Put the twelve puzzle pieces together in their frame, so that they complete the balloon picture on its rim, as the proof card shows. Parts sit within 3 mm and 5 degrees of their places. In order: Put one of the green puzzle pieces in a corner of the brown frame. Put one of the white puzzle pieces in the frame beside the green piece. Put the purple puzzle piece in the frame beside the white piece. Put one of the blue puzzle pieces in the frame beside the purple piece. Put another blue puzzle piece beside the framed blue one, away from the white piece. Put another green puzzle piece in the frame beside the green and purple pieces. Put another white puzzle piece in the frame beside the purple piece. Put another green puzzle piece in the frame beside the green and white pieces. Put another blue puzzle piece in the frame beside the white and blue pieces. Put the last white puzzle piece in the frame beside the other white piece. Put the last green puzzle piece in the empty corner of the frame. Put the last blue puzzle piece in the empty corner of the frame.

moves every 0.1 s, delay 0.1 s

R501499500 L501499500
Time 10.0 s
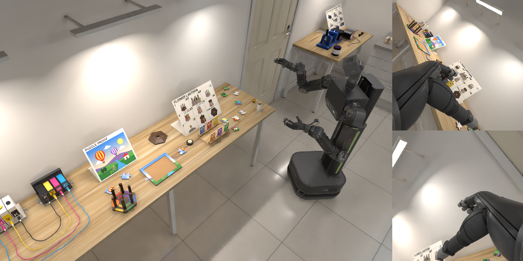C543 R667785765412499453457462582081t513490603i518589604m503589605r489590602l476588586e749858792 L667814631460490591591502541080t513510603i518411604m503411605r489410602l476412586e759873598

R501497500 L501497500
R501492500e500493500 L501492500e500493500
R501484499e500485499 L501485500e500485500
R502476499e500477500 L501476499e500476500
R502468499e497470501 L502469499e498471499
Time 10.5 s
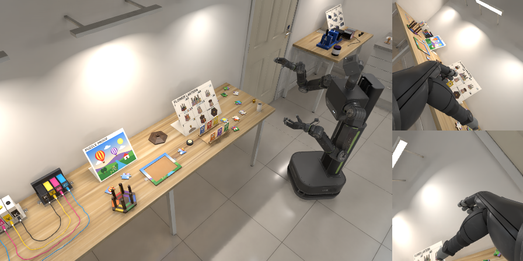C543 R667783765412499453457463582081t513490603i518589604m503589605r489590602l476588586e748857792 L666813631459490591591502541080t513510603i518411604m503411605r489410602l476412586e759872598

R502465500e496467502 L501465499e496469499
R501466500e497468501 L501466500e497469499
R501467500e498468501 L501467500e497469500
R501469500e499470500 L501469500e499470500
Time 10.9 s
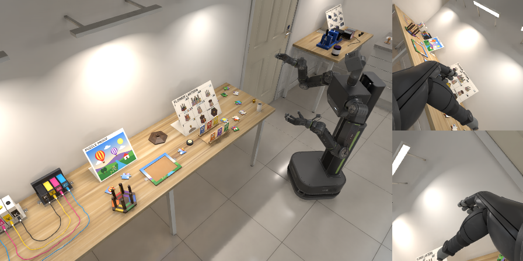C543 R667773765412499453457462582081t513490603i518589604m503589605r489590602l476588586e747847792 L666803631460490591591502541080t513510603i518411604m503411605r489410602l476412586e758862598

R501470500e500471500 L502470500e500471500
R501471500e501472499 L501471500e500471500
R501470500e500471500 L501470500e500471500
R502471499e500472499 L501471500e500471501
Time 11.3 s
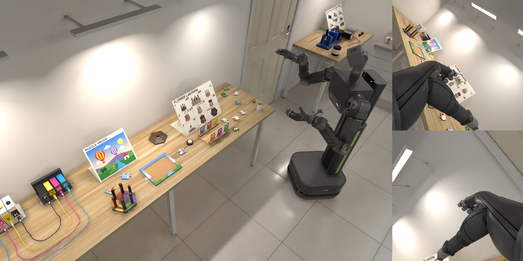C543 R667765765412499453456462582081t513490603i518589604m503589605r489590602l476588586e747838792 L666794631460490591591502541080t513510603i518411604m503411605r489410602l476412586e758853598

R502470499e500471500 L501470499e500471500
R502473499e502473499 L502473499e502472501
R501477500e505477497 L502478499e504474502
Re504485497 L501486500e504482502
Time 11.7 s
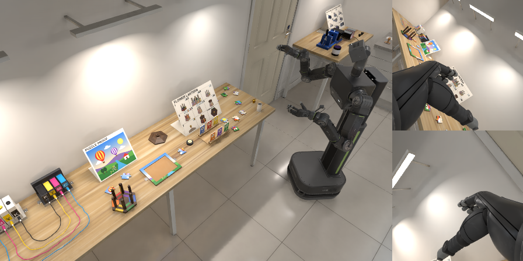C543 R667755765412499453457462582081t513490603i518589604m503589605r489590602l476588586e747829792 L666784631460490591591502541080t513510603i518411604m503411605r489410602l476412586e758844598

L501493500
hold
hold
hold
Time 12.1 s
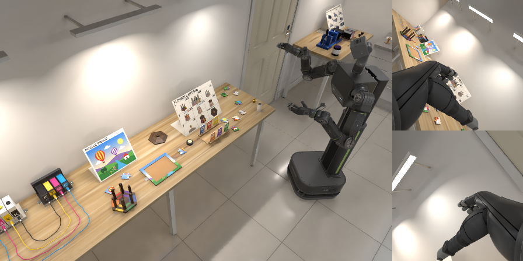C543 R667752765412499453456462582081t513490603i518589604m503589605r489590602l476588586e749825791 L666781631460490591591502541080t513510603i518411604m503411605r489410602l476412586e759840598

hold
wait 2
Li501500500r500513501l500504502
Li502500500m501500500r500537494l502524506
Lm502500500r502553471l505549493
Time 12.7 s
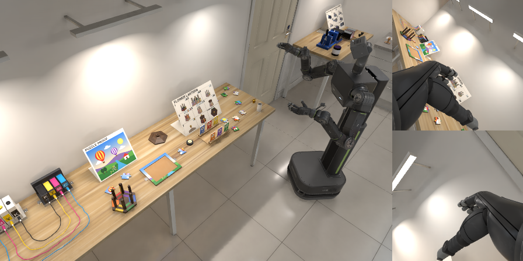C543 R667751765412499453457462582081t513490603i518589604m503589605r489590602l476588586e749825791 L666781631460490591591502541080t513510603i518411604m503411605r489418603l477415587e759840598

Lr502541456l506550469
Ll504529462
Ll501506473
Lr500500496l500499490
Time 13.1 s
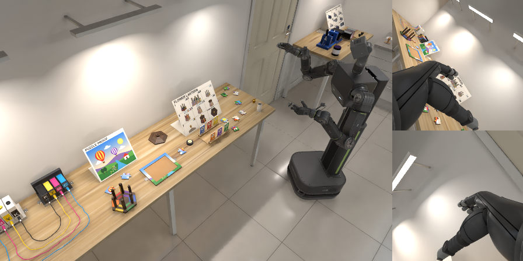C543 R667751765412499453457462582081t513490603i518589604m503589605r489590602l476588586e749825791 L666781631460490591591502541080t513510603i520411604m505411605r491467561l482468558e759840598

Lr500500498
Lr500500498l500500498
Ri501500500r500487501l500496502
Ri502500500m501500500r500463494l502476506 Lr500500498
Rm502500500r502447471l505451493 Ll500500499
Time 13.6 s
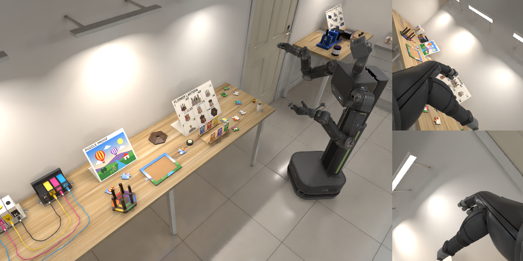C543 R667751765412499453457462582081t513490603i518589604m503589605r489582603l477585587e749825791 L666781631460490591591502541080t513511603i520411604m505411605r491467557l482467551e759840598

Rr502459456l506450469
Rr502483463l504471462
Rr501497483l501494473
Rl500501490
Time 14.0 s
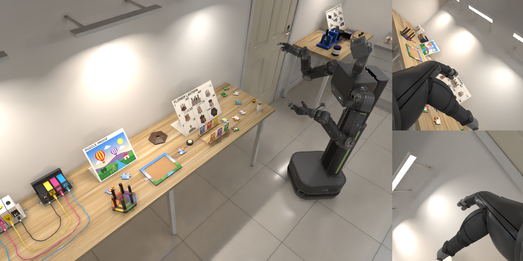C543 R667751765412499453457463582081t513490603i520589604m505589605r491534560l482532558e749825791 L666781631460490591591502541080t513511603i520411604m505411605r491467556l482467551e759840598

Rt500501500i500496501m500498500r500499496l500501495 Lt500498501i500504501m500502500
R496506496502500498500t500507501i500490501m500493500r500500496l500500497 L500507501496499498500t500493501i500510501m500507500
R490515492505500494500t500511501i500487501m500488500 L499517502491498496500t500489501i500513501m500512500
R480530486509500489500t500508501i500495500m500488500 L498532503482496492500t500488501i500505500m500512500
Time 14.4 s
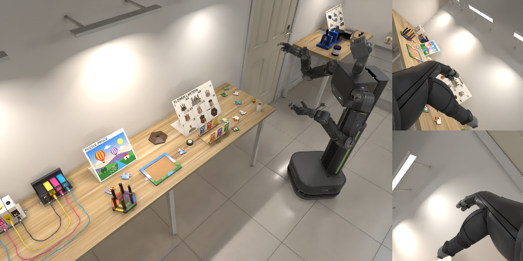C543 R667752765412499453456462582081t513492604i520584605m505587605r492533556l482533551e749825791 L666781631459491591591502541080t513508604i520416605m505413605r491467556l482467551e759840598

R472544482513499485500t500506500i500496500m500495500 L497546502475495489500t500495500i500504500m500505500
R467557480516499481500t500505500m500496500e500493507 L497556498469494487500t500496500m500504500
R467565480518499479500t500509501i500496500m500497500l500500499e500492507 L499562494466493486500t500493500i500505500m500503500r500499499l501500499
R471570481520499478500t500502500i501500500m500499500l501500500e501493507 L503564489464493485500t500499500i501500500m500501500
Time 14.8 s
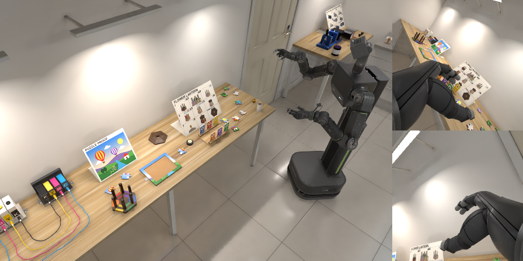C543 R658767759414520453450459576061t513502604i520576606m505576605r492534555l482533550e748824792 L665797632455520587589503545060t513497605i520424606m505424605r491467556l482467551e762838595

R476574483521499478500t500507500i500498500m500497500e501495505 L506564484463493485500t499500500i501500500m500501500
R481577486522499479500t500498500i500500499m501500500e502496504 L510562478463493486500t500502500i500499500
R486578489522499479500t500498500i500499500m501500500e502498503 L513560473463493487500
R491579493522499479500i500501500m500501500e503498503 L516556468462493488500
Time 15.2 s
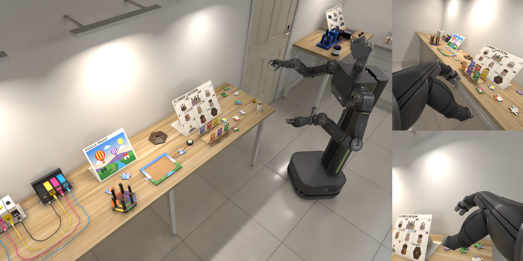C543 R650791755422548460439456566055t513506605i520574605m506574605r492534555l483533550e749823794 L666818626455558568586509550058t512496605i520425606m505426605r491466555l482467550e767836589

R495580497522498479500e504499503 L518553465462494488500
R501580501523498480500e506499503 L521548461461494489500
R505580505523498480500e507500503 L524544458461495489500
R510579509523498480500e508499504 L526537456462495491500
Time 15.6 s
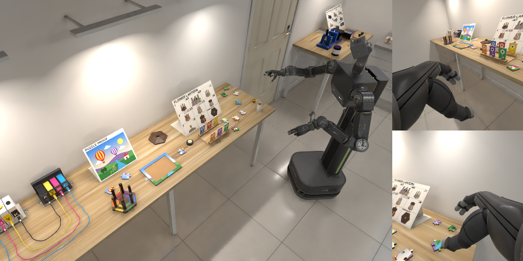C543 R648817754436572474429456554058t513504605i520575605m505574605r492534555l483533550e750822795 L672836614460585535584519550058t513496605i520425606m505426605r491466555l482467550e773833584

R514578512523498480500e508499504 L526531456464496492500
R518574515523497481500 L524523461468497494500
R521568517522497483500 L520516468474498495500
R521557517519497485500 L514509479482499497500
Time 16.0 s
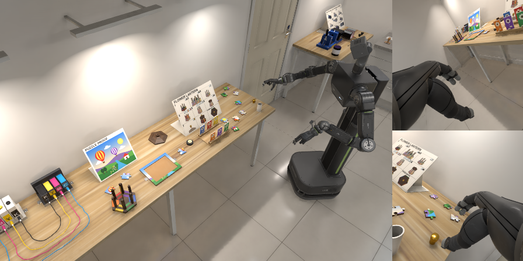C543 R653842758453588493419460542058t513504605i520575605m505574605r492534555l483533550e753822796 L679846599466594499584530544058t513496605i520425606m505426605r491466555l482467550e781828579

R518545516515498488500
R513530511510499491500
hold
hold
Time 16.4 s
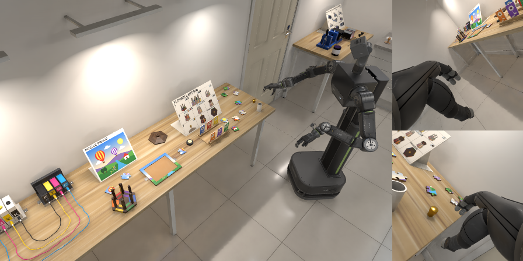C543 R658856763465593506413465534058t513504605i520575605m505574605r492534555l483533550e756822797 L682848595468594488585534541058t513496605i520425606m505426605r491466555l482467550e783827577

R502501501
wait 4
R501499500
L502499500
hold
hold
hold
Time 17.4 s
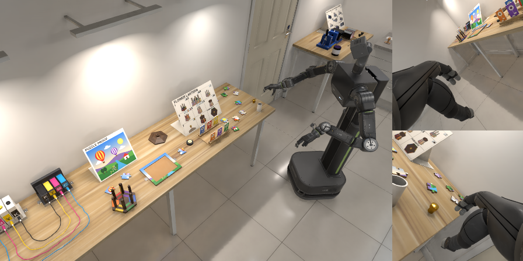C543 R659857764466594507412466534058t513504605i520575605m505574605r492534555l483533550e756822797 L682848595468594488585534541058t513496605i520425606m505426605r491466555l482467550e784826577

R501499500
B500499496
B501496487
B502493476
R501500502 B504490465
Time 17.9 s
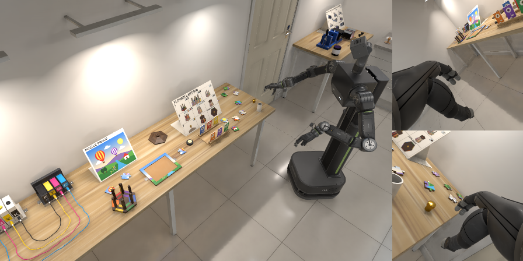C543 R660856767466594508413465536058t513504605i520575605m505574605r492534555l483533550e758822798 L680848598468594489586534539058t513496605i520425606m505426605r491466555l482467550e782826578

L500499502 B504487454
B505484444
B505482436
B506480430
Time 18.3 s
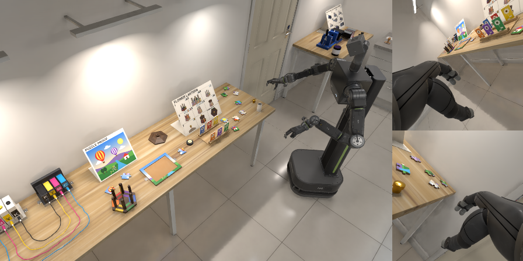C543 R671856791468594513419466547058t513504605i520575605m505574605r492534555l483533550e770822807 L666848621467594493590534527058t513496605i520425606m505426605r491466555l482467550e766826585

B506479424
B507477420
B507476417
B507476416
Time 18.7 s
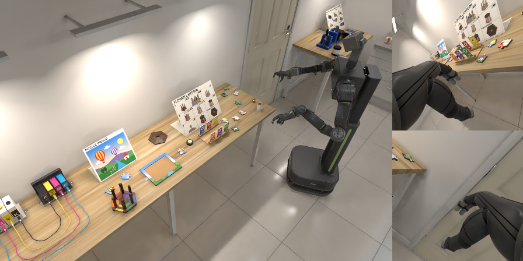C543 R693856824471594520431466564058t513504605i520575605m505574605r492534555l483533550e793822818 L652848659466594500594534506058t513496605i520425606m505426605r491466555l482467550e742826602

B506477417
B506477419
B506478423
B506480428
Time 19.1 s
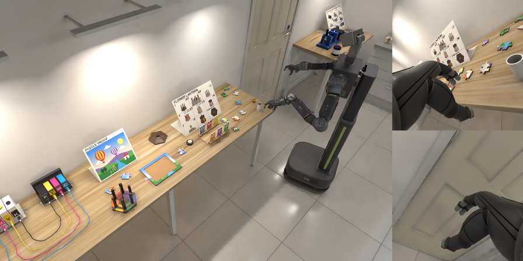C543 R726856854477594526448466578058t513504605i520575605m505574605r492534555l483533550e821822824 L647848703467594508593534484058t513496605i520425606m505426605r491466555l482467550e721826626

B505482436
R500499499501500500500 B505484444
B504486453
B503489462
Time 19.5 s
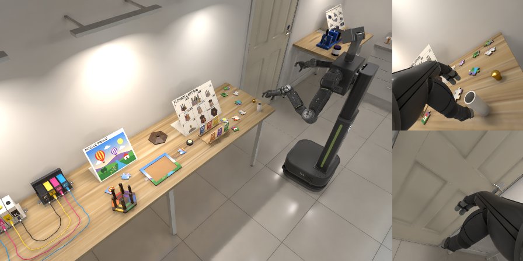C543 R754857871482594530463465586058t513504605i520575605m505574605r492534555l483533550e844822824 L650848737469594514588534468058t513496605i520425606m505426605r491466555l482467550e708826649

R500499498 B502493473
B502496485
B503499495
B508500500
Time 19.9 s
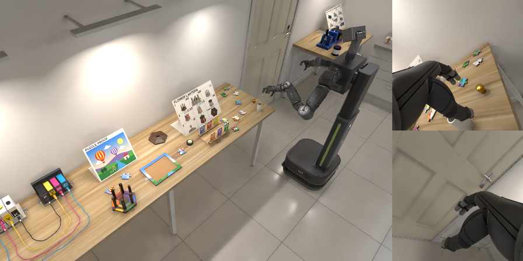C543 R766857876484594531469465588058t513504605i520575605m505574605r492534555l483533550e854822822 L652848749470594516586534462058t513496605i520425606m505426605r491466555l482467550e704826659

B516500501
B526500501
B536500500
B544500500
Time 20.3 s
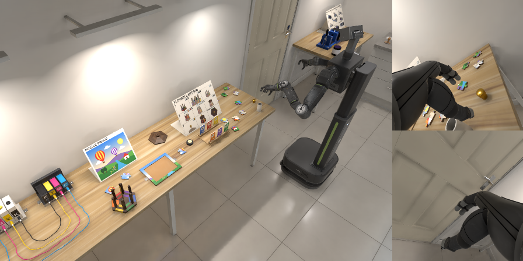C543 R760856880483593532469465588058t513504605i520575605m505574605r492534555l483533550e850822827 L647847753470594516586534462058t513496605i520425606m505426605r491466555l482467550e700827664

B551500500
B556500500
B560500500
B562500500
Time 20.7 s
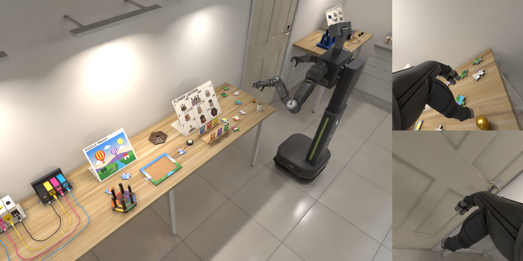C543 R745856896484594531469465588058t513504605i520575605m505574605r492534555l483533550e836822841 L632848770470594516586534462058t513496605i520425606m505426605r491466555l482467550e686827678

B563500500
B563500500
B561500500
B557500500
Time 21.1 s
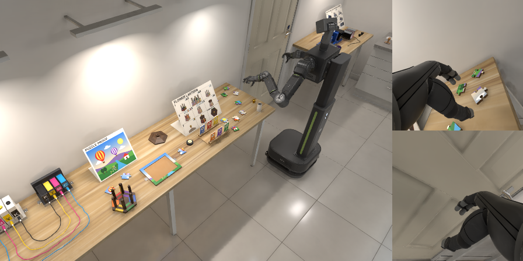C543 R727857915484594531469465588058t513504605i520575605m505574605r492534555l483533550e818822860 L614848788470594516586534462058t513496605i520425606m505426605r491466555l482467550e668827697

B552500501
B545500501
B537500500
B529500500
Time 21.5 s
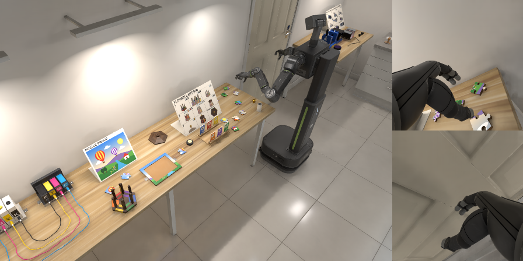C543 R714857929484594531469465588058t513504605i520575605m505574605r492534555l483533550e803822876 L600848802470594516586534462058t513496605i520425606m505426605r491466555l482467550e653826712

B520500500
L501499498 B510500500
hold
hold
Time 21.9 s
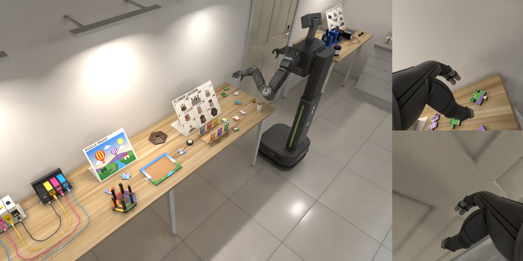C543 R707857935484594531469465588058t513504605i520575605m505574605r492534555l483533550e797822882 L594848808470594516586534462058t513496605i520425606m505426605r491466555l482467550e646826719

hold
hold
hold
hold
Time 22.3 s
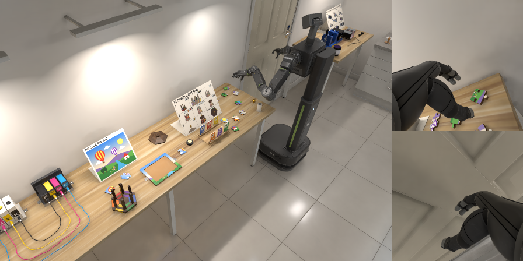C543 R708856935484594531469465588058t513504605i520575605m505574605r492534555l483533550e796822882 L595848808470594516586534462058t513496605i520425606m505426605r491466555l482467550e646826719

hold
hold
hold
hold
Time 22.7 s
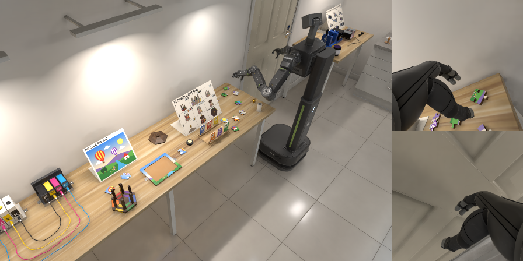C543 R708856935484594531469465588058t513504605i520575605m505574605r492534555l483533550e796822882 L594848808470594516586534462058t513496605i520425606m505426605r491466555l482467550e646826719

L492502491501495498500
L482505482502489497500
L470509470503480495500
L461513462504472495500
L456515458506465496500e507514513
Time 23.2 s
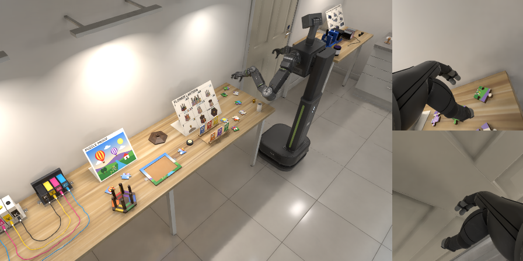C543 R708857935484594531469465588058t513504605i520575605m505574605r492534555l483533550e796822882 L591849805471594515589532468058t513496605i520425606m505426605r491466555l482467550e647827719

L455515456507461497500e506517519
L457514458507460498500e503517524
L458512460507460498500e509528540
L457510460507460497500e523545577
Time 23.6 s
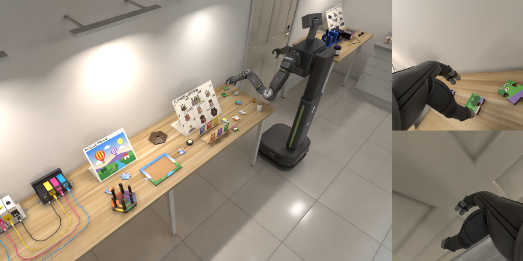C543 R708856935484594531469465588058t513504605i520575605m505574605r492534555l483533550e796822882 L576854791471595511596528509058t513496605i520425606m505426605r491466555l482467550e649831723

L457512459507459493500e525546608
L458516458505459487500e512529632
L461521459503460480500e486498632
L463525464501464477500e462472607
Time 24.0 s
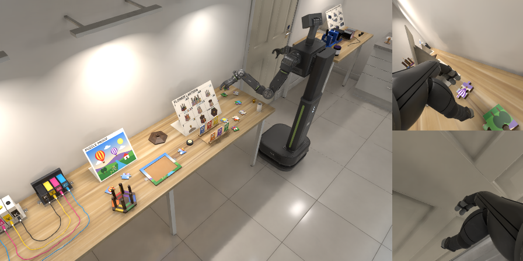C543 R708856935484594531469465588058t513504605i520575605m505574605r492534555l483533550e796822882 L561856777473596506584520551058t513496605i520425606m505426605r491466555l482467550e655844749

L464527468499469477500e446455571
L470527474498477482500e450455539
L478525480498485489500e462464520
L487519488499492495500e478478510
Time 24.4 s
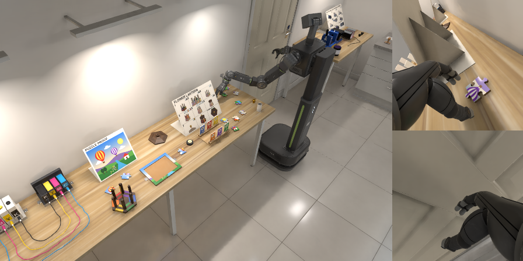C543 R708857935484594531469465588058t513504605i520575605m505574605r492534555l483533550e796822882 L550865766495600501563502578058t513496605i520425606m505426605r491466555l482467550e642834777

L494511494
hold
L500501499
hold
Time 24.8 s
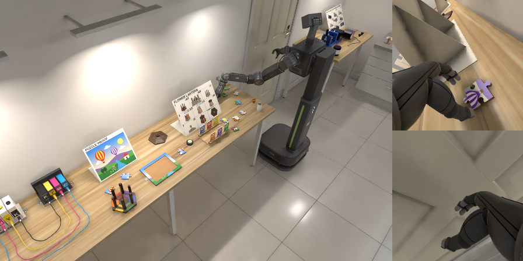C543 R708856935484594531469465588058t513504605i520575605m505574605r492534555l483533550e797822882 L547870763500600501558500582058t513496605i520425606m505426605r491466555l482467550e637829779

hold
L499503500
L498506500e495495503
L497510501499500500500e494493504
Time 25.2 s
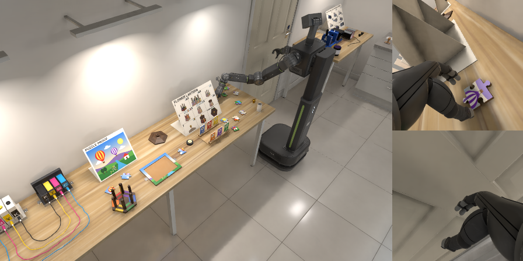C543 R708856935484594531469465588058t513504605i520575605m505574605r492534555l483533550e797822882 L546870763500600500558500582058t513496605i520425606m505426605r491466555l482467550e637829779

L497513501e494493504
L498515501e495496501
L499516500
L500514499500500500500
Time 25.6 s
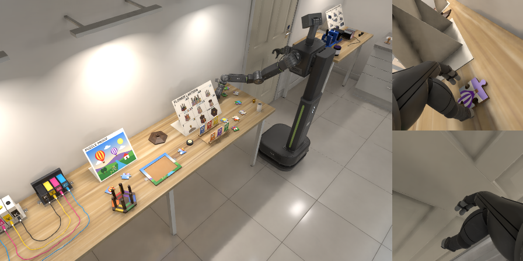C543 R708857935484594531469465588058t513504605i520575605m505574605r492534555l483533550e797822882 L545875764500600499558500582058t513496605i520425606m505426605r491466555l482467550e635827780

L501511499
L501507499
hold
hold
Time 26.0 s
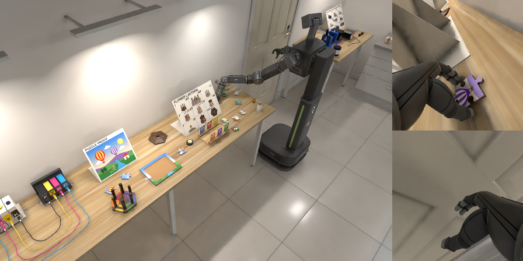C543 R708856935484594531469465588058t513504605i520575605m505574605r492534555l483533550e797822882 L545878764500600499558500582058t513496605i520425606m505426605r491466555l482467550e635827779

hold
Lt500498500i500502500m500503500
Lt500493500i500507500m500508500
Lt500489500i500511500m500512500
Lt500489500i500511500m500512500
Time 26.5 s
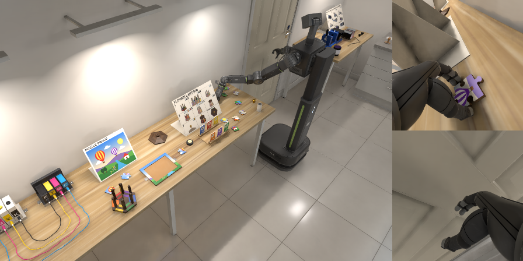C543 R708856935484594531469465588058t513504605i520575605m505574605r492534555l483533550e797822882 L545879764500600499558500582049t513492605i520429606m505431605r491466555l482467550e635827779

Lt500502500i500512500m500503500
Lt500498499i500500499
Lt500492499i500500499m500502498r500500498l500500499
Lm500502499l500500498
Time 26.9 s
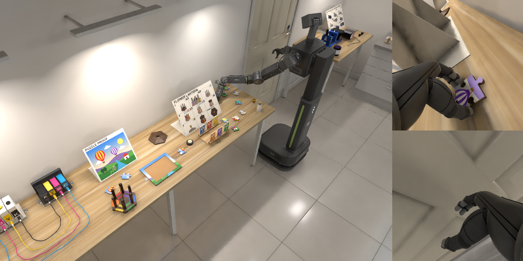C543 R708856935484594531469465588058t513504605i520575605m505574605r492534555l483533550e797822882 L545879764500600499558500582045t513493604i520436605m505435606r491466555l482467550e635827779

Lt500491500i500502500r500500498
Lt500493500m500504500r500500498l500500498
Lr500500498l500500498
Lm500505499r500500498
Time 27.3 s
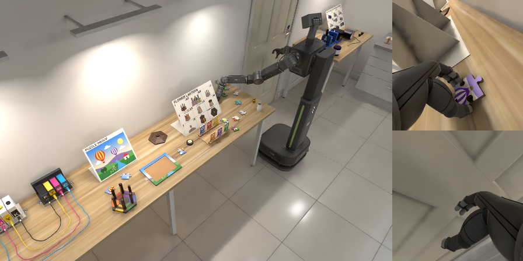C543 R708856935484594531469465588058t513504605i520575605m505574605r492534555l483533550e797822882 L545879764500600499558500582044t513490605i520434605m505433605r492466553l482467548e635827779

hold
Li499503500r500499498l500499499
hold
L501498500
L503489502500501500500
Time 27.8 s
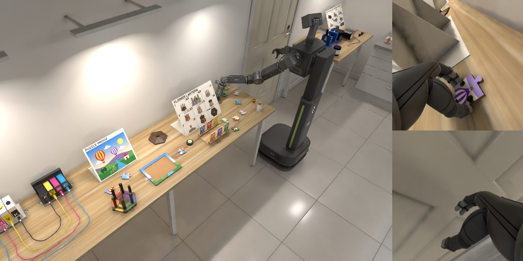C543 R708856935484594531469465588058t513504605i520575605m505574605r492534555l483533550e797822882 L545879764500600499558500582044t513491605i520434606m505434605r492465550l482466546e635827779

L506478505501504501500
L513468511501513505500
L521464516501523509500
L527464520500532513500
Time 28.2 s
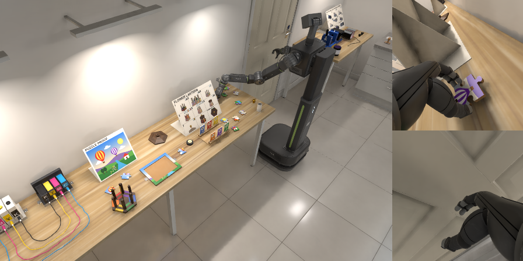C543 R708856935484594531469465588058t513504605i520575605m505574605r492534555l483533550e797822882 L547872766498600500563501578044t513491605i520434606m505434605r492465550l482466546e638829781

L530466521498537515500
L530469521497540514500
L529472521496541513500
L527473522495542511500e535524471
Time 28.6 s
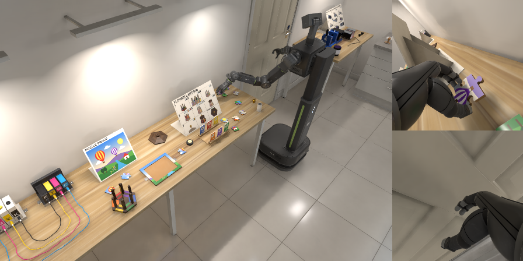C543 R708857935484594531469465588058t513504605i520575605m505574605r492534555l483533550e797822882 L555862772484599503587513548044t513491605i520434606m505434605r492465550l482466546e654840783

L527474522494543510500e526522451
L527474522493543508500e516517429
L528474523492544507500e507510415
L529475524492544507500e501502420
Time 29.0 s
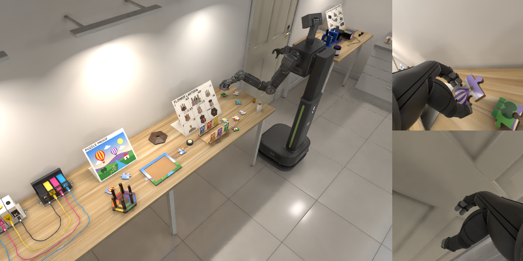C543 R708857935484594531469465588058t513504605i520575605m505574605r492534555l483533550e796822882 L563853779475597505597525505044t513491605i520434606m505434605r492465550l482466546e663847770

L530475525492543506500e497496433
L531475525492540506500e496493449
L529475524492536506500
L526478521494530506500
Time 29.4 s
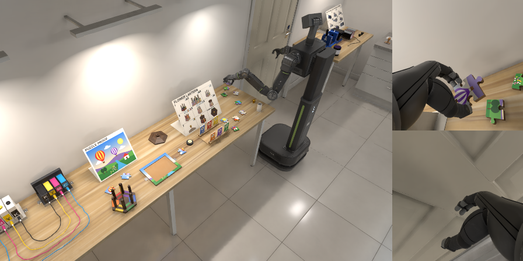C543 R708856935484594531469465588058t513504605i520575605m505574605r492534555l483533550e796822882 L572845787470595507587530461044t513491605i520434606m505434605r492465550l482466546e664847748

L521482516495522505500
L514488510497514503500
hold
hold
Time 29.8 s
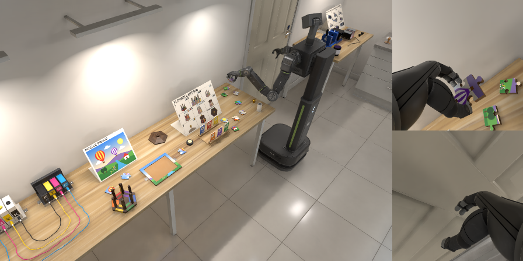C543 R708856935484594531469465588058t513504605i520575605m505574605r492534555l483533550e796822882 L577840792467594509574532441044t513491605i520434606m505434605r492465550l482466546e662845741

hold
Lt501493499l501500499
hold
hold
B494500500
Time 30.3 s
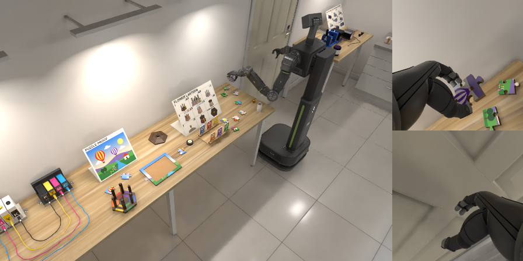C543 R708856935484594531469465588058t513504605i520575605m505574605r492534555l483533550e796822882 L578839792467594510573532439044t513491604i520434606m505434605r492465550l482466545e662845740

B484500500
B473500500
L504497496501500501500 B462500499
B452500499
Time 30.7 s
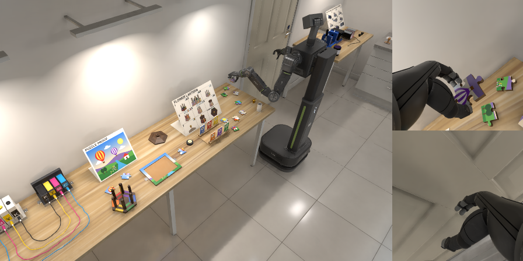C543 R711857931484594531469465588058t513504605i520575605m505574605r492534555l483533550e801822878 L581840789468594509573531439044t513491604i520434606m505434605r492465550l482466545e666845735

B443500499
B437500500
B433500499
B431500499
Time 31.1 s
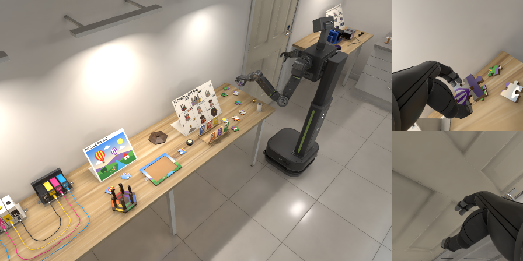C543 R725857917484594531469465588058t513504605i520575605m505574605r492534555l483533550e816822862 L595839775467594510572532439044t513491604i520434606m505434605r492465550l482466545e682845720

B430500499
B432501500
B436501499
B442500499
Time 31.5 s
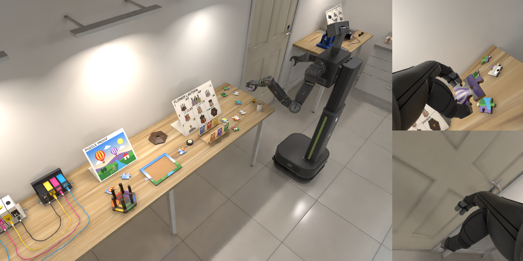C543 R748856894484594531469465588058t513504605i520575605m505574605r492534555l483533550e836822841 L618839752467594510572532439044t513491604i520434606m505434605r492465550l482466545e701845699

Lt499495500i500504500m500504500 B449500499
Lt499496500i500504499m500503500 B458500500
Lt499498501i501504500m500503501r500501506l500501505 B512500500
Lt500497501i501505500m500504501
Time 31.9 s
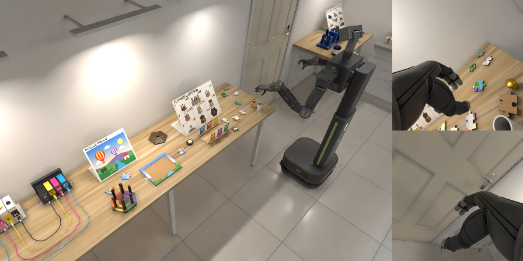C543 R763856878484593532470465589058t513504605i520575605m505574605r492534555l483533550e851822825 L633839737467594511572533439030t513483604i519439605m505440605r492465550l482466545e716845684

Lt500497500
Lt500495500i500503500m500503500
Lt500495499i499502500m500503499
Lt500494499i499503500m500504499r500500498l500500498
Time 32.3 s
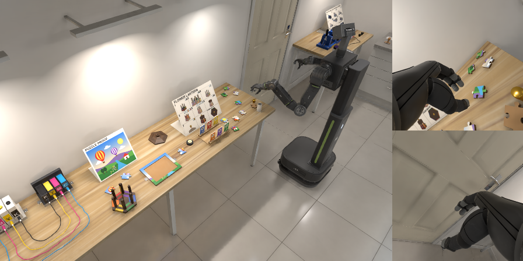C543 R754860888485594530469467589058t513504605i520575605m505574605r492534555l483533550e845822831 L623842746468594509573530438024t513480604i520444605m505443606r492466555l482467550e710845690

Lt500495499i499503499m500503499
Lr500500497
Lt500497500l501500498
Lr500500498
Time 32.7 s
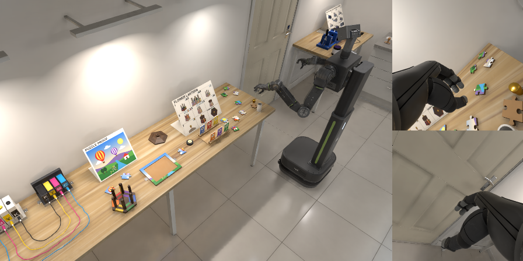C543 R758856883484593532470465588058t513504605i520575605m505574605r492534555l483533550e846822830 L628839742467594511572533439013t513473603i519447604m505447604r492466553l482467548e711845689

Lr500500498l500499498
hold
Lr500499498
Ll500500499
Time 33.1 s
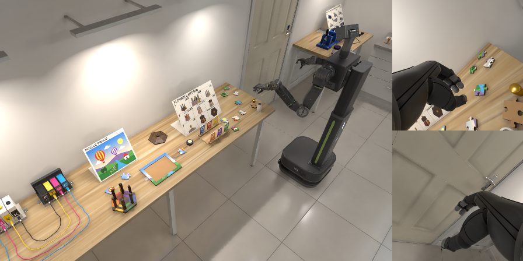C543 R758856884484594531470465589058t513504605i520575605m505574605r492534555l483533550e846822830 L628839742467594510572532439011t513471604i519447604m505447604r492466551l482466546e711845689

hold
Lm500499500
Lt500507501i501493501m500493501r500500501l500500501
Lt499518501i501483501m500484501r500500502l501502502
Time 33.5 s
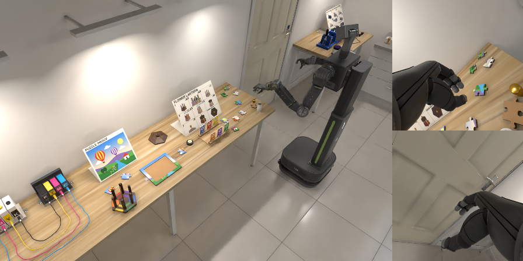C543 R758857884484594531469465589058t513504605i520575605m505574605r492534555l483533550e846822830 L627839742467594510572532439011t513471604i519447604m505447604r492465550l482466545e711845689

Lt499523501i501480501m500480501r500501505l501501505
Lt500518500i500485500m500485500
Lr500500504
Ll500500501
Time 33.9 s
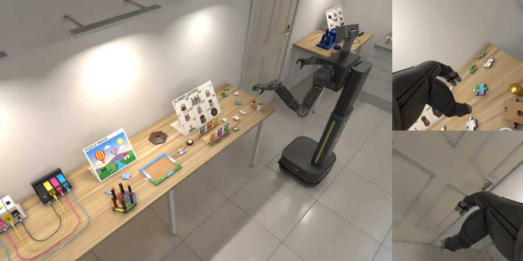C543 R758856884484594531469465589058t513504605i520575605m505574605r492534555l483533550e846822830 L627839742467594510572532439051t512492605i520428606m505428606r492466554l483467549e711845689

hold
hold
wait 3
L501492502500499500500e492496495
L501488505501497498500e486492492
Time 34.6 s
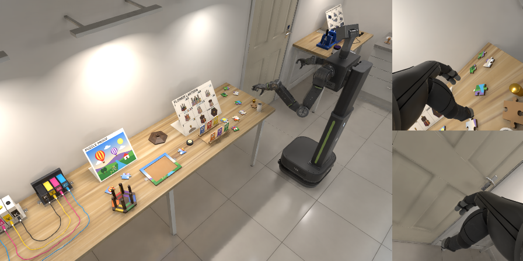C543 R758856884484594531469465589058t513504605i520575605m505574605r492534555l483533550e846822830 L627839742467594510572532439057t513496604i520426605m505425605r492466556l482467550e711845689

L500501509502489494500e486493495
L500519512503481489500e493499509
L500535514504472485500e501507527
L500540514503468484500
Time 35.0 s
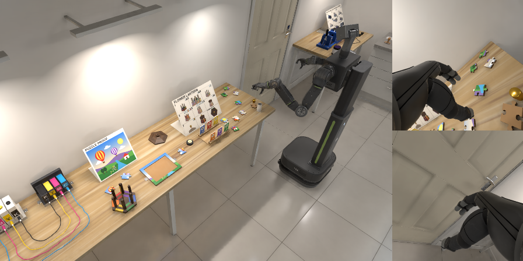C543 R758856884484594531469465589058t513504605i520575605m505574605r492534555l483533550e846822830 L627840744471595509579529446057t513496604i520426605m505425605r492466556l482467550e708843688

L500534512502471486500e503508535
L499522512502478490500e480490497
L500517509501484492500e450461451
L500516505500487493500e432440432
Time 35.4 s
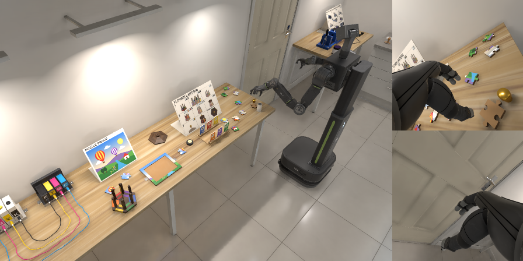C543 R758857884484594531469465589058t513504605i520575605m505574605r492534555l483533550e846822830 L628851749484599505595516474057t513496604i520426605m505425605r492466556l482467550e708845697

L501519500499487492500e431430441
L501522499499485492500e436428463
L501528502499482490500e439428487
L500534501498479490500e446435504
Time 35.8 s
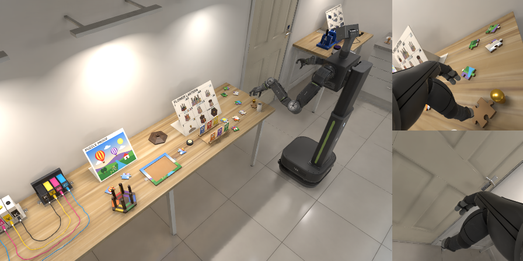C543 R758856884484594532469465589058t513504605i520575605m505574605r492534555l483533550e846822830 L628856751491600503599510488057t513496604i520426605m505425605r492466556l482467550e687827679

L499534497498482492500e463455511
L498529495e481477510
L499518495
L500509498
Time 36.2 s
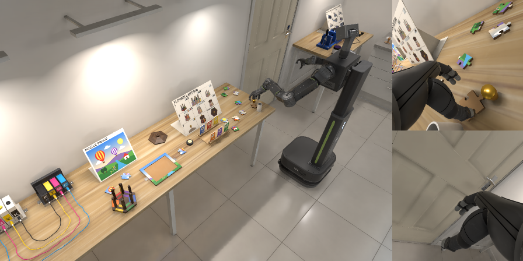C543 R758857884484594531469465589058t513504605i520575605m505574605r492534555l483533550e846822830 L628866752499600500600501506057t513496604i520426605m505425605r492466556l482467550e674811681

hold
hold
L501500500
hold
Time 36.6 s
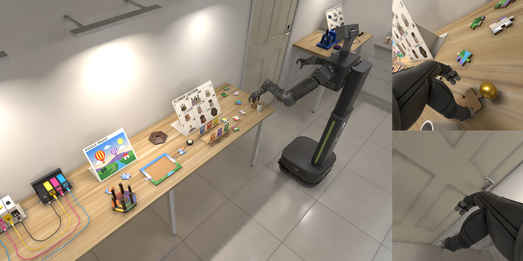C543 R758856884484594531469465589058t513504605i520575605m505574605r492534555l483533550e846822830 L628869752500600500600500508057t513496604i520426605m505425605r492466556l482467550e674811681

L501501499
L501504499
L502509499
L502514500501499499500
L502517500
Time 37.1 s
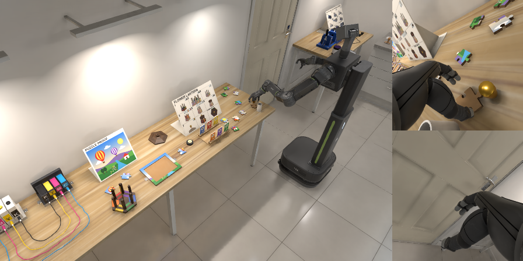C543 R758856884484594531469465589058t513504605i520575605m505574605r492534555l483533550e846822830 L628870752500600500600500508057t513496604i520426605m505425605r492466556l482467550e674811682

L502518500
L501517499500500500500
L501514499
L501510499
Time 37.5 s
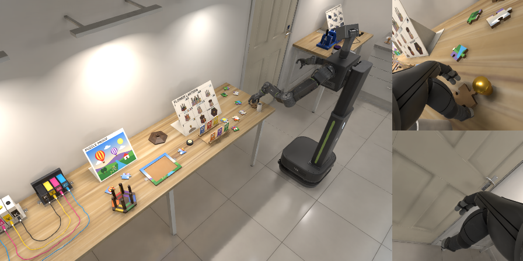C543 R758856884484594531469465589058t513504605i520575605m505574605r492534555l483533550e846822830 L628876752501600500600499508057t513496604i520426605m505425605r492466556l482467550e675814683

L501506499
L501503500
hold
hold
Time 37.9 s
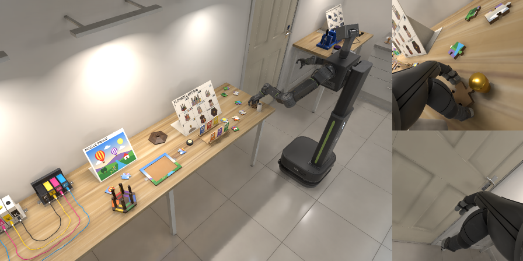C543 R758856884484594531469465589058t513504605i520575605m505574605r492534555l483533550e846822830 L628878752501600500600499508057t513496604i520426605m505425605r492466556l482467550e676815683

hold
Lt500496500i500504500m500504500
Lt500490500i500510500m500509500
Lt500488500i500512500m500512500
Lt500489500i500512500m500512500
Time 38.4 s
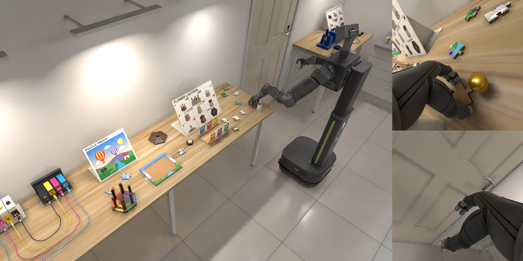C543 R758856884484594531469465589058t513504605i520575605m505574605r492534555l483533550e846822830 L628878752500600500600499508046t513490605i520432605m505431605r492466556l482467550e676815683

Lt500499500i500501500m500501500
L501500499t500494499i500501499m500500499r500500498l500500499
Lm500500499l500500498
Lt501492499i499503500m500502499r500500497
Lm500503499l501500498
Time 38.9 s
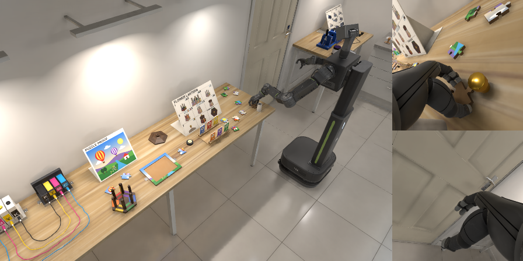C543 R758856884484594531469465589058t513504605i520575605m505574605r492534555l483533550e846822830 L628879752501600500600499508044t513490604i520433605m505433605r492466554l482467549e676815683

Lr500500498l501500498
hold
Lr500500498
hold
L501496499
L501487500t500494500r499499499l500499499
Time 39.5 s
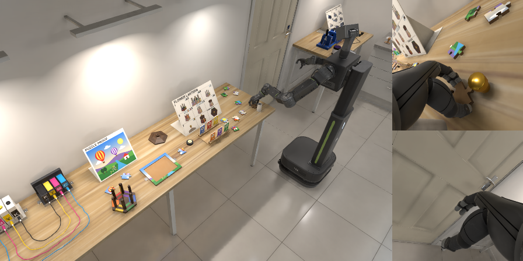C543 R758856884484594531469465589058t513504605i520575605m505574605r492534555l483533550e846822830 L628879752500600500600500508044t513489604i520433606m505433605r492466551l483467547e676815683

L502473500501502502500
L504457502503508507500
L507444502504514512500
L510436503505520517500
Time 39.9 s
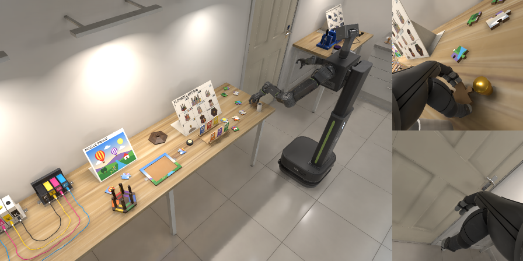C543 R758857884484594531469465589058t513504605i520575605m505574605r492534555l483533550e846822830 L628872752498600501600502506044t513490605i520433606m505433605r491465550l482466546e675812681

L512434503505523520500
L512438504504523520500
L511444503503520518500
L509454503502516514500
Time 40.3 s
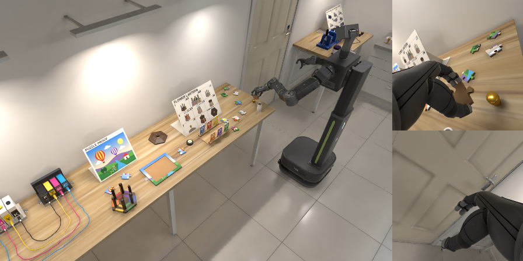C543 R758856884484594531469465589058t513504605i520575605m505574605r492534555l483533550e846822830 L631853753480598508597521485044t513490605i520433606m505433605r491465550l482466546e674802671

L507465502501511510500
L504478502
hold
hold
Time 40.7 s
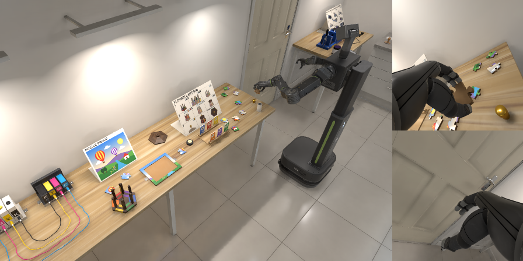C543 R758856884484594531469465589058t513504605i520575605m505574605r492534555l483533550e846822830 L633840754469594513590534472044t513490605i520433606m505433605r491465550l482466546e674794667

hold
hold
B500501500
B500505500
B500512500
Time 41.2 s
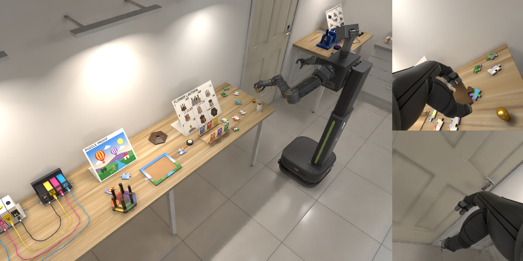C543 R758856884484594531469465589058t513504605i520575605m505574605r492534555l483533550e846822830 L633839755469594514589534471044t513490605i520433606m505433605r491465550l482466546e674794666

L500500498 B501520500
B502528500
B502535500
B502542500
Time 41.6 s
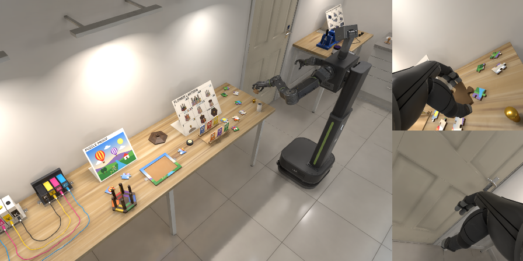C543 R753857879484594531470465589058t513504605i520575605m505574605r492534555l483533550e840822825 L627839750468594514589534471044t513490605i520433606m505433605r491465550l482466546e668793662

L500500498 B502549501
B503555501
B503559500
B504563500
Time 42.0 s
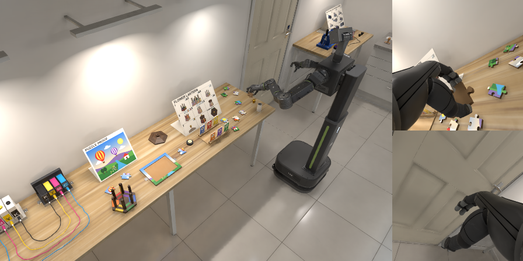C543 R738857866484594531469465589058t513504605i520575605m505574605r492534555l483533550e826822813 L613839737468594514589534471044t513490605i520433606m505433605r491465550l482466546e654793648

B504567501
B504570501
B503571500
B503572500
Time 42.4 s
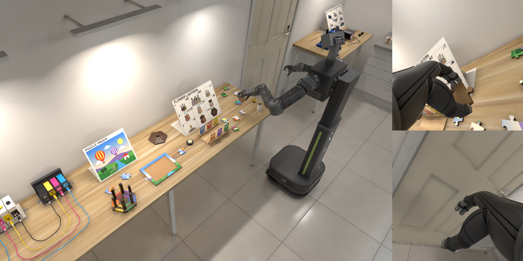C543 R716857849484594531469465589058t513504605i520575605m505574605r492534555l483533550e805822795 L592839719469594514590534471044t513490605i520433606m505433605r491465550l482466546e633793631

B504572500
B504572501
B504570501
B503567501
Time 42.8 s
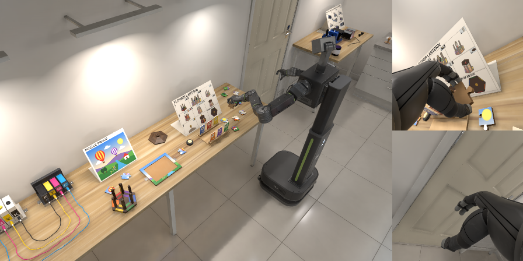C543 R694856829484594531469465588058t513504605i520575605m505574605r492534555l483533550e782822775 L569839699469594514590534472044t513490605i520433606m505433605r491465550l482466546e611793611

B503563500
B503559500
B503554500
B503548500
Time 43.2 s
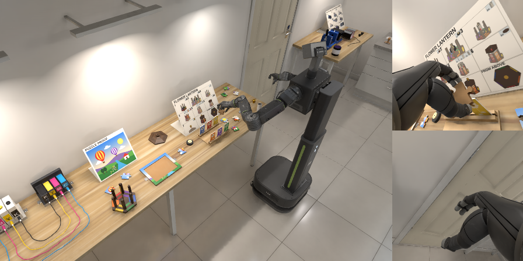C543 R673856811484594531469465588058t513504605i520575605m505574605r492534555l483533550e762822758 L549839681469594514590534472044t513490605i520433606m505433605r491465550l482466546e591793593

B502541500
B502535501
B501528501
B501520500
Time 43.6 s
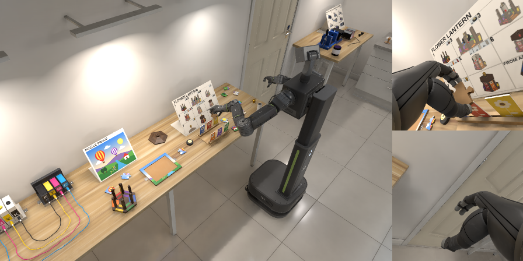C543 R659856799484594531469465588058t513504605i520575605m505574605r492534555l483533550e749822746 L535840669469594514590534472044t513490605i520433606m505433605r491465550l482466546e577794582

B500511500
hold
hold
hold
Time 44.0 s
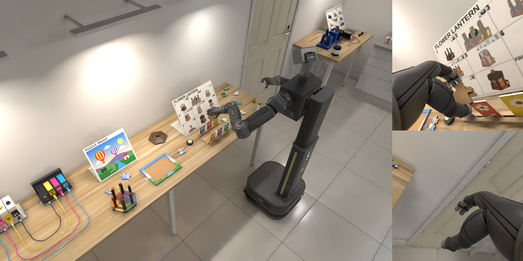C543 R655856795484594531469465588058t513504605i520575605m505574605r492534555l483533550e744822743 L531839665469594514590534472044t513490605i520433606m505433605r491465550l482466546e573794578

hold
hold
R496497494494503502500t500495500i500505500m500505500 L508498507503503495500
R491494489486506504500t500490500i500510500m500510500 L517495518505506490500
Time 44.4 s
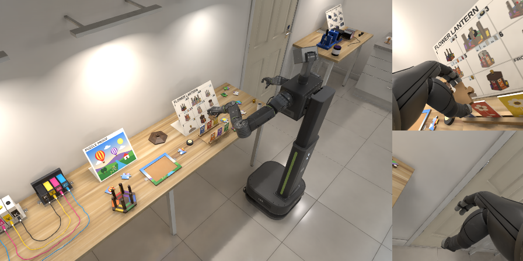C543 R656857796484594531469465588058t513504605i520575605m505574605r492534555l483533550e744822743 L531839666468594513590534472044t513490605i520433606m505433605r491465550l482466546e573793578

R485491482477510507500t500490499i500508500m500510500 L530492532509510483500
R480488477470512509500i500506500e473508507 L538491542512513478500
R476486473465514510500e472498516 L544490549515515474500
R474485470462515511500t500499500e477476531 L548490553516516471500
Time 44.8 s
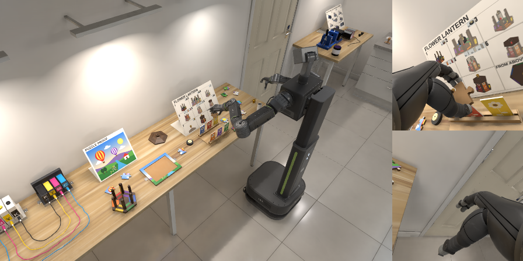C543 R652855791480597514479481596078t513494604i520585605m505585605r492534555l483533550e740824744 L539838674484596522591523467044t513490605i520433606m505433605r491465550l482466546e572795580

R474485469461515511500e482464537 L550489555517517470500
R475486470460516511500e485462534 L551488556517517470500
R477486470459516511500e486468526 L551489556517517470500
R476487470459517511500e487474520 L551489556517517470500
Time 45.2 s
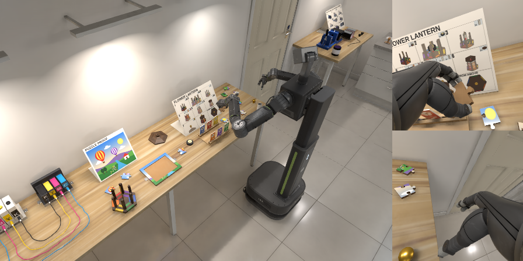C543 R644851782469594484492514599080t513493604i520586605m505585605r492534555l483533550e733817753 L552836689514592536589504455044t513490605i520433606m505433605r491465550l482466546e571801587

R476487469459517512500e489478516 L550490556517517470500
R475487469460517512500e490480514 L550490557517517470500
R475488468460517512500e492481512 L551491557517517470500
R475488468460517512500e493488508 L551491557517517470500
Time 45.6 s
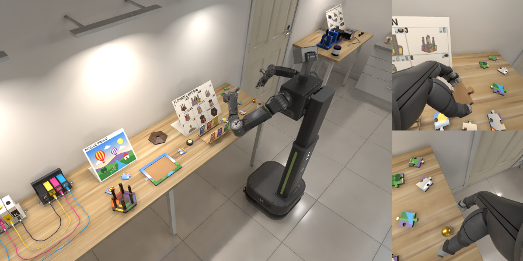C543 R635847771453575454505555584080t513493604i520586605m505585605r492534555l483533550e729809759 L569832706548575545578486439044t513490605i520433606m505433605r491465550l482466546e570810599

R476489468460517511500 L549492555517516471500
R476489468459517512500 L546493551516514473500t500495499i500504499m500504500r500500499l500499499
R475490466459516512500 L539494543513512477500t500496499m500504500
R505501505508497498500 L493501489497497505500t499497500i501504500m500503501r500501505l500501505
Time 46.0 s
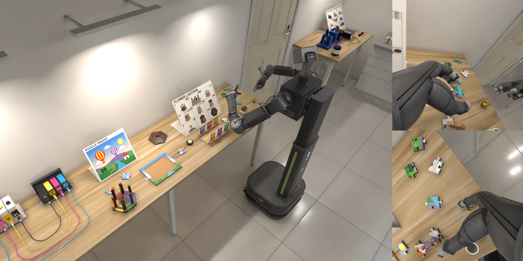C543 R626842761435545438509585552080t513493604i520586605m505585605r492534555l483533550e727807760 L585829724577547544559476423035t513484604i519436605m505436604r491465550l482466545e573820614

L480502475t499498501i501503501m500504501r500501506
Lt500498501i500503501m500504501
Lt500497500i500504500m500505500
Lt500496499m500502499
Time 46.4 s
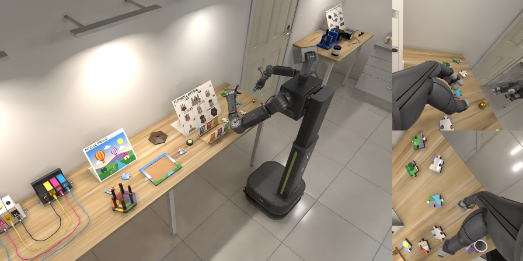C543 R626842760434542437508587549080t513493604i520586605m505585605r492534555l483533550e728807760 L586829725578545544558476422027t512480604i520441606m505440605r492466555l482467550e572818612

Lt500494499i500504499m500503499r500500498l500500498
R501500501500500500500 Lt500501500i500501500m500501500r501500500l501500500
Lt501500500i500501500r500500501
R502499500501500499500t500505500i500498500m500496500 L501500496500500502500r500500501
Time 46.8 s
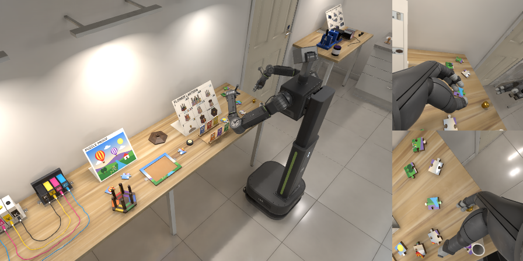C543 R626842761436546438509584554080t513493604i520586605m505585605r492534555l483533550e727806760 L585829724576548544560476423018t513476604i520445605m505445605r492466554l482467549e572818612

R506501506506501497500t500506500i500497500m500495500 L500504490499501507500t500506501i500493501m500493501
R509503513512502494500i500497500m500495500 L499509482496501514500t499518501i500482501m500482501
R513505519520503489500i500496500e499486506 L499514475494500523500t499523500i500477500m500477500
R515505522526504485500t500505501i500498500m500497500e495478510 L499516470492500531500
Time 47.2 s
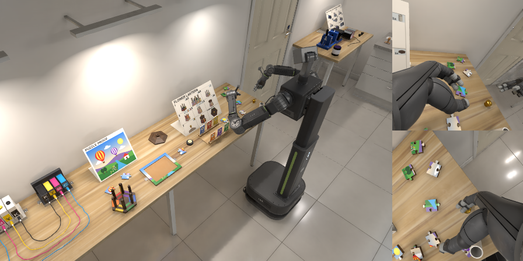C543 R628843763437550441511581557070t513499604i520583606m505581605r492534555l483533550e728806761 L585830722573553543561479423032t513483605i520438606m505438606r492466556l483467550e572817610

R515505522531504482500t499500500i500498500m500499500e490472513 L500517468491500537500
R514505522534505481500t500499500e484470514 L500518466490500540500
R513505521536505480500m500501500e478468514 L500519464490501540500
R512505519536505480500e467453516 L499522461490503539500
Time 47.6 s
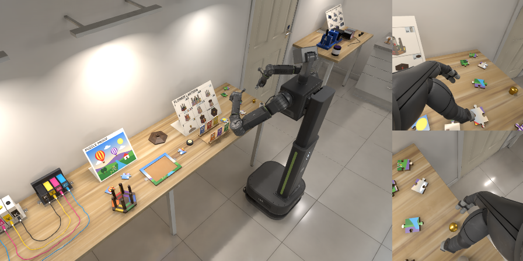C543 R632846770446575462526558577066t512500605i520580606m505579605r492534555l483533550e726798764 L584837712549579538566495425066t512500604i520421606m505421605r492466556l483467550e571814603

R512505518536505480500e453435516 L497528452489506535500
R515506523536505481500e445425513 L495535444488509529500
R523508535533504482500 L494541438485512521500
R530511547529502484500e469460501 L493544437482513514500
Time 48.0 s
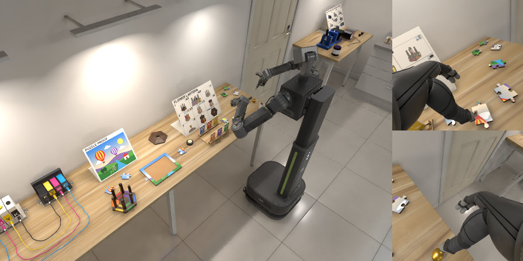C543 R636849777462593496538519591068t513499605i520580606m505580605r492534555l483533550e714782769 L582845698516595527561512421067t512500604i520421606m505421605r492466556l483467550e573810593

R535516556522500487500e491487500 L494544442480512510500
R538519561516498489500e506500501 L495543450481510509500
R540522565509497492500e524514500 L497539464486507508500e502492490
R540522565505496495500e533521499 L498532476e505501493
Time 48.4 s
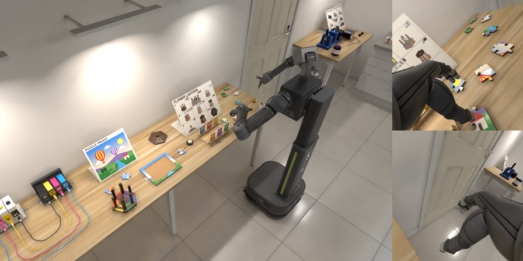C543 R644852791475595521540491591068t513499605i520580606m505580605r492534555l483533550e709773769 L579858681505599509550506413067t512500604i520421606m505421605r492466556l483467550e574803582

R539522560506497494500e527524498 L500521487
R535519553509498493500e520525497
R528515542511499493500e510524497
R521511531510500494500 L500501499
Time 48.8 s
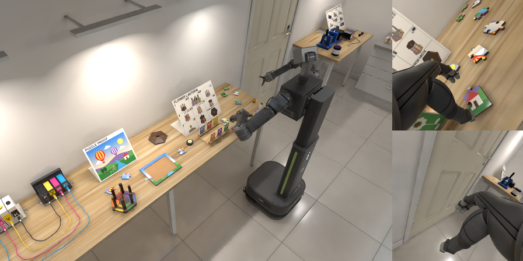C543 R658860813482594528535480591068t513499605i520580606m505580605r492534555l483533550e718780769 L578868673499600500545500411067t512500604i520421606m505421605r492466556l483467550e575803580

R513507519
hold
hold
hold
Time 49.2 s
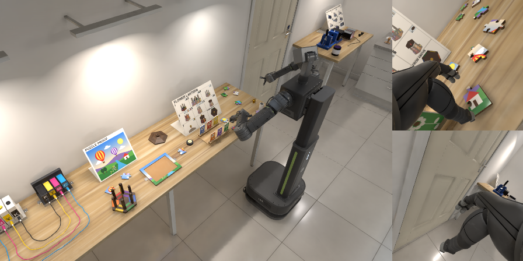C543 R663863821487593535534471589068t513499605i520580606m505580605r492534555l483533550e719784768 L578868673499600500545500411067t512500604i520421606m505421605r492466556l483467550e575803580

hold
L501505499
L502510499
L503516499
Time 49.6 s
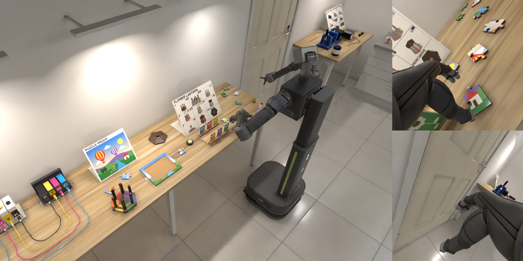C543 R663863822487592536534470589068t513499605i520580606m505580605r492534555l483533550e719784768 L578869673499600500545500411067t512500604i520421606m505421605r492466556l483467550e575803580

L503518499
L503519499
L502517499
L501515499
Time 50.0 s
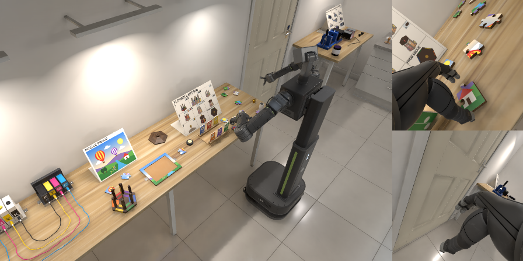C543 R663863822487592536534470589068t513499605i520580606m505580605r492534555l483533550e719784768 L579874673500600500545500411067t512500604i520421606m505421605r492466556l483467550e576806581

L500511499
L500507499
hold
hold
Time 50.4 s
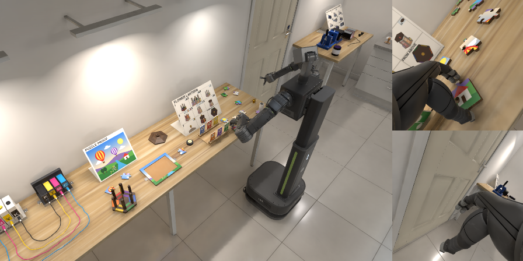C543 R663863822487592536534470589068t513499605i520580606m505580605r492534555l483533550e719784768 L579878673500600500546500411067t512500604i520421606m505421605r492466556l483467550e577808582

L501500500
L501500500t500496500i500502500m500503500
Lt500490500i500508500m500508500
Lt500486500i500511500m500512500
Lt500487500i500511500m500512500
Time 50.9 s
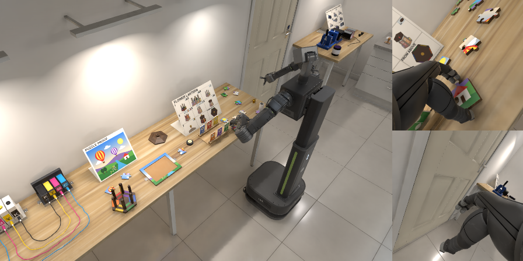C543 R663863822487592536534470589068t513499605i520580606m505580605r492534555l483533550e719784768 L579878673499600500546500411060t512497604i520424606m505424605r492466556l483467550e577808582

Lt500498500i500499500m500500499
Lt501493500i499500500m500500499r500500498l500500499
Lt501492500i499501500l500500498
Li499504500m500502500r500500497
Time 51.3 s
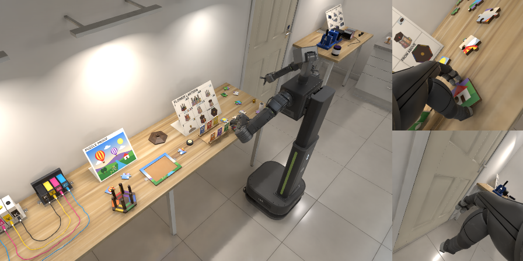C543 R663863822487592536534470589068t513499605i520580606m505580605r492534555l483533550e719784768 L579878673499600500546500411054t512493604i521426606m505428605r492466555l483467550e577808582

Lt501494500i499505500l500500498
Lr500500498l500500498
Lr500500498l500500498
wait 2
L501488499
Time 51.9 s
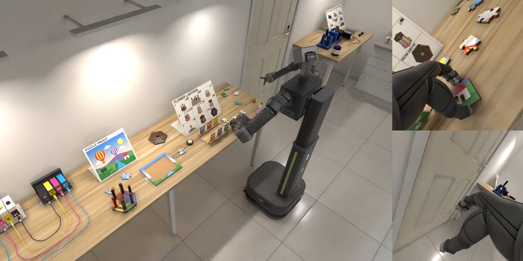C543 R663863822487592536534470589068t513499605i520580606m505580605r492534555l483533550e719784768 L579878673499600500546500411053t513492604i521426605m505428605r492466551l482467546e577808582

L500475499t500494500m501502500r500499499l500499499
L499456497501500502500
L497442495501499504500
L492432488501499506500
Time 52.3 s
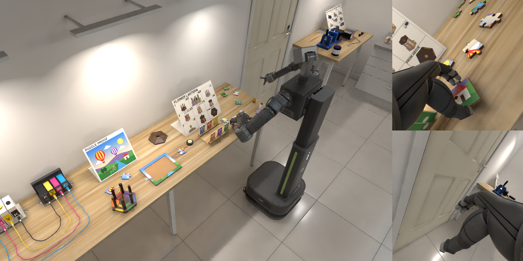C543 R663863822487592536534470589068t513499605i520580606m505580605r492534555l483533550e719784768 L578872673499600500546500411053t512492604i521426605m505428605r492466550l482466545e576805581

L485428482501499507500
L478430473501499508500
L471435467501499509500
L464442460501499510500
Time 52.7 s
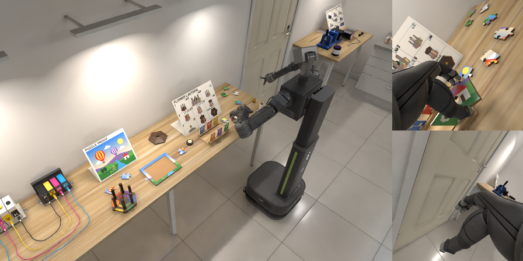C543 R663863822487592536534470589068t513499605i520580606m505580605r492534555l483533550e719784768 L574851668492600501546505412053t512492604i521426605m505428605r492466550l482466545e574789575

L460447455501499510500e531407471
L458451451501499510500e541411475
L457456449502499510500
L454466446502499510500
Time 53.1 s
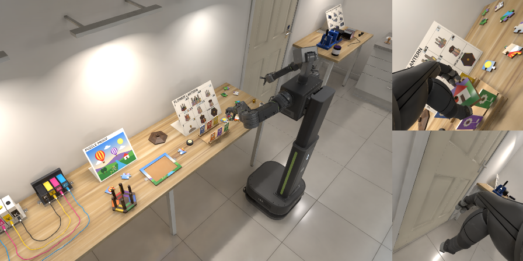C543 R663863822487592536534470589068t513499605i520580606m505580605r492534555l483533550e719784768 L564836657483598502546510412053t512492604i521426605m505428605r492466550l482466545e582761566

L453480446502499509500
L460504454501499508500
L471526466501499506500
L484538480
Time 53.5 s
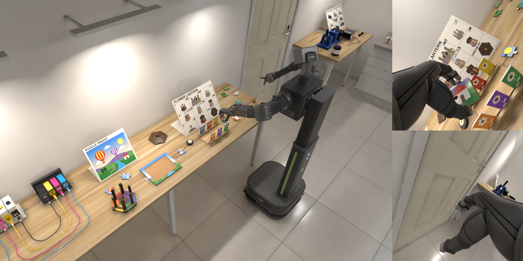C543 R663863822487592536534470589068t513499605i520580606m505580605r492534555l483533550e719784768 L547826640472596505546518413053t512492604i521426605m505428605r492466550l482466545e595746560

L493537491500500503500
L499525497
hold
hold
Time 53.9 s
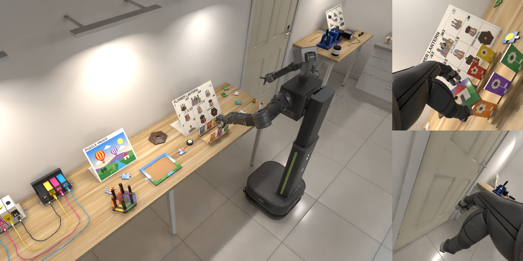C543 R663863821487592536534470589068t513499605i520580606m505580605r492534555l483533550e719784768 L543837635468595505545520413053t512492604i521426605m505428605r492466550l482466545e593756557

hold
hold
L501500499
hold
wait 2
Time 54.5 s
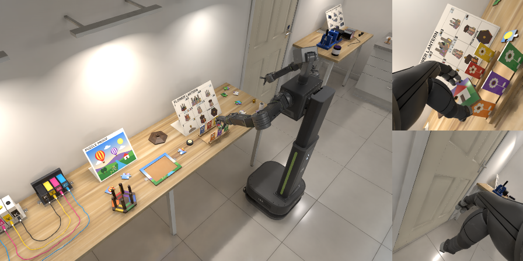C543 R663863822487592536534470589068t513499605i520580606m505580605r492534555l483533550e719784768 L543838635468594505545520413053t512492604i521426605m505428605r492466550l482466545e593758557

B502506500
B504517500
B507530500
B510542500
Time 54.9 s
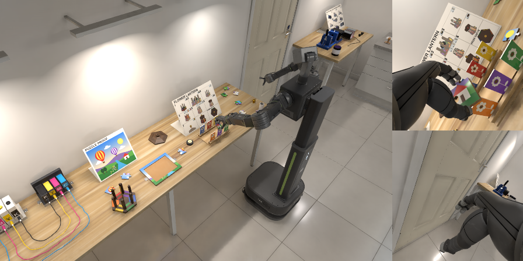C543 R662863821487592536534470589068t513499605i520580606m505580605r492534555l483533550e716784767 L542837634467594504545520413053t512492604i521426605m505428605r492466550l482466545e590758556

B513551500
B514558500
B515562501
B516564501
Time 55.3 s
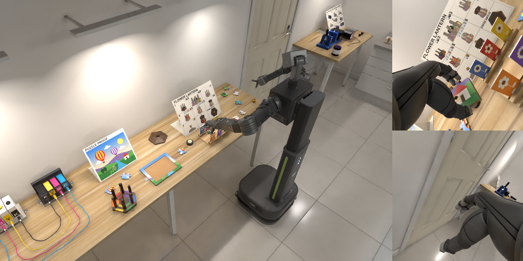C543 R643863810487592536534470589068t513499605i520580606m505580605r492534555l483533550e699784757 L523838623468595505545520413053t512492604i521426605m505428605r492466550l482466545e573758545

B516562500
B514557500
B512550500
R503500500500500500500 B510541500
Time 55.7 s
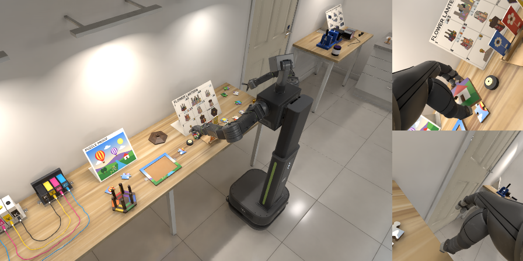C543 R617863795487592536533470589068t513499605i520580606m505580605r492534555l483533550e676784743 L497839608468595505545520413053t512492604i521426605m505428605r492466550l482466545e550758532

B507530500
B504517500
hold
hold
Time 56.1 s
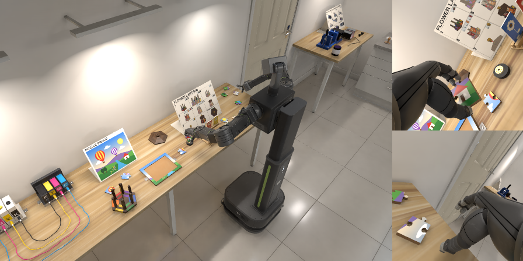C543 R608863789488592536533469589068t513499605i520580606m505580605r492534555l483533550e665784736 L488838602468595505545520413053t512492604i521426605m505428605r492466550l482466545e539758525

hold
hold
hold
hold
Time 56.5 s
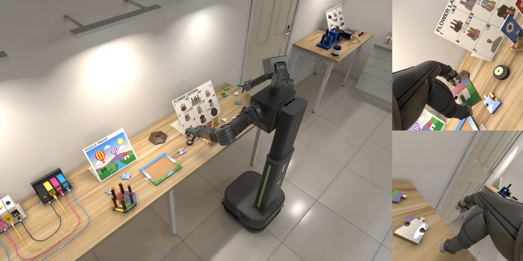C543 R609863790487592536533470589068t513499605i520580606m505580605r492534555l483533550e664784737 L489838603468594505545520413053t512492604i521426605m505428605r492466550l482466545e539758525

hold
hold
hold
Le502506497
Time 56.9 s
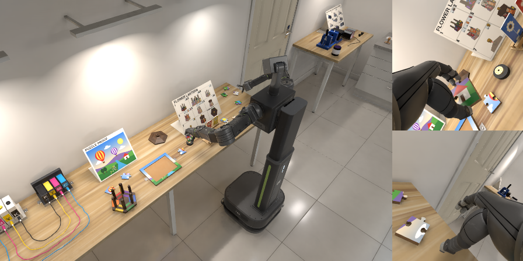C543 R608863789487592536533470589068t513499605i520580606m505580605r492534555l483533550e664784737 L489838603468594505545520413053t512492604i521426605m505428605r492466550l482466545e539758525

Le504513495
Le508518490
Le509523490
Le509525491
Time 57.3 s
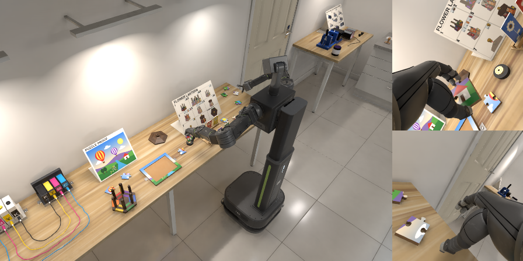C543 R608863789487592536533470589068t513499605i520580606m505580605r492534555l483533550e664784737 L488838603468594505545520413053t512492604i521426605m505428605r492466550l482466545e540760524

Le510528491
Le511527490
Le511531491
Le513531493
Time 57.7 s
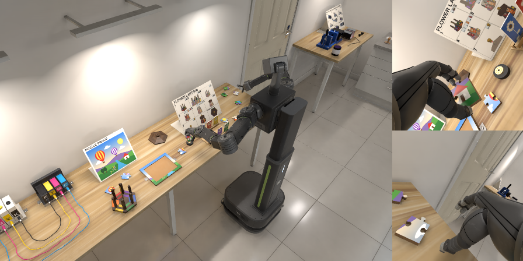C543 R608863790487592536533470589068t513499605i520580606m505580605r492534555l483533550e664784736 L488838603467594505545520413053t512492604i521426605m505428605r492466550l482466545e543768520

Le513535494
Le514538495
Le515541497
Le515542499
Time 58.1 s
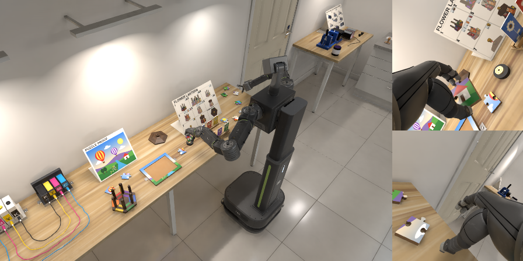C543 R608863790487592536533470589068t513499605i520580606m505580605r492534555l483533550e664785737 L488838603467594504545520413053t512492604i521426605m505428605r492466550l482466545e547779518

hold
hold
hold
hold
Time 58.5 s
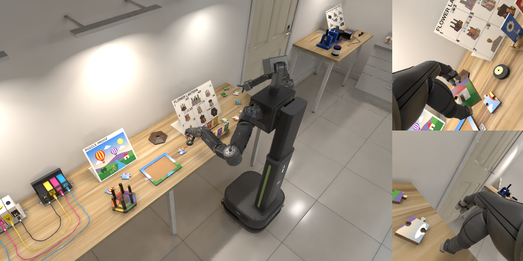C543 R608863789487592536533470589068t513499605i520580606m505580605r492534555l483533550e664784736 L489838603468595505545520413053t512492604i521426605m505428605r492466550l482466545e551789518

hold
L494505493500499499500
L487512485501497497500e498499501
L476522474501494495500e496497501
L467529465501491493500e491494503
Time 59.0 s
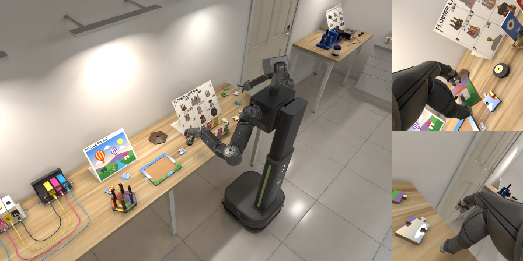C543 R608863790487592536533470589068t513499605i520580606m505580605r492534555l483533550e664784737 L487839602469595504546519413053t512492604i521426605m505428605r492466550l482466545e551789518

L460536458500489491500e483490506
L456540454500487490500
L454542453500486486500e464479516
L455542453500486484500e457476522
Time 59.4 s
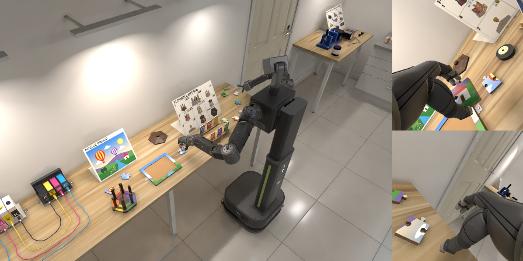C543 R608863789487592536533470589068t513499605i520580606m505580605r492534555l483533550e664784737 L476850590477597503556515419053t512492604i521426605m505428605r492466550l482466545e547786519

L459541457500487483500e452481529
L464539464500489484500e455489532
L473534474e462495530
L482528483499496494500
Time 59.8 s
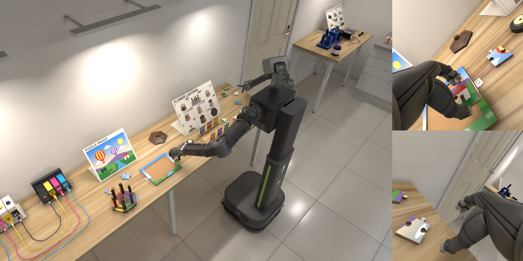C543 R608863789487592536533470589068t513499605i520580606m505580605r492534555l483533550e664784737 L464864577496600501568504427052t512492604i521426605m505428605r492466550l482466545e534780527

L490519490
L496510495499499500500
hold
hold
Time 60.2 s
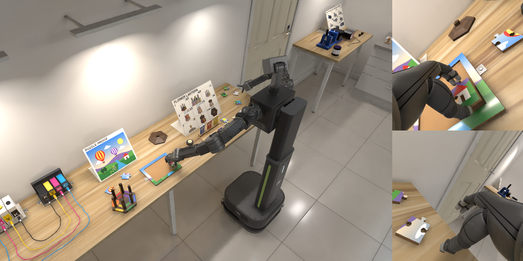C543 R608863789487592536533470589068t513499605i520580606m505580605r492534555l483533550e664784737 L459871573501600501571500430052t512492604i521426605m505428605r492466550l482466545e527780533

hold
hold
L501502499
L501504499501499500500
L501506498
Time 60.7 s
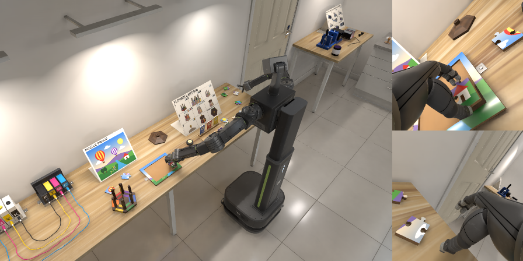C543 R608863789487592536533470589068t513499605i520580606m505580605r492534555l483533550e664784736 L459872572501600500571500430052t512492604i521426605m505428605r492466550l482466545e526780533

L501506499
L501506499
L501505500
L501504500
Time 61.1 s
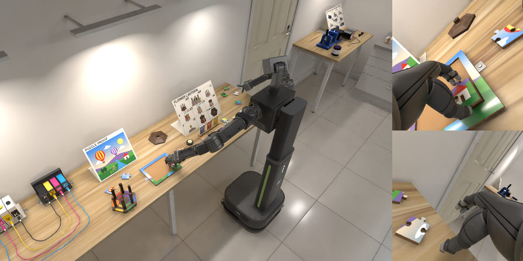C543 R608863789487592536533470589068t513499605i520580606m505580605r492534555l483533550e664784737 L459874572501600501572500430052t512492604i521426605m505428605r492466550l482466545e525780534

L502504500
hold
L501502500t501495500i498504500m501501500
Lt500498500i499501500
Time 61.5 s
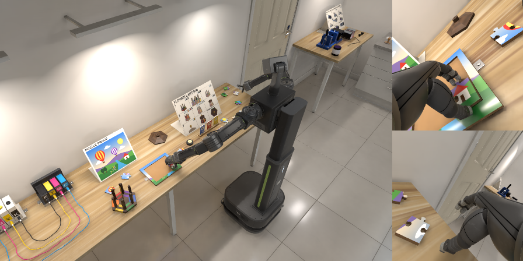C543 R608863789487592536533470589068t513499605i520580606m505580605r492534555l483533550e664784737 L459875572501600501572500430052t512492604i521426605m505428605r492466550l482466545e524780535

Lt500501500i500499500m500499500
Lt500501500i500499500m500498500
Lt500502500i500498500m500497500
Lt500503500i500498500m500497500
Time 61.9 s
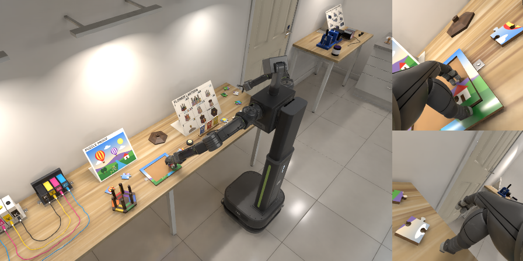C543 R608863789487592536533470589068t513499605i520580606m505580605r492534555l483533550e664784737 L459876572501600501572500430054t512493604i521425605m505428605r492466550l482466545e523780536

Lt500505500i500496500m500496500
Lt500506500i500498500
Lt500506500i500501500
Li500502500
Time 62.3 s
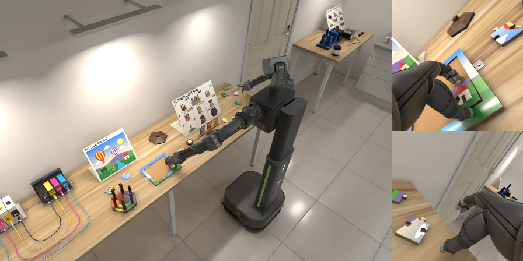C543 R608863789487592536533470589068t513499605i520580606m505580605r492534555l483533550e664784737 L459876572501600501572500430061t512496605i521421605m505423605r492466550l482466545e523780536

L502499499t500503500
L502497499
L502494499
L501489500t499500500e504498494
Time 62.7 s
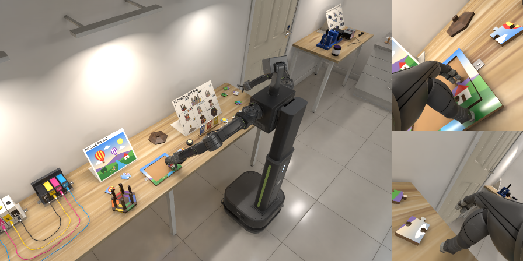C543 R608863789487592536533470589068t513499605i520580606m505580605r492534555l483533550e664784737 L459876572501600501572500430065t512500605i521423605m505423605r492466550l482466545e524780536

L501485500t500499500r500500502l500500501e505496493
L501487500r500500503l500501502
Ll501502503
L501496500i499500500r500500503
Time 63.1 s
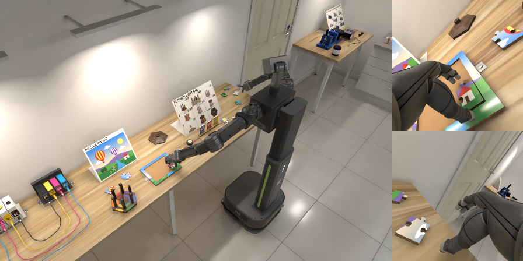C543 R608863789487592536533470589068t513499605i520580606m505580605r492534555l483533550e664784736 L459872572501600501572500430064t512500605i521423605m505423605r492466552l482467547e526779534

Ll500500501
Ll500500501
Lr500500501
Ll500500501
hold
L501498500
L502498500l500499501
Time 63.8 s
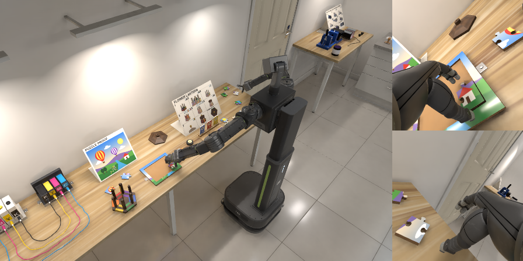C543 R608863789487592536533470589068t513499605i520580606m505580605r492534555l483533550e664784736 L459872572501600501572500430064t512499605i520423605m505423605r492466555l482468549e526779534

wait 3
L501499500
hold
hold
L498491504
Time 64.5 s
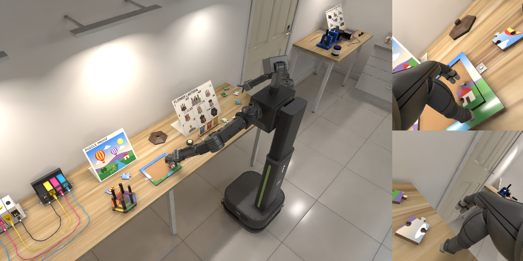C543 R608863789487592536533470589068t513499605i520580606m505580605r492534555l483533550e664784736 L459871572501600501572500430064t512499605i520423605m505423605r492466555l482467550e526779533

L493484509500501500500t500498500i500503500m500503500
L484484519499502501500t500492500i500508500m500508500
L476490527499502501500t500489500i500512500m500512500
L476500528499502501500t500489500i500512500m500512500
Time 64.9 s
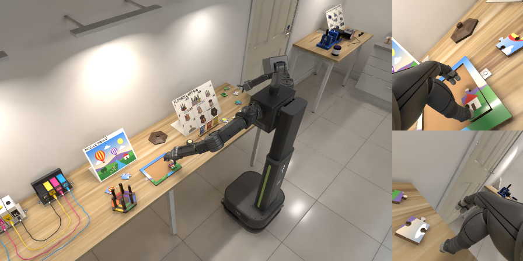C543 R608863789487592536533470589068t513499605i520580606m505580605r492534555l483533550e664784736 L456868575500600501571500430054t512495605i520428605m505428605r492466555l482467550e526779534

Re499500499 L480508522t500490500i500512500m500512500e479506527
L489509513t500490500i500512500m500512500
Lt500490500i500505500m500505500
Lt500491500i500505500m500505500
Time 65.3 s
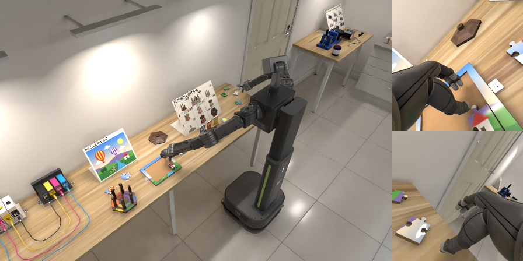C543 R608863790487592536533470589068t513499605i520580606m505580605r492534555l483533550e664784737 L450870582500600500570500428027t512482605i520443606m505443606r492466555l482467550e519779542

Lt501497499i500503499m500503499l500500499
Lt500499500i500502500m500502500l500501500
Lt500496500i500504500m500504500
Lt500496500
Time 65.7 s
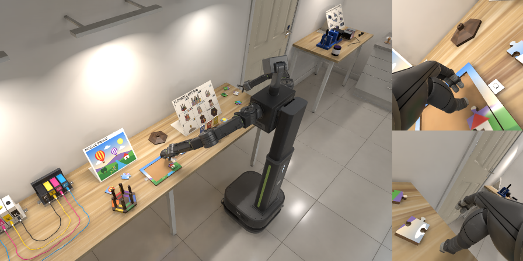C543 R608863789487592536533470589068t513499605i520580606m505580605r492534555l483533550e664784737 L450870582500600500570500429018t513477604i520446605m505446605r492466555l482467550e518780542

L501499500t500497500i500501500m500501500
Lt500495499i500503499m500503499l500499499
L501500500t500498500i500501500m500501500l500499500
L501505500t500497499i500502499m500502499l501500500
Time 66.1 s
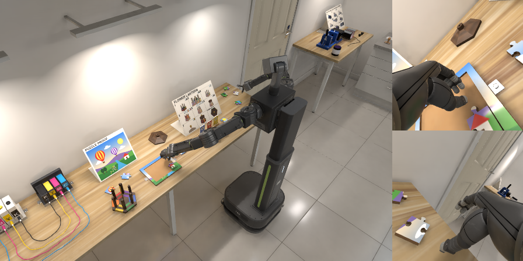C543 R608863789487592536533470589068t513499605i520580606m505580605r492534555l483533550e664784737 L450870583500600500570500429010t513472604i520449605m505449605r492466555l482467550e518780542

L501511500t500496498i500502499m500502499r500500498l501500498
L501514500t500501500i500499500m500499500r500500501l501500500
L501515499m500499501
L501512499l500500501
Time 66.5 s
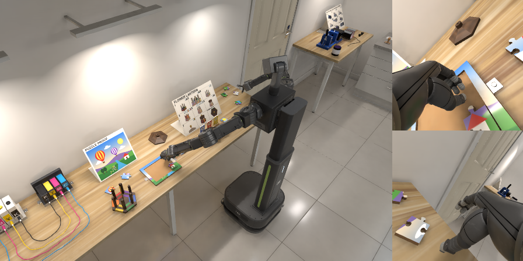C543 R608863789487592536533470589068t513499605i520580606m505580605r492534555l483533550e664784737 L450873583500600500570500428005t513469603i520451604m505451604r492466554l483467549e518781544

L501509499
L501505500
hold
hold
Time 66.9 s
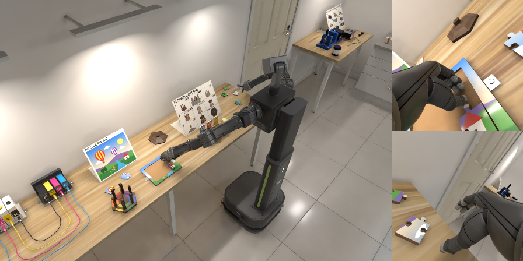C543 R608863789487592536533470589068t513499605i520580606m505580605r492534555l483533550e664784737 L450877583500600500570500428010t513472604i520449605m505449605r492466556l482467550e517783546

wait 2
L502499499
L503499498
L503499497
L503499497
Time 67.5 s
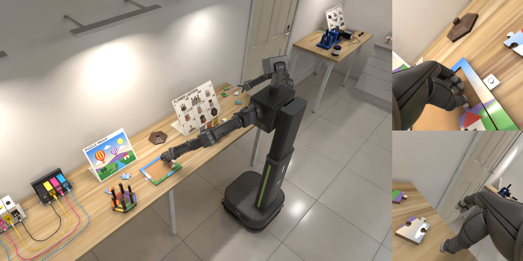C543 R608863789487592536533470589068t513499605i520580606m505580605r492534555l483533550e664784737 L450877582500600500570500429010t513472604i520449605m505449605r492466556l482467550e517783546

L503499498
L502499499
L500499501
L499498503
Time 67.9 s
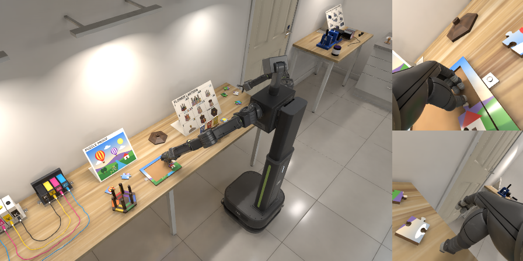C543 R608863789487592536533470589068t513499605i520580606m505580605r492534555l483533550e664784737 L451877582500600500570500429010t513472604i520449605m505449605r492466556l482467550e517783545

L498493503
L499488502
L500482500
L501481499t500504501i500497501m500496500
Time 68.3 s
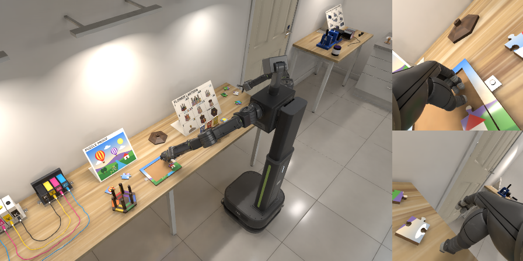C543 R608863789487592536533470589068t513499605i520580606m505580605r492534555l483533550e664784737 L450875583500600500570500429010t513472604i520449605m505449605r492466556l482467550e517782545

L501482499t500509501i500491501m500491500
L502487500t500514500i500486500m500486500
L501491500t500517500i500484500m500484500
Lm500488500
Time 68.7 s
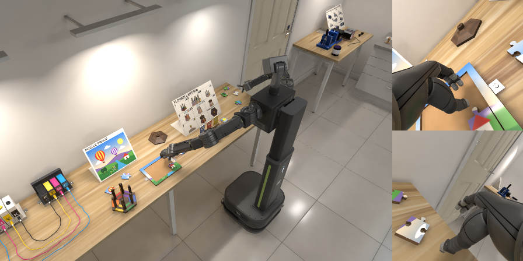C543 R608863789487592536533470589068t513499605i520580606m505580605r492534555l483533550e664784737 L450870582500600500570500429031t513482605i520439606m505439605r492466556l482467550e519780542

hold
hold
hold
hold
R495499503496500498500 L503489503
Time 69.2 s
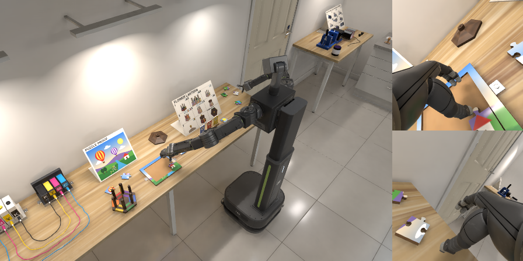C543 R608863789487592536533470589068t513499605i520580606m505580605r492534555l483533550e664784737 L450869582500600500570500429050t513492605i520430606m505429605r492466556l482467550e519780542

R488498507491499497500 L506480507500500501500
R480498511485498494500 L511471516501499505500
R476498512481497493500 L517467525501498510500
R474499513479497492500 L522466534502498514500t500506500i500493500m500494500
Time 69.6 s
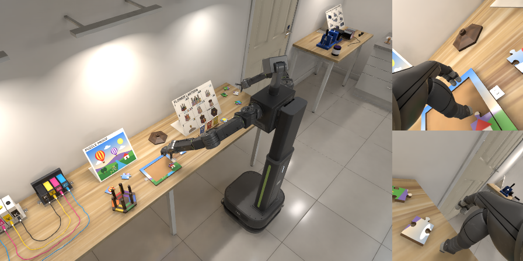C543 R605863791491596527531477592068t513499605i520580606m505580605r492534555l483533550e661783737 L452864585498600500570502429050t513492605i520430606m505429605r492466556l482467550e521779539

R475502513480497493500 L525465540504498516500t500511500i500488500m500488500
R477505512481497494500 L526466544505498516500t500514500i500486500m500486500
R481510509486498496500 L529465549506497515500
R486514505 L531464555507497513500
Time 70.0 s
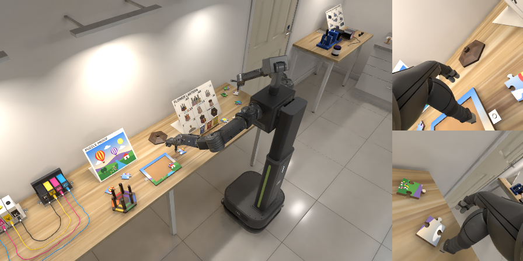C543 R597864795499600505528496596068t513499605i520580606m505580605r492534555l483533550e650784737 L459853597482598502571514431076t512505605i520416606m505417606r492466556l482467550e527777532

R492513502 L531465555507496511500
L530467552507497509500
L525472543506498507500
R501501500 L520478533504499505500
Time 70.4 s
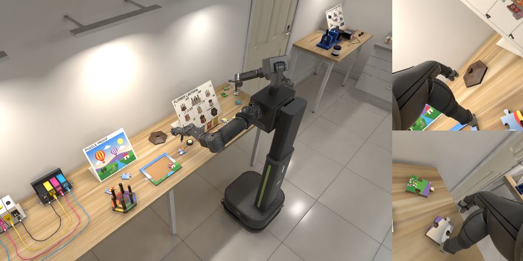C543 R594868796500600500527500596068t513499605i520580606m505580605r492534555l483533550e644787735 L466844612472596507571526434080t513507604i520415606m505414605r492466556l482467550e527778532

L513486521502499504500
L508492512
hold
hold
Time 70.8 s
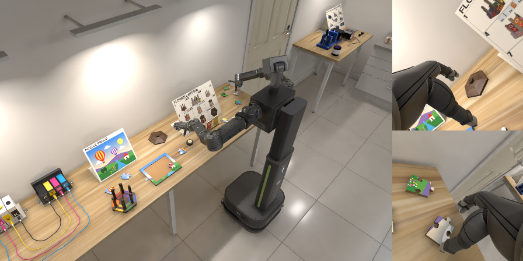C543 R594868796500600500527500596068t513499605i520580606m505580605r492534555l483533550e643788735 L471839621467594510570531436080t513507604i520415606m505414605r492466556l482467550e525778534

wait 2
R501504499
R501509499
R501514499e490508497
R501517499
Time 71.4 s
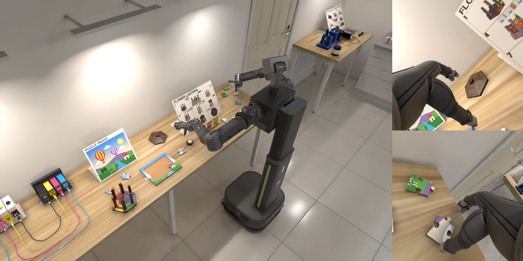C543 R594869796500600500527500596068t513499605i520580606m505580605r492534555l483533550e643788735 L472838621467594510570532436080t513507604i520415606m505414605r492466556l482467550e525778534

R501518499
R501517499
R501514499500500500500
R501511499
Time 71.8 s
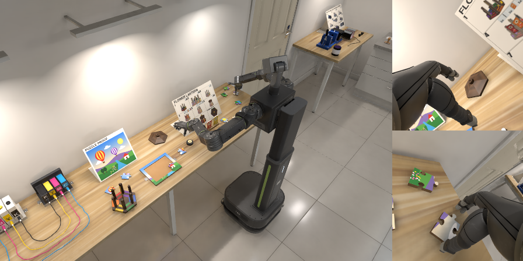C543 R594875796500600500527500596068t513499605i520580606m505580605r492534555l483533550e640791734 L471839621467594510570532436080t513507604i520415606m505414605r492466556l482467550e525777534

R501507500
hold
hold
hold
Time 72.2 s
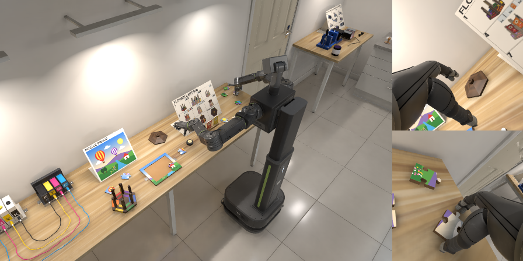C543 R594878796500600500527500596068t513499605i520580606m505580605r492534555l483533550e639794733 L471839621467594510570532436080t513507604i520415606m505414605r492466556l482467550e525777534

R501500499
Rt500505500i500496500m500495500
Rt500511500i500490500m500489500
Rt500512500i500490500m500488500
Rt500511500i500490500m500488500
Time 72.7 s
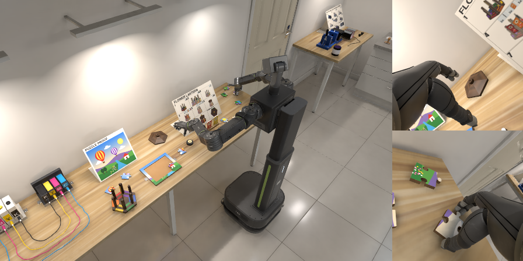C543 R594878796500600500527500596055t513505605i520573606m505573605r492534555l483533550e639794733 L471839621467594510570532436080t513507604i520415606m505414605r492466556l482467550e525777534

Rt500502500i500501500m500500499
Rt500506500i499499500m500502500r500500498l500500498
Rt501506500
Rt501506500i499496500m501499500r500500497l500500498
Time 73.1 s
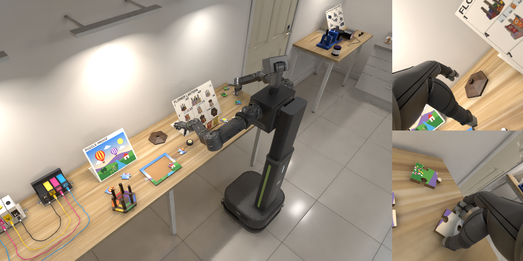C543 R594878796500600500527500596053t512507605i521574606m505571605r492534554l482533549e639794733 L471839621467594510570532436080t513507604i520415606m505414605r492466556l482467550e525777534

Ri499494500l500500498
Rm501497500r500500498l500500498
Rr500500498l500500498
Rm500498500r500501498l500501498
hold
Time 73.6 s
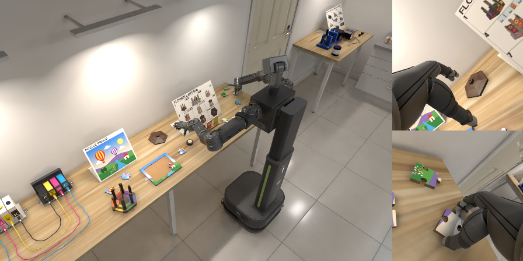C543 R594878796500600500527500596052t513507605i521574606m505570606r492533551l482533546e639794733 L471839621467594510570532436080t513507604i520415606m505414605r492466556l482467550e525777534

R501493497500499500500
R499483493500498500500
R496471483504494502500
R491463469509487505500
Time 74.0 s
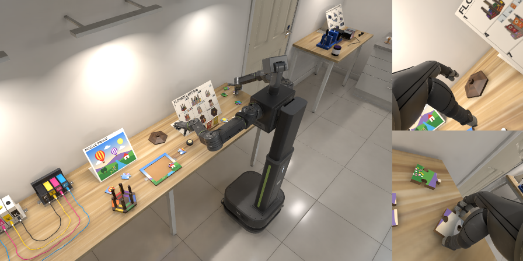C543 R594876795500600500526500597052t513507605i521573606m505570606r492534550l482534545e640793734 L471839621467594510570532436080t513507604i520415606m505414605r492466556l482467550e525777534

R488461456515479507500e541467511
R485463447519473509500e542474507
R483466442519469509500e540484504 Le500501501
R481467440517466506500e537492501
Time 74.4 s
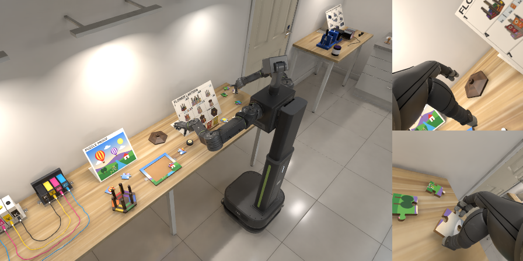C543 R590864783492598516505485599052t513507605i521573606m505570606r492534550l482534545e652783737 L472838621467594510570532436080t513507604i520415606m505414605r492466556l482467550e525777534

R480467439513463503500e531492500
R479467439510462499500
R479467439507461497500
R479467439505461495500
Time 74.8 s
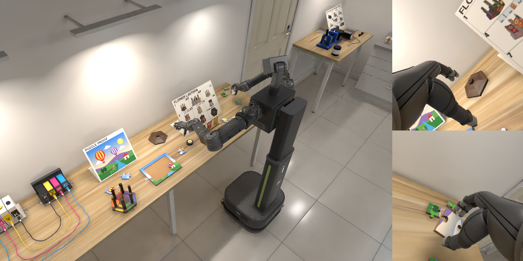C543 R583854765482595525469471590052t513507605i521573606m505570606r492534550l482534545e662780737 L472839621467594510570532436080t513507604i520415606m505414605r492466556l482467550e525778534

R479467439505463496500e515489499
R480468441505467497500
R482472447506472498500
R486477456506479499500
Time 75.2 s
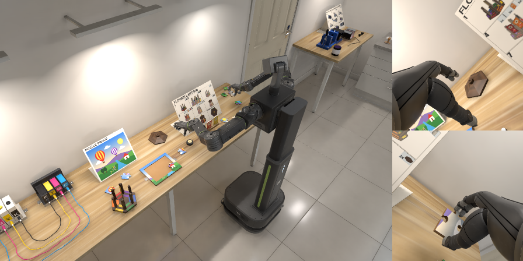C543 R576844746477595522436468570052t513507605i521573606m505570606r492534550l482534545e667776737 L472839621467594510570532436080t513507604i520415606m505414605r492466556l482467550e525778534

R490484469504486499500
R495490482502492500500
hold
R500498497
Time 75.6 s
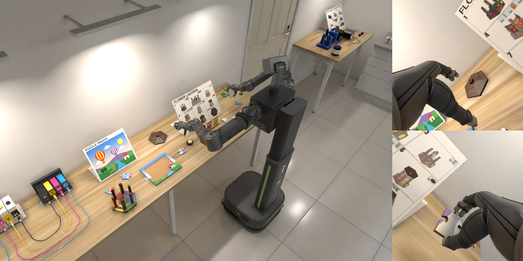C543 R572839737475594523426466558052t513507605i521573606m505570606r492534550l482534545e666774737 L471839621467594510570532436080t513507604i520415606m505414605r492466556l482467550e525778534

hold
hold
B500499500
B498494500
B496487500
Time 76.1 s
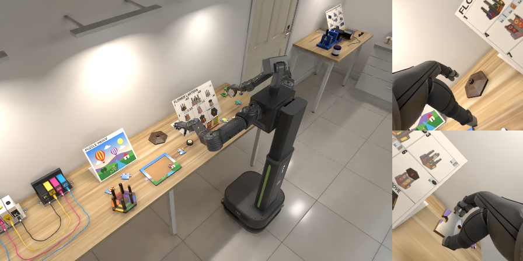C543 R572839736474594523426466557052t513507605i521573606m505570606r492534550l482534545e666774737 L472839621467594510570532436080t513507604i520415606m505414605r492466556l482467550e525778535

B493479500
B492473501
L503498501500500500500 B490466501
B488460501
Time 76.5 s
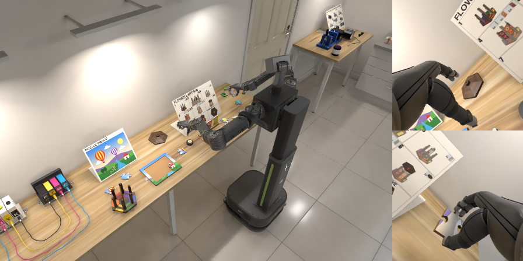C543 R579839740474594523425466557052t513507605i521573606m505570606r492534550l482534545e674774741 L479839624467594510570532436080t513507604i520415606m505414605r492466556l482467550e532778538

B485454500
B484449501
B482444501
L503498500 B481439501
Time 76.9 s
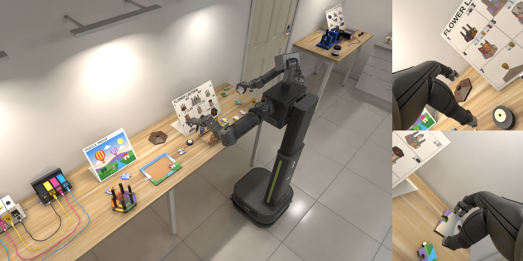C543 R593839747474594523425466557052t513507605i521573606m505570606r492534550l482534545e690774749 L493839632467594510571531437080t513507604i520415606m505414605r492466556l482467550e549778547

B480435501
B479432501
B478430501
B478429501
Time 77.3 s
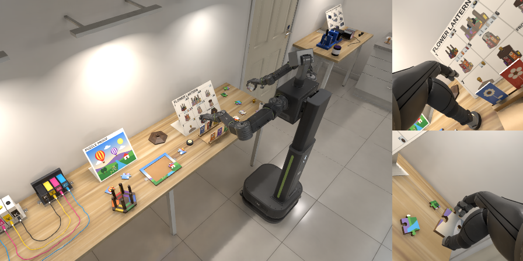C543 R620839761474594522425466557052t513507605i521573606m505570606r492534550l482534545e714774762 L520839645467594510571532437080t513507604i520415606m505414605r492466556l482467550e574778559

B478428501
B477427501
B477427501
B478428501
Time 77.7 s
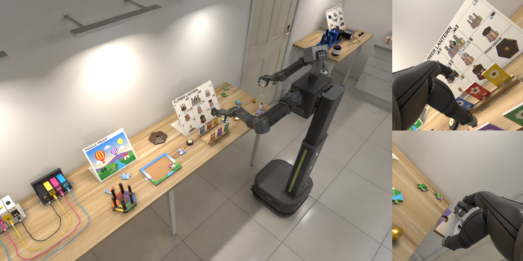C543 R647839775474594522425466557052t513507605i521573606m505570606r492534550l482534545e742774777 L548839659467594510571531437080t513507604i520415606m505414605r492466556l482467550e602778573

B479430501
B479433501
B480437501
B482440501
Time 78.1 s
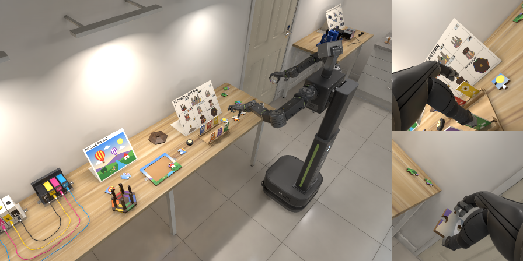C543 R671839787474594522425466556052t513507605i521573606m505570606r492534550l482534545e768774791 L572838671467594509571532437080t513507604i520415606m505414605r492466556l482467550e629778587

B483444501
B484449501
B486455501
B488461501
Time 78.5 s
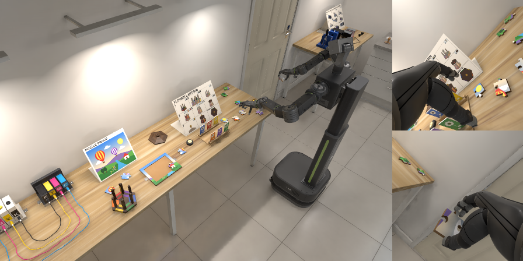C543 R696839800474594522425466556052t513507605i521573606m505570606r492534550l482534545e789774802 L597838684467594509571532437080t513507604i520415606m505414605r492466556l482467550e651778598

B490468501
B492474500
B494481500
B496488500
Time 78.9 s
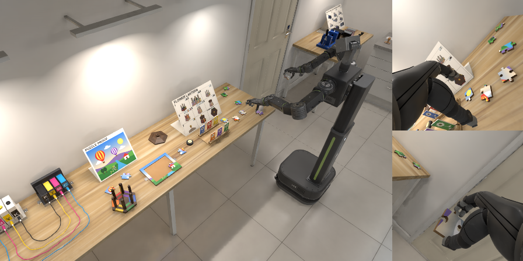C543 R709839807474594522425466556052t513507605i521573606m505570606r492534550l482534545e802774809 L610838690467594509571532438080t513507604i520415606m505414605r492466556l482467550e664778604

hold
hold
hold
Rt499506500i498495500m501499500r500501499
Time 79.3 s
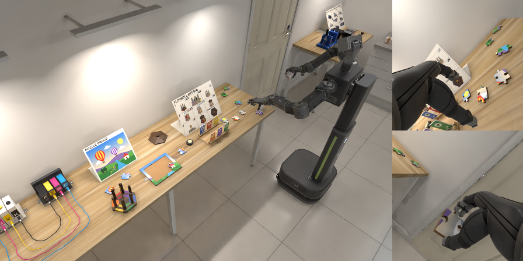C543 R711839809474594522425466556052t513507605i521573606m505570606r492534550l482534545e805774811 L613838692467594509571532438080t513507604i520415606m505414605r492466556l482467550e667778606

hold
hold
hold
hold
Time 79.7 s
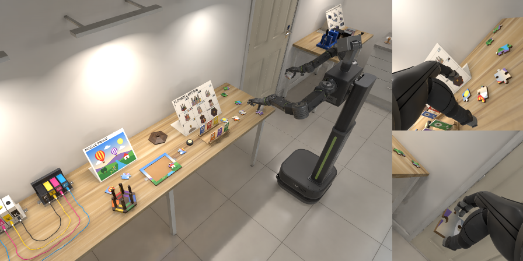C543 R711839808474594522425466556052t512507605i520573606m505570606r492535549l482534545e805774811 L612839691467594509571532438080t513507604i520415606m505414605r492466556l482467550e667778606

hold
L506504507500500499500
Rt502506500m501499499 L512510515500499497500
L521518527500499494500
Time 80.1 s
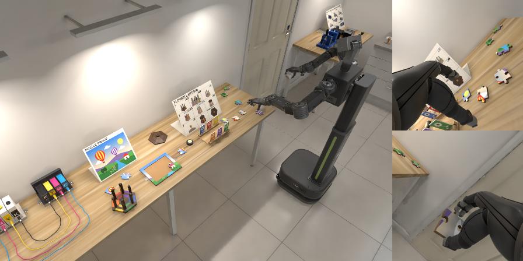C543 R711839808474594522425466556052t512507605i520573606m505570606r492535549l482534545e805774811 L613839692467594509572531438080t513507604i520415606m505414605r492466556l482467550e667778606

L527526537499498492500
L533531546499497490500
L536535551499496488500
L537537552498496485500e465504566
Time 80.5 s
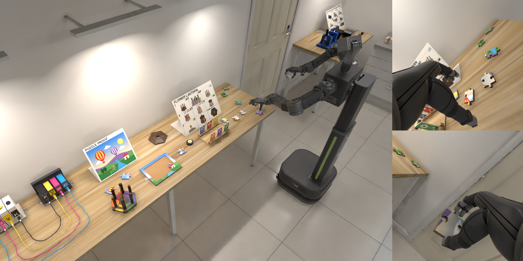C543 R711839808474594522425466556052t513507605i520573606m505570605r492535549l482534545e805774811 L620846702474596508575526439080t513507604i520415606m505414605r492466556l482467550e659777615

L537538551496496483500e469504569
L533537545494497483500
L528535538494497484500
L520531527496498489500
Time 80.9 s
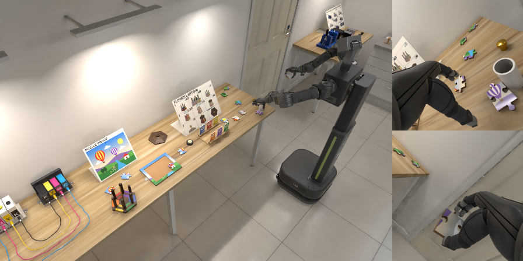C543 R711839808474594522425466556052t513507605i520573606m505570605r492535549l482534545e805774811 L631858717490599504581510442080t513507604i520415606m505414605r492466556l482467550e649779636

L514527517
L507518508
L504510503
Rt499506500
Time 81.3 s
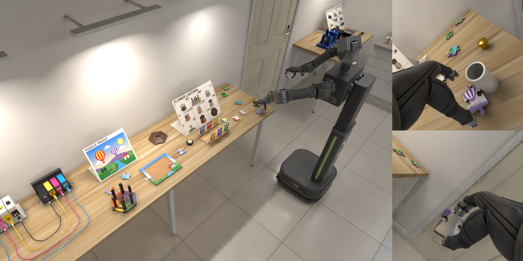C543 R711839808474594522425466556052t513507605i520573606m505570605r492535549l482534545e805774811 L637867724500600500582500443080t513507604i520415606m505414605r492466556l482467550e647782647

hold
hold
hold
hold
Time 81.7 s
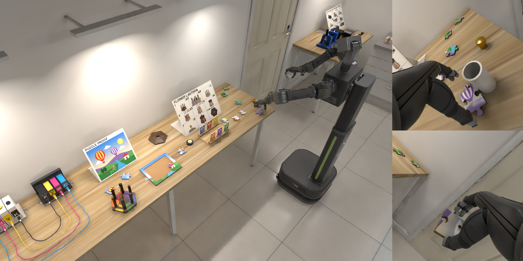C543 R711839808474594522425466556052t512507605i520573606m505570605r492535549l482534545e805774811 L637868725500600500582500443080t513507604i520415606m505414605r492466556l482467550e647783648

hold
L500499499
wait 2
Rt502506500 L501504499
L501509499
L502515500499500500500
L502517500
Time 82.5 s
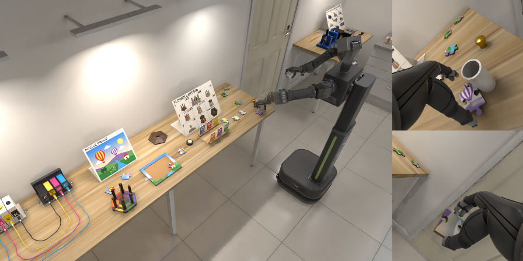C543 R711839808474594522425466556052t513507605i520573606m505570605r492535549l482534545e805774811 L637870725500600500582500443080t513507604i520415606m505414605r492466556l482467550e647784648

L502518500
L501517500
L501515499
L500511499
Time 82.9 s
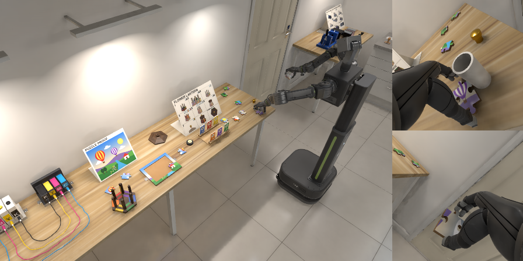C543 R711839808474594522425466556052t513507605i520573606m505570605r492535549l482534545e805774811 L637876725500600499582500443080t513507604i520415606m505414605r492466556l482467550e647787650

L500507499
hold
Rt499506500 L501501500
hold
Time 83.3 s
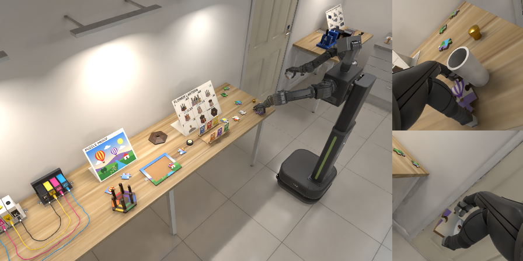C543 R711839808474594522425466556052t513507605i520573606m505570605r492535549l482534545e805774811 L637878725500600499582500443080t513507604i520415606m505414605r492466556l482467550e647788651

Lt500495501i500501500m500502500
Lt500490501i500506500m500508500
Lt500487500i500510500m500512500
Lt500490500i500510500m500512500
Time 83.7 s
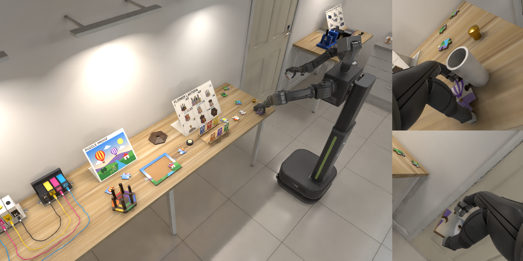C543 R711839808474594522425466556052t512507605i520573606m505570605r492535549l482534545e805774811 L637878725500600499582500443069t513501605i520419606m505419605r492466556l482467550e647789651

Lt500501500i500498500m500499500
Lt500496501i499499501m500498500r500500498l500500499
L500499499t501494501i499500500l500500498
L499499497i499505500m501502499r500500497
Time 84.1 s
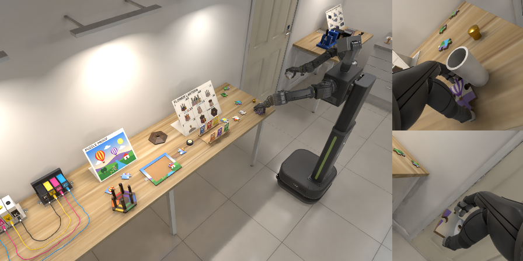C543 R711839808474594522425466556052t512507605i520573606m505570605r492535549l482534545e805774811 L637878725500600499582500443067t513499605i520418606m505421606r492466555l482467549e647789652

L497498495l500500498e500496498
Rt502506500 L496497494t500496500r500500498l500500498e500495496
L495495494m500501500r499500498e500495496
L496496495t500495500r499500498l500499498e500497496
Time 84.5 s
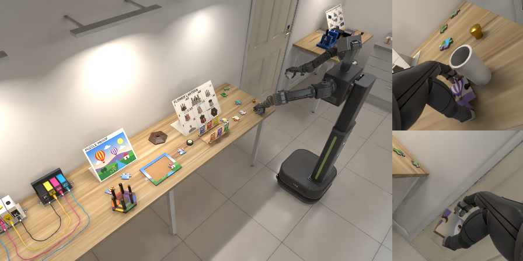C543 R711839808474594522425466556052t513507605i520573606m505570605r492535549l482534545e805774811 L636878724500600499582500443065t513499605i520420605m505423605r492466552l482467547e647788651

Le500498498
Lt500494500m501502500r500499498
hold
hold
Rt499506500
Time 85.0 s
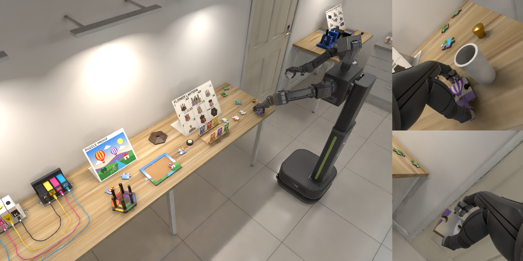C543 R711839808474594522425466556052t513507605i520573606m505570605r492535549l482534545e805774811 L635877723500600499582500443065t513499604i520420605m505423605r492465550l482466545e647787650

L501497499
L503487498
L507475495501500501500
L519461485503501503500
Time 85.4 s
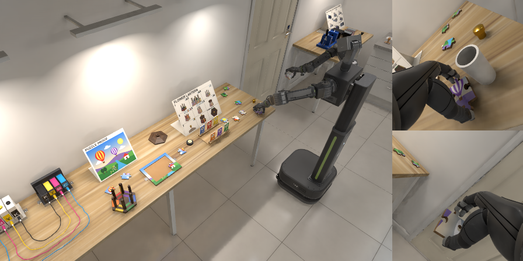C543 R711839808474594522425466556052t512507605i520573606m505570605r492535549l482534545e805774811 L635875723500600499582500443065t513499604i520420605m505423605r492465550l482466545e647787649

L529450477506502506500e507482458
L526441482508502510500
L514437496510503512500
L492441519511503514500
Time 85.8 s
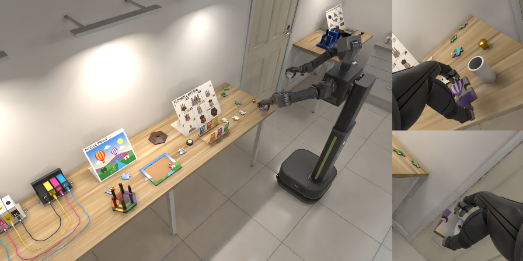C543 R711839808474594522425466556052t512507605i520573606m505570605r492535549l482534545e805774811 L641863718494600504581507442065t513499604i520420605m505423605r492465550l482466545e649782638

L473450537511504514500
L460460547510503514500e492490524
L458468548509503512500
L464474541507502509500
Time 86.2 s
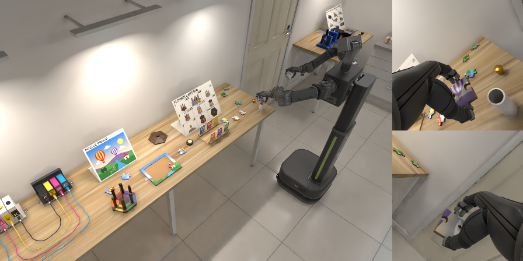C543 R711839808474594522425466556052t512507605i520573606m505570605r492535549l482534545e805774811 L634845728479596517576527441065t513499604i520420605m505423605r492465550l482466545e649778637

L472480531505501507500
L483487519
L491493510
hold
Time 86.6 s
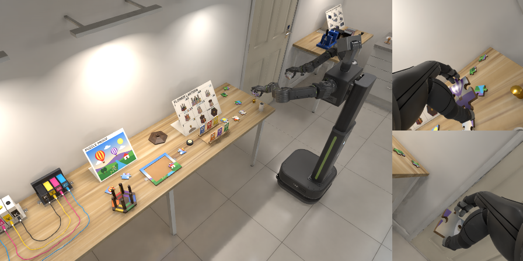C543 R711839808474594522425466556052t512507605i520573606m505570605r492535549l482534545e805774811 L625839738473594522573535442065t513499604i520420605m505423605r492465550l482466545e647777645

Rt501506500
hold
L501499499t501494501i499505501
hold
B500502500
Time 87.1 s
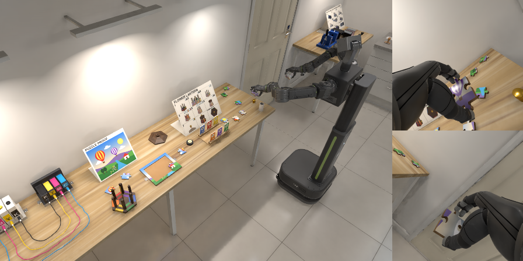C543 R711839808474594522425466556052t513507605i520573606m505570605r492535549l482534545e805774811 L624839739472593522573536442065t513499604i520420605m505423605r492465550l482466545e647777646

B501506500
B501511500
B502515500
B502519500
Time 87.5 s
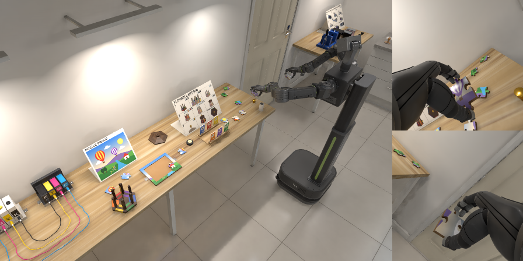C543 R710839807474594522425466556052t513507605i520573606m505570605r492535549l482534545e803774809 L623839738472593522573536442065t513499605i520420606m505423605r492465550l482466545e645777644

B503523500
B503528500
B504532500
B505536499
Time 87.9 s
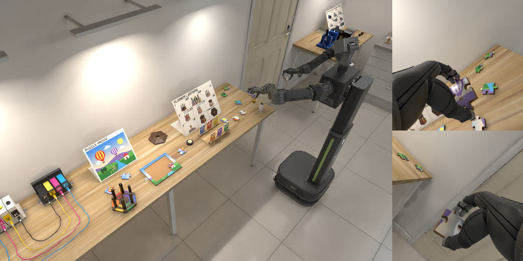C543 R702839801474594522425466556052t513507605i520573606m505570605r492535549l482534545e796774803 L616839732472593522573536442065t513499605i520420606m505423605r492465550l482466545e638777638

B505540499
B505544500
B505547500
B506550500
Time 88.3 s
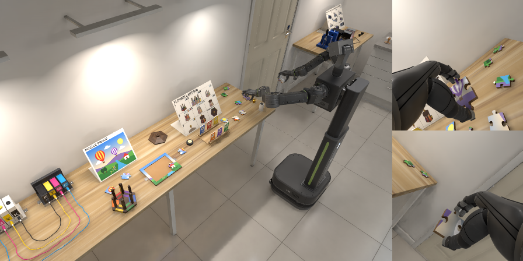C543 R690839791474594522425466556052t513507605i520573606m505570605r492535549l482534545e784774793 L603839722472593522573536442065t513499605i520420606m505423605r492465550l482466545e625777628

B507554500
B507557500
B507560499
B508563499
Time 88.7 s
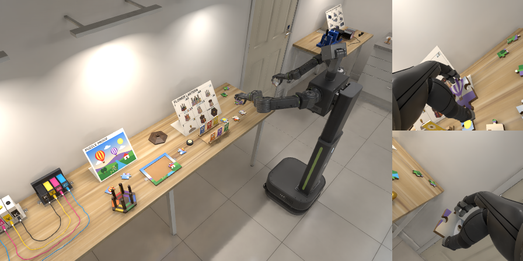C543 R672839778474594522425466556052t513507605i520573606m505570605r492535549l482534545e766774780 L586839709472593522573536442065t513499605i520420606m505423605r492465550l482466545e607777615

B508565500
B508567500
B508569500
B509571499
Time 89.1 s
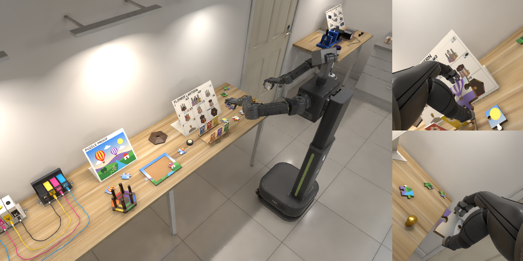C543 R654839763474594522425466556052t513507605i520573606m505570605r492535549l482534545e745774763 L567839694472593523573536442065t513499605i520420606m505423605r492465550l482466545e586777598

B509573499
B509574500
B509575500
B509576500
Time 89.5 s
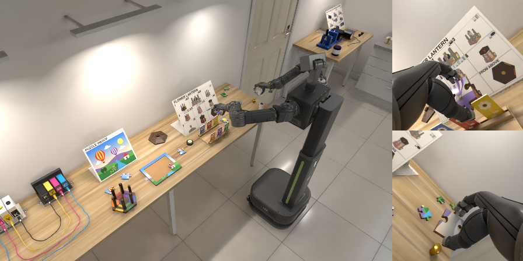C543 R628839743474594522425466556052t513507605i520573606m505570605r492535549l482534545e722774744 L541839674472593523573536441065t513499605i520420606m505423605r492465550l482466545e562777580

B509576499
B509576499
B509576499
B509577500
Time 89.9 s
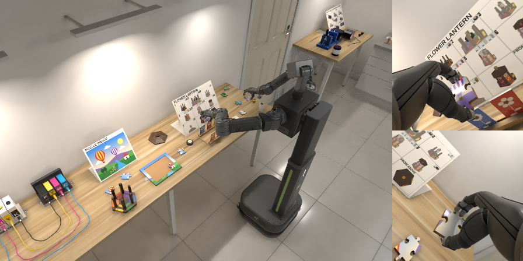C543 R603839723474594522425466557052t513507605i520573606m505570605r492535549l482534545e697774725 L516839654472593523573536441065t513499605i520420606m505423605r492465550l482466545e537777561

B509576500
B509575500
B509573499
B509572499
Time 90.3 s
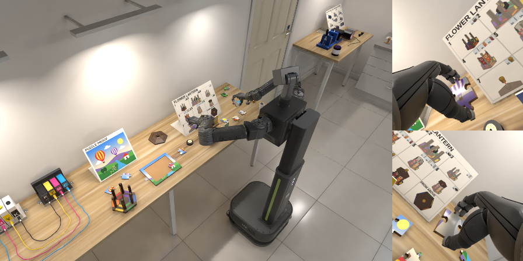C543 R578839704474594522425466557052t513507605i520573606m505570605r492535549l482534545e672774705 L491839635472593523573536441065t513499605i520420606m505423605r492465550l482466545e512777541

B509571500
B509569500
B508567500
B508565499
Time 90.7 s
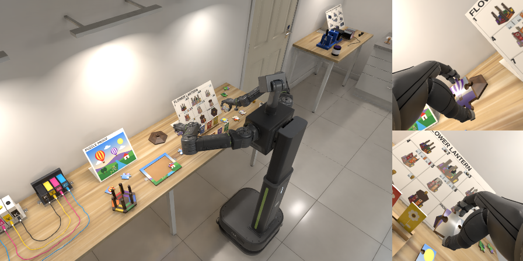C543 R555839686474594522425466557052t513507605i520573606m505570605r492535549l482534545e649774687 L467839617472593523572536441065t513499605i520420606m505423605r492465550l482466545e489777523

B507562499
B507559499
B507557500
B507554500
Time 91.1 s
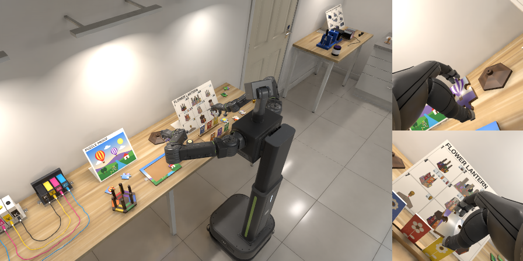C543 R534839670474594523425466557052t513507605i520573606m505570605r492535549l482534545e628774671 L447839601472593523572536441065t513499605i520420606m505423605r492465550l482466545e468777508

B506550500
B505546500
B505543500
B505539500
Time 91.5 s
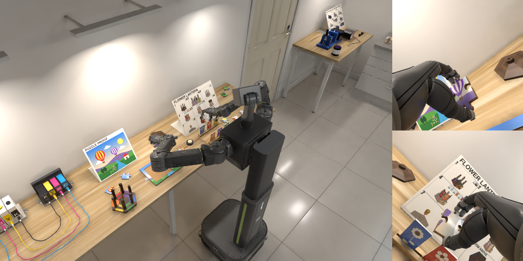C543 R517839657474594523425466557052t513507605i520573606m505570605r492535549l482534545e612774658 L430839588472593523572536441065t513499605i520420606m505423605r492465550l482466545e451777495

B504535500
B504531500
B503527499
B503523499
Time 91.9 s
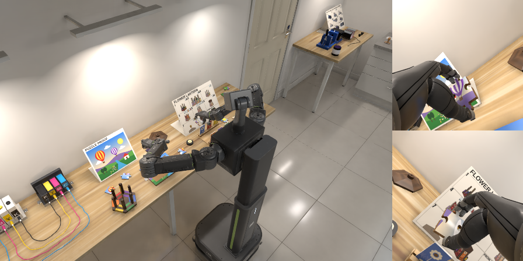C543 R505839647474594523425466557052t513507605i520573606m505570605r492535549l482534545e600774649 L418839579472593523572536441065t513499605i520420606m505423605r492465550l482466545e439777485

B502519500
B502514500
B501510500
hold
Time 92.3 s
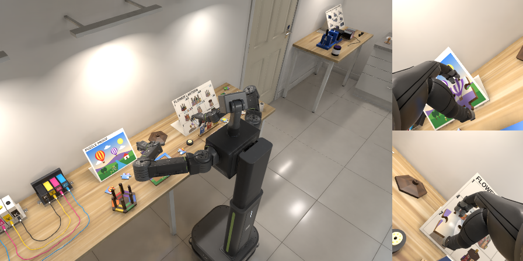C543 R499839642474594523425466557052t513507605i520573606m505570605r492535549l482534545e593774644 L411839574472593523572536441065t513499605i520420606m505423605r492465550l482466545e433777480

hold
hold
hold
hold
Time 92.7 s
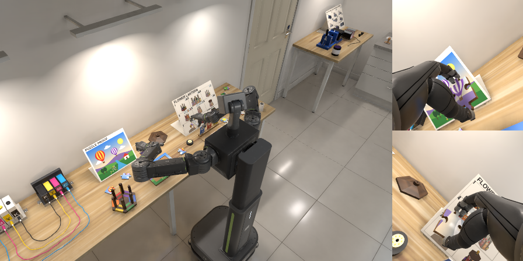C543 R498839642474594522425466557052t513507605i520573606m505570605r492535549l482534545e592774643 L411839574472593523572536441065t513499605i520420606m505423605r492465550l482466545e432777480

hold
R492493491
R483486481
R469478466e458492502
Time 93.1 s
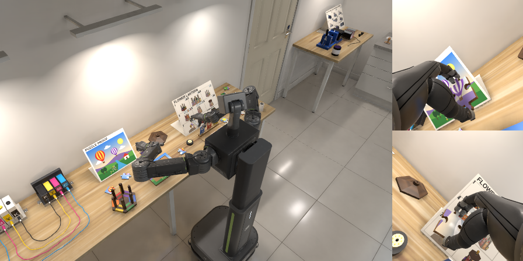C543 R498839642474594522425466557052t513507605i520573606m505570605r492535549l482534545e592774643 L411839574472593523572536441065t513499605i520420606m505423605r492465550l482466545e432777480

R458476454500499500500e442488500
R450479444501495498500e429488495
R448487438501489495500e425488489
R450497437502480492500e434490487
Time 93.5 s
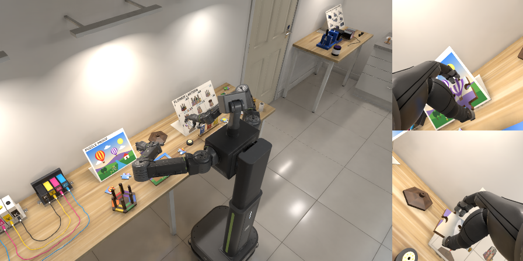C543 R489833632474594522425466557052t513507605i520573606m505570605r492535549l482534545e577771643 L411839574472593523572536441065t513499605i520420606m505423605r492465550l482466545e432777480

R454505439502471489500e441490483
R460514443502465487500e451491483
R464520447501461486500e456492482
R467524451500459487500e458492480
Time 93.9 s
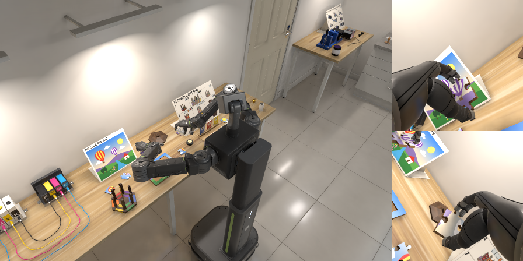C543 R471833611480596519410474534052t513507605i520573606m505570605r492535549l482534545e557768639 L411839574472593523572536441065t513499605i520420606m505423605r492465550l482466545e432777480

R469527454499458488500e458491477
R471531456498458488500e455490472
R473534459497459489500e453495468
R478531467497465492500e459499470
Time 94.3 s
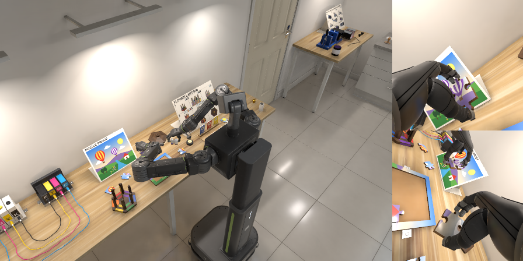C543 R461842596488599511401489492052t513507605i520573606m505570605r492535549l482534545e543765632 L411839574472593523572536441065t513499605i520420606m505423605r492465550l482466545e432777480

R484527475497472495500e467499473
R490524479496478496500e464488464
R489522482498482498500e472502473
R488524486498482498500e491544497
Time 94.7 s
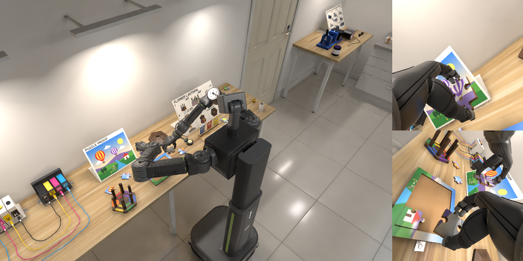C543 R455850586494600506408497461052t513507605i520574606m505570605r492535549l482534545e531764623 L410839573472593523572536441065t513499605i520420606m505423605r492465550l482466545e432777480

R487535488498479497500e504582506
R493545491497478496500
R498547495496481496500
R502539497
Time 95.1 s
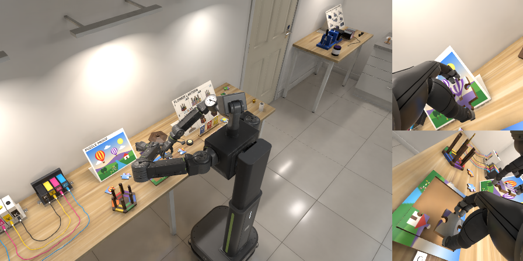C543 R451859581497600503418499443052t513507605i520574606m505570605r492535549l482534545e528780621 L410839573472593523572536441065t513499605i520420606m505423605r492465550l482466545e432777480

R503525498
hold
R502504499500499501500 Lt499494500i498505500
hold
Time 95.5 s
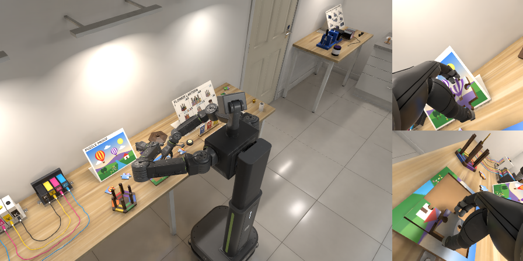C543 R450871580500600500426500433052t513507605i520574606m505570605r492535549l482534545e529794619 L411839573472593523572536441065t513499605i520420606m505423605r492465550l482466545e432777480

R501499500
hold
hold
R501499500499501498500
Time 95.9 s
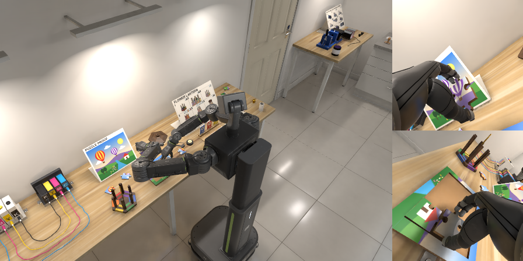C543 R450872580499600500426499432052t513507605i520574606m505570605r492535549l482534545e530795619 L411839574472593523572536441065t512499604i520420605m505423605r492465550l482466545e432777480

R501500500498501497500
R501502501497502497500
R501503501498501497500 Lt501494501i499504501
R501505500
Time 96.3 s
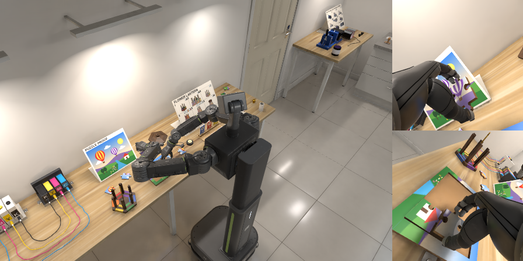C543 R450872580502600498425500433052t513507605i520574606m505570605r492535549l482534545e529795618 L411839573472593523572536441065t512499604i520420605m505423605r492465550l482466545e432777480

R501506500
R501506499
R502505500
R502504500
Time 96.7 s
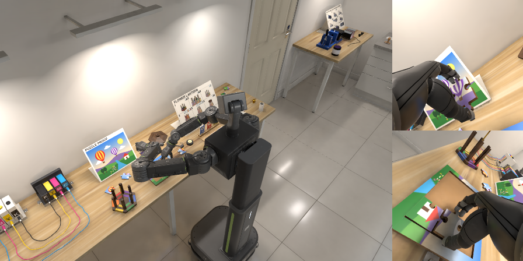C543 R450874580504600497425501434052t513507605i520574606m505570605r492535549l482534545e529797617 L411839573472593523572536441065t512499605i520420606m505423605r492465550l482466545e432777480

R502504500
hold
Rt500504500i499497500m500500501
Rt500501500i500499500m500500501
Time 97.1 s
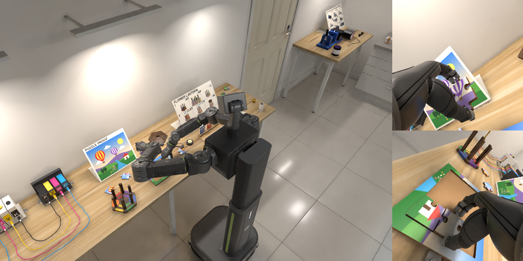C543 R450875580503600497425501434052t513507605i520574606m505570605r492535549l482534545e529799616 L411839574472593523572536441065t513499605i520420606m505423605r492465550l482466545e432777480

R501500500t500499500i500501500m500501500
Rt500498500i500501500m500502499
Rt500498500i500502500m500503499
R502499500t500497500i500503500m500503500
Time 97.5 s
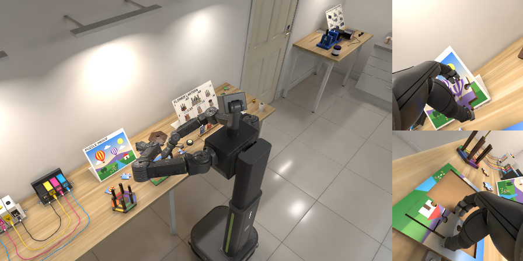C543 R450876580503600497425501434055t513505605i520575605m505571605r492535549l482534545e529799616 L411839573472593523572536441065t513499605i520420606m505423605r492465550l482466545e432777480

Rt500497500m500503500
Ri499500500
R502498500m500504500r500500502l500500501
R501496500t500499500i500499500r500499504
R501492500i500501500
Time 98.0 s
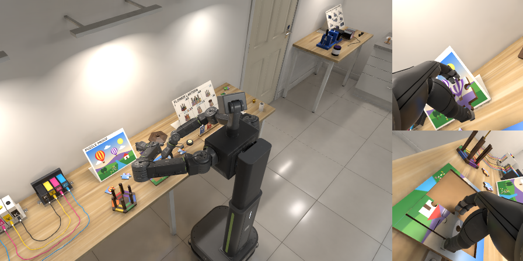C543 R450876580503600497425501434061t513502605i520577605m505576605r492535550l482534545e529799616 L411839574472593523572536441065t513499605i520420606m505423605r492465550l482466545e432777480

R501488500r500499504l500500501
R502486499r500500502l500500501
Rl500500501e499492502
R502493500r500500501l500500501
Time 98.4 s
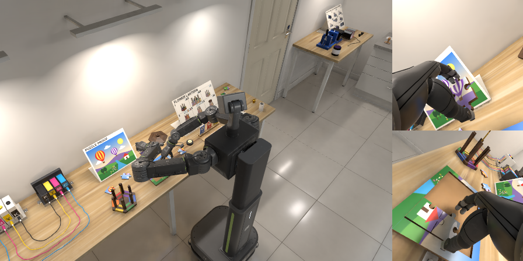C543 R450873580503600497425501434063t513502605i520578606m505577605r492534554l482534547e529797617 L411839573472593523572536441065t513499605i520420606m505423605r492465550l482466545e432777480

Rl500500501
Rl500500501
Rl501499503
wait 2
Lt502494500
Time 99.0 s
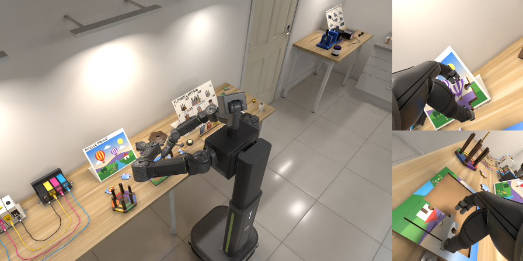C543 R450871580503600497425501434063t513501605i520578606m505577605r492534555l482533550e529795618 L411839573472593523572536441065t513499605i520420606m505423605r492465550l482466545e432777480

hold
hold
R502499500
hold
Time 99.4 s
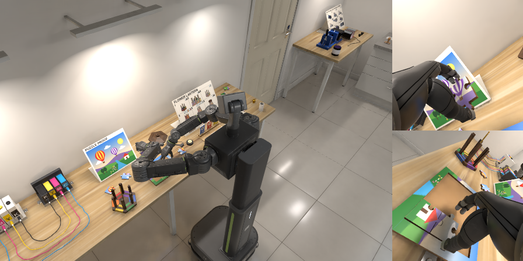C543 R450871580503600497425501434063t513501605i520578606m505577605r492534555l483533550e529795618 L411839573472593523572536441065t514499605i520420606m505423605r492465550l482466545e432777480

Lt499494500i499505500
hold
hold
R505489503500501501500 L511506500499500499500
R509478509501503502500 L521515499497501497500
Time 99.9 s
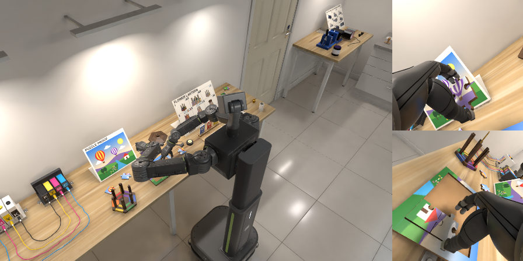C543 R450871580503600497425501434063t513501605i520578606m505577605r492534555l483533550e529795618 L411839573472593523572536441065t513499604i520420605m505423605r492465550l482466545e432777480

R518470522503509507500 L537528499494502493500
R527468533505515512500t500502500i500498500m500497501e529451536 L549537499491503490500
R532472535504518516500i500499500m500498500e540461538 L552539499490503489500
R533477530502517518500t500506500i500498500m500497500r500500498l500500498e553494537 L549538499490503489500
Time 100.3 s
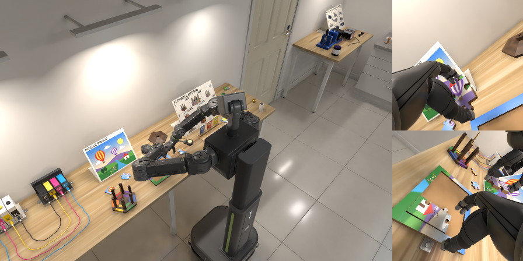C543 R455863588495600502419497442062t513502605i520577606m505576605r492534555l483533550e534786625 L421848573479596517573527438065t513499604i520420605m505423605r492465550l482466545e431779483

R531481525501517518500t500500499i500501500m500499500r499500500l499500500e568533533 L544535499490502489500
R531482530501521519500t500504500i500497500m500497500r500500499l500500499 L543538499489503488500
R534481540501527519500t500499500i500498500m501500500r500500501l500500501 L542541499488503488500e501514530
R538479550499532516500m500501500 L535541499490502490500e502515528
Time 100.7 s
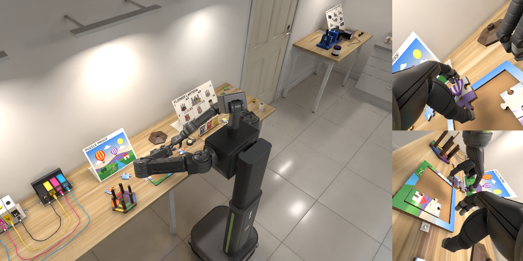C543 R463858595479598505412484455058t513505604i520576606m505574605r492534555l482533550e553789636 L434858572490599508574513434065t513499604i520420605m505423605r492465550l482466545e431783490

R541479555497535511500 L526536499494501493500
R542478556496537506500t500499500 L515525499
R542479556495538502500
R542478556495537500500
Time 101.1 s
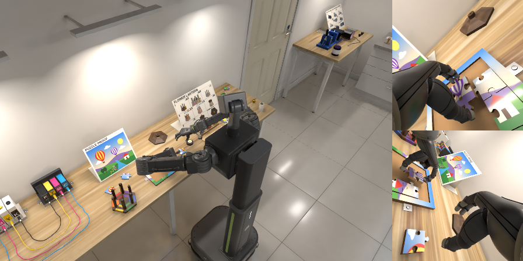C543 R476850613469594513405470493057t513505605i520574605m505575605r492534555l482533550e577801639 L444871572499600500573500432065t513499604i520420605m505423605r492465550l482466545e432788497

R542478556496536499500e540490502
R542479555497533500500 L501500500
R540480551498529502500
R535483544499523504500
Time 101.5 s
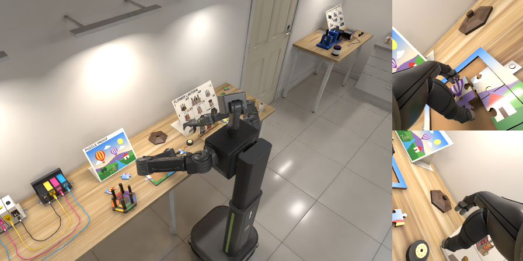C543 R489843630474595519409470529058t513504605i520574605m505575605r492534555l482533550e591799639 L444872572500600500573500432065t513499604i520420605m505423605r492465550l482466545e432789497

R529486535499517504500
R519491523500511503500
hold
R504498505
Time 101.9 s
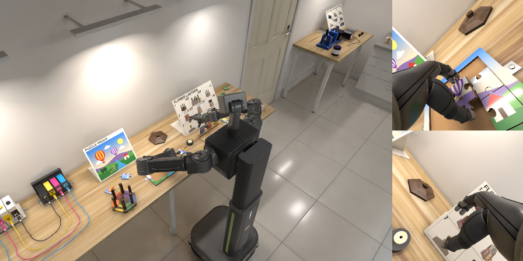C543 R497839640474594522417467545058t513504605i520574605m505575605r492534555l482533550e601796638 L444872572500600500573500432065t513499604i520420605m505423605r492465550l482466545e432789498

hold
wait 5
R500500498
hold
hold
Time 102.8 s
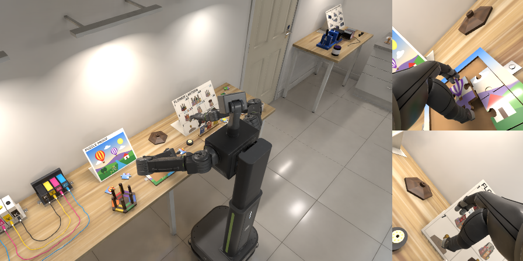C543 R498839642474594523418466547058t513504605i520574605m505575605r492534555l482533550e602796638 L444872572500600500573500432065t513499604i520420605m505423605r492465550l482466545e432789498

hold
L500502498499500501500
L499505498498500501500
L499508498
L499508499
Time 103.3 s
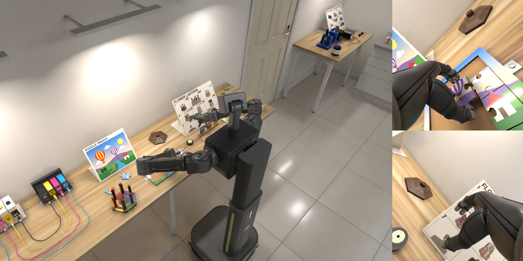C543 R498839642474594523418466547058t513504605i520574605m505575605r492534555l482533550e602796638 L444872572499600499573500432065t513499604i520420605m505423605r492465550l482466545e432789498

L500507499
L500506500
L501507499t499494501
L501507499
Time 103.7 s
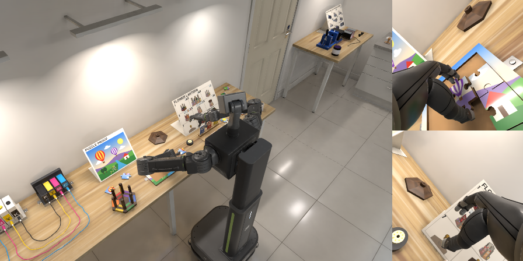C543 R498839642474594523418466547058t513504605i520574605m505575605r492534555l482533550e602796638 L444874572499600498573500432065t513499604i520420605m505423605r492465550l482466545e433790499

L501506499
Lt500495500i499503500
L500502499t500498500i500501500m500501500
Lt500501500i500499500m500499500
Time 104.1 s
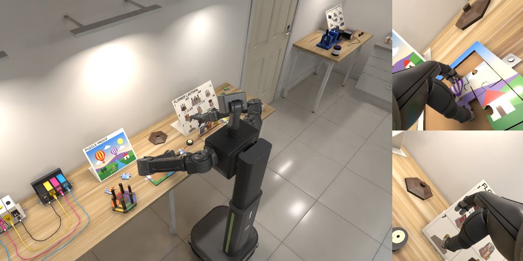C543 R498839642474594523418466547058t513504605i520574605m505575605r492534555l482533550e602796638 L444877572499600498573500432065t512499605i520420605m505423605r492465550l482466545e433792499

Lt500502500i500499500m500498500
Lt501502500i500498500m500497500
Lt501502500i500498500m500497500
Lt500504500i500496500m500496500
Lt500503500i500499500m500496500r500500502l500500501
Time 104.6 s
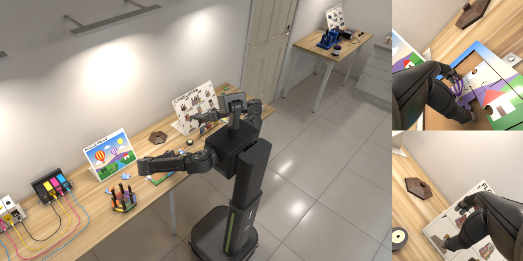C543 R498839642474594523418466547058t513504605i520574605m505575605r492534555l482533550e602796638 L444877572499600498573500432070t512502604i520417605m505421605r492465550l482466545e433792499

hold
hold
Lr500500501l500500501
L501497500
L501494500r500501501
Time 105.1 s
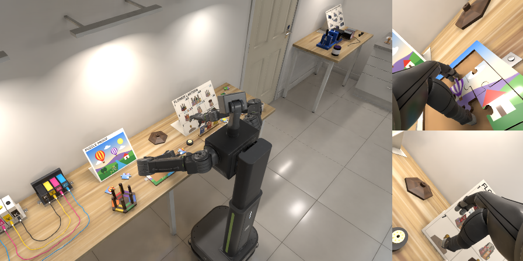C543 R498839642474594523418466547058t513504605i520574605m505575605r492534555l482533550e602796638 L444877572499600498573500432076t512505604i520416605m505417605r492465551l482466546e433792499

L501487500r500500501l501501502
L500483499r500500502e497487498
L500484499r500500502l501501502e498489500
hold
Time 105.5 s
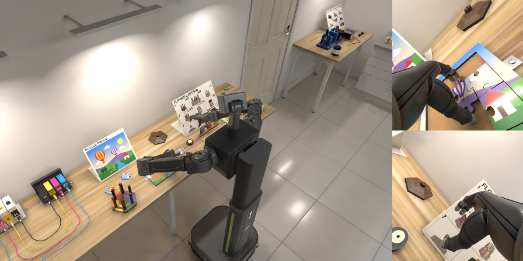C543 R498839642474594523418466547058t513504605i520574605m505575605r492534555l482533550e602796638 L444875572499600498573500432076t512505604i520416605m505417605r492466553l482467548e432790498

Li500501500r500500501l500500501
Lr500500501l500500501
hold
hold
L495490497
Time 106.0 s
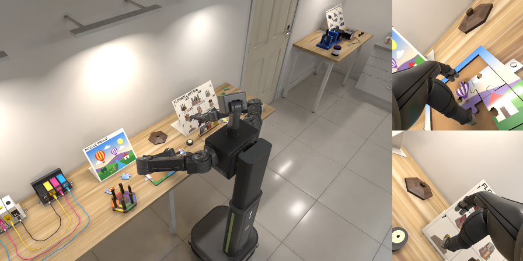C543 R498839642474594523418466547058t513504605i520574605m505575605r492534555l482533550e602796638 L444872572499600498573500432075t512505604i520417605m505417605r492466555l482467550e432788498

L486480494501498501500
L468476487506492505500
L451478481511486509500t500502500i500498500m500498500
L439484475515479513500i500497500e502502464
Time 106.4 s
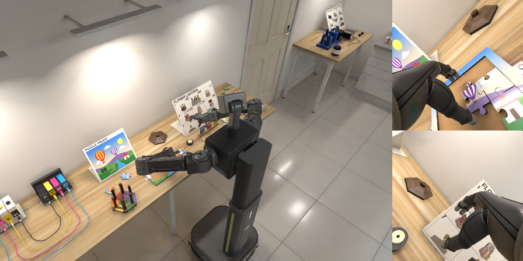C543 R498839642474594523418466547058t513504605i520574605m505575605r492534555l482533550e602796638 L441869571498600499574500433075t512505604i520417605m505417605r492466555l482467550e432786495

L433490473517475515500m500498500e503505469
L429493472514472512500e503504478
L426495473509470506500e502502487
L424496474501469496500e500496496
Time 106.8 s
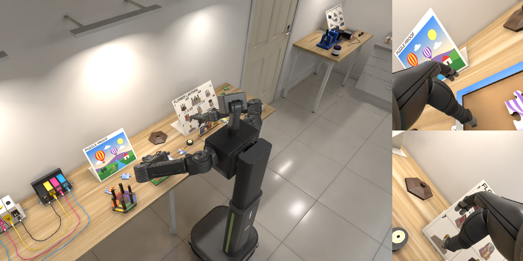C543 R498839641474594523418466547058t513504605i520574605m505575605r492534555l482533550e602796638 L419864564483598513587521455080t512507604i520414605m505415605r492466555l482467550e432787484

L425498475495470487500e498491506
L428500477492473482500e497491515
L435503479492478481500e497493521
L449508484494484486500e498499522
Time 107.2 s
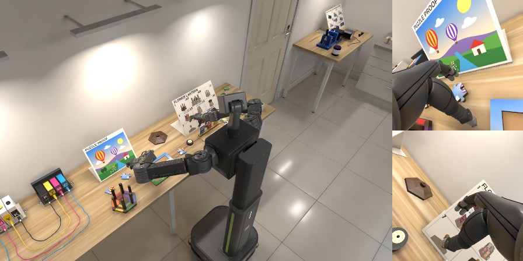C543 R498839641474594523418466547058t513504605i520574605m505575605r492534555l482533550e602796638 L396864556488599506598513484080t512507604i520414605m505414605r492466555l482467550e432785484

L465513489497490492500e499505520
L480512493
hold
hold
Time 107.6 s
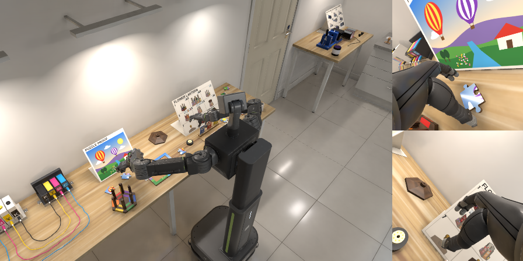C543 R498839641474594523418466547058t513504605i520574605m505575605r492534555l482533550e602796638 L383867551500600500600500498080t512507604i520414605m505414605r492466555l482467550e431785489

hold
L501500500
hold
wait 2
L500504500
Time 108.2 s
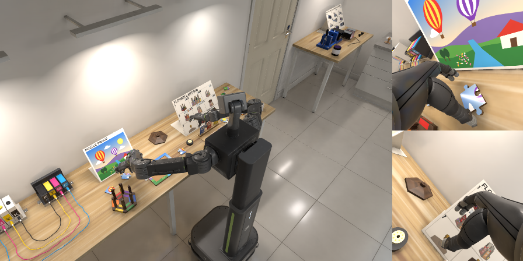C543 R498839642474594523418466547058t513504605i520574605m505575605r492534555l482533550e602796638 L382868551500600500600500499080t512507604i520414605m505414605r492466555l482467550e431786490

L500510500
L500515500
L500518500
L500519499
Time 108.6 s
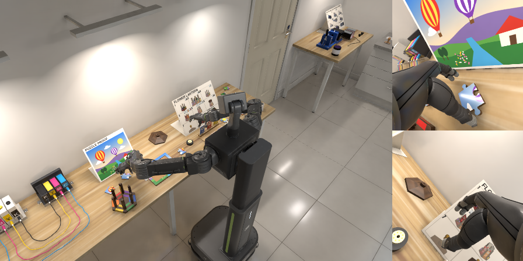C543 R498839641474594523418466547058t513504605i520574605m505575605r492534555l482533550e602796638 L381871551500600500600500499080t512507604i520414605m505414605r492466555l482467550e432787491

L501518499
L501514499
L501510499
L501506499
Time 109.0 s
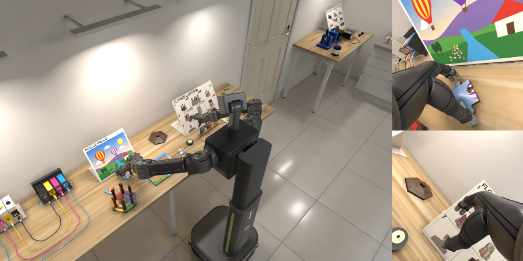C543 R498839641474594523418466547058t513504605i520574605m505575605r492534555l482533550e602796638 L381876551500600500600500499080t512507604i520414605m505414605r492466555l482467550e432790493

L501504500
hold
hold
hold
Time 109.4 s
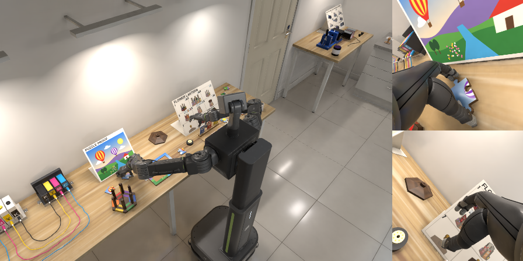C543 R498839641474594523418466547058t513504605i520574605m505575605r492534555l482533550e602796638 L381878551500600500600500499080t512507604i520414605m505414605r492466555l482467550e433792494

L501499499t500497500i500505500m500504500
Lt500491500i500510500m500509500
Lt500488500i500513500m500513500
Lt500489499i500513500m500513500
Lt500498500i500502500m500501500
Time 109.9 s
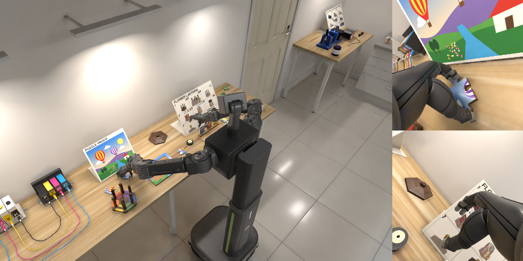C543 R498839641474594523418466547058t513504605i520574605m505575605r492534555l482533550e602796638 L381878551500600500600500499066t513501604i520423605m505421605r492466555l482467550e433792494

Lt500494501m500503500r500500499l500500499
Lm501503500r500500497l501500498
Lt500491501i499502501m501507500
Ll501500498
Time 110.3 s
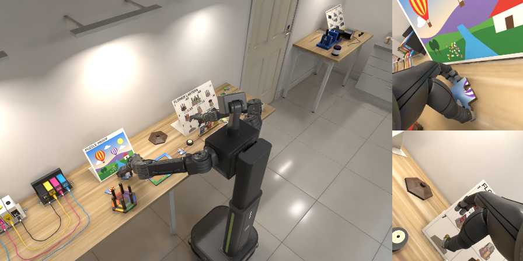C543 R498839641474594523418466547058t513504605i520574605m505575605r492534555l482533550e602796638 L381878551500600500600500499064t513500605i521425605m505420605r492466553l482467549e433792494

Li499503500r500500498l500500498
hold
L501497499
L501486499500502500500t499492500i499501500m501506500r500499498l500499499
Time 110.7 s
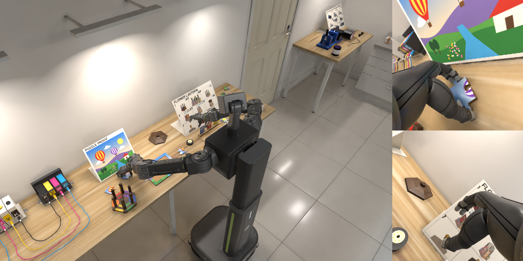C543 R498839641474594523418466547058t513504605i520574605m505575605r492534555l482533550e602796638 L381878551500600500600500499063t513500605i521427605m505421605r492466551l482467546e433792494

L502472499500505501500e497483488
L505456499501514503500e496474476
L510446498502523506500
L520444496502532509500
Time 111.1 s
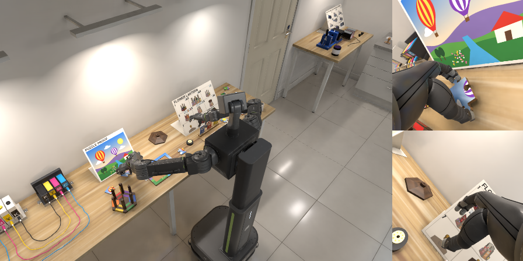C543 R498839642474594523418466547058t513504605i520574605m505575605r492534555l482533550e602796638 L382870551498600500600502491063t512500604i521426605m505421605r492465550l482466546e432788490

L530449495502537512500
L541461493502540513500
L548473493501541514500
L553485492500542512500
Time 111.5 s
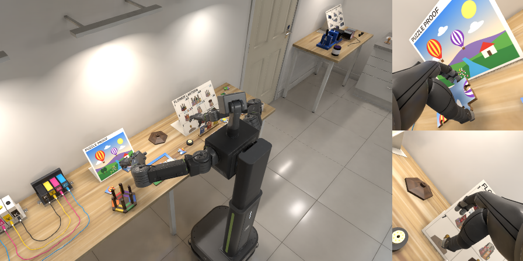C543 R498839641474594523418466547058t513504605i520574605m505575605r492534555l482533550e602796638 L390855550487599505588514454063t512500604i521426605m505421605r492465550l482466546e433780474

L555495493498543510500
L555502493495544507500
L555507495493545505500
L554510499493545503500
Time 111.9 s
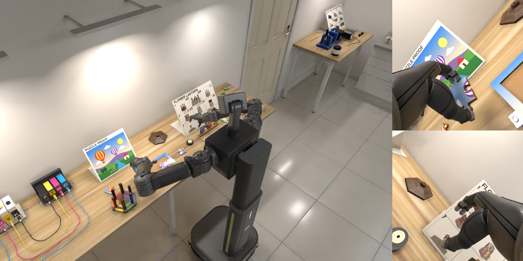C543 R498839641474594523418466547058t513504605i520574605m505575605r492534555l482533550e602796638 L406853548479597510557520420063t512500604i521426605m505420605r492465550l482466546e438779460

L552511505493545502500
L549512513493544500500e493494513
L545513521492543499500e485489530
Re499500500 L537512527493539497500e480483545
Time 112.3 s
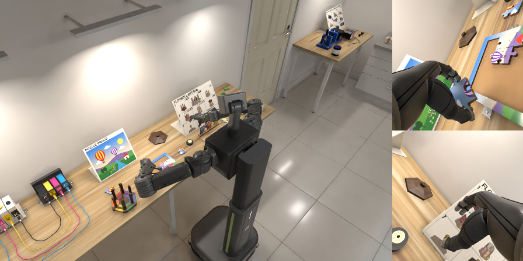C543 R498839641474594523418466547058t513504605i520574605m505575605r492534555l482533550e602796638 L422857549482598511513513402063t512500604i521426605m505420605r492465550l482466546e439778457

Re499501500 L526510529493534496500t501492501i498502500l500499499e479480554
L517508531493529496500e482493551
Re499501500 L512509538492530495500e487512551
L512511547491534494500
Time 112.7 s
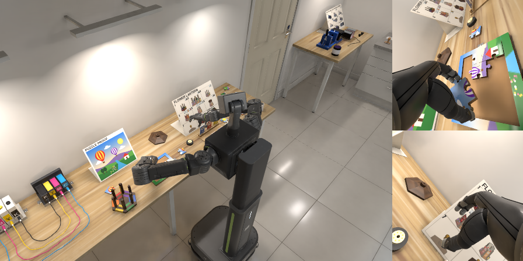C543 R498839642474594523418466547058t513504605i520574605m505575605r492534555l482533550e602796638 L430860558489599508477505403063t513500604i520426605m505421605r492465549l482465545e434773471

L513514554492537492500
L513517556494535492500
L512521547497527494500
L509524533499518497500
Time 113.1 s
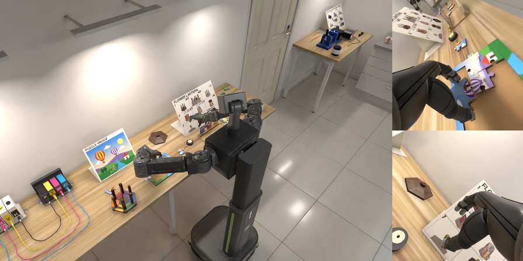C543 R498839642475594523418466547058t513504605i520574605m505575605r492534555l482533550e602796638 L433865574498600500443499418063t513500605i520426605m505421605r492465549l482465545e431783490

L506520518
L503512508501504500500
L502505502
Lt499492500
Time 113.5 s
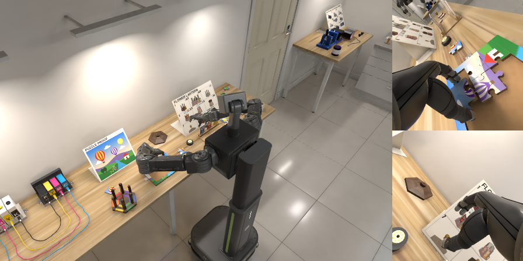C543 R498839642474594523418466547058t513504605i520574605m505575605r492534555l482533550e602796638 L435871581500600500434500425063t513500605i520426605m505420605r492465549l482465545e433791502

hold
hold
L500502498501502500500
L499504497502504500500
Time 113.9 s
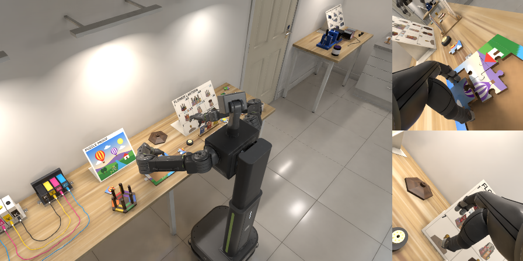C543 R498839642474594523418466547058t513504605i520574605m505575605r492534555l482533550e602796638 L435872581500600500434500425063t512500604i520426605m505420605r492465549l482465545e433791502

L499507497
L500507498
L500507499501501500500
L501506499
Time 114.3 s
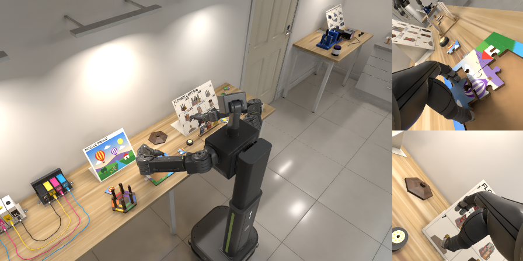C543 R498839642474594523418466547058t513504605i520574605m505575605r492534555l482533550e602796638 L435874580500600502431501428063t512500604i520426605m505420605r492465549l482465545e434793502

L501507499e501503506
L501507499
L501506499
L501504499t500494501i500501500m501505500
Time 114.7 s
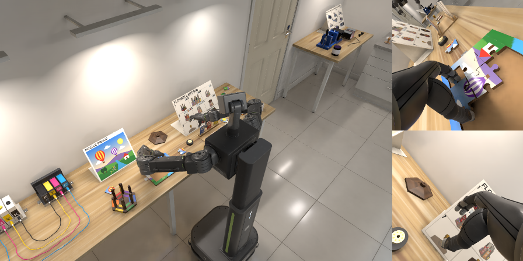C543 R498839642474594523418466547058t513504605i520574605m505575605r492534555l482533550e602796638 L435876580500600502431502428063t513500604i520426605m505420605r492465549l482465545e434794503

Lt500498500m500502500
Lt500501500i500499500m500499500
Lt500501500i500498500m500498500
Lt500502500i499497500m500498500
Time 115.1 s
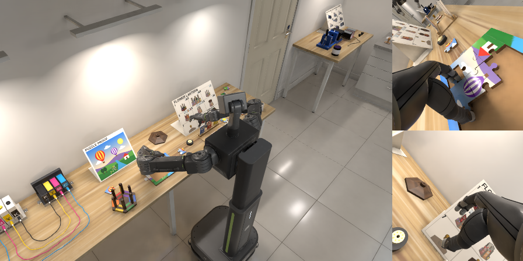C543 R498839642474594523418466547058t513504605i520574605m505575605r492534555l482533550e602796638 L435877580500600502431502428066t513501604i520426605m505419605r492465549l482465545e434794504

Lt500502500i499497500m500498500
Lt500504500i500493500m500495500r500500501l500500501
Li500493500r500500502
Lt500501500m501499500l500500502
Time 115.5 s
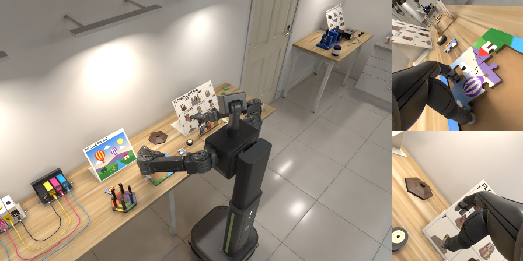C543 R498839642474594523418466547058t513504605i520574605m505575605r492534555l482533550e602796638 L435877580500600502431502428074t513505604i520420605m505415605r492465550l482465545e434794504

Lm501502500l500501504
Lr500500502l501502503
L500497499
L500494499l500500501
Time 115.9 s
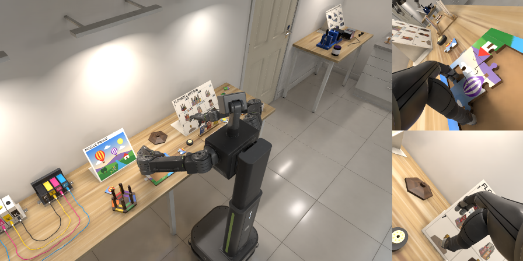C543 R498839642474594523418466547058t513504605i520574605m505575605r492534555l482533550e602796638 L435877580500600502431502428075t513505604i520417605m506416605r492465552l482467549e434794504

L500487499r500500502l500500501
L501483499
L501485499
L501490500r500501501
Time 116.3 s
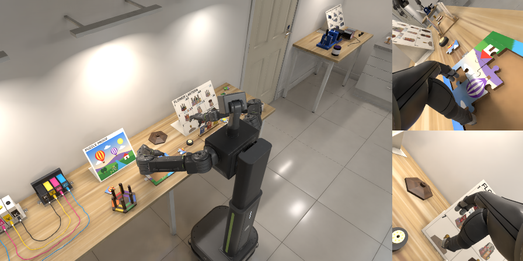C543 R498839642474594523418466547058t513504605i520574605m505575605r492534555l482533550e602796638 L435874580500600502431502428075t513505604i520417605m506416605r492465554l482467550e433793503

hold
hold
hold
L504490502
L510482506501500501500
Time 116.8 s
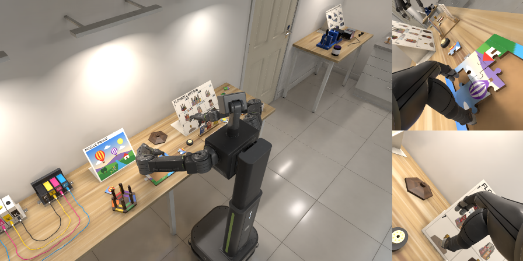C543 R498839642474594523418466547058t513504605i520574605m505575605r492534555l482533550e602796638 L435872580500600502431502428075t513505604i520417605m506416605r492466555l482467550e433791502

L524477517504502503500
L538478529507504506500t500496500i500503500m500503500e499483515
L551483539509506507500t500494500i500505500m500505500
L557488545509508506500t500494500i500505500
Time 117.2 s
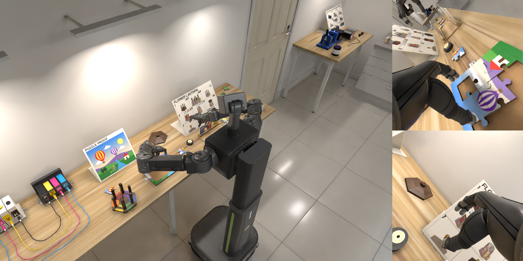C543 R498839641474594523418466547058t513504605i520574605m505575605r492534555l482533550e602796638 L440866585498600505430502429074t513504604i520418605m506417605r492466555l482467550e432788503

L561492548503508501500t500495500i500505500m500505500
L560496549497508497500t500498500i500501500m500501500e519502561
L557500547491507495500t500493500i500503500m500503500
L550505542489506495500t500499500
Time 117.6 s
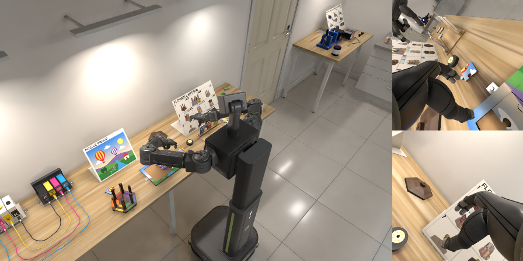C543 R498839642474594523418466547058t513504605i520574605m505575605r492534555l482533550e602796638 L458863599495599510424503435062t513497604i520424605m506423605r492466555l482467550e435786516

L538511531491504496500t500496500
L525515519t500502500m500502500
L514513509
hold
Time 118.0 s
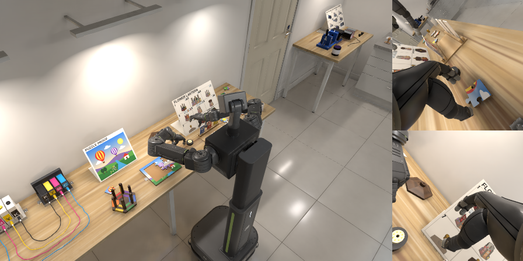C543 R498839642474594523418466547058t513504605i520574605m505575605r492534555l482533550e602796638 L472866611500600500421500439056t513494604i520425605m506425605r492466555l482467550e443789533

hold
hold
hold
L499504498
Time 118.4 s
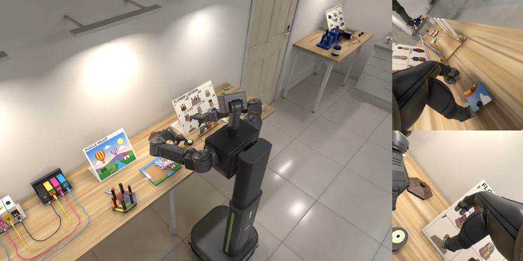C543 R498839642474594523418466547058t513504605i520574605m505575605r492534555l482533550e602796638 L473868612500600500421500439058t513496604i520425605m506425605r492466555l482467550e445791534

L499509498501501501500
L499515497
L499518498
L500519498
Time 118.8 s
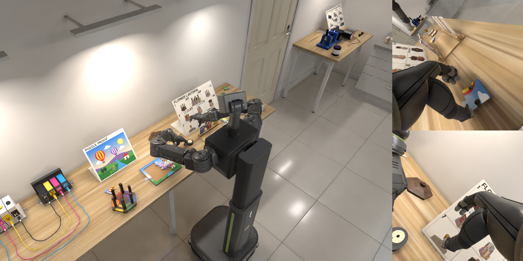C543 R498839642474594523418466547058t513504605i520574605m505575605r492534555l482533550e602796638 L473872611500600500420500440058t513496604i520425605m506425605r492466555l482467550e445793534

L500517498e506511504
L501514498
L500510498
L500507499
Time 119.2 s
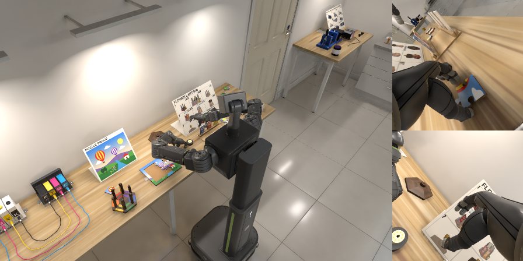C543 R498839642474594523418466547058t513504605i520574605m505575605r492534555l482533550e602796638 L473877611500600500420500440058t513496604i520425605m506425605r492466555l482467550e447796535

hold
hold
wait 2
Lt500494500i500506500m500506500
Lt500488500i500511500m500511500
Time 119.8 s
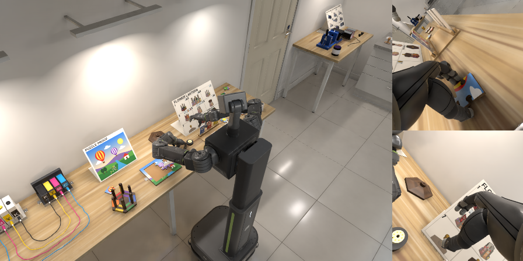C543 R498839642474594523418466547058t513504605i520574605m505575605r492534555l482533550e602796638 L473878611499600500420500440058t513496604i520425605m506426605r492466555l482467550e448798535

Lt500487500i500512500m500512500
Lt500488500i500512500m500512500
Lt500497500i500500499m500501500
L500500498t501494500i500500499m500500499r500500498l500500498
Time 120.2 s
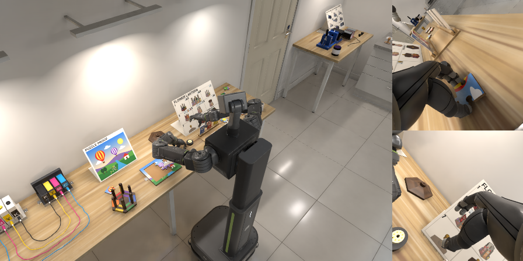C543 R498839642474594523418466547058t513504605i520574605m505575605r492534555l482533550e602796638 L473878611499600501420500440043t512490605i520434606m506434606r492466555l482467550e448798535

Lt501493499
Lt501492499i500502500m499502499r500500497l501500498
Li500503500m499504499l501500498
hold
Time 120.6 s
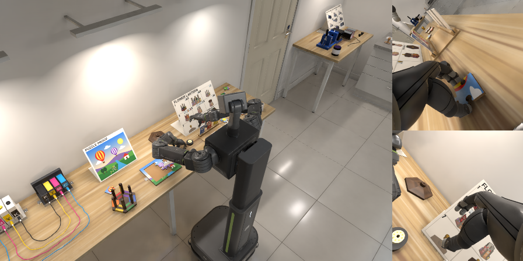C543 R498839642474594523418466547058t513504605i520574605m505575605r492534555l482533550e602796638 L473878611499600500420500440044t513489605i520432605m506432605r492466553l482467548e448798535

Li499504500r500500498l500500498
hold
hold
Le501506498
Lr499499499l500499499e502515494
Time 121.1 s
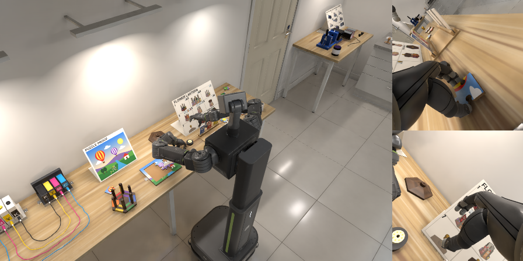C543 R498839642474594523418466547058t513504605i520574605m505575605r492534555l482533550e602796638 L473879611499600500420500440044t513489604i519433605m505433605r492466550l482467546e448798535

Le503524489
Le506531487
Le508534486
Le512536487
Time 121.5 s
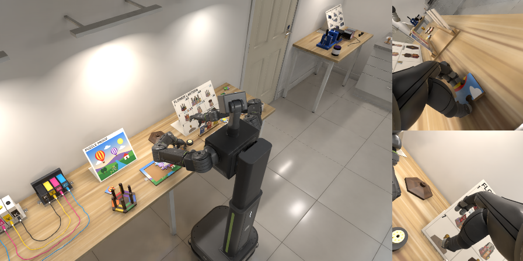C543 R498839642474594523418466547058t513504605i520574605m505575605r492534555l482533550e602796638 L473878611500600500420500440044t513489604i519433605m505433605r491465550l482466545e448803532

Le514535489
L499498498e517534490
L499489498500499500500t499494500m501503500e512525491
L498477497500497501500
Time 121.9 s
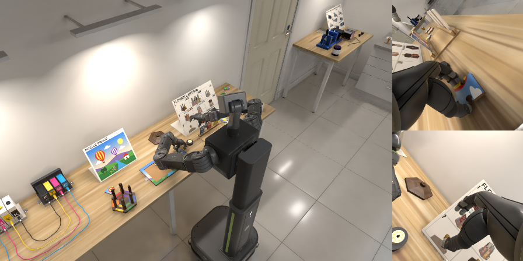C543 R498839642474594523418466547058t513504605i520574605m505575605r492534555l482533550e602796638 L473878611500600500420500440044t513489604i519433605m505433605r491465549l482466545e452814528

L490464490502490502500
L481456482503482503500
L470458471505473504500
L462465463507467504500
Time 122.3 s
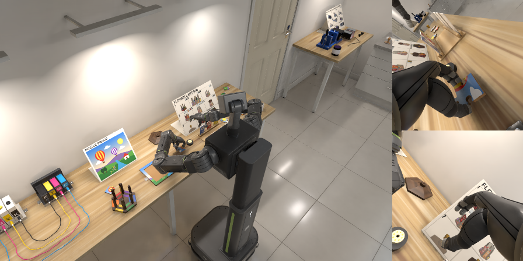C543 R498839642474594523418466547058t513504605i520574605m505575605r492534555l482533550e602796638 L471871610498600501423499436044t512489605i519433605m506433605r491465549l482466545e449816522

L458475458508464504500
L456483457509462504500
L456489457510462504500
L456492458511461503500t501493499i500503500
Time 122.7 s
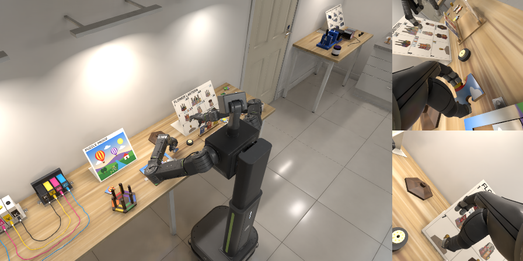C543 R498839642474594523418466547058t513504605i520574605m505575605r492534555l482533550e602796638 L457860598491599507454502411044t512489605i519433605m506433606r491465549l482466545e441813502

L456494458512461503500
L456495457512462502500
L455496456513462502500
L454496455513463501500
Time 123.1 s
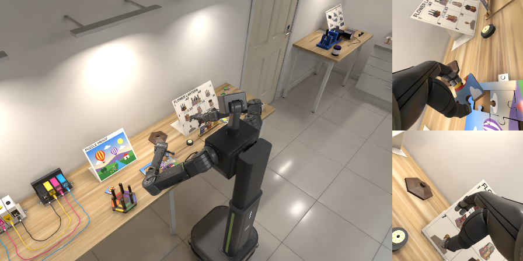C543 R498839642474594523418466547058t513504605i520574605m505575605r492534555l482533550e602796638 L445858587485598513489511401044t512489604i520433605m506433606r491465549l482466545e442813482

L454496456513466501500
L456496459512470501500
L462497465509476501500
L470498471507482501500
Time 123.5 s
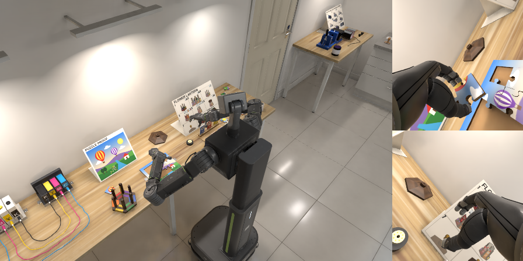C543 R498839641474594523418466547058t513504605i520574605m505575605r492534555l482533550e602796638 L428857573477595520531526409044t512489604i520433605m506433606r491465549l482466545e446813467

L481499481
L490500489
hold
L499499498500499500500
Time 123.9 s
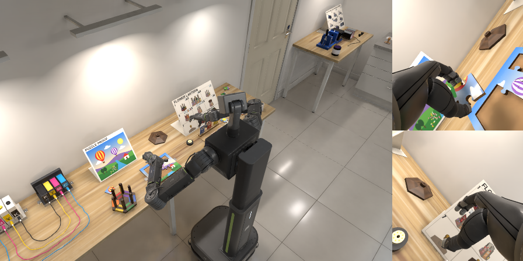C543 R498839641474594523418466547058t513504605i520574605m505575605r492534555l482533550e602796638 L420856565473594522544532416044t512489604i520433605m506433606r491465549l482466545e448812462

hold
hold
Lt502494500m499504499
B500496500
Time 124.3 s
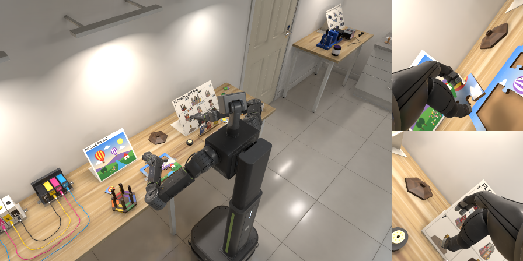C543 R498839641474594523418466547058t513504605i520574605m505575605r492534555l482533550e602796638 L420856565473594521545532416044t512489604i520433605m506433606r491465549l482466545e448812461

B500487500
B500476500
B500466500
Lt499493500m500503500 B501456499
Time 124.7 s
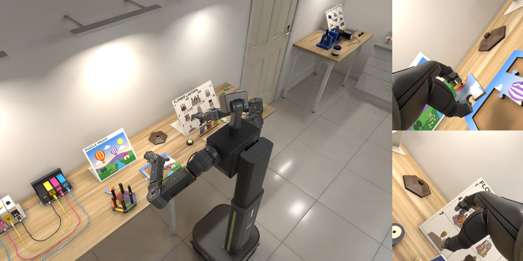C543 R502839645475594523418466546058t513504605i520574605m505575605r492534555l482533550e605796641 L424856569474594522545532417044t514490605i520433605m505433605r491465549l482466545e452812465

B501448499
B500441500
B500436500
B501433500
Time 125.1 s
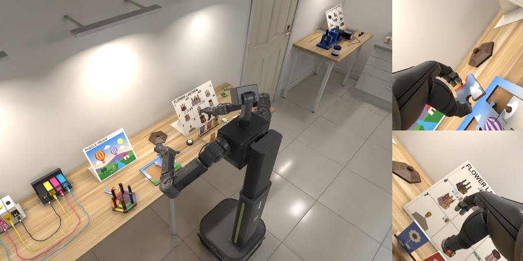C543 R518839662475594523418466547058t513504605i520574605m505575605r492534555l482533550e620796656 L440856585474594522545532416044t513489605i520433605m505433606r491465549l482466545e466812480

B501431499
B500430499
B500431499
B501434500
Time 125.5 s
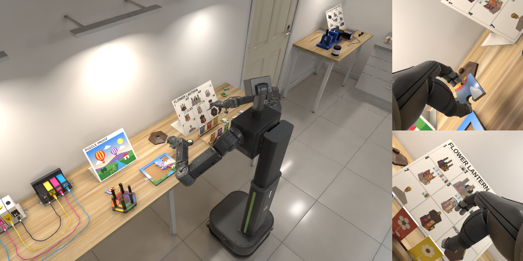C543 R539839682475594523418466547058t513504605i520574605m505575605r492534555l482533550e640796676 L461856606473594521544532416044t513489605i520433605m505433606r491465549l482466545e486812500

B501438500
B500444500
B500452499
B500461499
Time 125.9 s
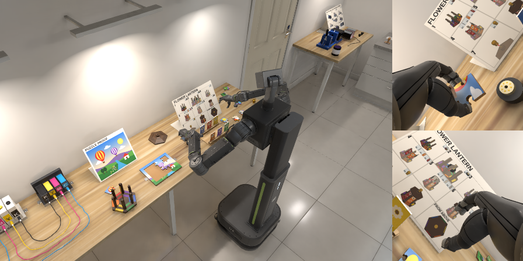C543 R557839700474594523418466547058t513504605i520574605m505575605r492534555l482533550e659796694 L479856624473594521544532416044t513489605i520433605m505433606r491465549l482466545e505812518

B501471500
B500481500
B500491500
hold
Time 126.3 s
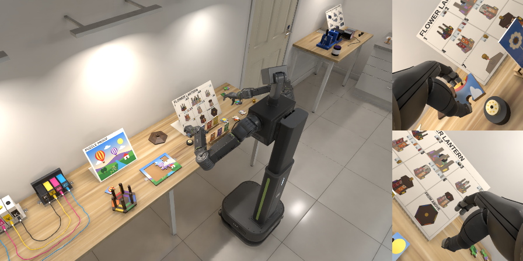C543 R565839708474594523418466547058t513504605i520574605m505575605r492534555l482533550e668796703 L487856632473594521544532416044t513489605i520433605m505433606r491465549l482466545e514812527

hold
hold
hold
hold
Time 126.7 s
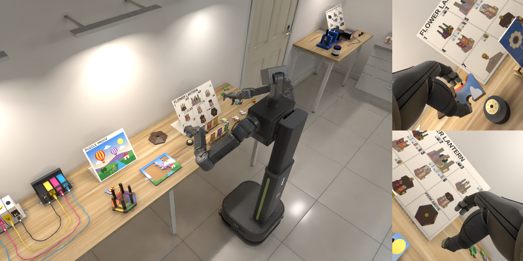C543 R564839707475594523418466547058t513504605i520574605m505575605r492534555l482533550e668796703 L486856631474594522544532416044t513489605i520433605m505433606r491465549l482466545e514812527

L493500491501495499500
L484502481502489497500
L471504468503480495500
L464506459504472494500
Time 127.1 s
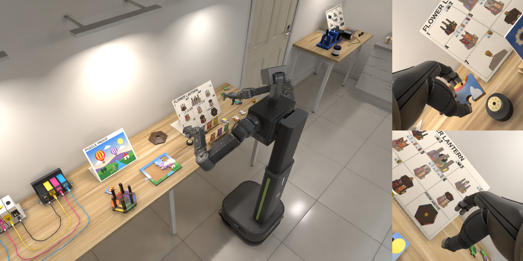C543 R564839707474594523418466547058t513504605i520574605m505575605r492534555l482533550e668796703 L484857628474594521550532419044t513489605i520433605m505433606r491465549l482466545e515812526

L459506454506465495500
L458507453507461497500
L459506454508459499500e513513494
L460507454509457500500e512516499
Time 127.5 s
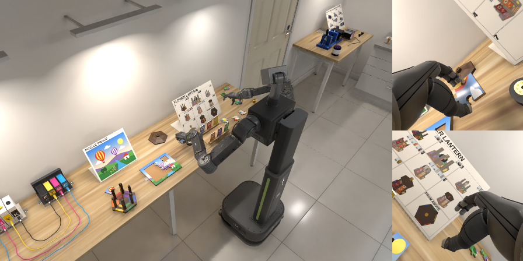C543 R564839707474594523418466547058t513504605i520574605m505575605r492534555l482533550e668796703 L471859615472595517576533444044t513489605i520433605m505433606r491465549l482466545e517812521

L460506455509456500500t499493499
L461506456510456499500
L461505456510457498500
L461506456510457496500
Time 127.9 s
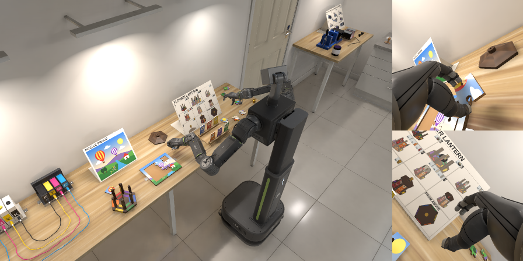C543 R564839707475594523418466547058t513504605i520574605m505575605r492534555l482533550e668796703 L458860601467593513593535488044t512489605i520433605m505433606r491465549l482466545e521817521

L461506456508458491500
L461506458506460486500
L465506462504465483500e486504530
L469506470502471482500e473483525
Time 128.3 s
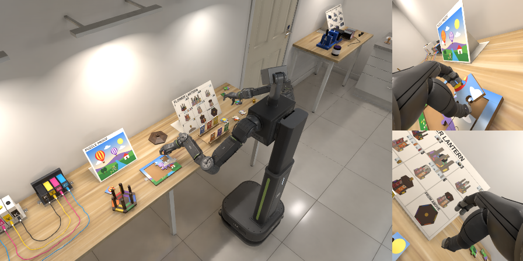C543 R564839707475594523418466547058t513504605i520574605m505575605r492534555l482533550e668796703 L445863588472596507592524532044t512489605i520433605m505433606r491465549l482466545e522822527

L472506472501474482500e463463519
L470507468500474483500e461457521
L467509462499473484500t501493499e467464528
L471513464498478488500e477478530
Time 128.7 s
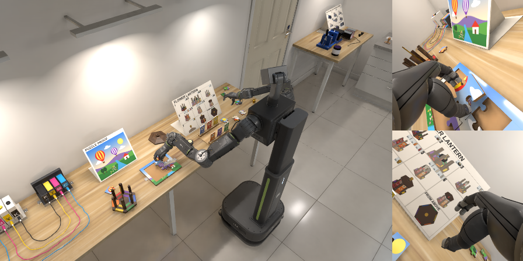C543 R564839707475594523418466547058t513504605i520574605m505575605r492534555l482533550e668796703 L436866579490599503582507557044t512489605i520433605m505433606r491465549l482466545e513814534

L478517473499485493500e486491527
L488514485499492497500
L495509493
hold
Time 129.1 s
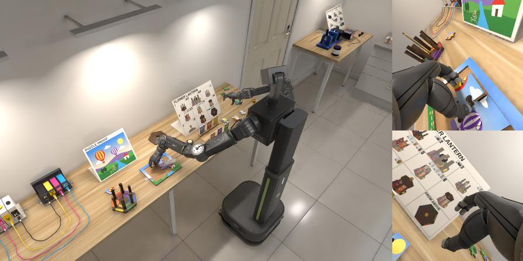C543 R564839707475594523418466547058t513504605i520574605m505575605r492534555l482533550e668796703 L429871570498600501571501570044t512489604i520433605m505433606r491465549l482466545e507809542

hold
hold
L501499500
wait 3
Lt502494500
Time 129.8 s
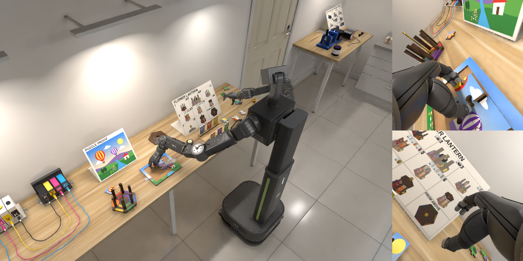C543 R564839707475594523418466547058t513504605i520574605m505575605r492534555l482533550e668796703 L429872570498600500571501571044t512489604i520433605m505433606r491465549l482466545e507809543

hold
L501499500
hold
hold
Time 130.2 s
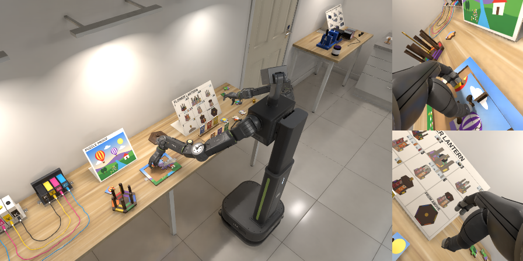C543 R564839707475594523418466547058t513504605i520574605m505575605r492534555l482533550e668796703 L429872570498600500571501571044t514490605i520433605m505433606r491465549l482466545e507809543

L501501499500501500500
L501504498500502499500t499493499
L501506498
L501506499500502500500
L501506499
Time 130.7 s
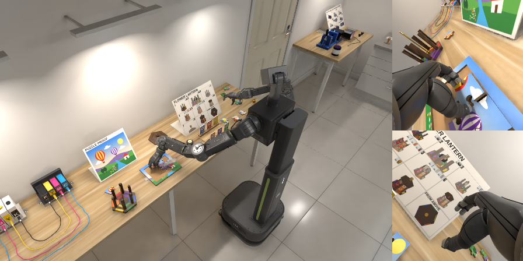C543 R564839707475594523418466547058t513504605i520574605m505575605r492534555l482533550e668796703 L429873570499600500572501570044t513489604i520433605m505433606r491465549l482466545e507810543

L501505500
L501503499500500500500
L501502499t500495500i500503500m500502499
Lt500498500i500501500m500501500
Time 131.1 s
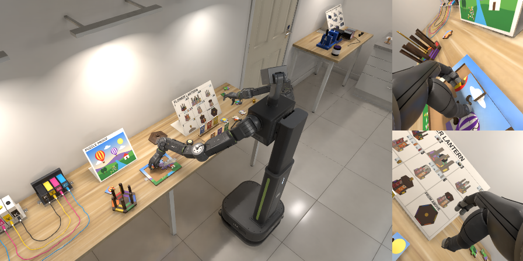C543 R564839707475594523418466547058t513504605i520574605m505575605r492534555l482533550e668796703 L429875570498600500573501569044t513489604i520433605m505433606r491465549l482466545e507810543

Lt500501500i500499500m500499500
Lt500501500i500498500
Lt500502500i500498500m500498500
Lt500503500i500497500m500497500
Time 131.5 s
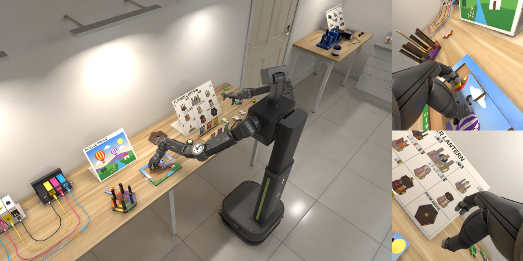C543 R564839707475594523418466547058t513504605i520574605m505575605r492534555l482533550e668796703 L429875570499600500572501569046t513490604i520431606m505431606r491465549l482466545e507811543

Lt500505500i500496500m500496500
Lt500506500
Lt500505500
Lt500504500
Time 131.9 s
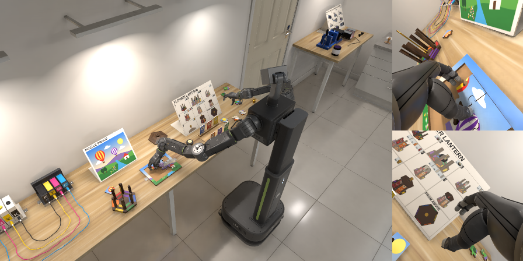C543 R564839707475594523418466547058t513504605i520574605m505575605r492534555l482533550e668796703 L429875570499600500572501569054t513495604i520427606m505428606r491465549l482466545e507811544

L501499500
L501497500
L501494500
L502490500t500498500m500499500r500500501l500500501
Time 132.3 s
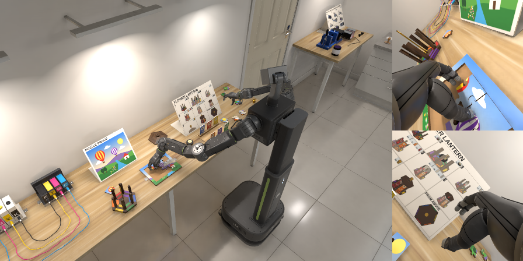C543 R564839707475594523418466547058t513504605i520574605m505575605r492534555l482533550e668796703 L429875570499600500572501569057t512497604i520427606m505427606r491465549l482466545e507811544

L502488499t500497500r500500502l500501502
L501490499l501502503
L501494500r500500502
Ll501501502
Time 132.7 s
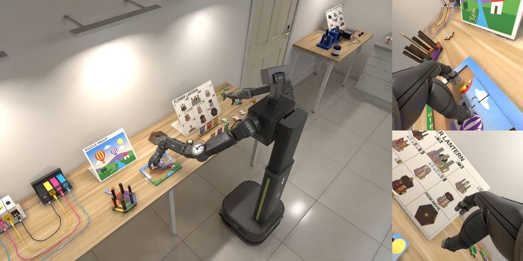C543 R564839707475594523418466547058t513504605i520574605m505575605r492534555l482533550e668796703 L429872570499600500572501569055t513495604i520427606m505427606r491466551l482468547e507810542

Lr500500502
hold
Lr500500502
R502500501 L502497499l500499501
R507503509499503500500 L506490500
R514508520497506500500 L512483500500502502500r500500501
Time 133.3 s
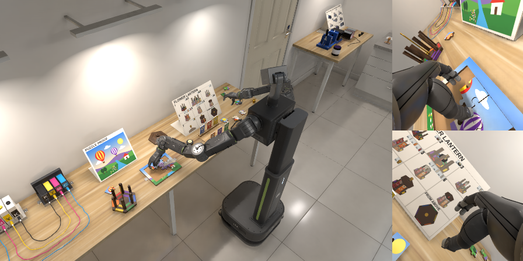C543 R564839707475594523418466547058t513504605i520574605m505575605r492534555l482533550e668796703 L429872570499600500572501569055t513495604i520427606m505427606r491466554l482468549e507809542

R523515535495512500500 L526479502500507507500l500500501
R531521548495518500500 L541480503500514512500t500503500i500497500m500497500
R536525557495524500500 L554485504499521517500t500508500i500491500m500492500
R539527561496528501500 L561490505498526519500t500512500i500490500m500488499
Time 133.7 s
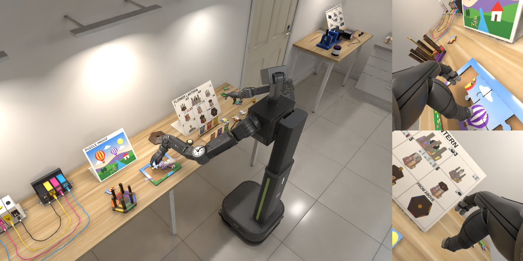C543 R569843716477595522424468556058t513504605i520574605m505575605r492534555l482533550e672796702 L434866570493600500576506565056t513495604i520427606m505426606r491466555l482468550e509807532

R539527563495531501500e506503497 L566495507497530516500i500491500
R539528563494532500500e500503499 L567498508496533511500
R538528563488531496500e493501502 L568499508494535506500
R536528561483528493500e485501505 L568500507493534503500
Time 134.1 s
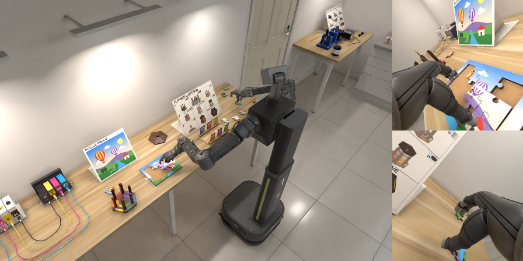C543 R582851735483596522445472579058t513504605i520574605m505575605r492534555l482533550e675796701 L452864572474596502589523540080t512507604i520414605m505415605r491466555l482468550e513797516

R533528556480525491500 L565500506493531502500
R529528549482521491500 L559500505494526503500
R522528537487515493500 L549500504496520503500
R515526525 L538500503497515503500
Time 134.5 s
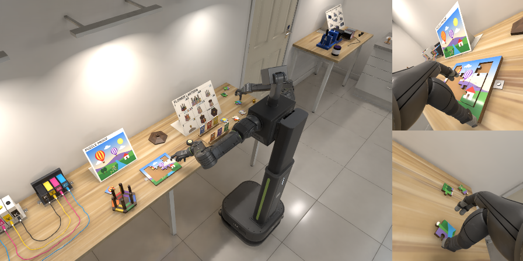C543 R593861753495600506468492594058t513504605i520574605m505575605r492534555l482533550e671797702 L472863574471595504595529506080t512507604i520415606m505414605r491466555l482468550e515787510

R508519513497504497500 L525500502
hold
hold
hold
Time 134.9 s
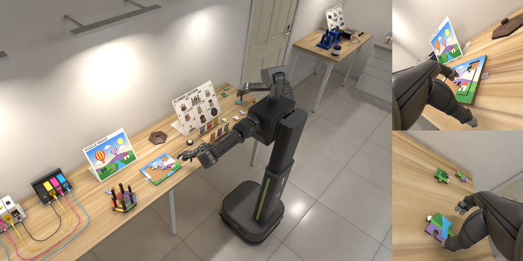C543 R597868759500600500475500597058t513504605i520574605m505575605r492534555l482533550e666799703 L482863575468595505595532493080t513507604i520415606m505414605r491466555l482468550e516785509

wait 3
L501500499
hold
hold
R500504500
R500509500 L501500499
R499515500
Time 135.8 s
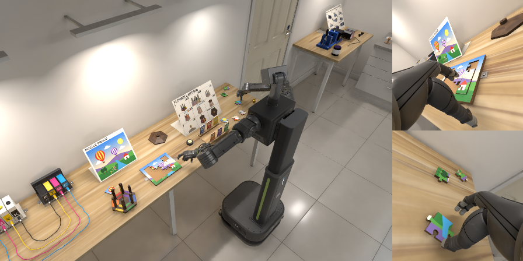C543 R596868759500600500475500597058t513504605i520574605m505575605r492534555l482533550e666800703 L482864575469595505595532493080t513507604i520415606m505414605r491466555l482468550e516785509

R499518500500500501500
R499519499
R501517499
R501514499
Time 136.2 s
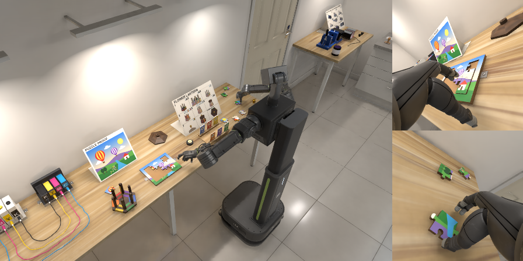C543 R596874760500600500475500597058t513504605i520574605m505575605r492534555l482533550e664802702 L482864575469595505595532493080t513507604i520415606m505414605r491466555l482468550e516785509

R501511499
R500507499
R500504500
hold
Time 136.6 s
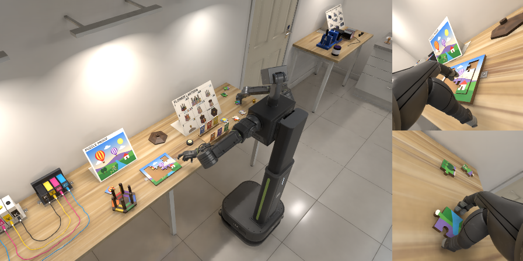C543 R596878759499600500475500597058t513504605i520574605m505575605r492534555l482533550e663804702 L482864575469595505595532493080t513507604i520415606m505414605r491466555l482468550e516785509

hold
hold
Rt500502500i500498500m500497500
Rt500508500i500492500m500492500
Rt500512500i500489500m500488500
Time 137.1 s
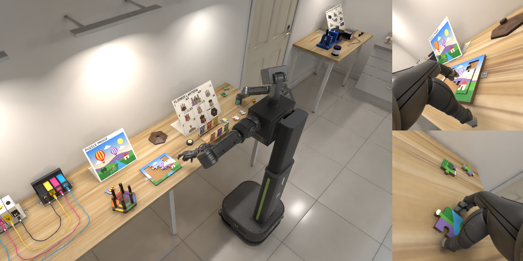C543 R596878760499600500475500597057t513505605i520574605m505574605r492534555l482533550e663804702 L482864575469595505595532493080t513507604i520415606m505414605r491466555l482468550e516785509

Rt500511500i500489500m500488500
Rt500499500i500494500m500494500
R501499499t500504499i500500499m500500499r500500499l500500499
Rt501507499i500500499m500500499r500500497l500500498
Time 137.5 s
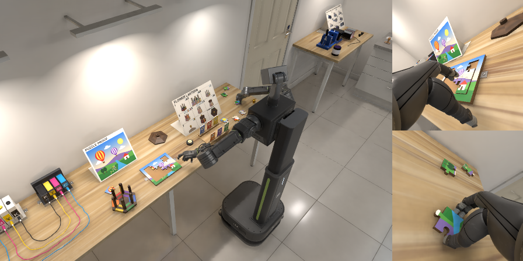C543 R596878760499600500475500597044t512509605i520565606m505565606r492534555l482533550e663804702 L482864575469595505595532493080t513507604i520415606m505414605r491466555l482468550e516785509

Rt501510499i500499499m500499499
Rl501500498
Rt500507500m500496499r500500498l501500498
hold
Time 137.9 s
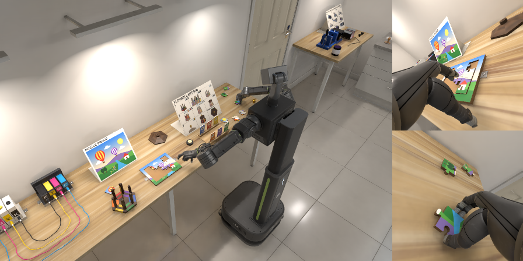C543 R596878759499600500475500597044t513510604i520567605m505567605r492534553l482533548e663804702 L482864575469595505595532493080t513507604i520415606m505414605r491466555l482468550e516785509

hold
R501488496500498500500r500501498l500501499
R502476492501495500500
R504465484504486501500
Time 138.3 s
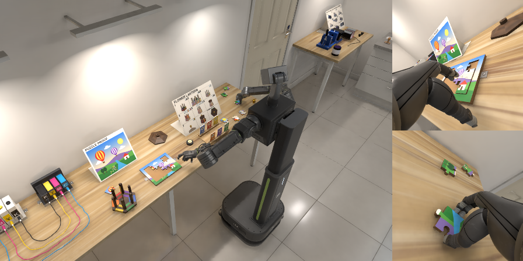C543 R596877759500600500474500597044t513510605i520567605m505567605r492534550l482534546e663804702 L482864575469595505595532493080t513507604i520415606m505414605r491466555l482468550e516785509

R506460477508475502500e539472499
R507461471511466503500
R508463468512460502500
R508466467512457501500
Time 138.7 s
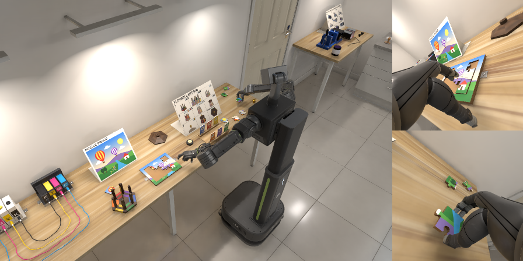C543 R597865753497600509451491587044t513510605i520567605m505567605r492535550l482534546e674797702 L482864575469595505595532493080t513507604i520415606m505414605r491466555l482468550e516785509

R507468468511456499500
R507469468511455498500
R507470468511455496500
R507469468511456496500
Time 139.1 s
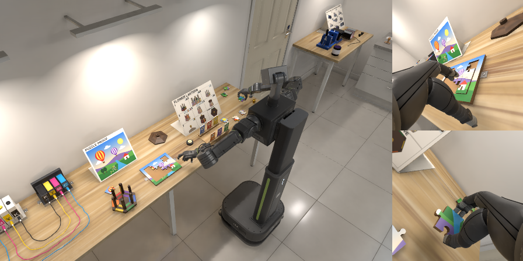C543 R599855743492598518417483553044t513510605i520567605m505567605r492535550l482534546e686788698 L482864575469595505595532493080t513507604i520415606m505414605r491466555l482468550e516785509

R507469467511456495500
R507469467511459495500
R507469468511462495500
R506473471509469495500
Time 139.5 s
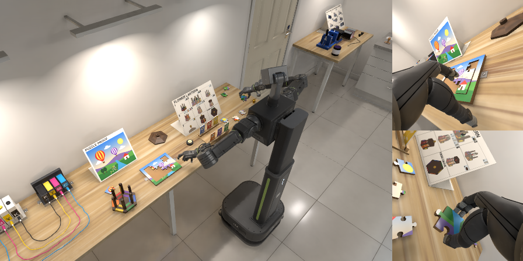C543 R601846734488596526402485509044t513510605i520567605m505567605r492535550l482534546e693781695 L482864575469595505595532493080t513507604i520415606m505414605r491466555l482468550e516785509

R504478475507477496500
R503485483504485497500
hold
hold
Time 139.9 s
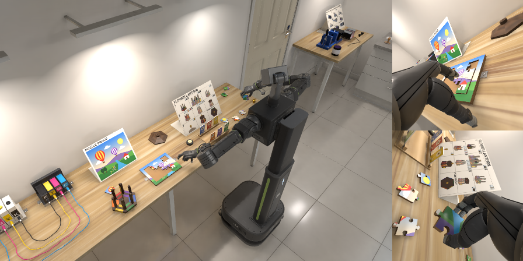C543 R602840727486594530402490485044t513510605i520567605m505567605r492535550l482534546e697778692 L482864575469595505595532493080t513507604i520415606m505414605r491466555l482468550e516785509

R501499499500499500500
hold
hold
hold
R500499499 B502505505
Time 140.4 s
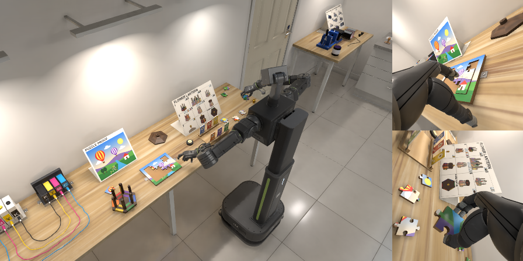C543 R603839727485594530402490482044t513510605i520567605m505567605r492535550l482534546e697778692 L482864575469595505595532493080t513507604i520415606m505414605r491466555l482468550e516785509

B505513514
B508523524
L496502497 B511532534
B514541543
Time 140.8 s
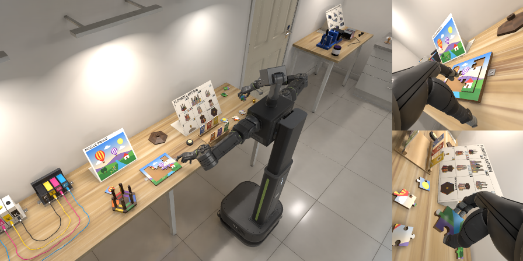C543 R594839724484594529403490479044t513510605i520567605m505567605r492535550l482534546e688778693 L479863568468595504595532496080t513507604i520415606m505414605r491466555l482468550e514786503

B516549551
B517556557
R501499498 B519561563
B520565568
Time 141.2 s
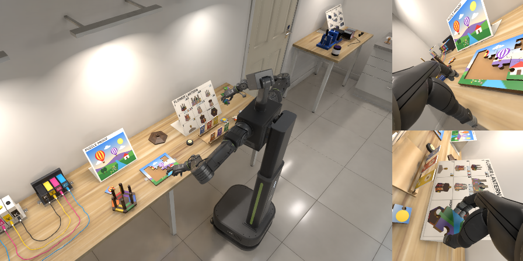C543 R555839709480594527407490465044t513510605i520567605m505567605r492535550l482534546e654778691 L463864538468595500594532509080t513507604i520415606m505414605r491466555l482468550e508785479

B520568571
B521569571
B521569571
B520567570
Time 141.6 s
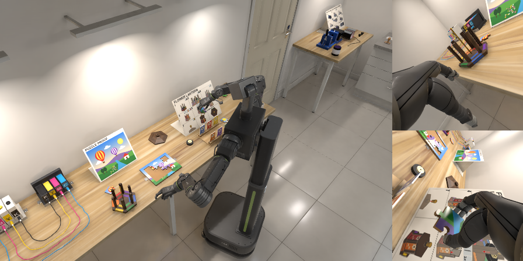C543 R506839678475594522415490448044t513510605i520567605m505567605r492535550l482534546e607778681 L450864493469595493591532528080t513507604i520415606m505414605r491466555l482468550e506785444

B519564567
B519559561
B517553555
B515546548
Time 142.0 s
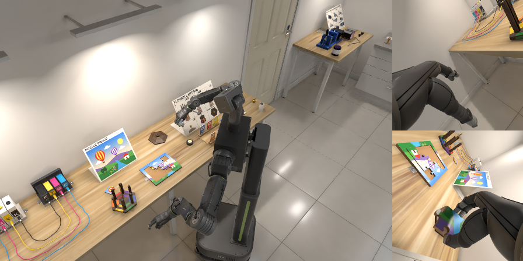C543 R466839640472594517427490432044t513510605i520567605m505567605r492535550l482534546e565778663 L446864447471595488584532545080t513507604i520415606m505414605r491466555l482468550e510785411

B512538540
B510529531
B507519521
B504510510
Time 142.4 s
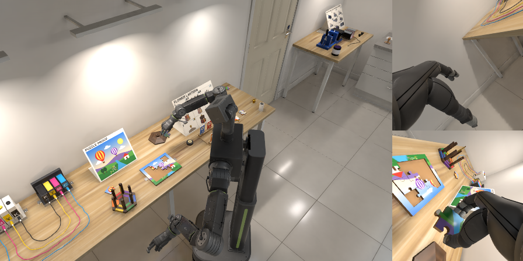C543 R445839613470594514436491424044t513510605i520567605m505567605r492535550l482534546e540778647 L448864419473595485578531555080t513507604i520415606m505414605r491466555l482468550e516785390

hold
hold
hold
hold
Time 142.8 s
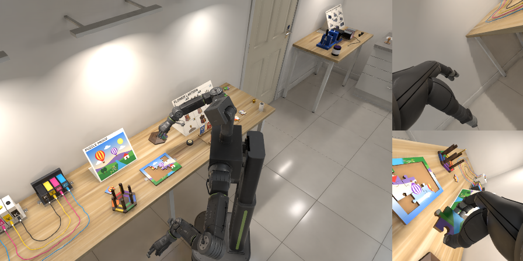C543 R442839609469594513437490423044t513510605i520567605m505567605r492535550l482534546e536778644 L449864415473595484577532556080t513507604i520415606m505414605r491466555l482468550e517785387

hold
R502504490501495498500
R504510481503488496500
R507517470505478494500
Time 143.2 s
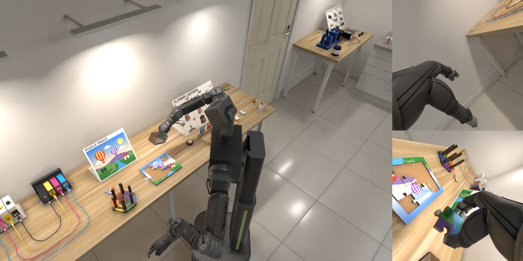C543 R442839609470594513437491423044t513510605i520567605m505567605r492535550l482534546e536778644 L449864415473595484577532556080t513507604i520415606m505414605r491466555l482468550e517785387

R508522461506470492500
R509524456507463492500
R509524454507459492500
R509524455507457492500
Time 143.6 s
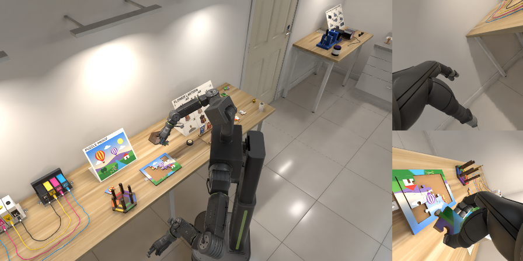C543 R444844600473596511456498410044t513510605i520567605m505567605r492535550l482534546e528782643 L449864416473595484577532556080t513507604i520415606m505414605r491466555l482468550e517785387

R508523457506457492500
R508523458506456491500
R508524458505456490500e447518475
R508525457504457488500
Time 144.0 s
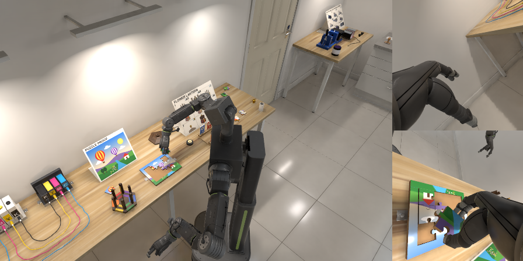C543 R446852586477597507500507400044t513510605i520567605m505567605r492535550l482534546e514788639 L449864416473595484577532556080t513507604i520415606m505414605r491466555l482468550e517785387

R507526457503458486500
R507528458501462485500e445520458
R506529461500466486500e448515456
R506530469500475490500e459509462
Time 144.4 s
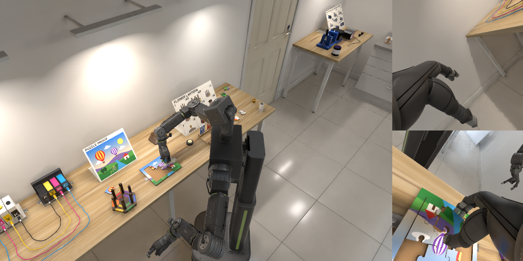C543 R449862571490599502551507414044t513510605i520567605m505567605r492535550l482534546e497794629 L449864416473595484577532556080t513507604i520415606m505414605r491466555l482468550e517785388

R504527478500484495500e470503471
R503520488
hold
hold
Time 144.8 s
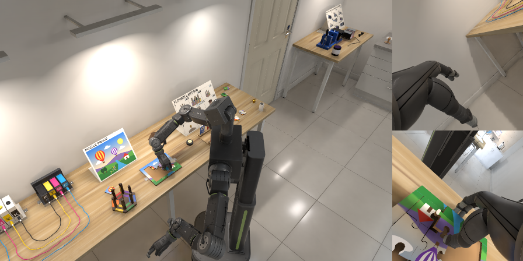C543 R450871562498600500569502428044t513510605i520567605m505567605r492535550l482534546e486797619 L449864415473595484577532556080t513507604i520415606m505414605r491466555l482468550e517785387

R502501500500500500500
hold
hold
R501502501500500499500
R502504501
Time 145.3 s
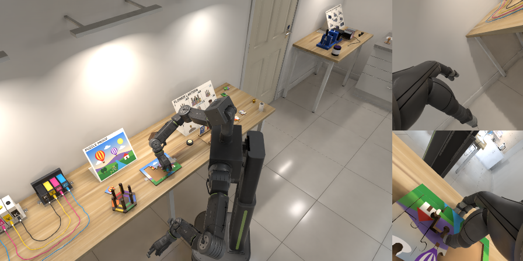C543 R451872562498600500570502428044t513510605i520567605m505567605r492535550l482534546e485797618 L449864415473595484577532556080t513507604i520415606m505414605r491466555l482468550e517785387

R502506501
R501506501
R501506501
R501505501
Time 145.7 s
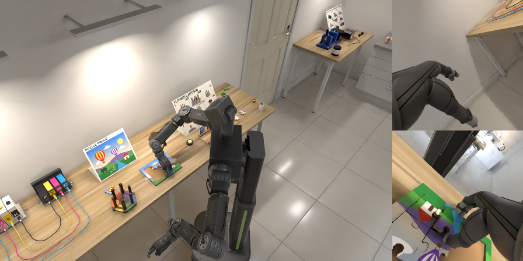C543 R451873562499600500570501428044t513510605i520567605m505567605r492535550l482534546e485798617 L449864415473595484577532556080t513507604i520415606m505414605r491466555l482468550e517785387

R501504501
Rt501505499m500498499l500500499
Rt500502500i500499500m500499500l500500499
Rt500499500i500501500m500501500l500500501
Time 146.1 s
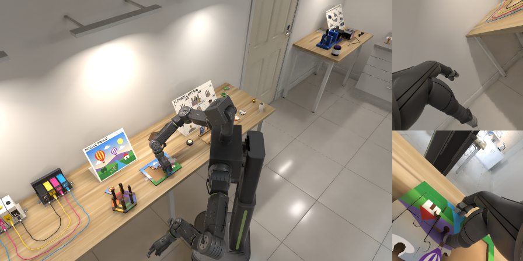C543 R451875562499600500570501428044t513510605i520567605m505567605r492535550l482534546e485799617 L449864415473595484577532556080t513507604i520415606m505414605r491466555l482468550e517785387

Rt500499500i500502500m500501500l500500501
Rt500498500i500502500m500502500
Rt500497500i500503500m500503500
Rt500496500i500504500m500504500
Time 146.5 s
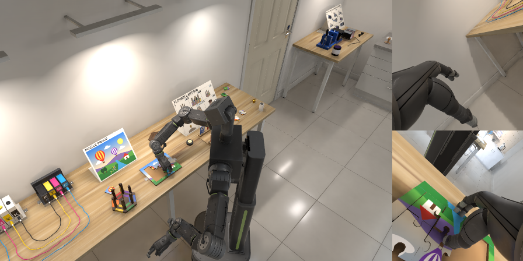C543 R451875562499600501570501428047t513509604i520569605m505568605r492535550l482534546e485799617 L449864415473595484577532556080t513507604i520415606m505414605r491466555l482468550e517785387

Rt500496500i500503500m500503500
hold
Rt500499500m500501500r500500501l500500501
Rt500501500r500499502
R501497500t500501500r500498503l500500501
R501495500l500500501
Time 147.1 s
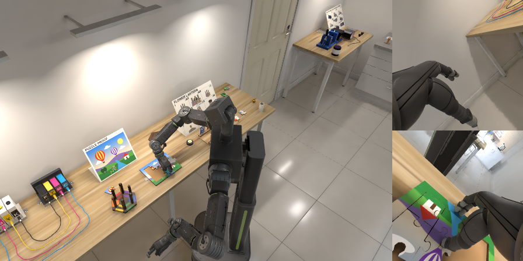C543 R451875562499600501570501428055t513505604i520572605m505572605r492534551l482534547e485799617 L449864415473595484577532556080t513507604i520415606m505414605r491466555l482468550e517785387

R501491500r500500502l500500501
R501489501r500501503l501499503
hold
hold
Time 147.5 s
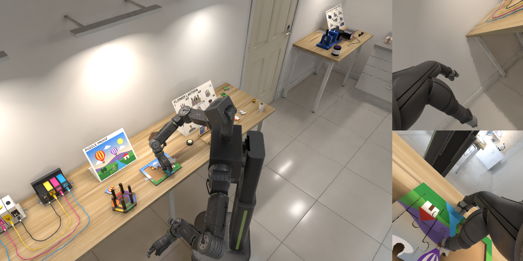C543 R451873562499600501570501428054t513505604i520572605m505573605r492533554l482534548e485798618 L449864415473595484577532556080t513507604i520415606m505414605r491466555l482468550e517785387

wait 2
R501499500
hold
R501497501
R501489504e499490503
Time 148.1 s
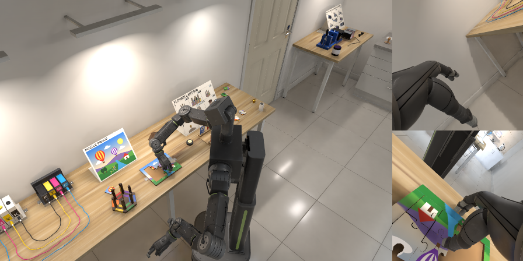C543 R451872562499600501570501428054t513505604i520572605m505573605r492534555l483533550e485797618 L449864415473595484577532556080t513507604i520415606m505414605r491466555l482468550e517785387

R502480510500502501500e502480510
R503473522501509505500e516472525
R505469534501518510500t500499500i500502500m500502500
R506470544501527514500
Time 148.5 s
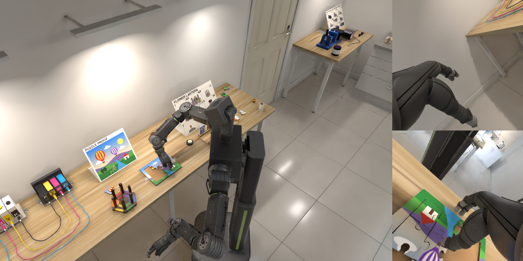C543 R451867565498600501568502427054t513505604i520572605m505573605r492534555l483533550e486792621 L449864415473595484577532556080t513507604i520415606m505414605r491466555l482468550e517785387

R507473548500532516500
R507476550499536514500t500499500
R506478550498538512500
R506478551497538510500
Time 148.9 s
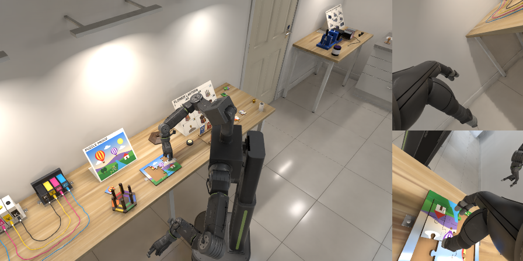C543 R452858581482598506536512408057t513505605i520574605m505574605r492534555l483533550e504785635 L449864416473595484577532556080t513507604i520415606m505414605r491466555l482468550e517785387

R506479552497538509500
R506480551497535509500
R505482548497531508500
R505485541497524507500
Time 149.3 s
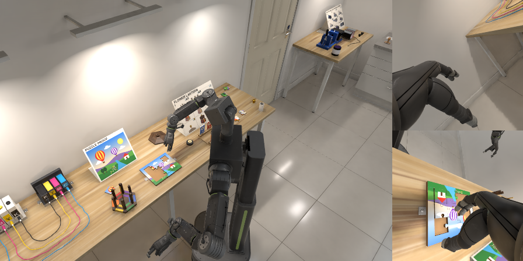C543 R454851597475596511496511401057t513504605i520574605m505574605r492534555l483533550e524781643 L449864416473595484577532556080t513507604i520415606m505414605r491466555l482468550e517785387

R504488533498517506500
R502492521499510504500
hold
hold
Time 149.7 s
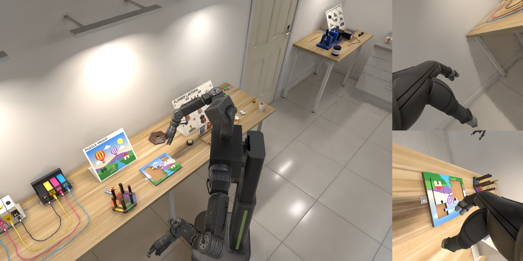C543 R454848607472595514477507403057t513504605i520574605m505574605r492534555l483533550e535778644 L449864416473595484577532556080t513507604i520415606m505414605r491466555l482468550e517785387

R501499501
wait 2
B499499500
B497495498
B495489496
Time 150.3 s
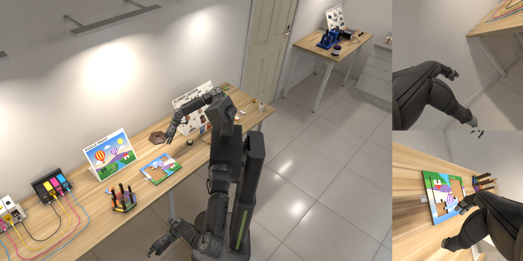C543 R454847608472595514476507403057t513504605i520574605m505574605r492534555l483533550e536778645 L449864416473595484577532556080t513507604i520415606m505414605r491466555l482468550e517785388

B492482495
B489476493
B486470491
B483465489
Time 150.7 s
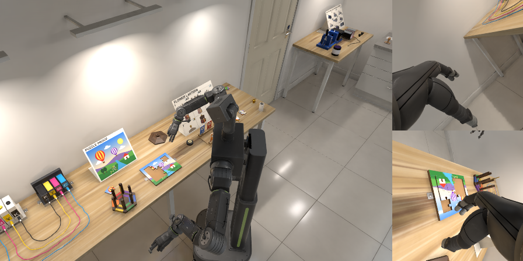C543 R458847613472595515475508404057t513504605i520574605m505574605r492534555l483533550e542778651 L451864421473595484577531555080t513507604i520415606m505414605r491466555l482468550e519785394

B480460487
B478455486
B476450484
B473446483
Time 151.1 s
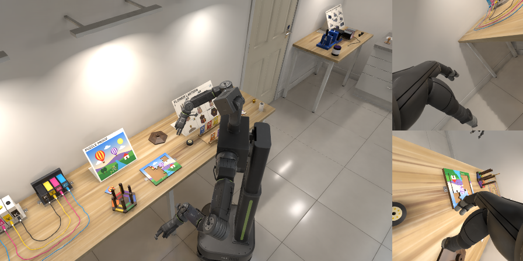C543 R471847631472595516472508404057t513504605i520574605m505574605r492534555l483533550e556778666 L456864439472595485579532552080t513507604i520415606m505414605r491466555l482468550e524785411

B471443482
B470439481
B469436480
B467434479
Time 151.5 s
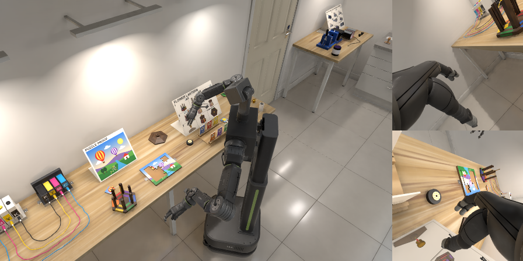C543 R493847660473595517466508406057t513504605i520574605m505574605r492534555l483533550e578778688 L468864469471595487582532548080t513507604i520415606m505414605r491466555l482468550e533785434

B466433479
B466432478
B466431478
B466431478
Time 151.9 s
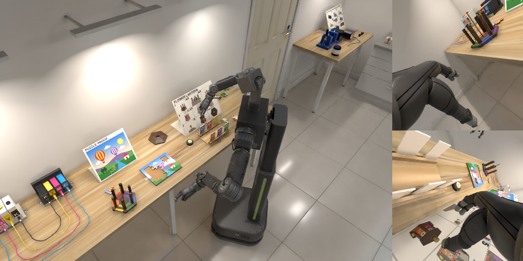C543 R518847689474595519461507408057t513504605i520574605m505574605r492534555l483533550e605778712 L482864501470595488585532543080t513507604i520415606m505414605r491466555l482468550e545785462

B466432478
B466433479
B467434479
B469436480
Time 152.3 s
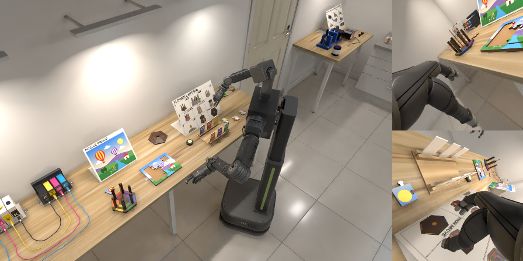C543 R543847714475595520456507411057t513504605i520574605m505574605r492534555l483533550e635778735 L496864528470595490587532538080t513507604i520415606m505414605r491466555l482468550e559785489

B470439481
B472442482
B473446483
B475450484
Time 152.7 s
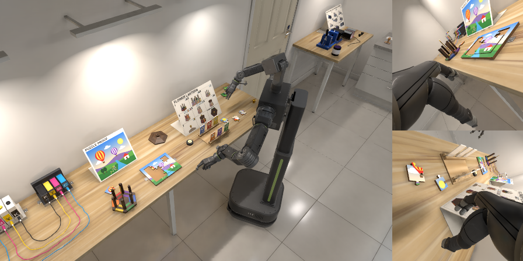C543 R573848742477595521450507414057t513504605i520574605m505574605r492534555l483533550e662778754 L515864559469595492589532532080t513507604i520415606m505414605r491466555l482468550e572785513

B478455486
B481460487
B483465489
B485470490
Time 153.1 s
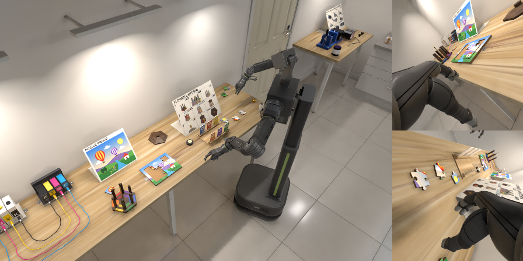C543 R594847759477595522446507416057t513504605i520574605m505574605r492534555l483533550e683778768 L528863579469595493590532529080t513507604i520415606m505414605r491466555l482468550e583785530

B488476492
B492482494
B495488497
hold
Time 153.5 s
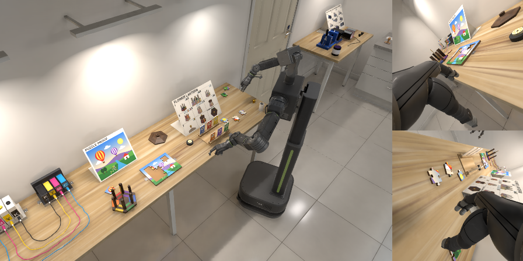C543 R606847768478595523444507417057t513504605i520574605m505574605r492534555l483533550e695778774 L536863589469595494591532526080t513507604i520415606m505414605r491466555l482468550e590785539

hold
hold
hold
hold
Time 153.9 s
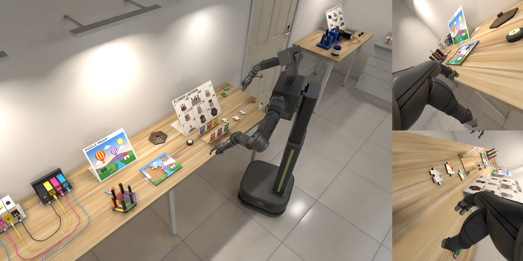C543 R607847769478595523444507417057t513504605i520574605m505574605r492534555l483533550e697778775 L536864590469595494591532526080t513507604i520415606m505414605r491466555l482468550e591785540

hold
hold
hold
hold
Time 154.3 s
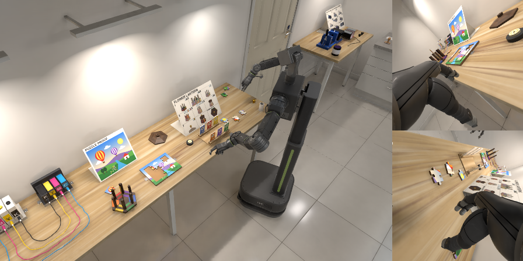C543 R607847769478595523444507417057t513504605i520574605m505574605r492534555l483533550e697778775 L536864590469595494591532526080t513507604i520415606m505414605r491466555l482468550e591785540

R496501505498506501500
R492503512496512502500
R486506521494521503500
R482508526492529505500
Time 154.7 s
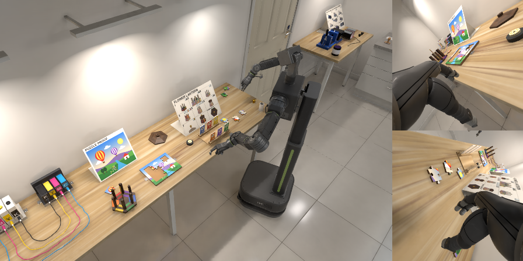C543 R606848770479595523441506420057t513504605i520574605m505574605r492534555l483533550e696778775 L536864590469595494591532526080t513507604i520415606m505414605r491466555l482468550e591785540

R480509529491535506500
R480509529491539508500
R481508528492541509500
R482508527493541510500
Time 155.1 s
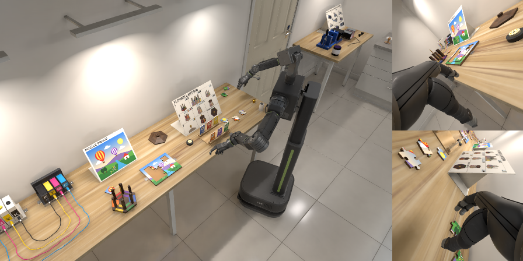C543 R600851778481596521417496444057t513504605i520574605m505574605r492534555l483533550e694779776 L536864590469595494591532526080t513507604i520415606m505414605r491466555l482468550e591785540

R482507525492541510500
R482507524492541510500
R482506524491541510500
R481505524492541510500
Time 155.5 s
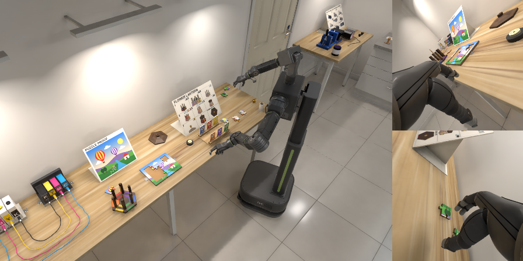C543 R595854787482596521402485486057t513504605i520574605m505574605r492534555l483533550e691781777 L536864590469595494591532526080t513507604i520415606m505414605r491466555l482468550e591785540

R481505525492542509500
R481505525492542509500
R482506526491543507500e472518501
R482507526490543505500
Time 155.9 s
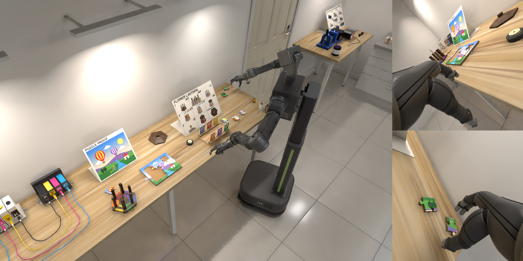C543 R589856794483597519407478531057t513504605i520574605m505574605r492534555l483533550e686787777 L536864590469595494591532526080t513507604i520415606m505414605r491466555l482468550e591785540

R482507526489542501500
R481508526488541499500
R480509527487541496500
R480511528487540494500
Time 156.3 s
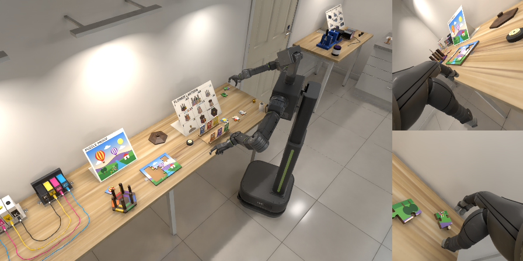C543 R584858802486598515428480566057t513504605i520574605m505574605r492534555l483533550e675792777 L536864590469595494591532526080t513507604i520415606m505414605r491466555l482468550e591785540

R480513528488538493500
R481515525490534493500
R485518520494525495500
R489520514497516497500
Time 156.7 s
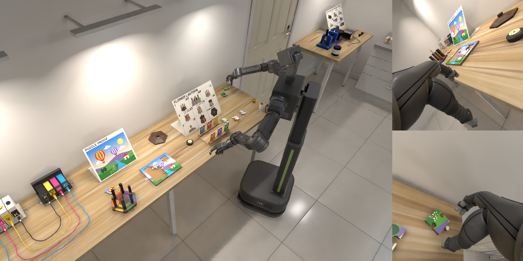C543 R577863811497600503465496593057t513504605i520574605m505574605r492534555l483533550e658797774 L536864590469595494591532526080t513507604i520415606m505414605r491466555l482468550e591785540

R495515508
hold
R500503501
hold
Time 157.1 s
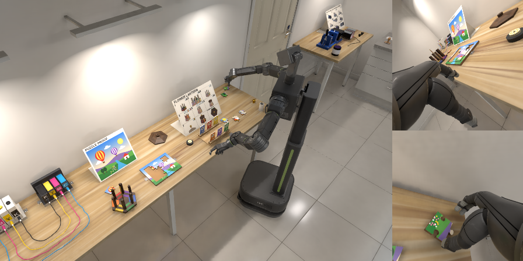C543 R574868815500600500478500597057t513504605i520574605m505574605r492534555l483533550e649800771 L536864590469595494591532526080t513507604i520415606m505414605r491466555l482468550e591785540

hold
hold
R501504500
R501509501500501500500e494501497
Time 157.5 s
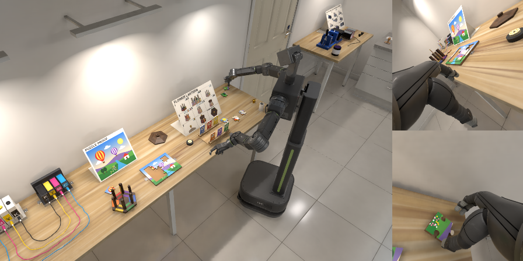C543 R574868815500600500478500598057t513504605i520574605m505574605r492534555l483533550e649801770 L536864590469595494591532526080t513507604i520415606m505414605r491466555l482468550e591785540

R501515501
R501517501
R501518500
R501517500
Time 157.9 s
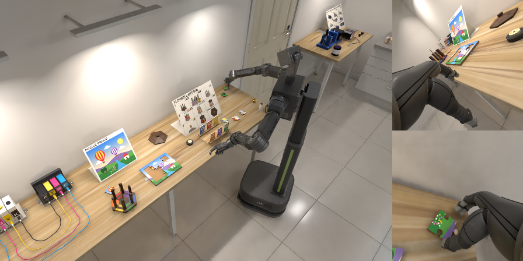C543 R574873816500600500479500598057t513504605i520574605m505574605r492534555l483533550e647802769 L536864590469595494591532526080t513507604i520415606m505414605r491466555l482468550e591785540

R501514499
R501511500
R501507500
hold
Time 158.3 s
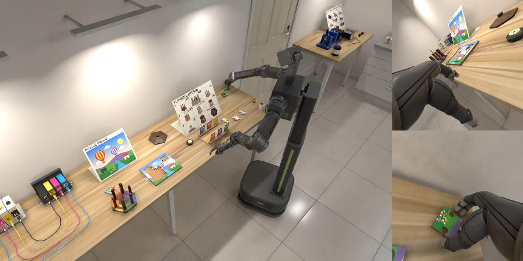C543 R574878816500600500479500598057t513504605i520574605m505574605r492534555l483533550e645804768 L536864590469595494591532526080t513507604i520415606m505414605r491466555l482468550e591785540

hold
hold
Rt500503500i500496500m500497500
Rt500508500i500490500m500492500
Rt500512500i500487500m500488500
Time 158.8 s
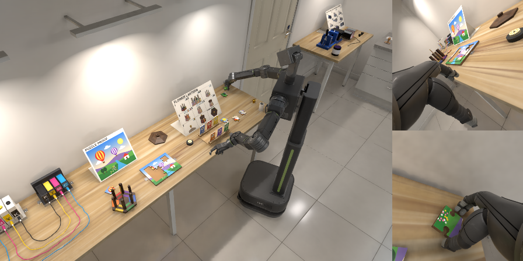C543 R574878816500600500479500598056t513505605i520573605m505574605r492534555l483533550e645805767 L536864590469595494591532526080t513507604i520415606m505414605r491466555l482468550e591785540

Rt500511500i500488500m500488500
Rt500499500i499500500m500494500
Rt500505500i499499500m500500499r499500499l500500499
Rt501508499r499500497l500500498
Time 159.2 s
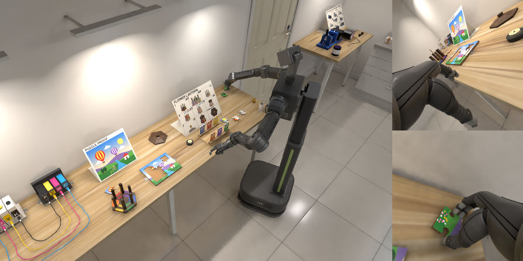C543 R574878816500600500479500598045t512508605i520565605m505565606r492534555l483533550e645805767 L536864590469595494591532526080t513507604i520415606m505414605r491466555l482468550e591785540

hold
Ri500497500m500498500l500500498
Rm500496500r500500498l500500498
hold
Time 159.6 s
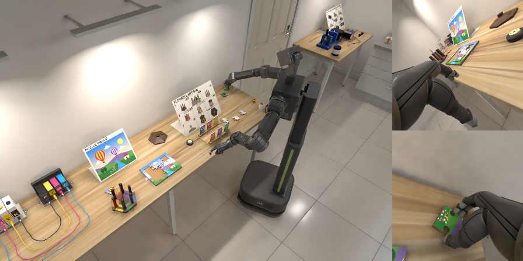C543 R574878816500600500479500598044t513510604i520567606m505567605r491534552l482533547e645805767 L536864590469595494591532526080t513507604i520415606m505414605r491466555l482468550e591785540

hold
R500489495t500506500i500496499m500497499r500501498l500501498
R499479488501498501500
R497469473504493505500
R496465457507487509500
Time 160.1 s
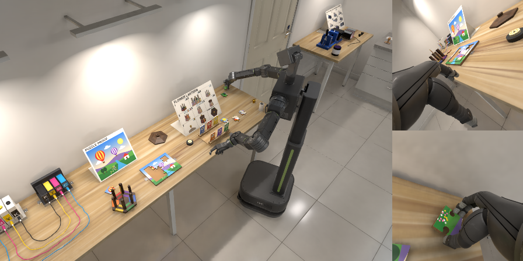C543 R574875814500600501478499598044t513509605i520566605m505566605r492534550l482534545e646804768 L536864590469595494591532526080t513507604i520415606m505414605r491466555l482468550e591785540

R494466444512482513500
R494469437515478515500e534493511
R493473433518476516500e528496507
R493475432518474515500
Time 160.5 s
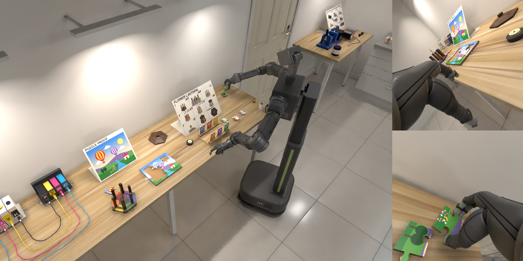C543 R571865798486598513461483591044t513509605i520566605m506566605r491535550l482534545e657800773 L536864590469595494591532526080t513507604i520415606m505414605r491466555l482468550e591785540

R492476430514472510500
R491476429510470504500
R490475429507468500500
R489475429505468497500e496491503
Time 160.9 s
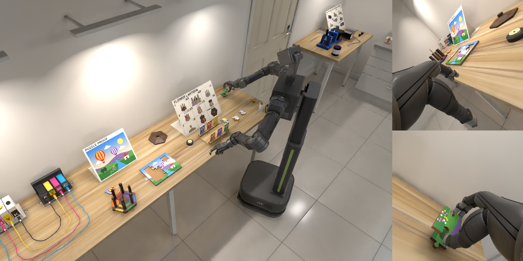C543 R568857777471593521440465572044t513509605i520566605m506566605r491535550l482534545e663800774 L536864590469595494591532526080t513507604i520415606m505414605r491466555l482468550e591785540

R489474429503467496500e492488503
R489474429501468495500
R489473428500468495500
R489473428500470497500
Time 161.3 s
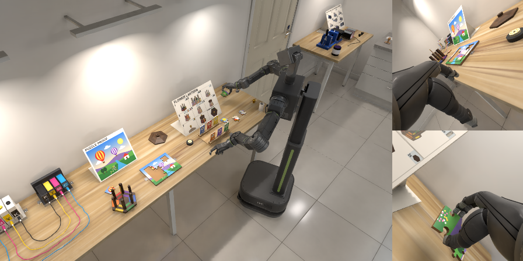C543 R564849755469594515418466546044t513509605i520566605m506566605r491535550l482534545e661797775 L536864590469595494591532526080t513507604i520415606m505414605r491466555l482468550e591785540

R490474431502473499500
R491477436503477501500e475496495
R493481447503482501500
R495485459503487501500
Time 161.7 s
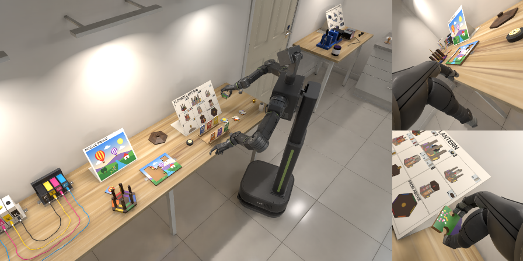C543 R560842734468594508408467521044t513509605i520566605m506566605r491535550l482534545e655796774 L536864590469595494591532526080t513507604i520415606m505414605r491466555l482468550e591785540

R498490474
hold
hold
hold
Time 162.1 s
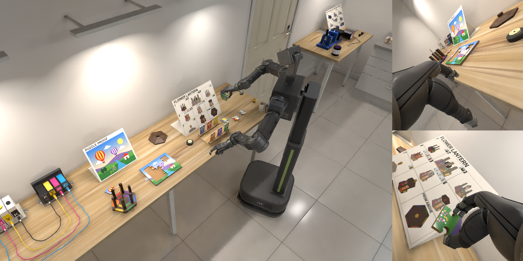C543 R559839725467594507407466512044t513509605i520566605m506566605r491535550l482534545e650795773 L536864590469595494591532526080t513507604i520415606m505414605r491466555l482468550e591785540

hold
R501500500
hold
hold
R501500501
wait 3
B499500500
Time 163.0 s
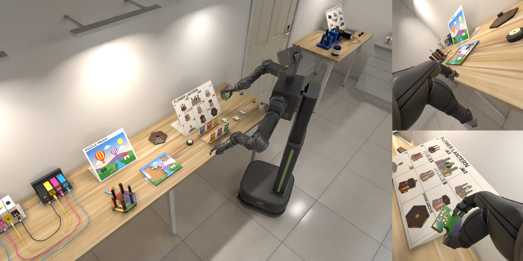C543 R559839725467594507407466512044t513509605i520566605m506566605r491535550l482534545e650795773 L536864590469595494591532526080t513507604i520415606m505414605r491466555l482468550e591785540

B491503500
B478509500
B463514500
B454518499
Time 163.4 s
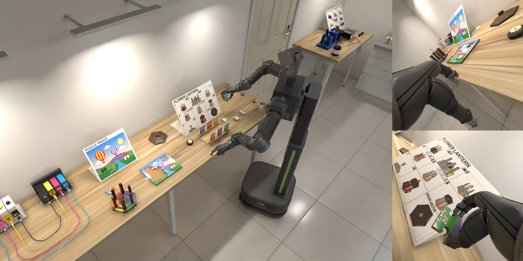C543 R562840722467594507407466512044t513509605i520566605m506566605r491535550l482534545e653795770 L540864587469595494591531526080t513507604i520415606m505414605r491466555l482468550e594785537

B450519499
B455518500
R497502502500500500500 B465513500
B481507500
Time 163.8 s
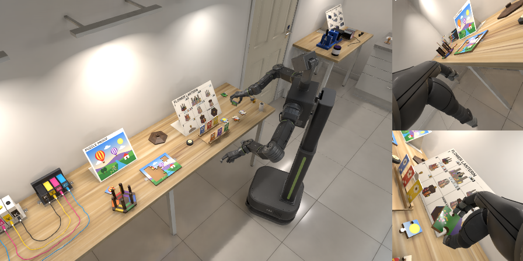C543 R578838705466594508407465512044t513509605i520566605m506566605r491535550l482534545e667795755 L555863570468595494591532526080t513507604i520415606m505414605r491466555l482468550e608785522

B493499495
B498487482
B496474465
B492463449
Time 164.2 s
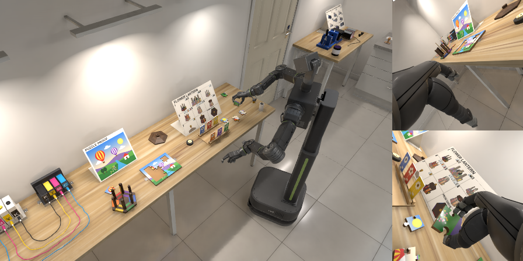C543 R583839710467594509407466515044t513509605i520566605m506566605r491535550l482534545e674795753 L556865575469595496592531523080t513507604i520415606m505414605r491466555l482468550e610786522

B489455438
B488450431
B488450431
B489454436
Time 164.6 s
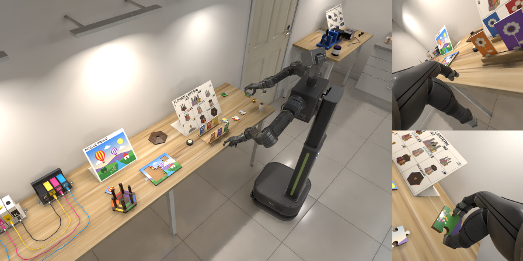C543 R614839742468594514412465531044t513509605i520566605m506566605r491535550l482534545e707795767 L563863614468595501595532506080t513507604i520415606m505414605r491466555l482468550e606785550

B491461447
B494472461
B497485479
hold
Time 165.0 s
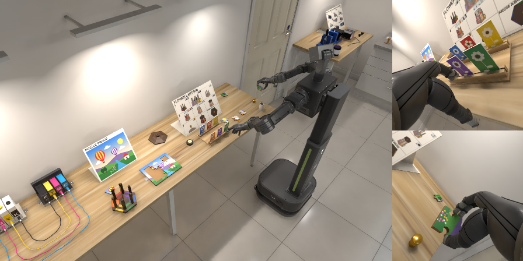C543 R641839763470594518417465543044t513509605i520566605m506566605r491535550l482534545e739795775 L573863644468595505594532493080t513507604i520415606m505414605r491466555l482468550e606785576

hold
hold
hold
R504499501
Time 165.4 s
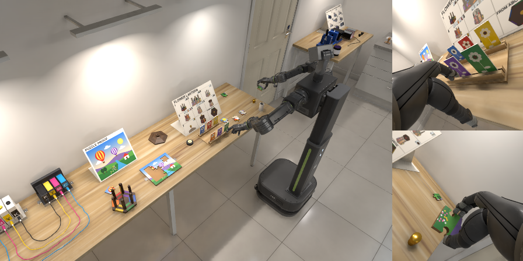C543 R640839762471594519417466543044t513509605i520566605m506566605r491535550l482534545e742795775 L571864643469595505595531493080t513507604i520415606m505414605r491466555l482468550e606785578

hold
hold
hold
L511499505499502499500
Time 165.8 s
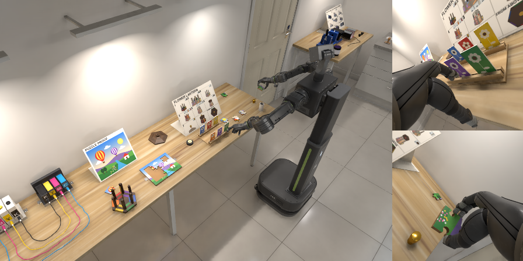C543 R641839763471594519417466543044t513509605i520566605m506566605r491535550l482534545e742795775 L572864644469595505595532493080t513507604i520415606m505414605r491466555l482468550e606785578

L524498513499505499500
L542498523498509498500
L554498531498513497500
L561498541500517497500
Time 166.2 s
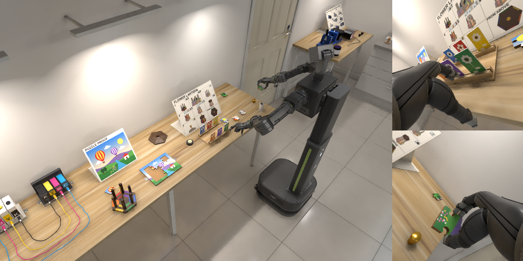C543 R640839763471594519417466543044t513509605i520566605m506566605r491535550l482534545e742795775 L579864648470595506594530487080t513507604i520415606m505414605r491466555l482468550e606788578

L561497550502520498500
L554497559504523499500
L544497567504524500500
L531498573504525500500
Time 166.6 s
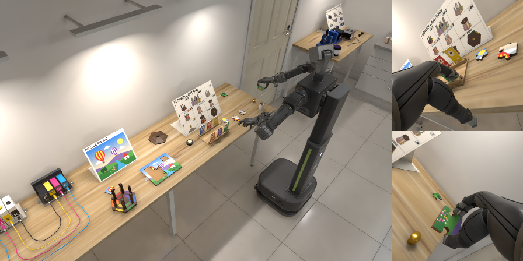C543 R640839763471594519417466543044t513509605i520566605m506566605r491535550l482534545e742795775 L598863663474596512590528468080t513507604i520415606m505414605r491466555l482468550e608800581

L519497579502526500500
L507497581498525498500
L498497582492524495500
L493498582487522491500
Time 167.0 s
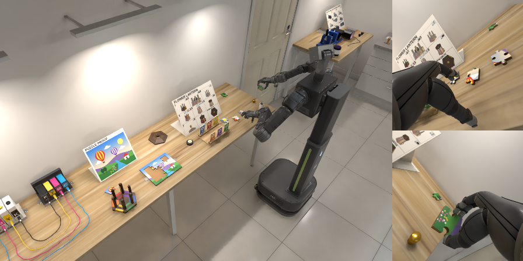C543 R640839763471594519417466543044t513509605i520566605m506566605r491535550l482534545e742795775 L604863687480596519579527445080t513507604i520415606m505414605r491466555l482468550e610816592

L490498582484521488500
L491500579485519487500
L492503572488516488500
L494509555492511491500
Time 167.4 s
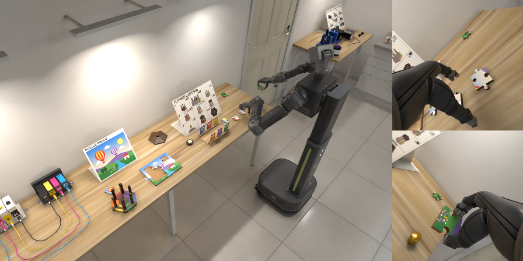C543 R640839763471594519417466543044t513509605i520566605m506566605r491535550l482534545e742795775 L601864712494600505567508426080t513507604i520415606m505414605r491466555l482468550e605823614

L496514537496507495500
L497513520
hold
hold
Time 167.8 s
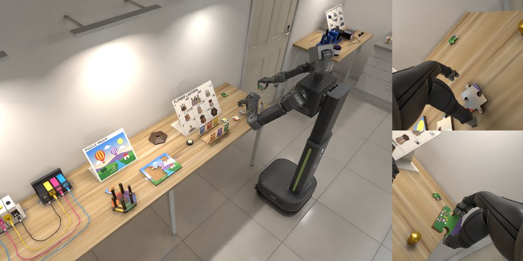C543 R641839763471594519417466543044t513509605i520566605m506566605r491535550l482534545e742795775 L600868724500600499561499421080t513507604i520415606m505414605r491466555l482468550e605824629

L500500500
hold
hold
L501505499
L501510499e501501501
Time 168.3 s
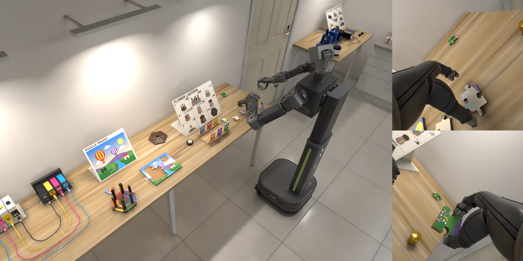C543 R641839763471594519417466543044t513509605i520566605m506566605r491535550l482534545e742795775 L600868724500600500561500421080t513507604i520415606m505414605r491466555l482468550e605825630

L501516499501499500500e502503501
L501518499
L501519499
L501518499
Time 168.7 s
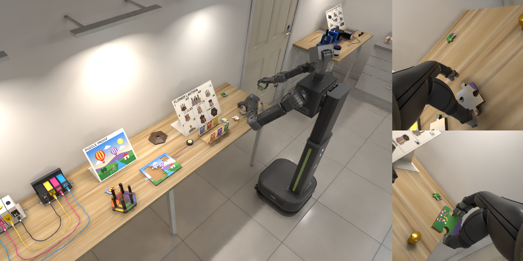C543 R640839763471594519417466543044t513509605i520566605m506566605r491535550l482534545e742795775 L600873725500600500562500421080t513507604i520415606m505414605r491466555l482468550e606825630

L501515499
L501511499
L500507499
hold
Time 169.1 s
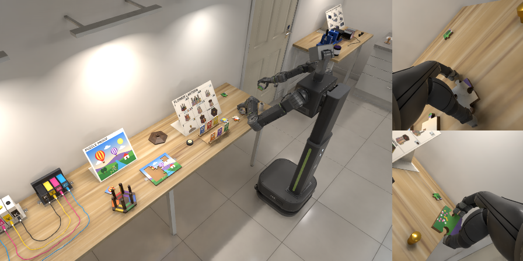C543 R640839763471594519417466543044t513509605i520566605m506566605r491535550l482534545e742795775 L600878724500600501562500421080t513507604i520415606m505414605r491466555l482468550e607827630

hold
hold
Lt500497500m500504500
Lt500491500i500506499m500510500
Lt500488500i500510500m500513501
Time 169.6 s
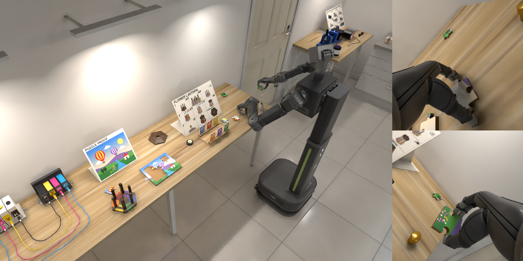C543 R640839763471594519417466543044t513509605i520566605m506566605r491535550l482534545e742795775 L600878724500600501562501421079t513506604i520415606m505415605r491466555l482468550e607827630

Lt500489500i500509500m500513501
Lt500499500i500499500m500501500
Lt500494501i499502501r500500499l500499499
Li499503501r500500498l501500498
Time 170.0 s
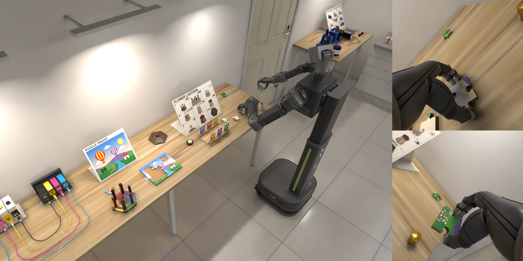C543 R640839763471594519417466543044t513509605i520566605m506566605r491535550l482534545e742795775 L600878724500600501562501421063t513500604i521420605m505427606r491466555l482468550e607827630

Lt500493501i499507501m500501500
Lt501494500m500503500r500500498l501500498
Lr500500498l500500498
Lm501502500r500500498l500500498
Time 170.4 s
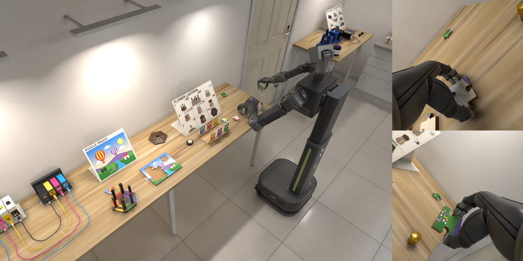C543 R640839763471594519417466543044t513509605i520566605m506566605r491535550l482534545e742795775 L600878724500600501562501421063t512498605i521419606m505425605r492466553l483467548e607827630

Lm501501500r500500498
hold
L501498500
L500489499r500499499l500499499
L499478497501502501500
L495464493503509503500
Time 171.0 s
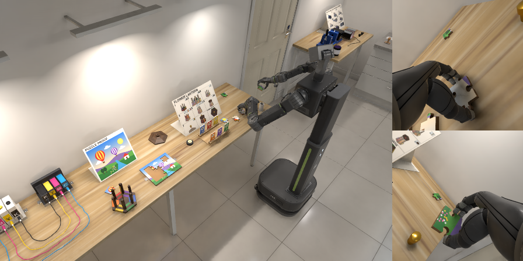C543 R640839763471594519417466543044t513509605i520566605m506566605r491535550l482534545e742795775 L600878724500600501562500421063t513499604i521420606m505425605r492466551l482467546e607827630

L492454489506518506500
L490449486508526509500
L489448483509531512500
L488449482509534514500i498505500r500500499
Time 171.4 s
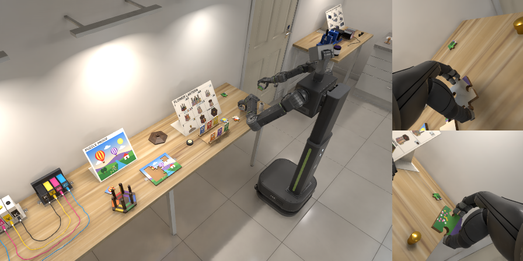C543 R641839763471594518417466543044t513509605i520566605m506566605r491535550l482534545e742795775 L598866722495600506550507413063t513499604i521420606m505425605r492465550l482466545e603822624

L487450482508534515500
L488453483507531515500
L488456484506527514500
L490463486504521511500
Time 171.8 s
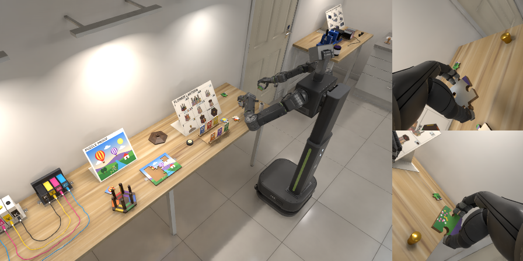C543 R640839763471594519417466543044t513509605i520566605m506566605r491535550l482534545e742795775 L594850717484597518514520403063t513499604i520420605m505425605r492465549l482466545e597809612

L492469489503516508500e493470484
L495480492502510505500
hold
hold
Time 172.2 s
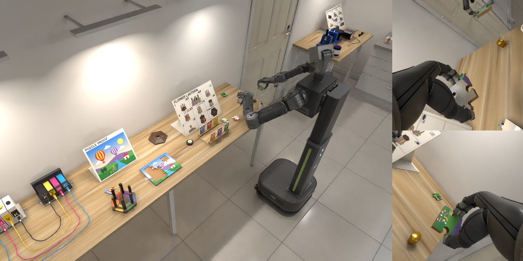C543 R640839763471594519417466543044t513509605i520566605m506566605r491535550l482534545e742795775 L591840714478594526492525403064t513499604i520420605m505425605r492465549l482466545e594800606

hold
Rt501507499i500497500m499498500
hold
hold
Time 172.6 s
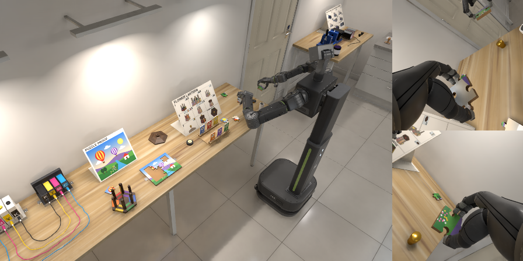C543 R640839763471594519417466543044t513510605i520566605m505566605r491535550l482534545e742795775 L590839714478594527490525404064t513499604i520420605m505425605r492465549l482466545e594798605

L501499500 B500502500
B500507500
B501513500
B501518500
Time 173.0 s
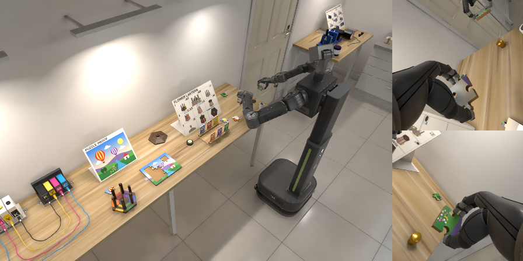C543 R640839762471594518417466543044t513510604i521566605m505567605r491535550l482534545e741795774 L590839713478594526490525404064t513499604i520420605m505425605r492465549l482466545e593798605

B502523500
B502528500
B502533500
B502538501
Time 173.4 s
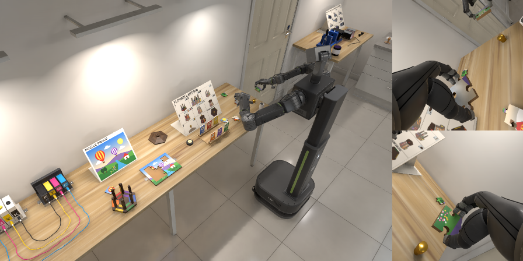C543 R633839756471594518417466543044t513510604i521566605m505567605r491535550l482534545e734795768 L583839707478594526490525404064t513499604i520420605m505425605r492465549l482466545e586798599

B503543501
B503547500
B503551500
B503555500
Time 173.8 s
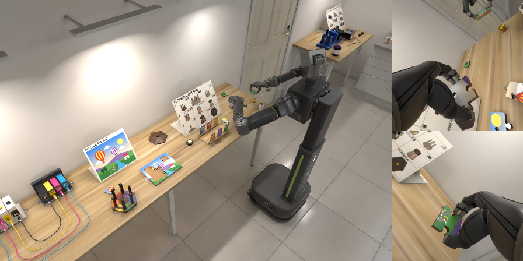C543 R620839745471594518417466543044t513510604i521566605m505567605r491535550l482534545e721795757 L569839696478594526491525404064t513499604i520420605m505425605r492465549l482466545e573798587

B504558501
B504561501
B504565501
B504568500
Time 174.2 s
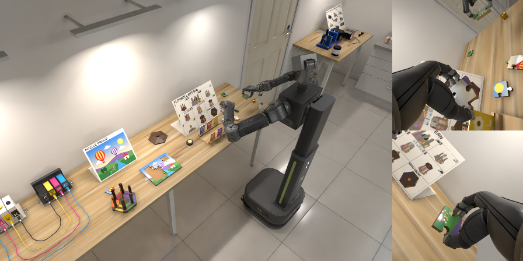C543 R604839731471594518417466543044t513510604i521566605m505567605r491535550l482534545e703795742 L554839682478594526491525404064t513499604i520420605m505425605r492465549l482466545e555798572

Rt499506500 B504569500
B504571501
B505573501
B505574501
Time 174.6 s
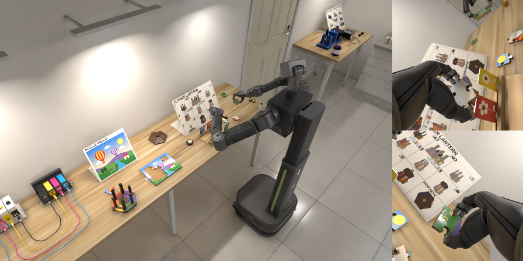C543 R580839710471594518417466543044t512510604i520566605m505567605r491535550l482534545e681795723 L530839661478594526491525404064t513499604i520420605m505425605r492465549l482466545e534798553

B505574500
B504575500
B504575501
B504574501
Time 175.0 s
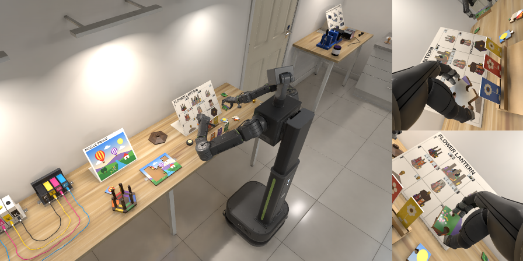C543 R556839690471594518417466543044t512510604i520566605m505567605r491535550l482534545e657795703 L506839641478594526491525404064t513499604i520420605m505425605r492465549l482466545e510798532

B505573501
B505573500
B505571500
Lt499493501 B504569500
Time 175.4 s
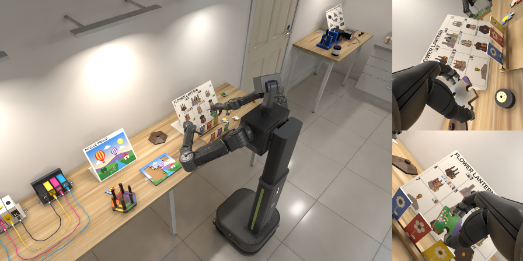C543 R533839670471594518416466543044t512510604i520566605m505567605r491535550l482534545e634795683 L483839620478594526491525404064t513499604i520420605m505425605r492465549l482466545e488798512

Rt501507500 B504566501
B504564501
B504561501
B503557500
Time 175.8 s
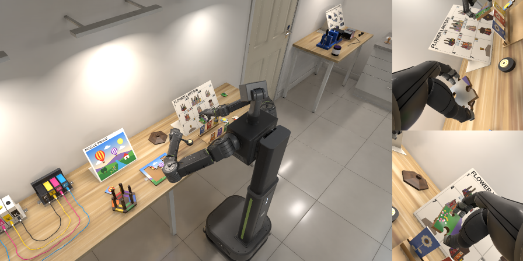C543 R512839651471594518416466543044t512510605i520566605m505567605r491535550l482534545e613795665 L462839602478594526491525404063t512499605i520420605m505425605r492465549l482466545e467798494

B503553500
B503550501
Lt501493500 B503546501
B503541500
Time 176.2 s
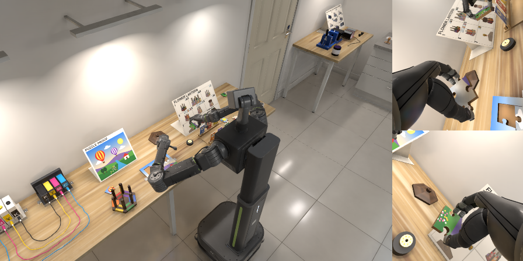C543 R494839636471594518416466543044t512510605i520566605m505567605r491535550l482534545e596795650 L445839587478594526492525404063t512499605i520420605m505425605r492465549l482466545e450798479

B502537500
B502532500
B502527500
B502522500
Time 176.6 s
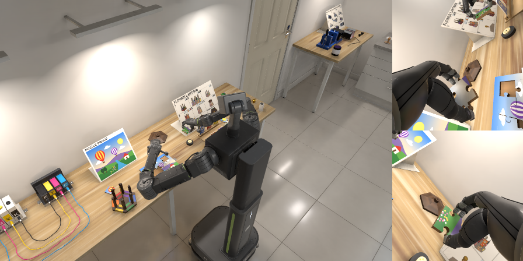C543 R482839626471594518416466542044t512510605i520566605m505567605r491535550l482534545e584795639 L433839576478594526492525404063t512499605i520419605m505425605r492465549l482466545e438798468

B501517500
B500511500
B500505500
hold
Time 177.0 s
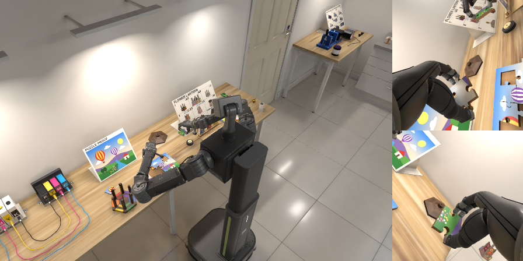C543 R477839621471594518416466542044t512510605i520566605m505567605r491535550l482534545e578795635 L427839571478594526492525404063t512499605i520419605m505425605r492465549l482466545e432798463

hold
hold
hold
hold
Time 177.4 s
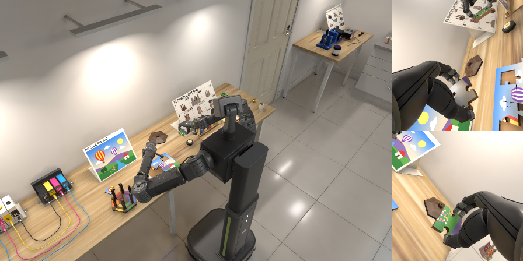C543 R477839621471594518416466543044t512510605i520566605m505567605r491535550l482534545e578795634 L427839572478594526492525404063t512499605i520419605m505425605r492465549l482466545e432798463

L503508496497505500500
L506518494494511500500
L509531491489520499500
L510540489485527498500
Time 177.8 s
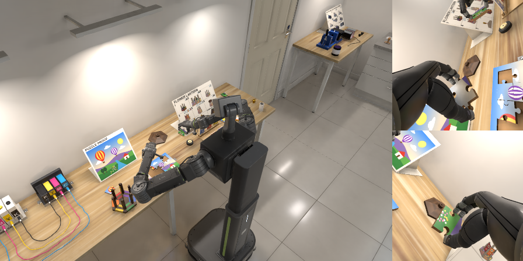C543 R477839621471594518416466542044t512510605i520566605m505567605r491535550l482534545e578795634 L428841571479594525488523403063t512499605i520419605m505425605r492465549l482466545e432798463

L510545488483533496500
L511547488482537495500
L511547489484537494500t502493501
L511545490487534493500
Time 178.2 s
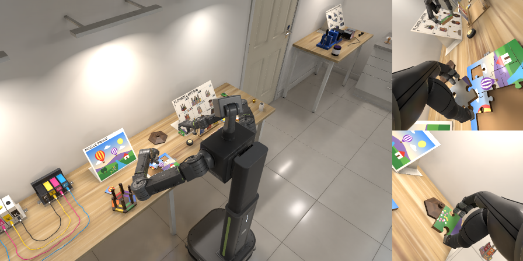C543 R477839621471594518416466543044t512510605i520566605m505567605r491535550l482534545e578795634 L431855567488598513458507409063t512499605i520419605m505425605r492465549l482466545e431799468

Rt502506499i499496499m501497499 L509541492491525494500
L507535494495515496500
L505523496t499493500
L503512497499503500500
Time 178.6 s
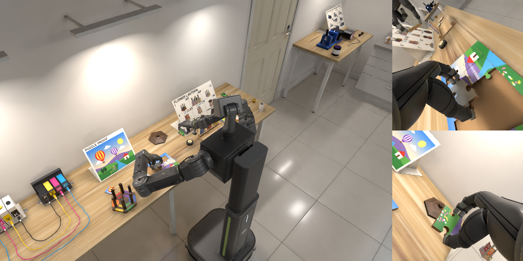C543 R477839621471594518416466543044t513510604i520566605m506566605r491535550l482534545e578795634 L434868564497600504433501426063t514499605i520419605m505425605r492465549l482466545e431805477

Rt499507500m500498500
hold
hold
hold
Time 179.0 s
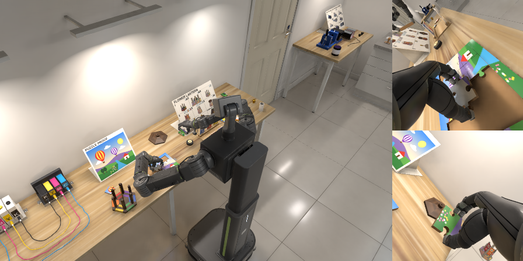C543 R477839621471594518416466542044t513510604i520566605m506567605r491535550l482534545e578795634 L434872563497600503431500428063t513499605i520419605m505425605r492465549l482466545e432806478

L501502500500499500500
L501505501
L501507501500498500500
L501507500500499500500
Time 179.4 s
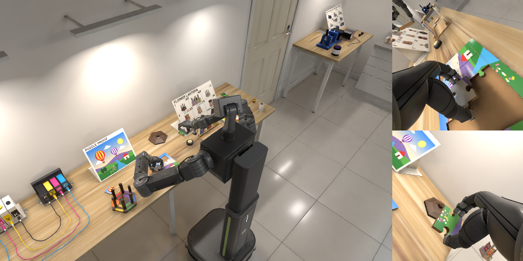C543 R477839621471594518416466543044t512510605i520566605m506567605r491535550l482534545e578795634 L434872563497600503431500427063t513499605i520419605m505425605r492465549l482466545e432806478

L501506500
L501504499
L501503500
Lt500495501i499504501
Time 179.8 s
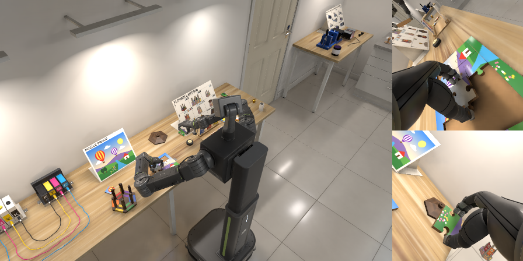C543 R477839621471594518416466542044t512510605i520566605m506567605r491535550l482534545e578795634 L434874564497600503432500427063t513499605i520419605m505425605r492465549l482466545e432807478

Lt500498500i500501500
Lt500501500i500499500m500499500
Lt500501500i500499500m500498500
Lt500502500i500498500m500497500
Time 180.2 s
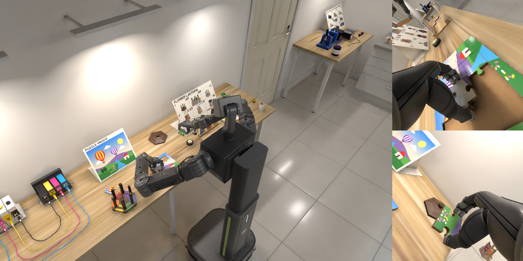C543 R477839621471594518416466542044t512510605i520566605m506567605r491535550l482534545e578795634 L434875564497600503432500427064t513499605i520419605m505425605r492465549l482466545e433808479

L501500499t500502500i500498500m500496500
Lt500503500i500496500m500494500
Li500499500
Lm500495500
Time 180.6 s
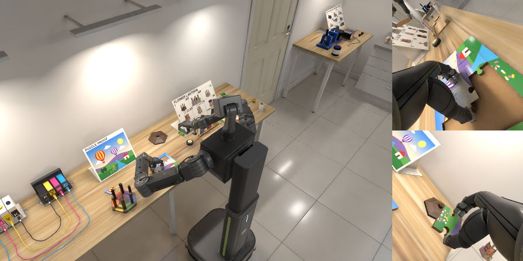C543 R477839621471594518416466542044t512510605i520566605m506567605r491535550l482534545e578795634 L434875564497600503432501427071t513502605i521415605m505422605r492465549l482466545e433808479

hold
hold
L500497500
L501495500m500499501
L501492500
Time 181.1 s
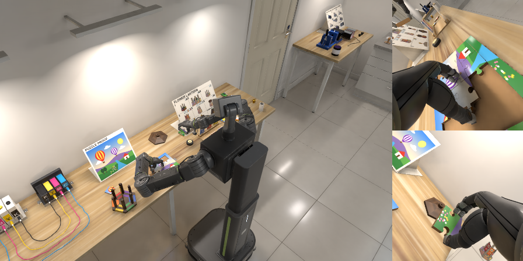C543 R477839621471594518416466542044t512510605i520566605m506567605r491535550l482534545e578795634 L434875564497600503432500427074t513504605i520416605m505418605r492465549l482466545e433808478

L501490499i500501500m500499500r500500502l500500501
L501491499r500500503l500501503
Lr500500503
Lr500500503l500500503
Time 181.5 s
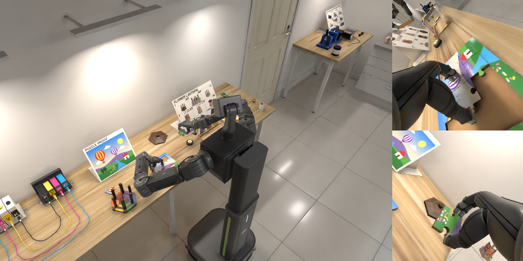C543 R477839621471594518416466542044t512510605i520566605m506567605r491535550l482534545e578795634 L434872564497600503432500427074t513504605i520417605m505417605r492465551l482467546e432807478

Lt500501500
Rt502507499i500497500m499497499 Lr500500502
Ll501500501
R500500498 L501498499r500501501
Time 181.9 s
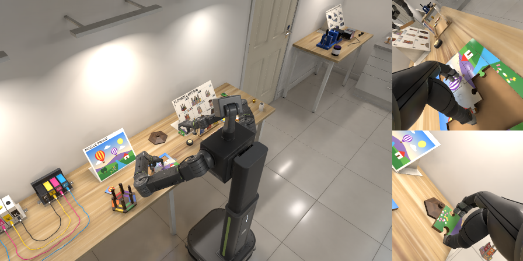C543 R477839621471594518416466543044t513510604i520566605m505566605r491535550l482534545e578795634 L434872564497600503432500427075t512505605i520417605m505417605r492465554l482467549e432806478

R496502490501497499500 L501488496
R489505478501493497500t499506500i500496500 L502476490501500501500r500501501
R481508463502486496500 L505462476503502505500
R474511451502480496500e463505496 L508452461506504509500t500497500i500504500m500503500
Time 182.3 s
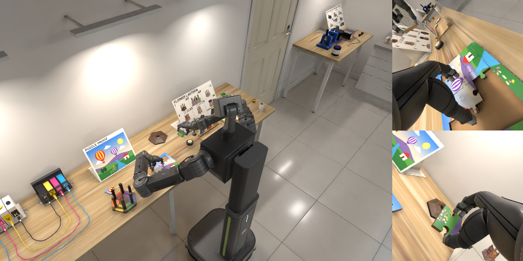C543 R475840617472594518414467539044t513510604i520566605m505566605r491535550l482534545e576796634 L434868562497600503432500427075t512505605i520417605m505417605r492466555l482467550e432805476

R470513442503474498500 L510446447508505512500t500495500i500506500m500505500
R468515438503470499500 L512445439508506513500i500506500m500505500
R468515437504467500500 L513448438507507512500t500496500i500505500m500505500
R468515438504466500500e455499489 L513454442505506510500t500496500m500504500
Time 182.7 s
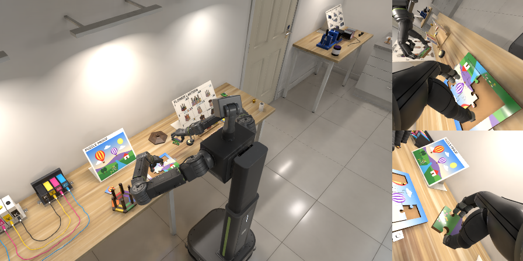C543 R465844600470595513406469513044t513509604i520566605m505566605r491535550l482534545e565798633 L436852547484598512429497430065t513500605i520423605m505421605r492466556l482467550e433794458

R468515439505465500500 L511463452503505508500i499503500m500502500r500500499
R468515440505464498500 L509472463t500494500i499504500m500503500r500500498l500500498
R468517441505465493500 L506483477501502503500t500499500i500501500m500501500r499500500l500501500
R469518443504467488500 Li500499500r500500501l500500501
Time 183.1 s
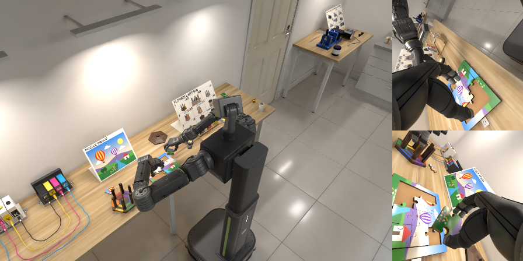C543 R455850581468595506407471476044t513509604i520566605m505566605r491535550l482534545e550797629 L439840532476596517426493433056t513495605i520427605m505425605r492466554l482467549e439781441

R473518452503473485500 Ll500500501
R478517461502478484500e430444458
R483516469501482484500e435441450
R485517476501485486500e444452446 L502498500e499501501
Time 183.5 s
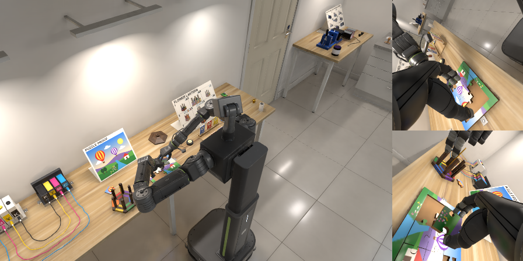C543 R447856565483598502416486448044t513509604i520566605m505566605r491535550l482534545e529785620 L439839531476595517425493434058t513496605i520426605m505425605r492466556l482467550e441778438

R485519481501487489500
R486524483500489491500
R490527485499490492500
R496530489498492494500e502558491
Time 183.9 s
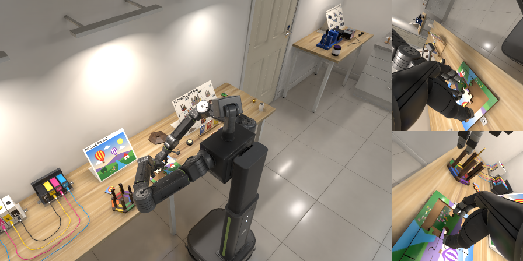C543 R442863559496600501423497437044t513509604i520566605m505566605r491535550l482534545e515777606 L439839530476595517425493434058t513496605i520426605m505425605r492466556l482467550e441778438

R500527494499494496500e505549493
R502519497e505533495
R502510499e503517497
Re501507498
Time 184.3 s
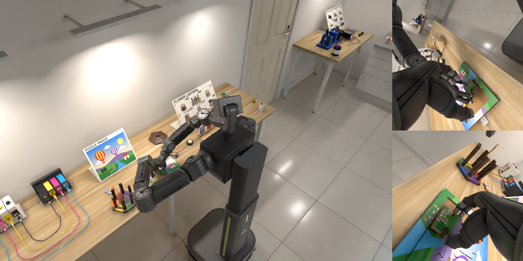C543 R441871557500600500427500432044t513509604i520566605m505566605r491535550l482534545e515792604 L439839531476595517425493434058t513496605i520426605m505425605r492466556l482467550e441778438

hold
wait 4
R502498500 L502499500
hold
hold
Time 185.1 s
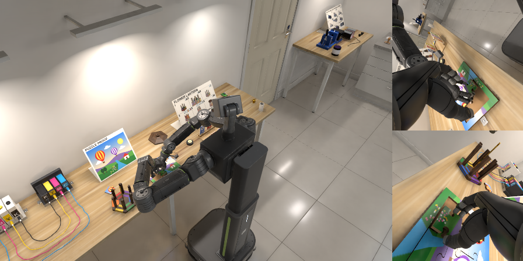C543 R441872557500600500427500432044t513509604i520566605m505566605r491535550l482534545e516793604 L439839530476595517425493434058t513496605i520426605m505425605r492466556l482467550e441778438

hold
R501501499497500500500
R500503499496501500500
R500505500496501499500e505519498
R500506500e505519497
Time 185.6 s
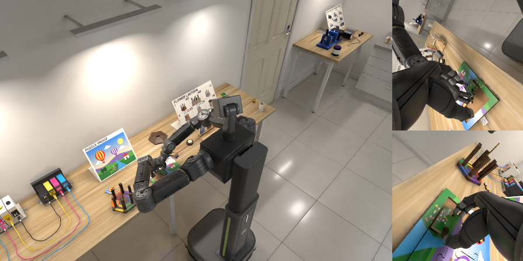C543 R441872556501600498427499432044t513509604i520566605m505566605r491535550l482534545e516795604 L439839530476595517425493434058t513496605i520426605m505425605r492466556l482467550e441778438

R501506500
R501504500
R502503500t499507500m501498500e504509499
Rt499505500i499497500e504510499
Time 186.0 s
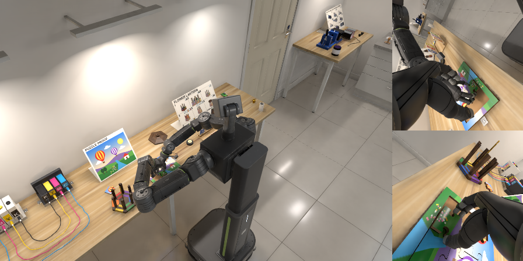C543 R441874556502600496426498432044t513509604i520566605m505566605r491535550l482534545e517799603 L439839531476595517425493434058t513496605i520426605m505425605r492466556l482467550e441778438

R502501500t500502500i500499500m500499500
Rt501499500i500501500m499500500
Rt501498500m499501500
Rt501498500i500502500m500502500
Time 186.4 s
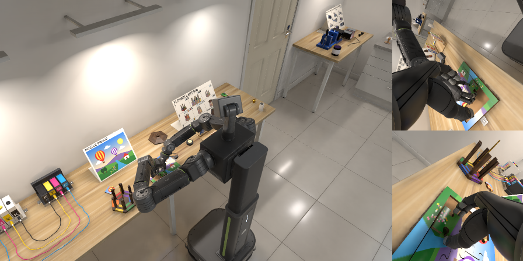C543 R441875556501600496426498432045t512509605i520566605m505567605r491535550l482534545e518802603 L439839531476595517425493434058t513496605i520426605m505425605r492466556l482467550e441778438

Rt500498500i500503500m500503500
Rt500497500i500504500m500504500
Rt500498500i500504500r500500502l500500501
Rt500499500i500503500m500502500
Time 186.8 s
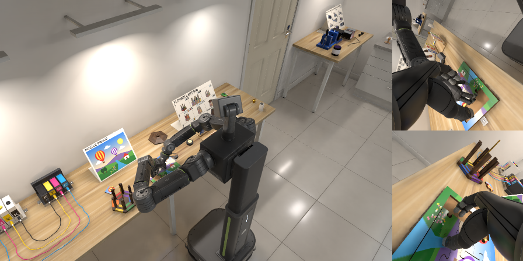C543 R441875556501600496426498432051t513506605i520569605m505570605r491535550l482534545e518802603 L439839530476595517425493434058t513496605i520426605m505425605r492466556l482467550e441778438

Rl500500502
Rm500501500r500500502
R501497500
R501494500t500501500r500500502l500500501
R502491500r500500502l500500501e503502503
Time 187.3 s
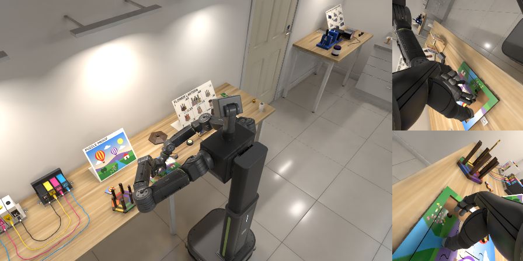C543 R441874556501600496426498432054t513505605i520572605m505572605r492534553l482534547e518802603 L439839531476595517425493434058t513496605i520426605m505425605r492466556l482467550e441778438

R502489500l500500501e504502503
R502491500l500500501
Rr500500501
hold
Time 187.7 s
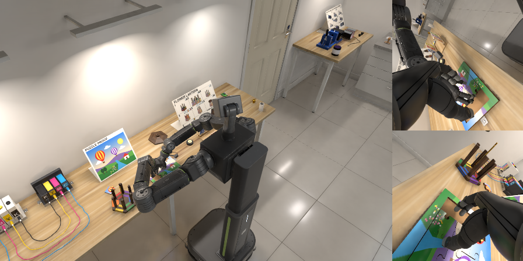C543 R441872557501600496426498432054t513506605i520572605m505572605r492534554l481534548e519802604 L439839531476595517425493434058t513496605i520426605m505425605r492466556l482467550e441778438

Rr500499501
Rl501499502
hold
R502497500l501499501
R503484501
R505470505500502501500
R515456516500505502500
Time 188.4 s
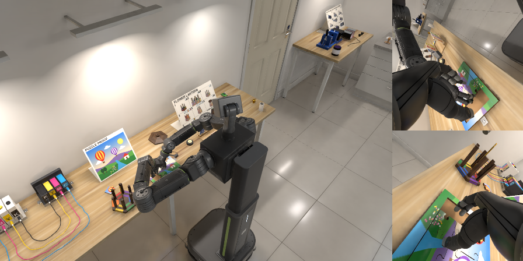C543 R441871557501600496426498432053t513506605i520572605m505572605r492533556l482533550e520801605 L439839531476595517425493434058t513496605i520426605m505425605r492466556l482467550e441778438

R527451530500508504500t500498500i500502500m500502500
R540456546501511506500e543461553
R550466556501512508500
R556478562502514509500
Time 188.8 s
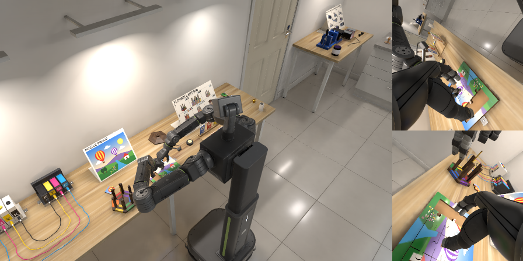C543 R447857564497600497422496438056t513505605i520574605m505574605r492533556l482533550e527791617 L439839530476595518425493434058t513496605i520426605m505425605r492466556l482467550e441778438

R558485564503515511500
R559490565504516512500
R559492565505517513500
R560494566506518513500
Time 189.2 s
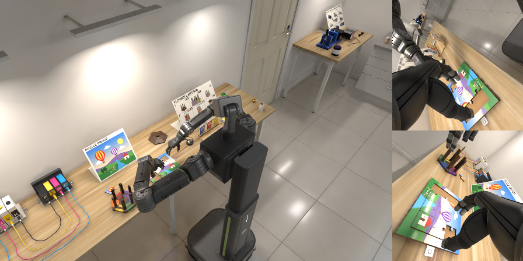C543 R463851584485599501414488450057t513504605i520574605m505574605r492533556l482533550e550787632 L439839531476595518425493434058t513496605i520426605m505425605r492466556l482467550e441778438

R559494566507518512500
R559494567507519509500
R558494567506520506500
R558494567505520503500
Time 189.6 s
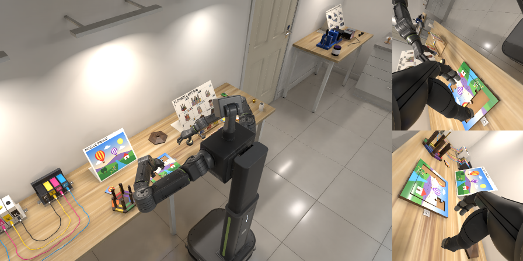C543 R481849604473596512408479466057t513504605i520574605m505574605r492533556l482533550e580791635 L440839531476595518425493434058t513496605i520426605m505425605r492466556l482467550e441778438

R557494567503521501500
R557493567502520499500e558480485
R557493567502521499500e552479483
R557493567502521499500
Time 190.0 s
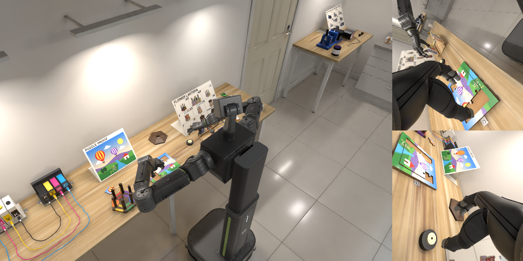C543 R498847626475594521404477486057t513504605i520574605m505574605r492533556l482533550e602787632 L440839531476595518425493434058t513496605i520426605m505425605r492466556l482467550e441778438

R557493567502521499500
R556493567500520498500
R556493568498520497500
R555493568494520496500
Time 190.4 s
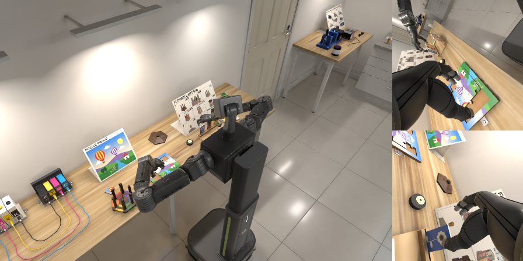C543 R516845647481594527403478508057t513504605i520574605m505574605r492533556l482533550e616781626 L440839531476595517425493434058t513496605i520426605m505425605r492466556l482467550e441778438

R555492568491520495500
R555492568488519494500
R555492568487518495500
R555495568487517496500
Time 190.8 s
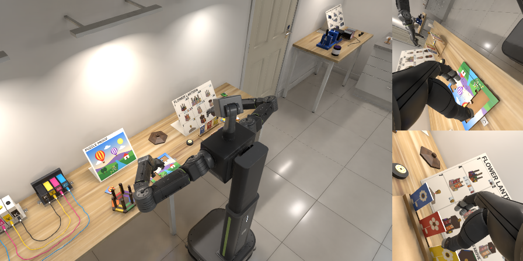C543 R534843668491597522406485530057t513504605i520574605m505574605r492533556l482533550e622778622 L440839531476595517425493434058t513496605i520426605m505425605r492466556l482467550e441778438

R554501567487516497500
R551516563488515497500
R546532557489515498500
R536549543492513499500e468516518
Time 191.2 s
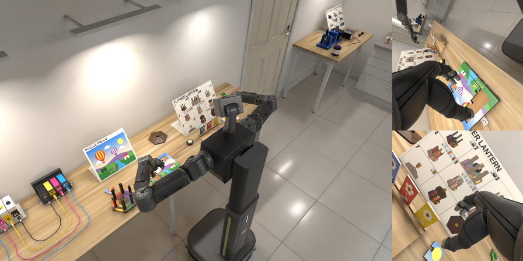C543 R549843687497599510411493545057t513504605i520574605m505574605r492533556l482533550e620778623 L440839531476595517425493434058t513496605i520426605m505425605r492466556l482467550e441778438

R525559529495512499500
R514558516498509499500
R507550507
R503534501500503499500
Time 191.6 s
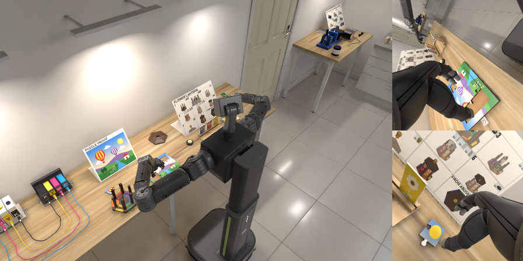C543 R560859700499600500419499558057t513504605i520574605m505574605r492533556l482533550e611784628 L440839531476595517425493434058t513496605i520426605m505425605r492466556l482467550e441778438

R501519499
hold
hold
hold
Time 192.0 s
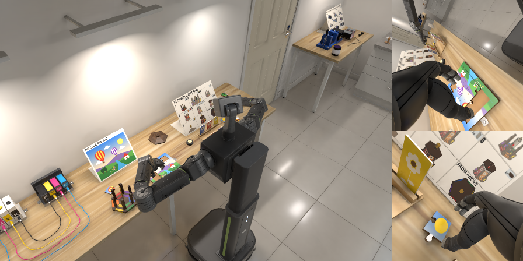C543 R561868701500600500420500561057t513504605i520574605m505574605r492533556l482533550e607788629 L440839531476595517425493434058t513496605i520426605m505425605r492466556l482467550e441778438

hold
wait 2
R499499498
hold
R499499498
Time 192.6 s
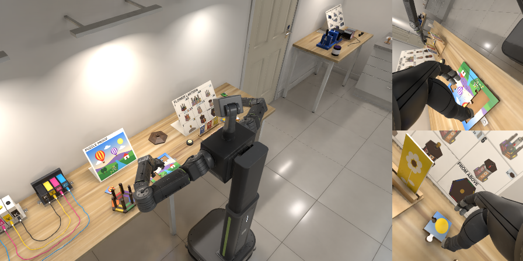C543 R561868701500600500420500561057t513504605i520574605m505574605r492533556l482533550e607789629 L440839531476595517425493434058t513496605i520426605m505425605r492466556l482467550e441778438

hold
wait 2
R500504499
R500509499
R500515499500501499500
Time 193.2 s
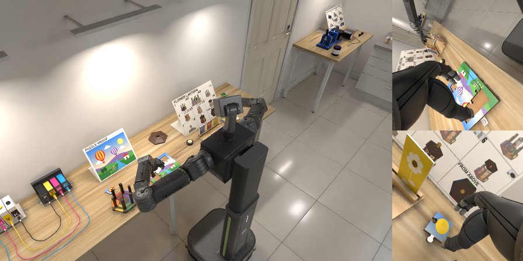C543 R561869701500600500420500560057t513504605i520574605m505574605r492533556l482533550e607789629 L440839531476595517425493434058t513496605i520426605m505425605r492466556l482467550e441778438

R500518499
R500518499
R500518499
R501514499
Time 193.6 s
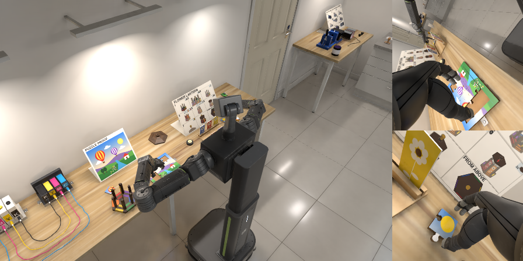C543 R560874701500600500421500561057t513504605i520574605m505574605r492533556l482533550e604792630 L440839531476595517425493434058t513496605i520426605m505425605r492466556l482467550e441778438

R500511499
R500506499
R500504499
hold
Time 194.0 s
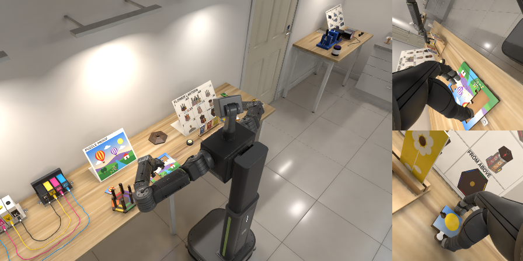C543 R560878701501600500421501561057t513504605i520574605m505574605r492533556l482533550e602795630 L440839531476595517425493434058t513496605i520426605m505425605r492466556l482467550e441778438

hold
hold
Rt500502500i499497500m500497500
Rt500508500i499492500m500492500
Rt500512500i500488500m500488500
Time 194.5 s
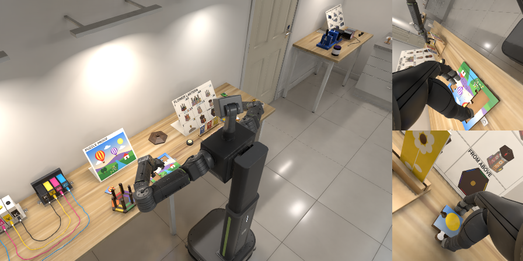C543 R560878701501600500421500561055t513505605i520573605m505573605r492533556l482533550e602795630 L440839531476595517425493434058t513496605i520426605m505425605r492466556l482467550e441778438

Rt500511500i500488500m500488500
Rt500499500i500497500m500497500
Rt500505499i499500499m500500499r500501499l500500499
Rt501508499r500500497l500500498
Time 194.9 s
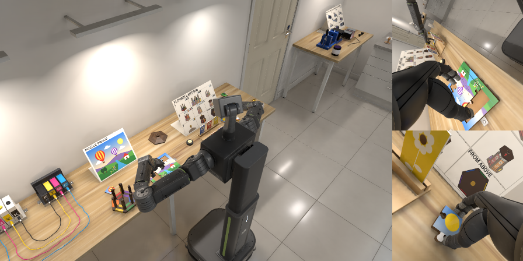C543 R560878701501600500421500561045t512508605i520565606m505565606r492533556l482533550e602795630 L440839531476595517425493434058t513496605i520426605m505425605r492466556l482467550e441778438

Rt501509499i500499499m500499499
Ri500497500m500497500l500500498
Rt500506500i500495500m500496500r500500498l500500498
hold
hold
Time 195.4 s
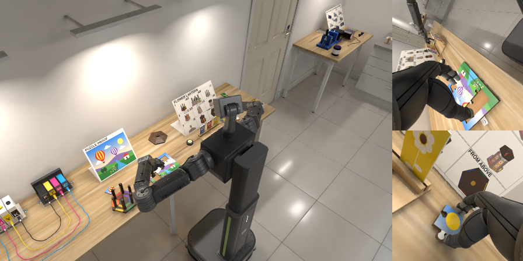C543 R560878701501600500421500561044t513511604i520567605m505567605r492533553l482533547e602795630 L440839531476595517425493434058t513496605i520426605m505425605r492466556l482467550e441778438

R501485499i500497500r500501498l500501499
R501468499
R501447499502500501500
R500432497504501501500
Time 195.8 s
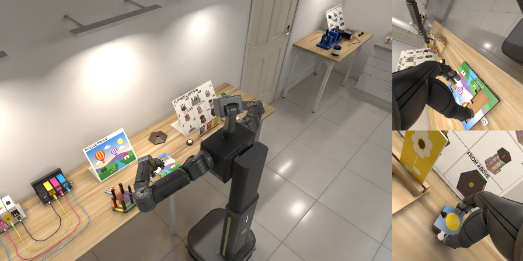C543 R560875701501600500421500561044t513510605i520567605m505567605r492534550l482534546e604793630 L440839531476595517425493434058t513496605i520426605m505425605r492466556l482467550e441778438

R496423493506501501500
R489420487508501502500
R478426476510501503500
R467436464512501504500
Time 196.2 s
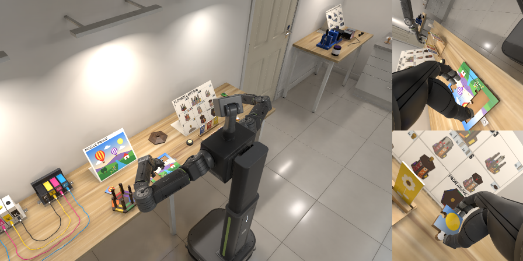C543 R559854700500600506421496562044t513510605i520567605m505567605r492534550l482534546e615781627 L440839531476595517425493434058t513496605i520426605m505425605r492466556l482467550e441778438

R455453453514501505500
R447469445514501506500
R441484440514501508500
R439494438512501510500
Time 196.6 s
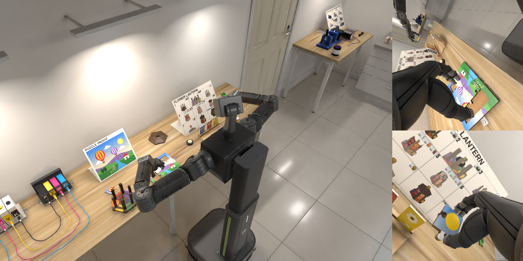C543 R547837688497598519423485562044t513510605i520567605m505567605r492534550l482534546e623777621 L440839531476595517425493434058t513496605i520426605m505425605r492466556l482467550e441778438

R438500437509500511500
R438502438505500511500e476507517
R438503439501500510500e467508521
R438503440498500509500e458508524
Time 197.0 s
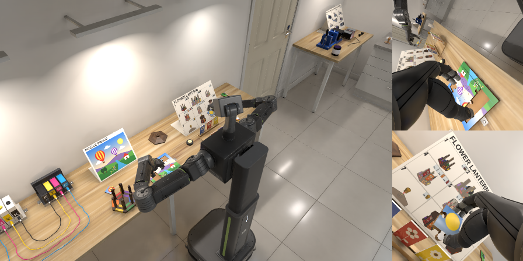C543 R528836669488595530425472560044t513510605i520567605m505567605r492534550l482534546e620779623 L440839531476595517425493434058t513496605i520426605m505425605r492466556l482467550e441778438

R439504439496500508500
R439504439495500507500
R440504439495500507500
R439504439494500506500
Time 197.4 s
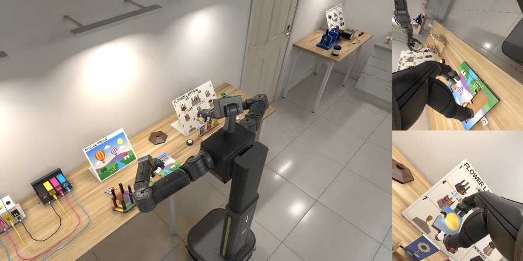C543 R508838651480594528428467561044t513510605i520567605m505567605r492534550l482534546e606782631 L440839531476595517425493434058t513496605i520426605m505425605r492466556l482467550e441778438

R439504440493500505500e429518513
R439504440491500502500
R439504440490500499500
R439504440489501495500e414511495
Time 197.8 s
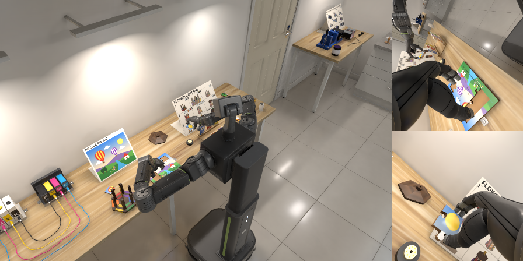C543 R488839632475594521430467564044t513510605i520567605m505567605r492534550l482534546e585788636 L440839531476595517425493434058t513496605i520426605m505425605r492466556l482467550e441778438

R438504440488501491500e411507488
R438504440489501489500e407493481
R439509440490500488500e406480473
R440515442492500489500e405468463
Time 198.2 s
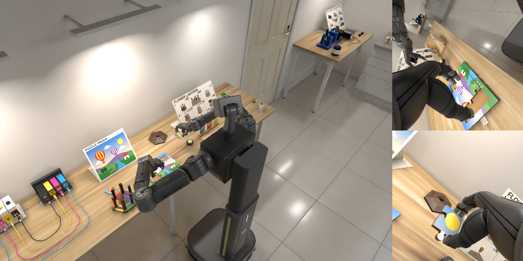C543 R469841614482598509429481568044t513510605i520567605m505567605r492534550l482534546e558790633 L439839531476595517425493434058t513496605i520426605m505425605r492466556l482467550e441778438

R445529447494501490500e415479456
R453542455496501491500e429499452
R466554467497501493500e449521456
R478561478498501495500
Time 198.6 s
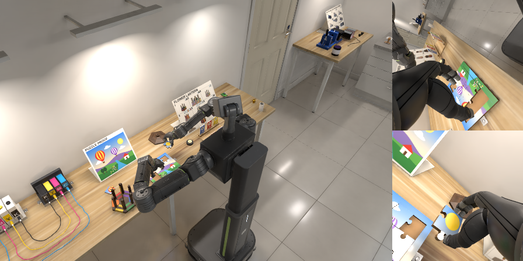C543 R451849596495600502428495569044t513510605i520567605m505567605r492534550l482534546e530784621 L439839530476595517425493434058t513496605i520426605m505425605r492466556l482467550e441778438

R489557488499501497500
R496548495
R500532499
R502518500
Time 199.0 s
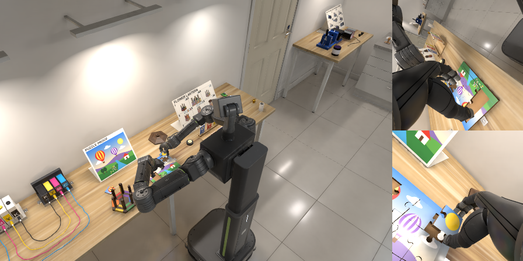C543 R445867591500600500429500570044t513510605i520567605m505567605r492534550l482534546e522794611 L439839531476595517425493434058t513496605i520426605m505425605r492466556l482467550e441778438

hold
Rt501507500i499497500r500501499l501500499
hold
hold
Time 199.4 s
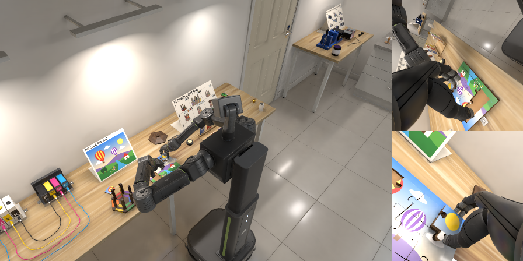C543 R445872591500600500429500570044t513510605i520567605m505567605r492534550l482534545e522797610 L439839531476595517425493434058t513496605i520426605m505425605r492466556l482467550e441778438

hold
hold
R502499501
R503499502
hold
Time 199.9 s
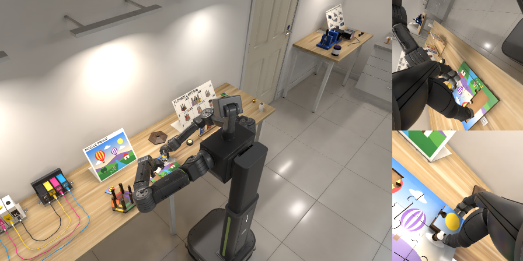C543 R445872591500600500429500570044t513510605i519567606m505567605r492535549l482534545e522797610 L439839531476595517425493434058t513496605i520426605m505425605r492466556l482467550e441778438

hold
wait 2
R500502500
R500504500
R500506499
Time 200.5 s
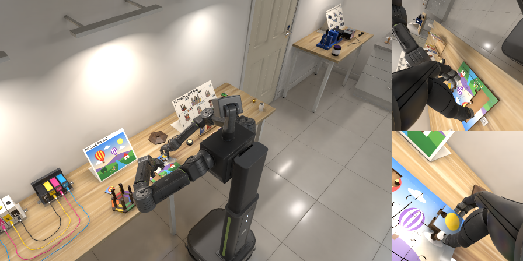C543 R445872591500600500429500570044t513510605i519567606m505567605r492535549l482534545e522797611 L439839531476595517425493434058t513496605i520426605m505425605r492466556l482467550e441778438

R500506500
R501506500
R501505500
R502504500t499506499m500496499
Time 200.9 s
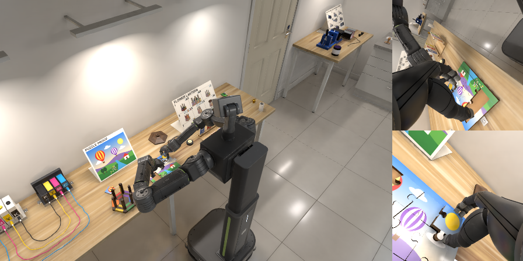C543 R445874591500600500429500570044t513510605i519567606m505567605r492535549l482534545e522798610 L439839531476595517425493434058t513496605i520426605m505425605r492466556l482467550e441778438

Rt499505499m500497499
Rt500502500i500499500m500499500
R501500500t501500500i500501500m500501500
Rt501499500i500502500m500502500
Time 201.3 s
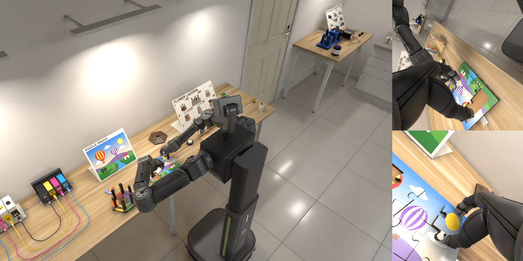C543 R445875591500600500429500570044t513510605i519567606m505567605r492535549l482534545e522799609 L439839531476595517425493434058t513496605i520426605m505425605r492466556l482467550e441778438

Rt500498500i500502500m500502500
Rt500497500i500503500m500503500
Rt500495500i500504500m500504500
Rm500503500
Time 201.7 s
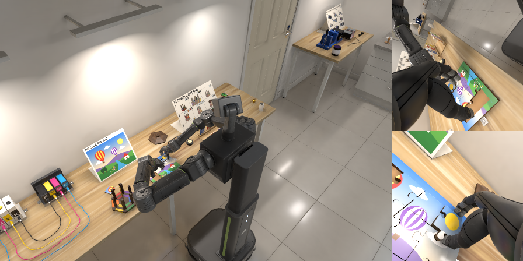C543 R445875591500600500429500570048t513508605i519569606m505569605r492535549l482534545e522799609 L439839531476595517425493434058t513496605i520426605m505425605r492466556l482467550e441778438

Rt501496500
Rt501497500
hold
R502497500
R502495500
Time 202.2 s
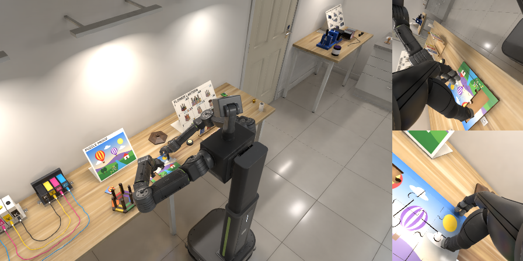C543 R445875591500600500429500570056t514504605i519572606m505572605r492535549l482534545e522799609 L439839531476595517425493434058t513496605i520426605m505425605r492466556l482467550e441778438

R501491500t500501500m500501500r500500501l500500501
R501489500t499502500r500499502l500499502
R501491500r500498503l500498502
Rt499502500r500498503l500498503
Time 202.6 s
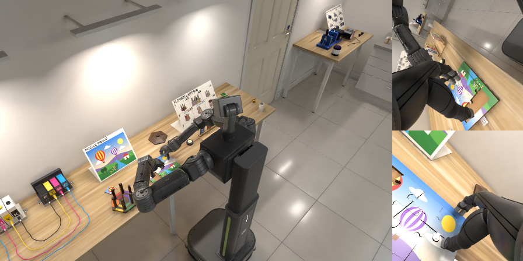C543 R445873591500600500429500570056t514503605i519572606m505572605r492535550l482534545e522798610 L439839531476595517425493434058t513496605i520426605m505425605r492466556l482467550e441778438

hold
Rr500500502
Rl500500501
hold
R502497500r500500501
R504489502l500501501
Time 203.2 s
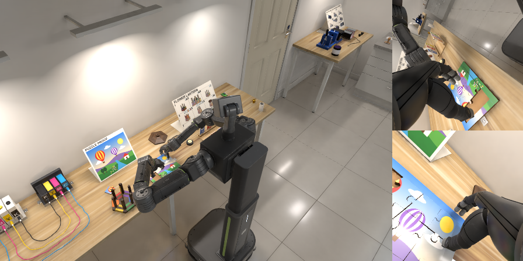C543 R445872591500600500429500570054t513506605i519572606m505573605r492533554l482532549e522797610 L439839531476595517425493434058t513496605i520426605m505425605r492466556l482467550e441778438

R508478506501500501500r500501501
R518467515503498506500
R529460524506495511500t500498500i500502500m500502500
R540456534508491515500e550475546
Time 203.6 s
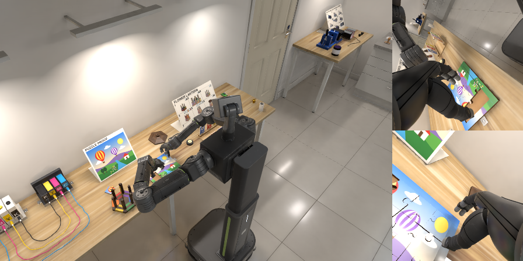C543 R447867593498600501429498570054t513506605i519572606m505573605r492534555l482533550e524795614 L439839530476595518425493434058t513496605i520426605m505425605r492466556l482467550e441778438

R547456539510489516500e561474547
R551456543510488514500e568469544
R552458544510488511500e571470537
R550461542510489508500e570472529
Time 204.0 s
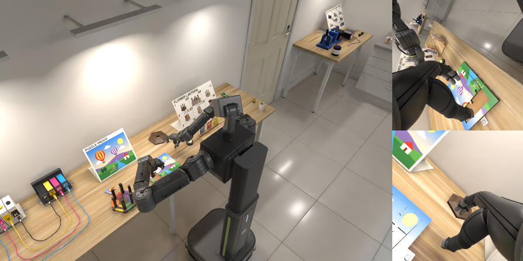C543 R459853604482598510424479561058t513504605i520574606m505575605r492534555l482533550e542786628 L440839531476595518425493434058t513496605i520426605m505425605r492466556l482467550e441778438

R545465538509490506500e566476521
R537472531507492504500e556480514
R529479524505495503500
R518487515
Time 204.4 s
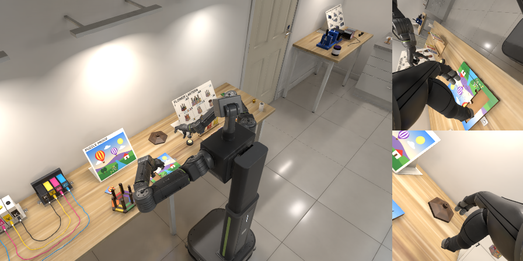C543 R472842617472595517420468550058t513504605i520574606m505575605r492534555l482533550e563778636 L440839531476595518425493434058t513496605i520426605m505425605r492466556l482467550e441778438

R510493508501499501500
hold
hold
hold
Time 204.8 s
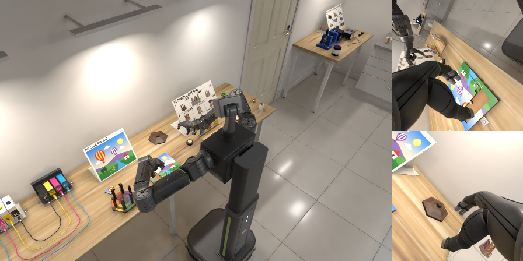C543 R477839620470594518419465547058t513504605i520574606m505575605r492534555l482533550e570776637 L440839531476595517425493434058t513496605i520426605m505425605r492466556l482467550e441778438

hold
B500496500
B501490500
B502482500
B503475500
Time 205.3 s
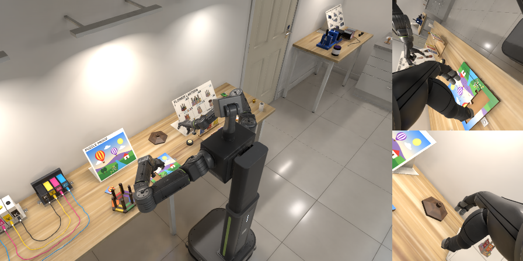C543 R477838621471594518419465547058t513504605i520574606m505575605r492534555l482533550e571776638 L440839531476595518425494434058t513496605i520426605m505425605r492466556l482467550e442778440

B503467499
B504461499
B505454499
B506448500
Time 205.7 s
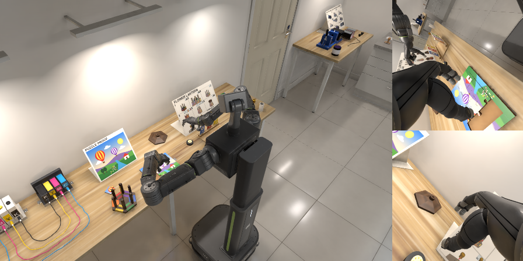C543 R486839632471594518419465547058t513504605i520574606m505575605r492534555l482533550e580776648 L449839542476595518425493434058t513496605i520426605m505425605r492466556l482467550e450778450

B506443500
B506438499
B506434499
B507431499
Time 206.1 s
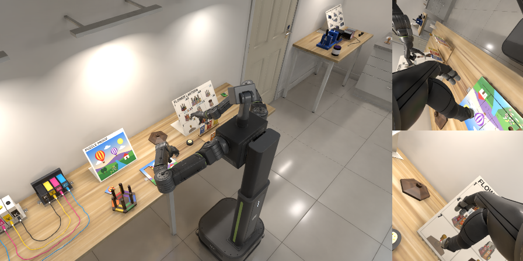C543 R501839650471594518419465547058t513504605i520574606m505575605r492534555l482533550e594776666 L463839560476595518425493434058t513496605i520426605m505425605r492466556l482467550e465778468

B508428499
B508426499
B507424499
B507424499
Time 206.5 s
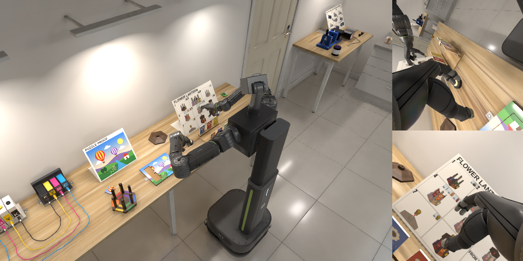C543 R520839673471594518419465548058t513504605i520574606m505575605r492534555l482533550e613776689 L482839583476595518425493434058t513496605i520426605m505425605r492466556l482467550e483778491

B508425499
B508426499
B507428499
B507431499
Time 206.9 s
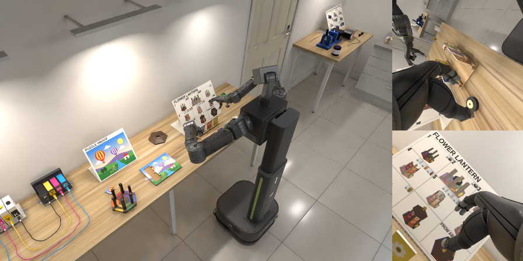C543 R541838697470594518419465548058t513504605i520574606m505575605r492534555l482533550e634776713 L503839608476595518425493434058t513496605i520426605m505425605r492466556l482467550e503778515

B507435499
B506438499
B506443499
B505448499
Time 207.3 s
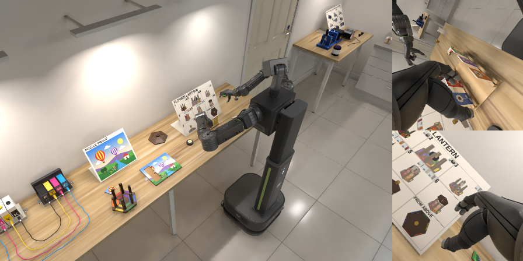C543 R559839719471594518419465548058t513504605i520574606m505575605r492534555l482533550e652776734 L520839629476595518425493435058t513496605i520426605m505425605r492466556l482467550e521778537

B505455499
B504461500
B503468500
B502475500
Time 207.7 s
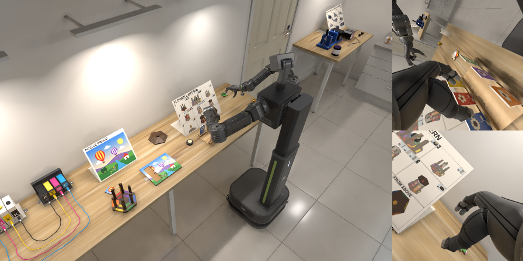C543 R571839733470594518420465548058t513504605i520574606m505575605r492534555l482533550e664776749 L532839643476595518424493435058t513496605i520426605m505425605r492466556l482467550e533778552

B502483499
B501490500
hold
hold
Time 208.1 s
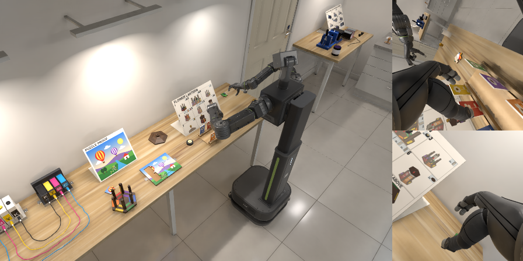C543 R577839740470594518420465548058t513504605i520574606m505575605r492534555l482533550e670776755 L538839651476595518424493435058t513496605i520426605m505425605r492466556l482467550e538778558

hold
hold
hold
hold
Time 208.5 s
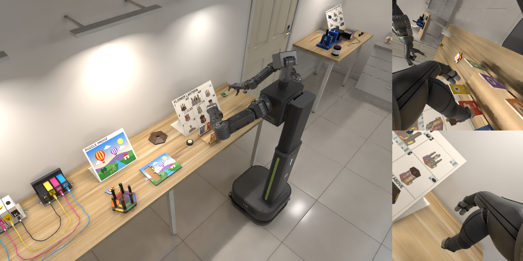C543 R576839740471594519420465548058t513504605i520574606m505575605r492534555l482533550e670776755 L538839650476595518424493435058t513496605i520426605m505425605r492466556l482467550e539778558

R499505511499502499500
R496510524498504498500
R493519542496508498500
R490526557495512498500e491507499
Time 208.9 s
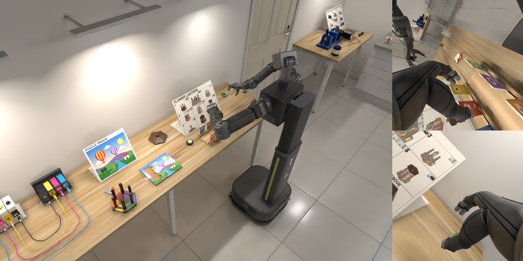C543 R576840742472594518420466550058t513504605i520574606m505575605r492534555l482533550e670777755 L538839650476595518424493435058t513496605i520426605m505425605r492466556l482467550e539778558

R488531569495516497500
R487534575494519496500
R487535576491520492500
R487535574488520488500e455505490
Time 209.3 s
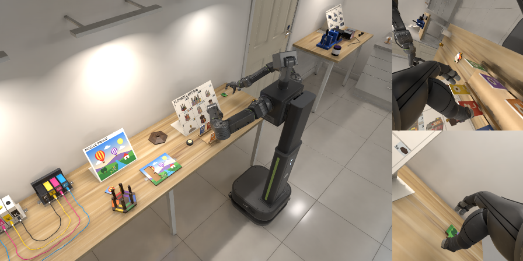C543 R572849762478596516427472563058t513504605i520574606m505575605r492534555l482533550e666779754 L538839651476595518424493435058t513496605i520426605m505425605r492466556l482467550e539778558

R488535568486518485500
R488533561486515485500
R490530545490510490500
R493526529494506495500
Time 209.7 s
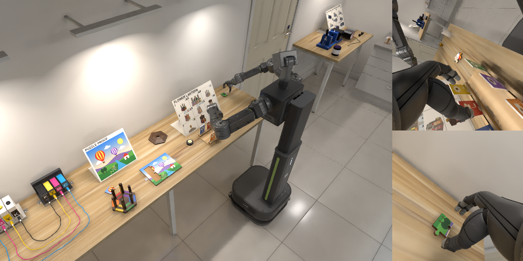C543 R569861784495600505438493578058t513504605i520574606m505575605r492534555l482533550e651782751 L538839650476595518424493435058t513496605i520426605m505425605r492466556l482467550e539778558

R497517515
hold
hold
R500501500501500500500
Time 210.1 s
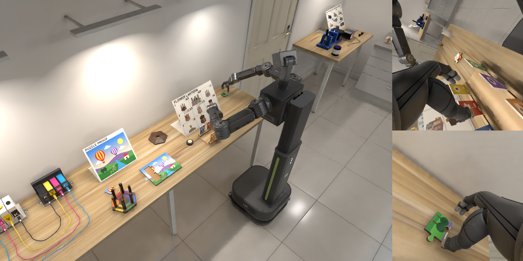C543 R568868791500600499442500582058t513504605i520574606m505575605r492534555l482533550e643788747 L538839650476595518424493435058t513496605i520426605m505425605r492466556l482467550e539777558

hold
hold
hold
hold
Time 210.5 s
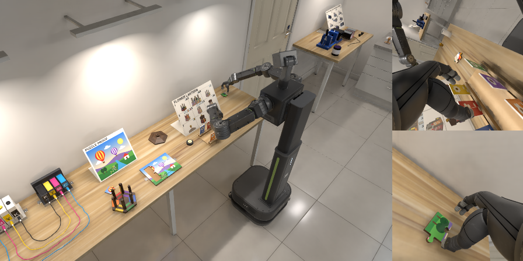C543 R567869791500600500442500582058t513504605i520574606m505575605r492534555l482533550e643788746 L538839650476595518424493435058t513496605i520426605m505425605r492466556l482467550e539778558

hold
hold
R502499499
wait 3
R501504499
R501509499500501500500
R501514499
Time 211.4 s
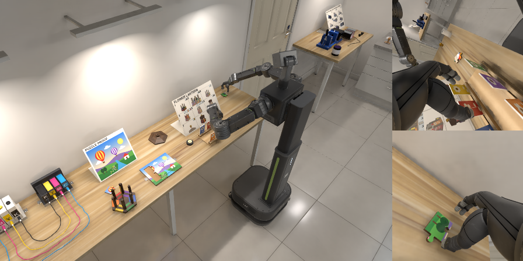C543 R567869791500600500442500582058t513504605i520574606m505575605r492534555l482533550e643788747 L538839650476595518424493435058t513496605i520426605m505425605r492466556l482467550e539778558

R501517500
R501517500
R501517499
R501514499
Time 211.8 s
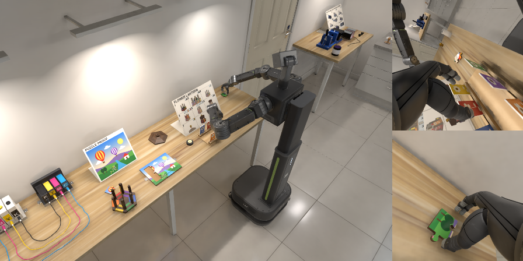C543 R567874791500600500443500582058t513504605i520574606m505575605r492534555l482533550e641792745 L538839650476595518424493435058t513496605i520426605m505425605r492466556l482467550e539778558

R502511500
R502507500
hold
hold
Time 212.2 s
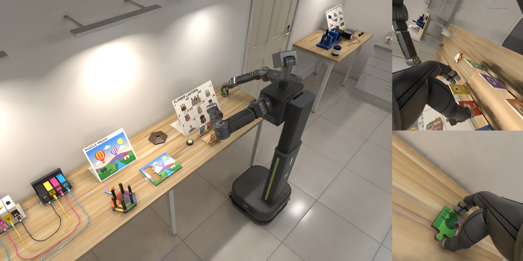C543 R567878791500600500443500582058t513504605i520574606m505575605r492534555l482533550e639796743 L538839650476595518424493435058t513496605i520426605m505425605r492466556l482467550e539778558

R501500499
hold
Rt500505500i500496500m500494500
Rt500511500i500490500m500489500
Rt500512500i500489500m500488500
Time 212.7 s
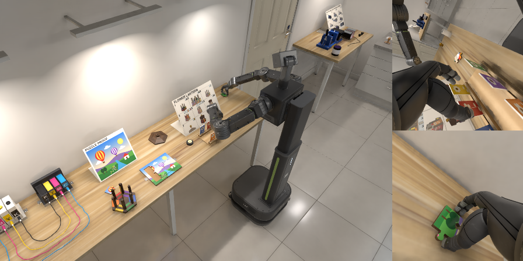C543 R567878791500600500443500582053t513506605i519572606m505572605r492534555l482533550e639796742 L538839650476595518424493435058t513496605i520426605m505425605r492466556l482467550e539778558

Rt500511500i500489500m500488500
Rt500501500i500500499m500499500
Rt500506499i500500499m500499498r500500499l501500499
Rm500499498r500500497l501500498
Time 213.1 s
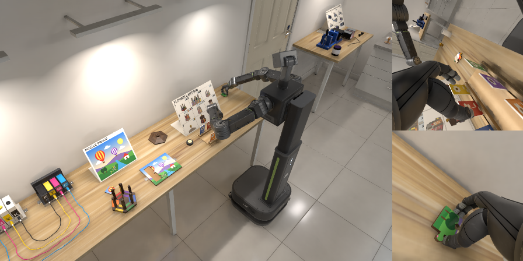C543 R567878791500600500443500582045t513509605i520566605m505566606r492534555l482533550e639796742 L538839650476595518424493435058t513496605i520426605m505425605r492466556l482467550e539778558

Rt500508499i500498500
Ri500497500m500496500l500500498
Rt501506500r500500498l500500498
hold
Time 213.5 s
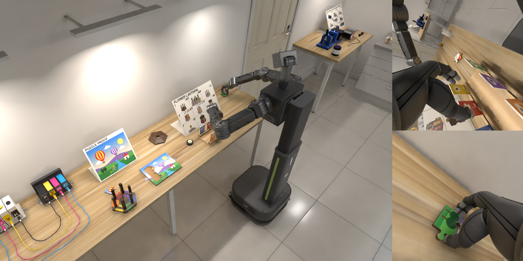C543 R567878791500600500443500582044t512511604i520567605m505567605r492534553l482533548e639796742 L538839650476595518424493435058t513496605i520426605m505425605r492466556l482467550e539778558

hold
R504487496r499501498l500501499 L508501509499501500500
R508475491501498501500e517473517 L517504519499502499500
R516461480506491505500e539458528 L529507534499503498500
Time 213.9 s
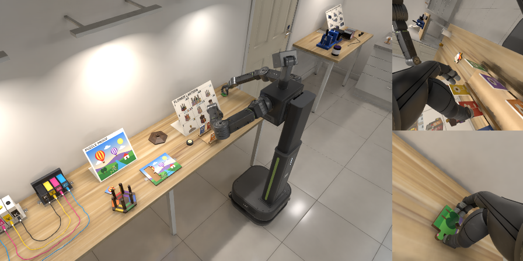C543 R567877791500600500443500582044t513510605i520567605m505567606r492534550l482533546e639796743 L539839651476596518424493435058t513496605i520426605m505425605r492466556l482467550e538778558

R525454467511484509500 L538510546500505496500
R532450455514476512500 L545512555503506496500
R536449447515471512500 L549513560506508495500
R537449444514468509500 L552514562506508495500
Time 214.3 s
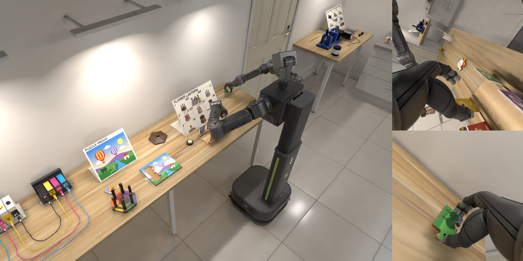C543 R574863782491599512431486571044t513510605i520567605m505567606r491535550l482534546e655784752 L550843665481596519421496439058t513496605i520426605m505425605r492466556l482467550e532788570

R537450442512467506500e567474507 L552514563505509495500
R535452444511468503500 L552515563501509495500e496539578
R533456447510472501500 L550517563496509495500e501534585
R529464456508478501500e545484496 L549522562489508494500
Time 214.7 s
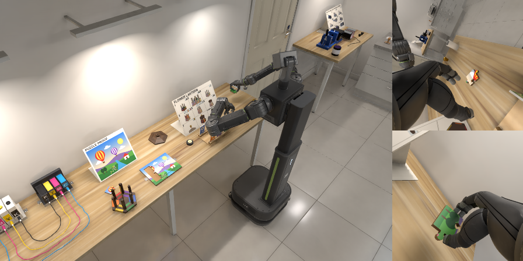C543 R583850767480596520414473544044t513510605i520567605m505567606r491535550l482534546e677776755 L564847683488596524416503446058t513496605i520426605m505425605r492466556l482467550e529802591

R523472465506484501500e537495495 L546528559483507493500
R515482478e523501496 L539536550482506494500
R508491488502495500500 L530542538483505495500
R503496494 L519542523489504496500
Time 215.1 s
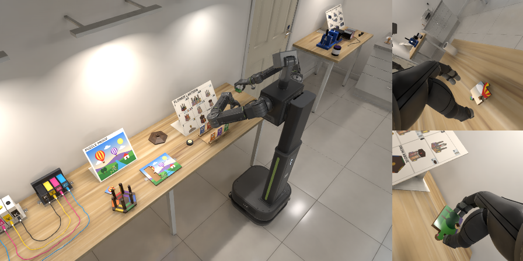C543 R591839755474594523408469523044t513510605i520567605m505567606r491535550l482534546e690773754 L580857703497600507412501453058t513496605i520426605m505425605r492466556l482467550e533810619

L510537511
L504526503498501499500
hold
hold
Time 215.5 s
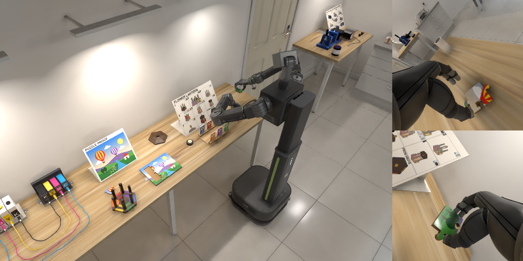C543 R591839754474594523407469522044t513510605i520567605m505567606r491535550l482534546e691773753 L583868707500600500410500456058t513496605i520426605m505425605r492466556l482467550e539815629

hold
hold
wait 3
R499499498 L499499498
hold
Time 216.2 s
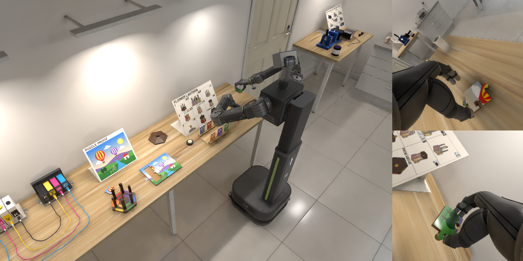C543 R591839754474594523407469522044t513510605i520567605m505567606r491535550l482534546e691773753 L583868707500600500410500456058t513496605i520426605m505425605r492466556l482467550e539816629

L499499498
hold
Rt499506499m500496499l500500499
hold
hold
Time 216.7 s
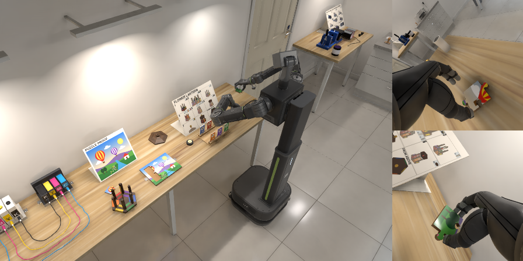C543 R591839754474594523407469522044t513510605i520567605m505567606r491535550l482534545e691773754 L583868707500600500410500456058t513496605i520426605m505425605r492466556l482467550e539816629

L500505498
L500510498
L501515498
L501518499501499500500
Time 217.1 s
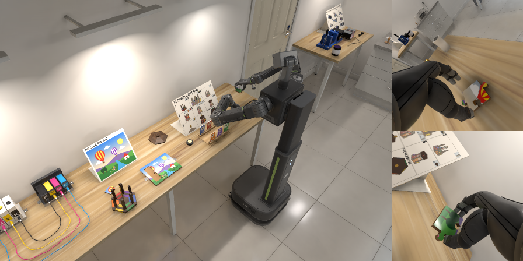C543 R591839754474594523407469522044t512510604i520567605m505566605r491535549l482534545e691773754 L583870707500600500410500456058t513496605i520426605m505425605r492466556l482467550e539816629

L501518499
L501518499
L500515499500500500500
Rt501507500 L500511499
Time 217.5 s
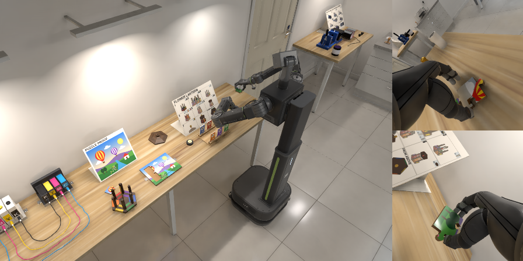C543 R591839754474594523407469522044t512510604i520567605m505566605r491535549l482534545e691773754 L583875707500600500411500455058t513496605i520426605m505425605r492466556l482467550e541819628

L500507499
hold
hold
hold
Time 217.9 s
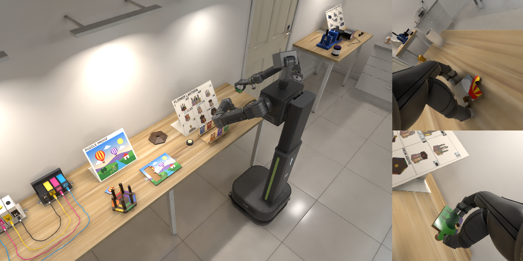C543 R591839754474594523407469522044t513510604i520567605m505566605r491535549l482534545e691773754 L583878707500600500411500455058t513496605i520426605m505425605r492466556l482467550e542820629

Lt500495500i500506500m500506500
Lt500489500i500512500m500511500
Lt500489500i500513500m500512500
Lt500490500i500512500m500512500
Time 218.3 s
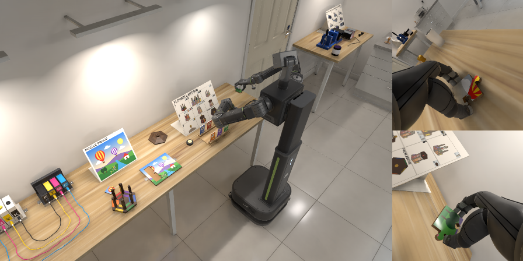C543 R591839754474594523407469522044t513510605i520567605m505566605r491535549l482534545e691773754 L583878707500600500411500455045t513490605i520433605m505433605r492466556l482467550e542820629

Lt500499500i500501500m500500499
Lt501494499m500500499r500500498l500500499
Ll500500498
Lt501492499i500502499m500502499r500500497
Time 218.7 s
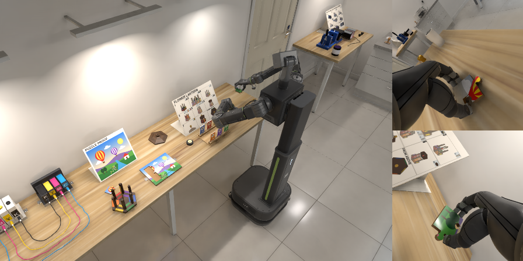C543 R591839754474594523407469522044t513510605i520567605m505566605r491535549l482534545e691773754 L583878707500600500411500455044t513491605i520434606m505433605r492466555l482467549e542820629

Li500504500m500504500l501500498
hold
Lt500494500r500500498l500500498
hold
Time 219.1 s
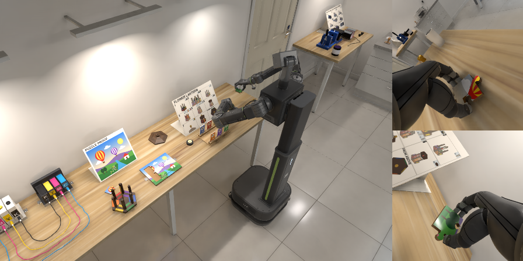C543 R591839754474594523407469522044t513510605i520567605m505566605r491535549l482534545e691773754 L583878707500600500411500455044t513490604i520434606m505434606r492466552l483467547e542820629

hold
L500486498501499500500
L499471498501496501500i499504499m500503499r500499499l500499499
L496451495503489502500
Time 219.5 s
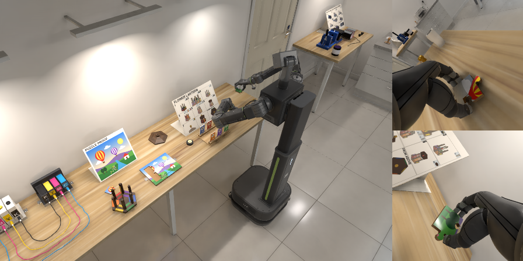C543 R591839754474594523407469522044t513510605i520567605m505566605r491535549l482534545e691773754 L583878707500600500411500455044t513490605i520434606m505434606r492467551l482467546e542820629

L492439490506482502500
L483435481509475503500
L475438472513470502500
L465448464515467502500
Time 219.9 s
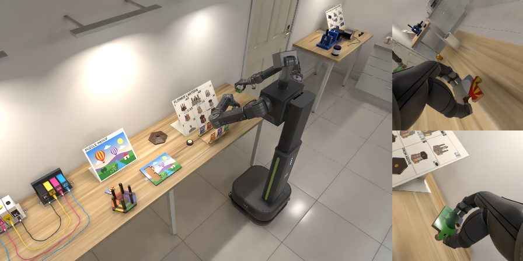C543 R591839754474594523407469522044t513510605i520567605m505566605r491535549l482534545e691773754 L580859704496600506421501438044t513491605i520434605m505434605r492466550l482466545e536814622

L459460457516466501500
L455472453516465500500
R500499499 L452480451516464499500
L451486451513463499500
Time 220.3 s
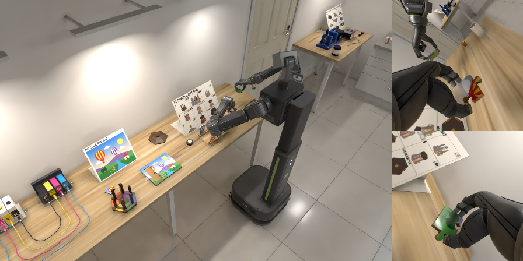C543 R591839754474594523407469522044t513510605i520567605m505566605r491535549l482534545e691773754 L569847694491598519445511417044t513491605i520434605m505434605r492466550l482466545e531809598

L450489451510462498500
L451490452506461497500
L450491452504460496500
L450491453504460496500
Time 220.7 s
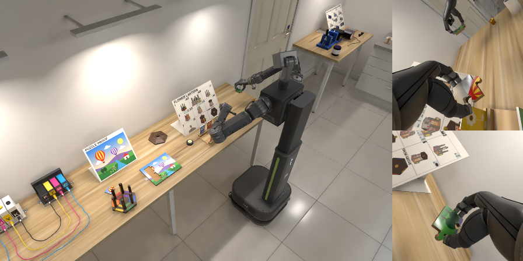C543 R591839754474594523407469522044t513510605i520567605m505566605r491535549l482534545e691773754 L551843677483595525487524404044t513491605i520434605m505434605r492466550l482466545e534802574

L450491453504460497500
L450490453504460497500
L449490452503460498500
L448491452502460498500
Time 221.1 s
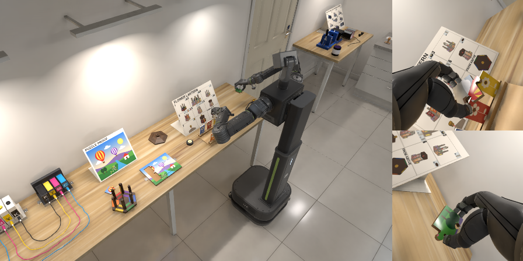C543 R591839754474594523407469522044t513510605i520567605m505566605r491535549l482534545e690773754 L535840663478595521529527408044t513491605i520434605m505434605r492466550l482466545e538789561

L447491451501460498500
L446492450502460498500
L445495449503461499500
L445504448504463500500
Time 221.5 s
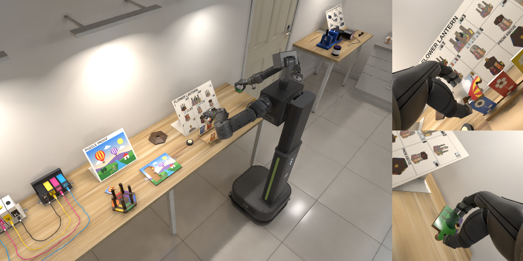C543 R591839754474594523407469522044t513510605i520567605m505566605r491535549l482534545e690773754 L521838650474596514561527426044t513491605i520434605m505434605r492466550l482466545e540775556

L447515449506465501500
L456531457507468501500
L467544467507472502500
L480548479505480501500
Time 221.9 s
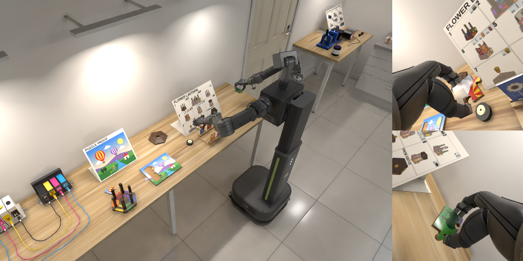C543 R591839754474594523407469522044t513510605i520567605m505566605r491535549l482534545e690773754 L503842634470595509586531459044t513491605i520434605m505434605r492466550l482466545e542769554

L490544488503487501500
L497531494
hold
hold
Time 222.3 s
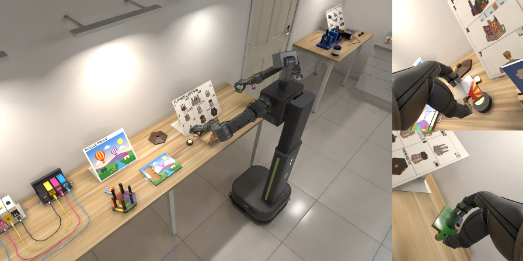C543 R591839754475594523407469522044t513510605i520567605m505566605r491535549l482534545e690773754 L499854630468594508590533473044t513491605i520434605m505434605r492466550l482466545e540780556

hold
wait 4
L501499500
L501499501
hold
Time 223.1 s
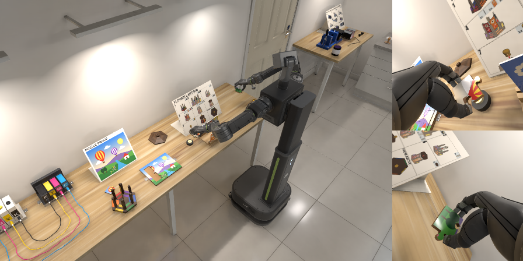C543 R591839754475594523407469522044t513510605i520567605m505566605r491535549l482534545e690773754 L499856630468594508591533473044t513491605i520434605m505434605r492466550l482466545e540782556

hold
hold
hold
B497506500
B493516500
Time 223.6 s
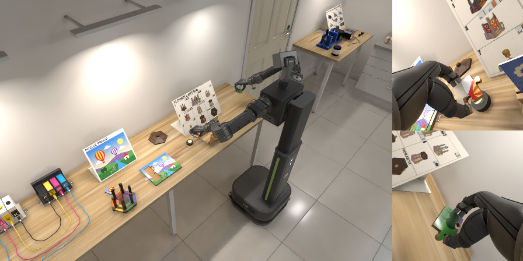C543 R591839754475594523407469522044t513510605i520567605m505566605r491535549l482534545e690773754 L499856630468594508591533474044t513491605i520434605m505434605r492466550l482466545e540782556

B487528501
B482538501
B478547501
B475554501
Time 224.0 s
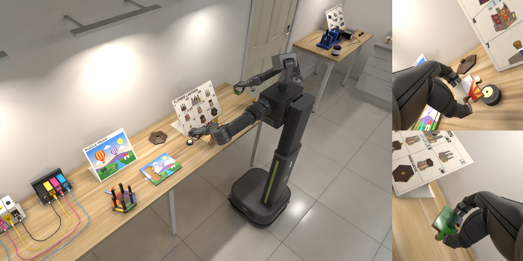C543 R587839744474594523407469522044t513510605i520567605m505566605r491535549l482534545e686773743 L495856620468594507591533474044t513491605i520434605m505434605r492466550l482466545e537782546

B472559502
B471561502
B471560502
B473558502
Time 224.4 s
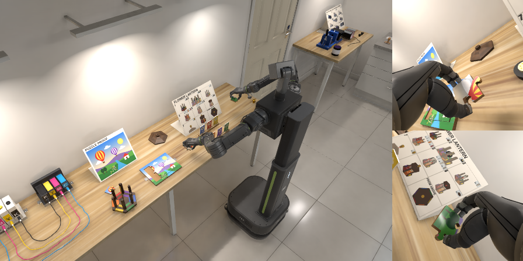C543 R577839719474594523407469522044t513510605i520567605m505566605r491535549l482534545e677773719 L486856595468594507591533474044t513491605i520434605m505434605r492466550l482466545e528782521

B475553501
B479546501
B483536501
B488526501
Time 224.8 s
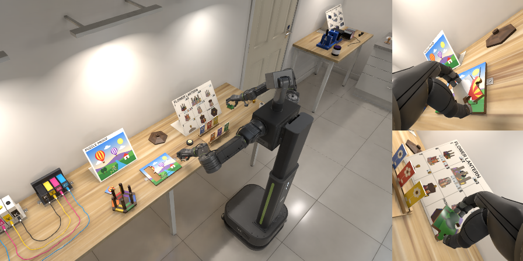C543 R568839695474594523407469521044t513510605i520567605m505566605r491535549l482534545e668773696 L477856570468594508591533474044t513491605i520434605m505434605r492466550l482466545e519782498

B493514500
hold
hold
hold
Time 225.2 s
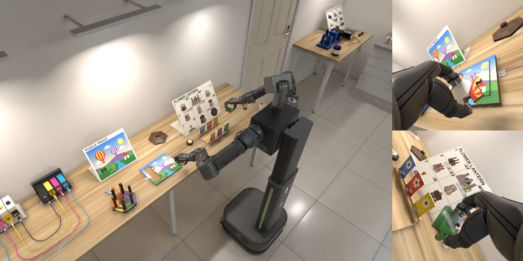C543 R565839687474594523407469521044t513510605i520567605m505566605r491535549l482534545e665773689 L474856563468594507591533475044t513491605i520434605m505434605r492466550l482466545e517782490

hold
hold
hold
hold
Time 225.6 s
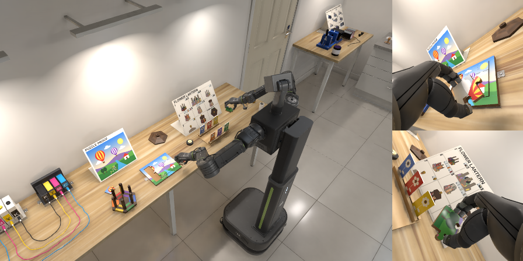C543 R565839688474594523407469521044t513510605i520567605m505566605r491535549l482534545e665773689 L475856564468594507591533474044t513491605i520434605m505434605r492466550l482466545e517782490

hold
L492501498501496499500
L480503495503491497500
L466506492505482495500t499493500i501503500r499499499
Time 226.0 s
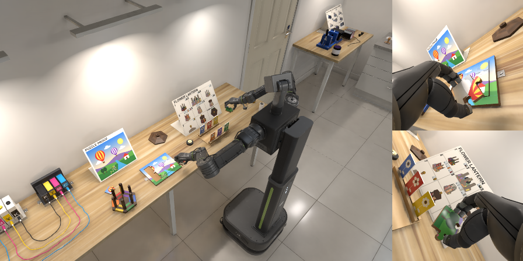C543 R565839688474594523407469521044t513510605i520567605m505566605r491535549l482534545e665773689 L475856564468594507591533475044t513491605i520434605m505434605r492466550l482466545e517782490

L456507490506475494500
L450508489507468493500
L447509489508464493500
L447509489508462493500
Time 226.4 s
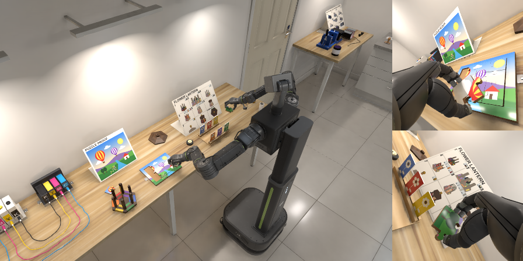C543 R565839688474594523407469521044t513510605i520567605m505566605r491535549l482534545e665773689 L462859561472596506596528498044t512491605i521434605m505434605r491465549l482466545e516788493

L447510489507461492500
L448510488505462489500t502493500i499503500
L449512489503463484500
L452514490502467483500
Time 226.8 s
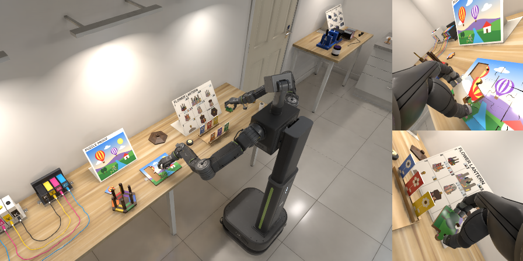C543 R565839688474594523407469521044t513510605i520567605m505566605r491535549l482534545e665773689 L445862557479598503590518539044t512491605i521434605m505434605r491465549l482466545e513800502

L457517492501472483500
L468519494500481488500
L479520496499489493500
L490515497499495497500
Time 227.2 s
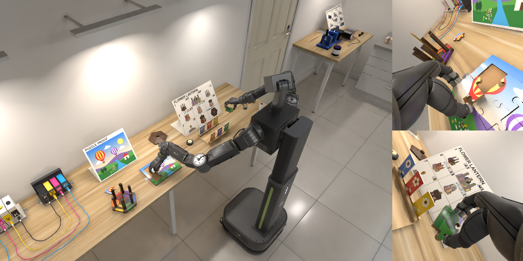C543 R565839688474594523407469521044t513510605i520567605m505566605r491535549l482534545e665773689 L431867554497600501575501566044t513490605i520434606m505434605r491465549l482466545e509808522

L496508498
hold
hold
L501499500500500501500
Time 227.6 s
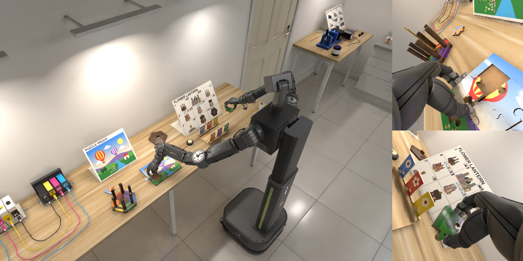C543 R565839688474594523407469521044t513510605i520567605m505566605r491535549l482534545e665773689 L428871554500600501572499569044t513490605i520434606m505434605r491465549l482466545e508810529

hold
hold
L500502499502500502500
L499504498503500503500
L499507498
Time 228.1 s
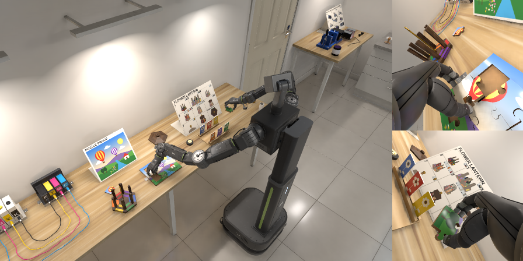C543 R565839688474594523407469521044t513510605i520567605m505566605r491535549l482534545e665773689 L428872554499600501572500569044t513490605i520434606m505434605r491465549l482466545e508810528

L500507498
L501507499
L501505499
L501503499
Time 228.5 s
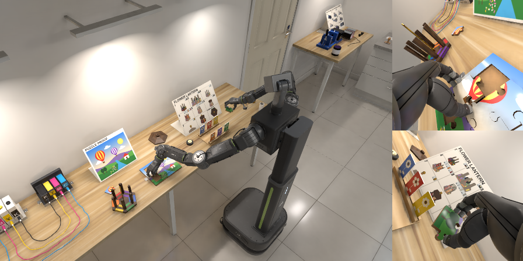C543 R565839688474594523407469521044t513510605i520567605m505566605r491535549l482534545e665773689 L427874553497600503572500569044t513490605i520434606m505434605r491465549l482466545e509811528

L501502499t500495500i500503500m500502500
Lt500498500i500501500m500501500
Lt500501500i500499500m500499500
Li500499500m500499500
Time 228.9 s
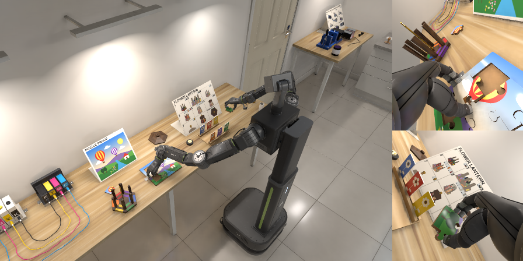C543 R565839688474594523407469521044t513510605i520567605m505566605r491535549l482534545e665773689 L427875553497600503572500569044t513491605i520433606m505433605r491465549l482466545e509811529

Lt500502500i500498500m500498500
Lt500503500i500497500m500497500
L502500500500500500500t500505500i500497500m500497500
hold
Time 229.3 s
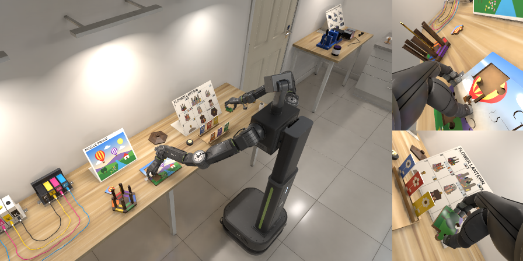C543 R565839688474594523407469521044t513510605i520567605m505566605r491535549l482534545e665773689 L427875553497600503572500569048t513491605i520431606m505431605r491465549l482466545e509811529

Lt500506500
L501498500
L501495500
L501491500
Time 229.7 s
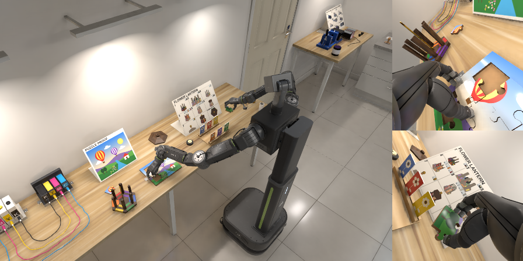C543 R565839688474594523407469521044t513510605i520567605m505566605r491535549l482534545e665773689 L428875553497600504572499569054t513496605i520429606m505429605r491465549l482466545e509811529

L501488499t500498500i500498500m500499500r500500502l500500501
L501490499t500497500l500501503
Lm500499500r500499503
Lm500499500r500500502l501501503
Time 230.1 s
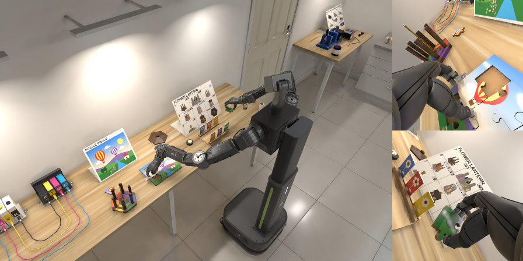C543 R565839688474594523407469521044t513510605i520567605m505566605r491535549l482534545e665773689 L427872553497600503572500569054t513495605i520428606m505429605r491465551l482467547e508810527

hold
Lr500500501
Lr500500501l500500501
L502497500r500500501
L503488502
L505477506500502502500r500501501e498491489
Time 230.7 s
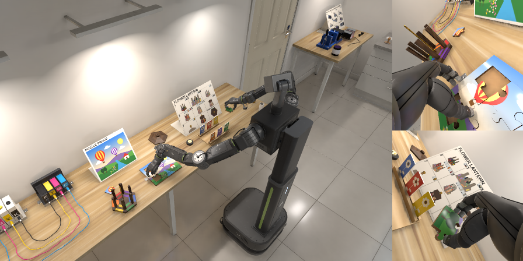C543 R565839688474594523407469521044t513510605i520567605m505566605r491535549l482534545e665773689 L427872553497600503572500569054t513495605i520427606m505428605r491465554l482467550e508810527

L510464515501509506500e499487476
L516456525501516511500t499501500i500498500m500497500e502485466
L522453533500524515500r500501501e504484463
L526453538499529517500m500498500
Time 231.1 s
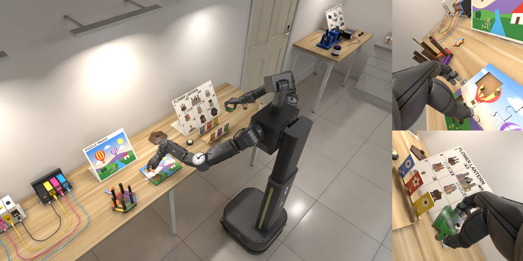C543 R565839688474594523407469521044t513510605i520567605m505566605r491535549l482534545e665773689 L430861558490599504578505562056t513495605i520427606m505426605r491466555l482467550e508807521

L528455541498532516500
L529456543497534515500
L529456544496535512500
L528456545495535511500
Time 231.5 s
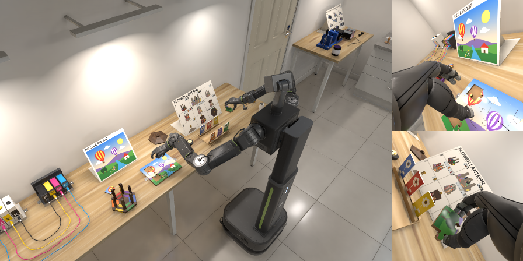C543 R565839688474594523407469521044t513510605i520567605m505566605r491535549l482534545e665773689 L437847571475597507592521533057t513496605i520426606m505425605r491466555l482467550e509802511

L526457544495532510500
L525460541495528510500
L521466534496522508500
L517474526497516506500
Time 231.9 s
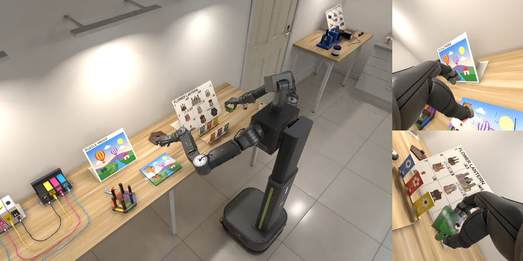C543 R565839688474594523407469521044t513510605i520567605m505566605r491535549l482534545e665773689 L444836583469594511595531503057t513496605i520426606m505425605r491466555l482467550e509798508

L511483517499510504500
hold
hold
hold
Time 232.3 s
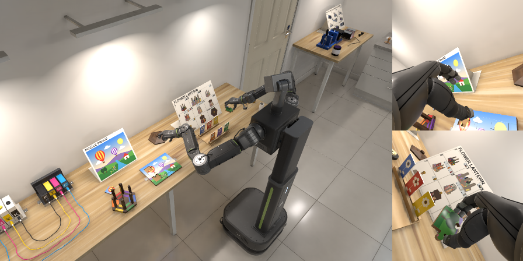C543 R565839688474594523407469521044t513510605i520567605m505566605r491535549l482534545e665773689 L448829590465593513592536488057t513496605i520426606m505425605r491466555l482467550e509797508

hold
hold
B501503501
B502508502
B503514504
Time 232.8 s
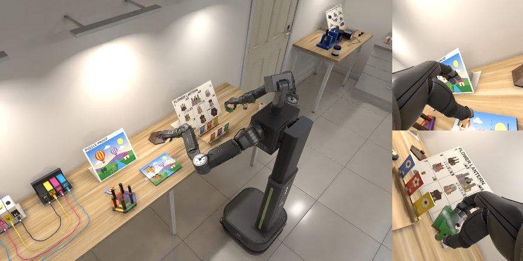C543 R565839688474594523407469521044t513510605i520567605m505566605r491535549l482534545e664773689 L448829590465593514592537488057t513496605i520426606m505425605r491466555l482467550e509797508

B505520505
B507526507
B508531508
B509536509
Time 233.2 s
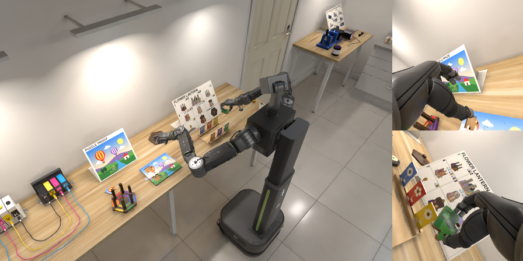C543 R555839682474594522407469520044t513510605i520567605m505566605r491535549l482534545e656773685 L440829582465593513592537490057t513496605i520426606m505425605r491466555l482467550e503797502

B510541511
L500499498 B511547512
B513551513
B514555514
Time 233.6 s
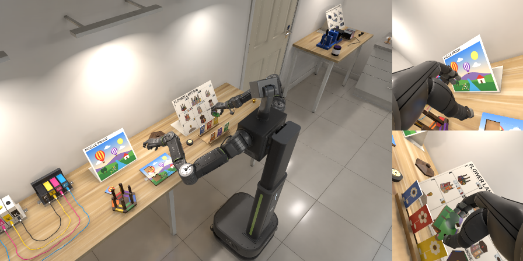C543 R536839671473594521406469517044t513510605i520567605m505566605r491535549l482534545e638773677 L424829567464593512593537493057t513496605i520426606m505425605r491466555l482467550e490797490

B514559516
B515563517
B516566517
B517568518
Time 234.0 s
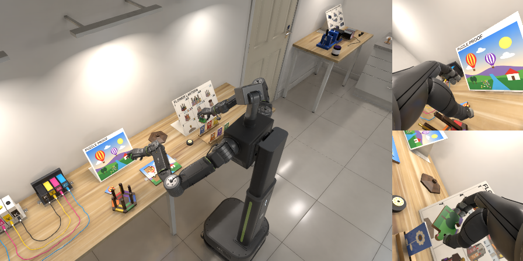C543 R509839653472594520406469512044t513510605i520567605m505566605r491535549l482534545e611773665 L402829544464593510593537497057t513496605i520426606m505425605r491466555l482467550e472797471

B517570518
B517572519
B517574519
B518574519
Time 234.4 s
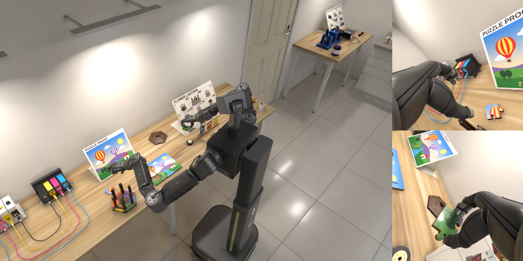C543 R479839631471594519405469507044t513510605i520567605m505566605r491535549l482534545e581773649 L377829517463593508593537502057t513496605i520426606m505425605r491466555l482467550e452797447

B518574519
B518574520
B517573519
B517571519
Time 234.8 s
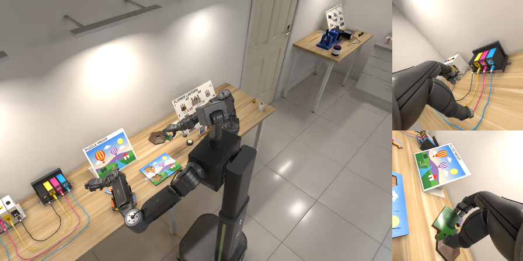C543 R452839609470594517405469503044t513510605i520567605m505566605r491535549l482534545e549773629 L356829490463593507593536506057t513496605i520426606m505425605r491466555l482467550e432797421

B517570518
B517568518
B516565517
B515562516
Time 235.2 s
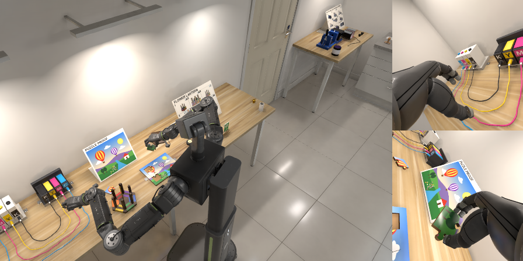C543 R424839584469594516405469498044t513510605i520567605m505566605r491535549l482534545e521773609 L335829460463593505592537511057t513496605i520426606m505425605r491466555l482467550e414797395

B514559515
B513555514
B512550513
B511545512
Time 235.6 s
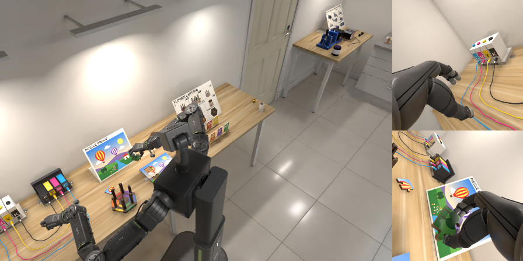C543 R400839559469594514405469493044t513510605i520567605m505566605r491535549l482534545e497773591 L317829431463593503592536516057t513496605i520426606m505425605r491466555l482467550e401797373

B510541511
B509536510
B508530508
B507524506
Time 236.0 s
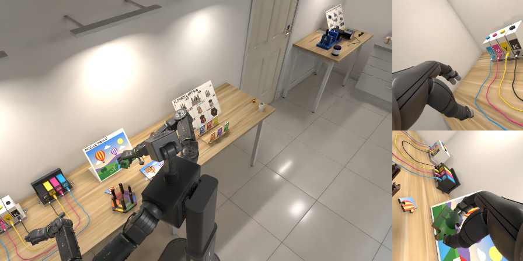C543 R385839543468594513405469490044t513510605i520567605m505566605r491535549l482534545e481773578 L307829413463593502591536519057t513496605i520426606m505425605r491466555l482467550e391797357

B505519505
B503513503
B502507502
hold
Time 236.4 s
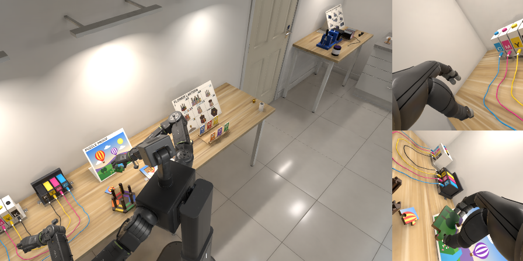C543 R379839537468594513405470489044t513510605i520567605m505566605r491535549l482534545e474773572 L302829405463593502591536520057t513496605i520426606m505425605r491466555l482467550e387797349

hold
hold
hold
hold
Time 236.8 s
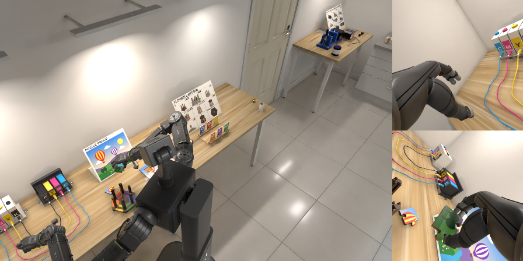C543 R379839537468594513405469489044t513510605i520567605m505566605r491535549l482534545e473773571 L302829405462593501591537520057t513496605i520426606m505425605r491466555l482467550e387797348

R510504501500498499500
R522510504501495497500
R538518509502489494500e533506503
R551524511504484492500e546508503
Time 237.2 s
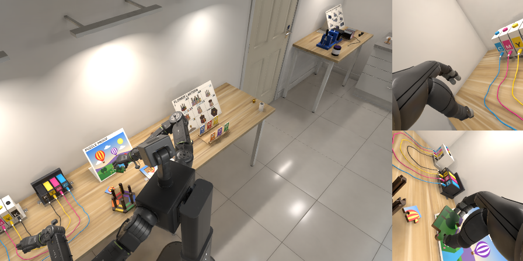C543 R383841537469594513405471486044t513510605i520567605m505566605r491535549l482534545e475773571 L302829405463593501591536520057t513496605i520426606m505425605r491466555l482467550e387797348

R560528513505479491500e553509501
R564530513506476490500e551504499
R563530513505475490500e545499496 Le499500501
R559529513504475489500e536495495 Le499500501
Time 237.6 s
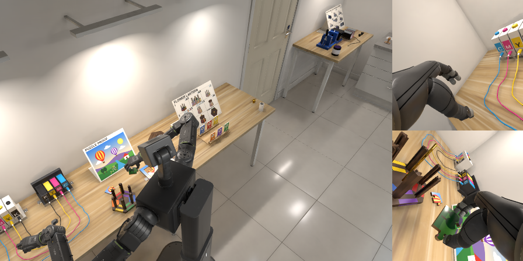C543 R401850541476596512408482464044t513510605i520567605m505566605r491535549l482534545e490775572 L302829405462593501591537520057t513496605i520426606m505425605r491466555l482467550e387797348

R553527512502478489500e528498496
R546524511498480488500e520502497
R542523509495482487500e515505496
R540524508493483486500e511508496
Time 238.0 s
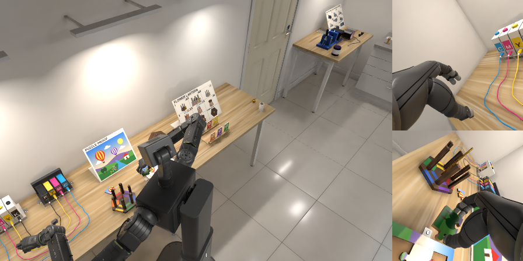C543 R418858545486599510418494443044t513510605i520567605m505566605r491535549l482534545e501775570 L302829405462593501591537520057t513496605i520426606m505425605r491466555l482467550e387797348

R541527508492483486500e506510497
R536528507493486489500e501510499
R528528505495491493500e498510499
R517522503497495496500
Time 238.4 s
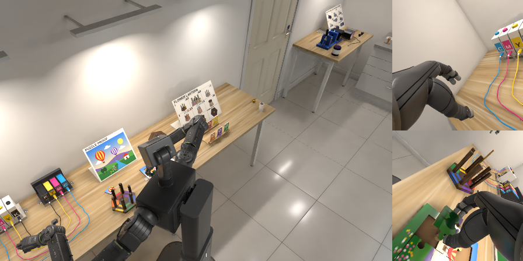C543 R430867548498600501428499430044t513510605i520567605m505566605r491535549l482534545e504778569 L302829405462593501591537520057t513496605i520426606m505425605r491466555l482467550e387797348

hold
hold
hold
hold
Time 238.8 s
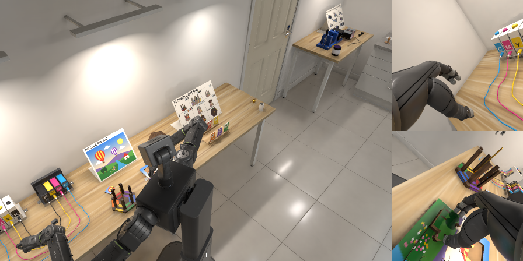C543 R433871548501600499430500428044t513510605i520567605m505566605r491535549l482534545e503780570 L302829405462593501591537520057t513496605i520426606m505425605r491466555l482467550e387797348

R501500500
R500503500499501500500
R499505500
R499507499498501500500
R500507499499501501500
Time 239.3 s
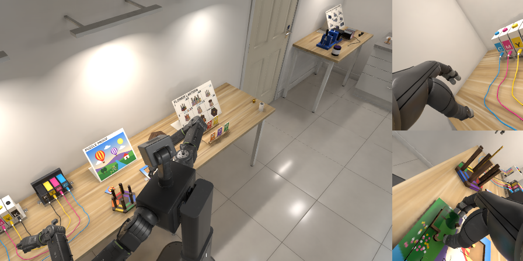C543 R433873548501600498430499429044t513510605i520567605m505566605r491535549l482534545e502780570 L302829405462593501591537520057t513496605i520426606m505425605r491466555l482467550e387797348

R501506499
R501505499e501505499
R501503499500500500500
Rt501505500m500497499
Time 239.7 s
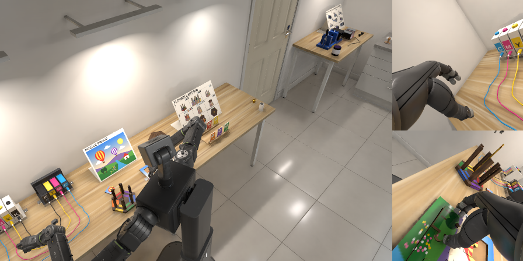C543 R433875548500600497429498429044t513510605i520567605m505566605r491535549l482534545e501781570 L302829405462593501591537520057t513496605i520426606m505425605r491466555l482467550e387797348

R501501500t500502500i500499500m500499500
Rt500499500i500501500m500501500
Rt500498500i500502500m500501500
Rt500497500i500502500m500502500
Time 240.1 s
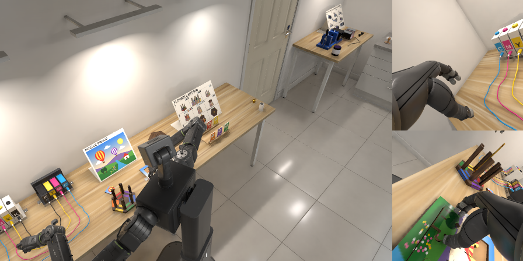C543 R432875548501600498429499429045t513510604i520568605m505568605r491535549l482534545e502782570 L302829405462593501591537520057t513496605i520426606m505425605r491466555l482467550e387797348

Rt500497500i500503500m500502500
Rt500495500i500504500m500504500
Rt500494500i500503500m500503500
Rt500493500
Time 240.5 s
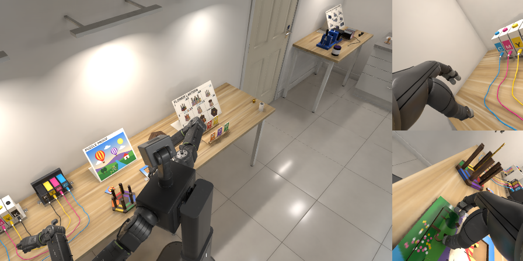C543 R432875548501600498429499429050t513508604i520571605m505571605r491535549l482534545e502782570 L302829405462593501591537520057t513496605i520426606m505425605r491466555l482467550e387797348

hold
R501500500
R501498500t499496500
R501495500t499497500
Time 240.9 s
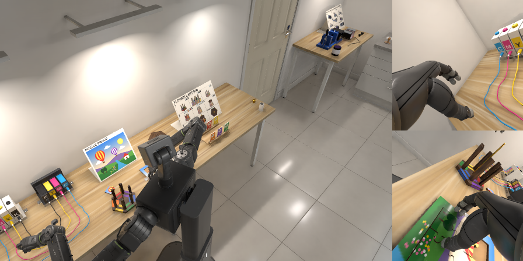C543 R432875548501600498429499429055t513504605i520572605m505572605r491535549l482534545e501782570 L302829405462593501591537520057t513496605i520426606m505425605r491466555l482467550e387797348

R501492500
R501490499t500503500m500501500r500500502l500499502
R501491499t500504500r500500503l501498502
Rr500500503l501498503
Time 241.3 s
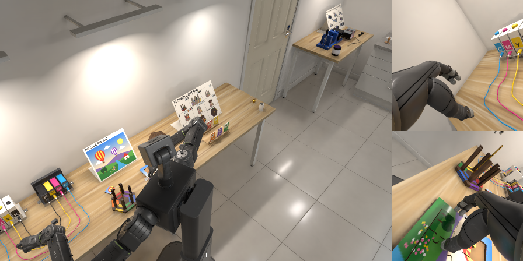C543 R433873548501600497429499429057t513503605i520572605m505572605r491535550l482533546e503781570 L302829405462593501591537520057t513496605i520426606m505425605r491466555l482467550e387797348

Rr500500503l501499502
Rt500501500
Rr500500502l500500501
hold
R501497499
R500486499r500499501l500501501
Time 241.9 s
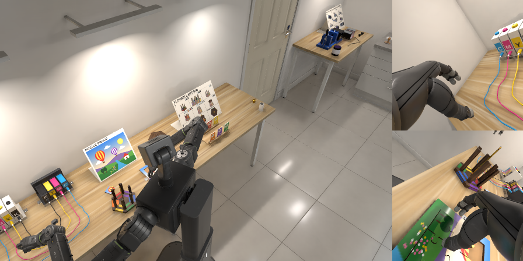C543 R433872548500600497429499429054t513505605i520572605m505572605r491535554l482532549e504781569 L302829405462593501591537520057t513496605i520426606m505425605r491466555l482467550e387797348

R496472498501499501500
R484457493504497504500
R469449487507495507500t500498500i500503500m500503500
R452451480511493513500t500492500i500509500m500509500
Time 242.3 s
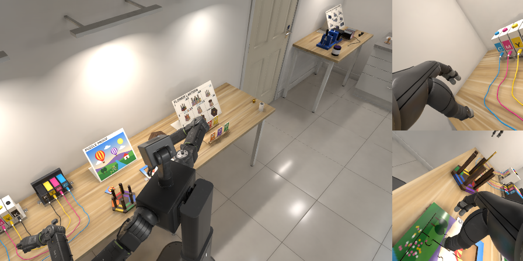C543 R431865548499600498430499429054t513505605i520572605m505572605r491534555l482533550e506780569 L302829405462593501591537520057t513496605i520426606m505425605r491466555l482467550e387797348

R440458475513491517500i500508500m500508500
R430468472511489518500
R426474470508488517500
R422479470505487513500
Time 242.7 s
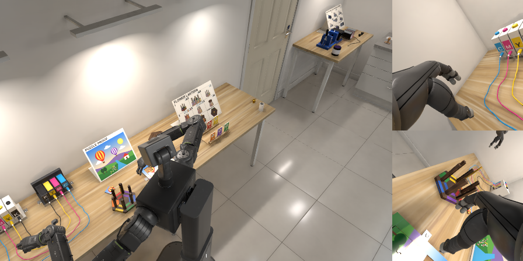C543 R417853543487599509436499424069t513498605i520580605m506580605r491534555l482533550e499778571 L302829405462593501591537520057t513496605i520426606m505425605r491466555l482467550e387797348

R420482469502487508500e419496500
R418486470499487501500
R417492470497488494500
R420508472495488486500
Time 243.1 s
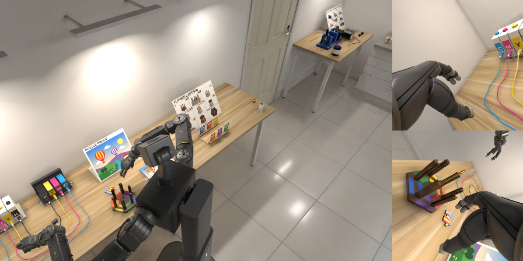C543 R389846533474596511449495414071t513497605i520581605m506581605r491534555l482533550e476777572 L302829405462593501591537520057t513496605i520426606m505425605r491466555l482467550e387797348

R428525474494489480500
R445543478494490480500
R464555484495492483500e433541450
R482555490497495490500e459537461
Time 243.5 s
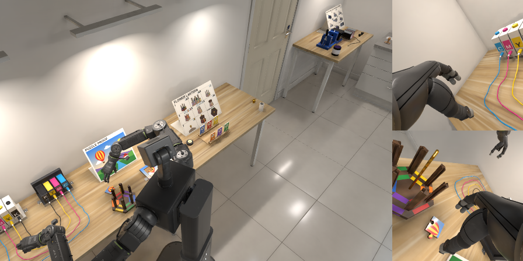C543 R366851526491600503459499409071t513497605i520581605m506581605r491534555l482533550e446784561 L302829405463593501591536520057t513496605i520426606m505425605r491466555l482467550e387797348

R494547495498497495500e476530472
R500531498
R502517500
hold
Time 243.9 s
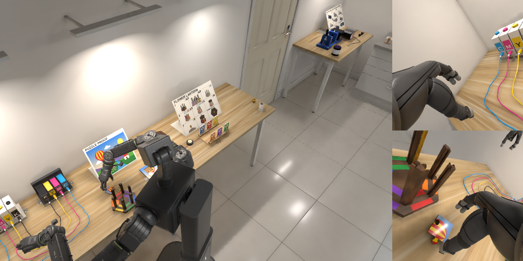C543 R361866523500600500463500407071t513497605i520581605m506581605r491534555l482533550e435794551 L302829405463593501591537520057t513496605i520426606m505425605r491466555l482467550e387797348

hold
hold
hold
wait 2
R501499501
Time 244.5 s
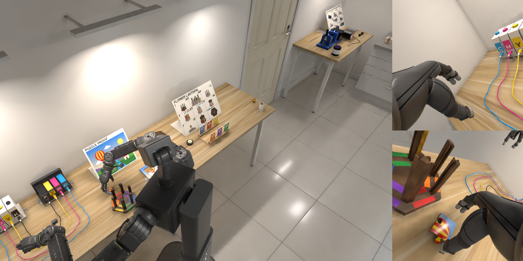C543 R361868523500600500464500407071t513497605i520581605m506581605r491534555l482533550e435795550 L302829405462593501591537520057t513496605i520426606m505425605r491466555l482467550e387797348

hold
R501499501
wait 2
R502504500
R502509500
R502515500
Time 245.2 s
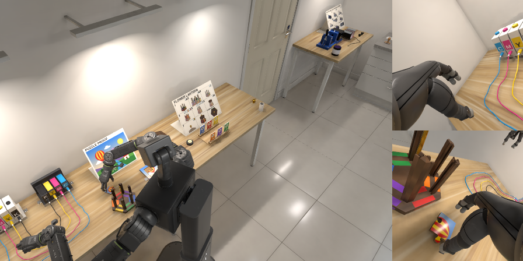C543 R361868523500600500464500407071t513497605i520581605m506581605r491534555l482533550e435795550 L302829405463593501591537520057t513496605i520426606m505425605r491466555l482467550e387797348

R502518500
R502519500
R502517500
R501514500
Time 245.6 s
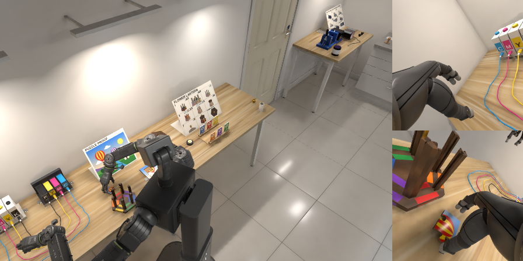C543 R361874523500600500464500407071t513497605i520581605m506581605r491534555l482533550e434799548 L302829405463593501591536520057t513496605i520426606m505425605r491466555l482467550e387797348

R501511500
hold
R501504500
hold
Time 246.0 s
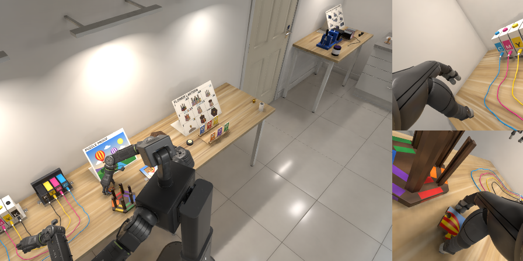C543 R361878523500600500464500407071t513497605i520581605m506581605r491534555l482533550e434801546 L302829405463593501591536520057t513496605i520426606m505425605r491466555l482467550e387797348

hold
hold
Rt500502500i500497500m500497500
Rt500508500i500492500m500492500
Rt500512500i500488500m500488500
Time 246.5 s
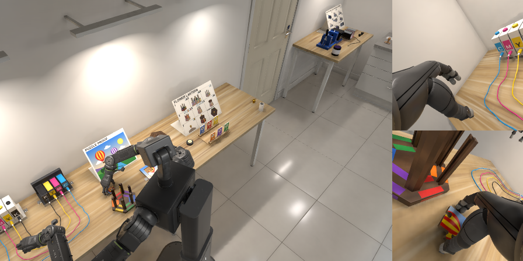C543 R361878523500600500464500407070t513498605i520580605m505580605r491534555l482533550e433802546 L302829405463593501591536520057t513496605i520426606m505425605r491466555l482467550e387797348

Rt500511500i500488500m500488500
Rt500499500i500496500m500495500
Rt500505500i499500500m500500499r500500499
Rt500508500i499500500m500500499r500500498l501500498
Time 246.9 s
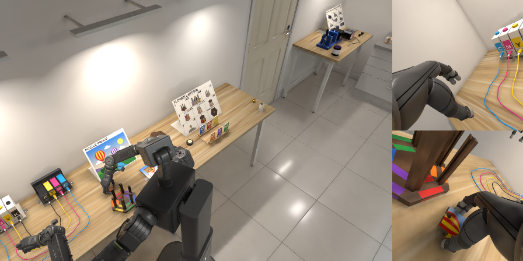C543 R361878523500600500464500407056t513502604i520571605m506571606r491534555l482533550e433802546 L302829405463593501591536520057t513496605i520426606m505425605r491466555l482467550e387797348

Rt500510500i500499500m500499499r500500497
Rt500508500i500497500
Ri500496500m500496500r500500498l500500498
hold
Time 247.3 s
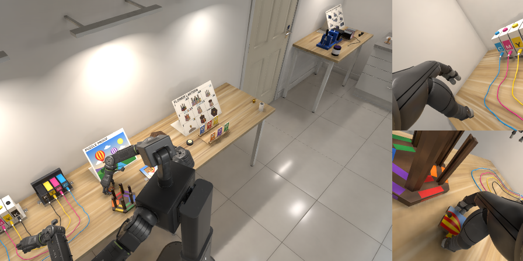C543 R361878523500600500464500407056t513504604i520573605m506573605r492534553l482533548e433802546 L302829405463593501591536520057t513496605i520426606m505425605r491466555l482467550e387797348

Rt501506500r500500498l500501498
hold
R502497500
R502487501
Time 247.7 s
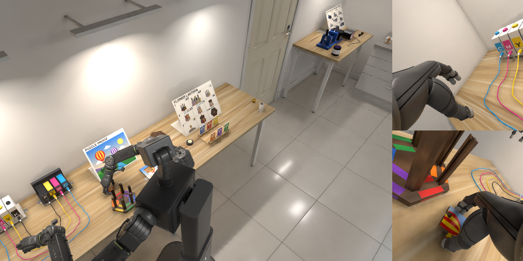C543 R361878523500600500464500407056t513504604i520573605m506573605r492533551l482534545e433802546 L302829405463593501591536520057t513496605i520426606m505425605r491466555l482467550e387797348

R505475503501501501500t500507500r500501499
R516462511502503506500e525471534
R530457520503506511500e547464548
R546463531505509518500e570465555
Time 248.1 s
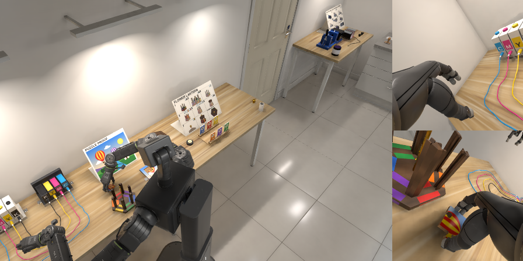C543 R363871525497600502462501407056t513504604i520573605m506573605r492534550l482534545e436798550 L302829405463593501591536520057t513496605i520426606m505425605r491466555l482467550e387797348

R558474537506512522500e585472551
R566486542505514519500e587480540
R569494544504515513500e585483529
R569500546501516504500e576489518
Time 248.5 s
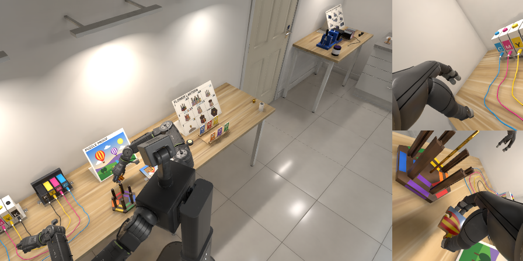C543 R377863535479597509452498412056t513504604i520573605m506573605r492534550l482534545e460787567 L302829405462593501591537520057t513496605i520426606m505425605r491466555l482467550e387796348

R567503548498516496500e568492510
R565506548493515488500e555494505
R563507548489514482500
R559510545488512482500
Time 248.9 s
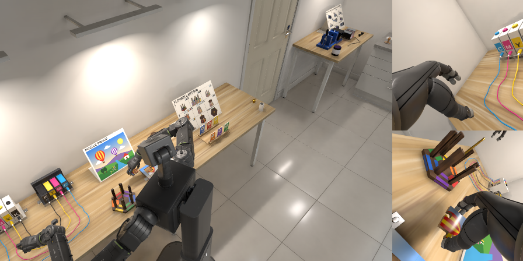C543 R400864551483598511437498423056t513504604i520573605m506573605r492534550l482534545e482784571 L302829405462593501591537520057t513496605i520426606m505425605r491466555l482467550e387796348

R553512541489510484500
R542517532492507490500
R529519522
R517516512498502497500
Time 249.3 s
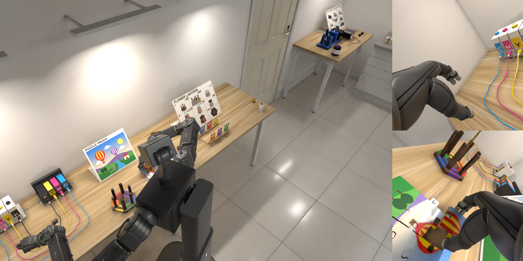C543 R415867562498600502429500429056t513504604i520573605m506573605r492534550l482534545e492784571 L302829405462593501591537520057t513496605i520426606m505425605r491466555l482467550e387797348

hold
hold
hold
hold
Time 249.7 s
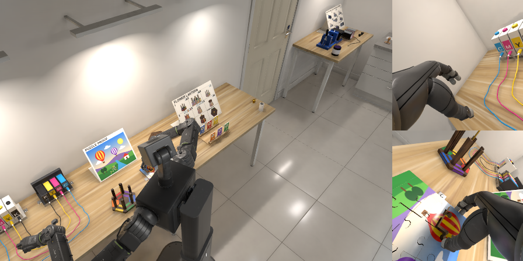C543 R419871565500600500428500431056t513504604i520573605m506573605r492534550l482534545e493785571 L302829405462593501591537520057t513496605i520426606m505425605r491466555l482467550e387797348

hold
hold
R500499499
hold
R500499498
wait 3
R500502499500500501500
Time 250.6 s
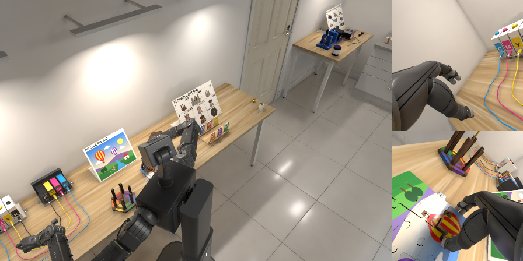C543 R419871565500600500428500431056t513504604i520573605m506573605r492534550l482534545e493785571 L302829405462593501591537520057t513496605i520426606m505425605r491466555l482467550e387797348

R499505499499499501500
R499507499
R500508499
R501507499
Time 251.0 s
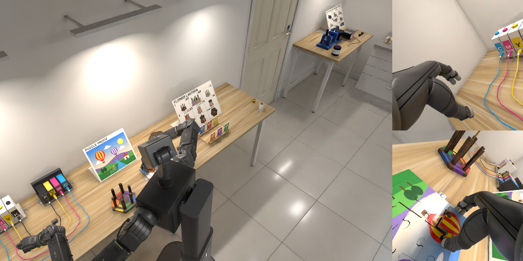C543 R418873565500600499428499430056t513504604i520573605m506573605r492534550l482534545e492786571 L302829405462593501591537520057t513496605i520426606m505425605r491466555l482467550e387797348

R501505499
hold
R501502500t499505500i500498500m499498500
Rt500502500i500499500m500499500
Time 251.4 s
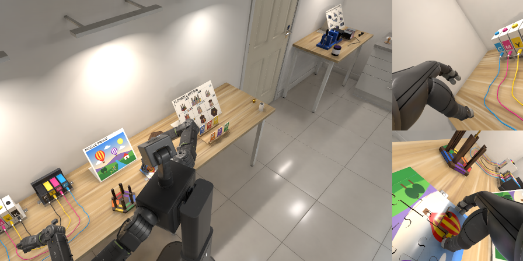C543 R419875565500600499429499430056t513504604i520573605m506573605r492534550l482534545e491787571 L302829405462593501591537520057t513496605i520426606m505425605r491466555l482467550e387797348

Rt500499500i500501500m500501500
Ri500501500
Rt500498500i500502500m500502500
Rt500497500i500503500m500503500
Rt500495500i500504500m500504500
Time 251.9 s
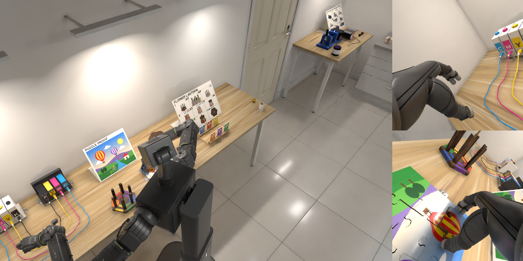C543 R419875565500600499429499430058t513503604i520574605m505574605r492534550l482534545e491787571 L302829405462593501591537520057t513496605i520426606m505425605r491466555l482467550e387797348

Rt500495500
Rt500495500
hold
R500499499
R500497499
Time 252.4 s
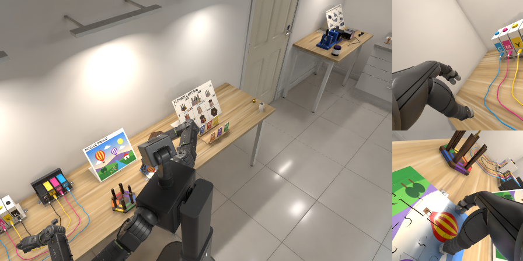C543 R419875565500600499429499430069t513496604i520578605m506578605r492534550l482534545e491787571 L302829405462593501591537520057t513496605i520426606m505425605r491466555l482467550e387797348

R500494499t501500500
R501491499t500501500
R501490500t500503500i500501500m500501500r500500502l500500501
R501491500r500499503l500499502
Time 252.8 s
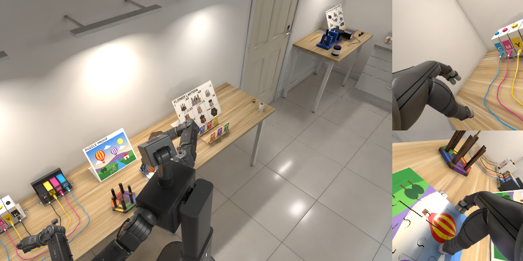C543 R418874565500600499428499430069t513497604i520578605m506578605r492534550l482534545e492787571 L302829405462593501591537520057t513496605i520426606m505425605r491466555l482467550e387797348

Rl501498503
Rt500501500r500499502
Rr500500502l500500501
Rl500500501
hold
R500498499r500500501l500500501
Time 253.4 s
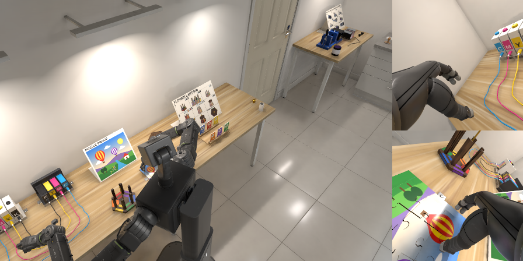C543 R418872565500600499429499430067t513499604i520579605m506579605r492533554l482532549e493786571 L302829405462593501591537520057t513496605i520426606m505425605r491466555l482467550e387797348

R497490496
R492482493501502501500l500501501
R481476484504506506500
R469475475507510511500t499498500i500503500m500503500e501490501
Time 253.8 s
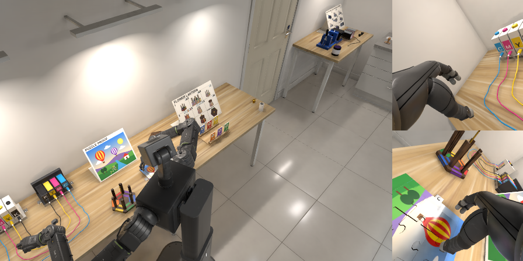C543 R417869564499600500428499431067t513499604i520579605m506579605r492533555l482533550e493785571 L302829405462593501591537520057t513496605i520426606m505425605r491466555l482467550e387797348

R462478469507514515500t499496500i500505500m500505500e494489502
R459481467506516516500e487491502
R459485467504517516500e481495502
R458486465501517514500e481505501
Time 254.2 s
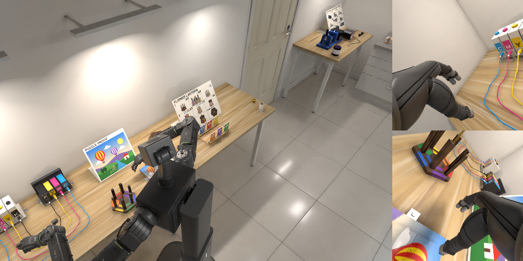C543 R405863556487599509419494442075t512496604i520584605m506583605r492533555l482533550e492782571 L302829405462593501591537520057t513496605i520426606m505425605r491466555l482467550e387797348

R457487463498517513500e482523498
R456488463496517512500e483536495
R455489466496517512500
R459490471497516511500
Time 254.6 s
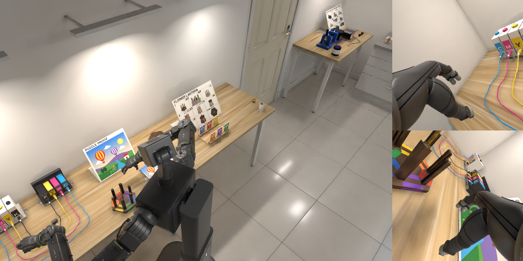C543 R393859546477597511412485455076t512495604i520584605m506584605r492533555l482533550e486786571 L302829405462593501591537520057t513496605i520426606m505425605r491466555l482467550e387797348

R466491476498512510500
R477494484499509507500
R487496491
hold
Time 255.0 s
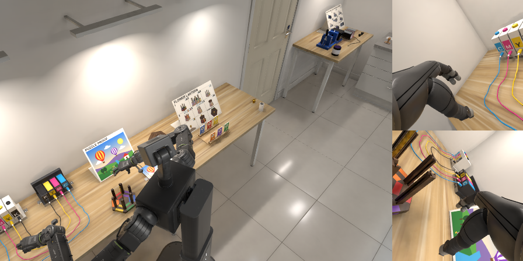C543 R381857538469594512409475468076t512495604i520584605m506584605r492533555l482533550e481797569 L302829405463593501591536520057t513496605i520426606m505425605r491466555l482467550e387797348

hold
hold
hold
R501500500
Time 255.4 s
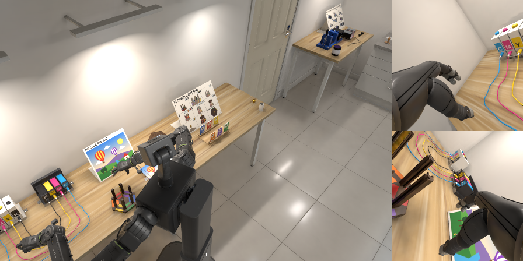C543 R379856537468594513408473470076t512495604i520584605m506584605r492533555l482533550e480798568 L302829405462593501591537520057t513496605i520426606m505425605r491466555l482467550e387797348

hold
hold
hold
hold
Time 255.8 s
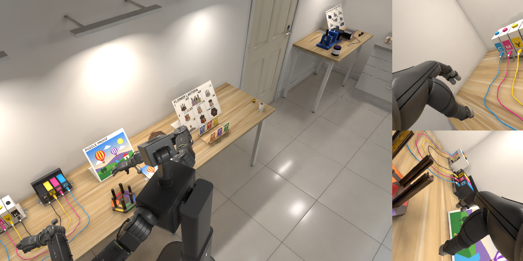C543 R379856537468594513408473470076t512495604i520584605m506584605r492533555l482533550e480798568 L302829405462593501591537520057t513496605i520426606m505425605r491466555l482467550e387797348

hold
hold
hold
hold
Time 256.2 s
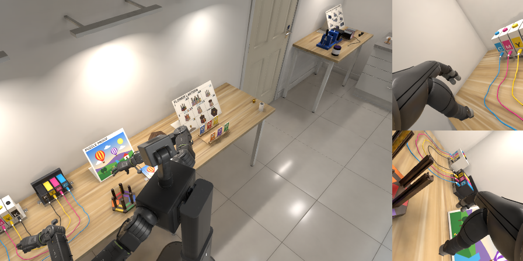C543 R379856537468594513408473470076t512495604i520584605m506584605r492533555l482533550e480798568 L302829405462593501591537520057t513496605i520426606m505425605r491466555l482467550e387797348

done
